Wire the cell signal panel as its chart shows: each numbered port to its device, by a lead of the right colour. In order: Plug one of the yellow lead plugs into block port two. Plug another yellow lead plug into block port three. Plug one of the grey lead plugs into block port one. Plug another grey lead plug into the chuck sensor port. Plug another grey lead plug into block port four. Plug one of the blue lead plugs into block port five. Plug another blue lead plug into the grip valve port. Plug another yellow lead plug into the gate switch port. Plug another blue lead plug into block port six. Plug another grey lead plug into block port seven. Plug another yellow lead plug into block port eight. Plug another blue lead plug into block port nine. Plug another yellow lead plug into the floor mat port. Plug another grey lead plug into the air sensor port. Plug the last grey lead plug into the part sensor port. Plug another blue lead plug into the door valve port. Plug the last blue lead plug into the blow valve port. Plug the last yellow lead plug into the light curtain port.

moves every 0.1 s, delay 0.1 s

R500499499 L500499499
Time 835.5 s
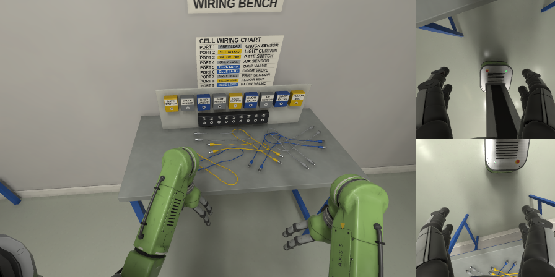C542 R574653304500600500402500522126t518426647i518574647m482574647r482426647e552618236 L482659334500600500598500478126t518574647i518426647m482426647r482574647e458624266 E512541

hold
hold
R499500499
hold
L499500499
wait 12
R500499500 L499499499500499500500t500499500i500501500m500501500r500499500
R502499507t500506500i500494500m500494500r500506500 L495500499500495500500t500494500i500506500m500506500r500494500
R507501513500501500500t500512500i500489500m500489500r500511500 L489501500500489500500t500488500i500512500m500512500r500488500e497499497
R520505512500504500500t500511500i500489500m500489500r500511500 L480502501500480500500t500489500i500512500m500512500r500488500e495497495
R534509504501507500500t500509499i500490499m500489499r500510499 L472503501500472500500t500491500i500511500m500511500r500489500e493496493
R544513490501509500500t500506500i500489500m500489500r500511500 L467504500500467500500t500494500i500511500m500511500r500489500e493498493
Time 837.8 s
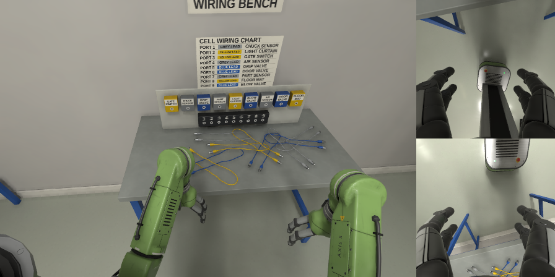C542 R580655309500600499403500525108t518438647i518562647m482562647r482438647e555620242 L476660334500600500600500499107t518562647i518439647m482439647r482561647e456624264 E512541

R549515478500510499500t500505500i500489500m500489500r500511500e505507499 L464504500500464500500t500495500i500511500m500511500r500489500e493502494
R550516471500511499500t500505500i500488500m500488500r500512500e504501496 L463504499500462501500t500495500i500511500m500511500r500489500e494503496
R549516470500511499500t500507500i500489498m500489498r500511498 L464504499500461501500t500493500i500511497m500511497r500489497e495502496
R549516471501511499500t500508500i500489493m500489493r500511493e505504497 L464505499500462501500t500492500i500511493m500511493r500489493e495500496
R549516472500511499500t500508500i500487487m500488487r500512487e505501498 L464505499500462501500t500491500i500512487m500512487r500488487e495502497
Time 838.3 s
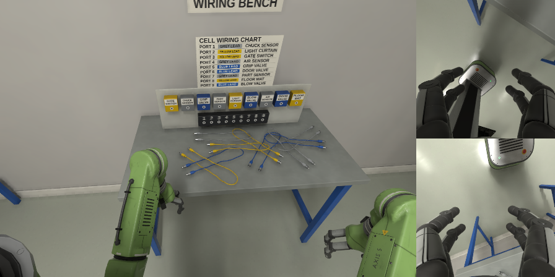C542 R605662298499600500409499542081t518448647i518545646m482544646r482455646e559621240 L458662335501600500579499561080t518552647i518456645m482456645r482544645e453624262 E512541

R549516472500511499500t500509497i500488486m500488486r500512486 L465504498500462501500t500491497i500512487m500512487r500488487e496501498
R547516472500510499500t500509494i500489491m500489491r500511491e509502501 L466504497500462500500t500491493i500511491m500511491r500489491e496502499
R541513475500508499500t500509490i500497496m500497496r500504496 L466504496500462500500t500492490i500503496m500503496r500497496e496501499
R533510479500507499500t500511487i500497499m500497499r500503499e509499501 L466504495500461501500t500489487i500502499m500502499r500498499e496502500
R523507484500506499500t500511490i500497499m500497499r500503499 L468504495500462501500t500489490i500503499m500503499r500497499e496501501
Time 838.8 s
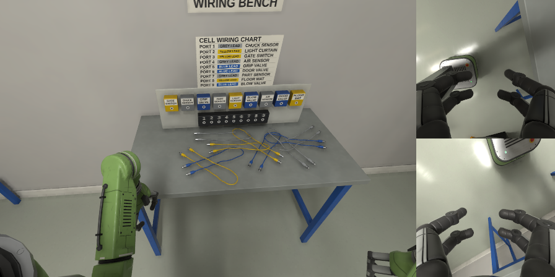C542 R628670284499600500418499557050t518463639i518529631m482529631r482471631e567621240 L440664334501600500523500597050t518537638i518471631m482471631r482529631e451624261 E512541

R515504489t500509495e504499500 L468504496500462501500t500491494e495502503
R508501495t500501503i500496499m500496499r500504499 L468504497500462501500t500500503i500504499m500504499r500496499
R502500498499501499500t500500503i500489496m500489496r500511496 L469504497500461500500t500500503i500511496m500511496r500489496
Rt500497498i500500501m500500501r500500501e502524502 L471504497500462500500t500502499i500500501m500500501r500500501e494502505
Rt500501496i500503501m500503501r500498501e502524501 L471504497500462501500t500499497i500498501m500498501r500502501
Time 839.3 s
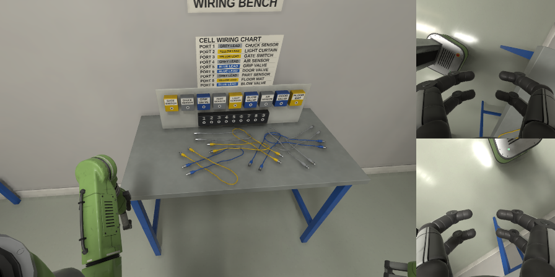C542 R633672281500600500421500561034t518471634i518521629m482521629r482479629e569621241 L424667332501600500456500590034t518529634i518479629m482479629r482521629e448626263 E512541

Ri500505502m500505502r500495502e502523501 L472504497500462501500t500498497i500495502m500495502r500505502
Rt500504499 L473504498500462500500t500497499
L474504499500462500500
Rt500502500 L474505499500461501500
L474505499500462501500e491502508
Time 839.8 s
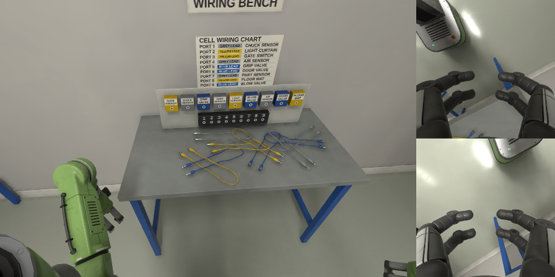C542 R633672281500600500421500561035t518474630i518526631m482526631r482474631e569621241 L410669332500600500409500542036t518526631i518474631m482474631r482526631e443630267 E512541

L475504500500464500500
L479503501500469500500
L483502501500474500500
L488501501500481501500
L492501500500487501500
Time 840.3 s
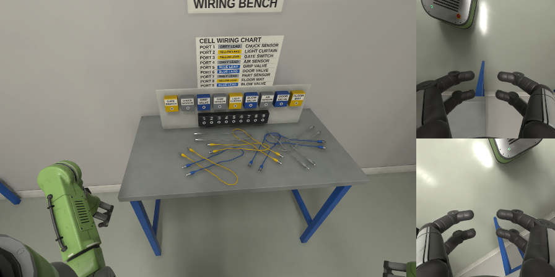C542 R633672281500600500421500561035t518474630i518526631m482526631r482474631e569621241 L399672333501600500401501486036t518526631i518474631m482474631r482526631e439631271 E512541

L496500499
L498499499501498500500
hold
Re503526502 L500500499500500500500
Re503526502
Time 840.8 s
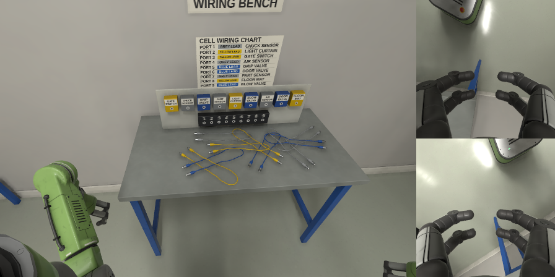C542 R633672281500600500421500561035t518474630i518526631m482526631r482474631e569621241 L398672333500600500402500478036t518526631i518474631m482474631r482526631e439632271 E512541

Re503526502
Re503526502
Re503526502
L500499498
R500499498
Re503525501
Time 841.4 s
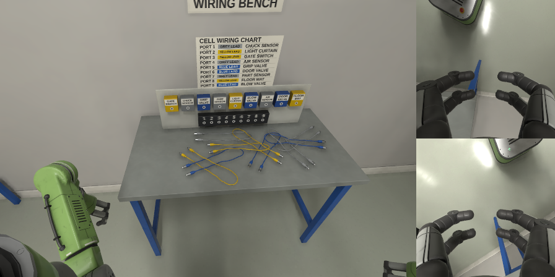C542 R633672281500600500421500561035t518474630i518526631m482526631r482474631e569621241 L398672333500600500402500478036t518526631i518474631m482474631r482526631e439632271 E512541

hold
Re503526502
Re503526502
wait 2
B502500501
B506501503
B514502505
B522503508
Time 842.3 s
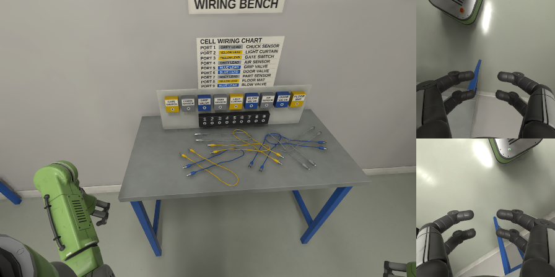C542 R633672281500600500421500561035t518474630i518526631m482526631r482474631e569621242 L398672333500600500402500478036t518526631i518474631m482474631r482526631e439632273 E512541

B529503511
R500501504500500500500 B536504515
B542506517
B548507519
B552507520
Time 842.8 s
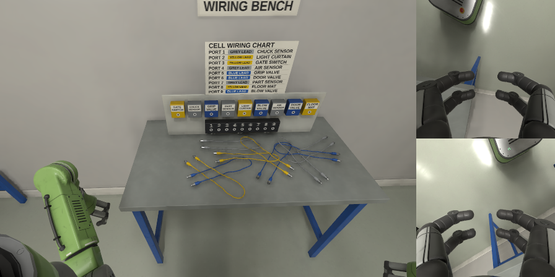C542 R633672281500600500421500561035t518474630i518526631m482526631r482474631e568621241 L398672333500600500402500478036t518526631i518474631m482474631r482526631e438632272 E512541

B556507522
B559508524
B561509525
B563509525
B563509525
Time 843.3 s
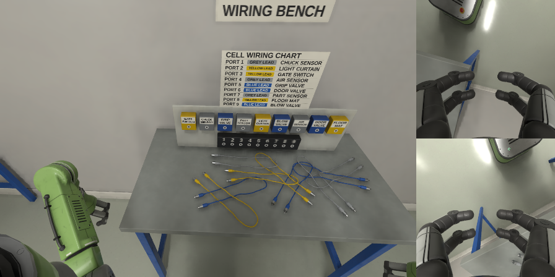C542 R633672281500600500421500561035t518474630i518526631m482526631r482474631e568621241 L398672333500600500402500478036t518526631i518474631m482474631r482526631e438632271 E512541

B562508525
L499499498 B560508524
B558508523
B554507521
B550507520
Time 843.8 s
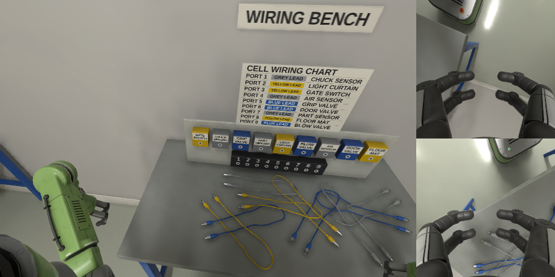C542 R633672280500600500421500561035t518474630i518526631m482526631r482474631e568621240 L398672332500600500402500478036t518526631i518474631m482474631r482526631e438632271 E512541

B544506518
B538505516
B532504513
B525503510
B518502507
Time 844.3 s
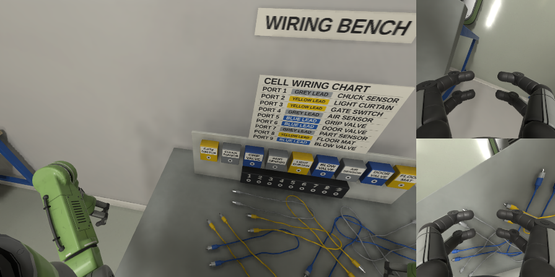C542 R633672280500600500421500561035t518474630i518526631m482526631r482474631e568621239 L398672332500600500402500478036t518526631i518474631m482474631r482526631e439632270 E512541

B510501504
hold
hold
hold
hold
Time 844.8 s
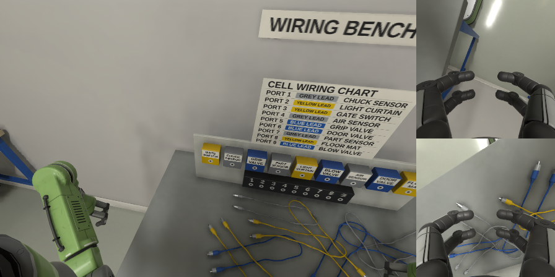C542 R633672280500600500421500561035t518474630i518526631m482526631r482474631e568621241 L398672332500600500402500478036t518526631i518474631m482474631r482526631e439632271 E512541

hold
R500500501
hold
hold
hold
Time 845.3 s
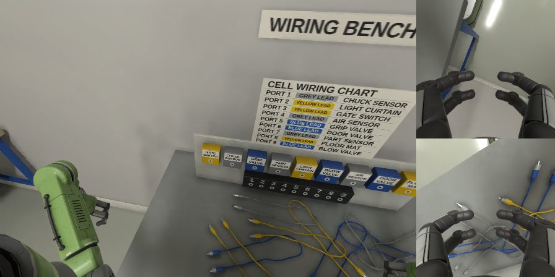C542 R633672280500600500421500561035t518474630i518526631m482526631r482474631e568621240 L398672332500600500402500478036t518526631i518474631m482474631r482526631e439632271 E512541

E499501
E487514
E467535
E451552
E452551
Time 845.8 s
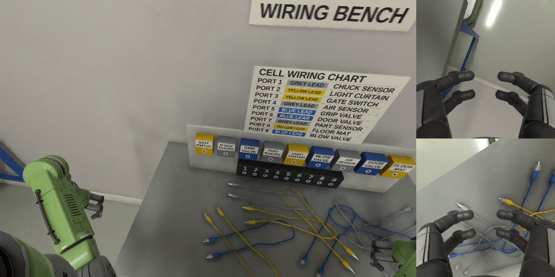C548 R628670295500600500415500553035t518474630i518526631m482526631r482474631e567619248 L388670323500600500405500469036t518526631i518474631m482474631r482526631e435629266 E506547

hold
hold
hold
hold
hold
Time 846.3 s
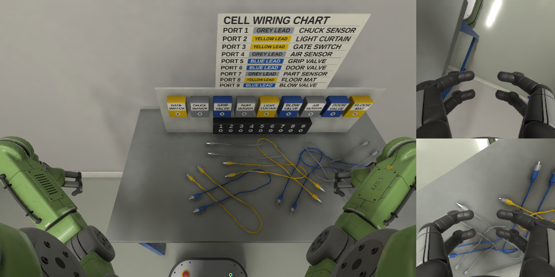C555 R620667310500600500410500543035t518474630i518526631m482526631r482474631e564616257 L378667312500600500409500459036t518526631i518474631m482474631r482526631e431627260 E500554

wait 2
R494500501500495500500
R486501504500488500500
R475502508500480500500
R467503511500473500500e487504495
R461504515500467500500e487505496
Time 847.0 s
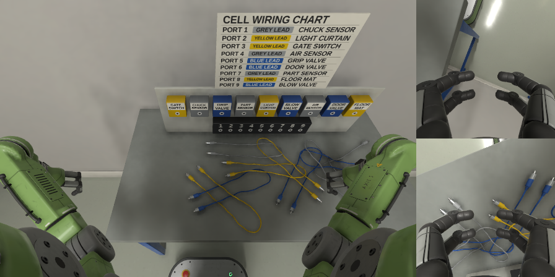C555 R611668313500600500402500519035t518474630i518526631m482526631r482474631e560617256 L378667312500600500409500459036t518526631i518474631m482474631r482526631e431627260 E500554

R458505520500463500500
R457505523500462501500
R457505525500462501500
R456505525501462501500
R455505524501462501500
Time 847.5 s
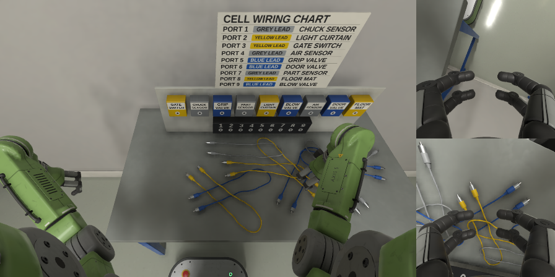C555 R588671325501600500411500453035t518474630i518526631m482526631r482474631e555617257 L378667312500600500409500459036t518526631i518474631m482474631r482526631e431627260 E500554

R453505520500462501500
R451505518500462501500e492505505 Le500499500
R449504515501462501500
R448504513501462501500
R447505511501462501500
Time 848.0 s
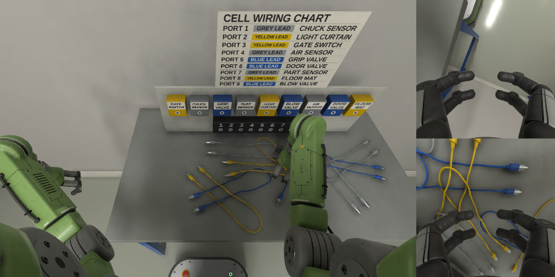C555 R563673335501600500461500408035t518474630i518526631m482526631r482474631e551617259 L378666312500600500409500459036t518526631i518474631m482474631r482526631e431626260 E500554

R447505511501463501500
R448505512500463501500
R451505512500465501500
R458509511501470501500
R468513509501476501500
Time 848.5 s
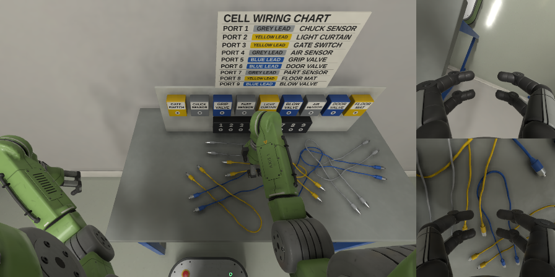C555 R537676341501600499523499403035t518474630i518526631m482526631r482474631e546617265 L379666312500600500409500459036t518526631i518474631m482474631r482526631e431626260 E500554

R482515505501486501500
R493515502501494501500
R500510499
hold
hold
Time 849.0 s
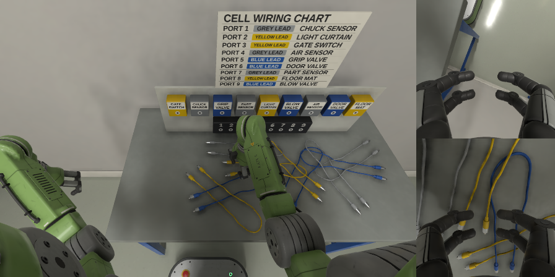C555 R532682343500600500536500407035t518474630i518526631m482526631r482474631e544619266 L378666312500600500409500459036t518526631i518474631m482474631r482526631e431626260 E500554

hold
R501499500
hold
R500500499500501499500t500505500i500495500m500495500r500505500
R499502498501502497500
R498505498502504494500i500495500m500495500r500505500
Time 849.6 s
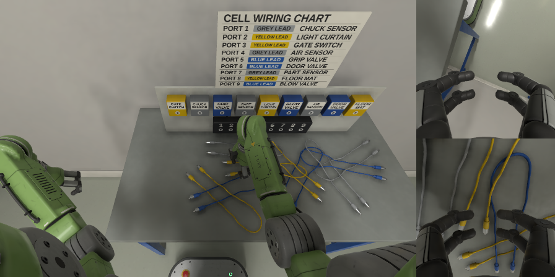C555 R532682343501600500535500406031t518477630i518524631m482524631r482476631e544619266 L378666312500600500409500459036t518526631i518474631m482474631r482526631e431626260 E500554

R497507497503505492500t500499499i500498499m500498499r500502499
R496508496503506491500t500503498i500492496m500492496r500508496
R495509496503506490500t500501500i500499500m500499500r500501500
R496510497503505492500t500503500i500494499m500494499r500506499
R497513497502504494500t500500501i500503502m500503502r500497502
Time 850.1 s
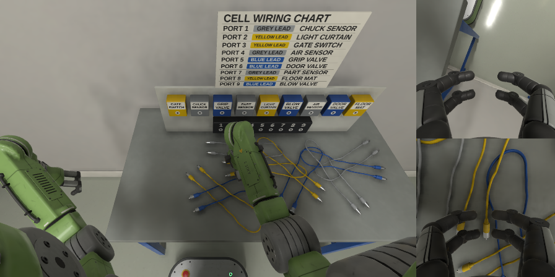C555 R530686342516599504526500403021t518480629i518517629m482517629r482483629e541622265 L379666312500600500409500459036t518526631i518474631m482474631r482526631e431626260 E500554

R499513498501502497500t500500501
R500512499
R501508499
hold
hold
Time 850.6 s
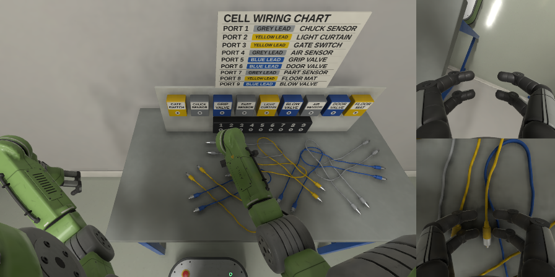C555 R530692341520598505523500403023t518480630i518519630m482519630r482481630e541624265 L379666312500600500409500459036t518526631i518474631m482474631r482526631e431626260 E500554

hold
hold
hold
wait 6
Rt500506500i500495500m500495500r500505500
R501500499
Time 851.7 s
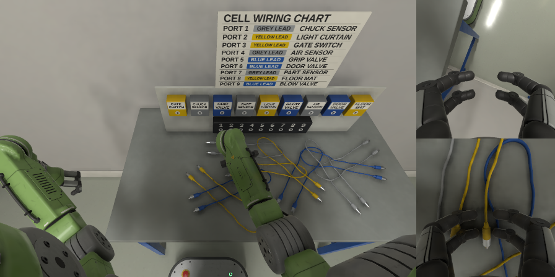C555 R530692341520598505523500403021t518482631i518519630m482519630r482481630e541624265 L379666312500600500409500459036t518526631i518474631m482474631r482526631e431626260 E500554

Rt500505500
Rt500503500i500496500m500496500r500504500
Rt500499499i500498499m500498499r500502499
Rt500503497i500492496m500492496r500508496
Rt500507495i500486492m500486492r500514492
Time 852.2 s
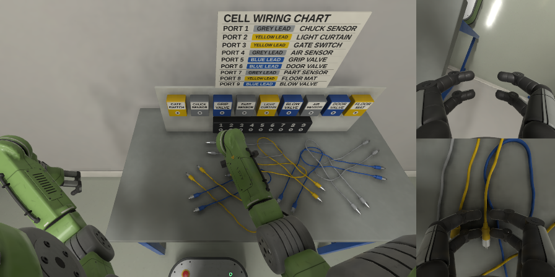C555 R530692341520598505523500403009t518487629i518512629m482513630r482487630e541624265 L379666312500600500409500459036t518526631i518474631m482474631r482526631e431626260 E500554

Rt500510494i500485491m500483490r500517490
Rt500506497i500491495m500485491r500515491
Rt500502499i500497499m500488493r500512493
Rt500496505i500508506m500500502r500501502
Rt500496504
R501500499i500507504
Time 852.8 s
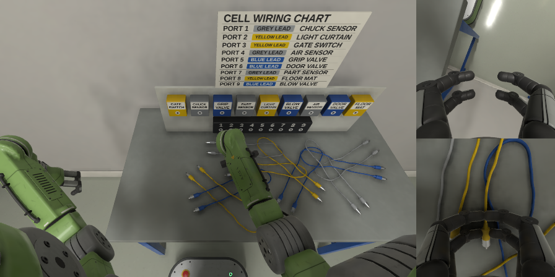C555 R530692341520598505523500403001t518490629i518507628m482513630r482487630e541624265 L379666312500600500409500459036t518526631i518474631m482474631r482526631e431626260 E500554

R501501499m500498500
hold
hold
R503497497500499500500m500497500
R506490493500497500500
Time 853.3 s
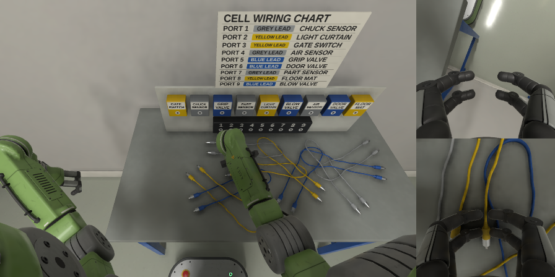C555 R530692342520598505524500403008t518488630i518512631m482514631r482487631e541624265 L379666312500600500409500459036t518526631i518474631m482474631r482526631e431626260 E500554

R510484489500496501500m500497499r500503499
R514480487500494501500m500497498
R519482483499492501500r500503498
R525488477499488501500m500497498r500503498
R530495471499486502500r500504498
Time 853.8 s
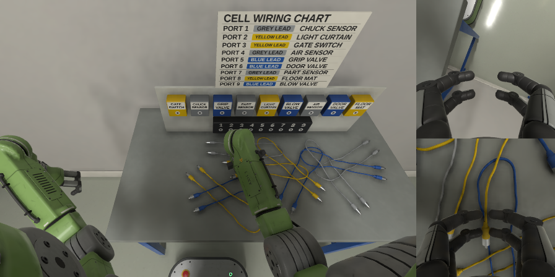C555 R536684335518598507534500406008t518488630i518512631m482513632r482487632e545621254 L379666312500600500409500459036t518526631i518474631m482474631r482526631e431626260 E500554

R534499467498484503500m500496498r500504498
R534500466498484503500
R533501466498484502500m500496497
R529503470498485501500r500504497
R524507475498488501500
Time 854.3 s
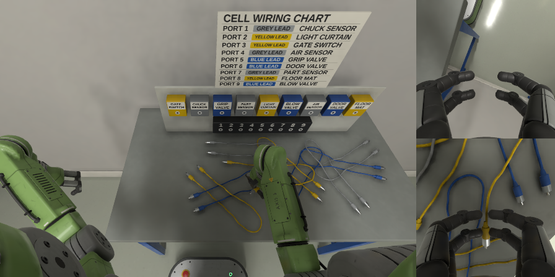C555 R552684319510599508559501419008t518488630i518512631m482513631r482487631e548619235 L378666312500600500409500459036t518526631i518474631m482474631r482526631e431626261 E500554

R518511482499491501500
R514515486499493500500r500505498
R511516489499495500500
R509516490499496500500m500496498
R501500499500500500500t500494500i500506500m500502498r500498498
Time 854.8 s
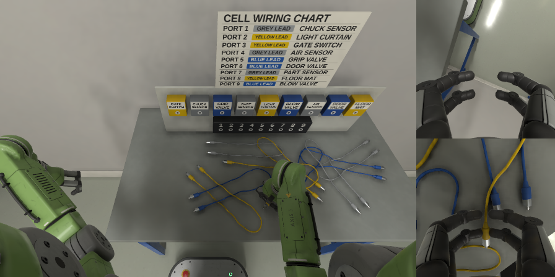C555 R560690311508599508570500428008t518488630i518512631m482513631r482487631e547620230 L378666312500600500409500459036t518526631i518474631m482474631r482526631e431626261 E500554

Rt500491500i500509500m500507498r500494498
Ri500509501m500508498r500492498
Rm500507500r500493500
Ri500502500m500503502r500496502
hold
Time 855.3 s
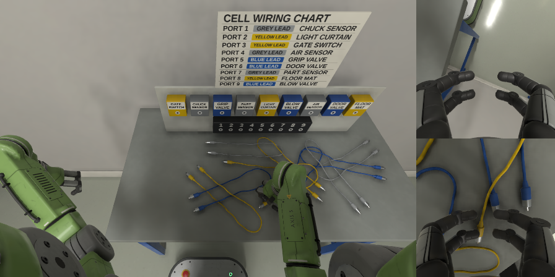C555 R560690311508599508569500428026t518479630i518521631m482521629r482480629e547620230 L378666312500600500409500459036t518526631i518474631m482474631r482526631e431626261 E500554

hold
hold
hold
hold
R500498500
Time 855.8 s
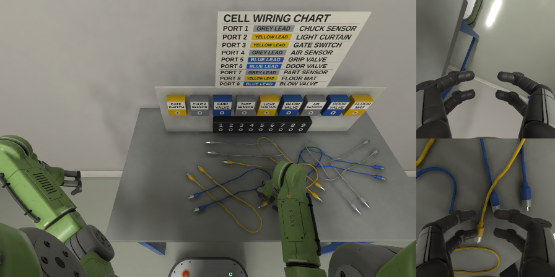C555 R560690311508599508569500428026t518479630i518521631m482521630r482479631e547620230 L378666312500600500409500459036t518526631i518474631m482474631r482526631e431626261 E500554

R500494504t500495500i500505500m500505500r500495500
R499488510e501506509 Le500499500
R495483519r500496500e502510518 Le500498500
R490480528500501500500
R483480538499508501500
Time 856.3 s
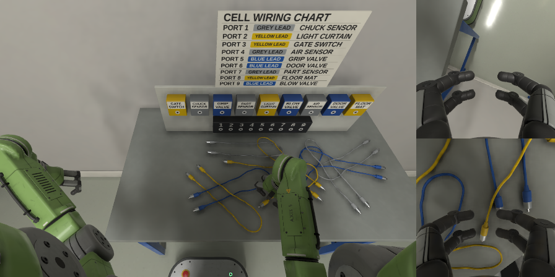C555 R558683317508599508569500428035t518474630i518526631m482526631r482474631e548621237 L378665312500600500409500459036t518526631i518474631m482474631r482526631e431625261 E500554

R476483544499516502500
R470491544499526503500
R466500540498534504500
R466504536499537505500
R467504534500537505500
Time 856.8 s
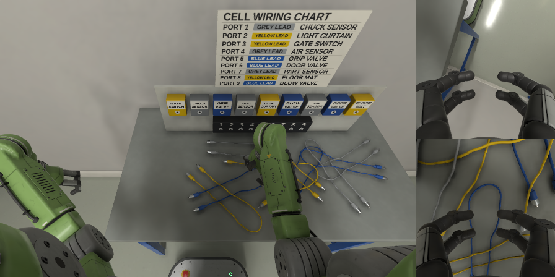C555 R544679338506600502535499406036t518474630i518526631m482526631r482474631e546621263 L378665312500600500409500459036t518526631i518474631m482474631r482526631e431625260 E500554

R471504529500532504500
R476503524500527504500
R483502517501520503500
R489502511501513502500
R495501504501506502500
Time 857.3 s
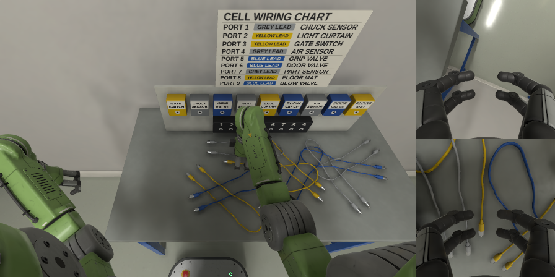C555 R531681351501600499488499401036t518474630i518526631m482526631r482474631e543622276 L379665312500600500409500459036t518526631i518474631m482474631r482526631e431625260 E500554

R499500500501502501500
hold
hold
hold
hold
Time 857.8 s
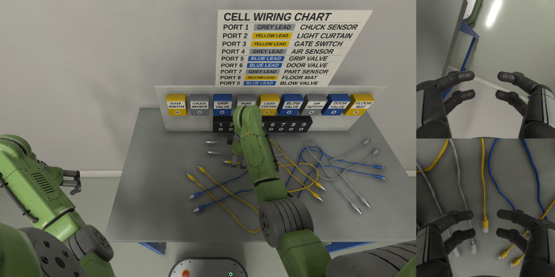C555 R530681352500600500484500401036t518474630i518526631m482526631r482474631e543622276 L378665312500600500409500459036t518526631i518474631m482474631r482526631e431625260 E500554

R498508500t500506500i500495500m500495500r500505500
R495517501500499500500
R495523501500498500500t500502500i500498500m500498500r500502500
R496523501t500502499i500495498m500495498r500505498
R498519500501499501500t500499500i500498500m500499500r500502500
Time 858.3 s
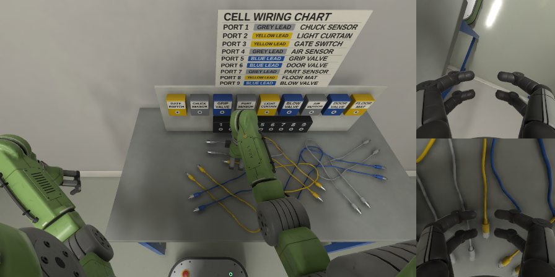C555 R528689353500600499486499401027t518478630i518522630m482522630r482478630e542624277 L379665312500600500409500459036t518526631i518474631m482474631r482526631e431625260 E500554

R499513499i500497499m500497499r500503499
R501506499t500505498i500491497m500491497r500509497
R501503499t500504501i500496501m500496501r500504501
Rt500509501i500497502m500497502r500503502
R500501499t500503501i500497502m500497502r500503502
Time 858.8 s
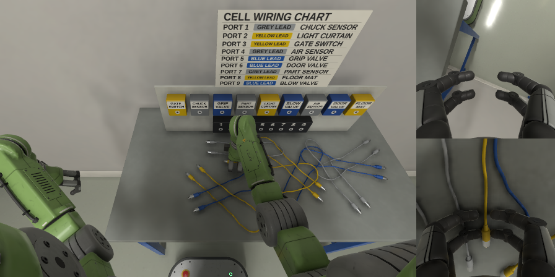C555 R528693353500600500486500401015t518484630i518515630m482516630r482485630e542626277 L378665312500600500409500459036t518526631i518474631m482474631r482526631e431625260 E500554

Rt500503500i500496500m500496500r500505500
Rt500503500i500496500m500498500
Rt500501499i500497498m500496498r500504498
Rt500506496i500490494m500488493r500512493
Rt500510493i500483489m500480488r500519488
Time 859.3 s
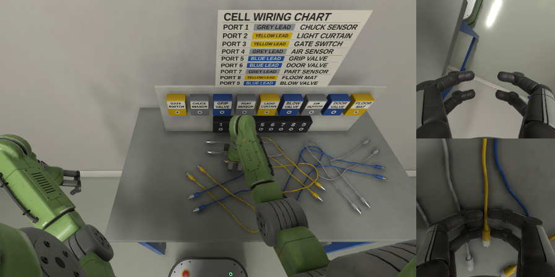C555 R528693353499600500486500401004t518489629i518509628m482513630r482487630e542626277 L379665312500600500409500459036t518526631i518474631m482474631r482526631e431625260 E500554

Rt500510494i500484490m500480488r500520488
Rt500506498i500490495m500484492r500517492
R501499499i500491496r500516492
R501493499t500505498i500492496m500486493r500515493
R500485499t500506497i500490495m500484492r500517492
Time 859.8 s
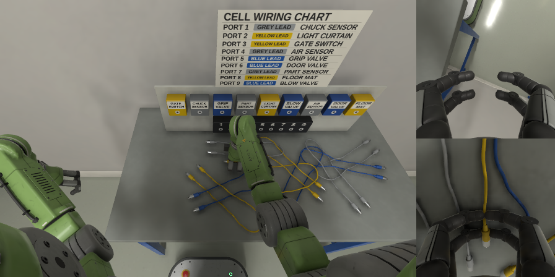C555 R528693353500600500486500401000t518492628i518506628m482512630r482487630e542626277 L379665312500600500409500459036t518526631i518474631m482474631r482526631e431625260 E500554

R500475499t500510494i500485490m500479487r500522487
R500471499500501500500i500484490m500478487r500523486
R500471499500510500500t500511493i500484489m500477486r500524485
R500473500500521500500
R500482500500531500500
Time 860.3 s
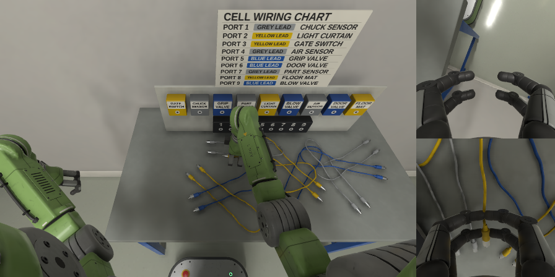C555 R527679353500600501472501404000t518493628i518505627m482512630r482488630e542622277 L379665312500600500409500459036t518526631i518474631m482474631r482526631e431625260 E500554

R500492500499535501500i500484490
R499497501500536501500
R499498501500537501500
R498498501501537500500
R497498501500537500500
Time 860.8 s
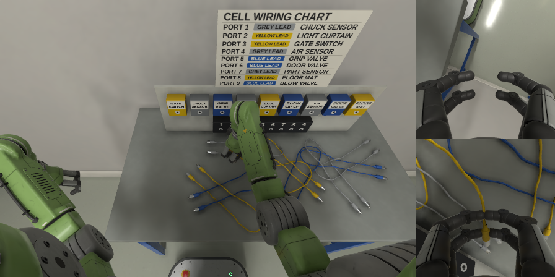C555 R527677354499600502420501440000t519493628i518505628m482512630r482488631e541624277 L378665312500600500409500459036t518526631i518474631m482474631r482526631e431625260 E500554

R496497503501536501500
R497497504501535501500
R497500508501531500500
R498501515501525500500e496494515
R498504522501516500500
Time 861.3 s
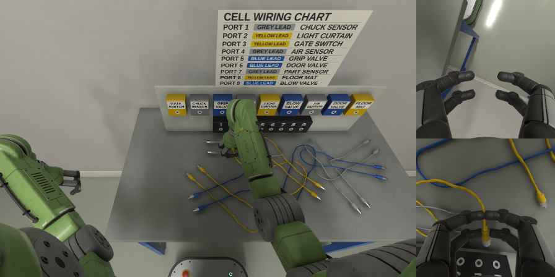C555 R525677358501600503400501493000t519493628i518505628m482512630r482488631e540625281 L379666312500600500409500459036t518526631i518474631m482474631r482526631e431625260 E500554

R499505526500508500500
R500505523500503500500
R501503518501501501500
R501501509
R501500503
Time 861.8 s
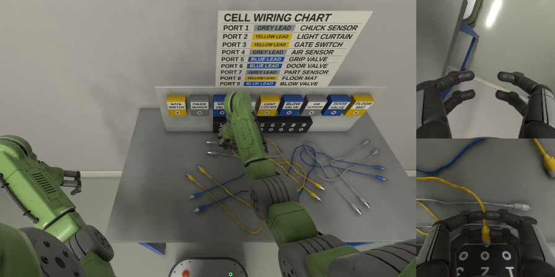C555 R524680368500600503400500501000t519493628i518505628m482512630r482488631e539621290 L379666312500600500409500459036t518526631i518474631m482474631r482526631e432625259 E500554

R501499500
hold
hold
hold
hold
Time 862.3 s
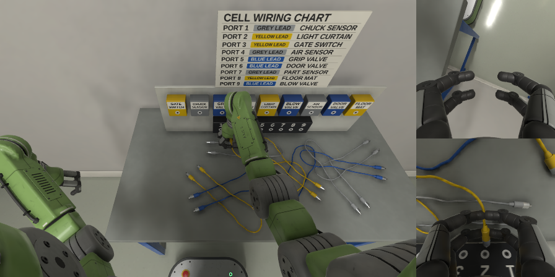C555 R524680369500600503400500500000t519493628i518504628m482512630r482488631e539621291 L379666312500600500409500459036t518526631i518474631m482474631r482526631e432625260 E500554

hold
R502497502500502500500
R502495506500504500500
R502496508
R502498507501502500500
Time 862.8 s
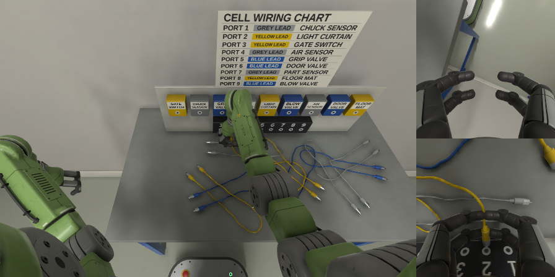C555 R525679372500600503400500504000t519493628i518504628m482512630r482488631e539620293 L379666312500600500409500459036t518526631i518474631m482474631r482526631e431625260 E500554

R502500506
R501501505
R501502504
R501502503m500476486
R501500504
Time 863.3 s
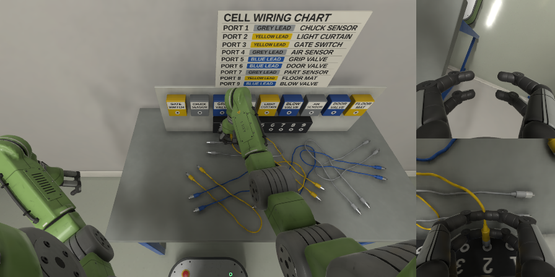C555 R525680374501600504400500505000t518494628i518504628m482512630r482488631e539619296 L379666312500600500409500459036t518526631i518474631m482474631r482526631e432625260 E500554

R501498506r500524485
R501498509t500510494m500476485
R502497511
R502497512
R502498511
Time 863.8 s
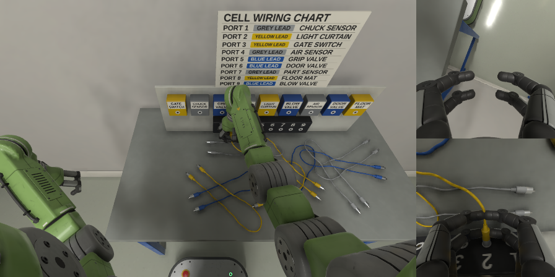C555 R525680378500600503400500505000t519493628i518504628m482512630r482488631e538617300 L379666312500600500409500459036t518526631i518474631m482474631r482526631e432625261 E500554

R502498510
R502498510
R502498506
R502499502
R502499500
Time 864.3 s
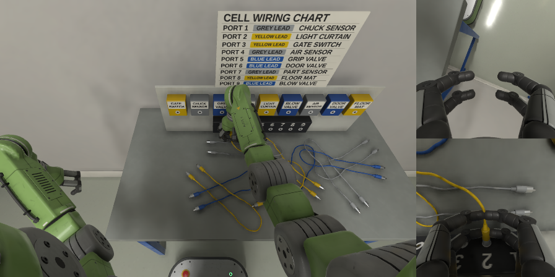C555 R525680378500600504400500505000t519493628i518504628m482512631r482488631e538617300 L379666313500600500409500459036t518526631i518474631m482474631r482526631e431625261 E500554

R502499498
R501499497
R501499498
hold
hold
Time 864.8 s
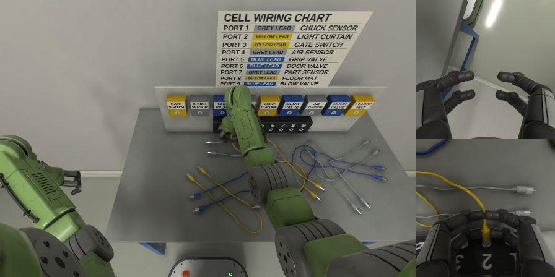C555 R525679376501600504400500505000t519493628i518504628m482512631r482488631e538618297 L379666312500600500409500459036t518526631i518474631m482474631r482526631e432625260 E500554

R501500500t500508495i500487491m500479487r500522487
R502501501t500499499i500498497m500490494r500510494
R502501501t500490502i500512502m500504499r500496499
R502500500t500486503i500517503m500509500r500491500
R501494496t500487502i500518502m500509500r500490500
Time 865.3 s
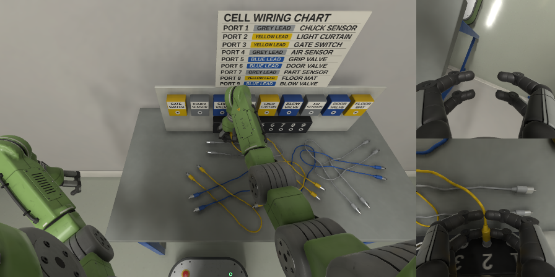C555 R525680377501600504400500505012t519485630i518513630m482516630r482485630e539617298 L379666312500600500409500459036t518526631i518474631m482474631r482526631e432625260 E500554

R501487491t500493501i500510501m500508501
R501481484t500499500i500503500m500502500r500498500
R501480478
R498484467499497500500
R494489459499493500500t500498499i500501500m500501500r500498500
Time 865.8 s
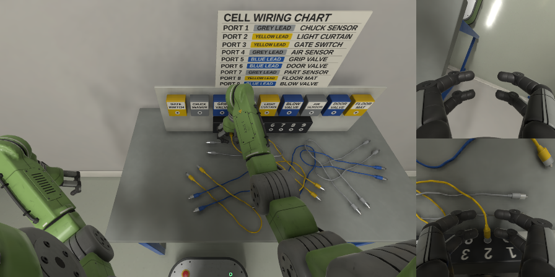C555 R525672368500600505400500503026t519479631i518522631m482522631r482479630e539620290 L378666312500600500409500459036t518526631i518474631m482474631r482526631e432625260 E500554

R484497458498483500500t500495499i500504500m500504500r500495500
R474503462498472500500t500495500
R467507467497465500500m500503500
R466509471497464500500
R466509473498465500500i500501500
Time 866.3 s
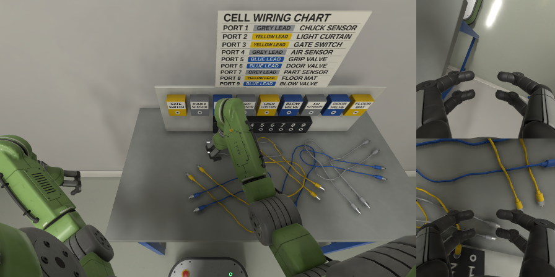C555 R511673350499600502410500457035t519474631i518525631m482525631r482474630e537624277 L379666312500600500409500459036t518526631i518474631m482474631r482526631e431625260 E500554

R469510474499468499500
R474512478499473500500
R481516483499480500500
R490517490499488500500
R496514496
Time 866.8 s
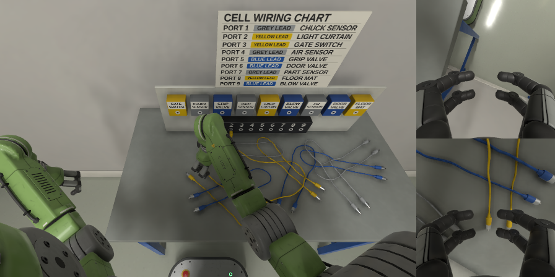C555 R499680341500600500435500424036t519474631i518526631m482526631r482474630e534626272 L379666312500600500409500459036t518526631i518474631m482474631r482526631e432625260 E500554

R499508499
R501503499
hold
hold
R501499499
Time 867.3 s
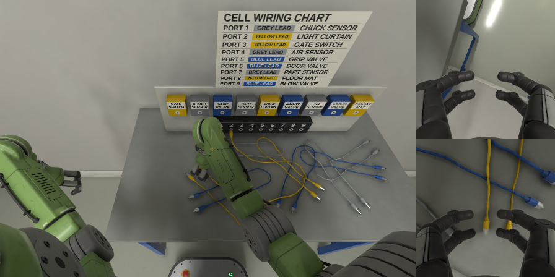C555 R499682340500600500436500423036t519474631i518526631m482526631r482474630e533627272 L379666312500600500409500459036t518526631i518474631m482474631r482526631e432625260 E500554

hold
R500504500500501500500t500506500i500495500m500495500r500505500
R497511501500504500500
R495517502500506500500i500495500r500505500
R496520502501506500500t500501499i500495498m500495498r500504498
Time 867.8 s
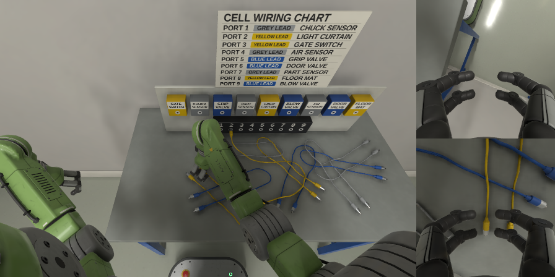C555 R498686341500600499432500426026t519479631i518522631m482521631r482478630e533628273 L379666312500600500409500459036t518526631i518474631m482474631r482526631e432625260 E500554

R498520501501504501500t500499500i500499500m500499500r500501500
R500515499t500500499i500496499m500496499r500504499
R501509499t500504498i500491497m500491497r500509497
R501504499t500504501i500496501m500496501r500503501
R501502499t500508501i500497501m500497501r500503501
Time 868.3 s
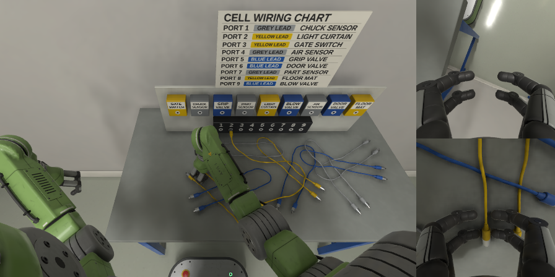C555 R497694341500600500430500429016t519482629i518514629m482514629r482485628e533630273 L379666312500600500409500459036t518526631i518474631m482474631r482526631e432625260 E500554

Rt500503501i500497502m500502502r500497502
Rt500503501r500498501
Rt500503500
Rt500501499i500497498m500496498r500504498
Rt500506496i500489494m500487494r500513494
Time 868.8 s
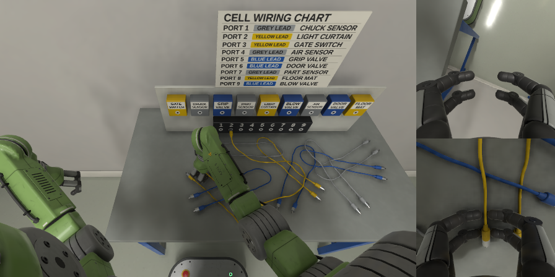C555 R497694342499600500430500429007t519488630i518511630m482515630r482484630e533630273 L379666312500600500409500459036t518526631i518474631m482474631r482526631e432625260 E500554

Rt500510493i500482489m500480489r500520489
Rt500511493i500483489m500480488r500520488
Rt500508496i500487493m500483491r500517491
R502499499i500489494m500484492r500517492
Rt500507497m500485492r500516492
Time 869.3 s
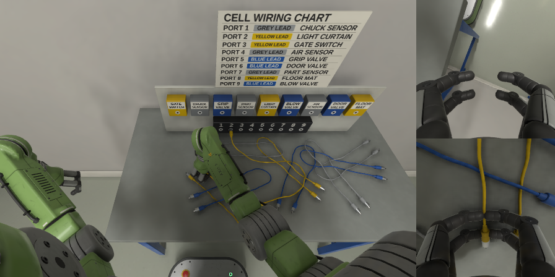C555 R497694341499600500430500429000t519491628i518505628m482511629r482487629e533630272 L379666312500600500409500459036t518526631i518474631m482474631r482526631e432625260 E500554

Rt500506497i500490494m500486493r500515493
Rt500505498i500492496m500488494r500513494
Rt500504499i500493497m500489496r500511496
Rt500503499i500495497m500490496r500510496
Rt500503499i500495498m500491497r500509497
Rt500502499i500497498m500493497r500508497
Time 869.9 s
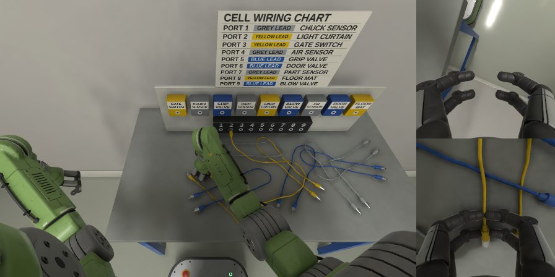C555 R497694342499600500430500429000t519491629i518506629m482512630r482486630e533630272 L379666312500600500409500459036t518526631i518474631m482474631r482526631e432625260 E500554

R501499499t500501500i500498499m500494498r500506498
R502492499i500499499m500495498
R502483500i500498499m500494498
R502473500t500505497i500491495m500487493r500513493
R504468500500502500500t500510494i500485490m500481488r500520488
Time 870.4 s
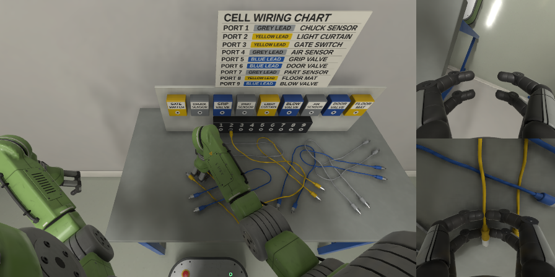C555 R498689342499600500430500429000t519491630i518507629m482512631r482486631e533629272 L379666312500600500409500459036t518526631i518474631m482474631r482526631e432625260 E500554

R518469505498510502500t500512492i500482487m500478485r500523485
R535475511496520506500m500478485
R548485516494528509500e520494509
R553492519495531511500e523497509
R555496520497532511500
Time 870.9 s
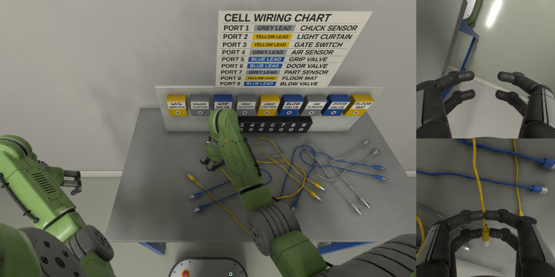C555 R512678347489599497412489453000t519493628i518504628m482512631r482487630e541626275 L379666312500600500409500459036t518526631i518474631m482474631r482526631e432625260 E500554

R553498520498532511500
R545498522499527509500i500484489
R535501523500521507500
R522503526501513504500
R511505529501507502500t500510494m500477485
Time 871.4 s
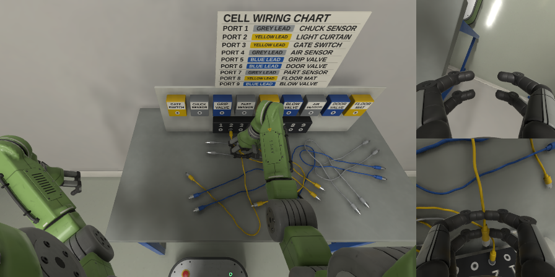C555 R534677358472596503404472498000t519493628i518503628m482511631r482487630e549627281 L378666312500600500409500459036t518526631i518474631m482474631r482526631e431625260 E500554

R504505526
R501504520i500484489
R500502511r500523486
R500500504501500500500
hold
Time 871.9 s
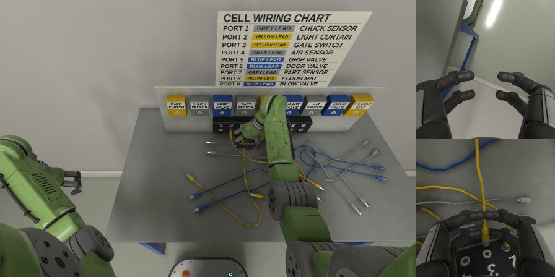C555 R536680369471596504404471501000t519493628i518504628m482511631r482487630e550624288 L378666312500600500409500459036t518526631i518474631m482474631r482526631e431625259 E500554

R500499499
hold
hold
hold
hold
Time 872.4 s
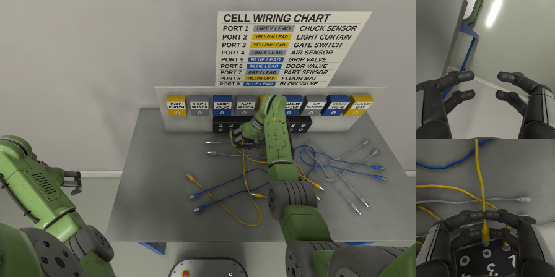C555 R535680369471596505404471501000t519493628i518504628m482511631r482487630e550624289 L378666312500600500409500459036t518526631i518474631m482474631r482526631e431625260 E500554

hold
hold
R501498503501500500500
R501497507502500501500
R500497508502501501500
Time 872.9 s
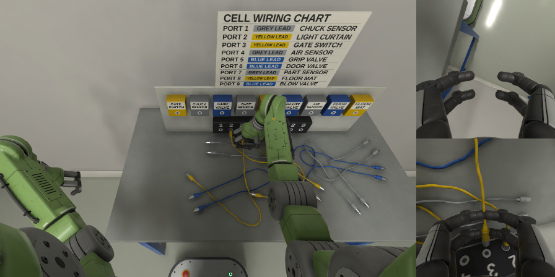C555 R535679370471596505404471501000t519493628i518504628m482511631r482487630e550624290 L378666312500600500409500459036t518526631i518474631m482474631r482526631e431625260 E500554

R500498507502501500500
R500500505
R500501504
R500501504
R500501504
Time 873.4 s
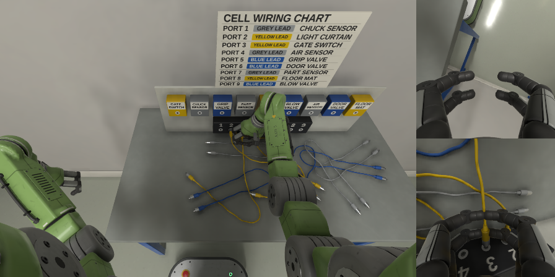C555 R535679374471595508404471501000t519493628i518504628m482511631r482487630e550623292 L378666312500600500409500459036t518526631i518474631m482474631r482526631e431625260 E500554

R500500505
R500498507
R501497509
R501497510
R501497512
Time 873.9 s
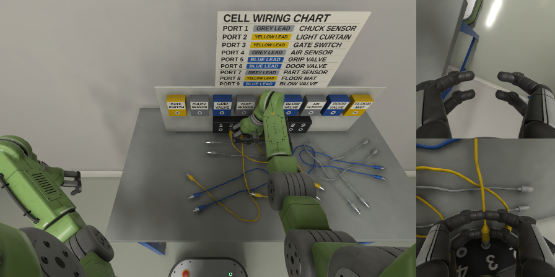C555 R535680377471595507404471502000t519493628i518504628m482511631r482487630e550621296 L378666312500600500409500459036t518526631i518474631m482474631r482526631e431625261 E500554

R501498511
R501497510
hold
R501498506
R501498502
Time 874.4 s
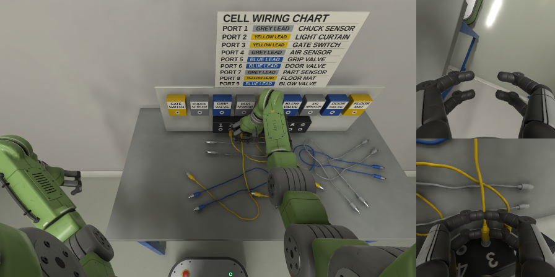C555 R535680379471595507404471502000t519493628i518504628m482511630r482487630e550621298 L378666313500600500409500459036t518526631i518474631m482474631r482526631e431625262 E500554

R501498500
R501499498
R501499498
hold
hold
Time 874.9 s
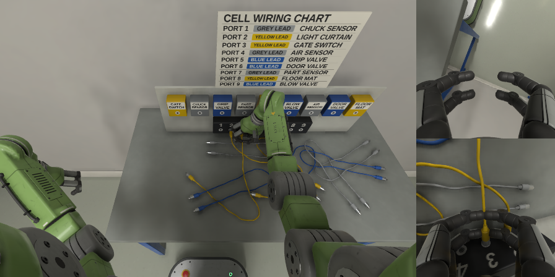C555 R535680376471595508404471502000t519493628i518504628m482511630r482487630e550622294 L378666312500600500409500459036t518526631i518474631m482474631r482526631e431625260 E500554

hold
R500499498
hold
R500499499t500509494i500487490m500480487r500521487
R501498501t500500499i500498497m500491494r500510494
Rt500490502i500512502m500505499r500497499
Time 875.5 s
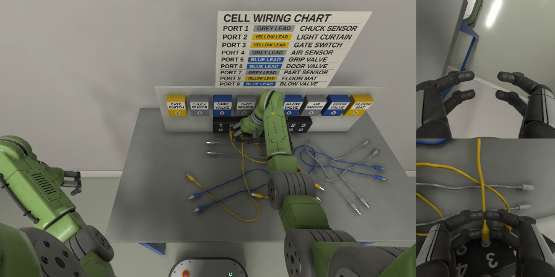C555 R535679376471595507404471502000t519493628i518504628m482512631r482487631e550621294 L378666312500600500409500459036t518526631i518474631m482474631r482526631e431625260 E500554

R501498501t500486503i500517503m500509500r500492500
R502494498t500485503i500518503m500510500r500491500
R504488492t500493501i500510501
R506483484t500498500i500503500m500503500r500498500
R506481477t500501500
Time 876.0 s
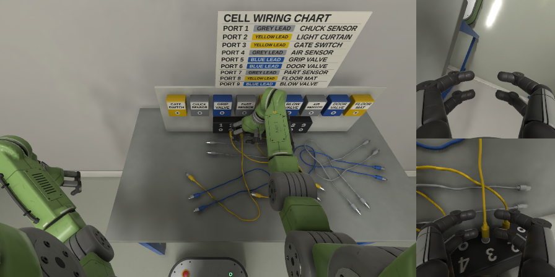C555 R537675374471595508404471501028t519478631i518522631m482522631r482478630e551622291 L378666312500600500409500459036t518526631i518474631m482474631r482526631e431625259 E500554

R499483470499500499500m500499500
R486488464498500496500
R467493469497501492500t500506500i500495500m500495500r500505500
R448498482496502488500t500505500
R437503495495502485500i500495500m500495500r500505500
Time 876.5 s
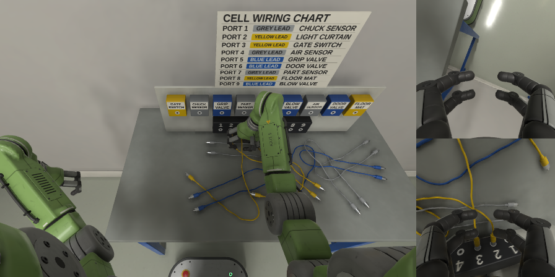C555 R525670361481598506402481504019t519483631i518518631m482518631r482482630e544625282 L378666312500600500409500459036t518526631i518474631m482474631r482526631e431625260 E500554

R434507502495502485500t500503500i500495500m500495500r500505500
R446515507496502488500i500495500m500495500r500505500
R467526513498501492500t500503499
R486534513t500500499i500498499m500498499r500502499
R496534508t500504497i500492496m500492496r500507496
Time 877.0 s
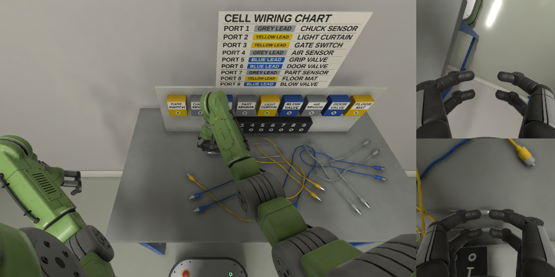C555 R503680365501600499400501507010t519486630i518512631m482513630r482488630e530620292 L379666312500600500409500459036t518526631i518474631m482474631r482526631e432625259 E500554

R501530503501501501500t500499500i500499500m500499500r500501500
R502523500t500503499i500494498m500495498r500505498
R502518499t500500501i500503502m500503502r500497502
R501514499
R502510494
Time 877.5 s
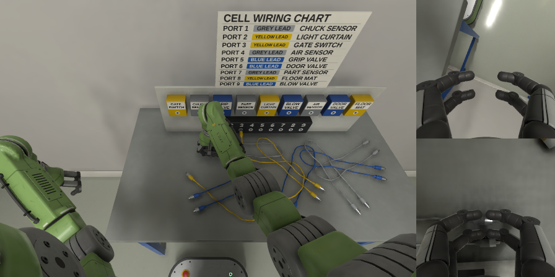C555 R503692366500600500400500508006t519488630i518510630m482510630r482490630e529622294 L379666312500600500409500459036t518526631i518474631m482474631r482526631e432625260 E500554

R503504486
R504501476
R504499469i500501500
R504500465
R503499465e508510471 Le499501501
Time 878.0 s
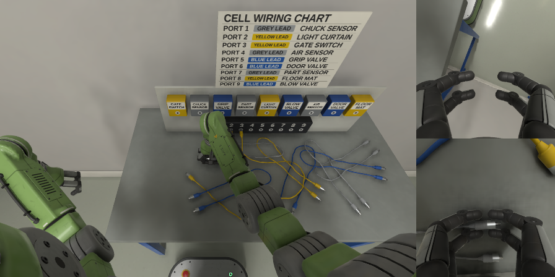C555 R504693355500600501400500508008t519488630i518512631m482511630r482488630e532629282 L379666312500600500409500459036t518526631i518474631m482474631r482526631e432625260 E500554

R503500469
R502500476
R502496486
R501487498
R500483512500499500500
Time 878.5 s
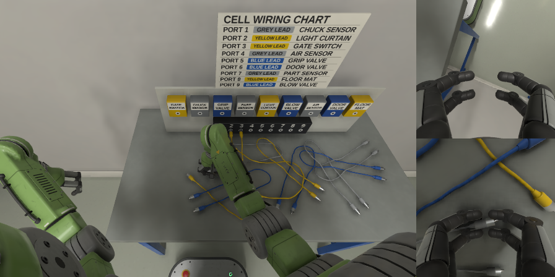C555 R504692345500600501400500507008t519488630i518512631m482511630r482488630e535632273 L379667312500600500409500459036t518526631i518474631m482474631r482526631e431626260 E500554

R499484526501499500500
R498489537502498500500
R497494544503497500500
R497498546504497500500
R497499546504497500500
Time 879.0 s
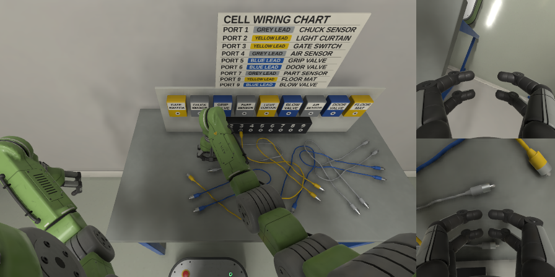C555 R503688364500600504400500504008t519488630i518512631m482512630r482488630e531624289 L379667312500600500409500459036t518526631i518474631m482474631r482526631e432626260 E500554

R498501540504497500500
R499502532
R500505521503499501500
R500508513
R500512506
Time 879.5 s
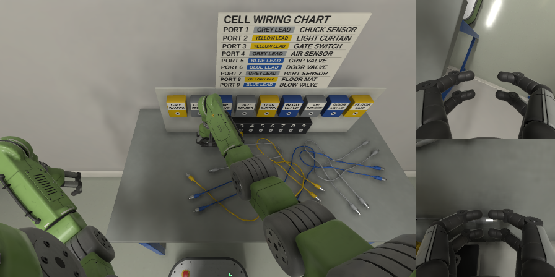C555 R502690379500600507400500500008t519488630i518512631m482512630r482488630e528615302 L379667312500600500409500459036t518526631i518474631m482474631r482526631e432626259 E500554

R501511503
R502509497500500500500
R503504488499500500500
R503501478498500500500
R504500472498500500500
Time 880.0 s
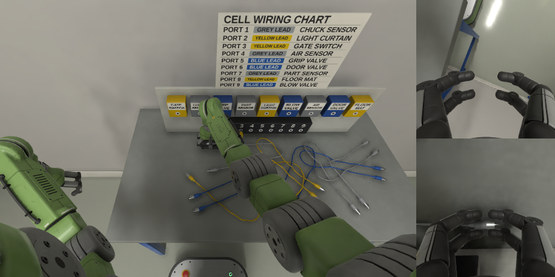C555 R503694376500600506400500500008t519488630i518512631m482512630r482488630e528618299 L379667312500600500409500459036t518526631i518474631m482474631r482526631e432626259 E500554

R504500469497500500500
R505500468496500500500
R504500471496500500500
R503500477497500500500
R502495485
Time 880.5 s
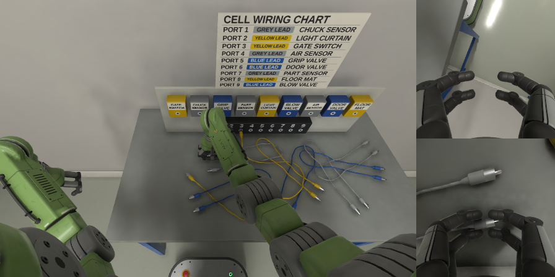C555 R504694362500600501400500500008t519488630i518512631m482512630r482488630e531626288 L379667312500600500409500459036t518526631i518474631m482474631r482526631e432626260 E500554

R501487493
R501479496499500500500
R501473496
R503474492499494500500t500494500i500506500m500506500r500494500
R506479488500483500500t500489501i500511500m500512500r500488500
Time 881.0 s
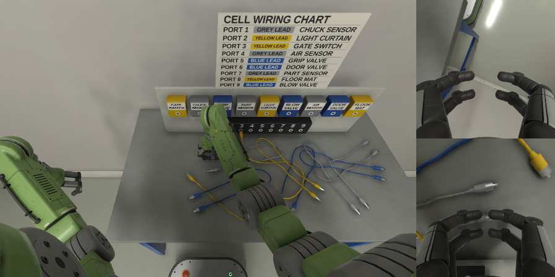C555 R504684359500600500400500498011t519486630i518513630m482513630r482487630e532625286 L379667312500600500409500459036t518526631i518474631m482474631r482526631e432626260 E500554

R510487489500472500500t500487502i500513500m500513500r500487500
R512491494500465500500
R513493500499461499500m500505500
R513494502499460499500
R512494504500459500500t500500499
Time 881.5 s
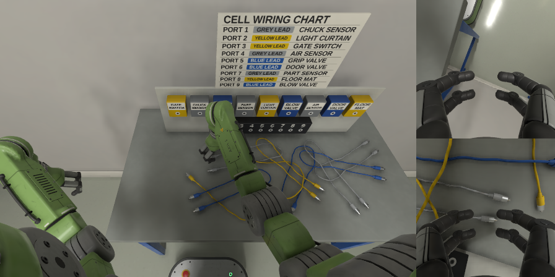C555 R510679357500600500419500441036t519473632i518526631m482526630r482474630e534624284 L379667312500600500409500459036t518526631i518474631m482474631r482526631e431626260 E500554

R511494504500459500500
R511494504500460500500
R510493504500460500500
R510493504501460500500
R509494505501460500500
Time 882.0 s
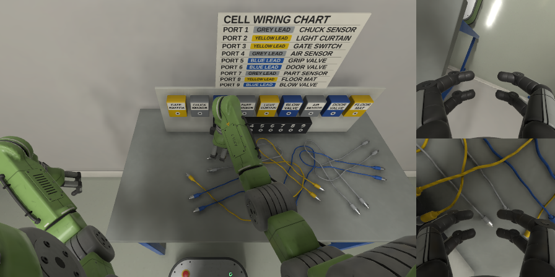C555 R515676359500600500478500402036t519474631i518526631m482526630r482474630e536620285 L379667312500600500409500459036t518526631i518474631m482474631r482526631e432626260 E500554

R507495506500463500500
R505494507500468500500
R504495508500476500500
R503497509501484500500
R502499507501492500500
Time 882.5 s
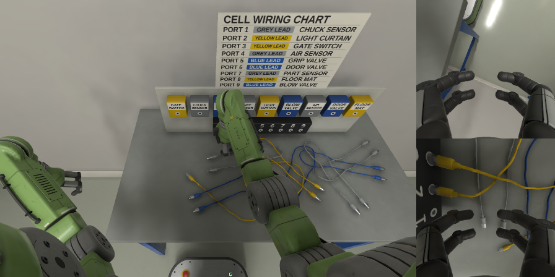C555 R517674363500600500528500404036t519474631i518526631m482526630r482474630e536616288 L379667312500600500409500459036t518526631i518474631m482474631r482526631e432626260 E500554

R501499503500497500500
R501499500
hold
hold
R498508499501500500500t500506499i500495500m500495500r500505500
R494518498
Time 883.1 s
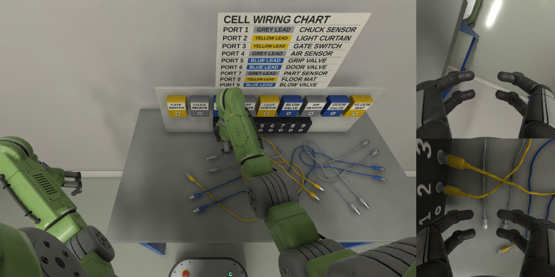C555 R517674364500600500531500405036t519474631i518526631m482526630r482474630e536616290 L379667312500600500409500459036t518526631i518474631m482474631r482526631e432626260 E500554

R490529497t500505500i500495500
R488533497t500502499i500495498m500495498r500504498
R489533497t500498500i500499500m500499500r500501500
R492528498t500499499i500497499m500497499r500503499
R497521498t500504498i500491497m500491497r500509497
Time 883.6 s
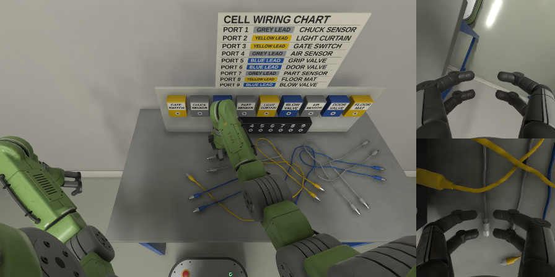C555 R512689364500600500531500405025t519479630i518520630m482520630r482480630e534621290 L379667312500600500409500459036t518526631i518474631m482474631r482526631e432626260 E500554

R500513498t500504501i500498501m500498501r500502501
R501507498t500508502i500497502m500497502r500503502
R501503499t500503501i500497502m500498502r500502502
R501501500t500503501m500496501r500504501
R502502499t500503500i500496500m500496500r500505500
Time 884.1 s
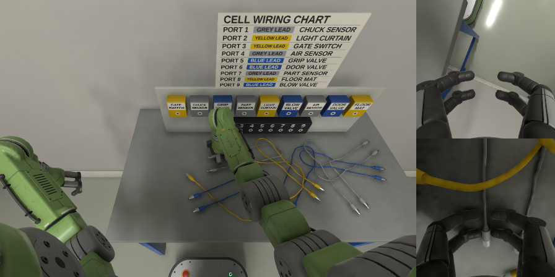C555 R511695364500600500531500405012t519486630i518513630m482514630r482485630e533622290 L379667312500600500409500459036t518526631i518474631m482474631r482526631e432626260 E500554

Rt500499500i500499500m500499500r500501500
Rt500504497i500492495m500491495r500509495
Rt500508494i500486490m500484490r500516490
Rt500511493i500484489m500481488r500519488
Rt500507496i500489494m500483491r500517491
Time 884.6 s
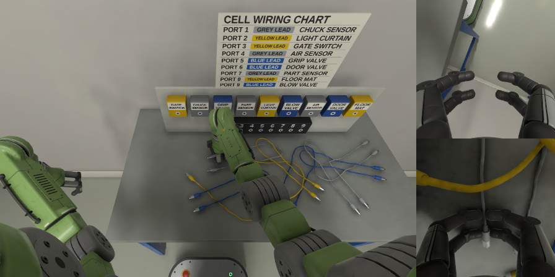C555 R511695364500600500531500405000t519490627i518506627m482512629r482487629e534622290 L379667312500600500409500459036t518526631i518474631m482474631r482526631e432626260 E500554

Rt499506497i500490495m500484492r500516492
R501499499t499506498
R501493499i500491496m500485493r500515493
R501484500t500507497i500490495m500484492r500517492
R501473500t500510494i500485491m500479488r500522488
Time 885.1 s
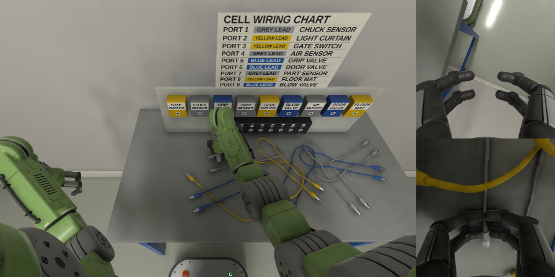C555 R511692364500600500531500405000t518491629i518506628m482512630r482487630e534621290 L379667312500600500409500459036t518526631i518474631m482474631r482526631e432626260 E500554

R502467497t500511493i500484489m500478486r500523486
R503468489501507500500
R504476480502517501500i500484490m500477486r500523486
R504487480504527501500
R505494486505534501500
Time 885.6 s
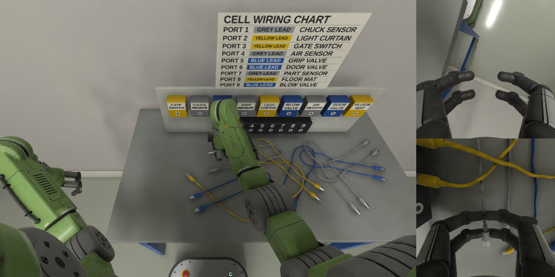C555 R512679358499600505510505401000t518492628i518505627m482512630r482488630e536623282 L379667312500600500409500459036t518526631i518474631m482474631r482526631e432626260 E500554

R505498491505538501500
R505499494505539501500
R504499495505538499500
R503499494505538498500
R502498494506538497500
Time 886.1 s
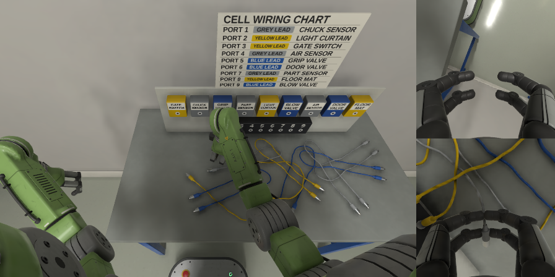C555 R514679355506599513446514417000t518492629i518505628m482512630r482488630e536628275 L379667312500600500409500459036t518526631i518474631m482474631r482526631e431626260 E500554

R502499494506539497500
R501499495505539496500
R500499496504539496500
R500499498503538495500
R500499501502536495500t501511493
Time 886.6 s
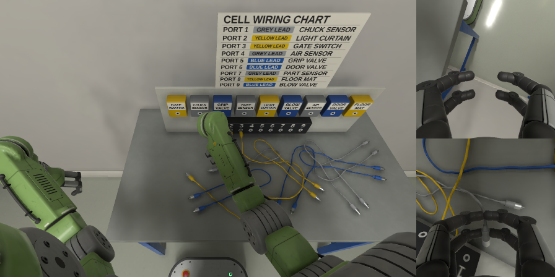C555 R515678354522597512407525471000t518492629i518503627m482512630r482488630e533628276 L379667312500600500409500459036t518526631i518474631m482474631r482526631e431626260 E500554

R500500509502529496500
R500501518501520497500r500524485
R501503526500511498500
R500504530
R501505526i500485489m500476485
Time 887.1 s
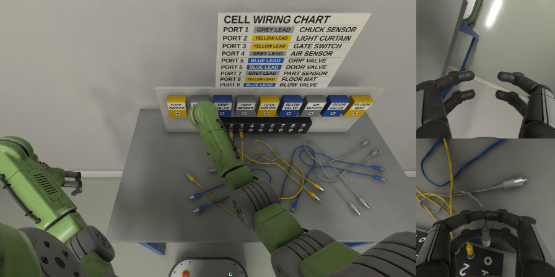C555 R515680364531595504405530502000t519493629i518503628m482512631r482488630e527622290 L379667312500600500409500459036t518526631i518474631m482474631r482526631e432626260 E500554

R501503520501499501500
R501502511
R500500504
hold
hold
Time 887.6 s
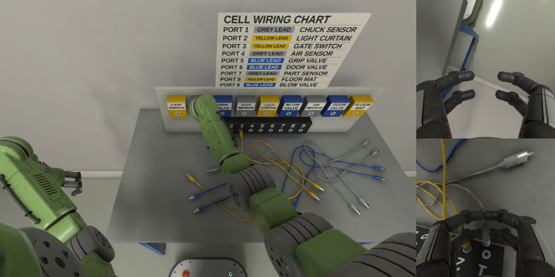C555 R515681369530595504405530502000t519493629i518503628m482512631r482488631e526619295 L379667312500600500409500459036t518526631i518474631m482474631r482526631e432626260 E500554

R501499499
hold
R501499500
R501497502501501501500
R501495506
R500495507
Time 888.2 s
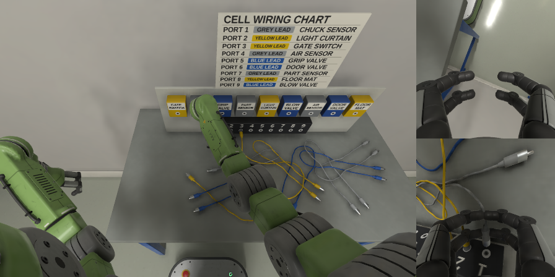C555 R515681370529595505404529503000t519493629i518503628m482512631r482488631e526619296 L379667312500600500409500459036t518526631i518474631m482474631r482526631e432626260 E500554

R500497507500501500500
R501500505
R502501505
R502502504
R502501504
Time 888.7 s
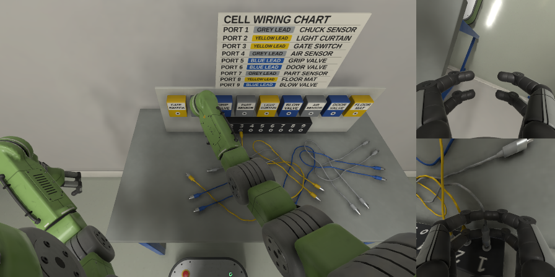C555 R515680374529595505404529504000t519493629i518503628m482512631r482488631e525616299 L379667312500600500409500459036t518526631i518474631m482474631r482526631e432626260 E500554

R502500504
R501498506
R501497509
R501496511
R501496512
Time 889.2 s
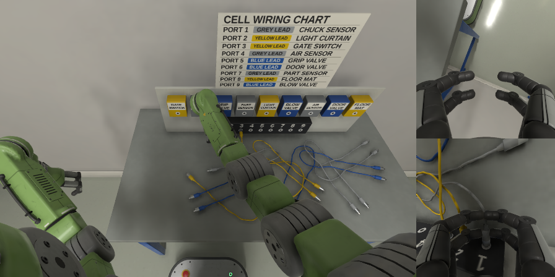C555 R515681377529595505404529504000t519493629i518504628m482512631r482488630e525613303 L379667312500600500409500459036t518526631i518474631m482474631r482526631e432626261 E500554

R501498511
R502497511
hold
R502498507
R502498502
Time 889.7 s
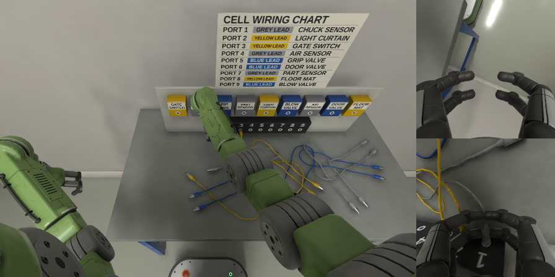C555 R515681379529596504404529504000t519493629i518504628m482512631r482488630e524612305 L379667313500600500409500459036t518526631i518474631m482474631r482526631e432626262 E500554

R501498499
R501499498
R501499497
hold
hold
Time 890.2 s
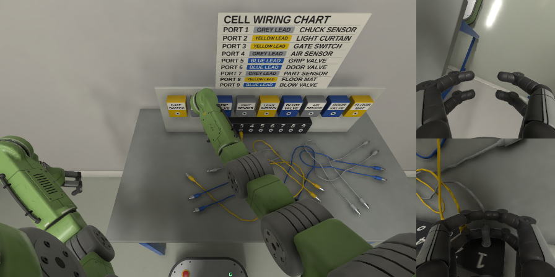C555 R515681377529595505404529504000t519493629i518504628m482512631r482488631e525614301 L379667312500600500409500459036t518526631i518474631m482474631r482526631e432626260 E500554

hold
hold
hold
hold
R501499500t500509494i500486491m500478487r500522487
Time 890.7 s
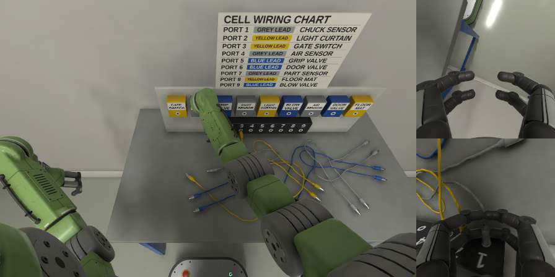C555 R515681376529595505404529504000t519493629i518504628m482512631r482488631e525614301 L379667312500600500409500459036t518526631i518474631m482474631r482526631e432626259 E500554

R501499502t500501498i500497497m500489493r500511493
Rt500491501i500511502m500503499r500498499
R501498501t500487502i500517503m500509500r500492500
R499492497t500487503i500518503m500509500r500491500
R497486491t500493501i500517502m500508499r500492500
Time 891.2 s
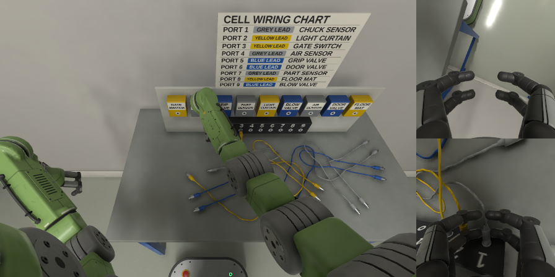C555 R515680377529595505404529504014t519482630i518512629m482518631r482484630e525613302 L379667312500600500409500459036t518526631i518474631m482474631r482526631e432626260 E500554

R495482482t500498500i500513502m500503500r500497500
R496481474500499500500t500501499i500502500
R497484464499494501500i500497500m500499500
R500488459499488502500t500498500i500498500m500501500r500498500
R503494465498478503500t500495500i500502500m500504500r500495500
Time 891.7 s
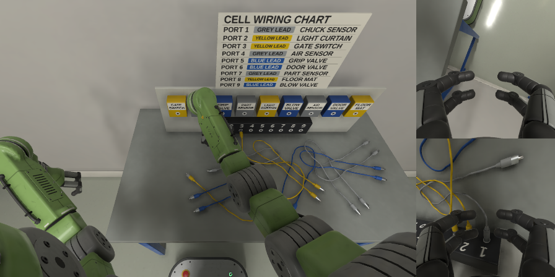C555 R512672365528596507404528498028t519479630i518523631m482522631r482479630e527621288 L379667312500600500409500459036t518526631i518474631m482474631r482526631e432626260 E500554

R505498477497469504500
R506501486496465505500r500497500
R506502489496464505500
R505501489496465504500
R504501489495465504500
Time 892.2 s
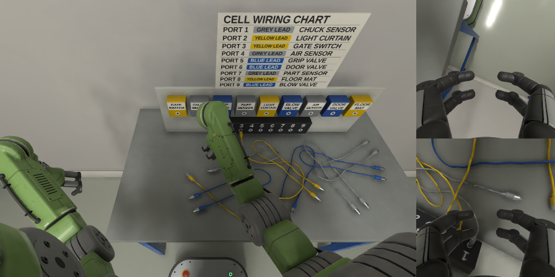C555 R514672356514598514418519446036t519474630i518526631m482526631r482474631e534626276 L379667312500600500409500459036t518526631i518474631m482474631r482526631e431626260 E500554

R504501490495465503500
R504501490494464503500
R503501490494464502500
R503501491494464501500
R502501492494465500500
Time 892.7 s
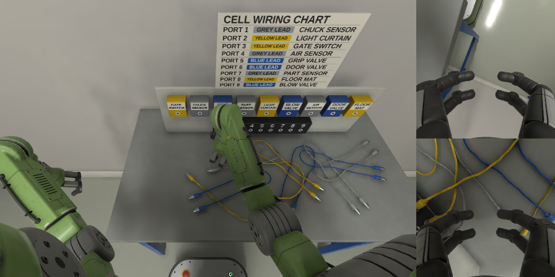C555 R515672351501600509466509406036t519474630i518526631m482526631r482474631e538625274 L379667312500600500409500459036t518526631i518474631m482474631r482526631e431626260 E500554

R501502492495467500500
R500506493495471499500
R500511493496476499500
R500514496498485500500
R501514498499494500500
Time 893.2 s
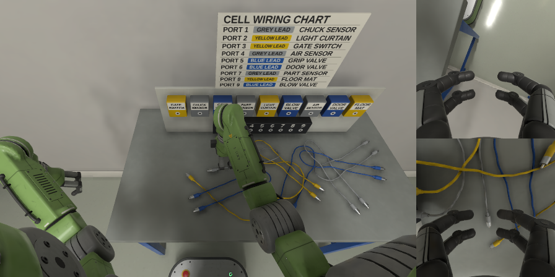C555 R515676347500600500517500401036t519474630i518526631m482526631r482474631e538624274 L379667312500600500409500459036t518526631i518474631m482474631r482526631e432626260 E500554

R502508499500499500500
R501502499
hold
hold
hold
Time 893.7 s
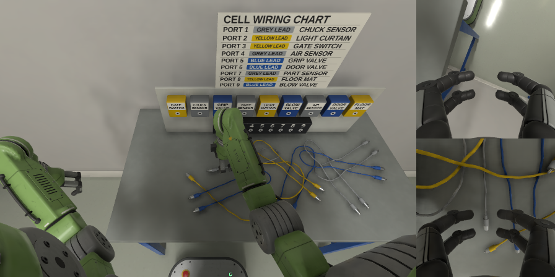C555 R515679347500600500519500402036t519474630i518526631m482526631r482474631e538624274 L379667312500600500409500459036t518526631i518474631m482474631r482526631e431626260 E500554

R499507498t500505500i500497500m500497500r500503500
R496514498i500495500m500495500r500505500
R494522497i500495500m500495500r500505500
R492526497i500497499m500497499r500502499
R494525497t500505498i500491496m500491496r500508496
R496521497501501500500t500499500i500499500m500499500r500501500
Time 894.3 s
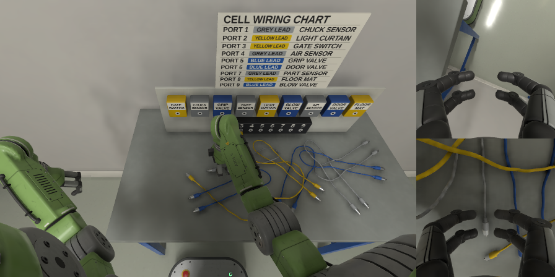C555 R512689346500600499519499402026t519479630i518521630m482521630r482479630e537628274 L379667312500600500409500459036t518526631i518474631m482474631r482526631e431626260 E500554

R499515498t500502499i500493498m500494498r500507498
R501511499t500499501i500500502m500500502r500499502
Rt500506501i500497502m500497502r500503502
R501503499t500504501i500497502m500497502r500503502
Rt500504501i500496501m500496501
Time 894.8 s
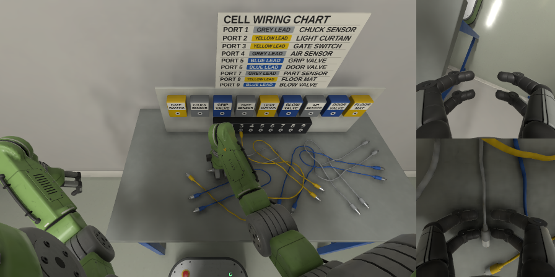C555 R511695346500600500518500402016t519483630i518516630m482516630r482483630e537630274 L379667312500600500409500459036t518526631i518474631m482474631r482526631e432626260 E500554

R501503498t500504500i500496500m500495500r500505500
Rm500501500r500500501
Rt500499500i500499500m500499500r500501500
Rt500503497i500492495m500491495r500509495
Rt500508495i500485491m500484491r500516491
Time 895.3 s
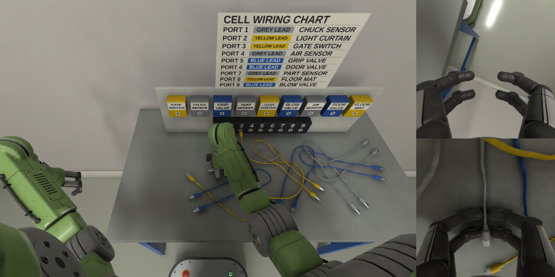C555 R511695347500600500518500402006t519487630i518510629m482513630r482486630e537630274 L379667312500600500409500459036t518526631i518474631m482474631r482526631e431626260 E500554

Rt500511493i500483489m500480488r500520488
Rt500507496i500489493m500483491r500517491
Ri500490494m500484492r500517492
R501500499t499506497i500490495m500485493r500516493
R501493499i500491495r500515493
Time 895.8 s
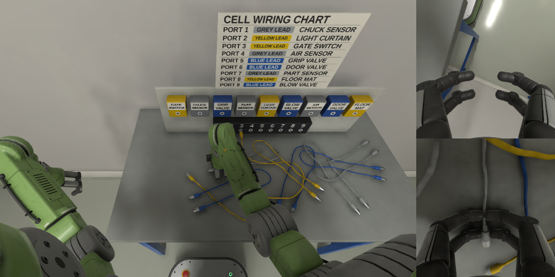C555 R511695346500600500518500402000t519491628i518506627m482512629r482487629e537630274 L379667312500600500409500459036t518526631i518474631m482474631r482526631e431626260 E500554

R500483499t500507497i500489494m500483492r500517492
R500472499t500510494i500485490m500479487r500522487
R500464499t500510494i500484490m500478486
R498455500500505500500t500510494r500523486
R496451501499513500500t500510494m500478486
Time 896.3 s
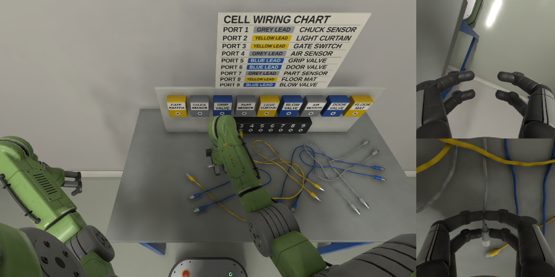C555 R510681346500600501516501401000t518492628i518504627m482511630r482487630e537626274 L379667312500600500409500459036t518526631i518474631m482474631r482526631e431626260 E500554

R493458503499525500500i500485490
R490471505499535500500
R487478506500539501500i500484490m500477486r500524486
R487481506500540501500
R487482506500540501500
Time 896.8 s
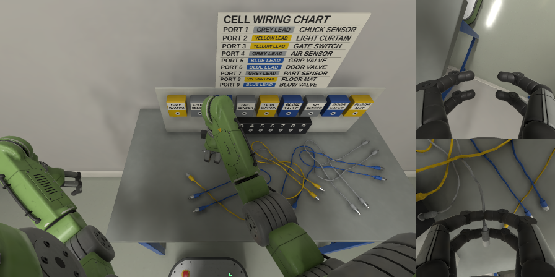C555 R505665349499600501459500409000t518492628i518504628m482511630r482487631e533621279 L379667312500600500409500459036t518526631i518474631m482474631r482526631e432626260 E500554

R486482505500540500500t500510493
R485482506500540500500i500484489r500524485
R484482506501540501500
R484483508501540501500
R484483509501539501500
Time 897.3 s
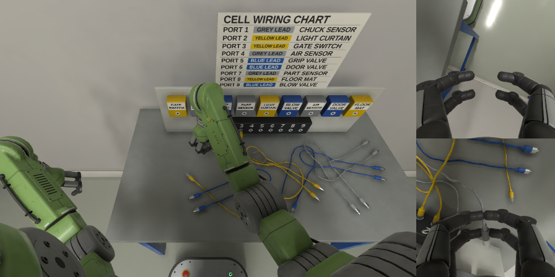C555 R496657353500600502409501458000t518492628i518504628m482511630r482487631e528618285 L379667312500600500409500459036t518526631i518474631m482474631r482526631e432626260 E500554

R486486512501535500500
R488490517501529500500
R492496523501519501500
R496501528501510501500
R500503525
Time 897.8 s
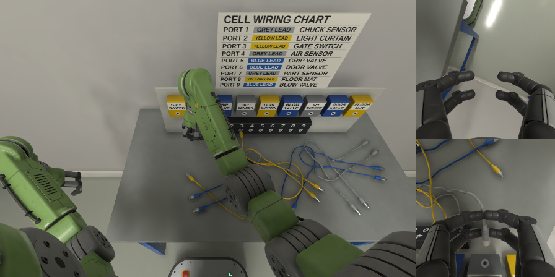C555 R491653364501600503400501501000t518492628i518504628m482511630r482487631e523614295 L379667312500600500409500459036t518526631i518474631m482474631r482526631e432626260 E500554

R501502519
R502501510
R502500504
R502499500500500500500
hold
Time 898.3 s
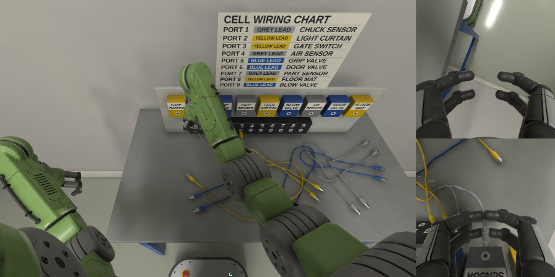C555 R491654370501600503400501501000t518492628i518504628m482511630r482487631e522611299 L379667312500600500409500459036t518526631i518474631m482474631r482526631e432626260 E500554

hold
hold
hold
hold
R501496502501502501500
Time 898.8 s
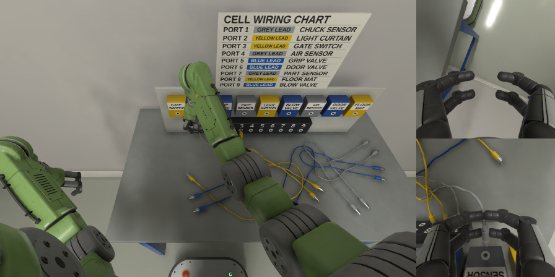C555 R491654370501600503400501501000t518492628i518504628m482511630r482487631e522611300 L379667312500600500409500459036t518526631i518474631m482474631r482526631e432626260 E500554

R502494505501503501500
R502493507500503501500
R502496507
R501498507
R501502504
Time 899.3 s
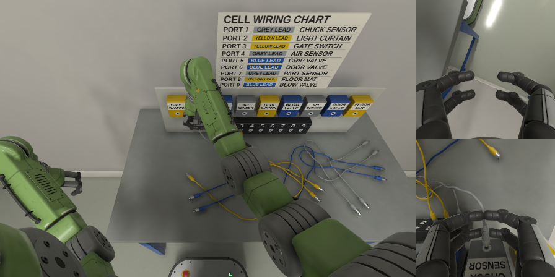C555 R491652373500600503400500505000t518492629i518504628m482511630r482487631e522609303 L379667312500600500409500459036t518526631i518474631m482474631r482526631e432626260 E500554

R501503503
R502501503
R502499504501501500500
R502498506
R501498508
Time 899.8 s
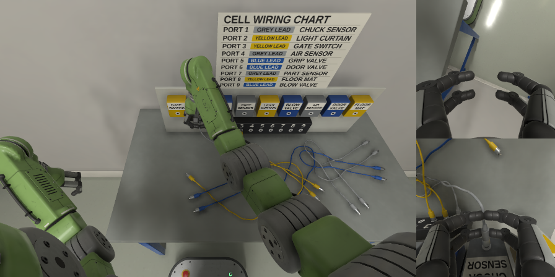C555 R491653376500600503400500506000t518492629i518504628m482511630r482487631e521608305 L379667312500600500409500459036t518526631i518474631m482474631r482526631e432626260 E500554

R502497510
R502497511
R502498511
R502498510
hold
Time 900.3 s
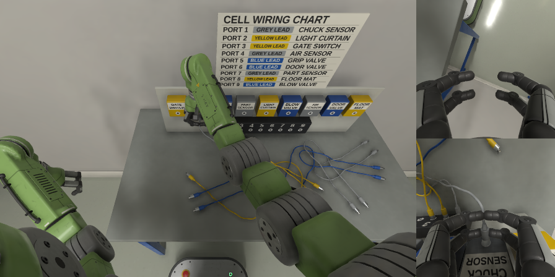C555 R491653379500600503400500506000t518492629i518504628m482511630r482487631e521605309 L379667313500600500409500459036t518526631i518474631m482474631r482526631e431626262 E500554

R502498505t501511493
R502499501
R502499499
R502499497
R502499497
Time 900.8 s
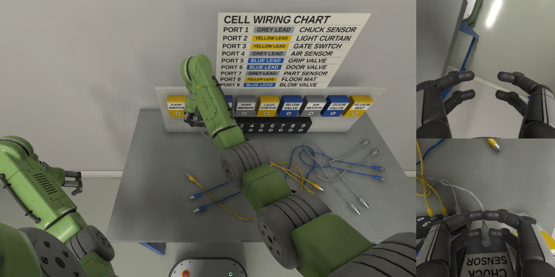C555 R491653377500600504400499506000t519493628i518504628m482511630r482487631e521607305 L379667312500600500409500459036t518526631i518474631m482474631r482526631e432626260 E500554

R501499497m500477485
hold
hold
hold
R501499500
R501499502t500505496i500491494m500484490r500518489
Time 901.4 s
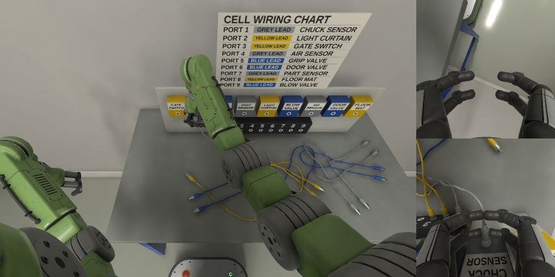C555 R491653377500600503400500506000t519493629i518504628m482511630r482487631e521607305 L379667312500600500409500459036t518526631i518474631m482474631r482526631e432626259 E500554

Rt500495500i500506500m500498497r500504496
R501498501t500487503i500516503m500509500r500494499
R501492496t499486503i500518503m500510500r500492499
R501484490t499488502m500510500r500492500
R501480480t500496500i500506501m500505501r500495501
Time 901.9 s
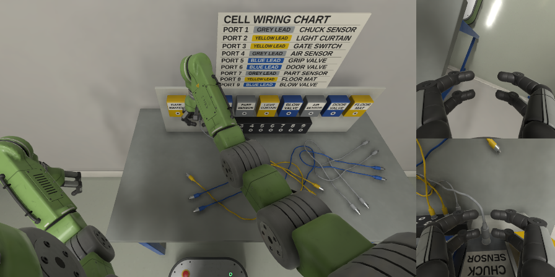C555 R491650376500600504400500506025t518478631i518520630m482520630r482480630e521607304 L379667312500600500409500459036t518526631i518474631m482474631r482526631e432626259 E500554

R503480472t500500499i500501500m500501500r500499500
R511486462499505500500
R523493457499512500500t500499500i500501500m500501500r500499500
R539502462499521500500t500496500i500505500m500504500r500496500
R551509471498527499500
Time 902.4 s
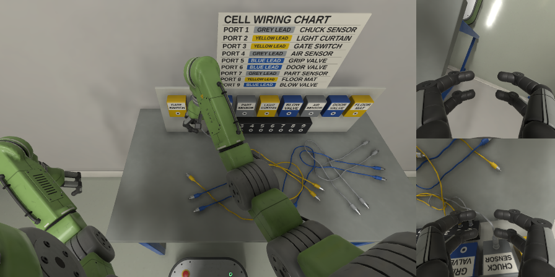C555 R499645359500600505402499521030t518477631i518523631m482523631r482477630e528613291 L379667312500600500409500459036t518526631i518474631m482474631r482526631e432626260 E500554

R557513476498531499500m500503500
R558513478498532500500i500501500
R558513478498532500500r500499500
R558513477498532499500
R559512477498532499500
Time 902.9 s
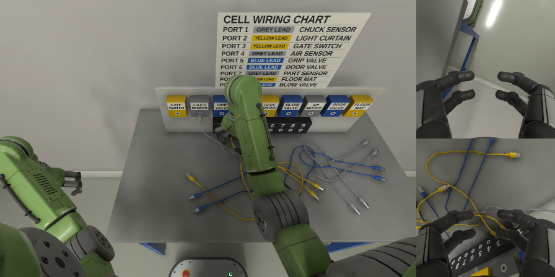C555 R528651347501600502428499569036t518474630i518526631m482526631r482474631e541618276 L378667312500600500409500459036t518526631i518474631m482474631r482526631e431626260 E500554

R560512478499532499500
R561513479499532500500
R561514480499532500500
R561514481499532500500
R561513481499532499500
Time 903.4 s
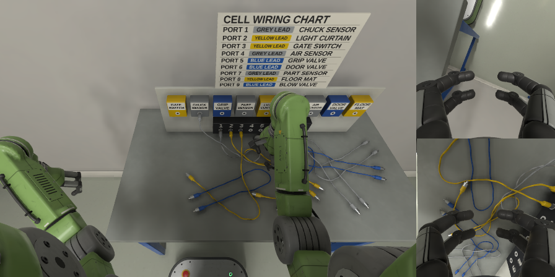C555 R558657337501600501476499597036t518474630i518526631m482526631r482474631e550623265 L378667312500600500409500459036t518526631i518474631m482474631r482526631e431626260 E500554

R561513481499531499500
R562512480499531499500
R563511480500532500500
R563511481500532500500
R563512481500532499500
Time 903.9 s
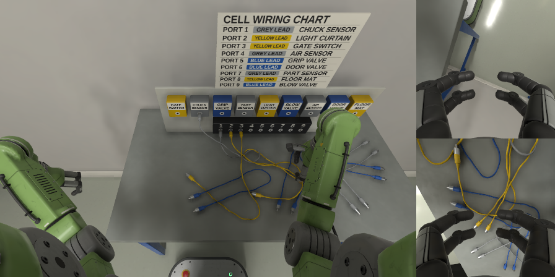C555 R589664328500600500531500595036t518474630i518526631m482526631r482474631e558629263 L378667312500600500409500459036t518526631i518474631m482474631r482526631e431626260 E500554

R563512481500531499500
R563511480500531499500
R563511479500532499500
R563512480500531499500
R560515481500529499500
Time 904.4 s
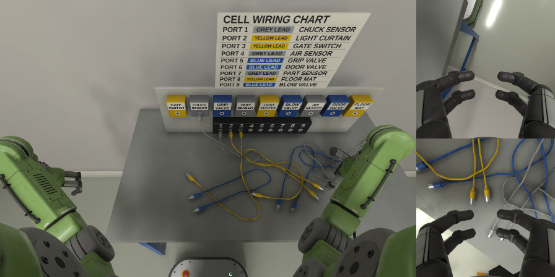C555 R621670318499600499577501564036t518474630i518526631m482526631r482474631e571633266 L378667312500600500409500459036t518526631i518474631m482474631r482526631e431626260 E500554

R544523485500521499500
R524529490500512499500
R509527495
R502520498
R499510499
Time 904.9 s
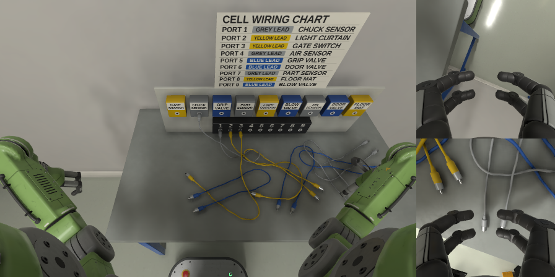C555 R633682313499600499588501547036t518474630i518526631m482526631r482474631e576637266 L378667312500600500409500459036t518526631i518474631m482474631r482526631e431626260 E500554

R499503499501500499500
hold
hold
hold
hold
R499500499
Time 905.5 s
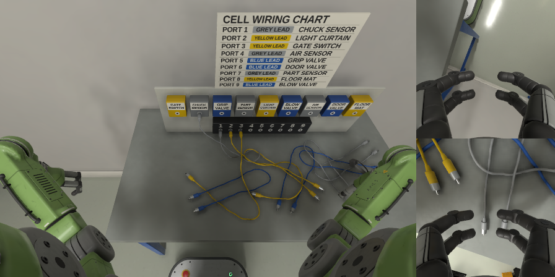C555 R633683313500600500588500547036t518474630i518526631m482526631r482474631e576638265 L378667312500600500409500459036t518526631i518474631m482474631r482526631e431626260 E500554

R498500499
hold
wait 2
R500493499
R499487499
R499481499
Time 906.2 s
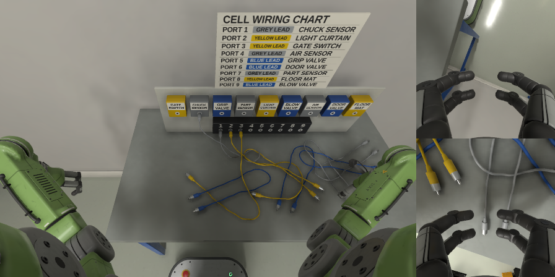C555 R633682313500600500588500547036t518474630i518526631m482526631r482474631e576637265 L378667312500600500409500459036t518526631i518474631m482474631r482526631e431626260 E500554

R500478499
R500480499
R500486499
R500493499500500500500
hold
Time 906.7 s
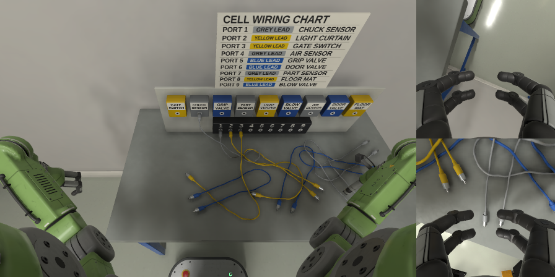C555 R633673313500600500588500547036t518474630i518526631m482526631r482474631e577635266 L378667312500600500409500459036t518526631i518474631m482474631r482526631e431626260 E500554

hold
hold
B504493500
B510482500
B517468500
B522457500
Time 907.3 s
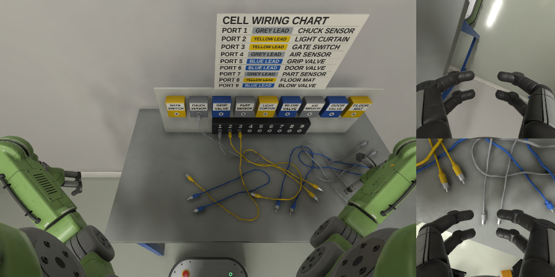C555 R634672314501600500588499547036t518474630i518526631m482526631r482474631e582635269 L380668313501600500409501459036t518526631i518474631m482474631r482526631e436626263 E500554

B527449500
B529445500
B530444501
B528447501
B524455500
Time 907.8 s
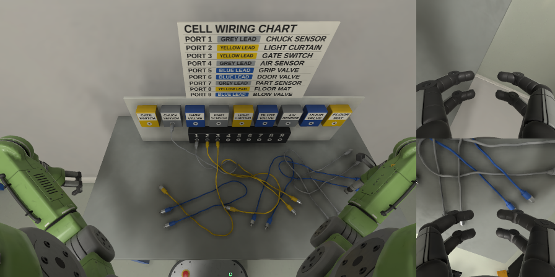C555 R632674313500600500588500547036t518474630i518526631m482526631r482474631e578635267 L378667312500600500409500459036t518526631i518474631m482474631r482526631e432626261 E500554

B519464500
B512477500
B505489500
hold
hold
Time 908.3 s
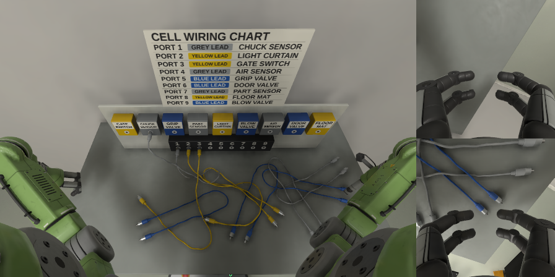C555 R632674313500600500588500547036t518474630i518526631m482526631r482474631e574635265 L377667311500600500409499459036t518526631i518474631m482474631r482526631e429626259 E500554

hold
hold
hold
hold
hold
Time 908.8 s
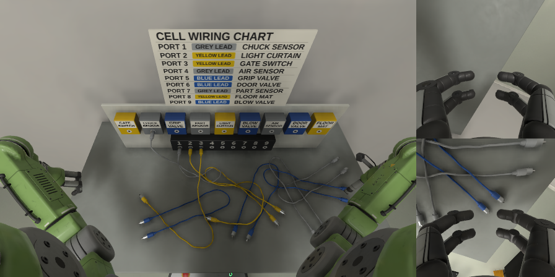C555 R633673313500600500588500547036t518474630i518526631m482526631r482474631e577635266 L378667312500600500409500459036t518526631i518474631m482474631r482526631e431626260 E500554

hold
hold
hold
R499500503500494500500
R498501509500487500500
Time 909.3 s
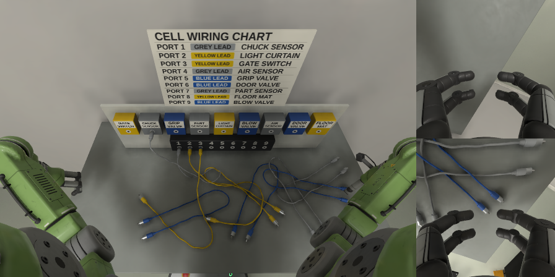C555 R633673313500600500588500548036t518474630i518526631m482526631r482474631e577635267 L378667312500600500409500459036t518526631i518474631m482474631r482526631e431626260 E500554

R497502515500479500500
R496503520500471500500
R495503523500465500500
R495503525501461500500
R496503525501460500500
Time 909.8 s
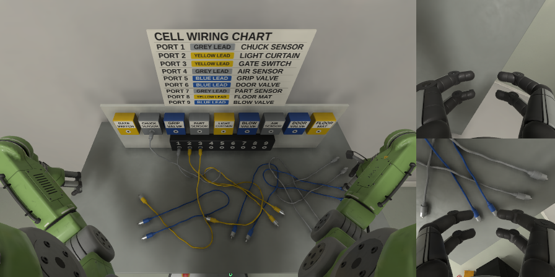C555 R631675323500600499556500583036t518474630i518526631m482526631r482474631e578632272 L378667312500600500409500459036t518526631i518474631m482474631r482526631e431626260 E500554

R497503525501460500500
R498503525500460500500
R499504525500460500500
R499504524501461500500
R500504524501463500500
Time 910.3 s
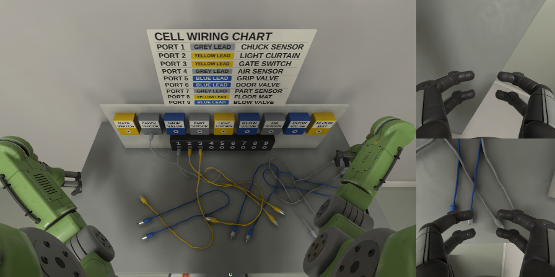C555 R630677337500600499488501599036t518474630i518526631m482526631r482474631e581627280 L378667312500600500409500459036t518526631i518474631m482474631r482526631e431626260 E500554

R501507525501468500500
R501511525501474499500
R501512520501485499500
R500511514501494500500
R500506507
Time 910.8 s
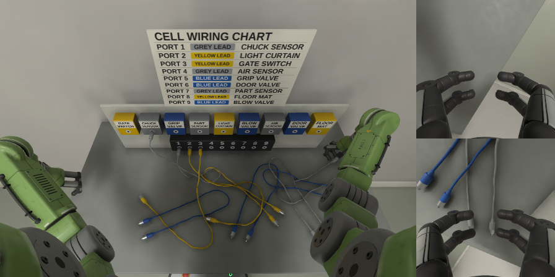C555 R631682349500600499446501584036t518474630i518526631m482526631r482474631e584622288 L378667312500600500409500459036t518526631i518474631m482474631r482526631e431626260 E500554

hold
hold
hold
hold
R502507503500502499500t500503500i500497500m500497500r500503500
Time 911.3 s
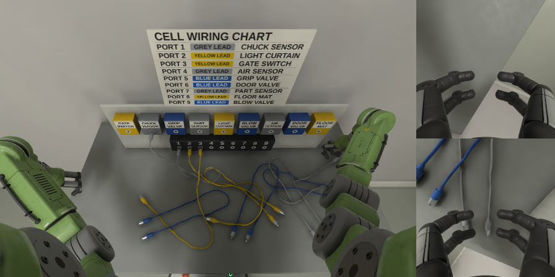C555 R631683350499600500446500584036t518474630i518526631m482526631r482474631e584622288 L378667312500600500409500459036t518526631i518474631m482474631r482526631e431626260 E500554

R505515506500504499500t500505500i500495500m500495500r500505500
R505521507500505500500t500505500i500495500
R504521505500504500500t500501500i500497499m500497499r500503499
R502517502t500505498i500491496m500491496r500509496
R500512500t500502500i500496500m500496500r500504500
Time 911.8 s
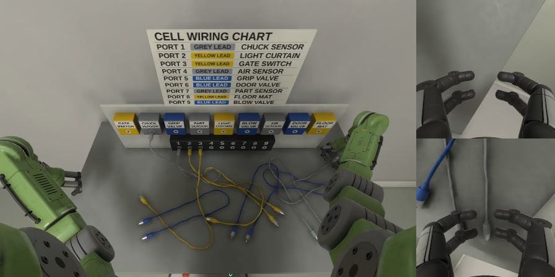C555 R633692353500600499451501587026t518479630i518521630m482521630r482479630e587618292 L378667312500600500409500459036t518526631i518474631m482474631r482526631e431626260 E500554

R499506499t500507500i500493501m500493501r500508501
R499502499t500508501i500497502m500497502r500502502
Rt500503501i500496501m500496501r500504501
R500501498t500502500i500496500m500501500r500499500
Rt500500499i500497499m500497499r500503499
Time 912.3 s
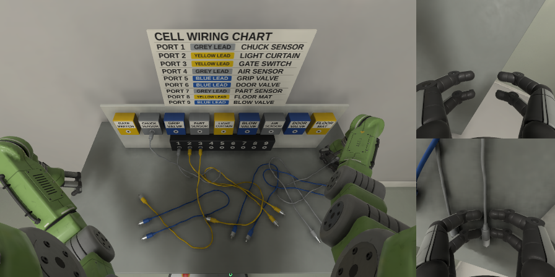C555 R633695353500600500451500587010t518487631i518513631m482514631r482486631e587618293 L378667312500600500409500459036t518526631i518474631m482474631r482526631e431626260 E500554

Rt500505496i500490494m500489494r500511494
Rt500510493i500484489m500481489r500518489
Rt500512493i500483489m500479487r500521487
Rt500507497i500489494m500483491r500517491
R499499499i500490495m500484492r500517492
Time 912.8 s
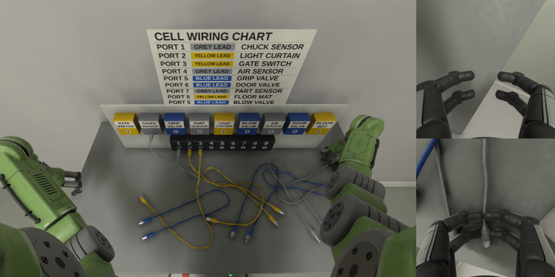C555 R633695353500600500451500587000t518492628i518506627m482512629r482487629e587618292 L378667312500600500409500459036t518526631i518474631m482474631r482526631e431626260 E500554

hold
R499499499t500505498i500492496m500486494r500515494
R500493499t500504499i500493497m500488495r500513495
R500485498t500505498i500492496m500487494r500514494
R501476493t500509495i500486491m500480488r500521488
R498472486t500511493i500483489m500478486r500523485
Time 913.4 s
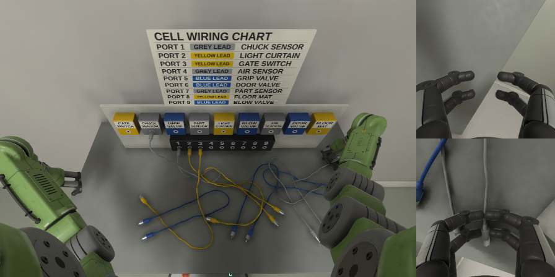C555 R633690352500600500451500587000t518492629i518507628m482512630r482487631e586620291 L378667312500600500409500459036t518526631i518474631m482474631r482526631e431626260 E500554

R486471480501497500500m500477486r500524485
R470473477502493501500i500483489
R453482481502490502500
R443491488502487503500t500511493
R437497493502486503500
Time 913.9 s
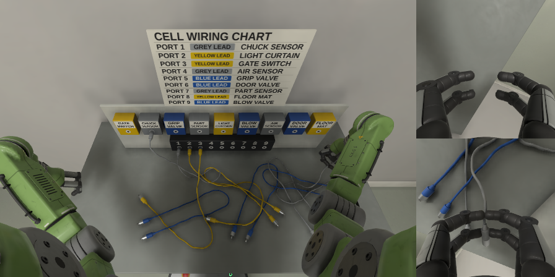C555 R616679344499600504440496580000t518492629i518506628m482511630r482487631e574631279 L378667312500600500409500459036t518526631i518474631m482474631r482526631e431626260 E500554

R436499494502485503500
R437500493502485504500
R437500493503485504500
R437499493503486504500
R437499493502486504500
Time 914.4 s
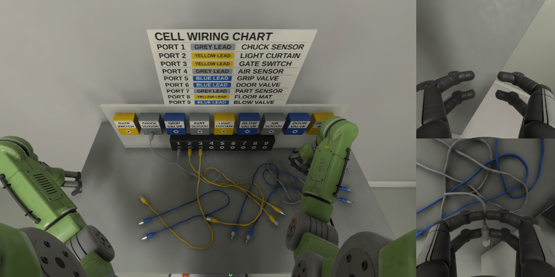C555 R584679341493599508422490562000t518493629i518506628m482511630r482487631e559638268 L378667312500600500409500459036t518526631i518474631m482474631r482526631e431626260 E500554

R438498493502485504500
R438499493502485505500
R438499493502486505500
R439499493502486505500
R439499493502485505500
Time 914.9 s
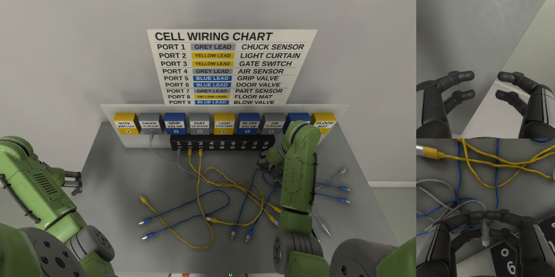C555 R552678338485598509410483540000t518493629i518506628m482511630r482487631e551640260 L378667312500600500409500459036t518526631i518474631m482474631r482526631e431626260 E500554

R439499493502485505500
R439499493501486505500
R439499494501486505500
R440498495501486505500
R441498495501486505500
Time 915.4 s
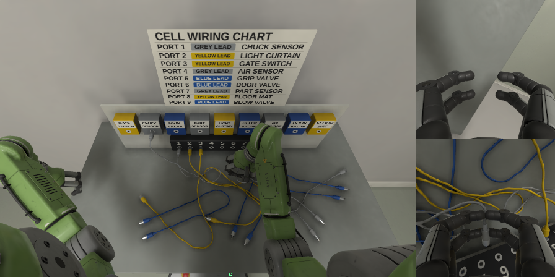C555 R521678336476597506404476516000t518493629i518506628m482511630r482487631e546641259 L378667312500600500409500459036t518526631i518474631m482474631r482526631e431626260 E500554

R448500500501488504500
R458501507500490504500m500477485
R474504517500493503500
R487505525
R496505524
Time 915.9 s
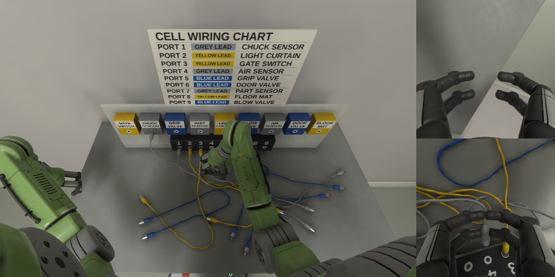C555 R502680341472596502404472501000t518493629i518506628m482511630r482487631e541640268 L379667312500600500409500459036t518526631i518474631m482474631r482526631e432626260 E500554

R500504519
R501502510501500501500
R501500504
hold
hold
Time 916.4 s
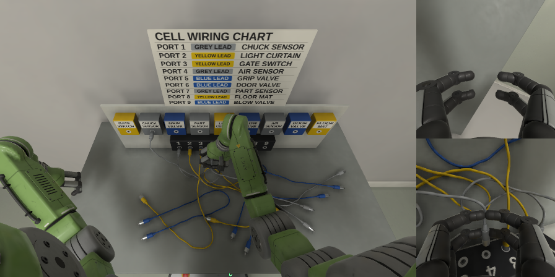C555 R502681347471596502404471501000t518493629i518506628m482511630r482487631e540638273 L378667312500600500409500459036t518526631i518474631m482474631r482526631e431626260 E500554

hold
hold
hold
R501499499
R502499499
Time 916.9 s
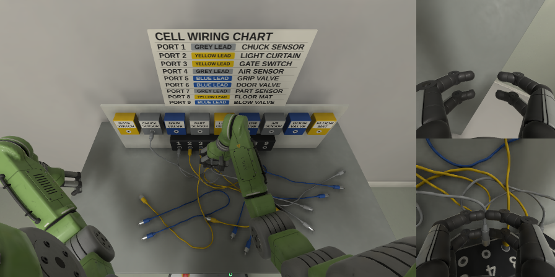C555 R502681347471596502404471501000t518493629i518506628m482511630r482487631e540639272 L379667312500600500409500459036t518526631i518474631m482474631r482526631e431626260 E500554

hold
hold
hold
R501499501502501500500
R501499502503501500500
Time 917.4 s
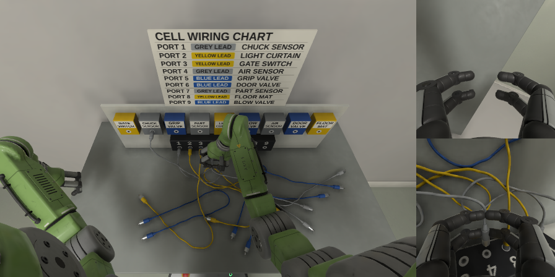C555 R502681347471596503404471501000t518493629i518506628m482511630r482487631e540639272 L379667312500600500409500459036t518526631i518474631m482474631r482526631e431626260 E500554

R501499503504501500500
R501498504504502500500
R501499505504502500500
R501499505503501500500
R500500505
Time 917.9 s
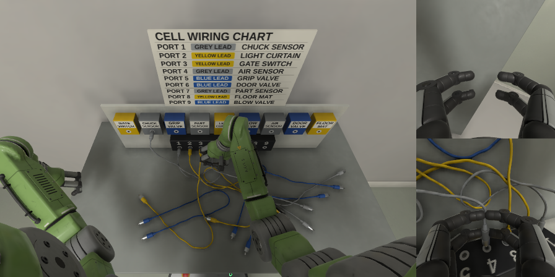C555 R502680350471595510404471501000t518493629i518506628m482511630r482487631e540639271 L379667312500600500409500459036t518526631i518474631m482474631r482526631e431626260 E500554

R500501505
R500502504
R500502504
R501500505
R501498506
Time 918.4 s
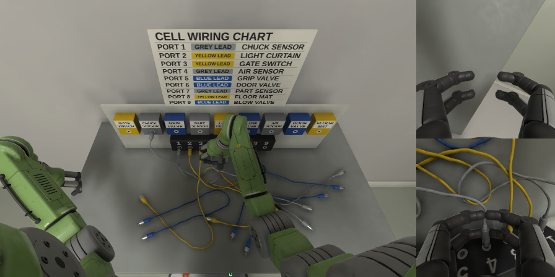C555 R502681353471595510404471501000t518493629i518506628m482511630r482487631e540639273 L379667312500600500409500459036t518526631i518474631m482474631r482526631e432626260 E500554

R501497509
R501497511
R502497513
R502497514
R502499511
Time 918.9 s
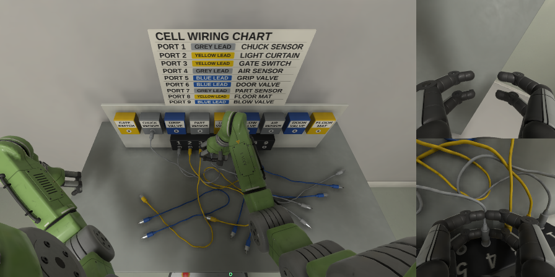C555 R502681356471595509404471502000t518493629i518506628m482511630r482487631e539638278 L379667313500600500409500459036t518526631i518474631m482474631r482526631e431626262 E500554

R502499511501500500500
R502499507
R502499503
R501500500
R501500498
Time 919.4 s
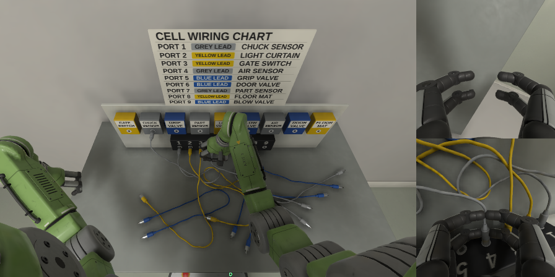C555 R502681355471595511404471501000t518493629i518506628m482511630r482487631e540638275 L379667312500600500409500459036t518526631i518474631m482474631r482526631e431626261 E500554

R501500498
hold
hold
R501500501t500509494i500485490m500480487r500522487
R501500504t500500498i500496496m500491494r500511493
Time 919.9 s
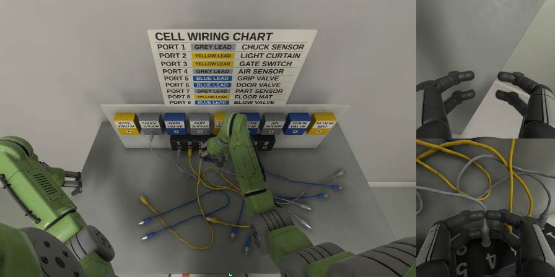C555 R502681354471595510404471501000t518493629i518506628m482511630r482487631e540638275 L379667312500600500409500459036t518526631i518474631m482474631r482526631e431626260 E500554

Rt500490502i500510501m500505499r500497499
R502499503t500487502i500515502m500509500r500492500
R503493498t500487503i500516503m500510501r500491501
R505486490t500494501i500509502r500493501
R506481481i500503501m500503501r500497500
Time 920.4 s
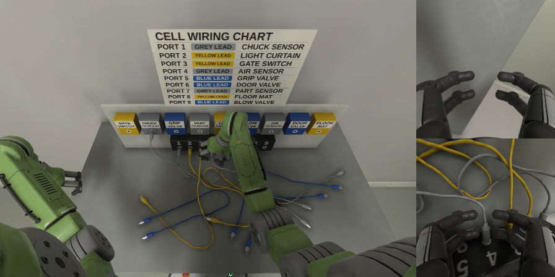C555 R503678353471595510404471501027t518478631i518521631m482521631r482479631e540638274 L379667312500600500409500459036t518526631i518474631m482474631r482526631e431626260 E500554

R506482473r500500499
R505485463499499497500i500499500m500499500r500501500
R505489457497499493500t500499500i500501500m500501500r500499500
R503495463495499488500t500496499i500505499m500504499r500495500
R502500475494499485500i500505500
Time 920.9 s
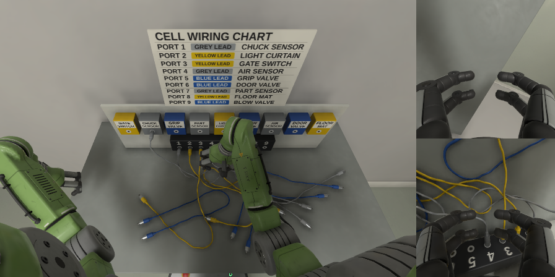C555 R505672337479598508402479501030t518477631i518523631m482523631r482477631e541640264 L378667312500600500409500459036t518526631i518474631m482474631r482526631e431626261 E500554

R501502484494499485500t500497500m500503500
R500502488495499487500i500501500
R500501490496500491500
R500500493498500494500
R501500496499500497500
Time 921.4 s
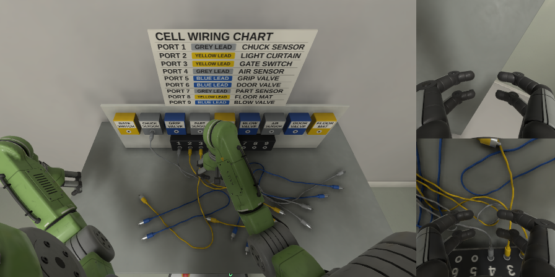C555 R506673330499600501400499501036t518474631i518526631m482526631r482474631e538636264 L379667312500600500409500459036t518526631i518474631m482474631r482526631e432626260 E500554

hold
hold
hold
B497502500
B487509500
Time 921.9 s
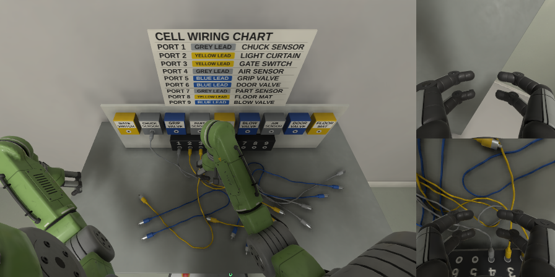C555 R506673330500600500400500501036t518474631i518526631m482526631r482474631e537635264 L378667312500600500409500459036t518526631i518474631m482474631r482526631e431626260 E500554

B473519500
B461526500
R496496492 B457529500
B459528500
B468522500
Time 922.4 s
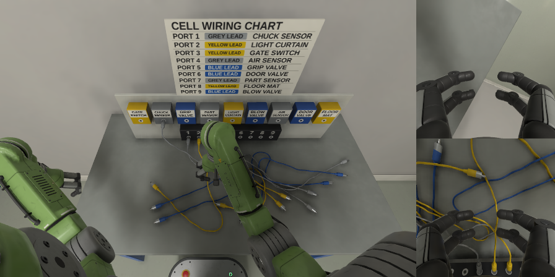C555 R506672330500600501400500501036t518474631i518526631m482526631r482474631e539636265 L379667312500600501409501459036t518526631i518474631m482474631r482526631e433626261 E500554

B482512500
hold
hold
hold
hold
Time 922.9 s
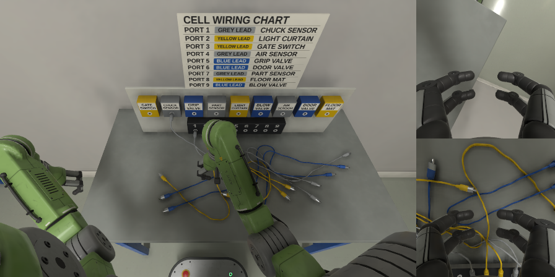C555 R506673330499600500400499501036t518474631i518526631m482526631r482474631e537635263 L379667312500600499409500459036t518526631i518474631m482474631r482526631e431626258 E500554

hold
hold
hold
hold
hold
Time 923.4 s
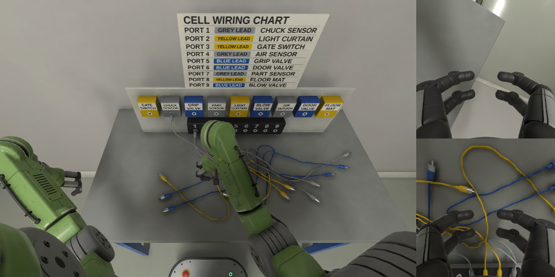C555 R506673331500600500400500501036t518474631i518526631m482526631r482474631e538636265 L379667312500600500409500459036t518526631i518474631m482474631r482526631e432626261 E500554

hold
R497499497500494500500
R492498494500487500500
R487499492500478500500e497494498 Le500501500
R483500491500471500500
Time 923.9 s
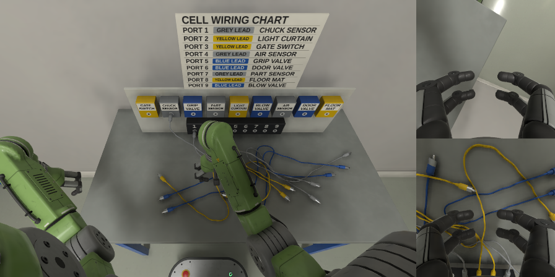C555 R503673329500600500401500484036t518474631i518526631m482526631r482474631e537635264 L379667312500600500409500459036t518526631i518474631m482474631r482526631e431627260 E500554

R479500491501465500500
R477500491501462500500
R476499492500460501500
R475499491500460501500
R475499492500460500500
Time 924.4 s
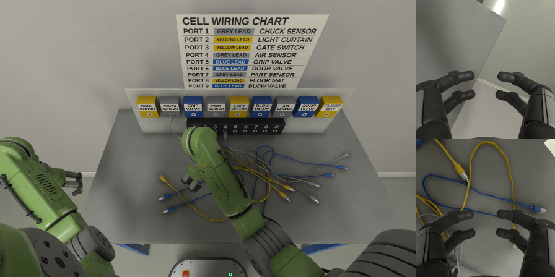C555 R491674325500600500433500426036t518474631i518526631m482526631r482474631e533633264 L379668312500600500409500459036t518526631i518474631m482474631r482526631e431627260 E500554

R474500492500460500500
R473499494500460501500
R472499493500460501500
R471499494500460501500
R472500494501461501500
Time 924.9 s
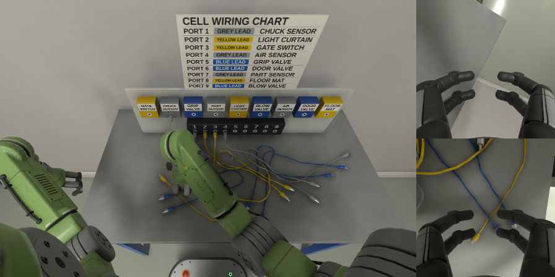C555 R476674322500600500498500400036t518474631i518526631m482526631r482474631e526629266 L379668312500600500409500459036t518526631i518474631m482474631r482526631e432627260 E500554

R475505495501466501500
R480510495500473500500
R487514496500484500500
R495514498500493501500
R500510499
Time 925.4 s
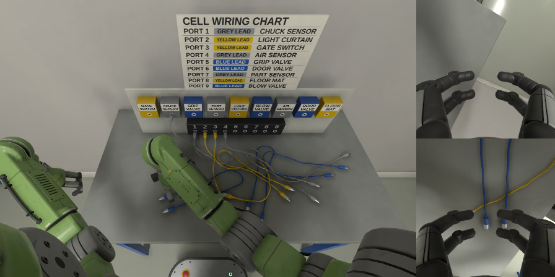C555 R467679320501600500538499408036t518474631i518526631m482526631r482474631e522628267 L379668312500600500409500459036t518526631i518474631m482474631r482526631e432627260 E500554

hold
R501500499501500501500
hold
hold
hold
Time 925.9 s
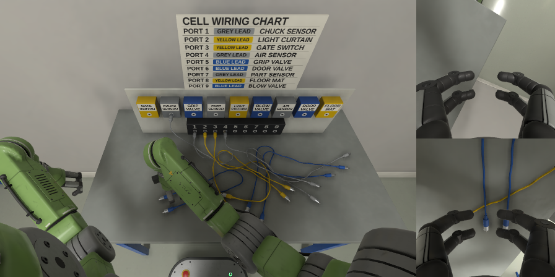C555 R467680320499600500538500408036t518474631i518526631m482526631r482474631e522629267 L379668312500600500409500459036t518526631i518474631m482474631r482526631e432627260 E500554

hold
R500505499500500498500t500506500i500495500m500495500r500505500
R498512498501500497500
R495519497502500496500r500505500
R494524496502500495500t500502498i500496498m500495498r500504498
R495523497t500499500i500499500m500499500r500501500
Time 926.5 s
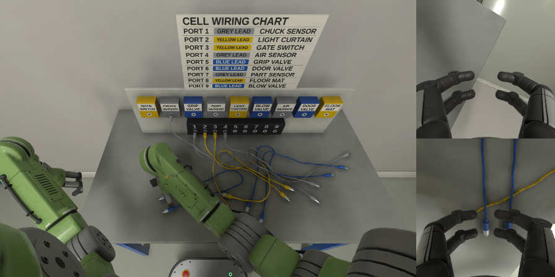C555 R465688320506600502538499408025t518480630i518521630m482520630r482479630e519630267 L379668312500600500409500459036t518526631i518474631m482474631r482526631e432627260 E500554

R498520497501500498500t500499499i500496499m500496499r500504499
R500514498t500504498i500491497m500491497r500509497
R501509499t500501500i500498500m500498500r500501500
R501505499t500506498i500493497m500493497r500506497
R502503499t500502502i500499502m500499502r500501502
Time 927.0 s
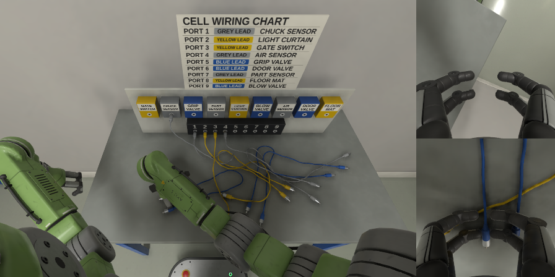C555 R464695319508600502538499408017t518482629i518515628m482514629r482484628e518631267 L379668312500600500409500459036t518526631i518474631m482474631r482526631e432627260 E500554

R501501499t500503501i500497502m500497502r500503502
Rt500503502i500498503m500503502r500497503
Rt500504501r500497501
Rt500504501
Rt500503498i500493496m500491496r500509496
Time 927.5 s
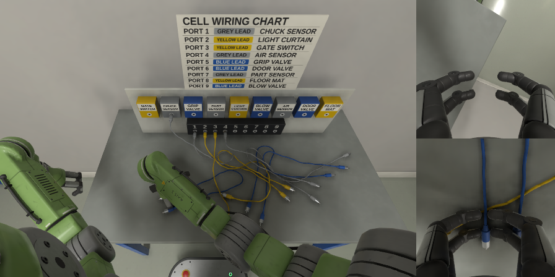C555 R464695319507600503538500408007t518488630i518511631m482516631r482483630e518631267 L379668312500600500409500459036t518526631i518474631m482474631r482526631e432627260 E500554

Rt500507495i500486491m500483491r500517491
Rt500511492i500481486m500478487r500522487
Rt500509495i500485491m500480489r500520489
R501498499t500506497i500491495m500486493r500515493
R501489500m500486494r500515494
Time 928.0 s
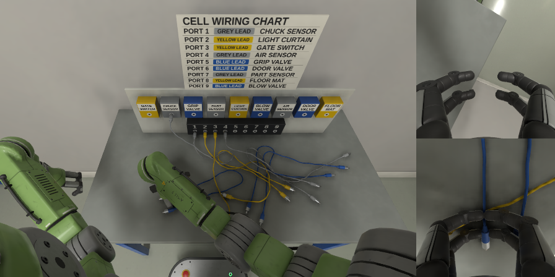C555 R464695319507600502538499408000t518490629i518505628m482511629r482487629e519631267 L379668312500600500409500459036t518526631i518474631m482474631r482526631e432627260 E500554

R501480500t500508495i500488493m500483491r500518491
R501471500t500511494i500484490m500479488r500522488
R501469499t500511493i500484489m500478486r500523486
R501471499t500512492i500483488
R501479499m500478486
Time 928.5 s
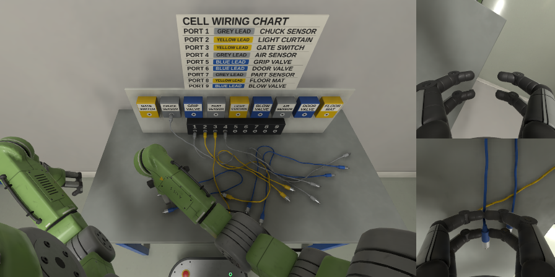C555 R465682319507600503538500408000t518491629i518505629m482511630r482487630e519628267 L379668312500600500409500459036t518526631i518474631m482474631r482526631e432627260 E500554

R501489500500500500500r500523486
R501496499t500512492
Ri500482488
hold
Rr500524485
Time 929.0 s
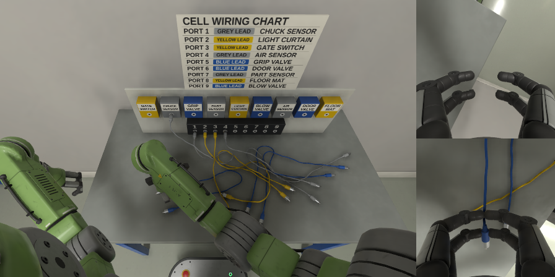C555 R465680319507600503538500408000t518491630i518505629m482511630r482487630e518627268 L379668312500600500409500459036t518526631i518474631m482474631r482526631e432627260 E500554

Ri500482487m500477486
Rt500513491
hold
hold
hold
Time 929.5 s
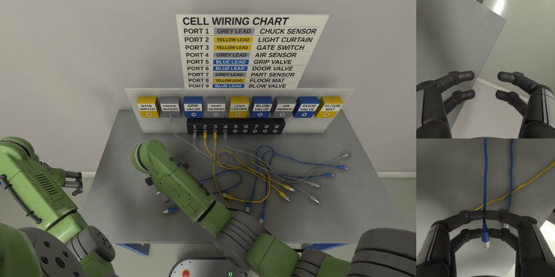C555 R465680319507600503538500408000t518491630i518505629m482511630r482487631e518627268 L379668312500600500409500459036t518526631i518474631m482474631r482526631e432627260 E500554

hold
hold
hold
hold
hold
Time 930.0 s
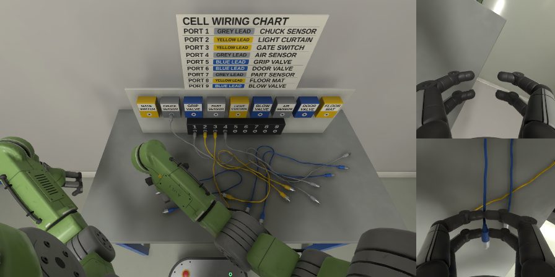C555 R465680319507600503538500408000t518491630i518505629m482511630r482487631e518627268 L379668312500600500409500459036t518526631i518474631m482474631r482526631e432627260 E500554

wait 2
R500498499
R501490499
R503482500500502500500
R514481505498511500500
R527487511497520500500
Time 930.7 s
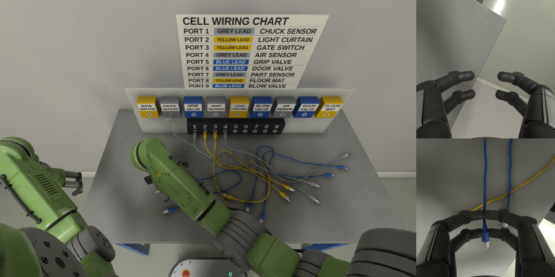C555 R465675320507600502536500407000t518491630i518505629m482511630r482487631e519625268 L379668312500600500409500459036t518526631i518474631m482474631r482526631e432627260 E500554

R538494517495529500500
R544500520494535500500
R546503522494538501500
R546504522495538502500
R546503522495538503500
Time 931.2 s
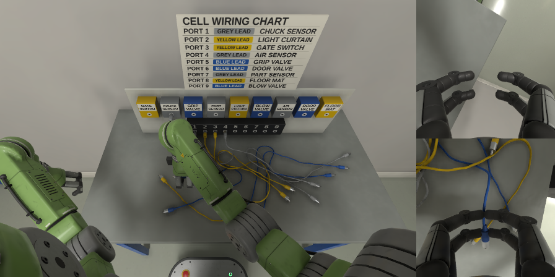C555 R485674329503599490480491402000t518491630i518505630m482511630r482487631e528627273 L379668312500600500409500459036t518526631i518474631m482474631r482526631e432627260 E500554

R545503521495538503500
R544503522496538503500
R543503523497538504500
R543504523498538505500
R542504523498538505500
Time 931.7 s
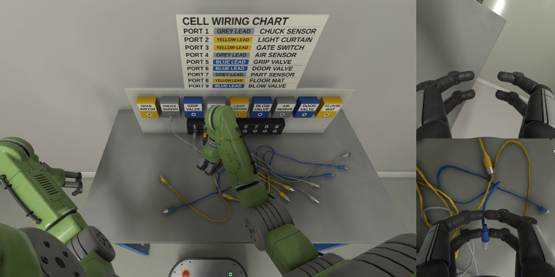C555 R507676341487598486424481438000t518491630i518506630m482511630r482487631e539631278 L379668312500600500409500459036t518526631i518474631m482474631r482526631e432627260 E500554

R541504523499538505500
R540503524500537505500
R533504525501531505500
R525505527501523503500i500481486
R515506530501514502500
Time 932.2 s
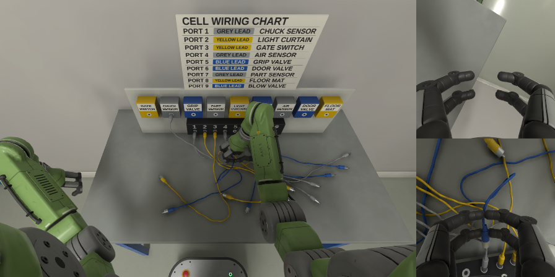C555 R525678354472596497404472493000t518491630i518506630m482511630r482487631e547634281 L378668312500600500409500459036t518526631i518474631m482474631r482526631e431627260 E500554

R508506530501507501500
R503505525501503500500
R501503519
R500501510
R500500503
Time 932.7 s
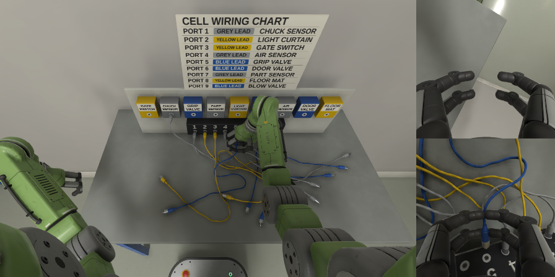C555 R529681367471596500404471503000t518491630i518506630m482511630r482487631e548630290 L379668312500600500409500459036t518526631i518474631m482474631r482526631e431627260 E500554

hold
hold
hold
hold
R501498504500499500500
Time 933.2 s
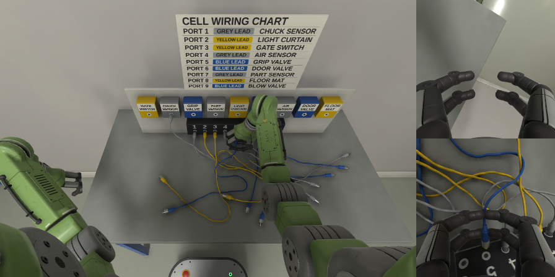C555 R528681367471596501404471502000t518491630i518506630m482511630r482487631e548630290 L378668312500600500409500459036t518526631i518474631m482474631r482526631e431627260 E500554

R502497507500498500500
R503496509
R502498507
R501500506
R500502504
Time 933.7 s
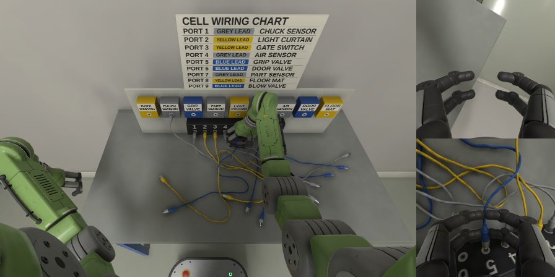C555 R529680371471596500404471501000t518491630i518506630m482511630r482487631e548627294 L378668312500600500409500459036t518526631i518474631m482474631r482526631e431627260 E500554

R500502504
R500502503
R501500504
R501498506
R501496509
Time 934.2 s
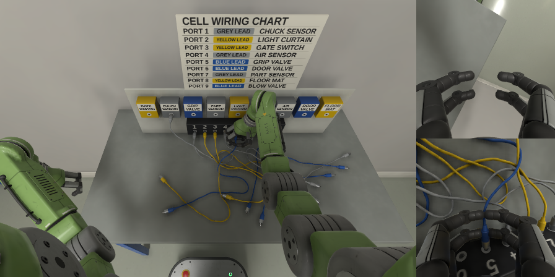C555 R529681374471596500404471501000t518491630i518506630m482511630r482487631e548625297 L378668312500600500409500459036t518526631i518474631m482474631r482526631e431627260 E500554

R501495511
R501496512
R501498511
R501497510
hold
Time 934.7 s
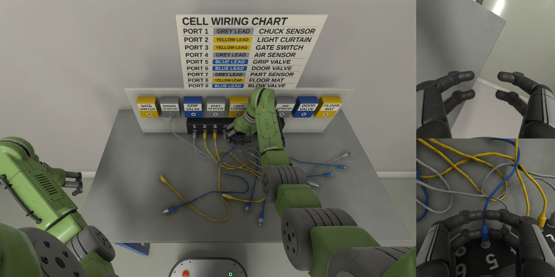C555 R529681377470595499405470501000t518491630i518505630m482511630r482487631e548623301 L378668313500600500409500459036t518526631i518474631m482474631r482526631e431627262 E500554

R501498506
R501499502
R501500499
R501500497
R501500497500499500500
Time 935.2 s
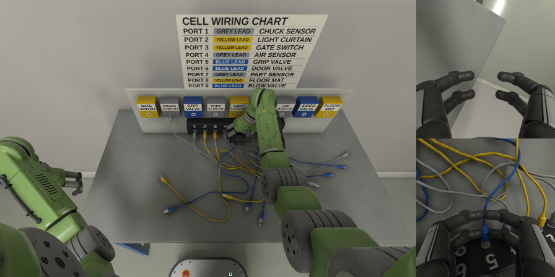C555 R529681376471596500404471501000t518491630i518506630m482511630r482487631e548625298 L378668312500600500409500459036t518526631i518474631m482474631r482526631e431627260 E500554

hold
hold
R500500501r500524485
R500500503t500507494i500489491m500485490r500517490
Rt500496499i500503498m500499497r500504497
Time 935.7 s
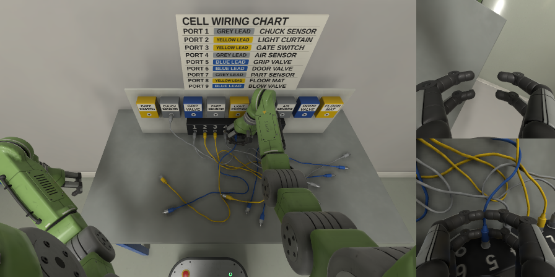C555 R529681375471596500404471500000t518491630i518506630m482511630r482487631e548624298 L378668312500600500409500459036t518526631i518474631m482474631r482526631e431627260 E500554

R501498502t500489501i500514501m500509500r500494500
R503492497t500487502i500516502m500510501r500492500
R505484491t500491502i500515502m500510501r500492500
R507481480t500497500i500506500m500505500r500496500
R505480472500499500500i500501500m500501500
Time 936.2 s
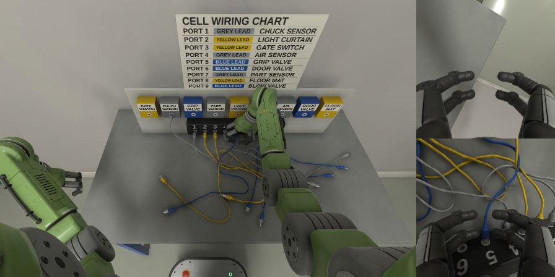C555 R530677373471596500404471500027t518479631i518521631m482521631r482479631e549626294 L379668312500600500409500459036t518526631i518474631m482474631r482526631e431627259 E500554

R498485459500493499500
R489491450500484498500t500499500i500501500m500501500r500499500
R476499449499474496500t500495500i500505500m500505500r500496500
R465503456500466495500
R460505460501461494500t500497500i500503500m500503500
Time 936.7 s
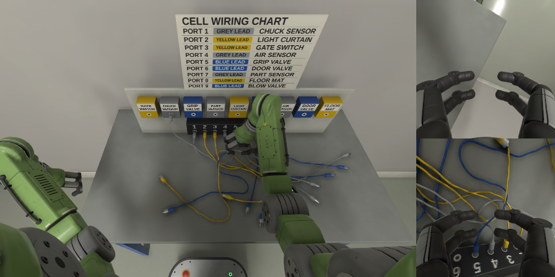C555 R524672352475597495406475475032t518476631i518524631m482524631r482476631e544632280 L378668312500600500409500459036t518526631i518474631m482474631r482526631e431627260 E500554

R459505461502460494500
R460505462502461495500r500499500
R460505462503461496500
R460504462504462497500
R459504462504462498500
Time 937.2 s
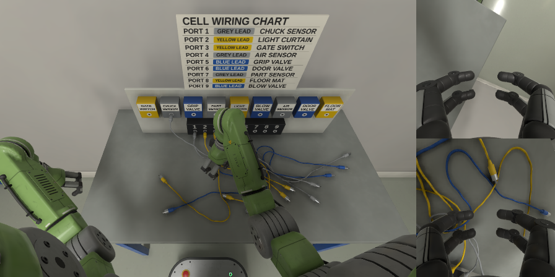C555 R504675333492599488443486419036t518474631i518526631m482526631r482474631e536631269 L379668312500600500409500459036t518526631i518474631m482474631r482526631e432627260 E500554

R458504463505462498500
R458504464505462499500
R458504464505462500500
R459505465505463501500
R465509470504468501500
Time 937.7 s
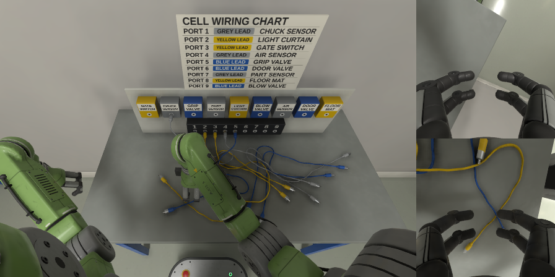C555 R482678315501600495507495400036t518474631i518526631m482526631r482474631e531632261 L379668312500600500409500459036t518526631i518474631m482474631r482526631e432627260 E500554

R472512476503475502500
R483515486502486502500
R493515493501494501500
R499510498
R501503500500500501500
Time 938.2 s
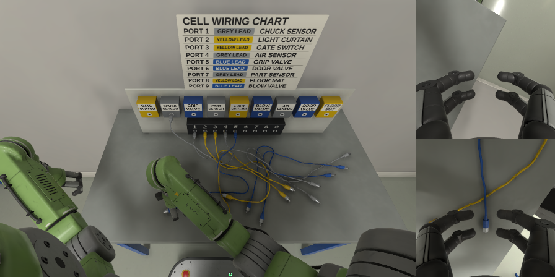C555 R471684307501600500537499407036t518474631i518526631m482526631r482474631e529635258 L379668312500600500409500459036t518526631i518474631m482474631r482526631e432627260 E500554

hold
hold
R499506498501502499500t500503500i500497500m500497500r500503500
R498513497502504497500t500505500i500495500m500495500r500505500
R498519497502504497500t500505500m500495500r500505500
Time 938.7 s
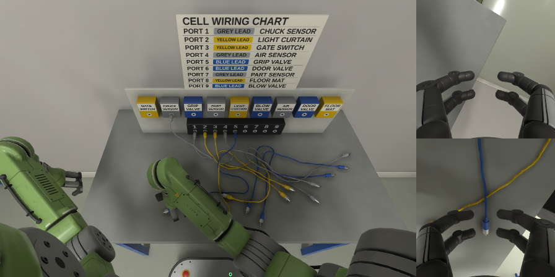C555 R471687307502600501536500407033t518476631i518524631m482525631r482475631e528635258 L379668312500600500409500459036t518526631i518474631m482474631r482526631e432627260 E500554

R499520498501503498500t500503499i500495498m500495498r500505498
R500517498t500499500i500499500m500499500r500502500
R500511499i500497499m500497499r500503499
R500505499t500504498i500491497m500491497r500509497
R501502499t500504501i500496501m500496501r500504501
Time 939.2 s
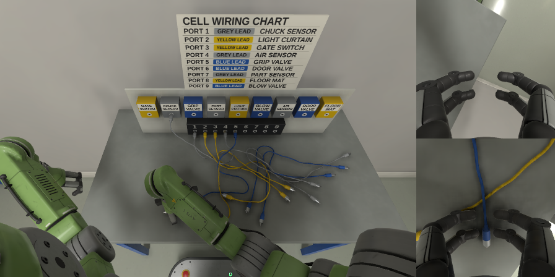C555 R470695306505600501532500405025t518478630i518519630m482519630r482481630e528637258 L379668312500600500409500459036t518526631i518474631m482474631r482526631e432627260 E500554

R501501499t500509500i500497501m500497501r500503501
Rt500503501i500497502m500497502r500503502
Rt500503500i500496501m500496501r500504501
Rt500503500i500496500m500501500r500500501
Rt500504500m500501500r500499500
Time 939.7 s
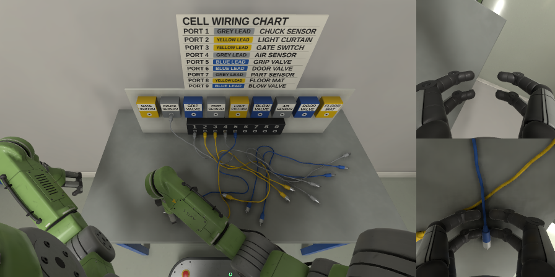C555 R470695307504600502532500405010t518486631i518512631m482514631r482486631e528637258 L379668312500600500409500459036t518526631i518474631m482474631r482526631e432627260 E500554

R502501499t500504497i500493496m500491495r500509495
Rt500507494i500487491m500483490r500516490
Rt500510493i500483489m500479488r500521488
Rt500506497i500489494m500483492r500516492
R500498499t500504498i500492496m500485493r500514493
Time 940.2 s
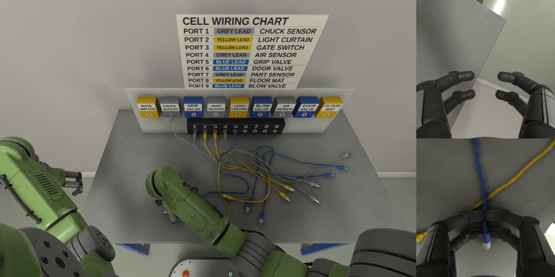C555 R470695306505600501532500405000t518491628i518506627m482512629r482488629e528637258 L379668312500600500409500459036t518526631i518474631m482474631r482526631e432627260 E500554

R500491499t500504498i500492496m500486493
R499483499t500506497i500490495m500484492r500516492
R499475499t500510494i500485490m500478487r500522487
R500469500500502500500i500484489m500477486r500523486
R505465508500511500500t500511493i500483489
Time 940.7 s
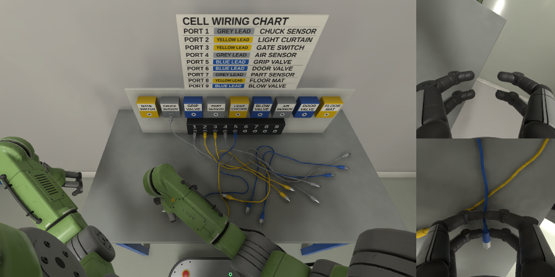C555 R470688306504600502532500405000t518491629i518506628m482512630r482488630e527635258 L379668312500600500409500459036t518526631i518474631m482474631r482526631e432627260 E500554

R509464518500521500500r500523486
R512469525500530500500
R513475529500535501500m500477485
R513479530500538501500
R513479530500538501500r500524486
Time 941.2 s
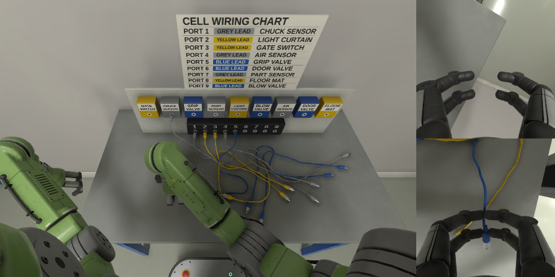C555 R474673317503600500487500401000t518491629i518506629m482512630r482488630e525630266 L379668312500600500409500459036t518526631i518474631m482474631r482526631e432627260 E500554

R512479530500538500500
R511479531501538500500
R509480531501537500500m500476485
R509480531501537501500r500524485
R508479532501537501500
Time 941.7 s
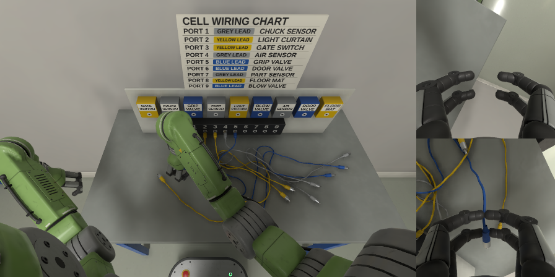C555 R480662334502600499427500431000t518491629i518506629m482512631r482488631e522624277 L379668312500600500409500459036t518526631i518474631m482474631r482526631e432627260 E500554

R508480532501537500500i500482488
R508480532502536500500t500512493
R508481532502535501500
R507485532501528501500t500512492
R505491533501521500500i500482487
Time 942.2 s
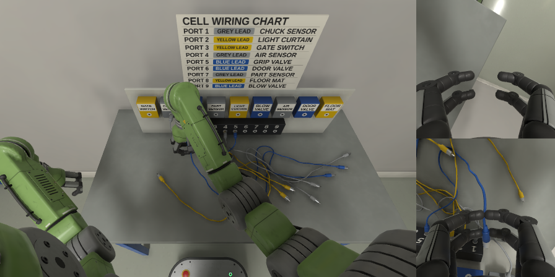C555 R483653351500600500401500489000t519492630i518505629m482512631r482488631e520617290 L379668312500600500409500459036t518526631i518474631m482474631r482526631e432627260 E500554

R504497532501512500500
R502501529501506500500
R502503523
R501503516
R501501508
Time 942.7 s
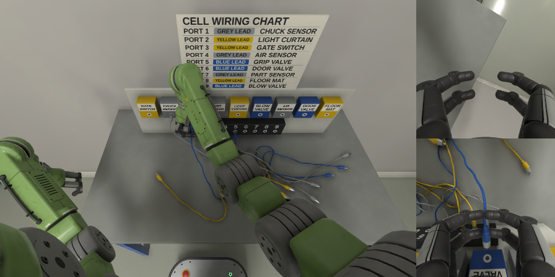C555 R485653366501600499400501505000t519491630i518505629m482512631r482488631e518613300 L379668312500600500409500459036t518526631i518474631m482474631r482526631e432627259 E500554

R501499503
hold
hold
hold
R502499503501500501500
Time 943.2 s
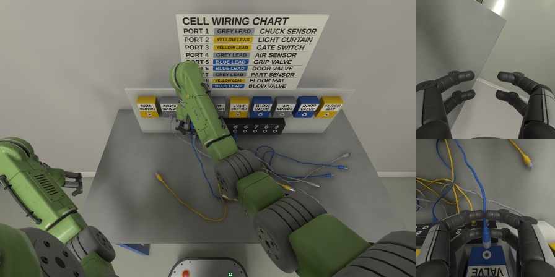C555 R484653368501600500400501505000t519491630i518505629m482512631r482488631e518612301 L379668312500600500409500459036t518526631i518474631m482474631r482526631e432627260 E500554

R502499508
R502498509500501501500
R502499507
R502500506
R502501505
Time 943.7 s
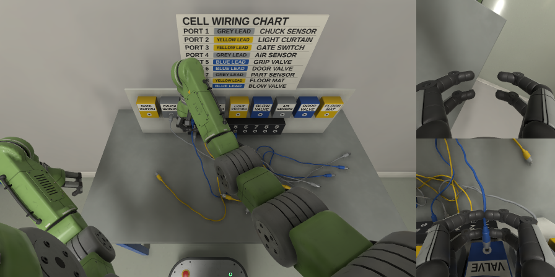C555 R485653372500600500400500506000t519491630i518505629m482512631r482488631e518610304 L379668312500600500409500459036t518526631i518474631m482474631r482526631e432627260 E500554

R501501503
R501502502
R501500504
R502498507
R502497509
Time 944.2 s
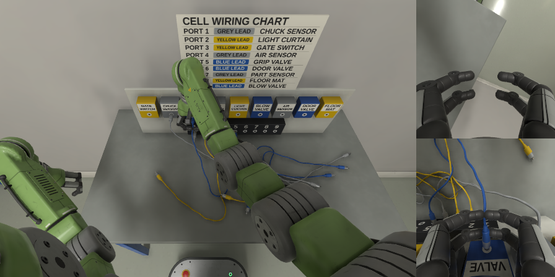C555 R485654374500600500400500506000t519491630i518505629m482512631r482488631e518608306 L379668312500600500409500459036t518526631i518474631m482474631r482526631e432627260 E500554

R502497511
R502497513
R502498511
R502498512
R502498511
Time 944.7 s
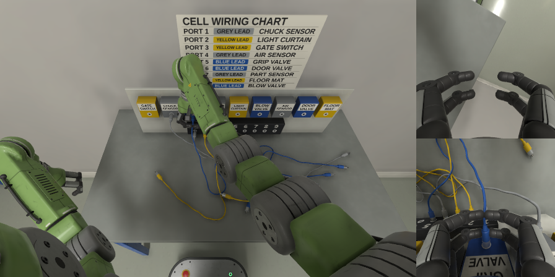C554 R484654378499600500400499506000t519491630i518505629m482512631r482488631e517605310 L379668313500600500409500459036t518526631i518474631m482474631r482526631e431627262 E500554

R502499507
R503499503r500525484
R502500500
R502500498
R502500498
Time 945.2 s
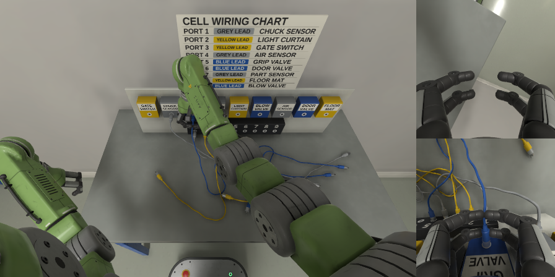C555 R485654376499600501400499506000t519491630i518505629m482511631r482488631e518607307 L379668312500600500409500459036t518526631i518474631m482474631r482526631e432627261 E500554

hold
hold
hold
R501500501r500524485 L510499501500499500500
R501501502t500507494i500490492m500483489r500518489 L521499503500498500500
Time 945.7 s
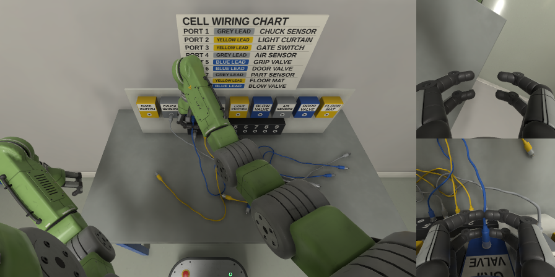C555 R485654376499600501400499506000t519491630i518505629m482512631r482488631e518607307 L379668312500600500409500459036t518526631i518474631m482474631r482526631e432627260 E500554

Rt500496499i500504499m500498497r500503497 L536500505500496500500
R502499501t500489500i500514501m500508499r500493499e500498502 L548500509500494500500e522501488
R502493497t500488501i500516502m500510500r500491500e500499502 L558501511500493500500e525498485
R502485490t500490501m500510500r500491500 L564501511500492500500
R501480480t500497501i500506501m500505501r500496500 L566501509500492499500
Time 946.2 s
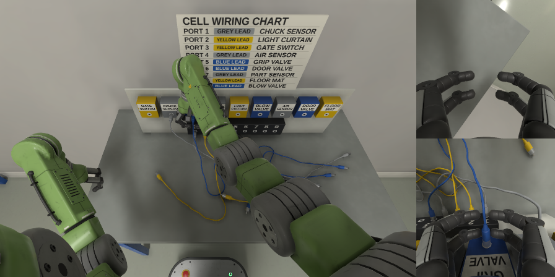C555 R485653375500600500400500506022t519480630i518518630m482519630r482481630e518607306 L401669316499600500413499450036t518526631i518474631m482474631r482526631e443629253 E500554

R501479472i500501500m500501500r500499500 L566500508500492499500
R501484464 L560499508500493499500
R502490459m500499500 L553499508501494499500
R512496459t500496499i500504500m500503500r500497500 L551500509501494499500
R533502464499502500500t500495499i500505500m500504500r500496500 L556501510500493499500
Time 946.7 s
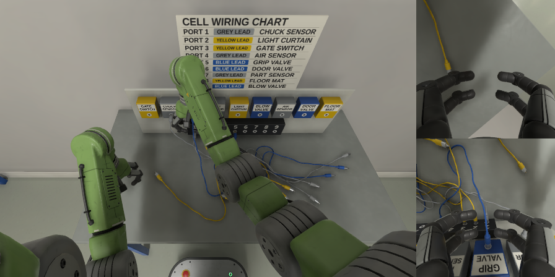C555 R485645360499600502400499506026t519479631i518521630m482522630r482478630e521612294 L431669320499600500420499440036t518526631i518474631m482474631r482526631e448632249 E500554

R552508470498504500500t500496500r500496500 L558503510500493499500
R563511475498505499500 L552507510500494499500
R564511478499505499500 L539511508501496499500
R563511479499506499500 L522514504501497499500
R562511479499506499500 L509513501
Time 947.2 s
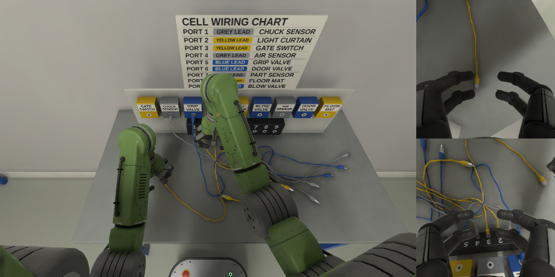C555 R511649346498600502401498513036t519474631i518526630m482526630r482474631e537616276 L454673325499600500427499432036t518526631i518474631m482474631r482526631e450636252 E500554

R561511478499505499500
R561512478499505499500 L499502499
R561511479498505499500
R561511479498505499500e515490473 Le499484497
R562511479499505498500e513490474
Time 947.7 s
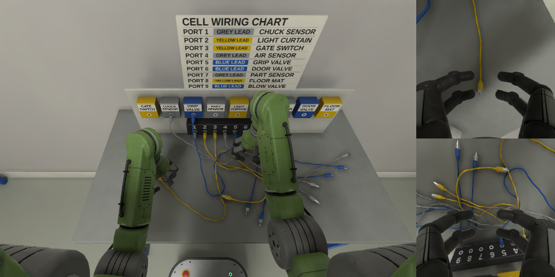C555 R543655336498600500402498522036t519474631i518526630m482526630r482474631e548619262 L456676325500600500427500431036t518526631i518474631m482474631r482526631e450638252 E500554

R562512479500505499500e510497479
R562511479500506499500 Le499483497
R561511479499506499500 Le499483497
R561511479499505498500 Le499483497
R562511479500505498500 Le499483497
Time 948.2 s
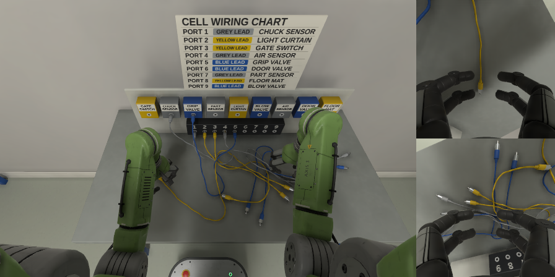C555 R574661326499600500405499531036t519474631i518526630m482526630r482474631e552619254 L456675325500600500427500431036t518526631i518474631m482474631r482526631e450638252 E500554

R561511479500505499500 Le499483497
R560510480500505499500 Le499483497
R560510480499505499500 Le499483497
R557510481499505499500 Le499483497
R549509483500504498500 Le499483497
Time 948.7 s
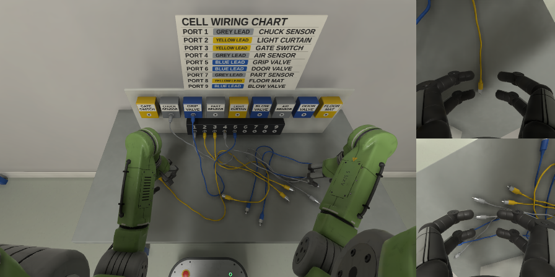C555 R604666316499600500408499539036t519474631i518526630m482526630r482474631e560620257 L455675325500600500427500431036t518526631i518474631m482474631r482526631e450638252 E500554

R539507486500503498500 Le499483497
R528504489500502499500 Le500483497
R517502493500502499500 Le499483497
R507501496 Le500483497
Le500483497
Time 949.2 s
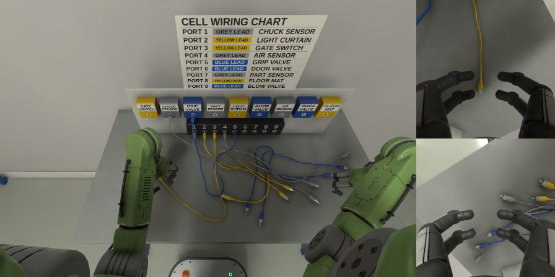C555 R620669310499600500410500543036t519474631i518526630m482526630r482474631e565620258 L455675325500600500427500431036t518526631i518474631m482474631r482526631e449638252 E500554

Le500483497
Le500483497
Le499483497
Le499483497
R498499500 Le499483497
hold
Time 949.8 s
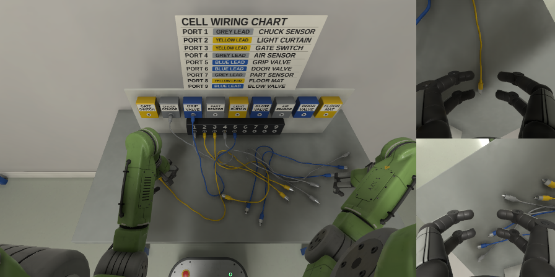C555 R620669310500600500410500543036t519474631i518526630m482526630r482474631e565620258 L455675325500600500427500431036t518526631i518474631m482474631r482526631e450638252 E500554

hold
hold
L498499492500502499500t500495500i500504500m500504500r500496500
Re500501500 L496500487499503499500t500494500i500505500m500505500r500495500e499496488
L495508500500503499500t500498499i500502499m500502499r500498499e499498500
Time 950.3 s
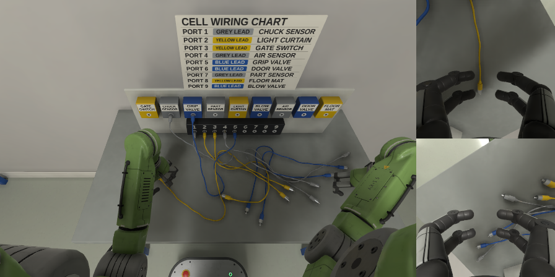C555 R620669310500600499410500543036t519474631i518526630m482526630r482474631e565620258 L455676323501600500426500433029t518522631i518477631m482477631r482523631e449637250 E500554

L495518519500502500500t500495497i500508496m500508496r500492496
L494528527t500499500i500502500m500502500r500498500
L493533523t500498499i500507498m500507498r500493498
L494532516t500501502i500498502m500498502r500502502
L496526509
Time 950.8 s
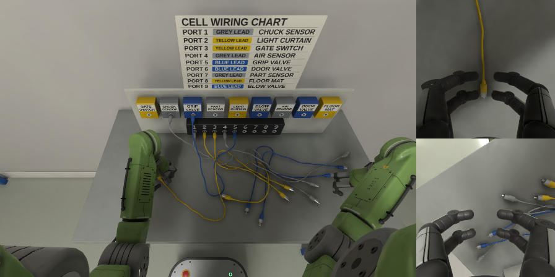C555 R620669310500600499410500543036t519474631i518526630m482526630r482474631e565621258 L452689333500600499425499434020t518519629i518483629m482483629r482517629e449640257 E500554

L498519503
L499514500t500497500i500502501m500502501r500498501
L499508499t500494500i500505500m500504500r500496500
Li500505500m500505500r500495500
L499501500t500496500i500505500m500505500r500495500
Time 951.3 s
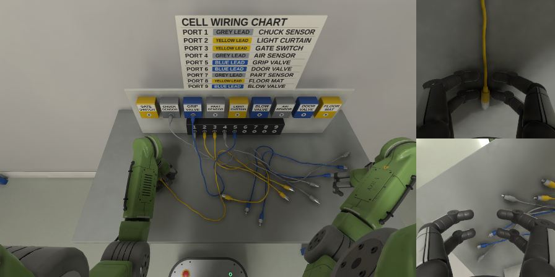C555 R620669310500600500410500543036t519474631i518526630m482526630r482474631e565621258 L452696334500600499425500434015t518515631i518484630m482484630r482516630e449642258 E500554

Lt500497500i500505500m500505500r500495500
Lm500505500r500495500
Lt500497500i500503500m500499500r500501500
Lt500498497i500506496m500508496r500492496
Lt500493495i500513492m500515491r500485491
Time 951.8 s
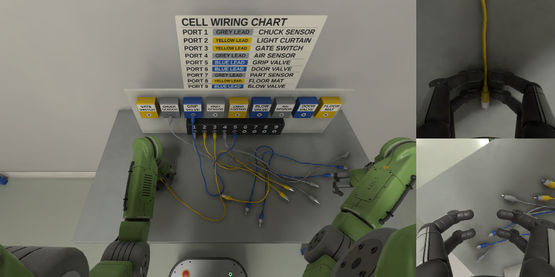C555 R620669310500600500410500543036t519474631i518526630m482526630r482474631e565621258 L452696334500600500425500434005t518511630i518490630m482486630r482514630e449642258 E500554

L499499499t500490493i500516489m500520488r500480488
L499491498t500494497i500511494m500516491r500484491
L499482498t500493497i500511494m500518491r500483491
L499473498t500491495i500515491m500521488r500480488
L498466499500502500500i500516490m500522487r500479488
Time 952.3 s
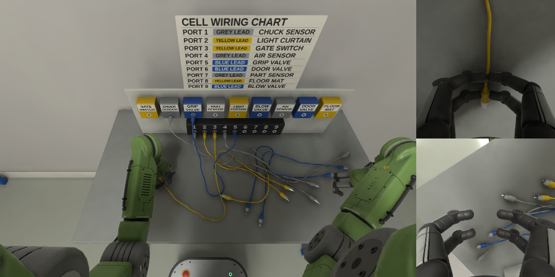C555 R620669310500600500410500543036t519474631i518526630m482526630r482474631e565621258 L452690334500600500425500434000t518508628i518494628m482488630r482512629e449641257 E500554

L492456499500511500500t500490494m500522486r500478487
L486448498500521500500
L481445497500531500500m500523486
L478446499500537501500i500516489r500478487
L477449509500537501500t500489494
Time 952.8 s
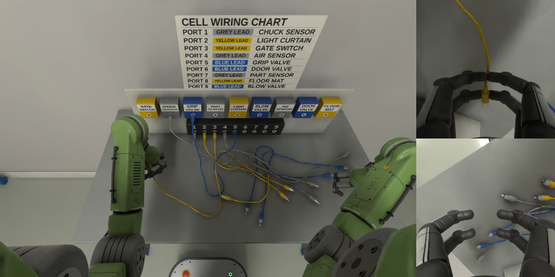C555 R620669310500600499410500543036t519474631i518526630m482526630r482474631e565621258 L445665333500600501405501469000t518508628i518495628m482488630r482512630e448629260 E500554

L478454523500534501500
L485469540500523500500
R499500500 L493486550500511500500t500489493r500477486
L498497549
L500502542i500517489
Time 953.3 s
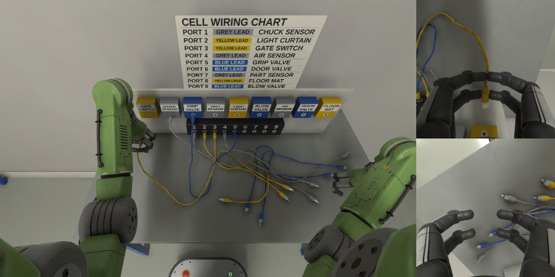C555 R620669310500600499410500543036t519474631i518526630m482526630r482474631e565621258 L439652353501600500400501503000t519508629i518494628m482488631r482512630e445615280 E500554

L500504535
L500505530m500524485
L500504524
L500504518
L500502510i500517488
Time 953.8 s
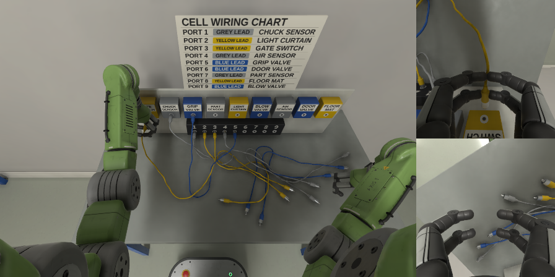C555 R620669310500600500410500543036t519474631i518526630m482526630r482474631e565621258 L439654368501600500400501503000t519508629i518495629m482488631r482512630e445614294 E500554

L500501504
hold
L500500498501500500500
hold
hold
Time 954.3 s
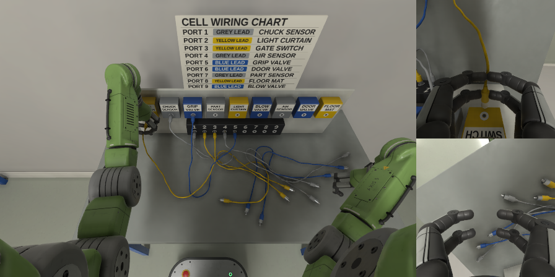C555 R620669310500600500410500543036t519474631i518526630m482526630r482474631e565621258 L439654369500600501400500502000t519508629i518495628m482488631r482512630e445615294 E500554

hold
L500498503
L501496507501499501500
L501496508501498501500
L500497507
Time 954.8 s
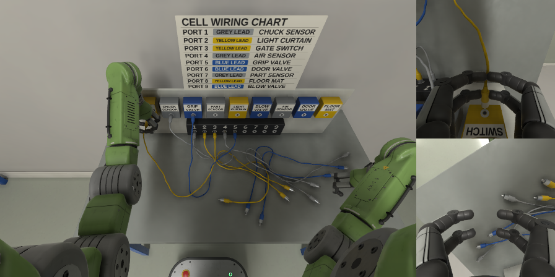C555 R620669310500600500410500543036t519474631i518526630m482526630r482474631e565621257 L440654371500600502400500501000t519508629i518495628m482488631r482512630e445614296 E500554

L500500506
L500501505
L499503503
L499501503
L500500504
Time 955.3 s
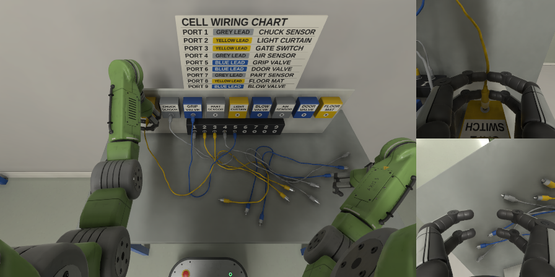C555 R620669310500600500410500543036t519474631i518526630m482526630r482474631e565621257 L440655374500600502400500501000t519508629i518495628m482488631r482512630e445613299 E500554

L500498506
L500498508
L499498510
L499498511
L499499510
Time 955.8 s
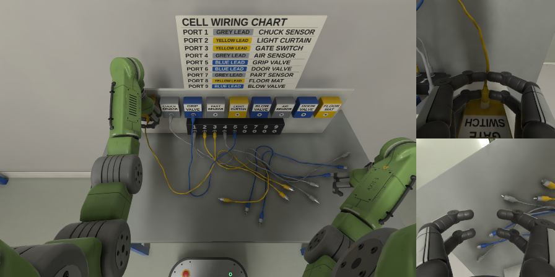C555 R620669311500600500410500543036t519474631i518526630m482526630r482474631e565621259 L440654378500600502400500500000t519508629i518495628m482488631r482512630e445612303 E500554

L499498510
hold
L499499506
L499499502
L500499499
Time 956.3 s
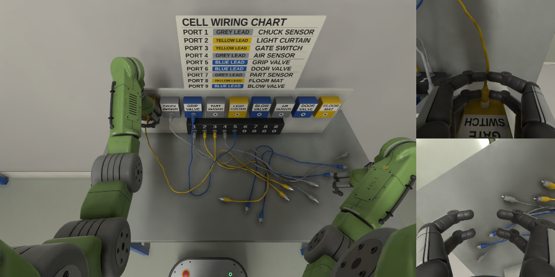C555 R620669311500600500410500543036t519474631i518526630m482526630r482474631e565621259 L440654378500600503400500500000t519508629i518495628m482488631r482512630e445612303 E500554

L500499497
L500499497
hold
hold
R502500503500505500500 L500499501t500491494i500514490m500521487r500479488
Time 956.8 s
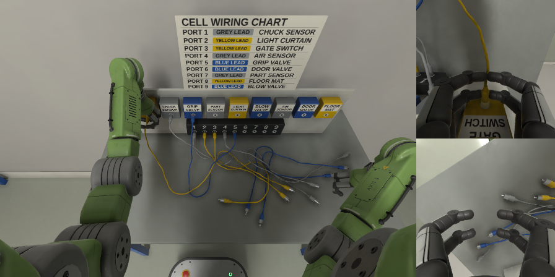C555 R620669310500600499410500543036t519474631i518526630m482526630r482474631e565621257 L440654376500600502400499501000t519508629i518495628m482488631r482512630e445612300 E500554

R504502510500512500500 L499499503t500499498i500503496m500510493r500490494
R506504520500520500500 L499499503t500510501i500489501m500496498r500504499
R508507528500527500500 L499498502t500513502i500484502m500492500r500509500
R510508535500534500500 L500492498t500513503i500484503m500491500r500510501
R512508538501538500500 L500485490t500506501i500491502
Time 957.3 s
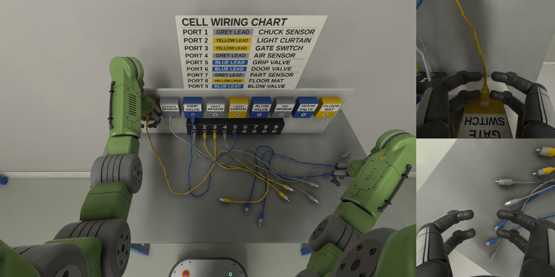C555 R624672321499600499433501574036t519474631i518526630m482526630r482474631e572622266 L439653377500600502400499501023t519520631i518481630m482481630r482519630e445611301 E500554

R513507539501539499500 L500480480t500501500i500497500m500497500r500503500
R515507538501539499500e511501518 L499480471e500491479
R515507538501538499500e520492532 L498484457i500501500m500501500r500499500
R515507537501537500500e512494520 L494490446499499500500t500502500i500498500m500499500r500501500e500489453
R513511533501532499500e517488528 L479502446498496499500t500505500i500495500m500496500r500504500e496492452
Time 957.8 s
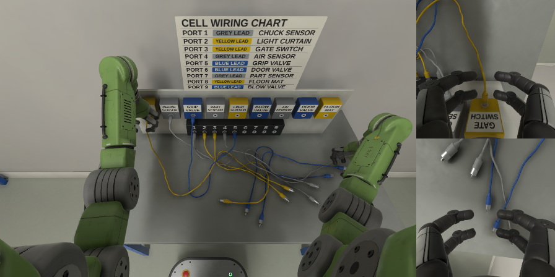C555 R631678341499600499495501600036t519474631i518526630m482526630r482474631e582620282 L439646360499600504400499500027t519522631i518478631m482478630r482522631e445610285 E500554

R510515526501525499500 L462513454498493499500e491499460
R505517516501515499500e508494514 L452520460498490500500i500497500e488510470
R501516507502507499500 L449523462498490500500
R500508501 L447521462498490500500
R500503498 L447522461498490500500
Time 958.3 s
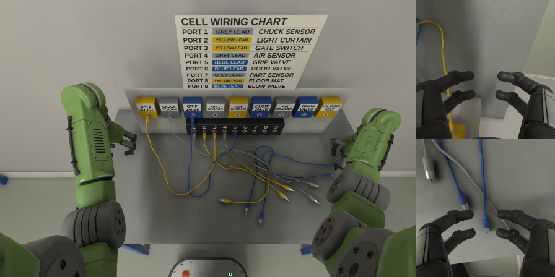C555 R635684349499600500520500598036t519474631i518526630m482526630r482474631e586617288 L416653340500600502401500485036t519526631i518474631m482474630r482526631e440613268 E500554

L449522462498489500500
L450522462498489500500
R499499500500500500500 L450522463499490500500
L451521464499491501500
L457519468499491501500
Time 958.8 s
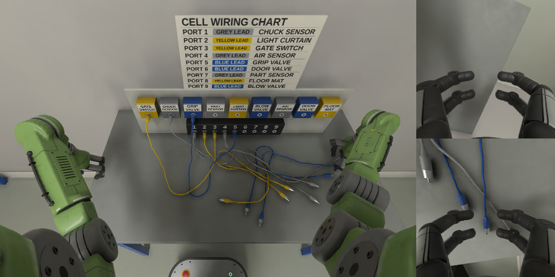C555 R635685349500600500520500598036t519474631i518526630m482526630r482474631e586617289 L391664322501600500405501468036t519526631i518474631m482474630r482526631e435619261 E500554

L464514474499492501500
L473510481499495501500
L482506487499497501500
L492503493
L497500497
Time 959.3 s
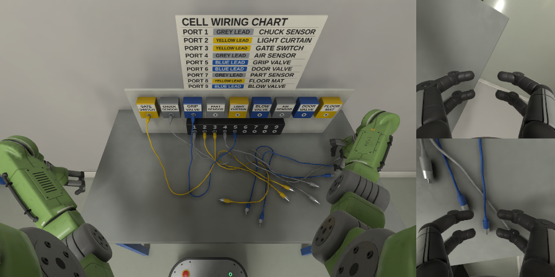C555 R635684349500600500520500598036t519474631i518526630m482526630r482474631e586617289 L379669313501600499409500459036t519526631i518474631m482474630r482526631e432620260 E500554

hold
hold
R502507498501502502500t500505500i500495500m500495500r500505500
R505515498501504504500
R506521498501504505500
R504520499501503504500t500502498i500496498m500496498r500504498
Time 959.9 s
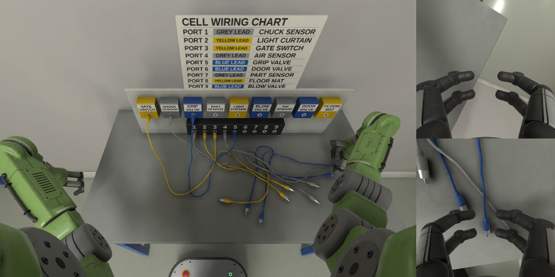C555 R636689349496600501523500597028t519478631i518522630m482522630r482478631e590615290 L379669313500600499409500459036t519526631i518474631m482474630r482526631e432620260 E500554

R501517499t500499500i500499500m500499500r500501500
R500512499t500499499i500497499m500497499r500503499
R500506499t500504499i500491497m500491497r500510497
R499506497t500511496i500483492m500483492r500517492
Rt500513494i500480489m500480489r500520489
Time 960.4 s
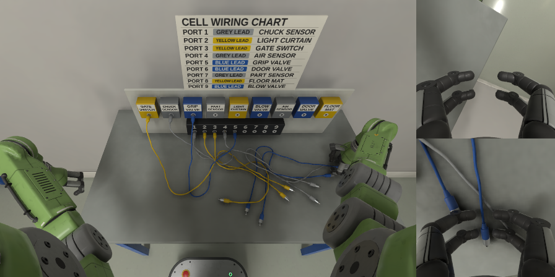C555 R637695350493600501525501597018t519481628i518515628m482515628r482485628e592613292 L379670313500600499409500459036t519526631i518474631m482474630r482526631e432621260 E500554

R500505498t500510495i500485492m500483491r500516491
Rt500505498i500493498
Rt500503500i500496500
Rm500484492
Rt499503498
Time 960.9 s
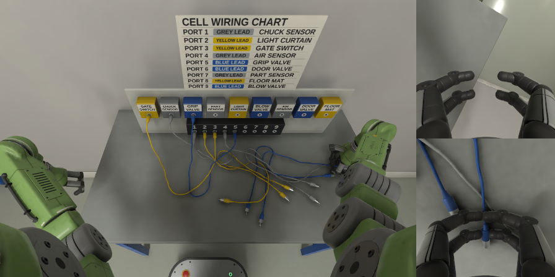C555 R637696349494600502525500597000t519490626i518503624m482512627r482487627e592614292 L379669313500600499409500459036t519526631i518474631m482474630r482526631e432621260 E500554

Ri500495497
Rt500503498i500496497r500516492
R499500498m500485492r500515492
R500492498
R500482499t500501500i500498499m500487494r500513494
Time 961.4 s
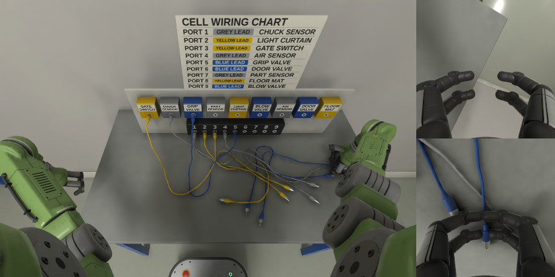C555 R637695349494600502525500597000t519491626i518503624m482512628r482488628e591614291 L379669313500600499409500459036t519526631i518474631m482474630r482526631e432621260 E500554

R500472499t500502499i500497498m500486492r500514492
R499468499t500503498i500495497m500485491r500515491
R499470499m500484490r500516490
R499477499
R499487499
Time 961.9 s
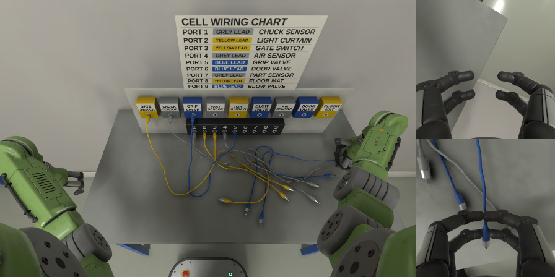C555 R637682349494600502525499597000t519491626i518503624m482512628r482488628e590614290 L379669313500600499409500459036t519526631i518474631m482474630r482526631e432620260 E500554

hold
hold
hold
R500499499
hold
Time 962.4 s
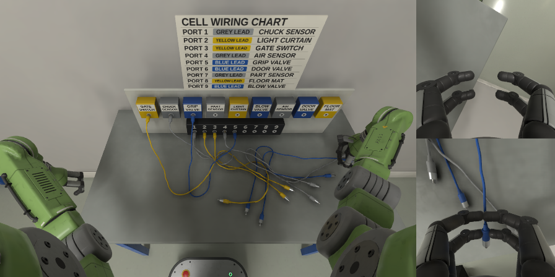C555 R637680349493600502525500597000t519491626i518503624m482512628r482487628e590613290 L378669313500600499409500459036t519526631i518474631m482474630r482526631e432620259 E500554

hold
hold
hold
hold
hold
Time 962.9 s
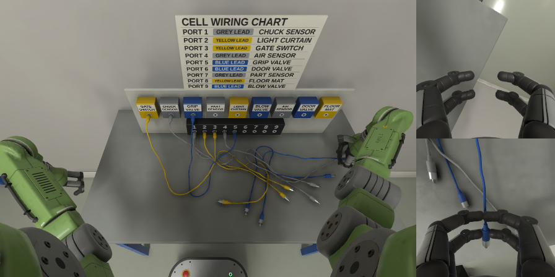C555 R637680349493600502525500597000t519491626i518503624m482512628r482487628e590613290 L379669313500600499409500459036t519526631i518474631m482474630r482526631e432620260 E500554

hold
hold
R491499499501496500500
R480498499502490499500
R466498499503482499500
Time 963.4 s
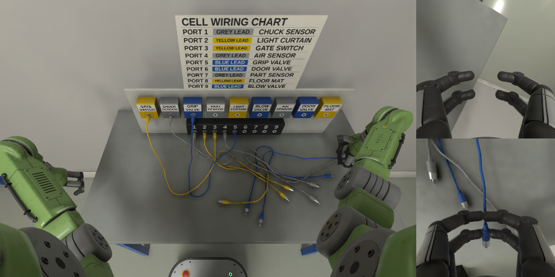C555 R635681349493600502521499598000t519491626i518503624m482512628r482487628e587616288 L378669313500600499409500459036t519526631i518474631m482474630r482526631e431620260 E500554

R455497500504476499500
R445498499504472499500
R439498499505469500500
R437499500505467501500
R438499501505466501500
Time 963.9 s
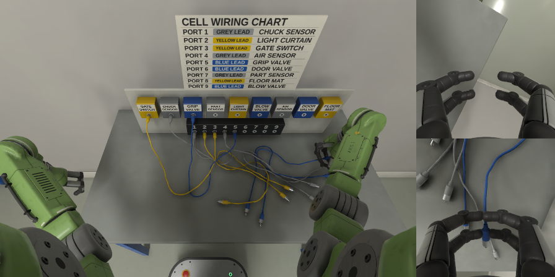C555 R610679350493600507475491596000t519491626i518503624m482512629r482487628e571626279 L379669313500600499409500459036t519526631i518474631m482474630r482526631e432620260 E500554

R438500501505466502500
R438500502505467503500e477503488 Le500501501
R439499502505467504500
R440498503504467504500
R441498502504467504500
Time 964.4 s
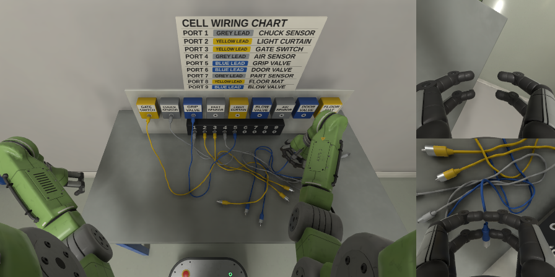C555 R578680352485598510426482565000t519491626i518503624m482512629r482487628e559629273 L379670313500600499409500460036t519526631i518474631m482474630r482526631e432622260 E500554

R442497503504467505500
R443498504503468506500
R446499505502469506500e494499506 Le500496500
R455500509502474505500
R464500515501480504500
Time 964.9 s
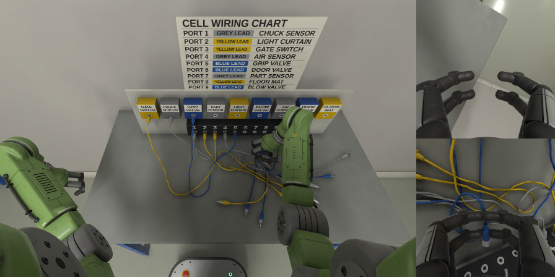C555 R548680354474596503405473514000t519491626i518503624m482513629r482487628e553629277 L379671313500600499409500460036t519526631i518474631m482474630r482526631e432621260 E500554

R479503522500488502500
R491505526500494501500
R499505524501498501500t500509497i500490495m500479488r500521488
R501504518
R502502510i500489495m500478488r500522488
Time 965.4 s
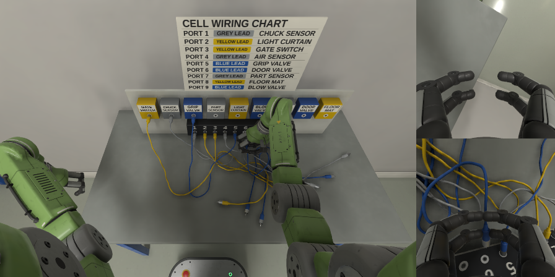C555 R540682365471596498404471498000t519492626i518504625m482512629r482488629e552624289 L379671313500600499409500460036t519526631i518474631m482474630r482526631e432621259 E500554

Rt500508496i500487493m500477487r500523487
Rt500509496i500487492m500477486r500523486
R501499499t500509495i500486491m500476485r500524485
Rt500510495m500476484
Ri500485490m500475484r500524484
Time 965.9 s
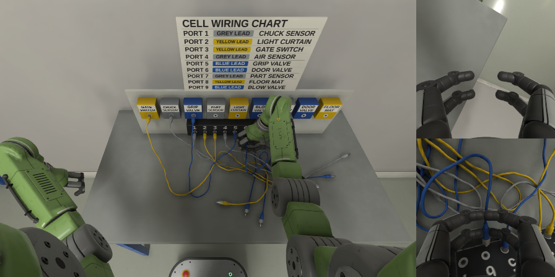C555 R540682367471596499404471499000t519493628i518504627m482512632r482488631e552624291 L379670313500600499409500459036t519526631i518474631m482474630r482526631e432621260 E500554

Rt499510494
Rm500475483r500525483
R501499499m500475483
R502499499i500484489
hold
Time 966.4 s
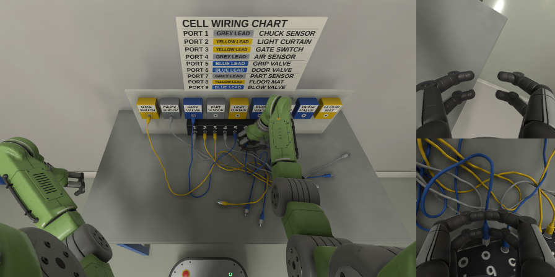C555 R540682367471596499404471499000t518493628i518504628m482512632r482488632e552624290 L379671313500600499409500459036t519526631i518474631m482474630r482526631e432621259 E500554

R501499499
hold
hold
hold
R500497491
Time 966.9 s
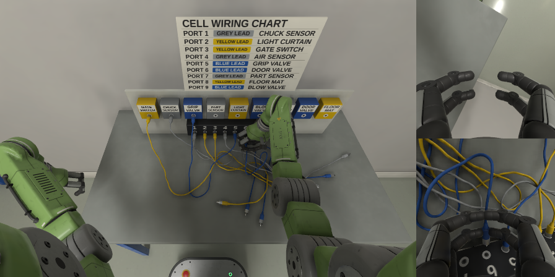C555 R541682367471596499404471499000t518493628i518504628m482512632r482488632e553624290 L379671313500600499409500459036t519526631i518474631m482474630r482526631e432621259 E500554

R501496482
R504495473500501500500
R510494472500503499500
R525495481500507497500
R540497493499511495500
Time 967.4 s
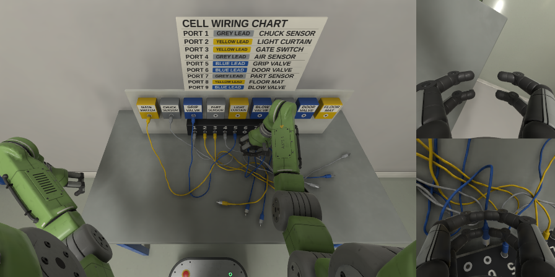C555 R543680358472596501404472501000t518493628i518504628m482512632r482488632e553628280 L379671313500600499409500459036t519526631i518474631m482474630r482526631e432621260 E500554

R552499504498514494500
R557499509498515493500
R559500510498516492500
R559500509498516492500
R559499509498516492500
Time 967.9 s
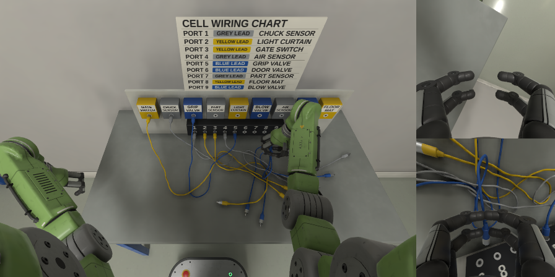C555 R571680360483599504405483527000t518493628i518504628m482512632r482488632e561625284 L379671313500600499409500460036t519526631i518474631m482474630r482526631e432621259 E500554

R558499509498516492500
R556500509498516492500
R552501509497515493500
R542505507498512494500
R531510505499509495500
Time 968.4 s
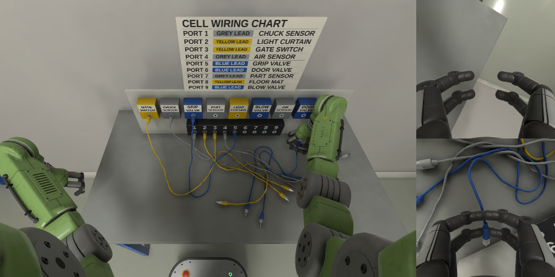C555 R599680365496600501415496552000t518493628i518504628m482512632r482488632e572618294 L379670313500600499409500459036t519526631i518474631m482474630r482526631e432621260 E500554

R518516503499505497500
R510517502500503498500
R504520500
R501521499
R500519499
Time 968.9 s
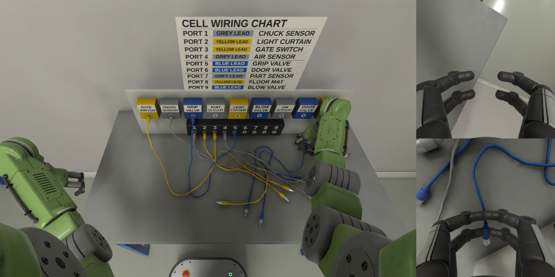C555 R607690366499600500419499558000t518493628i518504628m482512632r482488632e575617297 L379670313500600499409500459036t519526631i518474631m482474630r482526631e432621259 E500554

R500515499i500485489r500525483
R500508499t500504496i500492493m500482488r500518488
Rt500494501i500506500m500497496r500503496
R499499499t500487503i500516502m500508498r500492498
Rt500487504i500517504m500510499r500490499
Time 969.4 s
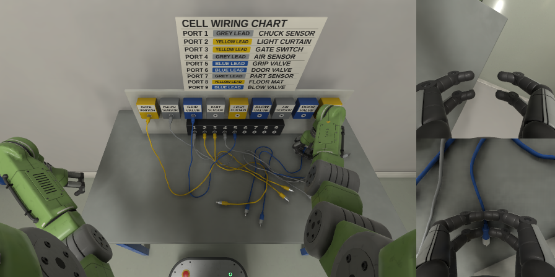C555 R607695366500600500419499558000t518490628i518506627m482512631r482487631e575618297 L379670313500600499409500459036t519526631i518474631m482474630r482526631e432621259 E500554

Rt501491502m500510500r500490500
Rm500505500r500495500
Ri500502500m500501500r500499500
Rt500500499
hold
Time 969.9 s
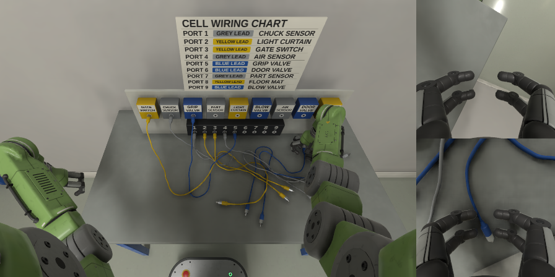C555 R607695366500600500419499558026t519478631i518521631m482522630r482478630e575618297 L379670313500600499409500459036t519526631i518474631m482474630r482526631e432621259 E500554

hold
hold
Rt500497500i500503500m500503500r500497500
R500494499t500495500i500505500m500505500r500496500
R499488498m500504500r500496500
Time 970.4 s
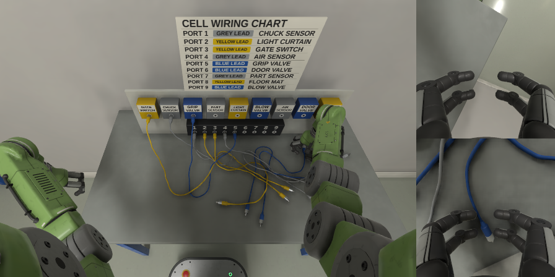C555 R607695366500600500419499558029t519477630i518522631m482523630r482477630e575618297 L379670313500600499409500459036t519526631i518474631m482474630r482526631e432621259 E500554

R499483497
R498482495
R497483495
R497487495
R498493497499500500500
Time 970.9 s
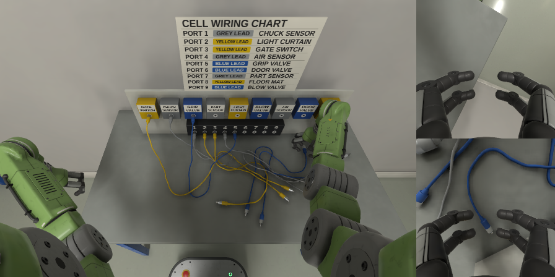C555 R606687365500600501419499558036t519474630i518526631m482526630r482474630e573619294 L379670313500600499409500459036t519526631i518474631m482474630r482526631e432621259 E500554

hold
R500499500
hold
hold
hold
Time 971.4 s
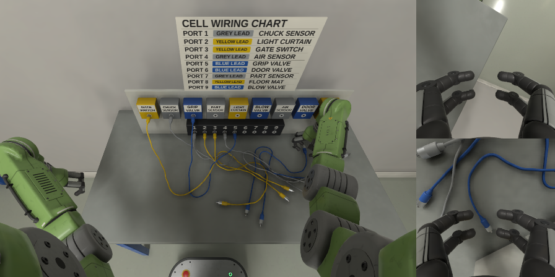C555 R606686365500600500419500558036t519474630i518526631m482526630r482474630e573619295 L379670313500600499409500459036t519526631i518474631m482474630r482526631e432621259 E500554

hold
hold
hold
hold
hold
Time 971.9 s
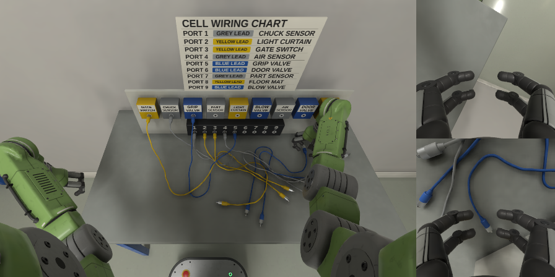C555 R606686365500600500419500558036t519474630i518526631m482526630r482474630e573619295 L379670313500600499409500459036t519526631i518474631m482474630r482526631e432621259 E500554

hold
R501501499500495500500t500505500i500497500m500497500r500503500
R503504499500489500500t500506500i500495500m500495500r500505500
R504506499500483500500i500495500
R505508499501479500500t500502499i500496498m500496498r500504498
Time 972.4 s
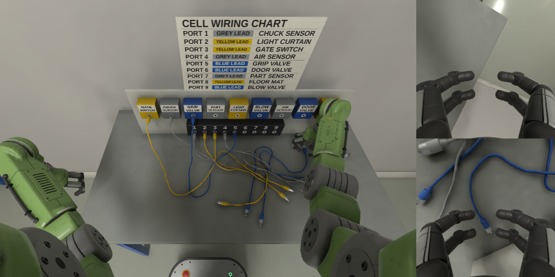C555 R607687365500600500413500550028t519479630i518523631m482523630r482477630e574618295 L379670313500600499409500459036t519526631i518474631m482474630r482526631e432621259 E500554

R506509498501476500500t500499500i500499500m500499500r500502500
R506510498500476500500t500499500i500496499m500496499r500504499
R505512499500481499500t500505498i500489496m500489496r500510496
R504514499500487499500t500501500i500499500m500499500r500501500
R502513499500493500500t500500501i500504502m500504502r500496502
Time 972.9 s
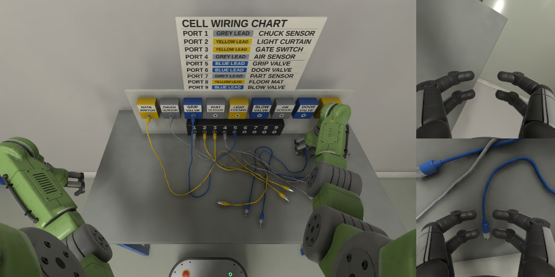C555 R609693365500600500401500514017t519481629i518515628m482515628r482485628e575617297 L379670313500600499409500459036t519526631i518474631m482474630r482526631e432621259 E500554

R501510499t500500502i500501503m500501503r500499503
R499507499t500504501i500497502m500497502r500503502
R500503499t500506500i500495500m500495500
Rt500506500i500495500m500495500r500505500
R500502498i500496500m500496500r500505500
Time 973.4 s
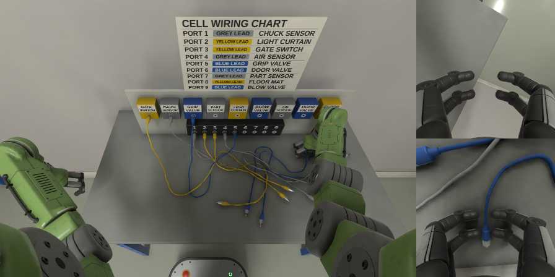C555 R610697365500600500401500510013t519485631i518514631m482515631r482485631e576617298 L379670313500600499409500459036t519526631i518474631m482474630r482526631e432621260 E500554

Rt500503500m500501500r500501500
Rt500500499i500496498m500496498r500504498
R499502498500500500500t500505496i500490493m500488493r500512493
Rt500509493i500484489m500481489r500518489
Rt500509494i500485491m500481489r500519489
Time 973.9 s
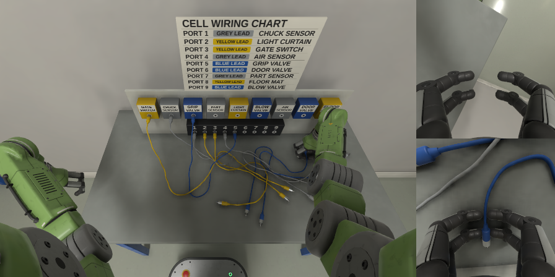C555 R610697365500600500401500510001t519490628i518507628m482513629r482487629e576617297 L379670313500600499409500459036t519526631i518474631m482474630r482526631e432621260 E500554

Rt500505498i500491496m500485493r500515493
hold
hold
R501493498t500505498i500492496m500486494r500514494
R501484498t500506497i500491495m500485493r500515493
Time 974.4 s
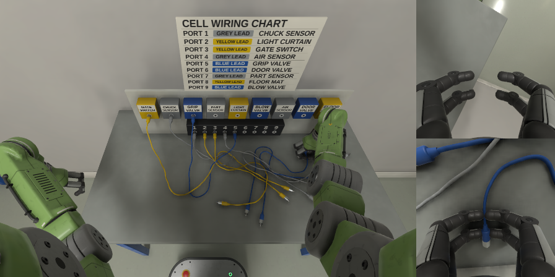C555 R610697365500600500401500510000t519491628i518506628m482512630r482487630e576617297 L379670313500600499409500459036t519526631i518474631m482474630r482526631e432621260 E500554

R501472496t500510494i500485490m500479487r500522487
R498467490t500511493i500484489m500477486r500523486
R491469479500500501500i500483489
R479476470500499503500
R460486475500499506500t500510494r500523486
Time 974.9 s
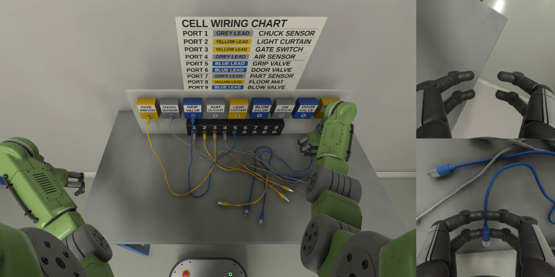C555 R607684359499600501401499510000t519493627i518504627m482512630r482488630e572622288 L379670313500600499409500459036t519526631i518474631m482474630r482526631e432621259 E500554

R443493488500498507500m500477486
R434498497499498508500
R432499501499498509500
R432498501500497510500r500524485
R433498499500497510500i500485490
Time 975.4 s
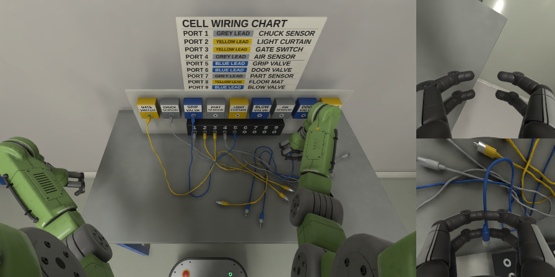C555 R578681355487599501401487507000t519493628i518504627m482512631r482488631e561627281 L379671313500600499409500459036t519526631i518474631m482474630r482526631e432621260 E500554

R434497498500498509500
R436497499500498509500
R443499504501498508500m500476485
R454502510500498507500
R470504520500499505500
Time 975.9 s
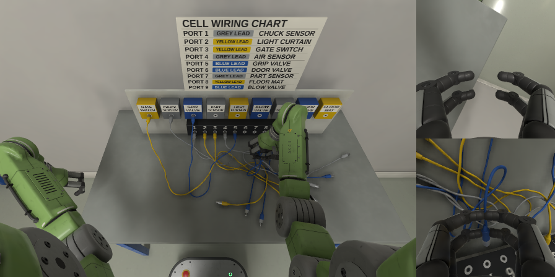C555 R546680357474597501403474503000t519493628i518504628m482512631r482488631e553629281 L379670313500600499409500459036t519526631i518474631m482474630r482526631e432621260 E500554

R485505527
R495505525
R499504519501500501500
R501502510
R501499504
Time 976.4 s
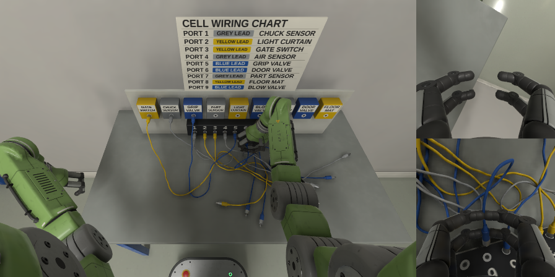C555 R540683368471596500404471502000t519493628i518504628m482512631r482488631e552625290 L379671313500600499409500460036t519526631i518474631m482474630r482526631e432621259 E500554

hold
hold
hold
hold
hold
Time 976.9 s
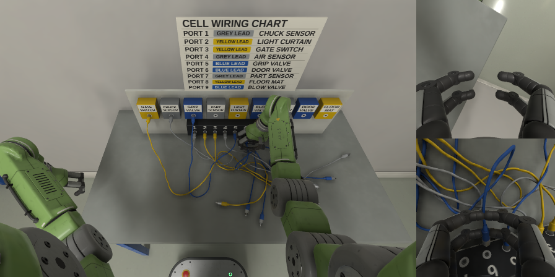C555 R540683369471596501404471502000t519493628i518504628m482512631r482488631e552625291 L379671313500600499409500459036t519526631i518474631m482474630r482526631e432621260 E500554

hold
R500498501502501500500
R500497504504502500500
R500497506504503500500
R501498507503502500500
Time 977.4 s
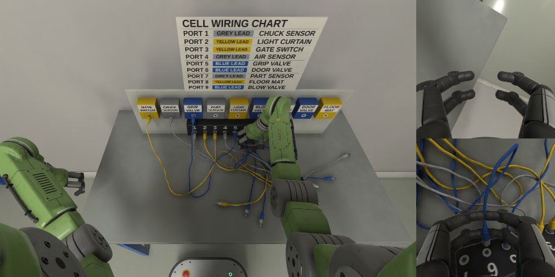C555 R540682370471596504404471503000t519493628i518503627m482512631r482488631e552626290 L379671313500600499409500459036t519526631i518474631m482474630r482526631e432621259 E500554

R501500506502501500500
R500501505
R500502504t500510494
R500502504
R501500505
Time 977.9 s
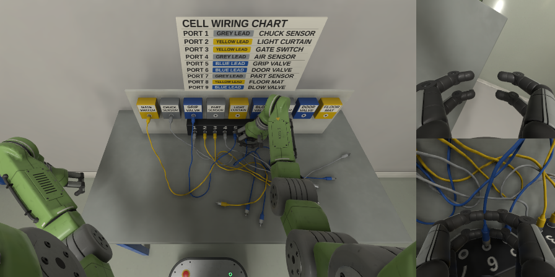C555 R540683373471595507404471504000t519493628i518504628m482512631r482488631e552625292 L379671313500600499409500459036t519526631i518474631m482474630r482526631e432621259 E500554

R501498506
R501498508
R501497511
R501497512
R501498511
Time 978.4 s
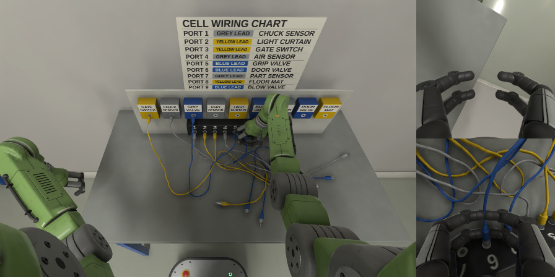C555 R540683377471595507405470504000t519493628i518504628m482512631r482488631e553623296 L379670314500600499409500459036t519526631i518474631m482474630r482526631e432621261 E500554

R501498510
hold
R502498507
R502499503
R501499500
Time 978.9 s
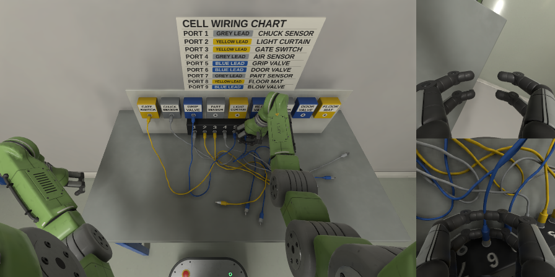C555 R540683378471595507405470504000t519493628i518504628m482512631r482488631e552624297 L379670314500600499409500459036t519526631i518474631m482474630r482526631e432621261 E500554

R501499498
R501499498
hold
hold
R501499501t500508495i500487491m500479487r500521487
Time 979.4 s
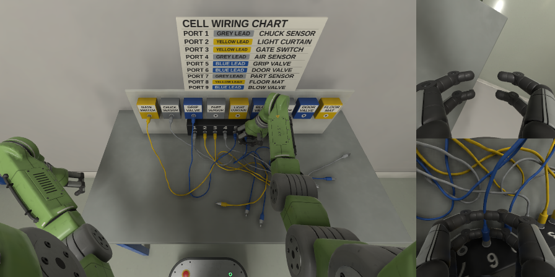C555 R540683376471595507404471504000t519493628i518504628m482512631r482488631e552624294 L379671313500600499409500460036t519526631i518474631m482474630r482526631e432621259 E500554

R502499503t500499499i500499497m500490493r500510493
R502499503t500490502i500512502m500504499r500496499
R502497502t500486503i500517503m500509500r500491500
R504491497t499487503i500517503m500509500r500490501
R506485489t499494501i500510502r500493501
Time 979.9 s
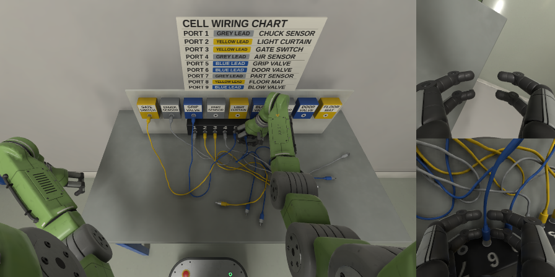C555 R541682377471595507404471504018t519482631i518516630m482518630r482483630e553623295 L379671313500600499409500459036t519526631i518474631m482474630r482526631e432621260 E500554

R506481479i500503500m500502500r500498500
R507481471500501500500t500501499
R512485461499508499500
R518491456498516498500t500498500i500502500m500502500r500498500
R526498461497526497500t500495500i500505500m500505500r500495500
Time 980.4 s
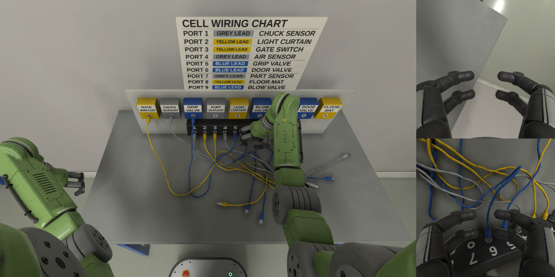C555 R545674363473596510405472511027t518479630i518521630m482521630r482479631e553630279 L379670313500600499409500459036t519526631i518474631m482474630r482526631e432621259 E500554

R532502471497534496500
R535505478496538495500i500503500m500503500r500497500
R536505480495539495500
R536504481494539496500
R536504481494538497500
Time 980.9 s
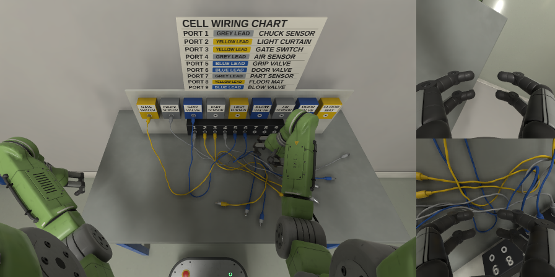C555 R562675350488598516427480565036t518474630i518526631m482526631r482474631e554635267 L379671313500600499409500460036t519526631i518474631m482474630r482526631e432621260 E500554

R537504481494539497500
R537504481494539498500
R538504482494538499500
R539505483493538500500
R540504484493538500500
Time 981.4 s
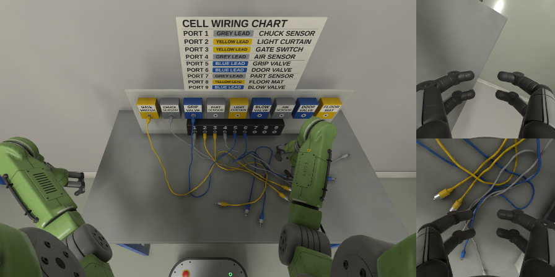C555 R581677341500600509486491599036t518474631i518526631m482526631r482474631e557636265 L379671313500600499409500459036t519526631i518474631m482474630r482526631e432621260 E500554

R539504485494537501500
R535508486495532501500
R529513488496526501500
R517516492498516500500
R508515496500507500500
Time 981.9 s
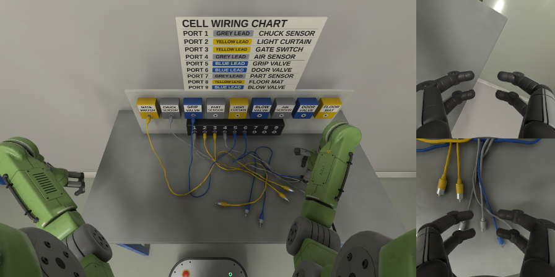C555 R598682333500600500541500591036t518474631i518526631m482526631r482474631e562636267 L379670313500600499409500460036t519526631i518474631m482474630r482526631e432621260 E500554

R502509498
hold
R499500499
hold
R500501499500499500500t500505500i500497500m500497500r500503500
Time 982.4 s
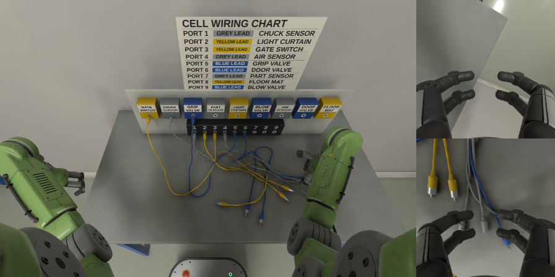C555 R599686333500600500544500590036t518474631i518526631m482526631r482474631e562637267 L379670313500600499409500459036t519526631i518474631m482474630r482526631e432621260 E500554

R501506497501496502500t500506500i500495500m500495500r500505500
R502513495502493504500i500495500m500495500r500505500
R502519494502492504500t500501499i500497499m500497499r500503499
R501521494502492504500t500505497i500492496m500492496r500509496
R500518496t500498500i500499500m500499500r500501500
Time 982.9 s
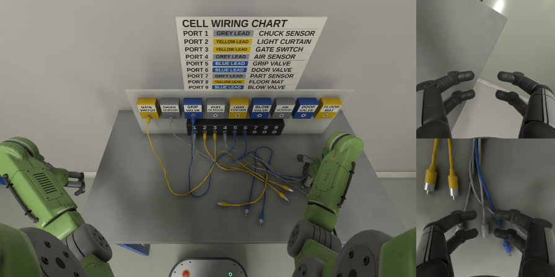C555 R600692332495600502536500593026t518479630i518521630m482521630r482479630e563639265 L379670313500600499409500459036t519526631i518474631m482474630r482526631e432621260 E500554

R500514497t500501500i500494499m500494499r500506499
R501508499t500499502i500500502m500500502r500500502
Rt500506501i500497501m500497501r500503501
R500501499t500505501i500497502m500497502r500503502
Rt500505500m500496501r500504501
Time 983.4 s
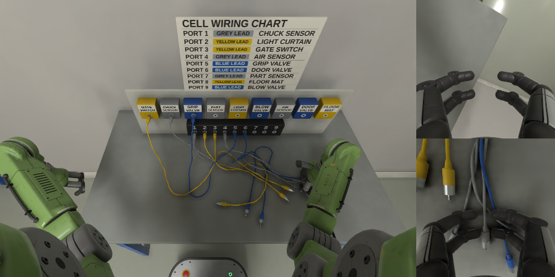C555 R600697331494600502533500594017t518483631i518516629m482516630r482484630e563639264 L379671313500600499409500459036t519526631i518474631m482474630r482526631e432621260 E500554

Rt500504500i500496501m500495500r500505500
Rt500504500i500496501m500500499r500500499
Rt500501499i500497499m500496498r500504498
Rt500506496i500490495m500487494r500513494
R500502498t500510493i500484490m500480489r500520489
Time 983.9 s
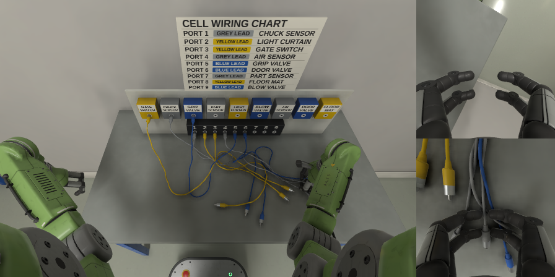C555 R600697331494600503533500594007t518488630i518511629m482514630r482486630e563639264 L379671313500600499409500459036t519526631i518474631m482474630r482526631e432621260 E500554

Rt500510494i500484491m500479488r500521488
R500500499t500506497i500490495m500483491r500517491
R500493499t500503499i500495498m500487495r500513495
R500483499t500504498i500493497m500486494r500514494
R500473500t500509495i500487492m500479488r500521488
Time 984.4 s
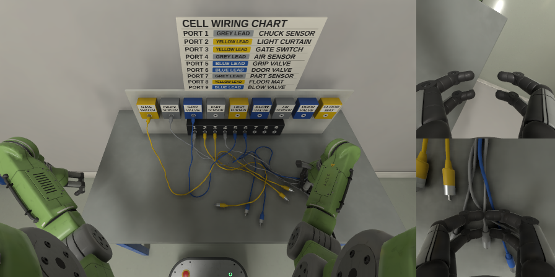C555 R600695331494600502533500594000t518491629i518506628m482512631r482487631e563639264 L379670313500600499409500459036t519526631i518474631m482474630r482526631e432621260 E500554

R500468499t500511493i500484489m500477485r500524484
R500470499t500511493m500476485
R500477500t500511493r500525484
R500487500
Ri500484489
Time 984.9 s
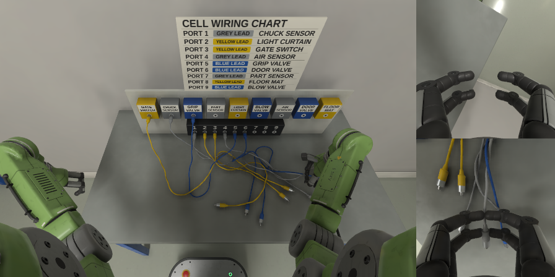C555 R600682331494600503533499594000t518492629i518506628m482512631r482488631e564636266 L379670313500600499409500459036t519526631i518474631m482474630r482526631e432621260 E500554

Rt500511492i500483489
hold
hold
hold
Ri500483488
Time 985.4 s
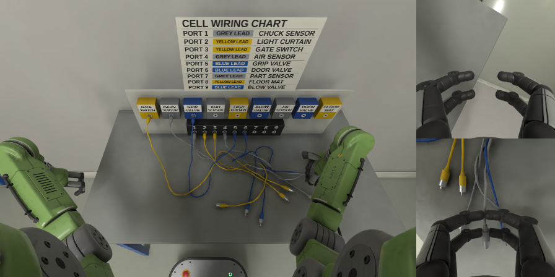C555 R600681331494600502533500594000t518492630i518506629m482512631r482488631e563636266 L379670313500600499409500459036t519526631i518474631m482474630r482526631e432621260 E500554

Rt501512492
hold
hold
hold
hold
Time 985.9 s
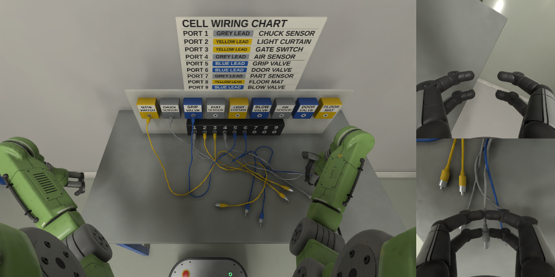C555 R600681331494600502533500594000t519492630i518506629m482512631r482488631e564636266 L379670313500600499409500459036t519526631i518474631m482474630r482526631e432621260 E500554

hold
hold
hold
hold
R495499501501494500500
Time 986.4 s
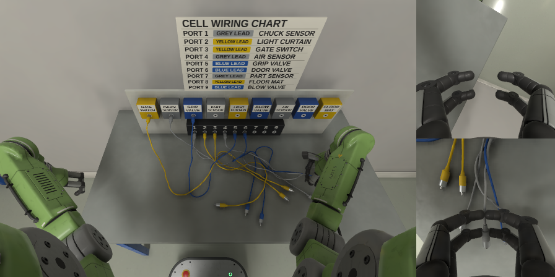C555 R600681331494600502533500594000t519492630i518506629m482512631r482488631e564636266 L379670313500600499409500459036t519526631i518474631m482474630r482526631e432621260 E500554

R488499503502488499500
R479499507503479499500
R472498510504472499500
R467498512505467499500
R465499513506464499500
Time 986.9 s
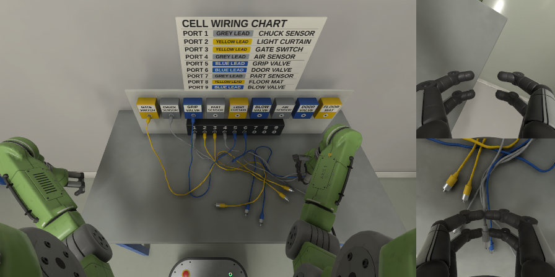C555 R589681336494600506494494600000t519492630i518506630m482512631r482488631e559636265 L379670313500600499409500459036t519526631i518474631m482474630r482526631e432621260 E500554

R465499513507462500500
R466498514507462501500
R467497514506462502500e495494504 Le500501500
R468498514505462503500
R468498515505462504500
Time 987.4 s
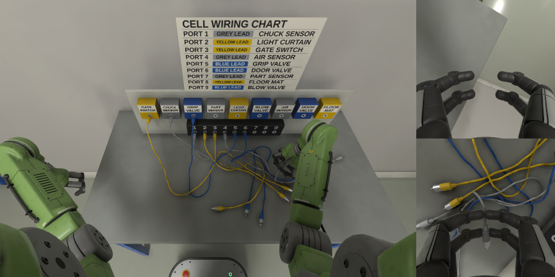C555 R571681344487599510433484573000t519492630i518506630m482512631r482488631e556636266 L379671313500600499409500459036t519526631i518474631m482474630r482526631e432622260 E500554

R468499516505462505500
R469498516505463506500
R471498517504464506500
R475499520503469505500
R480500523502474504500
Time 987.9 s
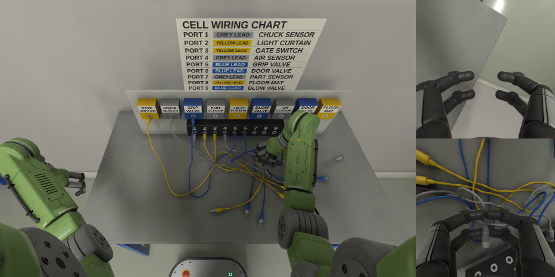C555 R555681353474596504405474517000t519492629i518506630m482512631r482488631e556632276 L379671313500600499409500459036t519526631i518474631m482474630r482526631e432622260 E500554

R487503527501484503500
R494505529501492502500
R499505525
R501503518
R501501510
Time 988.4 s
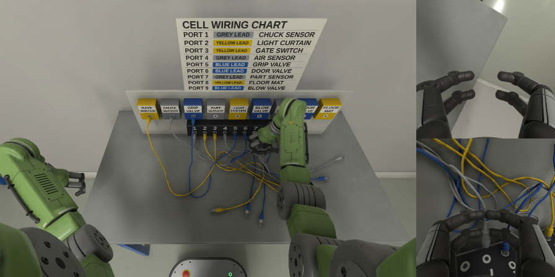C555 R551683366470596499404470501000t519492629i518506630m482512631r482488631e557626289 L379671313500600499409500460036t519526631i518474631m482474630r482526631e432622259 E500554

R500499504
hold
hold
hold
R501499503502500500500
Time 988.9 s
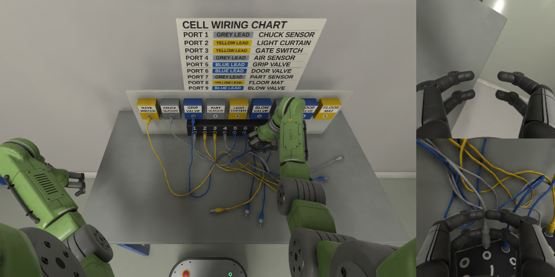C555 R551683367471596500404471502000t519492629i518506630m482512631r482488631e557626291 L379671313500600499409500459036t519526631i518474631m482474630r482526631e432622260 E500554

R501498507503500500500
R501497509
R501498507
R500500505
R499501504
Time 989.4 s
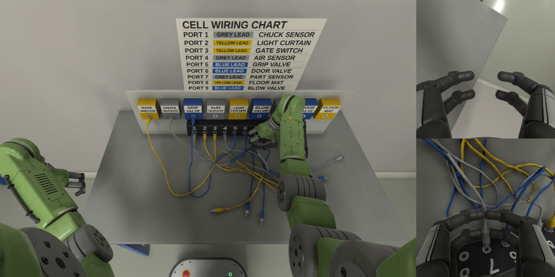C555 R552683371471596502404471501000t519492629i518506630m482512631r482488631e557624293 L379671313500600499409500459036t519526631i518474631m482474630r482526631e432622259 E500554

R499502504
R499502504
R500500505
R501499506
R501497508501500500500
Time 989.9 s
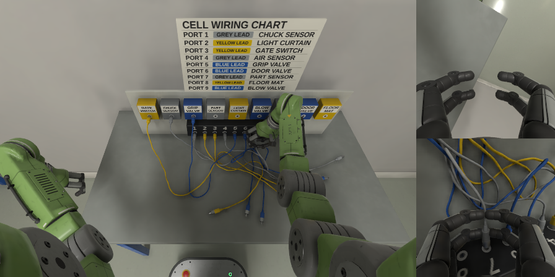C555 R551684374471596502404471501000t519492629i518506630m482512631r482488631e557623296 L379671313500600499409500459036t519526631i518474631m482474630r482526631e432622260 E500554

R501496510
R501496511
R501497511
R501498509
hold
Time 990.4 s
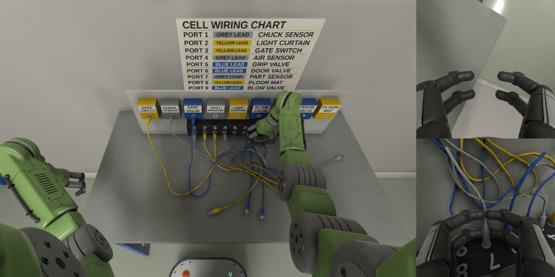C555 R551684377470595502405470501000t519492629i518507630m482512631r482488631e558621300 L379671314500600499409500460036t519526631i518474631m482474630r482526631e432622261 E500554

R501498505
R501499501
R501499498
R500500496
R500500496
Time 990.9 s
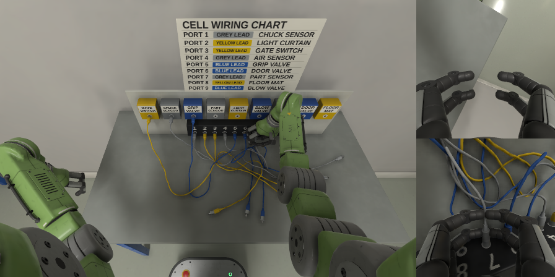C555 R551684375471596503404471501000t519492629i518507630m482512631r482488631e557622296 L379672313500600499409500459036t519526631i518474631m482474630r482526631e432622260 E500554

hold
hold
R500499497
hold
hold
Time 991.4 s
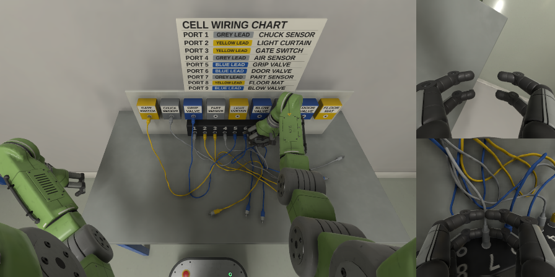C555 R551684374471596503404471501000t519492629i518507630m482512631r482488631e557622296 L379671313500600499409500459036t519526631i518474631m482474630r482526631e432622259 E500554

Rm500476484
hold
hold
hold
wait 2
R500500500
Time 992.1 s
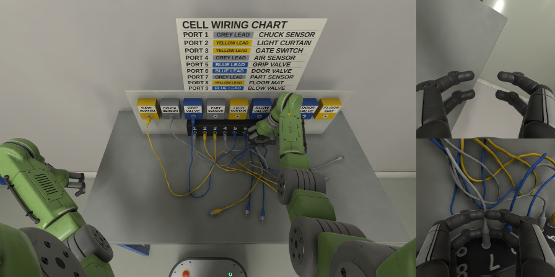C555 R551684374471596503404471501000t519492629i518507630m482512631r482488631e557622296 L379671313500600499409500459036t519526631i518474631m482474630r482526631e432622259 E500554

R499500502t499507495i500488491m500482489r500519488
Rt499496499i500502497m500496496r500505495
R500498501t500488502i500513500m500507499r500493499
R502493497t500486502i500515501m500510499r500491499
R505486492t500489502m500510500r500491500
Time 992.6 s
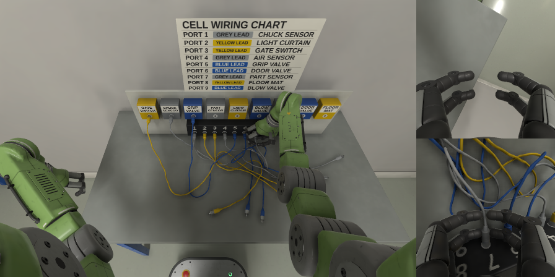C555 R551683375471596503404471501017t519482631i518516629m482517630r482483630e557622297 L379671313500600499409500459036t519526631i518474631m482474630r482526631e432622260 E500554

R506482484t500496500i500506501m500505500r500495500
R506481476500501500500r500499501
R506485464499505499500t500501500m500499500r500501500
R507490456499511498500t500499500i500502500m500501500r500499500
R508496460498521497500t500496500i500505501m500504501r500496500
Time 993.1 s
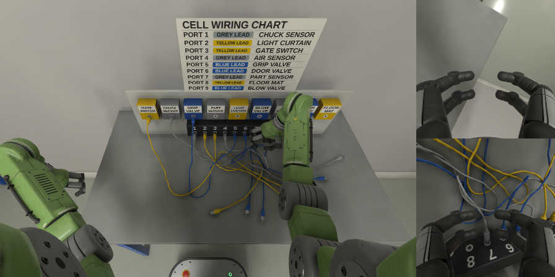C555 R554675361473596506404472508027t518478631i518522630m482522630r482478631e557628283 L379671313500600499409500459036t519526631i518474631m482474630r482526631e432622259 E500554

R508501470498530496500
R508504478497534496500i500503500
R507505480496535496500
R508504480496536496500m500501500
R509503480496536496500
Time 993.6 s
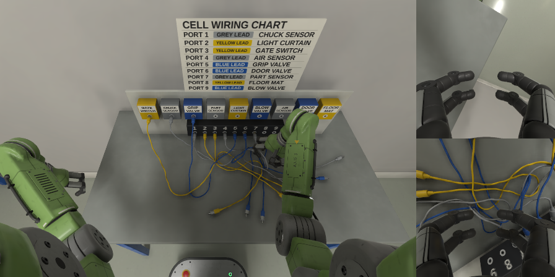C555 R559676349486598514424480561036t518474631i518526631m482525631r482474631e553636268 L379671313500600499409500460036t519526631i518474631m482474630r482526631e432622260 E500554

R510503481496535497500
R510503482495535497500
R511503482495535498500
R511504482494535498500
R512504482494536499500
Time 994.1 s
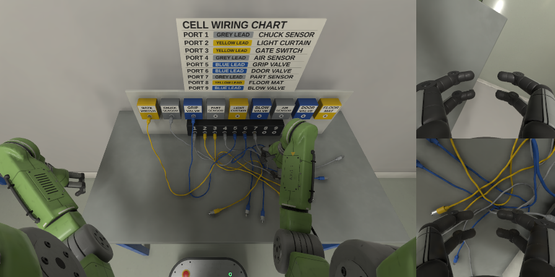C555 R564678340498599510474490596036t518474631i518526631m482526631r482474631e552638261 L379671313500600499409500459036t519526631i518474631m482474630r482526631e432622260 E500554

R513503483495536500500
R513503483495534501500
R513505483495533501500
R512510486495528501500
R510514489496523501500
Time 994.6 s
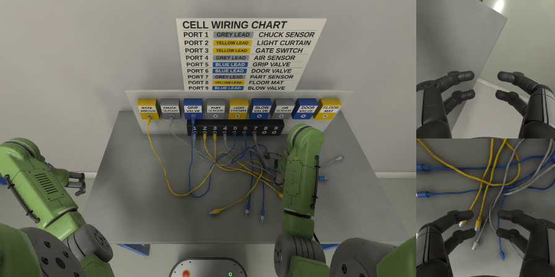C555 R571681332501600502533498594036t518474631i518526631m482526631r482474631e552639259 L379671313500600499409500459036t519526631i518474631m482474630r482526631e432622260 E500554

R506516493498513501500
R503514497500505500500
R501508499500501500500
hold
hold
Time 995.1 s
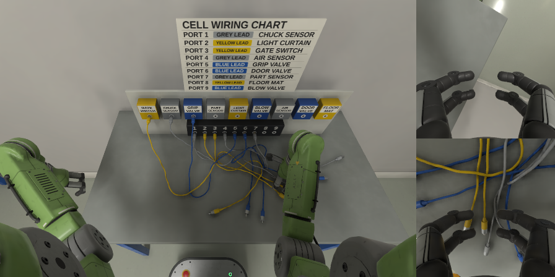C555 R572687330500600499545501589036t518474631i518526631m482526631r482474631e553641258 L379671313500600499409500459036t519526631i518474631m482474630r482526631e432622260 E500554

hold
R500500497500495500500t500506500i500494500m500494500r500506500
R499500494500489500500t500512500i500489500m500488500r500512500
R499499489501482500500t500511500i500488500m500488500r500512500
R500499486501475500500t500508500i500495500m500494500r500506500
R501499482500469500500i500495500m500495500r500504500
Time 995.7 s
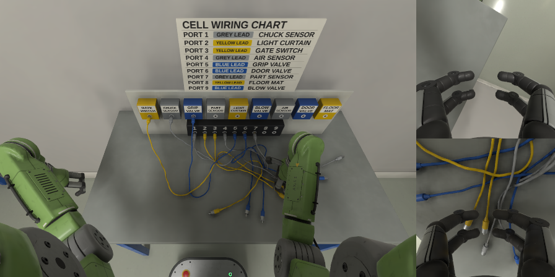C555 R572687327500600500527500596014t518485631i518516631m482515631r482485631e552641254 L379671313500600499409500459036t519526631i518474631m482474630r482526631e432622260 E500554

R501499481500466500500t500497498i500495497m500494497r500506497
R502499481500465500500t500497500i500498500m500498500r500502500
R503501482500466500500t500499500i500498500m500498499r500502499
R505508486500472500500t500506498i500492497m500492496r500508496
R506516490500479500500t500502500i500500501m500501500r500499500
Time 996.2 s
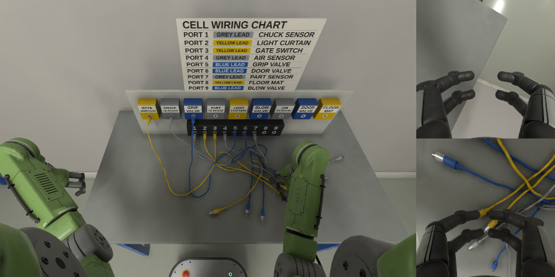C555 R572687319500600501469499595010t518485630i518512630m482511630r482489630e550641246 L379671313500600499409500459036t519526631i518474631m482474630r482526631e432622260 E500554

R506521495500489499500t500502499i500497499m500498499r500502499
R505521499500496499500t500500502i500504502m500505503r500495503
R503517500t500500501m500503502r500497502
R501513499
R496507496
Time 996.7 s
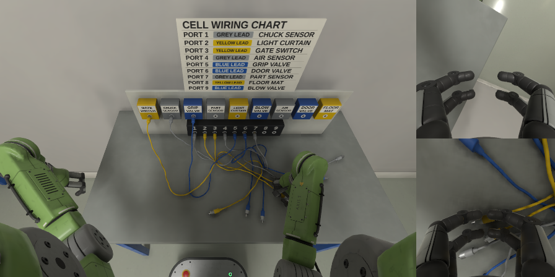C555 R575696318501600500455500589007t518488630i518511630m482511630r482489630e549642245 L379671313500600499409500460036t519526631i518474631m482474630r482526631e432622260 E500554

R490504492
R486501491
R483500490
R485500491
R489498494
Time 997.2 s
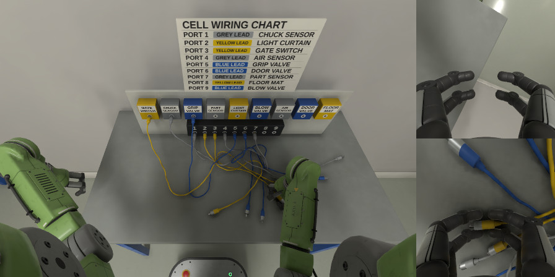C555 R568698314501600500456500590008t518488630i518512630m482512631r482488631e547643239 L379671313500600499409500459036t519526631i518474631m482474630r482526631e432622260 E500554

R494492497
R498484499
R500477500500502501500
R499476500500506501500t500498500i500503500m500503500r500497500
R498483502500516500500t500492500i500508500m500508500r500492500
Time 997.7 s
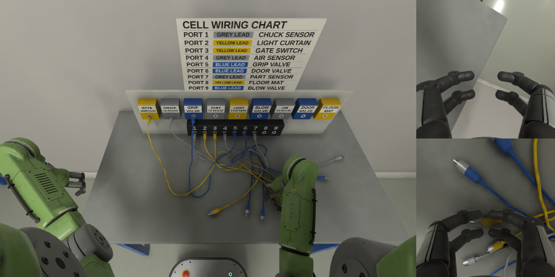C555 R566691313500600501457500591008t518488630i518512630m482512631r482488631e547641239 L379671313500600499409500460036t519526631i518474631m482474630r482526631e432622260 E500554

R497492504499525500500t500487500i500513500m500513500r500487500
R496497505499532500500t500489500i500511500m500511500r500488500
R496499506500536501500
R497499506501538500500
R497499506501538500500r500499500
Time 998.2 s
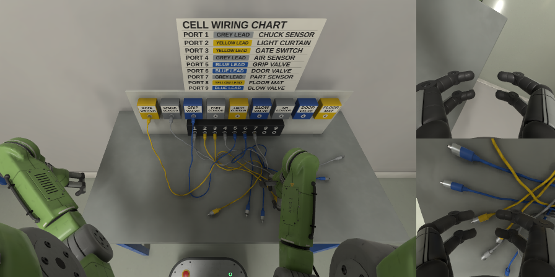C555 R564688316500600500507500600034t518475630i518525630m482525631r482474631e548642243 L379671313500600499409500459036t519526631i518474631m482474630r482526631e432622260 E500554

R498498506500538500500i500501500m500501500
R499499505500538501500
R499499504500537501500
R500499504501536500500
R501498504501531500500
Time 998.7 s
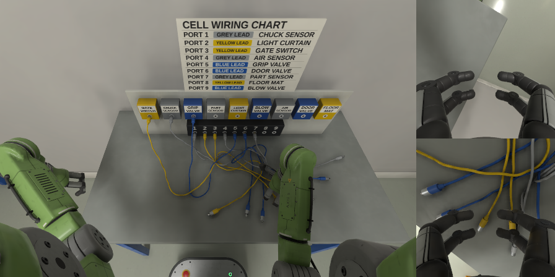C555 R563687319500600500567500574036t518474630i518526631m482526631r482474631e549644246 L379671313500600499409500459036t519526631i518474631m482474630r482526631e432622260 E500554

R501499503500526500500
R501499502500519500500
R500499500500512500500
R500499499500506500500
hold
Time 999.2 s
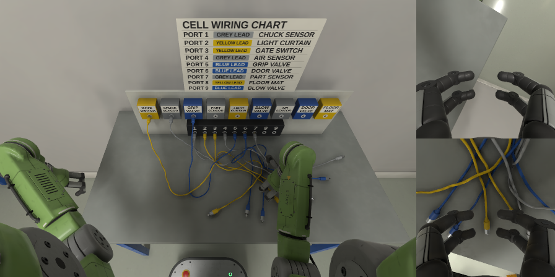C555 R563687320500600500589500545036t518474630i518526631m482526631r482474631e549644247 L379671313500600499409500459036t519526631i518474631m482474630r482526631e432622260 E500554

hold
hold
hold
hold
R501501499
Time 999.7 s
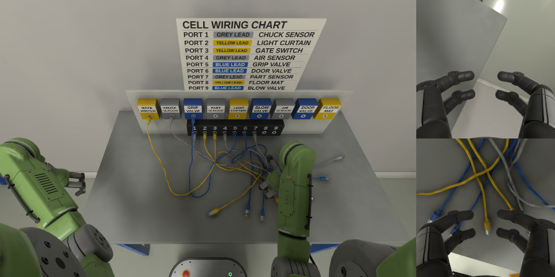C555 R563687320500600500590500544036t518474630i518526631m482526631r482474631e549644247 L379671313500600499409500459036t519526631i518474631m482474630r482526631e432622260 E500554

hold
hold
hold
hold
hold
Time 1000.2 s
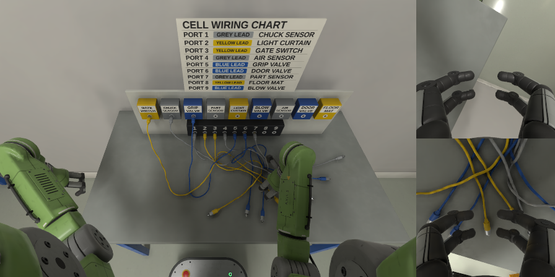C555 R563687320500600500590500544036t518474630i518526631m482526631r482474631e549645247 L379671313500600499409500459036t519526631i518474631m482474630r482526631e432622260 E500554

hold
hold
hold
hold
hold
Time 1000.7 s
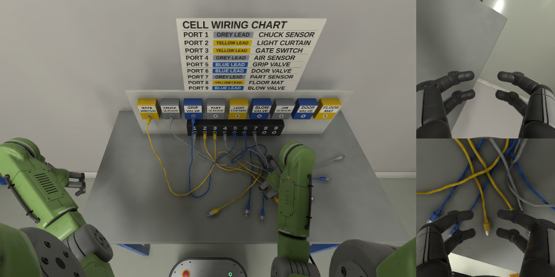C555 R563687320500600500590500544036t518474630i518526631m482526631r482474631e549645247 L379671313500600499409500459036t519526631i518474631m482474630r482526631e432622260 E500554

hold
hold
hold
hold
hold
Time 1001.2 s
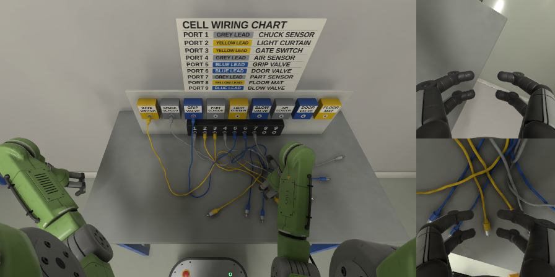C555 R563687320500600500590500544036t518474630i518526631m482526631r482474631e549645247 L379671313500600499409500459036t519526631i518474631m482474630r482526631e432622260 E500554

hold
hold
hold
hold
hold
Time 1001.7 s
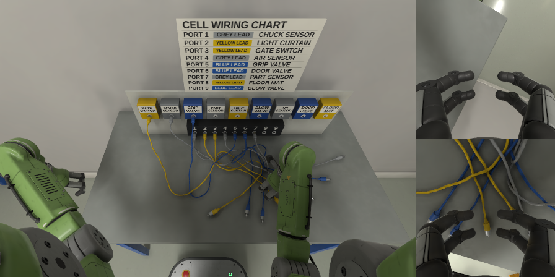C555 R563687320500600500590500544036t518474630i518526631m482526631r482474631e549645247 L379671313500600499409500459036t519526631i518474631m482474630r482526631e432622260 E500554

hold
hold
hold
hold
hold
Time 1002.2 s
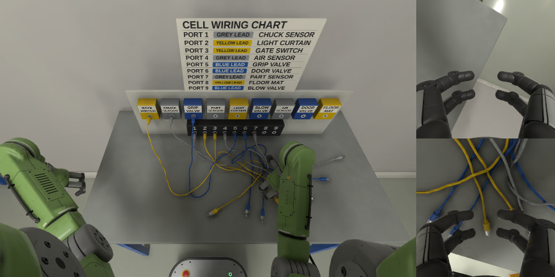C555 R563687320500600500590500544036t518474630i518526631m482526631r482474631e549645247 L379671313500600499409500459036t519526631i518474631m482474630r482526631e432622260 E500554

hold
hold
hold
hold
hold
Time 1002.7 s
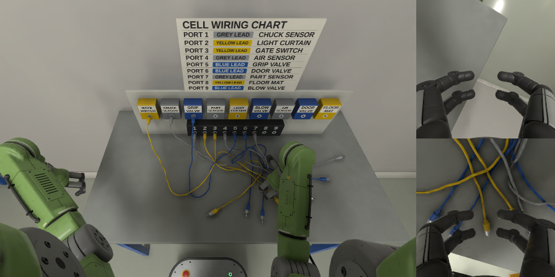C555 R563687320500600500590500544036t518474630i518526631m482526631r482474631e549645247 L379671313500600499409500459036t519526631i518474631m482474630r482526631e432622260 E500554

hold
hold
hold
hold
hold
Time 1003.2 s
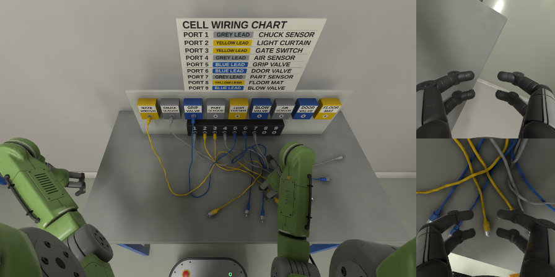C555 R563687320500600500590500544036t518474630i518526631m482526631r482474631e549645247 L379671313500600499409500459036t519526631i518474631m482474630r482526631e432622260 E500554

hold
hold
hold
hold
hold
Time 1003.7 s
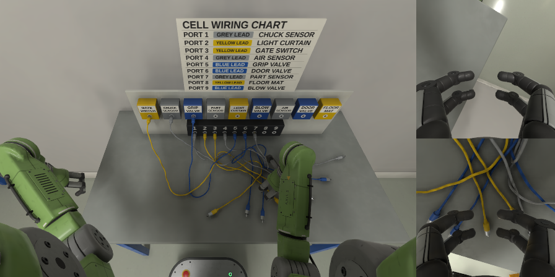C555 R563687320500600500590500544036t518474630i518526631m482526631r482474631e549645247 L379671313500600499409500459036t519526631i518474631m482474630r482526631e432622260 E500554

hold
hold
hold
hold
hold
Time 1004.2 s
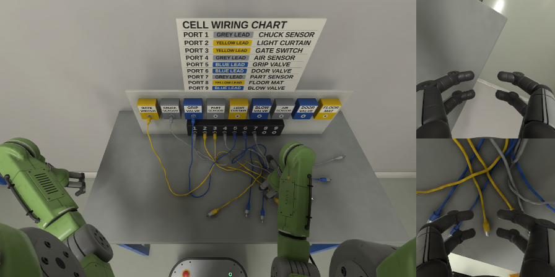C555 R563687320500600500590500544036t518474630i518526631m482526631r482474631e549645247 L379671313500600499409500459036t519526631i518474631m482474630r482526631e432622260 E500554

hold
hold
hold
hold
hold
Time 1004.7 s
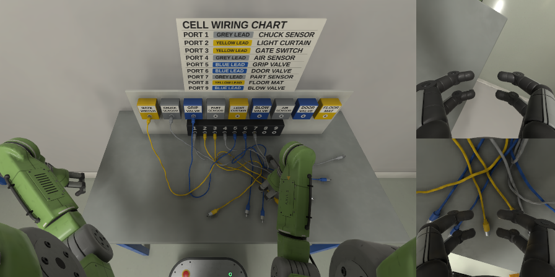C555 R563687320500600500590500544036t518474630i518526631m482526631r482474631e549645247 L379671313500600499409500459036t519526631i518474631m482474630r482526631e432622260 E500554

hold
hold
hold
hold
hold
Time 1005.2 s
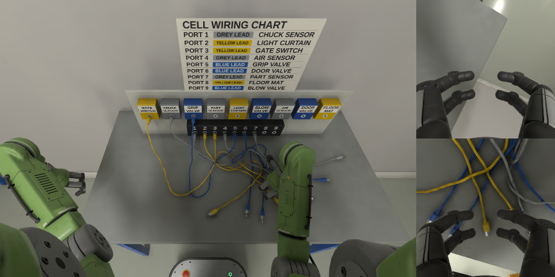C555 R563687320500600500590500544036t518474630i518526631m482526631r482474631e549645247 L379671313500600499409500459036t519526631i518474631m482474630r482526631e432622260 E500554

hold
hold
hold
hold
hold
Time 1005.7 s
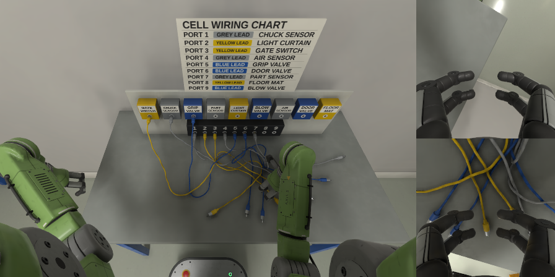C555 R563687320500600500590500544036t518474630i518526631m482526631r482474631e549645247 L379671313500600499409500459036t519526631i518474631m482474630r482526631e432622260 E500554

hold
hold
hold
hold
hold
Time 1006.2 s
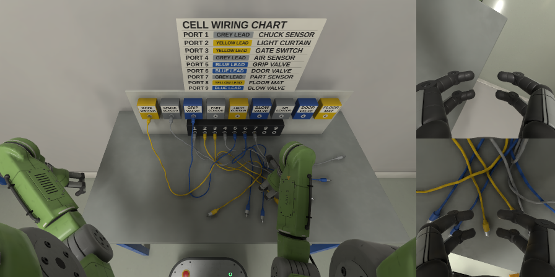C555 R563687320500600500590500544036t518474630i518526631m482526631r482474631e549645247 L379671313500600499409500459036t519526631i518474631m482474630r482526631e432622260 E500554

hold
hold
hold
hold
hold
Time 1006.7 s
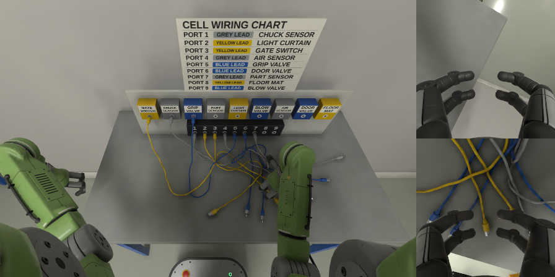C555 R563687320500600500590500544036t518474630i518526631m482526631r482474631e549645247 L379671313500600499409500459036t519526631i518474631m482474630r482526631e432622260 E500554

hold
hold
hold
hold
hold
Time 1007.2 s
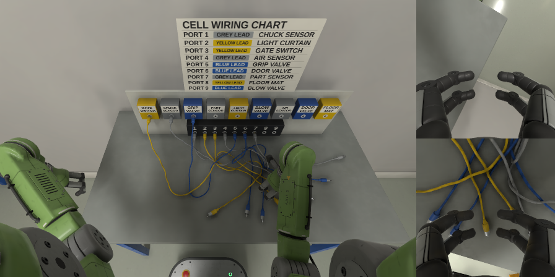C555 R563687320500600500590500544036t518474630i518526631m482526631r482474631e549645247 L379671313500600499409500459036t519526631i518474631m482474630r482526631e432622260 E500554

hold
hold
hold
hold
hold
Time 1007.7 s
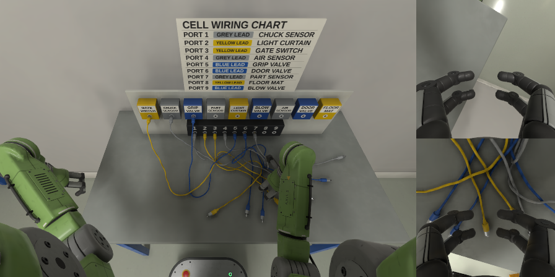C555 R563687320500600500590500544036t518474630i518526631m482526631r482474631e549645247 L379671313500600499409500459036t519526631i518474631m482474630r482526631e432622260 E500554

hold
hold
R500500499501499500500t500501500m500499500r500501500
R501503497501495500500i500499500
R501506495500491500500t500504499i500494498m500493498r500507498
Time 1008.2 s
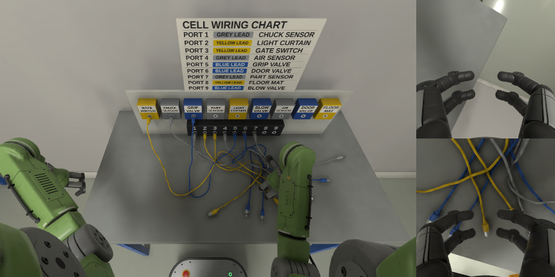C555 R563688320500600501588499547035t518475630i518526631m482525631r482474631e549645247 L379671313500600499409500459036t519526631i518474631m482474630r482526631e432622260 E500554

R502511492500486500500t500502500i500498500m500498500r500502500
R501514490500482501500t500502500i500496499m500496499r500504499
R501517491500484501500t500507498i500489496m500489496r500510496
R501517494500490500500t500499500i500500501m500499500r500500501
R501515496t500503498i500494498m500494498r500506498
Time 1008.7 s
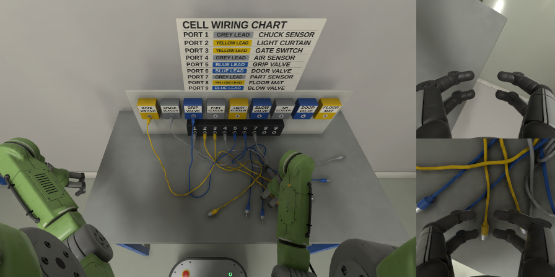C555 R563695317500600500574500567020t518481629i518517628m482516628r482483628e548646242 L379671313500600499409500459036t519526631i518474631m482474630r482526631e432622260 E500554

R501510499t500500501i500500502m500500502r500500502
R500506499501499500500t500507502i500497502m500497502r500503502
R501503499t500509502i500497502m500497502r500503502
R500501499500500500500t500505501i500496501m500496501r500504501
R501502499t500503500i500495500m500496500r500505500
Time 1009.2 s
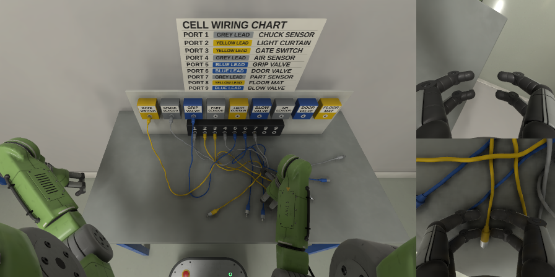C555 R564698317500600501573500568011t518487631i518514631m482514631r482485631e548646242 L379672313500600499409500459036t519526631i518474631m482474630r482526631e432622260 E500554

Rt500500498i500496498m500496498r500504498
Rt500506495i500489493m500488493r500512493
Rt500511493i500483489m500481488r500519488
Rt500511494i500484490m500480488r500520488
Rt500507497i500490494m500483491r500517491
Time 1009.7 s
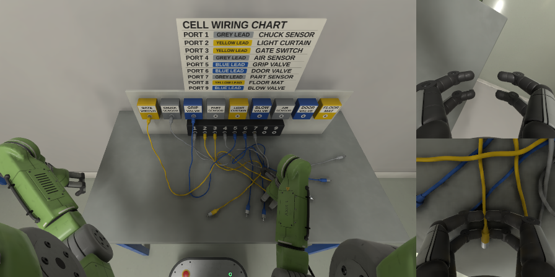C555 R564698316500600500573500568000t518492627i518507627m482512629r482487629e548646242 L379672313500600499409500459036t519526631i518474631m482474630r482526631e432622260 E500554

Ri500490495m500484492r500517492
Rt500506498i500491496m500485493r500516493
R500499499t500505498i500492496m500486494r500515494
R500493500i500493496m500487494r500514494
R500484500t500506497i500491495m500485492r500515492
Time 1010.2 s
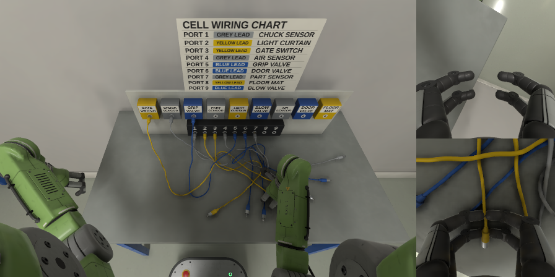C555 R563697316500600500573500568000t518492628i518507628m482512630r482487630e548646242 L379671313500600499409500459036t519526631i518474631m482474630r482526631e432622260 E500554

R501473500t500510494i500485490m500478487r500522487
R501467500501497500500i500484490m500478486r500522486
R499470504501486499500t500510494i500483489m500478486r500523486
R496477510502473497500t500510494m500477486
R495487513502465497500i500485490
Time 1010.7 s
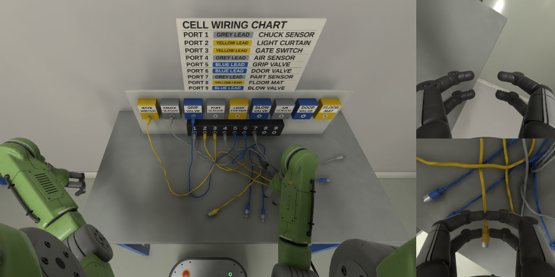C555 R563684319502600503559497580000t518493628i518505627m482512630r482488630e549644245 L379671313500600499409500459036t519526631i518474631m482474630r482526631e432622260 E500554

R496495513503462497500
R497499513504461498500
R498499512505460498500
R499499512505461499500
R499499512505461499500
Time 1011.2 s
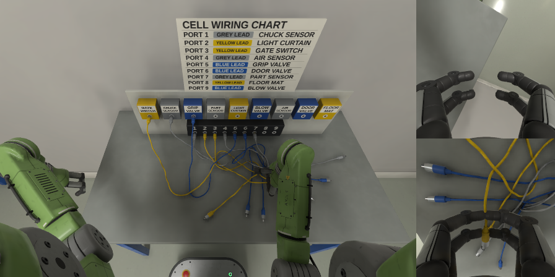C555 R561682326501599511494490599000t518494628i518506628m482512630r482488630e549643247 L379671313500600499409500459036t519526631i518474631m482474630r482526631e432622260 E500554

R500499513505461500500
R501498513505461501500
R502499514505461501500
R503499514505461502500
R503499514505461503500
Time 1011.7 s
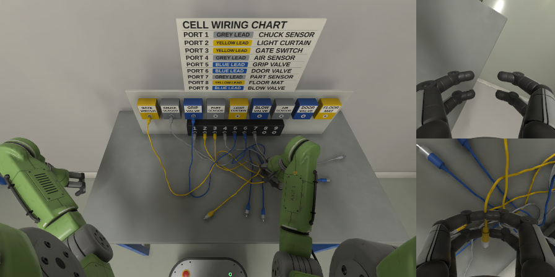C555 R561682334490598516432482571000t518494628i518506628m482512630r482488630e550643251 L379671313500600499409500459036t519526631i518474631m482474630r482526631e432622260 E500554

R504498515504461503500
R504498517504461503500
R504498519503461504500
R505498525502462504500
R504498532502465504500
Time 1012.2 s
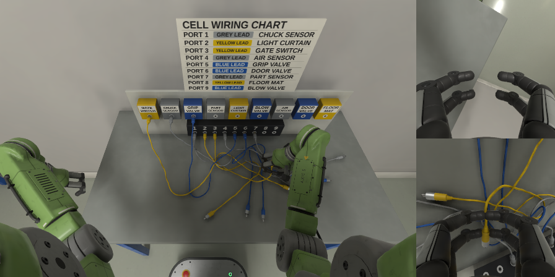C555 R562682344474596509404473511000t519494628i518505628m482512630r482488630e556638266 L379671313500600499409500459036t519526631i518474631m482474630r482526631e432622260 E500554

R502500538502478503500i500484490
R501502539501491501500
R501503537
R500504533
R500505526r500524485
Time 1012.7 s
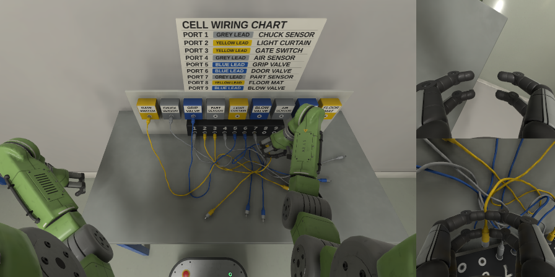C555 R563683362470595504405470491000t519494628i518505628m482512630r482488631e561630286 L379671313500600499409500459036t519526631i518474631m482474630r482526631e432622259 E500554

R501504518
R501502510
R500500504
hold
hold
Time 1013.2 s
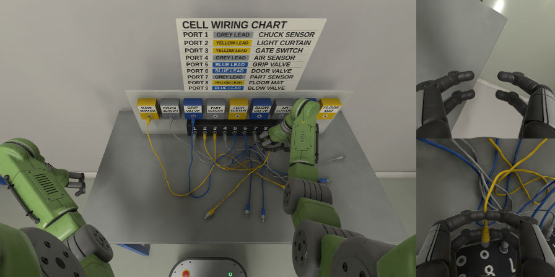C555 R563684368470595504405471491000t519494628i518505628m482512630r482488631e561627290 L379671313500600499409500459036t519526631i518474631m482474630r482526631e432622259 E500554

hold
hold
R500498503501502500500
R500496506502503500500
R500496508502503500500
R500498506501502500500
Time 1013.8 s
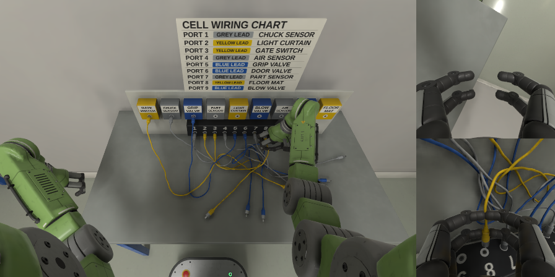C555 R563684370471595507404471494000t519494628i518505628m482512630r482488631e561627291 L379671313500600499409500459036t519526631i518474631m482474630r482526631e432622259 E500554

R499500505
R499501504
R500501504
R500501503
R500500504
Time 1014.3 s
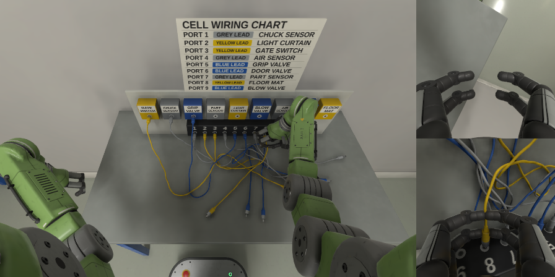C555 R563684373471595507404471495000t519494628i518505628m482512630r482488631e562626293 L379671313500600499409500459036t519526631i518474631m482474630r482526631e432622259 E500554

R500498507
R500497509m500476485
R500497511
R500497513
R500498511
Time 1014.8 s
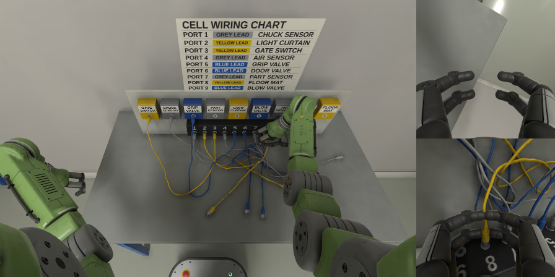C555 R562684376471595507404471495000t518494628i518505628m482512630r482488630e562624298 L379671314500600499409500459036t519526631i518474631m482474630r482526631e432622261 E500554

R500497511
hold
R500498507
R500498503
R500499500
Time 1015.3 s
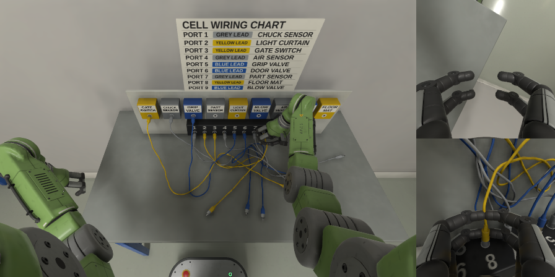C555 R562684377471595508404471495000t518494628i518505628m482511630r482487630e562624298 L379671314500600499409500459036t519526631i518474631m482474630r482526631e432622261 E500554

R500499498
hold
hold
hold
R499500501t500508495i500487491m500479487r500522487
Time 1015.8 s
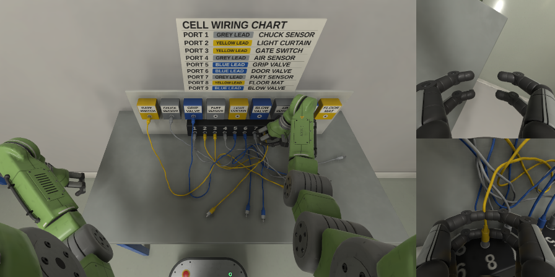C555 R563684375471595508404471495000t518494628i518505628m482511630r482487631e562625295 L379671313500600499409500459036t519526631i518474631m482474630r482526631e432622260 E500554

R499500502t500499499i500498497m500491494r500510494
R499500502t500489502i500511502m500504499r500497499
R500499501t500485503i500516503m500509500r500492500
R502493497t500485503i500517502m500510500r500491500
R504486490t500493501i500510501m500508501r500493500
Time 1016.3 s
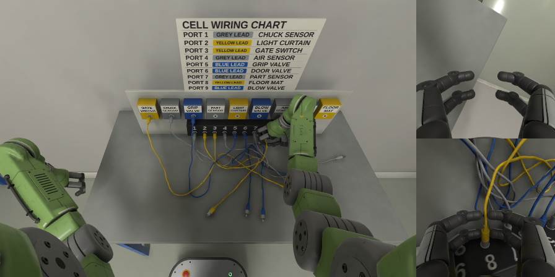C555 R562684376471595508404471495017t518482630i518516630m482517630r482483630e562624296 L379671313500600499409500459036t519526631i518474631m482474630r482526631e432622260 E500554

R505482482t500499500i500503500m500503500r500497500
R506481475499500499500r500500501
R505485464499500497500m500499500r500501500
R504489457498499494500t500498500i500502500m500502500r500499500
R502496463496499489500t500495500i500505500m500504500r500496500
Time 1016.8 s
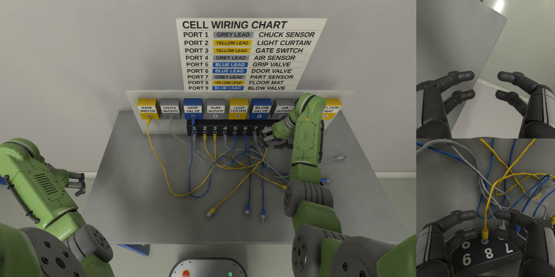C555 R565676363474596508403474495027t518479631i518521630m482521630r482478631e560630283 L379671313500600499409500459036t519526631i518474631m482474630r482526631e432622259 E500554

R501500476495499485500i500504500
R500502485495499485500m500503500r500497500
R500502489496499487500
R500501491497499491500
R500501493497500494500
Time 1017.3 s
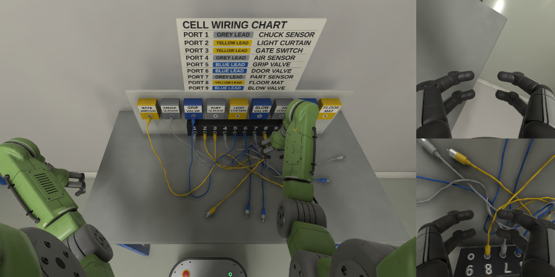C555 R566676353496600501400496495036t518474631i518526630m482526630r482474631e555632278 L379672313500600499409500460036t519526631i518474631m482474630r482526631e432622260 E500554

R501499496
hold
hold
hold
B500499500
B499491500
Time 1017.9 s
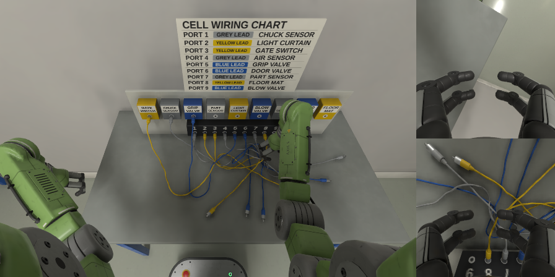C555 R566676352500600499400500495036t518474631i518526630m482526630r482474631e554631278 L379671313500600499409500459036t519526631i518474631m482474630r482526631e432622260 E500554

B499477500
B499465500
B499462500
B499470500
B500485500
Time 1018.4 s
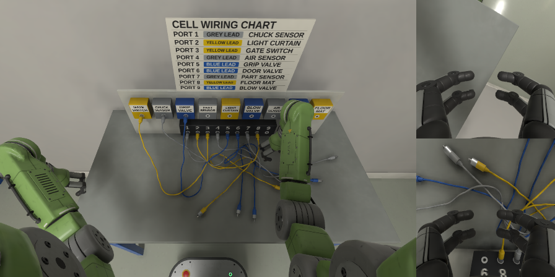C555 R567676352500600499400499495036t518474631i518526630m482526630r482474631e555631278 L379671313500600499409500460036t519526631i518474631m482474630r482526631e434622259 E500554

hold
hold
hold
R500499499500500499500
hold
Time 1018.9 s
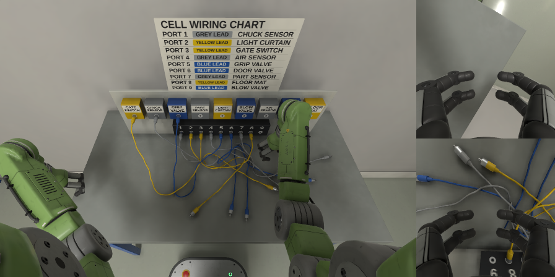C555 R567676352501600499400501495036t518474631i518526630m482526630r482474631e557631278 L380672313501600499409500459036t519526631i518474631m482474630r482526631e435622259 E500554

hold
hold
hold
hold
hold
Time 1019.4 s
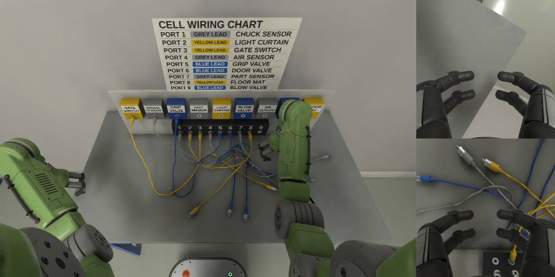C555 R566676352500600499400500495036t518474631i518526630m482526630r482474631e553631278 L378671313500600499409499459036t519526631i518474631m482474630r482526631e431622260 E500554

R498499496500495500500
R499500492500489500500
R498501487500480500500
R496501483500473500500
R493501480500467500500
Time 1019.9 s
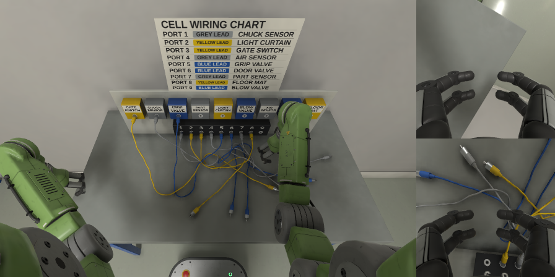C555 R565676349501600499403501475036t518474631i518526630m482526630r482474631e553632274 L379671313500600499409500459036t519526631i518474631m482474630r482526631e432622259 E500554

R492501480500464500500
R491502480500462500500
R491502480499462500500
R491502481499462500500
R491502481500462501500
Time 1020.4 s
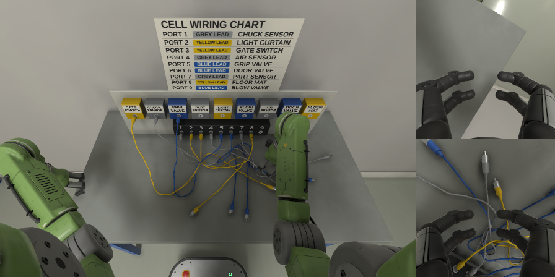C555 R560677339501600500438501421036t518474631i518526630m482526630r482474631e551632263 L379671313500600499409500459036t519526631i518474631m482474630r482526631e432622260 E500554

R490502481500461501500
R488501481500462500500
R487501482500462500500
R487501482499462500500
R486502482499462500500
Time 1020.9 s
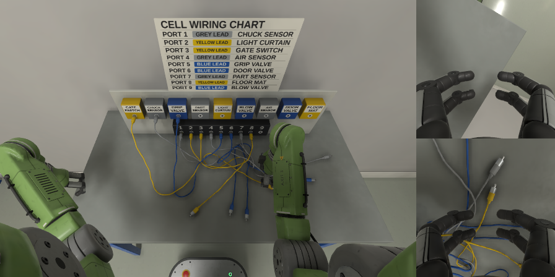C555 R554678330501600500502500400036t518474631i518526630m482526630r482474631e549631253 L379671313500600499409500459036t519526631i518474631m482474630r482526631e432622260 E500554

R486502482500462500500
R485502482500462501500
R485502481499462501500
R483502481499463500500
R483502480500462500500
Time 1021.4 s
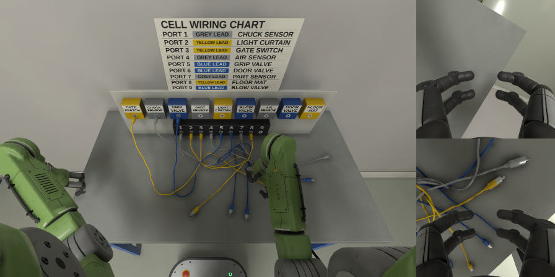C555 R546679321501600500565500424036t518474631i518526630m482526630r482474631e548630244 L379671313500600499409500459036t519526631i518474631m482474630r482526631e432622260 E500554

R483501480500463500500
R483502480499465501500
R485506483500469501500
R488512486500475501500
R493516491500485500500
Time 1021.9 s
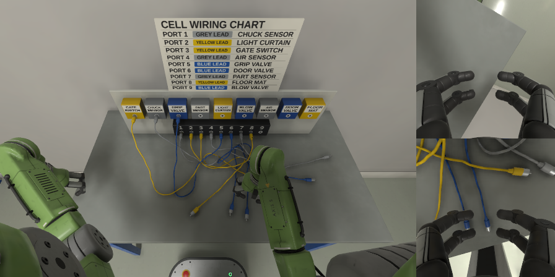C555 R538681312501600500597500475036t518474631i518526630m482526630r482474631e549628236 L379672313500600499409500459036t519526631i518474631m482474630r482526631e432622260 E500554

R497516495500493500500
R500510498
hold
hold
hold
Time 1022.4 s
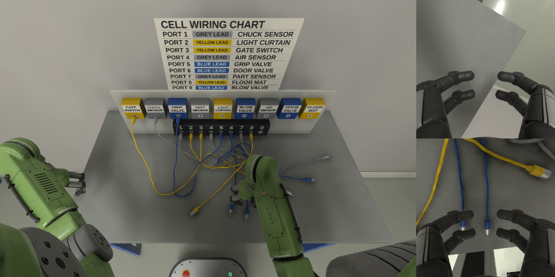C555 R536687310501600500599500485036t518474631i518526630m482526630r482474631e549630235 L379671313500600499409500459036t519526631i518474631m482474630r482526631e432622260 E500554

hold
hold
R501499499
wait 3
R502507496500501500500t500506500i500495500m500495500r500505500
R503516493500502500500
R503522492m500495500
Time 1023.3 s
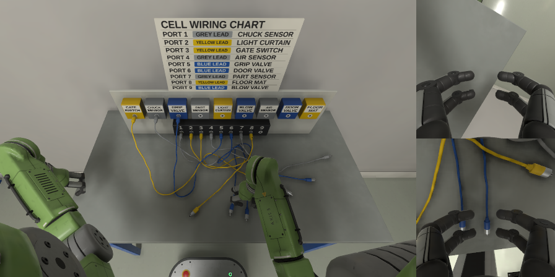C555 R537690309501600500599499483028t518478631i518522630m482523630r482477631e550631233 L379672313500600499409500459036t519526631i518474631m482474630r482526631e432622260 E500554

R502522494500501501500t500502498i500496498m500496498r500505497
R501518496t500499500i500499500m500499500r500501500
R501513498t500499499i500497499m500497499r500503499
R501507499t500504498i500491497m500491497r500509497
R501503499t500504501i500496501m500496501r500504501
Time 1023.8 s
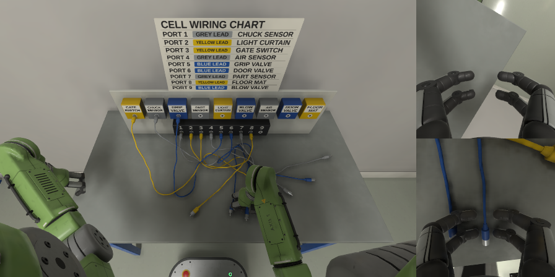C555 R537698308500600500598500482021t518480629i518517629m482517629r482483629e550633232 L379671313500600499409500459036t519526631i518474631m482474630r482526631e432622260 E500554

Rt500508502i500497502m500497502r500503502
Rt500503501i500498502m500503502r500497502
Rt500503501i500496501
R501501499t500503500m500502500
Rt500502499i500495498m500494498r500506498
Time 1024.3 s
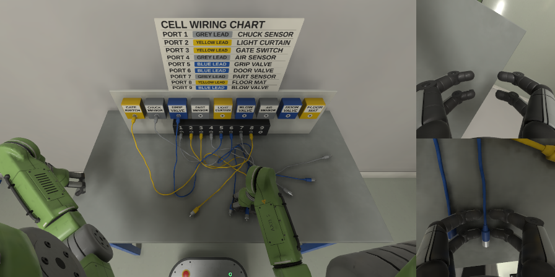C555 R537698308500600500598500482008t518487630i518512630m482517630r482483630e550633232 L379672313500600499409500459036t519526631i518474631m482474630r482526631e432622260 E500554

Rt500507495i500488493m500485493r500515493
Rt500511492i500482487m500478487r500522487
Rt500511493i500484489m500480488r500520488
Rt500507497i500489494m500484492r500516492
R500498499i500490495m500485493
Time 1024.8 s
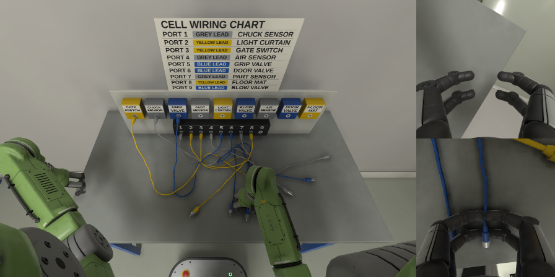C555 R537698308500600500598500482000t519492627i518506627m482512629r482487629e550633232 L379671313500600499409500459036t519526631i518474631m482474630r482526631e432622260 E500554

R500491498t500506498m500486494r500515493
R501482497t500507496i500488493m500484491r500518491
R501472498t500510494i500484490m500480488r500521488
R501467500500503500500i500483489m500479487r500522486
R505470508499515499500t500511493
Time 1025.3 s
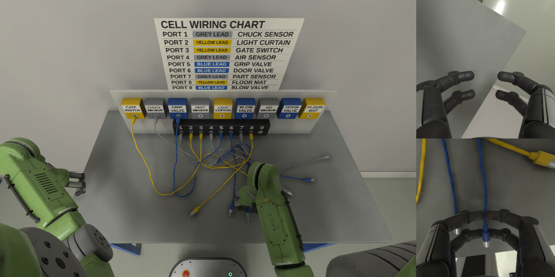C555 R537688307500600501598500481000t519492628i518506628m482512630r482488630e550630231 L379671313500600499409500459036t519526631i518474631m482474630r482526631e432622260 E500554

R511478516498527497500
R515487522498535496500m500479487r500522486
R516495523498538496500
R516499522497540497500
R515499521497540498500
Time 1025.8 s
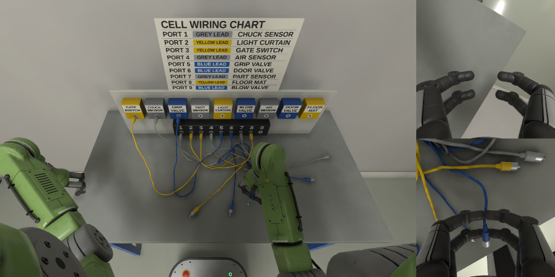C555 R544682317504600495571494429000t519493628i518506628m482512630r482488630e548630244 L379671313500600499409500459036t519526631i518474631m482474630r482526631e432622260 E500554

R514498520497539498500
R514499519497539498500
R513499519497539498500r500523486
R512498520496538499500
R512498520496539500500
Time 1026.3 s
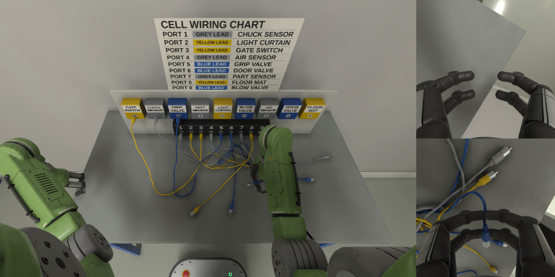C555 R551682328500599487508487401000t519493628i518506628m482512630r482488630e549630260 L379671313500600499409500459036t519526631i518474631m482474630r482526631e432622260 E500554

R511498519497539500500m500478487
R510499519497539501500
R509498519497539501500
R508498519497539502500i500483489
R508498520498539503500
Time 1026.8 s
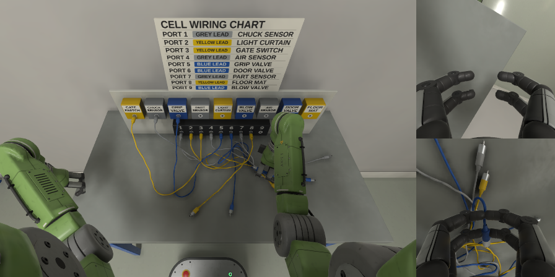C555 R555681338488598484443480420000t519493628i518506628m482512630r482488630e552630272 L379671313500600499409500459036t519526631i518474631m482474630r482526631e432622260 E500554

R507498521498539503500
R507498521498539503500t500511493
R506499521499539503500
R505499522500537503500
R504500525500532503500
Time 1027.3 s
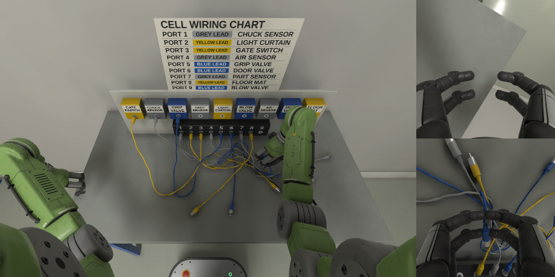C555 R558681350474596494407474474000t519493629i518505628m482512630r482488630e557633279 L379671313500600499409500459036t519526631i518474631m482474630r482526631e432622259 E500554

R503501528501527503500
R502503529501518502500
R501505529501509501500
R501505525501503500500
R501504519
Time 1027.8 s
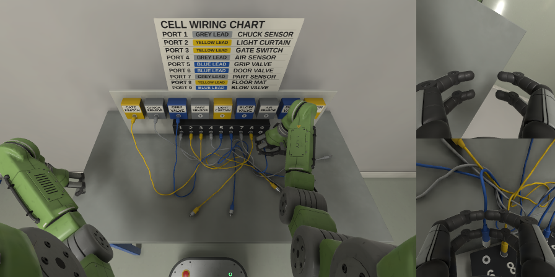C555 R559683365471596502404471501000t519493629i518505628m482512630r482488630e559630288 L379671313500600499409500459036t519526631i518474631m482474630r482526631e432622259 E500554

R500502510
R500500503
R500499499
hold
hold
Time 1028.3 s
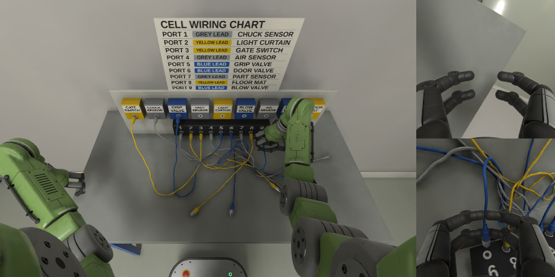C555 R559683368471596503404471501000t519493629i518505628m482512630r482488630e560629291 L379671313500600499409500459036t519526631i518474631m482474630r482526631e432622259 E500554

hold
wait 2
R500498504499500500500
R500496508498501500500
R500496510
R500498508
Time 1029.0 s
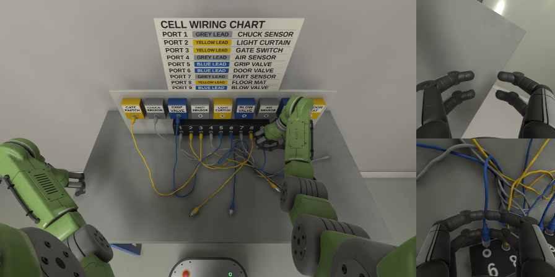C555 R559683370471596501404471502000t519493629i518505628m482512630r482488630e560626294 L379671313500600499409500459036t519526631i518474631m482474630r482526631e432622260 E500554

R500500506
R499501504
R500502504
R500502504
R500500505
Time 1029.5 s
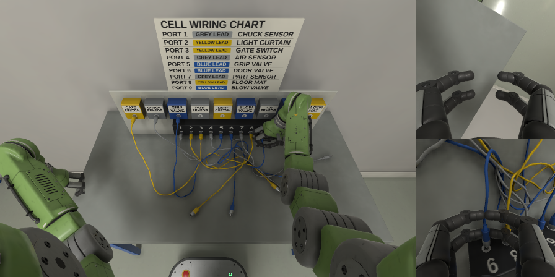C555 R558684373471596501404471503000t519493629i518505628m482512630r482488630e560624297 L379671313500600499409500459036t519526631i518474631m482474630r482526631e432622259 E500554

R500498506
R500497508
R500497511
R501497512
R501497511
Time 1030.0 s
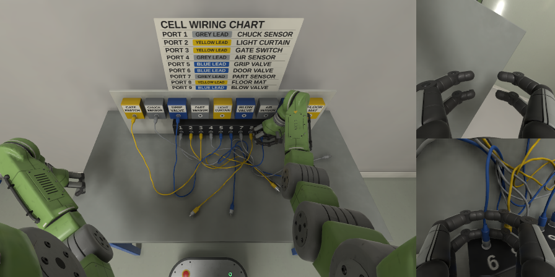C555 R558684377471596501404471503000t519493629i518505628m482512630r482487630e561621302 L379671313500600499409500459036t519526631i518474631m482474630r482526631e432622261 E500554

R501498510
hold
R501498506
R501498501
R501498498
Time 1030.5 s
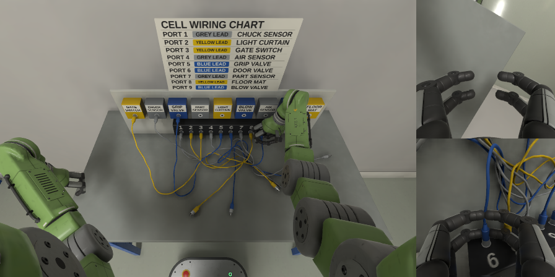C555 R558684378471596501404471503000t519493629i518505628m482512630r482487630e561622302 L379671314500600499409500460036t519526631i518474631m482474630r482526631e432622261 E500554

R500499497
R500499497
hold
hold
hold
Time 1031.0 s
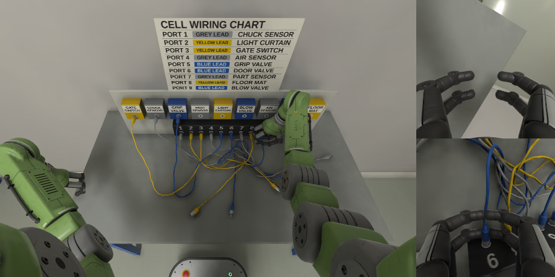C555 R558683375471596501404471503000t519493629i518505628m482512630r482487630e560623299 L379671313500600499409500459036t519526631i518474631m482474630r482526631e432622259 E500554

R500499500
R499499502t500506495i500490493m500485491r500517490
R499499502t500495500i500504500m500498498r500503497
R500498501t500487502i500514502m500508500r500493500
R502492497t500486503i500516503m500510501r500492500
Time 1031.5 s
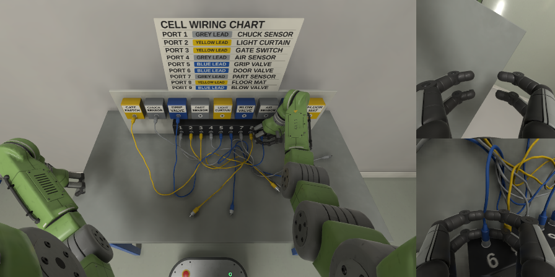C555 R558683376471596501404471503006t519487630i518509628m482513630r482485630e560622300 L379671313500600499409500459036t519526631i518474631m482474630r482526631e432622260 E500554

R504485491t500490501i500515502m500510500r500492500
R506481481t500497500i500506501m500505501r500496500
R506481472499501500500m500501500r500499500
R504485461499509499500i500499500
R501491456499519498500t500499500i500501500m500501500r500499500
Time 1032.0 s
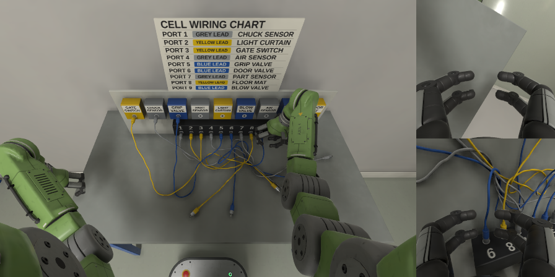C555 R560675366472596503404472507027t519478631i518522631m482522631r482479630e560628290 L379671313500600499409500459036t519526631i518474631m482474630r482526631e432622259 E500554

R498498462498529497500t500496500i500504500m500504500r500495500
R496501475497535496500
R496504482497538496500
R496504484497539496500r500499500
R497504484496539496500
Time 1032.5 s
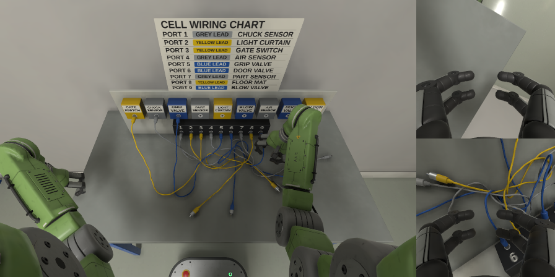C555 R559676353484598513424479562035t519474631i518526631m482525631r482474630e555638272 L379671313500600499409500460036t519526631i518474631m482474630r482526631e432622260 E500554

R498503483495539497500
R499503484495540497500
R499504484495539498500
R499504485495539498500
R500504485495539499500
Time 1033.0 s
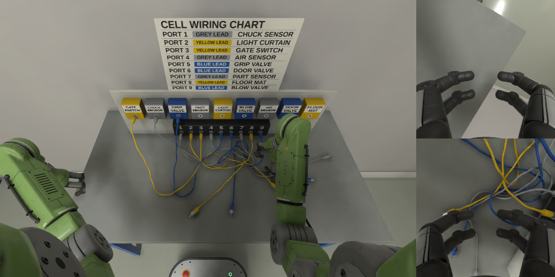C555 R559678345498599511481488598035t519474631i518526631m482526631r482474630e551641266 L379671313500600499409500459036t519526631i518474631m482474630r482526631e432622260 E500554

R502503487495539500500
R503503487495539501500
R503504486495539501500
R504505486495537501500
R504508487496533502500
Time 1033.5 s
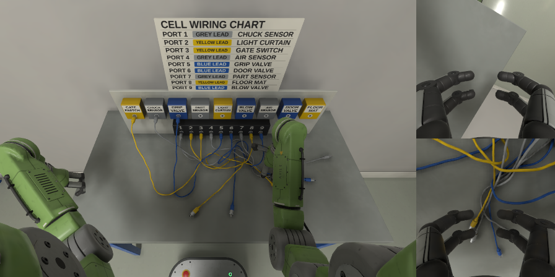C555 R560680338501600503548497588035t519474631i518526631m482526631r482474630e551642264 L379671313500600499409500459036t519526631i518474631m482474630r482526631e432622260 E500554

R504512489497527502500
R502516493498517501500
R501516496499508501500
R500510498
hold
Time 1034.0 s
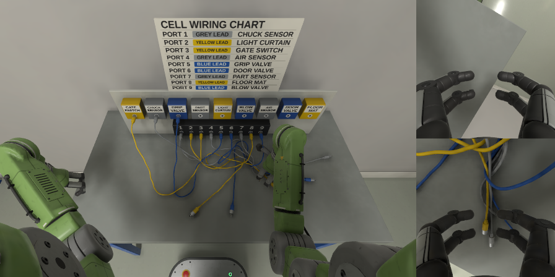C555 R560687335499600499571501571035t519474631i518526631m482526631r482474630e551644262 L379671313500600499409500459036t519526631i518474631m482474630r482526631e432622260 E500554

hold
hold
R502502498502500501500t500506500i500495500m500495500r500505500
R503504497505500503500
R504507495507500506500i500495500m500495500r500505500
R505509494508500508500t500499499i500498499m500498499r500502499
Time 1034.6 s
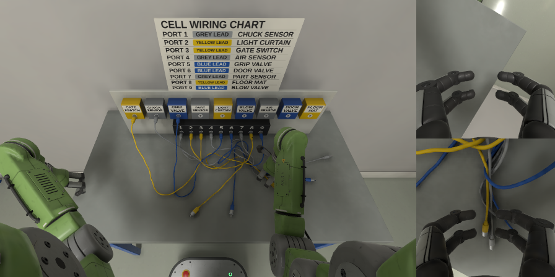C555 R561688335497600503570500571026t519480631i518522631m482522631r482478630e551645258 L379671313500600499409500459036t519526631i518474631m482474630r482526631e432622260 E500554

R504512495508500507500t500504497i500491496m500491496r500508496
R503514496506500505500t500499500i500499500m500499500r500501500
R502513498t500503499i500493498m500493498r500507498
R501511499t500500501i500500502m500500502r500499502
R500507499t500504501i500497502m500497502r500503502
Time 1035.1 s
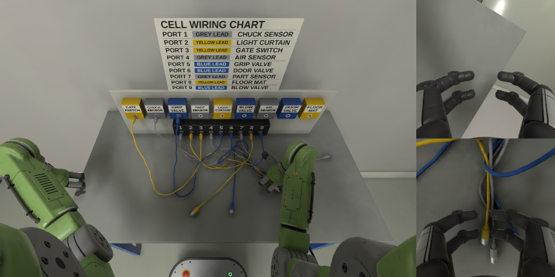C555 R562694334488598512570500571018t519481630i518516629m482515629r482484629e551647252 L379671313500600499409500459036t519526631i518474631m482474630r482526631e432622260 E500554

R500504499t500504501i500497502m500497502r500503502
R501501499t500505501i500496501m500496501
Rt500504500i500496500m500496500r500505500
Rt500502500i500499500m500499500r500501500
Rt500503498i500493496m500492496r500508496
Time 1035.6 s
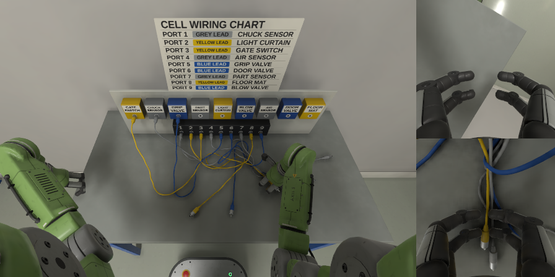C555 R562696333488598513570499571008t519487631i518512631m482513631r482486631e551647252 L379671313500600499409500459036t519526631i518474631m482474630r482526631e432622260 E500554

Rt500508495i500486492m500485491r500515491
Rt500510494i500484490m500482489r500519489
Rt500507496i500489493m500483490r500517490
Rt500503499i500495498m500489495r500512495
Rt500501499i500497499m500491497r500509496
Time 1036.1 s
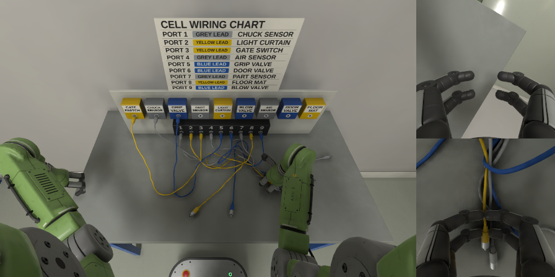C555 R562696333488599512570500571000t519491629i518506628m482511630r482487630e551647252 L379671313500600499409500459036t519526631i518474631m482474630r482526631e432622260 E500554

R501492499t500501500m500492498r500509497
R501484499t500502499m500491496r500510496
R501475500t500506496i500491494m500484491r500516491
R501472499t500511493i500484489m500477485r500523485
R500473499t500511492i500483488m500476484r500524484
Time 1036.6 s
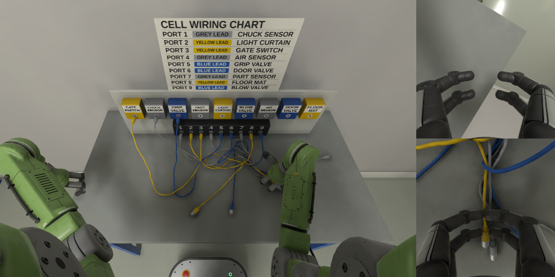C555 R562689333488598513570499571000t519491629i518506628m482511631r482487631e551646253 L379671313500600499409500459036t519526631i518474631m482474630r482526631e432622260 E500554

R500479499t500512492
R500487499i500482488r500524484
hold
Rr500525484
Rm500476484
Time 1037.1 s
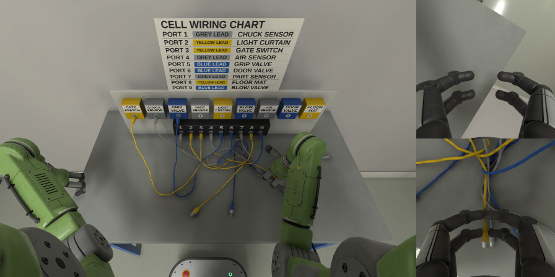C555 R562682333488598513570499571000t519492630i518505629m482511631r482487631e552646255 L379671313500600499409500459036t519526631i518474631m482474630r482526631e432622260 E500554

hold
R503498501500495500500i500482487
R505495503500490500500
R510491505499482499500
R513489507499474498500
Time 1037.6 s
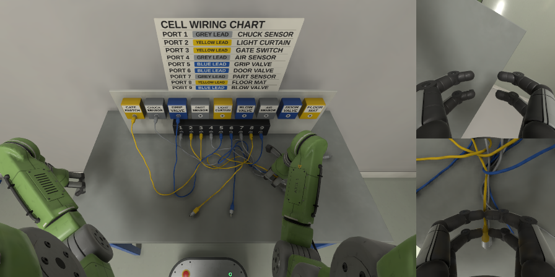C555 R564680334487599511563500577000t519492630i518505629m482511631r482487631e553644258 L379671313500600499409500459036t519526631i518474631m482474630r482526631e432622260 E500554

R517487510499468498500
R519485510499465498500
R520484510499463497500
R521484509500462497500
R521483509500462497500
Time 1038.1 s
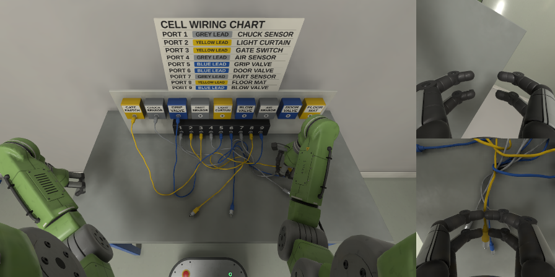C555 R573674339488599501510500600000t519492630i518505629m482511631r482488631e558636270 L379671313500600499409500459036t519526631i518474631m482474630r482526631e432622260 E500554

R522482509501462497500
R523482510501462497500t500513491
R525483510501462497500
R525483510502462497500
R525483510502462497500
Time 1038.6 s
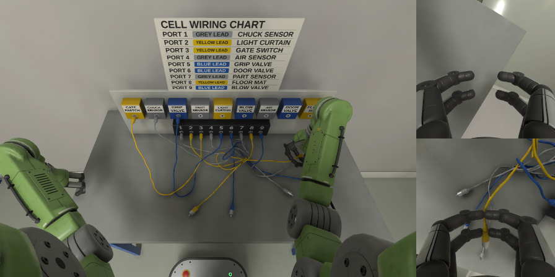C555 R584665344493600496445500584000t519492630i518506630m482511631r482488631e563624278 L379671313500600499409500459036t519526631i518474631m482474630r482526631e432622260 E500554

R526483511503462497500
R527483511503462498500i500481486r500525484
R527483512503463498500
R527484513503465498500
R523488517502469499500
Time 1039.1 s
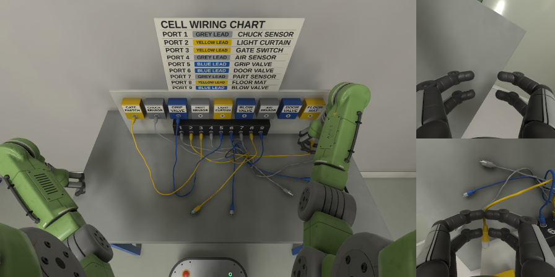C555 R598657351499600498405500532000t519492630i518506630m482511631r482488631e568615285 L379671313500600499409500459036t519526631i518474631m482474630r482526631e432622260 E500554

R518491521502475499500m500475484
R512497526502484499500
R506502528501492500500
R502503525501497500500
R501502518m500475483r500526483
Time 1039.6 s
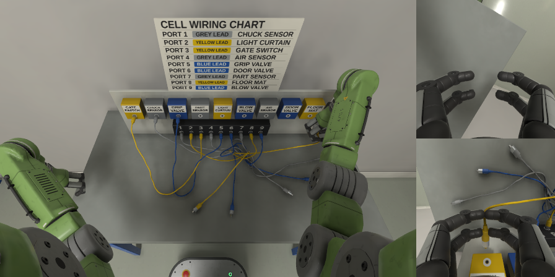C555 R604655363500600499400500500000t519492630i518506630m482511632r482487632e573609296 L379671313500600499409500459036t519526631i518474631m482474630r482526631e432622259 E500554

R500502509
R499500503
R499499500
hold
hold
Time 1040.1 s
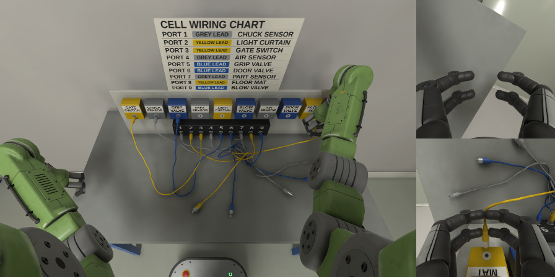C555 R604656367500600500400500500000t519492630i518506630m482511632r482487632e573608298 L379671313500600499409500459036t519526631i518474631m482474630r482526631e432622259 E500554

hold
R500497502
R499494506501499500500
R499493507
R500496506
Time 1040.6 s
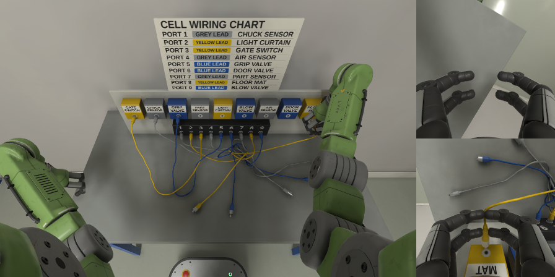C555 R604655369500600501400500500000t519492630i518506630m482511632r482487632e573607299 L379671313500600499409500459036t519526631i518474631m482474630r482526631e432622259 E500554

R501499505
R500502504
R500502504
R500501504
R501500504
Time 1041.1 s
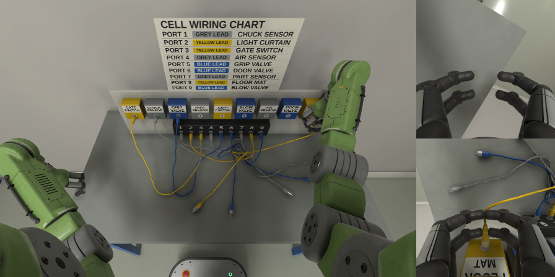C555 R604655372500600501400500500000t519492630i518506630m482511632r482487632e574606302 L379671313500600499409500459036t519526631i518474631m482474630r482526631e432622259 E500554

R500498506
R500497508
R500496511
R500497512
R500497511
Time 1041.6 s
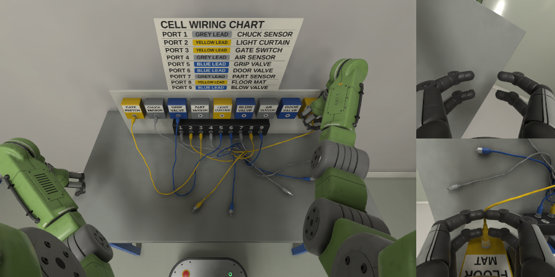C555 R604655376500600500400500500000t519492630i518506630m482511632r482488632e575603306 L379671314500600499409500459036t519526631i518474631m482474630r482526631e432622261 E500554

R500497510
hold
R500499506
R500499502
R500499499
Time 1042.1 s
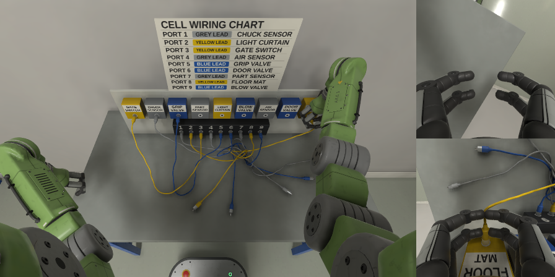C555 R604655377500600501400500500000t519492630i518506630m482511632r482487632e574604306 L379671314500600499409500459036t519526631i518474631m482474630r482526631e432622261 E500554

R499500497
R499500497
hold
hold
hold
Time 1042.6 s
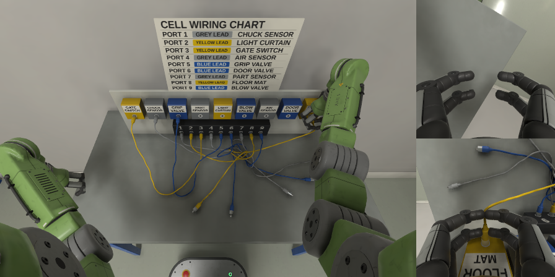C555 R604655374500600501400500500000t519492630i518506630m482511632r482487632e574605303 L379671313500600499409500459036t519526631i518474631m482474630r482526631e432622259 E500554

hold
hold
hold
hold
Rr500525483
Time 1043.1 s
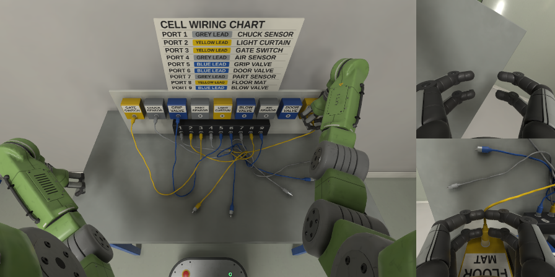C555 R604655374500600501400500500000t519492630i518506630m482511632r482487632e574605303 L379671313500600499409500459036t519526631i518474631m482474630r482526631e432622259 E500554

R500499500500499500500t500510492i500484488m500479485r500523485
R501499502t500500497i500497496m500492493r500510493
Rt500490501i500511500m500506498r500496498
R500497501t500487502i500515501m500510499r500492499
R500492497t500488502i500516502m500510499r500490499
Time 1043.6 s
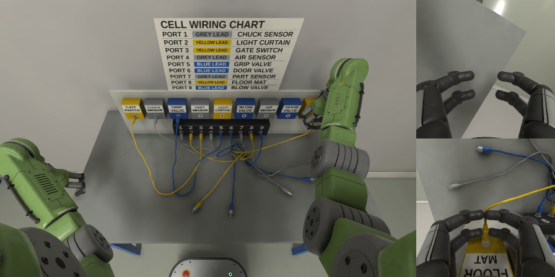C555 R604655375500600501400500499006t519487630i518509629m482514630r482486630e574604304 L379671313500600499409500459036t519526631i518474631m482474630r482526631e432622260 E500554

R500486490t500495500i500509501m500507500r500493500
R500481481i500503500m500502500r500497500
R501479474500501500500
R504482466500508501500r500501500
R508487464499517501500t500498499i500502500m500502500r500499500
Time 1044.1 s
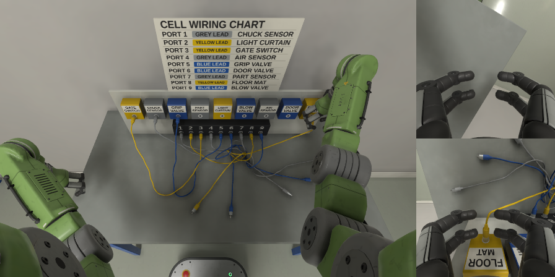C555 R604647367500600502400500501026t519479631i518521630m482521630r482478630e573605296 L379671313500600499409500459036t519526631i518474631m482474630r482526631e432622259 E500554

R514494475499527501500t500495499i500505500m500505500r500496500
R518498490498535500500t500495500e508497500
R520500498498538500500e511493506
R520500500499539501500r500498500
R521499500500539501500
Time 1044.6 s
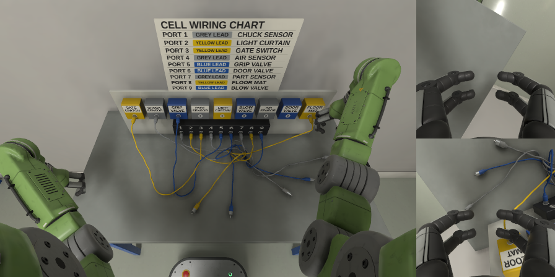C555 R612645359500600500415500552036t519474631i518526630m482526630r482475630e577605294 L379672313500600499409500460036t519526631i518474631m482474630r482526631e432622260 E500554

R521499500500539500500
R521507501500539500500
R520519501500537500500
R516538502500528500500
R510554501500518500500
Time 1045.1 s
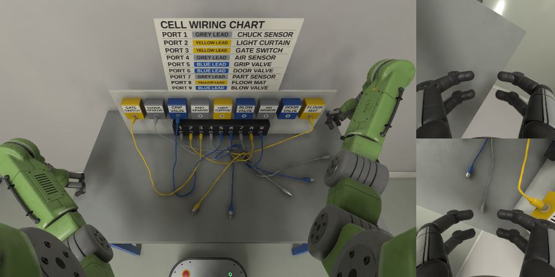C555 R623651360499600499466500594036t519474631i518526630m482526630r482474630e584608298 L379671313500600499409500459036t519526631i518474631m482474630r482526631e432622260 E500554

R504561500501509500500
R500559499501503499500
R498552499
R498544499
R498531499
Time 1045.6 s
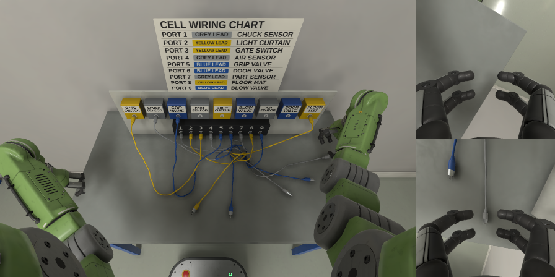C555 R625679361499600498478501597036t519474631i518526630m482526630r482474630e583616296 L379671313500600499409500459036t519526631i518474631m482474630r482526631e432622259 E500554

R499521499
R499510499
hold
hold
hold
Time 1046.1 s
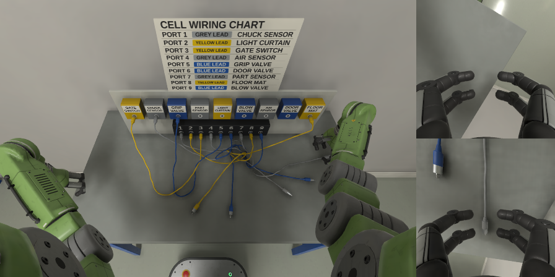C555 R624687361499600499477501597036t519474631i518526630m482526630r482474630e583617296 L379671313500600499409500459036t519526631i518474631m482474630r482526631e432622259 E500554

hold
hold
hold
R499499499
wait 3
R502506499501501500500t500506500i500495500m500495500r500505500
R505514499501502500500
R505520498500502500500r500505500
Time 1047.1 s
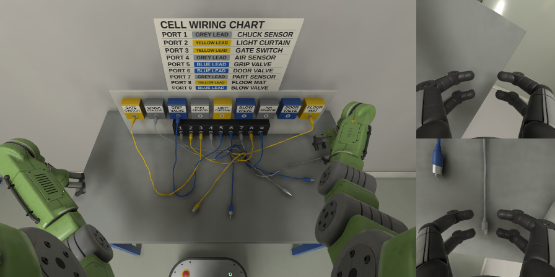C555 R625689361499600500478500598031t519477631i518524630m482524630r482476630e584617296 L379672313500600499409500459036t519526631i518474631m482474630r482526631e432622259 E500554

R503520499500502499500t500500499i500498499m500498499r500502499
R501517499t500504497i500492496m500492496r500508496
R500512499t500501500i500496500m500496500r500503500
R500506498501500500500t500507501i500492501m500492501r500508501
Rt500508502i500498503m500498503r500502503
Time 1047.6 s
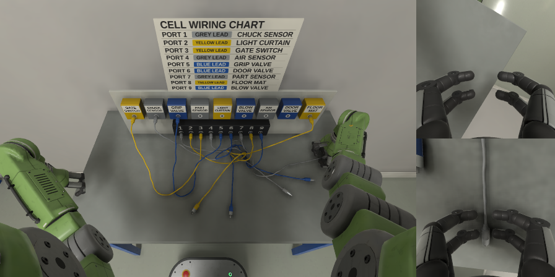C555 R626698361500600500480500598020t519481629i518517629m482517629r482483629e585614298 L379671313500600499409500459036t519526631i518474631m482474630r482526631e432622259 E500554

R500500498t500503501i500496501m500496501r500504501
R499500499t500502500i500496500m500501500r500504500
Rt500500499i500497498m500496498r500504498
Rt500506496i500490494m500489494r500511494
Rt500511493i500483489m500480489r500518489
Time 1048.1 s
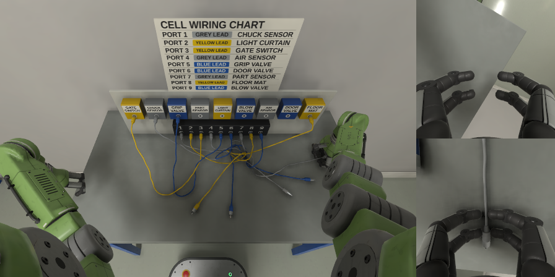C555 R626698361500600500480500598008t519488630i518511629m482515630r482487630e585614298 L379672313500600499409500459036t519526631i518474631m482474630r482526631e432622260 E500554

Rt500511493i500483489m500479487r500520487
Rt500507496i500488493m500482490r500518490
Rt499506497i500490495m500484492r500517491
Rt499505498i500491496m500485493r500516492
Ri500492496m500486493r500515493
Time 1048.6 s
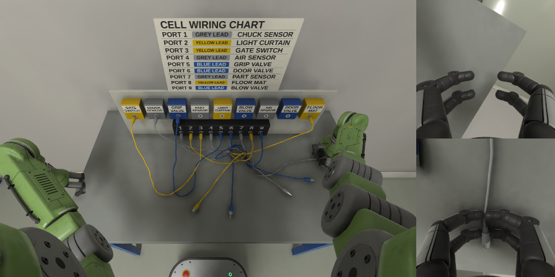C555 R626698361500600500480500598000t518492628i518506627m482512629r482487629e585614298 L379671313500600499409500459036t519526631i518474631m482474630r482526631e432622259 E500554

R500492498t500504498i500493497m500487494r500514494
R500484498
R501473498t500509495i500487492m500481489r500520488
R500465498t500511494i500484490m500478487r500523486
R499453494500496500500m500478486
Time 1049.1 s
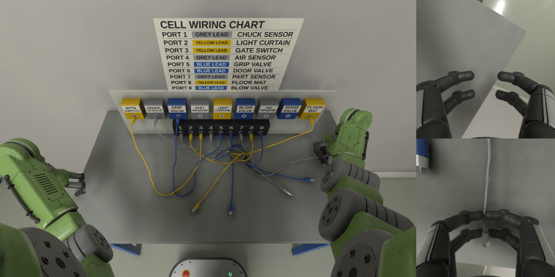C555 R626691360500600501480499598000t518492628i518506628m482512630r482487630e584617295 L378671313500600499409500459036t519526631i518474631m482474630r482526631e432622259 E500554

R500444489500491500500m500478486
R500437483499487500500i500484490m500477486r500523486
R500436480499485500500t500510493
R493438480499481500500r500524485
R483442481499477500500
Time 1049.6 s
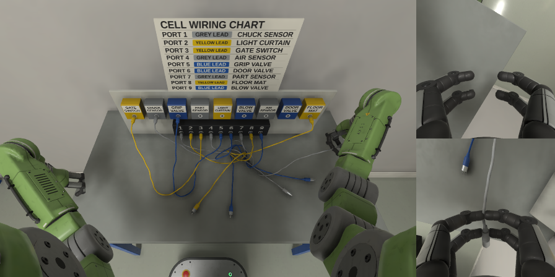C555 R626662354501600502462499592000t518493629i518505628m482512630r482487631e582617290 L379671313500600499409500459036t519526631i518474631m482474630r482526631e432622259 E500554

R466455485499473500500
R450472490499471500500
R439486493499470500500
R436493496499471500500
R436498497499472500500
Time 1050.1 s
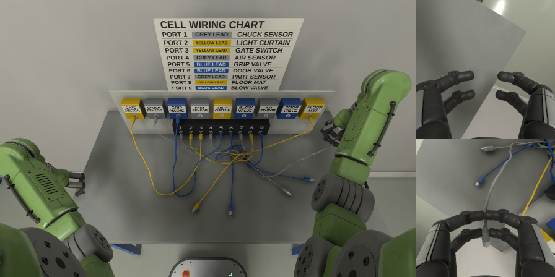C555 R604645348502600503423499564000t518493628i518505628m482512630r482488631e568613283 L379672313500600499409500459036t519526631i518474631m482474630r482526631e432622260 E500554

R437500497499472500500
R437502497499472500500
R438502498500472500500
R440506502500473501500
R445511507500475501500
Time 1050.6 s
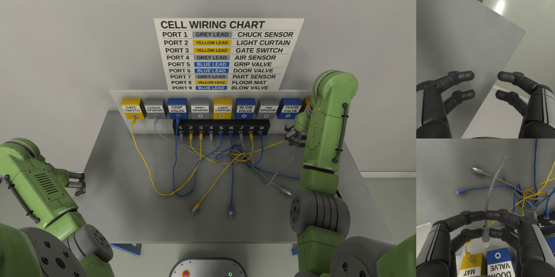C555 R572646348502600504402501521000t518493628i518505628m482512630r482488631e555614276 L379672313500600499409500459036t519526631i518474631m482474630r482526631e432622260 E500554

R463518517500483501500
R483522527500492501500
R497520532
R501514532
R502508526
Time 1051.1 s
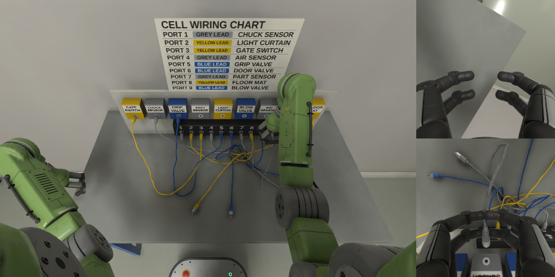C555 R559655360500600503400500500000t518493628i518505628m482512630r482488631e553619287 L379672313500600499409500460036t519526631i518474631m482474630r482526631e432622260 E500554

R501504520
R501501511
R501499505
hold
hold
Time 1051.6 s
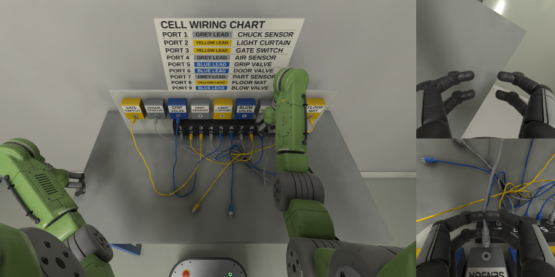C555 R559657368500600503400500501000t518493628i518505628m482512630r482488631e553618292 L379672313500600499409500459036t519526631i518474631m482474630r482526631e432622259 E500554

hold
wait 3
R502499498
hold
hold
hold
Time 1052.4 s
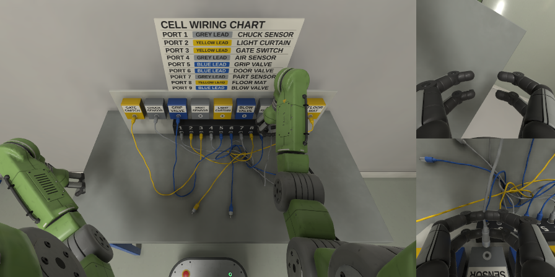C555 R560657367500600504400500501000t518493628i518505628m482512630r482488631e553618292 L379672313500600499409500459036t519526631i518474631m482474630r482526631e432622259 E500554

hold
hold
R500498504
R499496508501501500500
R499496509
R500497508501501500500
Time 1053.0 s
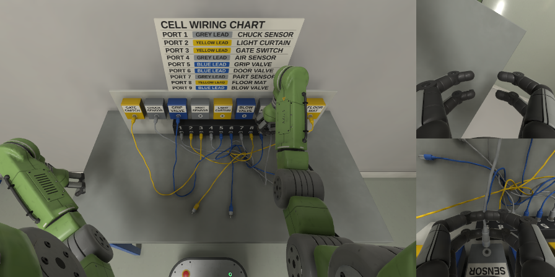C555 R559656370500600504400500502000t518493628i518505628m482512630r482488631e553617294 L379672313500600499409500459036t519526631i518474631m482474630r482526631e432622259 E500554

R501499506500501500500
R501501504
R501502503
R500502504
R500500505
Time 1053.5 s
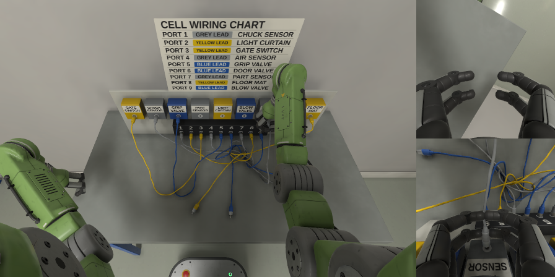C555 R559657373500600504400500502000t518493628i518505628m482512630r482488631e553616297 L379672313500600499409500459036t519526631i518474631m482474630r482526631e432622259 E500554

R501498506
R501497508
R501497511
R501498512
R501499511
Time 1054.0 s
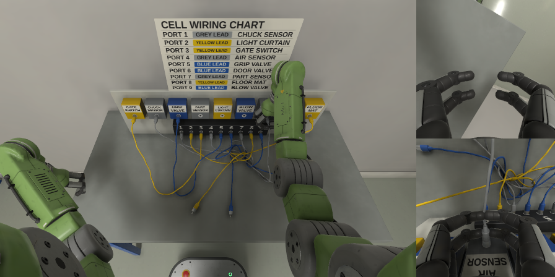C555 R559657377500600504400500503000t518493628i518505628m482512630r482488631e553615301 L379672314500600499409500459036t519526631i518474631m482474630r482526631e432622261 E500554

hold
hold
R501498506
R501498502
R501499499
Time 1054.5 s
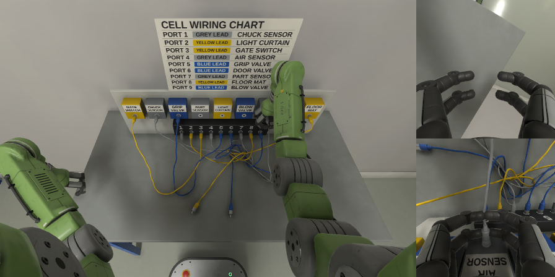C555 R559656377500600505400500503000t518493628i518505628m482512630r482488631e553615301 L379671314500600499409500459036t519526631i518474631m482474630r482526631e432622261 E500554

R501499498
R501499498
R501499498
hold
hold
hold
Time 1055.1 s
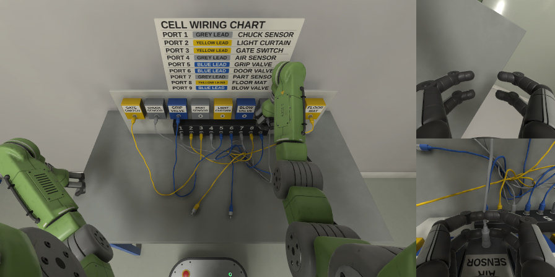C555 R559656375500600505400500502000t518493628i518505628m482512630r482488631e553615298 L379672313500600499409500459036t519526631i518474631m482474630r482526631e432622259 E500554

hold
hold
R501499498
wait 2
R501500500t500508494i500487491m500479487r500521487
R501500502t500500499i500498497m500490494r500510494
Rt500490502i500511502m500504499r500497499
R501498501t501486502i500516503m500509500r500492500
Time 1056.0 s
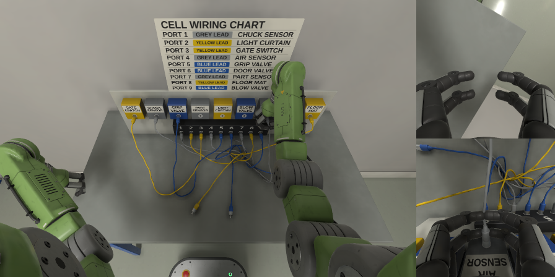C555 R559656376500600504400500502001t518490629i518507628m482513630r482487631e553615300 L379672313500600499409500459036t519526631i518474631m482474630r482526631e432622260 E500554

R501492496t501486503i500517503m500509500r500491500
R500485489t500493501i500509501m500508500
R500481480t500499500m500503500r500497500
R501480472
R501484458500501500500i500499500m500499500
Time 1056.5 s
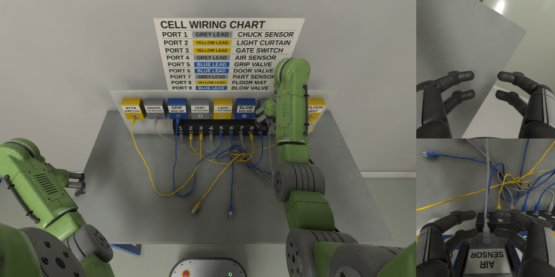C555 R559650369500600505400500502027t518479631i518522630m482522630r482479631e553614293 L379672313500600499409500459036t519526631i518474631m482474630r482526631e432622259 E500554

R501490449499505500500t500498500i500502500m500501500r500498500
R501501453498518501500t500495500i500504500m500504500r500495500
R502510464498531501500r500496500
R503516474498538501500i500503500
R504517478498540501500
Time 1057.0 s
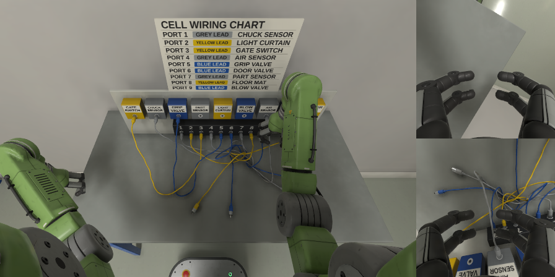C555 R560651350501600505408500539035t518474631i518525631m482525630r482474631e552619277 L379672313500600499409500459036t519526631i518474631m482474630r482526631e432622260 E500554

R504516479498540501500
R504516479498540501500
R505515479499540501500
R506516480499540501500
R507515481499539501500
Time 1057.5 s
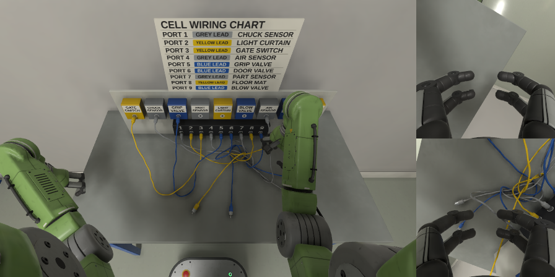C555 R562659339502600501456499590036t518474631i518526631m482526630r482474631e552626267 L379672313500600499409500459036t519526631i518474631m482474630r482526631e432622260 E500554

R507515482499539501500
R508516482499540501500
R509515482500540501500
R510515482500539501500
R511516482500537501500
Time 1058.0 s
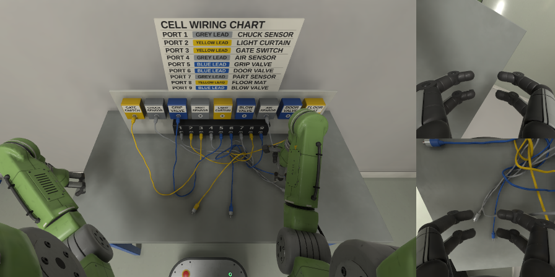C555 R566667330500600500525500597036t518474631i518526631m482526630r482474631e552632260 L379672313500600499409500460036t519526631i518474631m482474630r482526631e432622260 E500554

R510519484500533500500
R508521487500527500500
R505520492500516500500
R503517496500507500500
R501510498
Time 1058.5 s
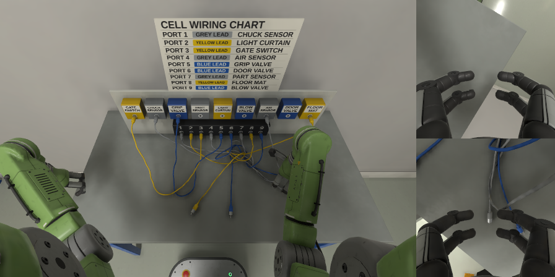C555 R569677325499600500560500580036t518474631i518526631m482526630r482474631e551641255 L379672313500600499409500459036t519526631i518474631m482474630r482526631e432622260 E500554

hold
hold
hold
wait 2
R500500500
R500500501
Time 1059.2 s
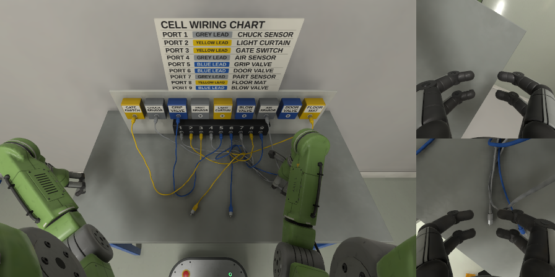C555 R569678325500600500560500580036t518474631i518526631m482526630r482474631e551641255 L379672313500600499409500459036t519526631i518474631m482474630r482526631e432622260 E500554

hold
hold
hold
R502503499502500502500t500506500i500495500m500495500r500505500
R503507499503500505500
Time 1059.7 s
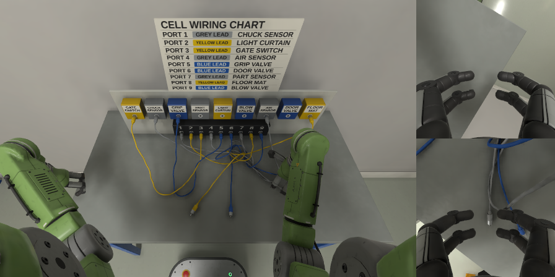C555 R569678325499600501560500580034t518475631i518525631m482525630r482475631e552642255 L379672313500600499409500459036t519526631i518474631m482474630r482526631e432622260 E500554

R504512499505500507500i500495500r500505500
R505515499507500509500t500501499i500498499m500498499r500503499
R506516499508500510500t500504497i500492496m500492496r500508496
R506516499508500510500t500498500i500499500m500499500r500501500
R506516500508501510500t500502499i500494498m500494498r500506498
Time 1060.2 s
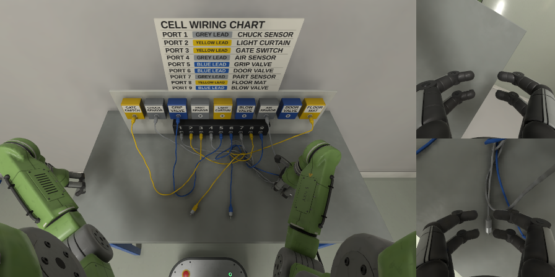C555 R571686326484598512560500580020t518481629i518517628m482517628r482483629e552646250 L379672313500600499409500459036t519526631i518474631m482474630r482526631e432622260 E500554

R505516500508501509500t500499502i500503502m500503502r500497502
R504517499506500507500
R503518499504500505500
R502516499
R501512499
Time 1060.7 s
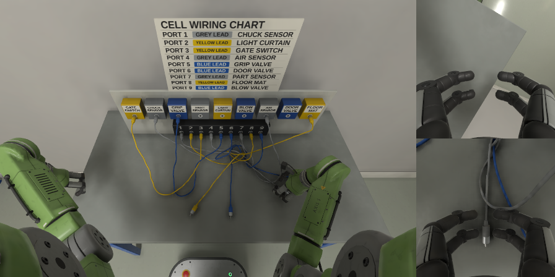C555 R573695326472594520561500579023t518480631i518520630m482520630r482481630e551647248 L379672313500600499409500459036t519526631i518474631m482474630r482526631e432622260 E500554

R500507499
hold
Rm500500501
Rt500504500i500498500m500498501r500502501
Rt500506500i500495501m500496501r500504501
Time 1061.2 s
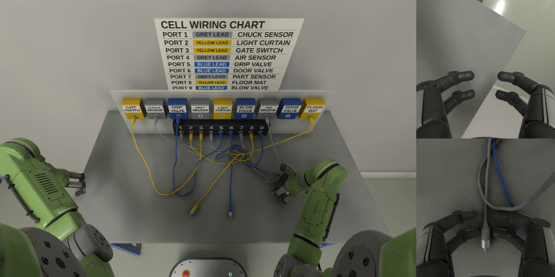C555 R573696326473594521561500579022t518481631i518520630m482520630r482481630e551647247 L379672313500600499409500459036t519526631i518474631m482474630r482526631e432622260 E500554

Ri500495500m500495500r500505500
Rt500503500i500495500m500495500r500505500
Rt500499500i500498500m500498500r500501500
Rt500501498i500494497m500495498r500505498
Rt500506495i500488493m500489494r500511494
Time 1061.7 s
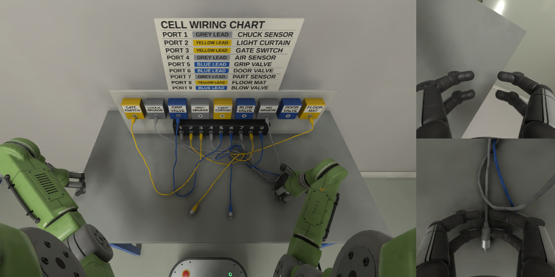C555 R573696326473594521561500579011t519486630i518513630m482514630r482486630e551647247 L379672313500600499409500459036t519526631i518474631m482474630r482526631e432622260 E500554

Rt500511493i500483489m500483489r500518489
Ri500487492m500484490
Rt500503499i500495498m500486492r500514492
Rt500501500i500497499m500489494r500511494
Rt500496504i500508505m500499502r500500502
R501500499t500496504
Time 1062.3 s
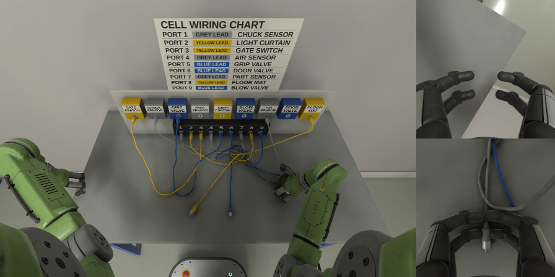C555 R573696326473594521561500579000t519492627i518504626m482513629r482488629e551647247 L379672313500600499409500459036t519526631i518474631m482474630r482526631e432622260 E500554

Rm500498502r500500502
Ri500503502
R500502499
R500501498m500497500r500502500
R502495496
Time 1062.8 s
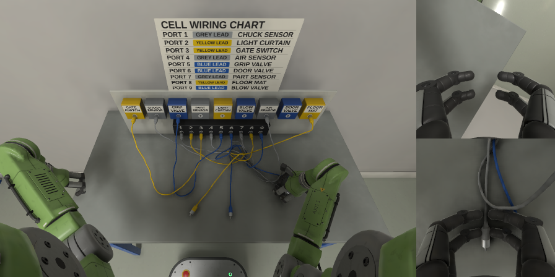C555 R573696327473594521561500579008t519488630i518512631m482513631r482486631e551647247 L379672313500600499409500459036t519526631i518474631m482474630r482526631e432622260 E500554

R504488493500499501500r500503500
R508482490501498500500
R512482486501498500500m500496499r500504499
R516488480500497500500m500496498r500504498
R518495476499497500500
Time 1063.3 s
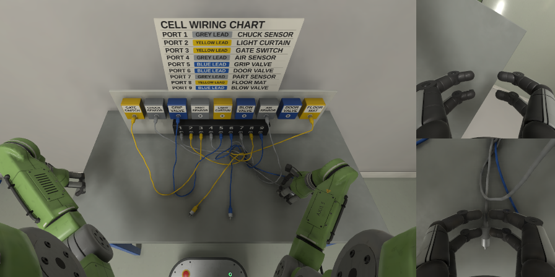C555 R576689322472594521559499581008t519488630i518512631m482513632r482486632e551647246 L379672313500600499409500459036t519526631i518474631m482474630r482526631e432622260 E500554

R519501476499496500500m500496497r500504497
R518505478r500505497
R515510483500497500500m500496497r500505497
R511514487m500495497r500505497
R507515491m500495497
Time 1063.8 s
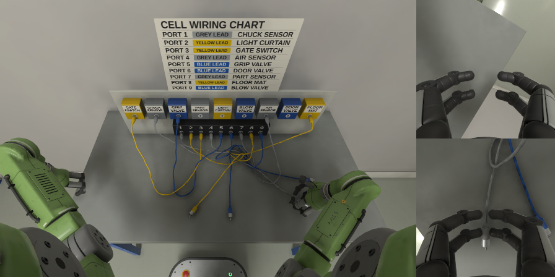C555 R585692311471594519554500584008t519488630i518512631m482513631r482487631e550647244 L379672313500600499409500459036t519526631i518474631m482474630r482526631e432622260 E500554

R504512494499499500500t500497500i500503500m500498497r500502497
R502507496t500491500i500509500m500505497r500496497
Rm500506497r500494497
R501500499m500507499r500493499
Rm500505501r500495501
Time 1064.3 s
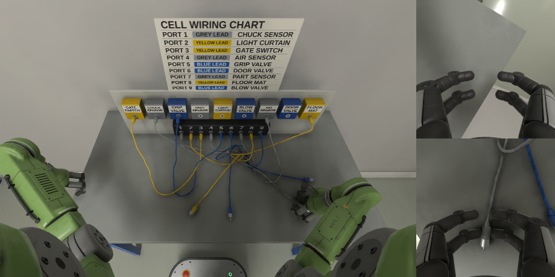C555 R586696309471594518553500585024t519480631i518520631m482518628r482483628e550647244 L379672313500600499409500459036t519526631i518474631m482474630r482526631e432622260 E500554

Rm500503502r500497502
R500499499m500501502r500499502
R500493499
R499488500500500499500
R498486500498500497500
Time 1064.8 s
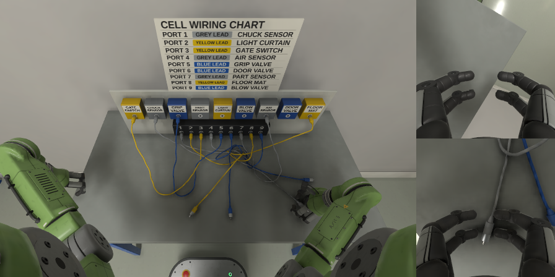C555 R586694309471594518554500584026t519479630i518521631m482521630r482479630e550647244 L379672313500600499409500459036t519526631i518474631m482474630r482526631e432622260 E500554

R497488501496500494500
R497491501495500491500
R497493501494500490500t500497500i500503500m500502500r500497500
R497493502494500490500t500495500i500505500m500505500r500495500
R496493502494500490500
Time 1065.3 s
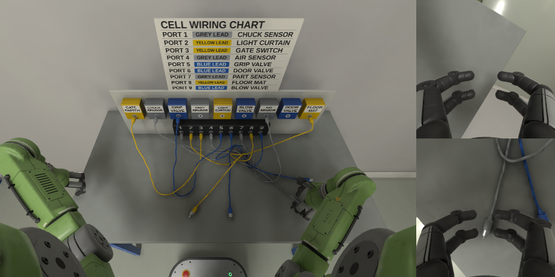C555 R585690310484598510554500584029t519477630i518522631m482522631r482478631e550646244 L379672313500600499409500459036t519526631i518474631m482474630r482526631e432622260 E500554

R496494501494500490500
R497495500494500491500
R498496500496500494500
R499497500497500496500
hold
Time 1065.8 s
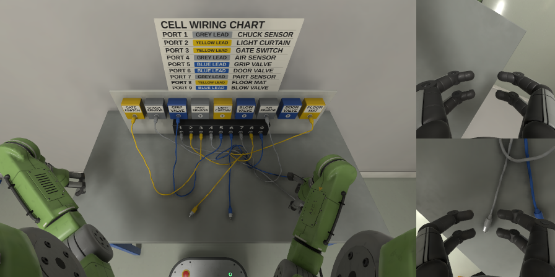C555 R584687310499600501554500584036t519474630i518526631m482526631r482474631e550645245 L379672313500600499409500459036t519526631i518474631m482474630r482526631e432622260 E500554

hold
hold
R502503500500504500500t500506500i500495500m500495500r500505500
R503507502500510500500
R504511503501516500500i500495500m500495500
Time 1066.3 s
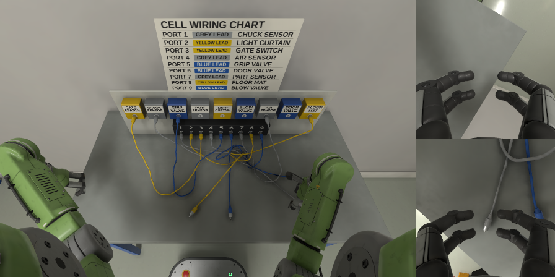C555 R585688311500600500557500582031t519477631i518524631m482524631r482476631e550646245 L379672313500600499409500459036t519526631i518474631m482474630r482526631e432622260 E500554

R505514503501519499500t500502499i500495498m500496498r500504498
R505516503500517499500t500499500i500499500m500499500r500501500
R503517502500511500500t500499500i500496499m500496499r500504499
R502515500501506500500t500504498i500491496m500490496r500510496
R501511499t500501500i500498500m500498500r500502500
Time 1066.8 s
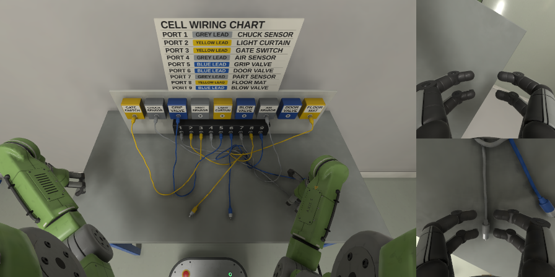C555 R586696312500600500576500565023t519479630i518518630m482519630r482481630e550647245 L379672313500600499409500459036t519526631i518474631m482474630r482526631e432622260 E500554

R500506499t500506498i500493497m500494497r500507497
Rt500503502i500499503m500499503r500501503
R500501499t500503501i500497502m500498502r500502502
Rt500503501i500498502m500503502r500497502
Rt500504501
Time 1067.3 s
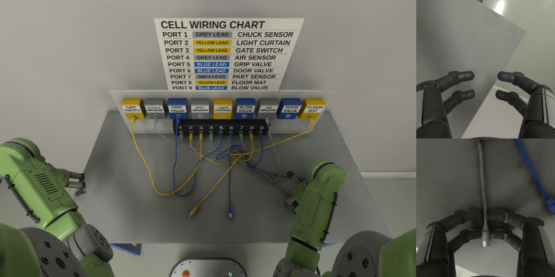C555 R586698312501600501577499564011t519485630i518512630m482514630r482486630e550647245 L379672313500600499409500459036t519526631i518474631m482474630r482526631e432622260 E500554

R501501499t500501499i500498499m500498499r500502499
Rt500505497i500491495m500488495r500512495
Rt500509494i500484490m500480490r500519490
Rt500511493i500482488m500479488r500521488
R500500499t500508496i500487493m500483491r500518491
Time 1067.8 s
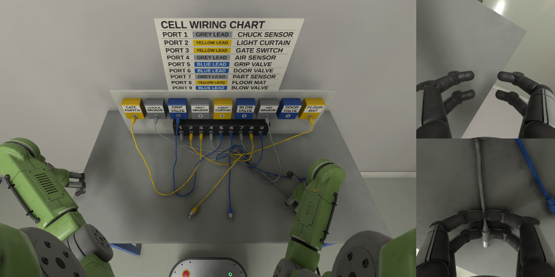C555 R587698312500600501577499564000t519491628i518506627m482512629r482487629e550647245 L379672313500600499409500459036t519526631i518474631m482474630r482526631e432622260 E500554

Rt500507497i500489494m500484492r500517492
Rt500506498i500490495m500485493r500516493
Ri500491495m500486493r500515493
R501496500t500504498i500493496m500488495r500512495
R501489500t500503499i500495498m500490496r500510496
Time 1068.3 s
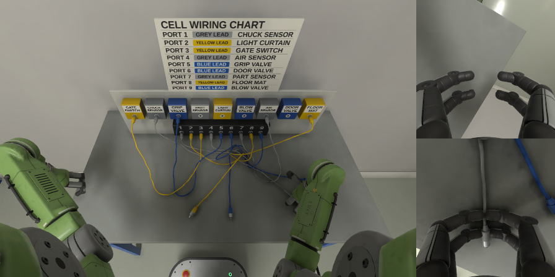C555 R586698312500600500577499564000t519491629i518506629m482512630r482487630e550647245 L379672313500600499409500459036t519526631i518474631m482474630r482526631e432622260 E500554

R501479500t500506497i500490494m500485492r500516492
R500470500t500511493i500483488m500478486r500523486
R490466504500493500500i500482488
R472465511499481500500t500511493m500477486
R455470517499470500500r500523485
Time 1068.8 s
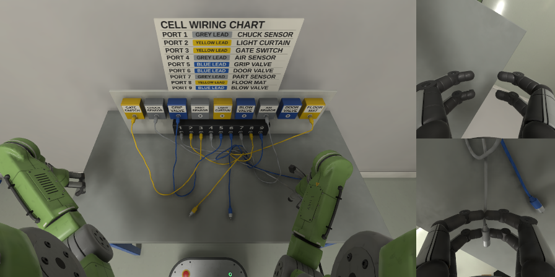C555 R582684315501600501569499573000t519492629i518505629m482512630r482488631e551645248 L379671313500600499409500459036t519526631i518474631m482474630r482526631e432622260 E500554

R446476521499464500500
R442482522499460500500
R440483523499459500500
R441484523500459500500
R443483523500459501500
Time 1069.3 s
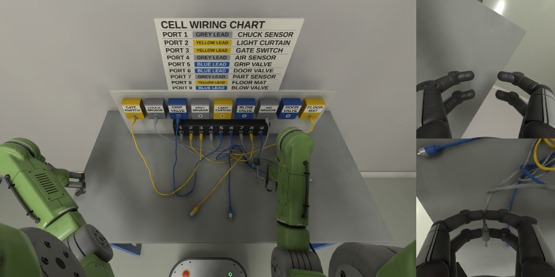C555 R553673327502600500508500600000t519492629i518505629m482512630r482488631e549639255 L379672313500600499409500459036t519526631i518474631m482474630r482526631e432622260 E500554

R445483523500459501500
R445482524500459500500r500524485
R445482524501459500500
R446483524501460501500
R447482524501459501500
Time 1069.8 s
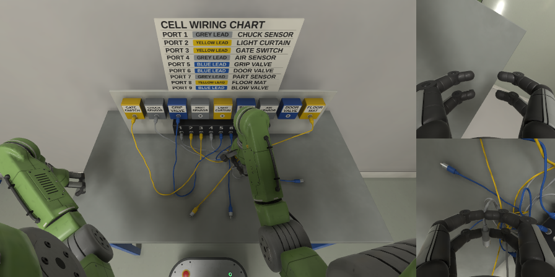C555 R525665340503600502440500580000t519492629i518505629m482512630r482488631e541631269 L379672313500600499409500459036t519526631i518474631m482474630r482526631e432622260 E500554

R448481524501459500500
R449481525501459500500t500511493
R450482526501460501500
R455485527501464501500
R464489528501471501500
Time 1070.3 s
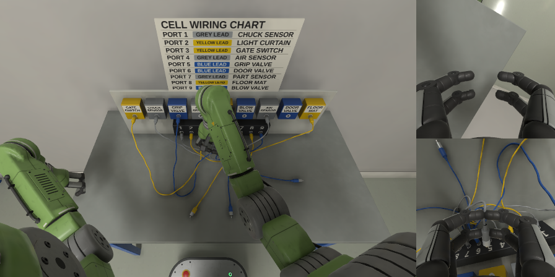C555 R499657353502600503403501523000t519492629i518505629m482512630r482488631e529620285 L379672313500600499409500459036t519526631i518474631m482474630r482526631e432622260 E500554

R476494530501480501500
R488500531502489501500
R496503528502495501500
R500504522
R502502515501500501500
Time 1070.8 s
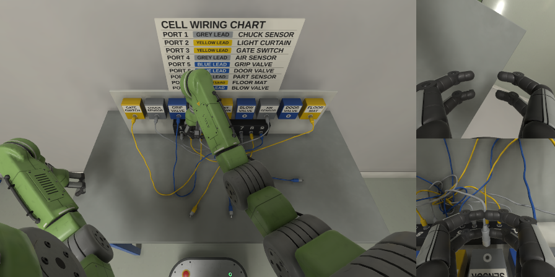C555 R492657367501600504400501503000t519492629i518505629m482512630r482488631e523613297 L379672313500600499409500460036t519526631i518474631m482474630r482526631e433622259 E500554

R502501507
hold
hold
hold
hold
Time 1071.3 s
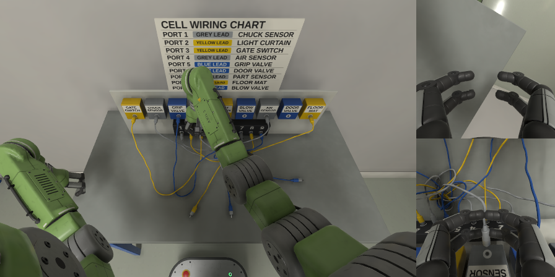C555 R492657370500600504400500503000t519492629i518505629m482512630r482488631e523613298 L379672313500600499409500459036t519526631i518474631m482474630r482526631e433622259 E500554

hold
hold
R502499499
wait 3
R500497502501501500500
R499495506501502501500
R499496507501502501500
R500497506
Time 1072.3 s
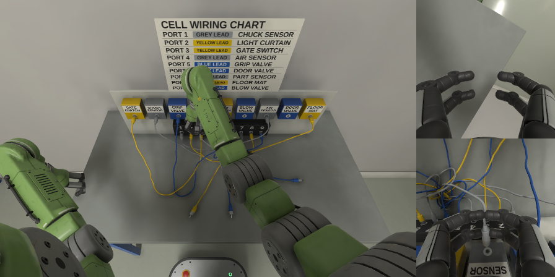C555 R492656372500600505400499505000t519492629i518505629m482512630r482488631e523612300 L379672313500600499409500459036t519526631i518474631m482474630r482526631e433622259 E500554

R501500505500501500500
R502501505
R502503503
R501501503
R501499505
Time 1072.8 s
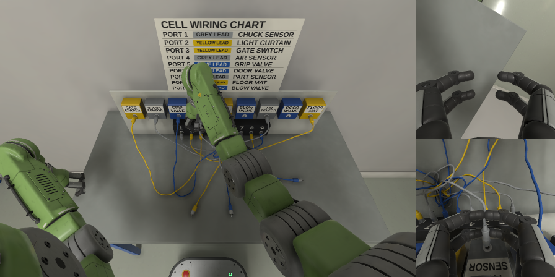C555 R492657374500600505400499506000t519492629i518505629m482512630r482488631e522610301 L379672313500600499409500459036t519526631i518474631m482474630r482526631e433622259 E500554

R501499506
R502497508i500482488
R502497511
R502497512
R502498511
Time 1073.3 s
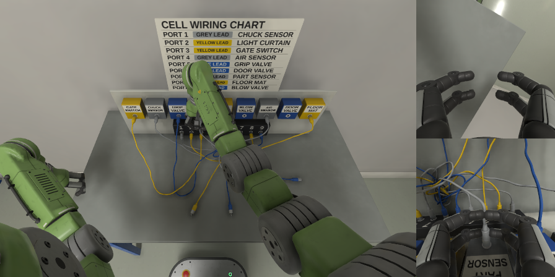C555 R492657378500600505400499506000t519492629i518505629m482512630r482487631e522608306 L379672314500600499409500459036t519526631i518474631m482474630r482526631e432622261 E500554

R502498511
hold
R502499506
R502499502
R502500500
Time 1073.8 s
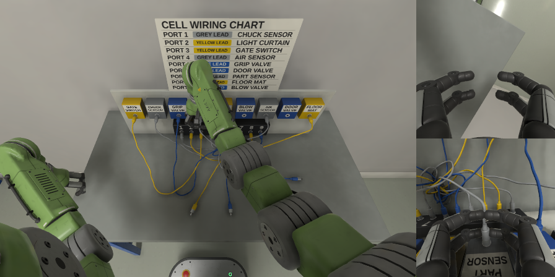C555 R492657379500600506400499506000t519492629i518505629m482512630r482488631e522608306 L379671314500600499409500459036t519526631i518474631m482474630r482526631e432622261 E500554

R502500497
hold
hold
hold
R501500500t499509494i500485490m500480488r500521487
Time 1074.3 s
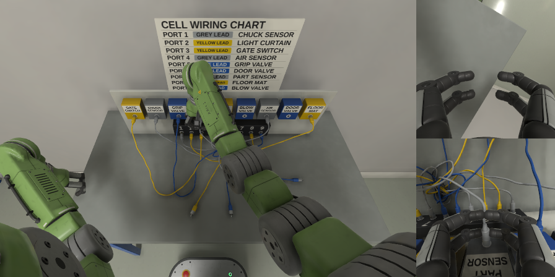C555 R492657377500600506400499506000t519492629i518505629m482512630r482488631e522609303 L379672313500600499409500460036t519526631i518474631m482474630r482526631e433622259 E500554

R501500501t499501498i500497496m500491494r500510494
R501500501t500490501i500511501m500504499r500497499
R501499500t500487502i500516502m500509500r500492500
R501492495t500487502i500517502m500510500r500491500
R501485489t500494501i500510501r500492500
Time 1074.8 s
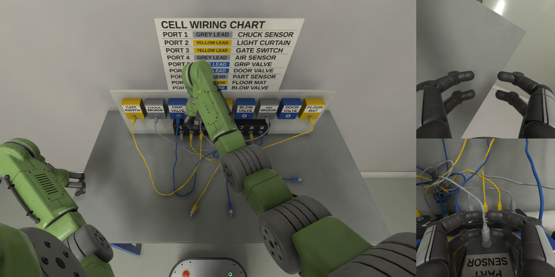C555 R492656377500600505400499506017t518482630i518515630m482517630r482483630e522609303 L379672313500600499409500459036t519526631i518474631m482474630r482526631e432622260 E500554

R501480481t500499500i500503500m500503500r500497500
R502480473500501500500
R510483464500505500500m500499500r500501500
R521488458499510500500t500498500i500502500m500501500r500499500
R537493464498518500500t500495500i500505500m500504500r500496500
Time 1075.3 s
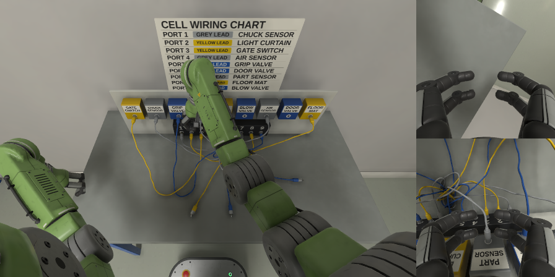C555 R494648364499600507401499510026t518479631i518521630m482522630r482478630e526613292 L379672313500600499409500459036t519526631i518474631m482474630r482526631e433622259 E500554

R550496474498525500500
R557499482497530500500
R559500484497531499500
R559500483497531499500
R558499482498530500500
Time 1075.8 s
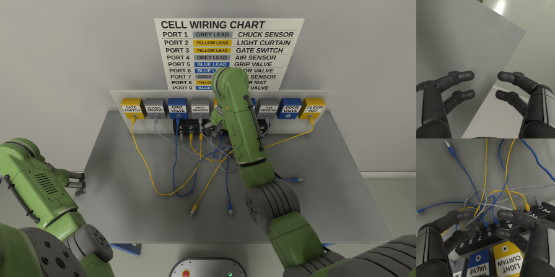C555 R519646353501600504416499554036t518474631i518526631m482526630r482474630e539614280 L379672313500600499409500460036t519526631i518474631m482474630r482526631e432622260 E500554

R559499482498530500500
R560499483498531500500
R561499484498531500500
R561499485499531500500
R562499486499530500500
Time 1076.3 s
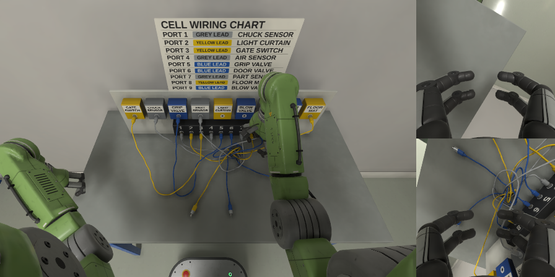C555 R549645345501600501455499589036t518474631i518526631m482526630r482474630e549612271 L379672313500600499409500459036t519526631i518474631m482474630r482526631e432622260 E500554

R562501486499530500500e517492492 Le500501500
R561508486499529500500e516497493
R556519486499527500500e515508494
R541537488499520500500
R526550493500513500500
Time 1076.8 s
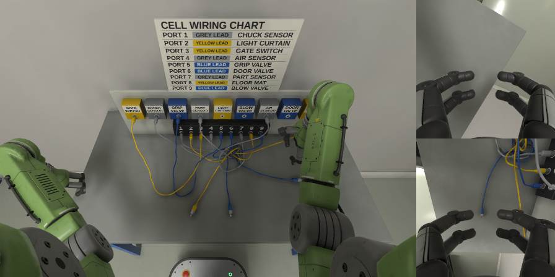C555 R579650338500600500503500600036t518474631i518526631m482526630r482474630e557614268 L379671313500600499409500459036t519526631i518474631m482474630r482526631e432622260 E500554

R512558496e501533493 Le500498501
R505560498500502499500
R500554498
R499544499
R498532499
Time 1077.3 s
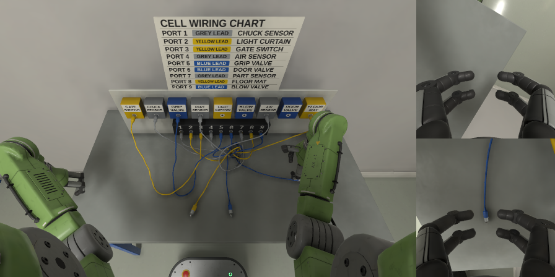C555 R583678336499600498512502599036t518474631i518526630m482526630r482474630e557628265 L379671313500600499409500459036t519526631i518474631m482474630r482526631e432622260 E500554

R499521499
R499511499
hold
R500499499501500500500
R500499499
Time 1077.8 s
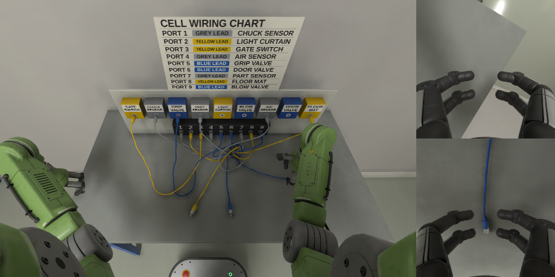C555 R583686336500600499511501599036t518474631i518526630m482526630r482474630e556630264 L379671313500600499409500459036t519526631i518474631m482474630r482526631e432622260 E500554

R501501499t500505500i500497500m500498500r500503500
R502508498501497500500t500506500i500495500m500495500r500505500
R504515497501494500500
R504520496501494500500t500500499i500498499m500499499r500502499
R504521497501495500500t500504498i500492497m500493497r500508497
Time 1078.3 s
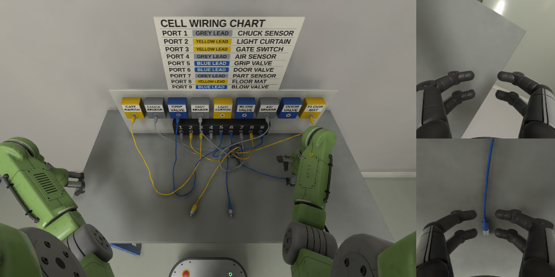C555 R584690336500600500506500600026t518479631i518522630m482522630r482478630e556632263 L379671313500600499409500459036t519526631i518474631m482474630r482526631e432622260 E500554

R502518498t500498500i500499500m500500501r500501500
R501513499t500502499i500494498m500494499r500506498
R500507499t500500501i500500502m500500502r500500502
R500503499t500506501i500497502m500496501r500503502
R500501499t500509501i500497502m500496501r500503502
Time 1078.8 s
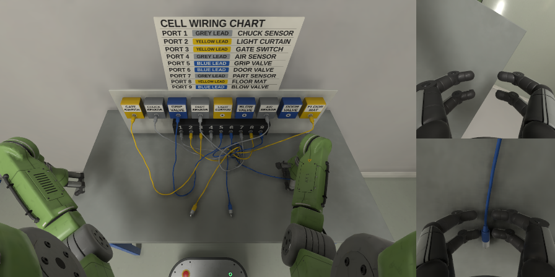C555 R585697335500600501503499600020t518481630i518517630m482518630r482483630e556634263 L379671313500600499409500459036t519526631i518474631m482474630r482526631e432622260 E500554

Rt500504500i500495500r500504500
Rt500503500i500495500m500495500r500505500
Rt500499500i500498499m500498499r500502499
Rt500504497i500492495m500490495r500509495
Rt500509494i500485490m500483490r500517490
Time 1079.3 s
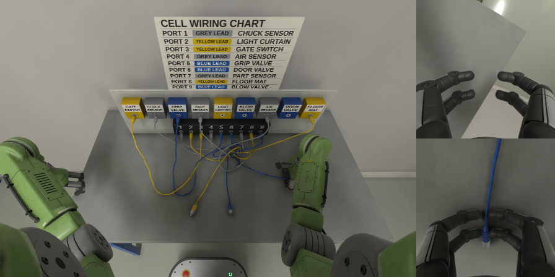C555 R585697336500600501503499600008t518487630i518512630m482514630r482486630e557634263 L379671313500600499409500459036t519526631i518474631m482474630r482526631e432622260 E500554

Rt500512492i500482488m500479487r500521487
Rt500508496i500488493m500482490r500518490
Rt500507497i500489495m500484491r500517491
R500493499i500490495m500484492r500516492
R500484499t500508496i500488494m500483491r500518491
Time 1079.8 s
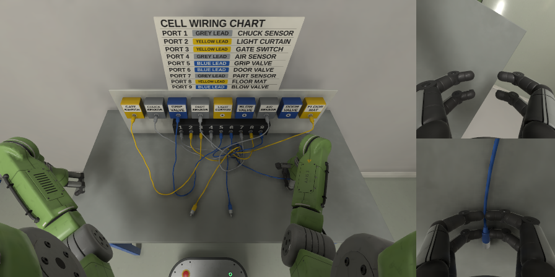C555 R585697335500600501503499600000t518491628i518507627m482512629r482488629e556634263 L379671313500600499409500459036t519526631i518474631m482474630r482526631e432622260 E500554

R500473500t500510494i500485491m500480488r500521488
R500465499500499500500i500484490m500479487r500522487
R500454498500495500500t500511494
R500444497499490500500m500478487
R501438497499485500500
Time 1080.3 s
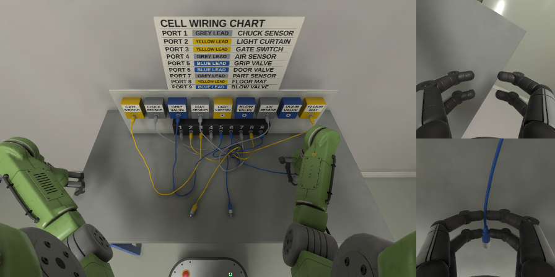C555 R584680335500600502498498600000t518492628i518507628m482512629r482488630e557628263 L379671313500600499409500459036t519526631i518474631m482474630r482526631e432622260 E500554

R501436497499481500500i500483489
R500437498499474500500r500523486
R499442501499468499500
R498457505499464499500
R497472509499461499500t500509494e502476510
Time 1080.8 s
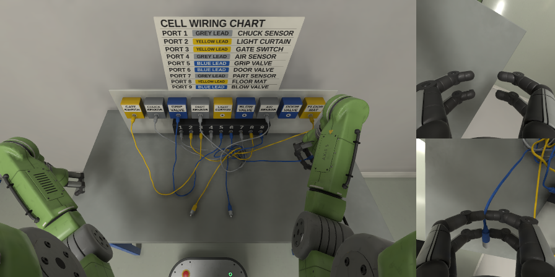C555 R584649335501600502456499590000t518494628i518506628m482512630r482488630e557610266 L379671313500600499409500459036t519526631i518474631m482474630r482526631e432622260 E500554

R497487512500460500500e502488511
R497495514500460500500e502494511
R498500515500460500500
R498500516501460499500
R498506520502462500500m500477486
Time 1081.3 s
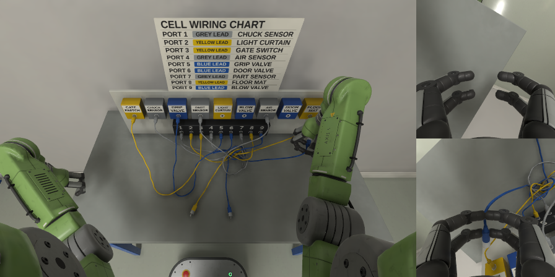C555 R582646342500600501408500540000t518494628i518506628m482512630r482488630e559606272 L379671313500600499409500460036t519526631i518474631m482474630r482526631e432622260 E500554

R498512526502464500500
R498517531501476500500
R499521533
R500518533
R500513531
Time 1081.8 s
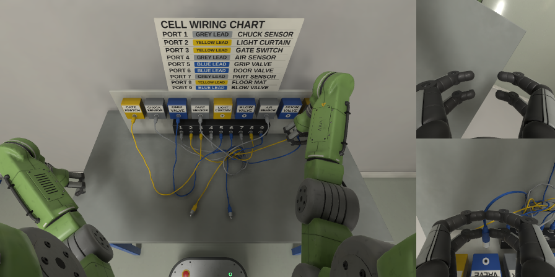C555 R582654357499600502400499499000t518494628i518506628m482512630r482488630e561607285 L379671313500600499409500459036t519526631i518474631m482474630r482526631e432622260 E500554

R500507525
R500504519
R500502511
hold
R500499500
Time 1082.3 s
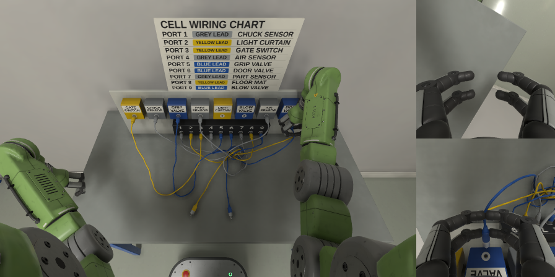C555 R581657368499600502400499499000t518494628i518505628m482512630r482488630e562607292 L379671313500600499409500459036t519526631i518474631m482474630r482526631e432622259 E500554

R501499499501500500500
hold
hold
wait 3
R499499498
hold
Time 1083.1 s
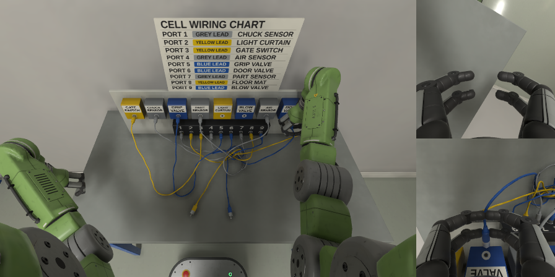C555 R582657368500600503400500499000t518494628i518505628m482512630r482488630e562607292 L379671313500600499409500459036t519526631i518474631m482474630r482526631e432622259 E500554

hold
hold
R500497503501501499500
R500495506502502499500
R500495507
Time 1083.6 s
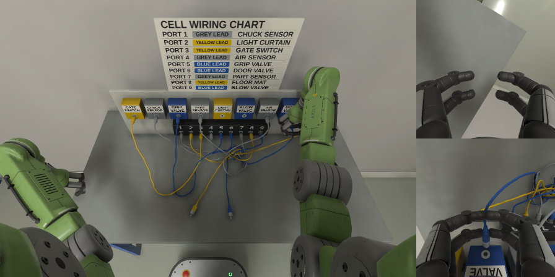C555 R581656369501600504400500501000t518494628i518505628m482512630r482488630e562607293 L379671313500600499409500459036t519526631i518474631m482474630r482526631e432622259 E500554

R500497506501501500500
R500500505
R500501504
R500502503
R501501504
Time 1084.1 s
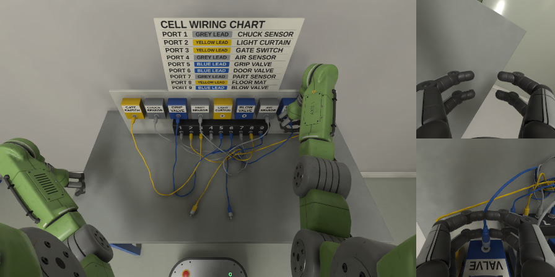C555 R581656372501600505400500502000t518494628i518505628m482512630r482488630e562606295 L379671313500600499409500459036t519526631i518474631m482474630r482526631e432622259 E500554

R501501504
R500498506
R500497508
R500497510
R500497511
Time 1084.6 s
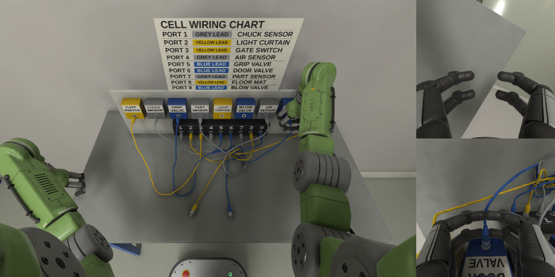C555 R581656376500600505400500502000t518494628i518505628m482512630r482488630e563605299 L379671313500600499409500459036t519526631i518474631m482474630r482526631e432622261 E500554

R500499510
R500498509
R500497508
R500498504
R500498501
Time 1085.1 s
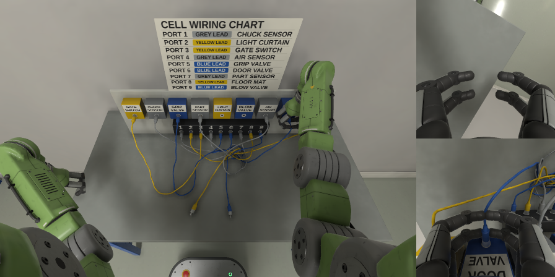C555 R581656377500600505400500502000t518494628i518505628m482512630r482488631e563605301 L379671314500600499409500460036t519526631i518474631m482474630r482526631e432622261 E500554

R500499498t500510494i500484490r500524485
R500499496
hold
R499499497i500484489
hold
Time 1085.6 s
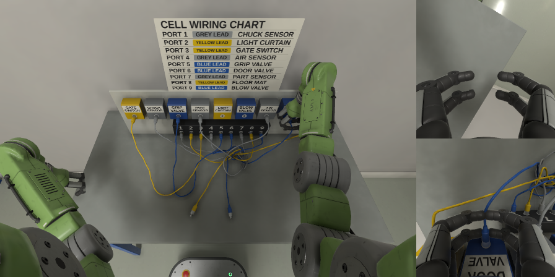C555 R581656375501600505400500502000t518494628i518505628m482511630r482487631e562605297 L379671313500600499409500459036t519526631i518474631m482474630r482526631e432622259 E500554

hold
R500499501
R500498503t500504497i500491494m500484491r500517490
R500498503t500494501i500505500m500498498r500503497
R500497502t500486504i500515502m500508500r500493500
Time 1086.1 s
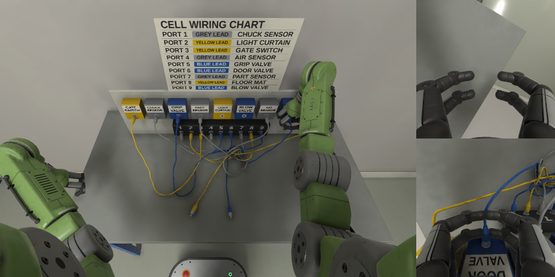C555 R581656376500600505400500502000t518493628i518506628m482512631r482487631e563605299 L379671313500600499409500459036t519526631i518474631m482474630r482526631e432622260 E500554

R500492497t500485502i500517502m500510500r500492499
R500484491t500489502i500513502m500510500r500492500
R501481481t500496500i500505501m500505500r500495500
R501480473500499500500m500501500r500499500
R497485461500492500500t500501499i500499500
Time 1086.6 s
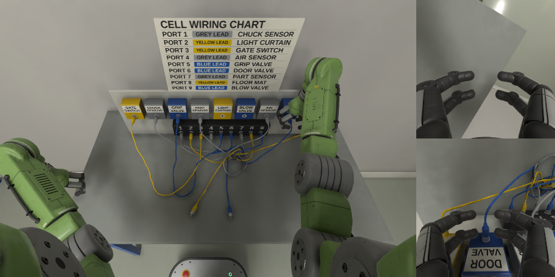C555 R582649369501600506400501501028t518478631i518522631m482522630r482478630e562604292 L379671313500600499409500460036t519526631i518474631m482474630r482526631e432622259 E500554

R492492454499484500500t500499499i500501500m500501500r500499500
R486502459498474500500t500496500i500504500m500504500r500495500
R482509470498465500500
R480513477498461500500r500497500
R480513479498460500500
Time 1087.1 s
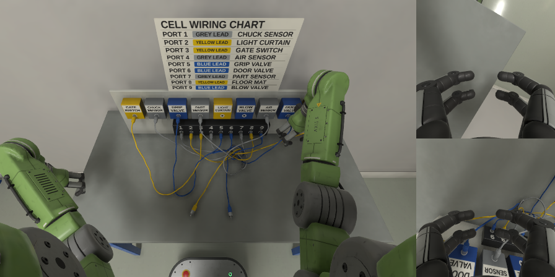C555 R574650352499600505411501455035t518474631i518525631m482525630r482474631e557607277 L379671313500600499409500459036t519526631i518474631m482474630r482526631e432622260 E500554

R479512479498460500500i500501500e492509482 Le500499500
R479512478499460500500e492514483 Le500498500
R478512479499461500500
R478512480499461500500
R477512481499461500500
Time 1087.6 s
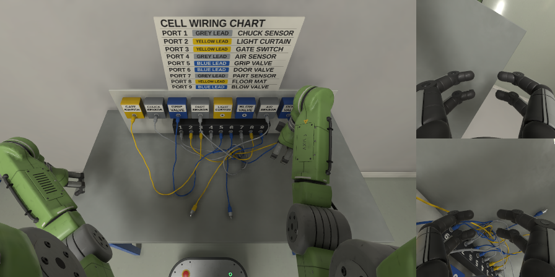C555 R563656342497600502461501408036t518474631i518526631m482526630r482474631e552610267 L379671313500600499409500459036t519526631i518474631m482474630r482526631e432621260 E500554

R476512481499461500500
R476511481500461499500
R475512481500461500500
R474512481500460500500
R473512481500461500500
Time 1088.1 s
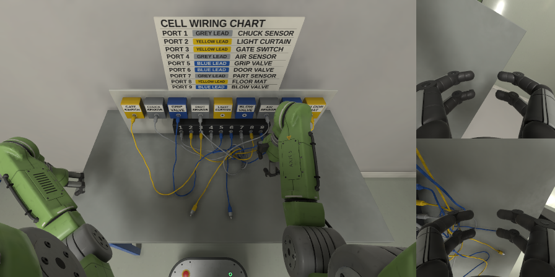C555 R550662333498600500531500405036t518474631i518526631m482526630r482474631e549611257 L379671313500600499409500459036t519526631i518474631m482474630r482526631e432621260 E500554

R472512481500461500500
R472512481500461500500
R471511480500461500500
R470512479501461500500
R470512478501461500500
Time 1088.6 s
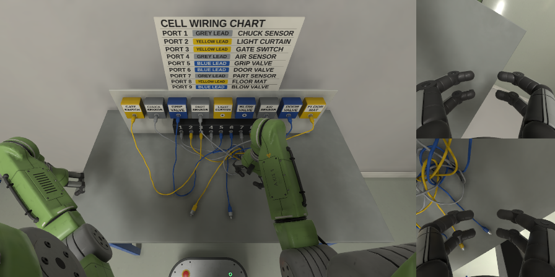C555 R535668323500600499585500447036t518474631i518526631m482526630r482474631e547613248 L379671313500600499409500459036t519526631i518474631m482474630r482526631e432621260 E500554

R470512477500461500500
R470513477500462501500
R472517478500464501500
R480524484501474501500
R488530490500485501500
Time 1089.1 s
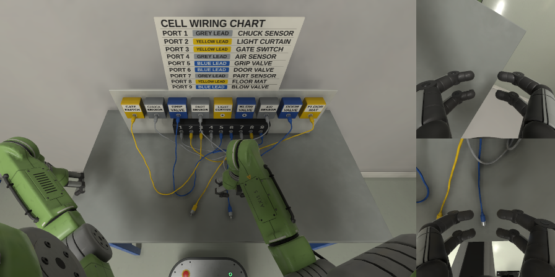C555 R520677313501600500600499508036t518474631i518526631m482526630r482474631e548615242 L379671313500600499409500459036t519526631i518474631m482474630r482526631e432621260 E500554

R496528496500494501500
R500520499
R501510499
hold
hold
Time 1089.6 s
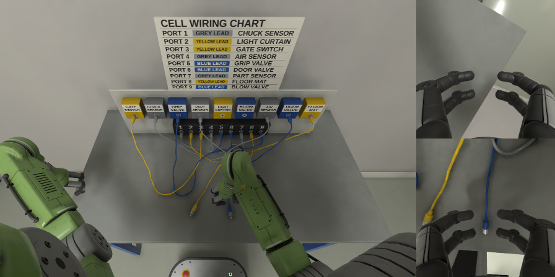C555 R519686312500600500599500513036t518474631i518526631m482526630r482474631e548618241 L379671313500600499409500459036t519526631i518474631m482474630r482526631e432621260 E500554

hold
R501507496500502500500t500503500i500497500m500497500r500503500
R502516493500504500500t500505500i500495500m500495500r500505500
R502521492500504500500t500505500i500495500r500505500
R502522494501503500500t500503498i500495498m500495498r500505498
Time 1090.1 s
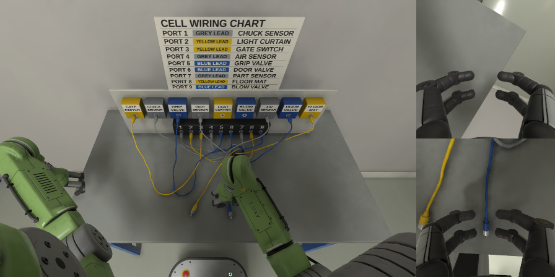C555 R520691311500600500600500509027t518478631i518522631m482522630r482478630e549620240 L379671313500600499409500459036t519526631i518474631m482474630r482526631e432621260 E500554

R502518496501502500500t500499500i500498500m500499500r500501500
R501513497t500499499i500497499m500498499r500502499e501512498 Le500499500
R501507499t500504498i500491496m500492497r500509497
R501503499t500504501i500496501m500496501r500504501
R501501499t500508502i500497502m500497502r500503502
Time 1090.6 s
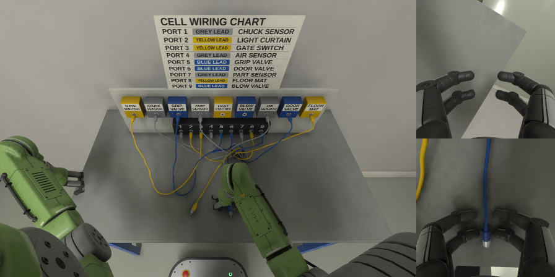C555 R520696310500600500600500507017t518482629i518514628m482515628r482485628e549623239 L379670313500600499409500459036t519526631i518474631m482474630r482526631e432620260 E500554

R500501499t500503501i500498502m500498502r500502502
Rt500503501i500496501m500496501r500504501
Rt500503500i500496500m500495500r500504500
Rt500504500m500501500r500499500
Rt500503497i500493496m500492496r500508496
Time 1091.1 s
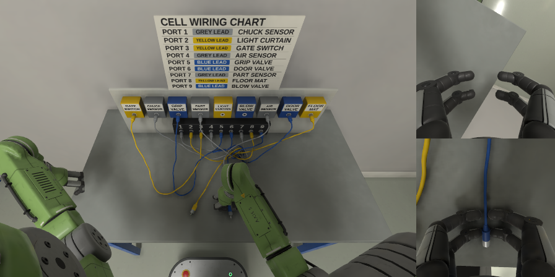C555 R520696310500600501600500507007t518488631i518511631m482514631r482486631e549623240 L379670313500600499409500459036t519526631i518474631m482474630r482526631e432620260 E500554

R501500499t500507494i500487491m500485491r500515491
R502493499t500510493i500483489m500480489r500520489
R502483499t500508496i500487492m500482490
R501474500t500509496i500486491m500480488r500521488
R501468501500502500500t500509495i500485490m500479487r500522487
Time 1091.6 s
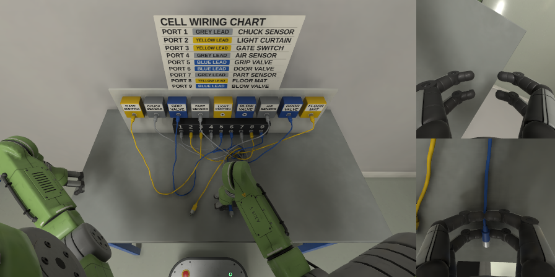C555 R520690310500600501600500507000t518492628i518506628m482512629r482488630e549621239 L379670313500600499409500459036t519526631i518474631m482474630r482526631e432620260 E500554

R505467506499513500500t500510495i500484490
R509468514499525500500m500478487
R512475519499534500500
R513483520499538500500t500510494i500483489r500523486
R513488520500539500500
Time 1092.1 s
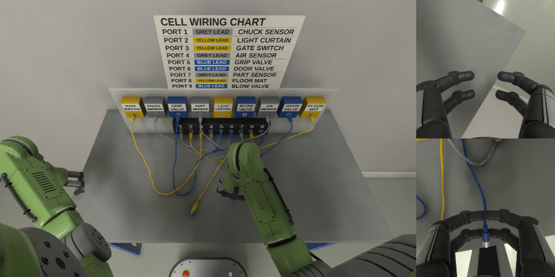C555 R524677317499600499593500464000t518493628i518506628m482512630r482488630e548619244 L379670313500600499409500459036t519526631i518474631m482474630r482526631e432620260 E500554

R513488519500539500500
R513487518500539499500
R512487517499539499500
R511487518500539500500
R511488518500538500500
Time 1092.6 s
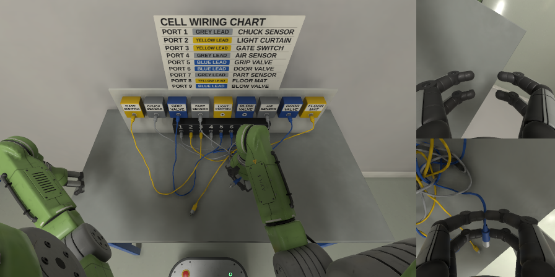C555 R530671327499600499548500412000t518493628i518506628m482512630r482488630e546619253 L379670313500600499409500459036t519526631i518474631m482474630r482526631e432620260 E500554

R510488517500538500500
R509487516500539500500
R508487516500539500500
R507487516500539500500
R506487516501538500500
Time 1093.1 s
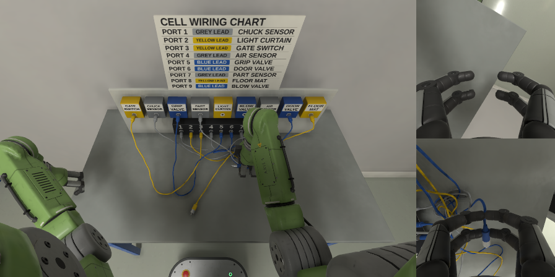C555 R534664336499600500481499402000t518493628i518505628m482512630r482488630e545619262 L379670313500600499409500459036t519526631i518474631m482474630r482526631e432620260 E500554

R506487516501538500500m500477486
R505487517500539500500i500484489
R505487518500539500500
R504487518501539500500
R503487518501539500500
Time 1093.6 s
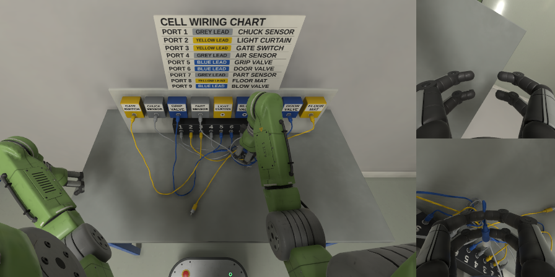C555 R536658345499600501422500437000t518493628i518505628m482512630r482488630e545619271 L379670313500600499409500459036t519526631i518474631m482474630r482526631e432620260 E500554

R502487518501538500500e499490519
R502488519501537500500e499487519
R502490522501532500500
R502494525501525500500
R502498529501516500500
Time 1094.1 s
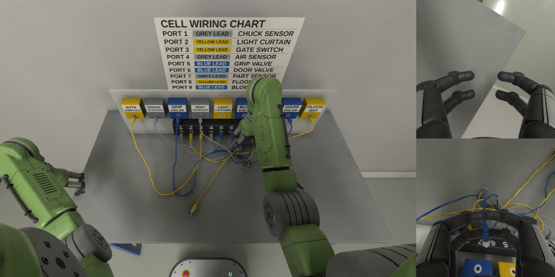C555 R537654357500600502400501491000t518493628i518505628m482512630r482488630e544616282 L379671313500600499409500459036t519526631i518474631m482474630r482526631e432620260 E500554

R501503529501508501500r500524485
R501505524
R501504517
R501502509501500500500
R501500503
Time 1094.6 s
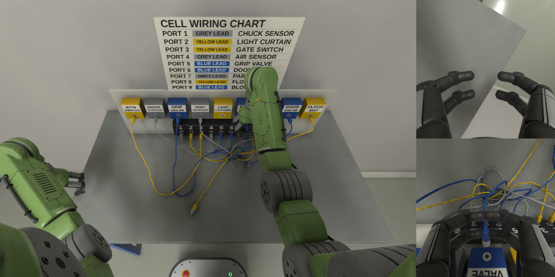C555 R538656368500600502400500499000t518493628i518505628m482512630r482488630e544614292 L379671313500600499409500460036t519526631i518474631m482474630r482526631e432620259 E500554

hold
hold
hold
hold
R499497503501501500500
R498495506501503500500i500484489
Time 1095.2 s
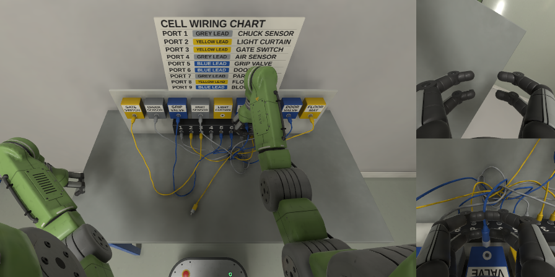C555 R537656368500600503400500499000t518493628i518505628m482512630r482488630e544614293 L379671313500600499409500459036t519526631i518474631m482474630r482526631e432620259 E500554

R498494508501503500500
R499497507
R500499506501501500500
R501501505
R501502504
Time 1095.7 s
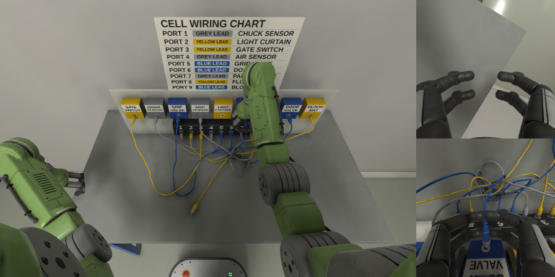C555 R536655373500600504400500503000t518493628i518505628m482512630r482488630e543613296 L379671313500600499409500459036t519526631i518474631m482474630r482526631e432620259 E500554

R501502503
R501500504
R501498506
R501497508500500500500
R501497510
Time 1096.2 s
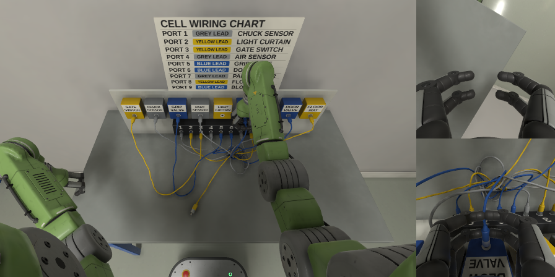C555 R536656375500600504400500503000t518493628i518505628m482512630r482488631e543612299 L379671313500600499409500459036t519526631i518474631m482474630r482526631e432620260 E500554

R501497511
R501498511
hold
hold
R501498506t500510494
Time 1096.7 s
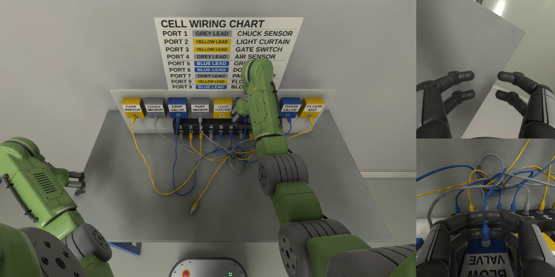C555 R536656379500600504400500503000t518493628i518504628m482512630r482487631e543611302 L379671314500600499409500459036t519526631i518474631m482474630r482526631e432620262 E500554

R501498501
R501499499
R500499497i500484489
hold
R500499497
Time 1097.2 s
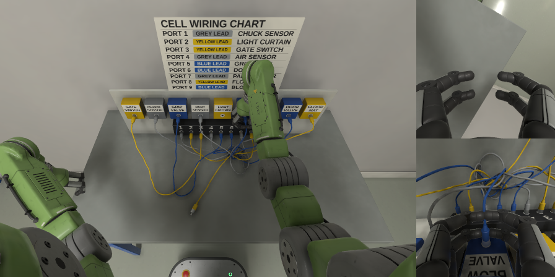C555 R537656376500600504400500503000t518493628i518504628m482512630r482487631e543612298 L379671313500600499409500460036t519526631i518474631m482474630r482526631e432620259 E500554

hold
hold
R500500500r500524485
R500500502t500504497i500491494m500484491r500517490
Rt500494501i500506500m500498498r500503497
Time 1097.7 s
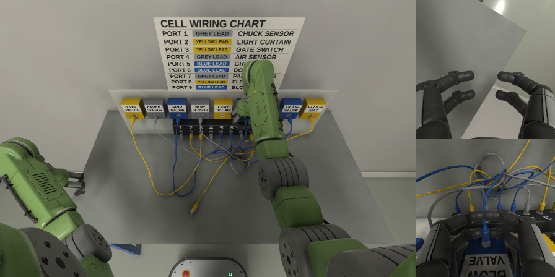C555 R537656376500600504400500503000t518493628i518504628m482512630r482487631e543612299 L379671313500600499409500459036t519526631i518474631m482474630r482526631e432620259 E500554

R500499500t500486503i500516502m500508500r500493499
R501493496t501486503i500518502m500510500r500492499
R500485490t501490502i500514502m500510500r500492500
R500480481t500497500i500506501m500505500
R500480471i500501500m500501500r500499500
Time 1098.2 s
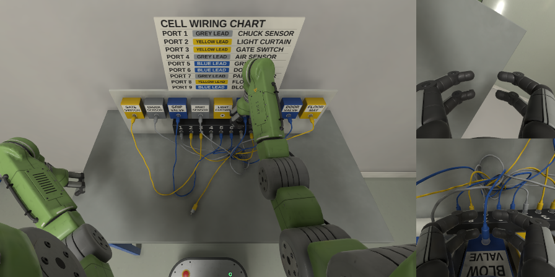C555 R536652373500600504400500503027t519478631i518521630m482521630r482479630e543611295 L379671313500600499409500460036t519526631i518474631m482474630r482526631e432620259 E500554

R501484458499499500500i500499500
R499491448499495500500t500499500i500501500m500501500r500499500
R493502451499482500500t500496500i500504500m500504500r500496500
R487511461498468500500t500496500
R483517471498461500500
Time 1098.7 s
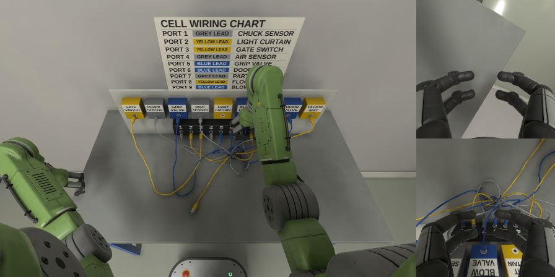C555 R534648353499600505401500487032t518476631i518524631m482524630r482476630e543614278 L379671313500600499409500459036t519526631i518474631m482474630r482526631e432620260 E500554

R482518476498459500500
R481518477498459500500r500499500
R482516477499460500500
R481516477500460500500
R480516478500460500500
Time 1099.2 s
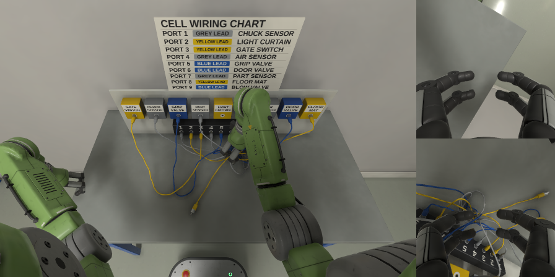C555 R524657341498600502434500425035t518474631i518526631m482526630r482474630e542617267 L379671313500600499409500460036t519526631i518474631m482474630r482526631e432620259 E500554

R480516479499460499500
R479516481499460500500
R478517481500460500500
R477516481500460500500
R476516480500460500500e498499489 Le500501500
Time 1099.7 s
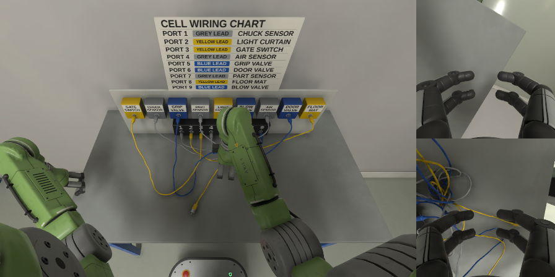C555 R513665331499600500501500400035t518474631i518526631m482526630r482474630e541619260 L379671313500600499409500459036t519526631i518474631m482474630r482526631e432620260 E500554

R475516480500460500500
R474516480501461500500
R474516480501461501500
R473516480500461501500
R473517480500462500500
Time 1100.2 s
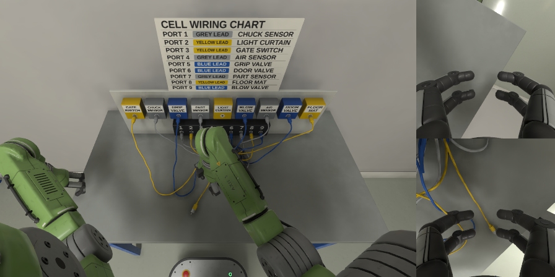C555 R499674321500600499566500425035t518474631i518526631m482526630r482474630e539620256 L379671313500600499409500459036t519526631i518474631m482474630r482526631e432621260 E500554

R477519482501467500500
R482521485501473501500
R489520490500483501500
R496517495500493501500
R500510498
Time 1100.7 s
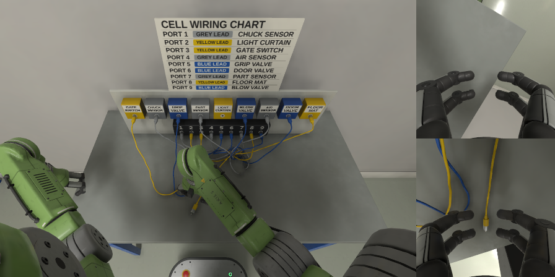C555 R489685315501600499593499463035t518474631i518526631m482526630r482474630e538623255 L379671313500600499409500459036t519526631i518474631m482474630r482526631e433621260 E500554

hold
hold
hold
R501507496500503500500t500505500i500495500m500495500r500505500
R501516494501505500500
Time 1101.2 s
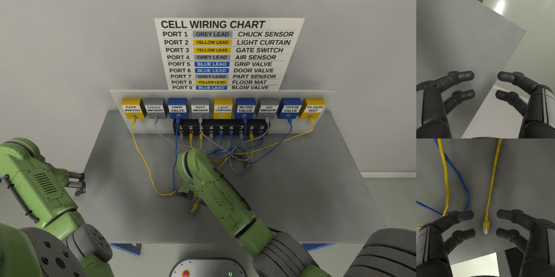C555 R489687314500600500592500462034t518475631i518525631m482525630r482475630e538623255 L379671313500600499409500459036t519526631i518474631m482474630r482526631e432621260 E500554

R501522494501506501500r500505500
R501522495501505501500t500502498i500496498m500496498r500504498
R501518497t500499500i500499500m500499500r500501500
R500513498500501500500t500499499i500497499m500497499r500503499
R501507499t500504499i500490497m500491497r500509497
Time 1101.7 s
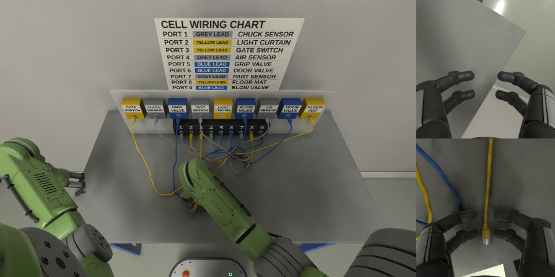C555 R489697312500600500590500456025t518478630i518520630m482520630r482480630e538627253 L379671313500600499409500459036t519526631i518474631m482474630r482526631e432621260 E500554

R501503499t500504501i500496501m500496501r500504501
Rt500509502i500497502m500497502r500503502
Rt500503501i500497502m500503502r500497502
Rt500503501
R501501499t500503500
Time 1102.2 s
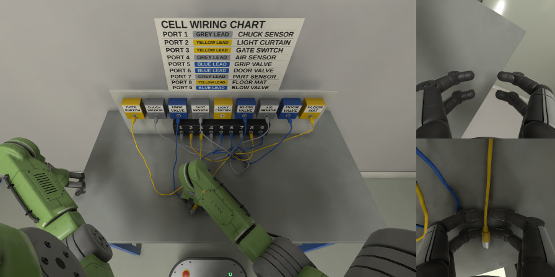C555 R489698313500600500590500456010t518486631i518512630m482516630r482484630e539628253 L379671313500600499409500459036t519526631i518474631m482474630r482526631e432621260 E500554

Rt500502498i500495497m500494497r500507497
Rt500507495i500488493m500485493r500515493
R501499499t500511492i500482488m500478488r500522488
R501491499t500511494i500484490m500480489
R501482499r500519489
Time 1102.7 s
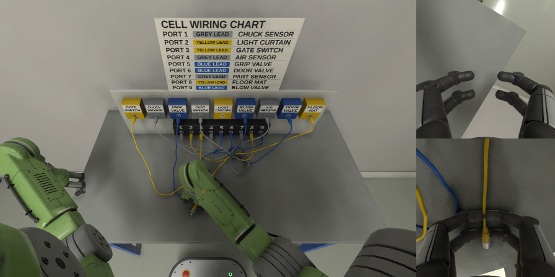C555 R489697312500600500590500456000t518492627i518505627m482512628r482487629e539627253 L379671313500600499409500459036t519526631i518474631m482474630r482526631e433621260 E500554

R501473499r500520489
R502468500500502500500t500509495i500485491m500480489r500521488
R507465507500513500500
R513467514499526500500t500510495r500521488
R517474520499535500500i500485490m500479488
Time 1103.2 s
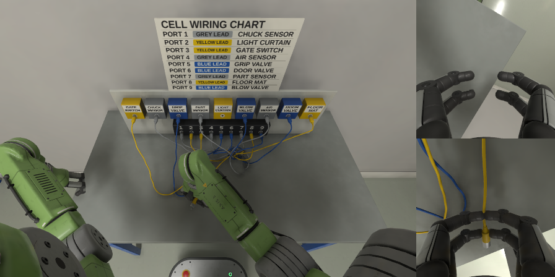C555 R492682315499600500580501441000t518492628i518505628m482512629r482487629e539623254 L379671313500600499409500459036t519526631i518474631m482474630r482526631e432621260 E500554

R518481521499538500500i500484490r500522487
R518484521499539500500t501510494i500484489
R518485520499540501500
R517485520500540501500t500511493m500478487
R516486519500539500500i500484489
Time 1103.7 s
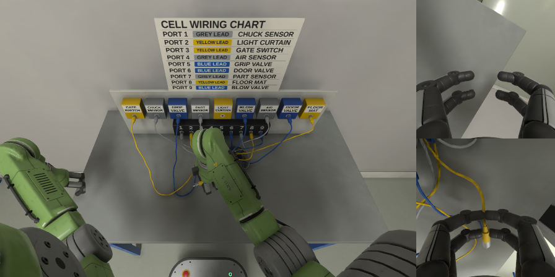C555 R500673326497600500523500403000t519493628i518504628m482512630r482487630e539622259 L379671313500600499409500460036t519526631i518474631m482474630r482526631e432621260 E500554

R515485520500539500500r500523486
R515484520500539501500
R514485520500539501500
R513485520500539500500
R511485520500539500500i500483489
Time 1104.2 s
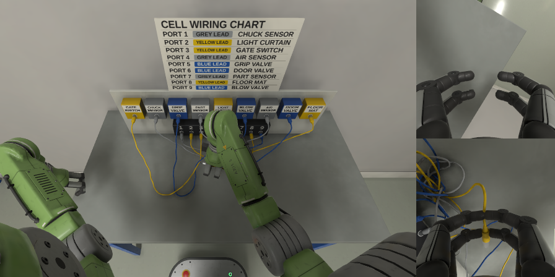C555 R507666337497600501455500411000t518493628i518505628m482512630r482488630e538621267 L379671313500600499409500459036t519526631i518474631m482474630r482526631e432621260 E500554

R510485519501539500500
R510485520501539501500m500478486
R510485521501539501500
R510485522501539500500
R509486523501537500500
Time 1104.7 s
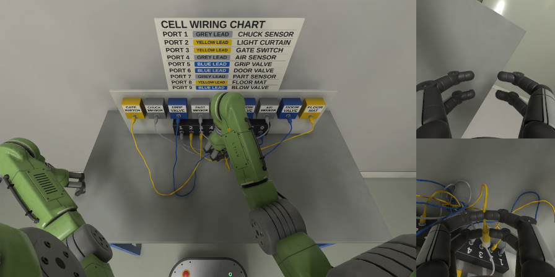C555 R512658348498600504408500461000t518493629i518504628m482512630r482488630e537620276 L379671313500600499409500459036t519526631i518474631m482474630r482526631e432621260 E500554

R507488525501532500500
R506492527501526500500
R504497529501516500500
R503502530501508500500
R502504525501503500500
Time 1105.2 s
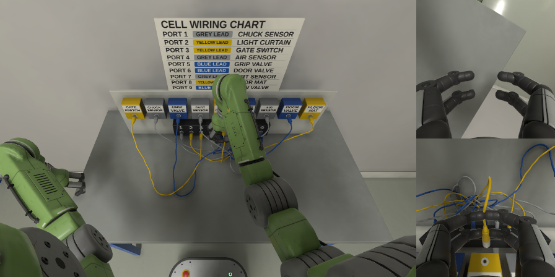C555 R514656363500600505400500499000t518493628i518504628m482512630r482488630e535616289 L379671313500600499409500459036t519526631i518474631m482474630r482526631e433621259 E500554

R501503519
R501501510
R500499503
hold
hold
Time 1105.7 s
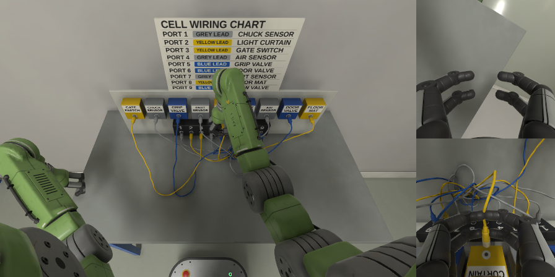C555 R514657368501600505400501500000t518493628i518504628m482512630r482488630e534615293 L379671313500600499409500459036t519526631i518474631m482474630r482526631e433621259 E500554

hold
hold
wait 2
R501498503501502501500
R501497507501504501500
R501496509501504501500
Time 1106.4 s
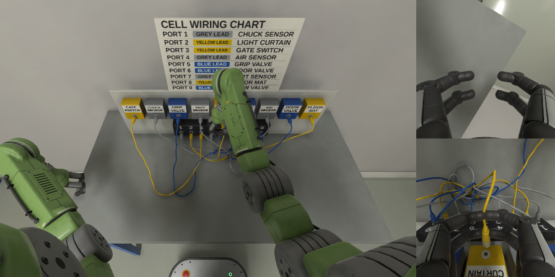C555 R514656369500600506400500502000t518493628i518504628m482512630r482488630e534615294 L379671313500600499409500459036t519526631i518474631m482474630r482526631e433621259 E500554

R501498508
R501500506
R501502504
R502502503
R502502503
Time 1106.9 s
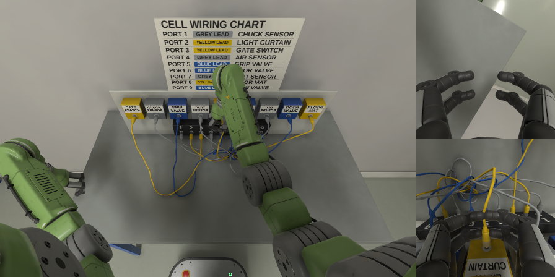C555 R514656373500600507400499505000t518493628i518504628m482512630r482488630e534614297 L379671313500600499409500459036t519526631i518474631m482474630r482526631e433621259 E500554

R502500505
R501498507
R501497509
R501497511
R502498512
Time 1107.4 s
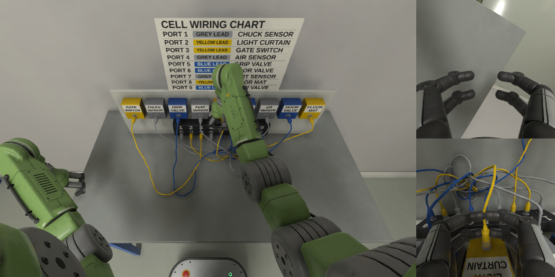C555 R514656377500600507400499505000t518493628i518504628m482512630r482487630e533612301 L379671313500600499409500459036t519526631i518474631m482474630r482526631e432621260 E500554

R502499511
R502499511
hold
R502499507
R502499503
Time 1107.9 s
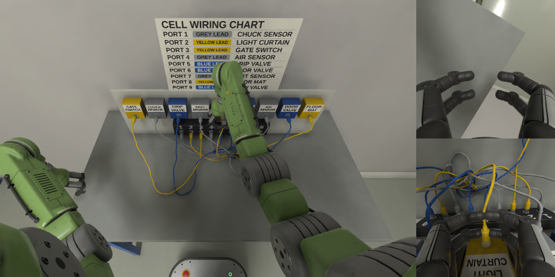C554 R514657379499600507400499505000t518493628i518504628m482511630r482487630e533612303 L379671314500600499409500459036t519526631i518474631m482474630r482526631e432621262 E500554

R502500500
R501500498
R501500498
hold
hold
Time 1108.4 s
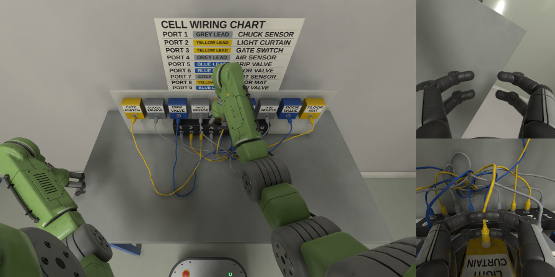C555 R514657376500600507400499505000t518493628i518504628m482511630r482487630e533613299 L379671313500600499409500460036t519526631i518474631m482474630r482526631e432621260 E500554

R501500501t500509494i500486490m500480488r500521487
R502500503t500500499i500498497m500491495r500510494
Rt500490501i500512501m500505499r500497499
R502499502t500486502i500517502m500509500r500492500
R502493497t500486503i500517502m500510501r500491500
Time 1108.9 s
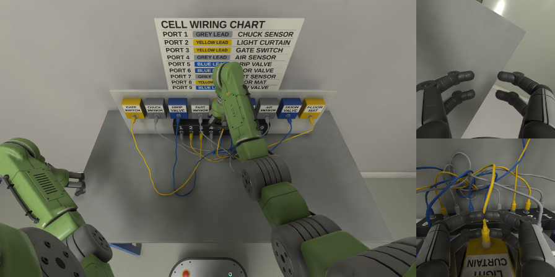C555 R514657377500600507400499505006t518488629i518510629m482514629r482486630e534612300 L379671313500600499409500459036t519526631i518474631m482474630r482526631e432621260 E500554

R502485489t500493502i500510502r500493501
R501480479t500498501i500503501m500503501r500497501
R500479471t500501499
R500482458i500499500m500499500r500501500
R503488449t500499500i500501500m500501500r500499500
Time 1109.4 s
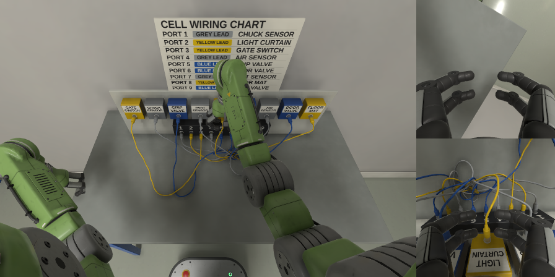C555 R514649368499600508400499504027t518478631i518522631m482522631r482478631e534613291 L379671313500600499409500460036t519526631i518474631m482474630r482526631e433621259 E500554

R521497450498502500500t500495500i500504500m500504500r500496500
R541504460498504500500
R556509472498505500500
R562510480498505499500
R564510485497505499500
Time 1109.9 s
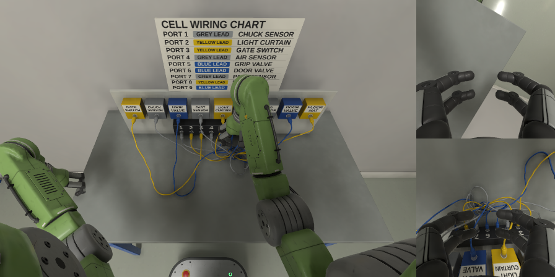C555 R531649348499600507400498510035t518474630i518525631m482526631r482475631e544618273 L379671313500600499409500459036t519526631i518474631m482474630r482526631e432621260 E500554

R564509488498504499500
R564509489498504500500
R565508488499504499500
R565508489499505499500
R565508489499505499500
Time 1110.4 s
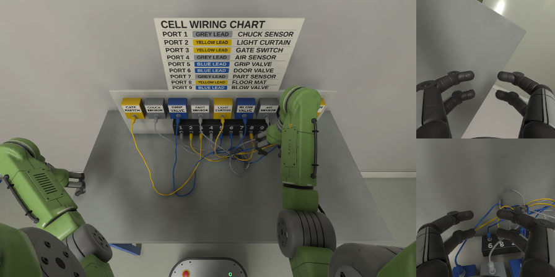C555 R563653342500600505401499517036t518474630i518526631m482526631r482474631e553619268 L379671313500600499409500459036t519526631i518474631m482474630r482526631e432621260 E500554

R565509486499504499500
R564509482499504499500
R562508476499504499500
R558507471499504499500
R554508464499504499500
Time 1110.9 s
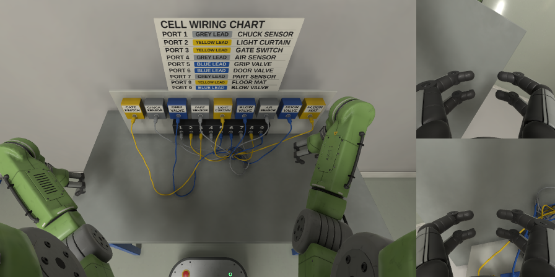C555 R595658333500600503403499524036t518474630i518526631m482526631r482474631e562620266 L379671313500600499409500459036t519526631i518474631m482474630r482526631e432621259 E500554

R550507459499505499500
R548507456499505499500
R548507455499504499500
R548508454499504499500
R548507454499504500500
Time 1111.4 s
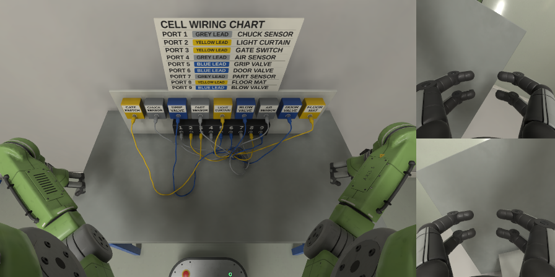C555 R620662312500600502405499532036t518474630i518526631m482526631r482474631e568621259 L379671313500600499409500459036t519526631i518474631m482474630r482526631e432621260 E500554

R547508454498504500500
R545508453498504499500
R541509451499504499500
R536508449499504499500
R530507453499504499500
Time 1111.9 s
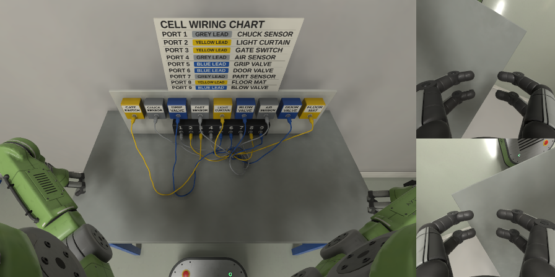C555 R642666288499600501408499538036t518474630i518526631m482526631r482474631e576621254 L379671313500600499409500459036t519526631i518474631m482474630r482526631e432621260 E500554

R524506460498504499500
R516504471
R510502481499502499500
R504501489
Re498478498
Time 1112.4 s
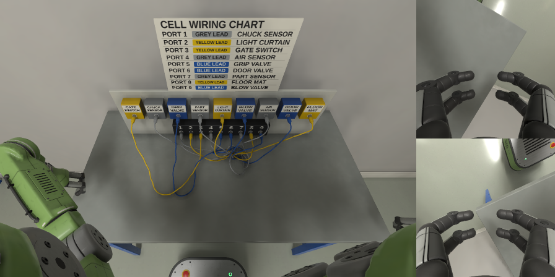C555 R652669273500600500410500543036t518474630i518526631m482526631r482474631e580621251 L378671313500600499409500459036t519526631i518474631m482474630r482526631e432621260 E500554

R500499499500500500500
hold
hold
hold
hold
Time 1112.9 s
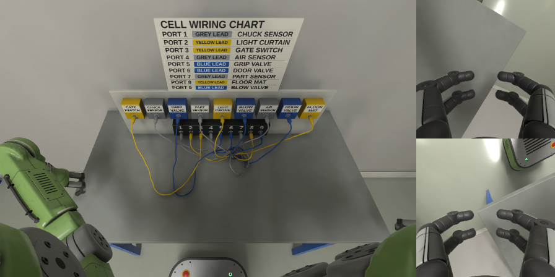C555 R652669272500600499410500543036t518474630i518526631m482526631r482474631e580621251 L379671313500600499409500459036t519526631i518474631m482474630r482526631e432621260 E500554

hold
hold
hold
hold
hold
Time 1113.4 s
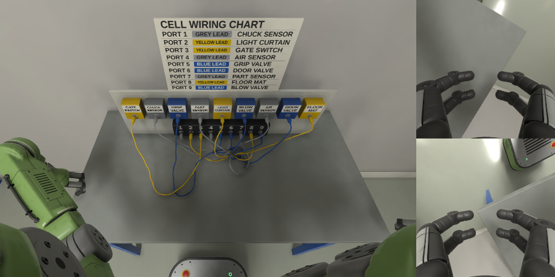C555 R652669272500600499410500543036t518474630i518526631m482526631r482474631e580621251 L379671313500600499409500459036t519526631i518474631m482474630r482526631e432621260 E500554

done
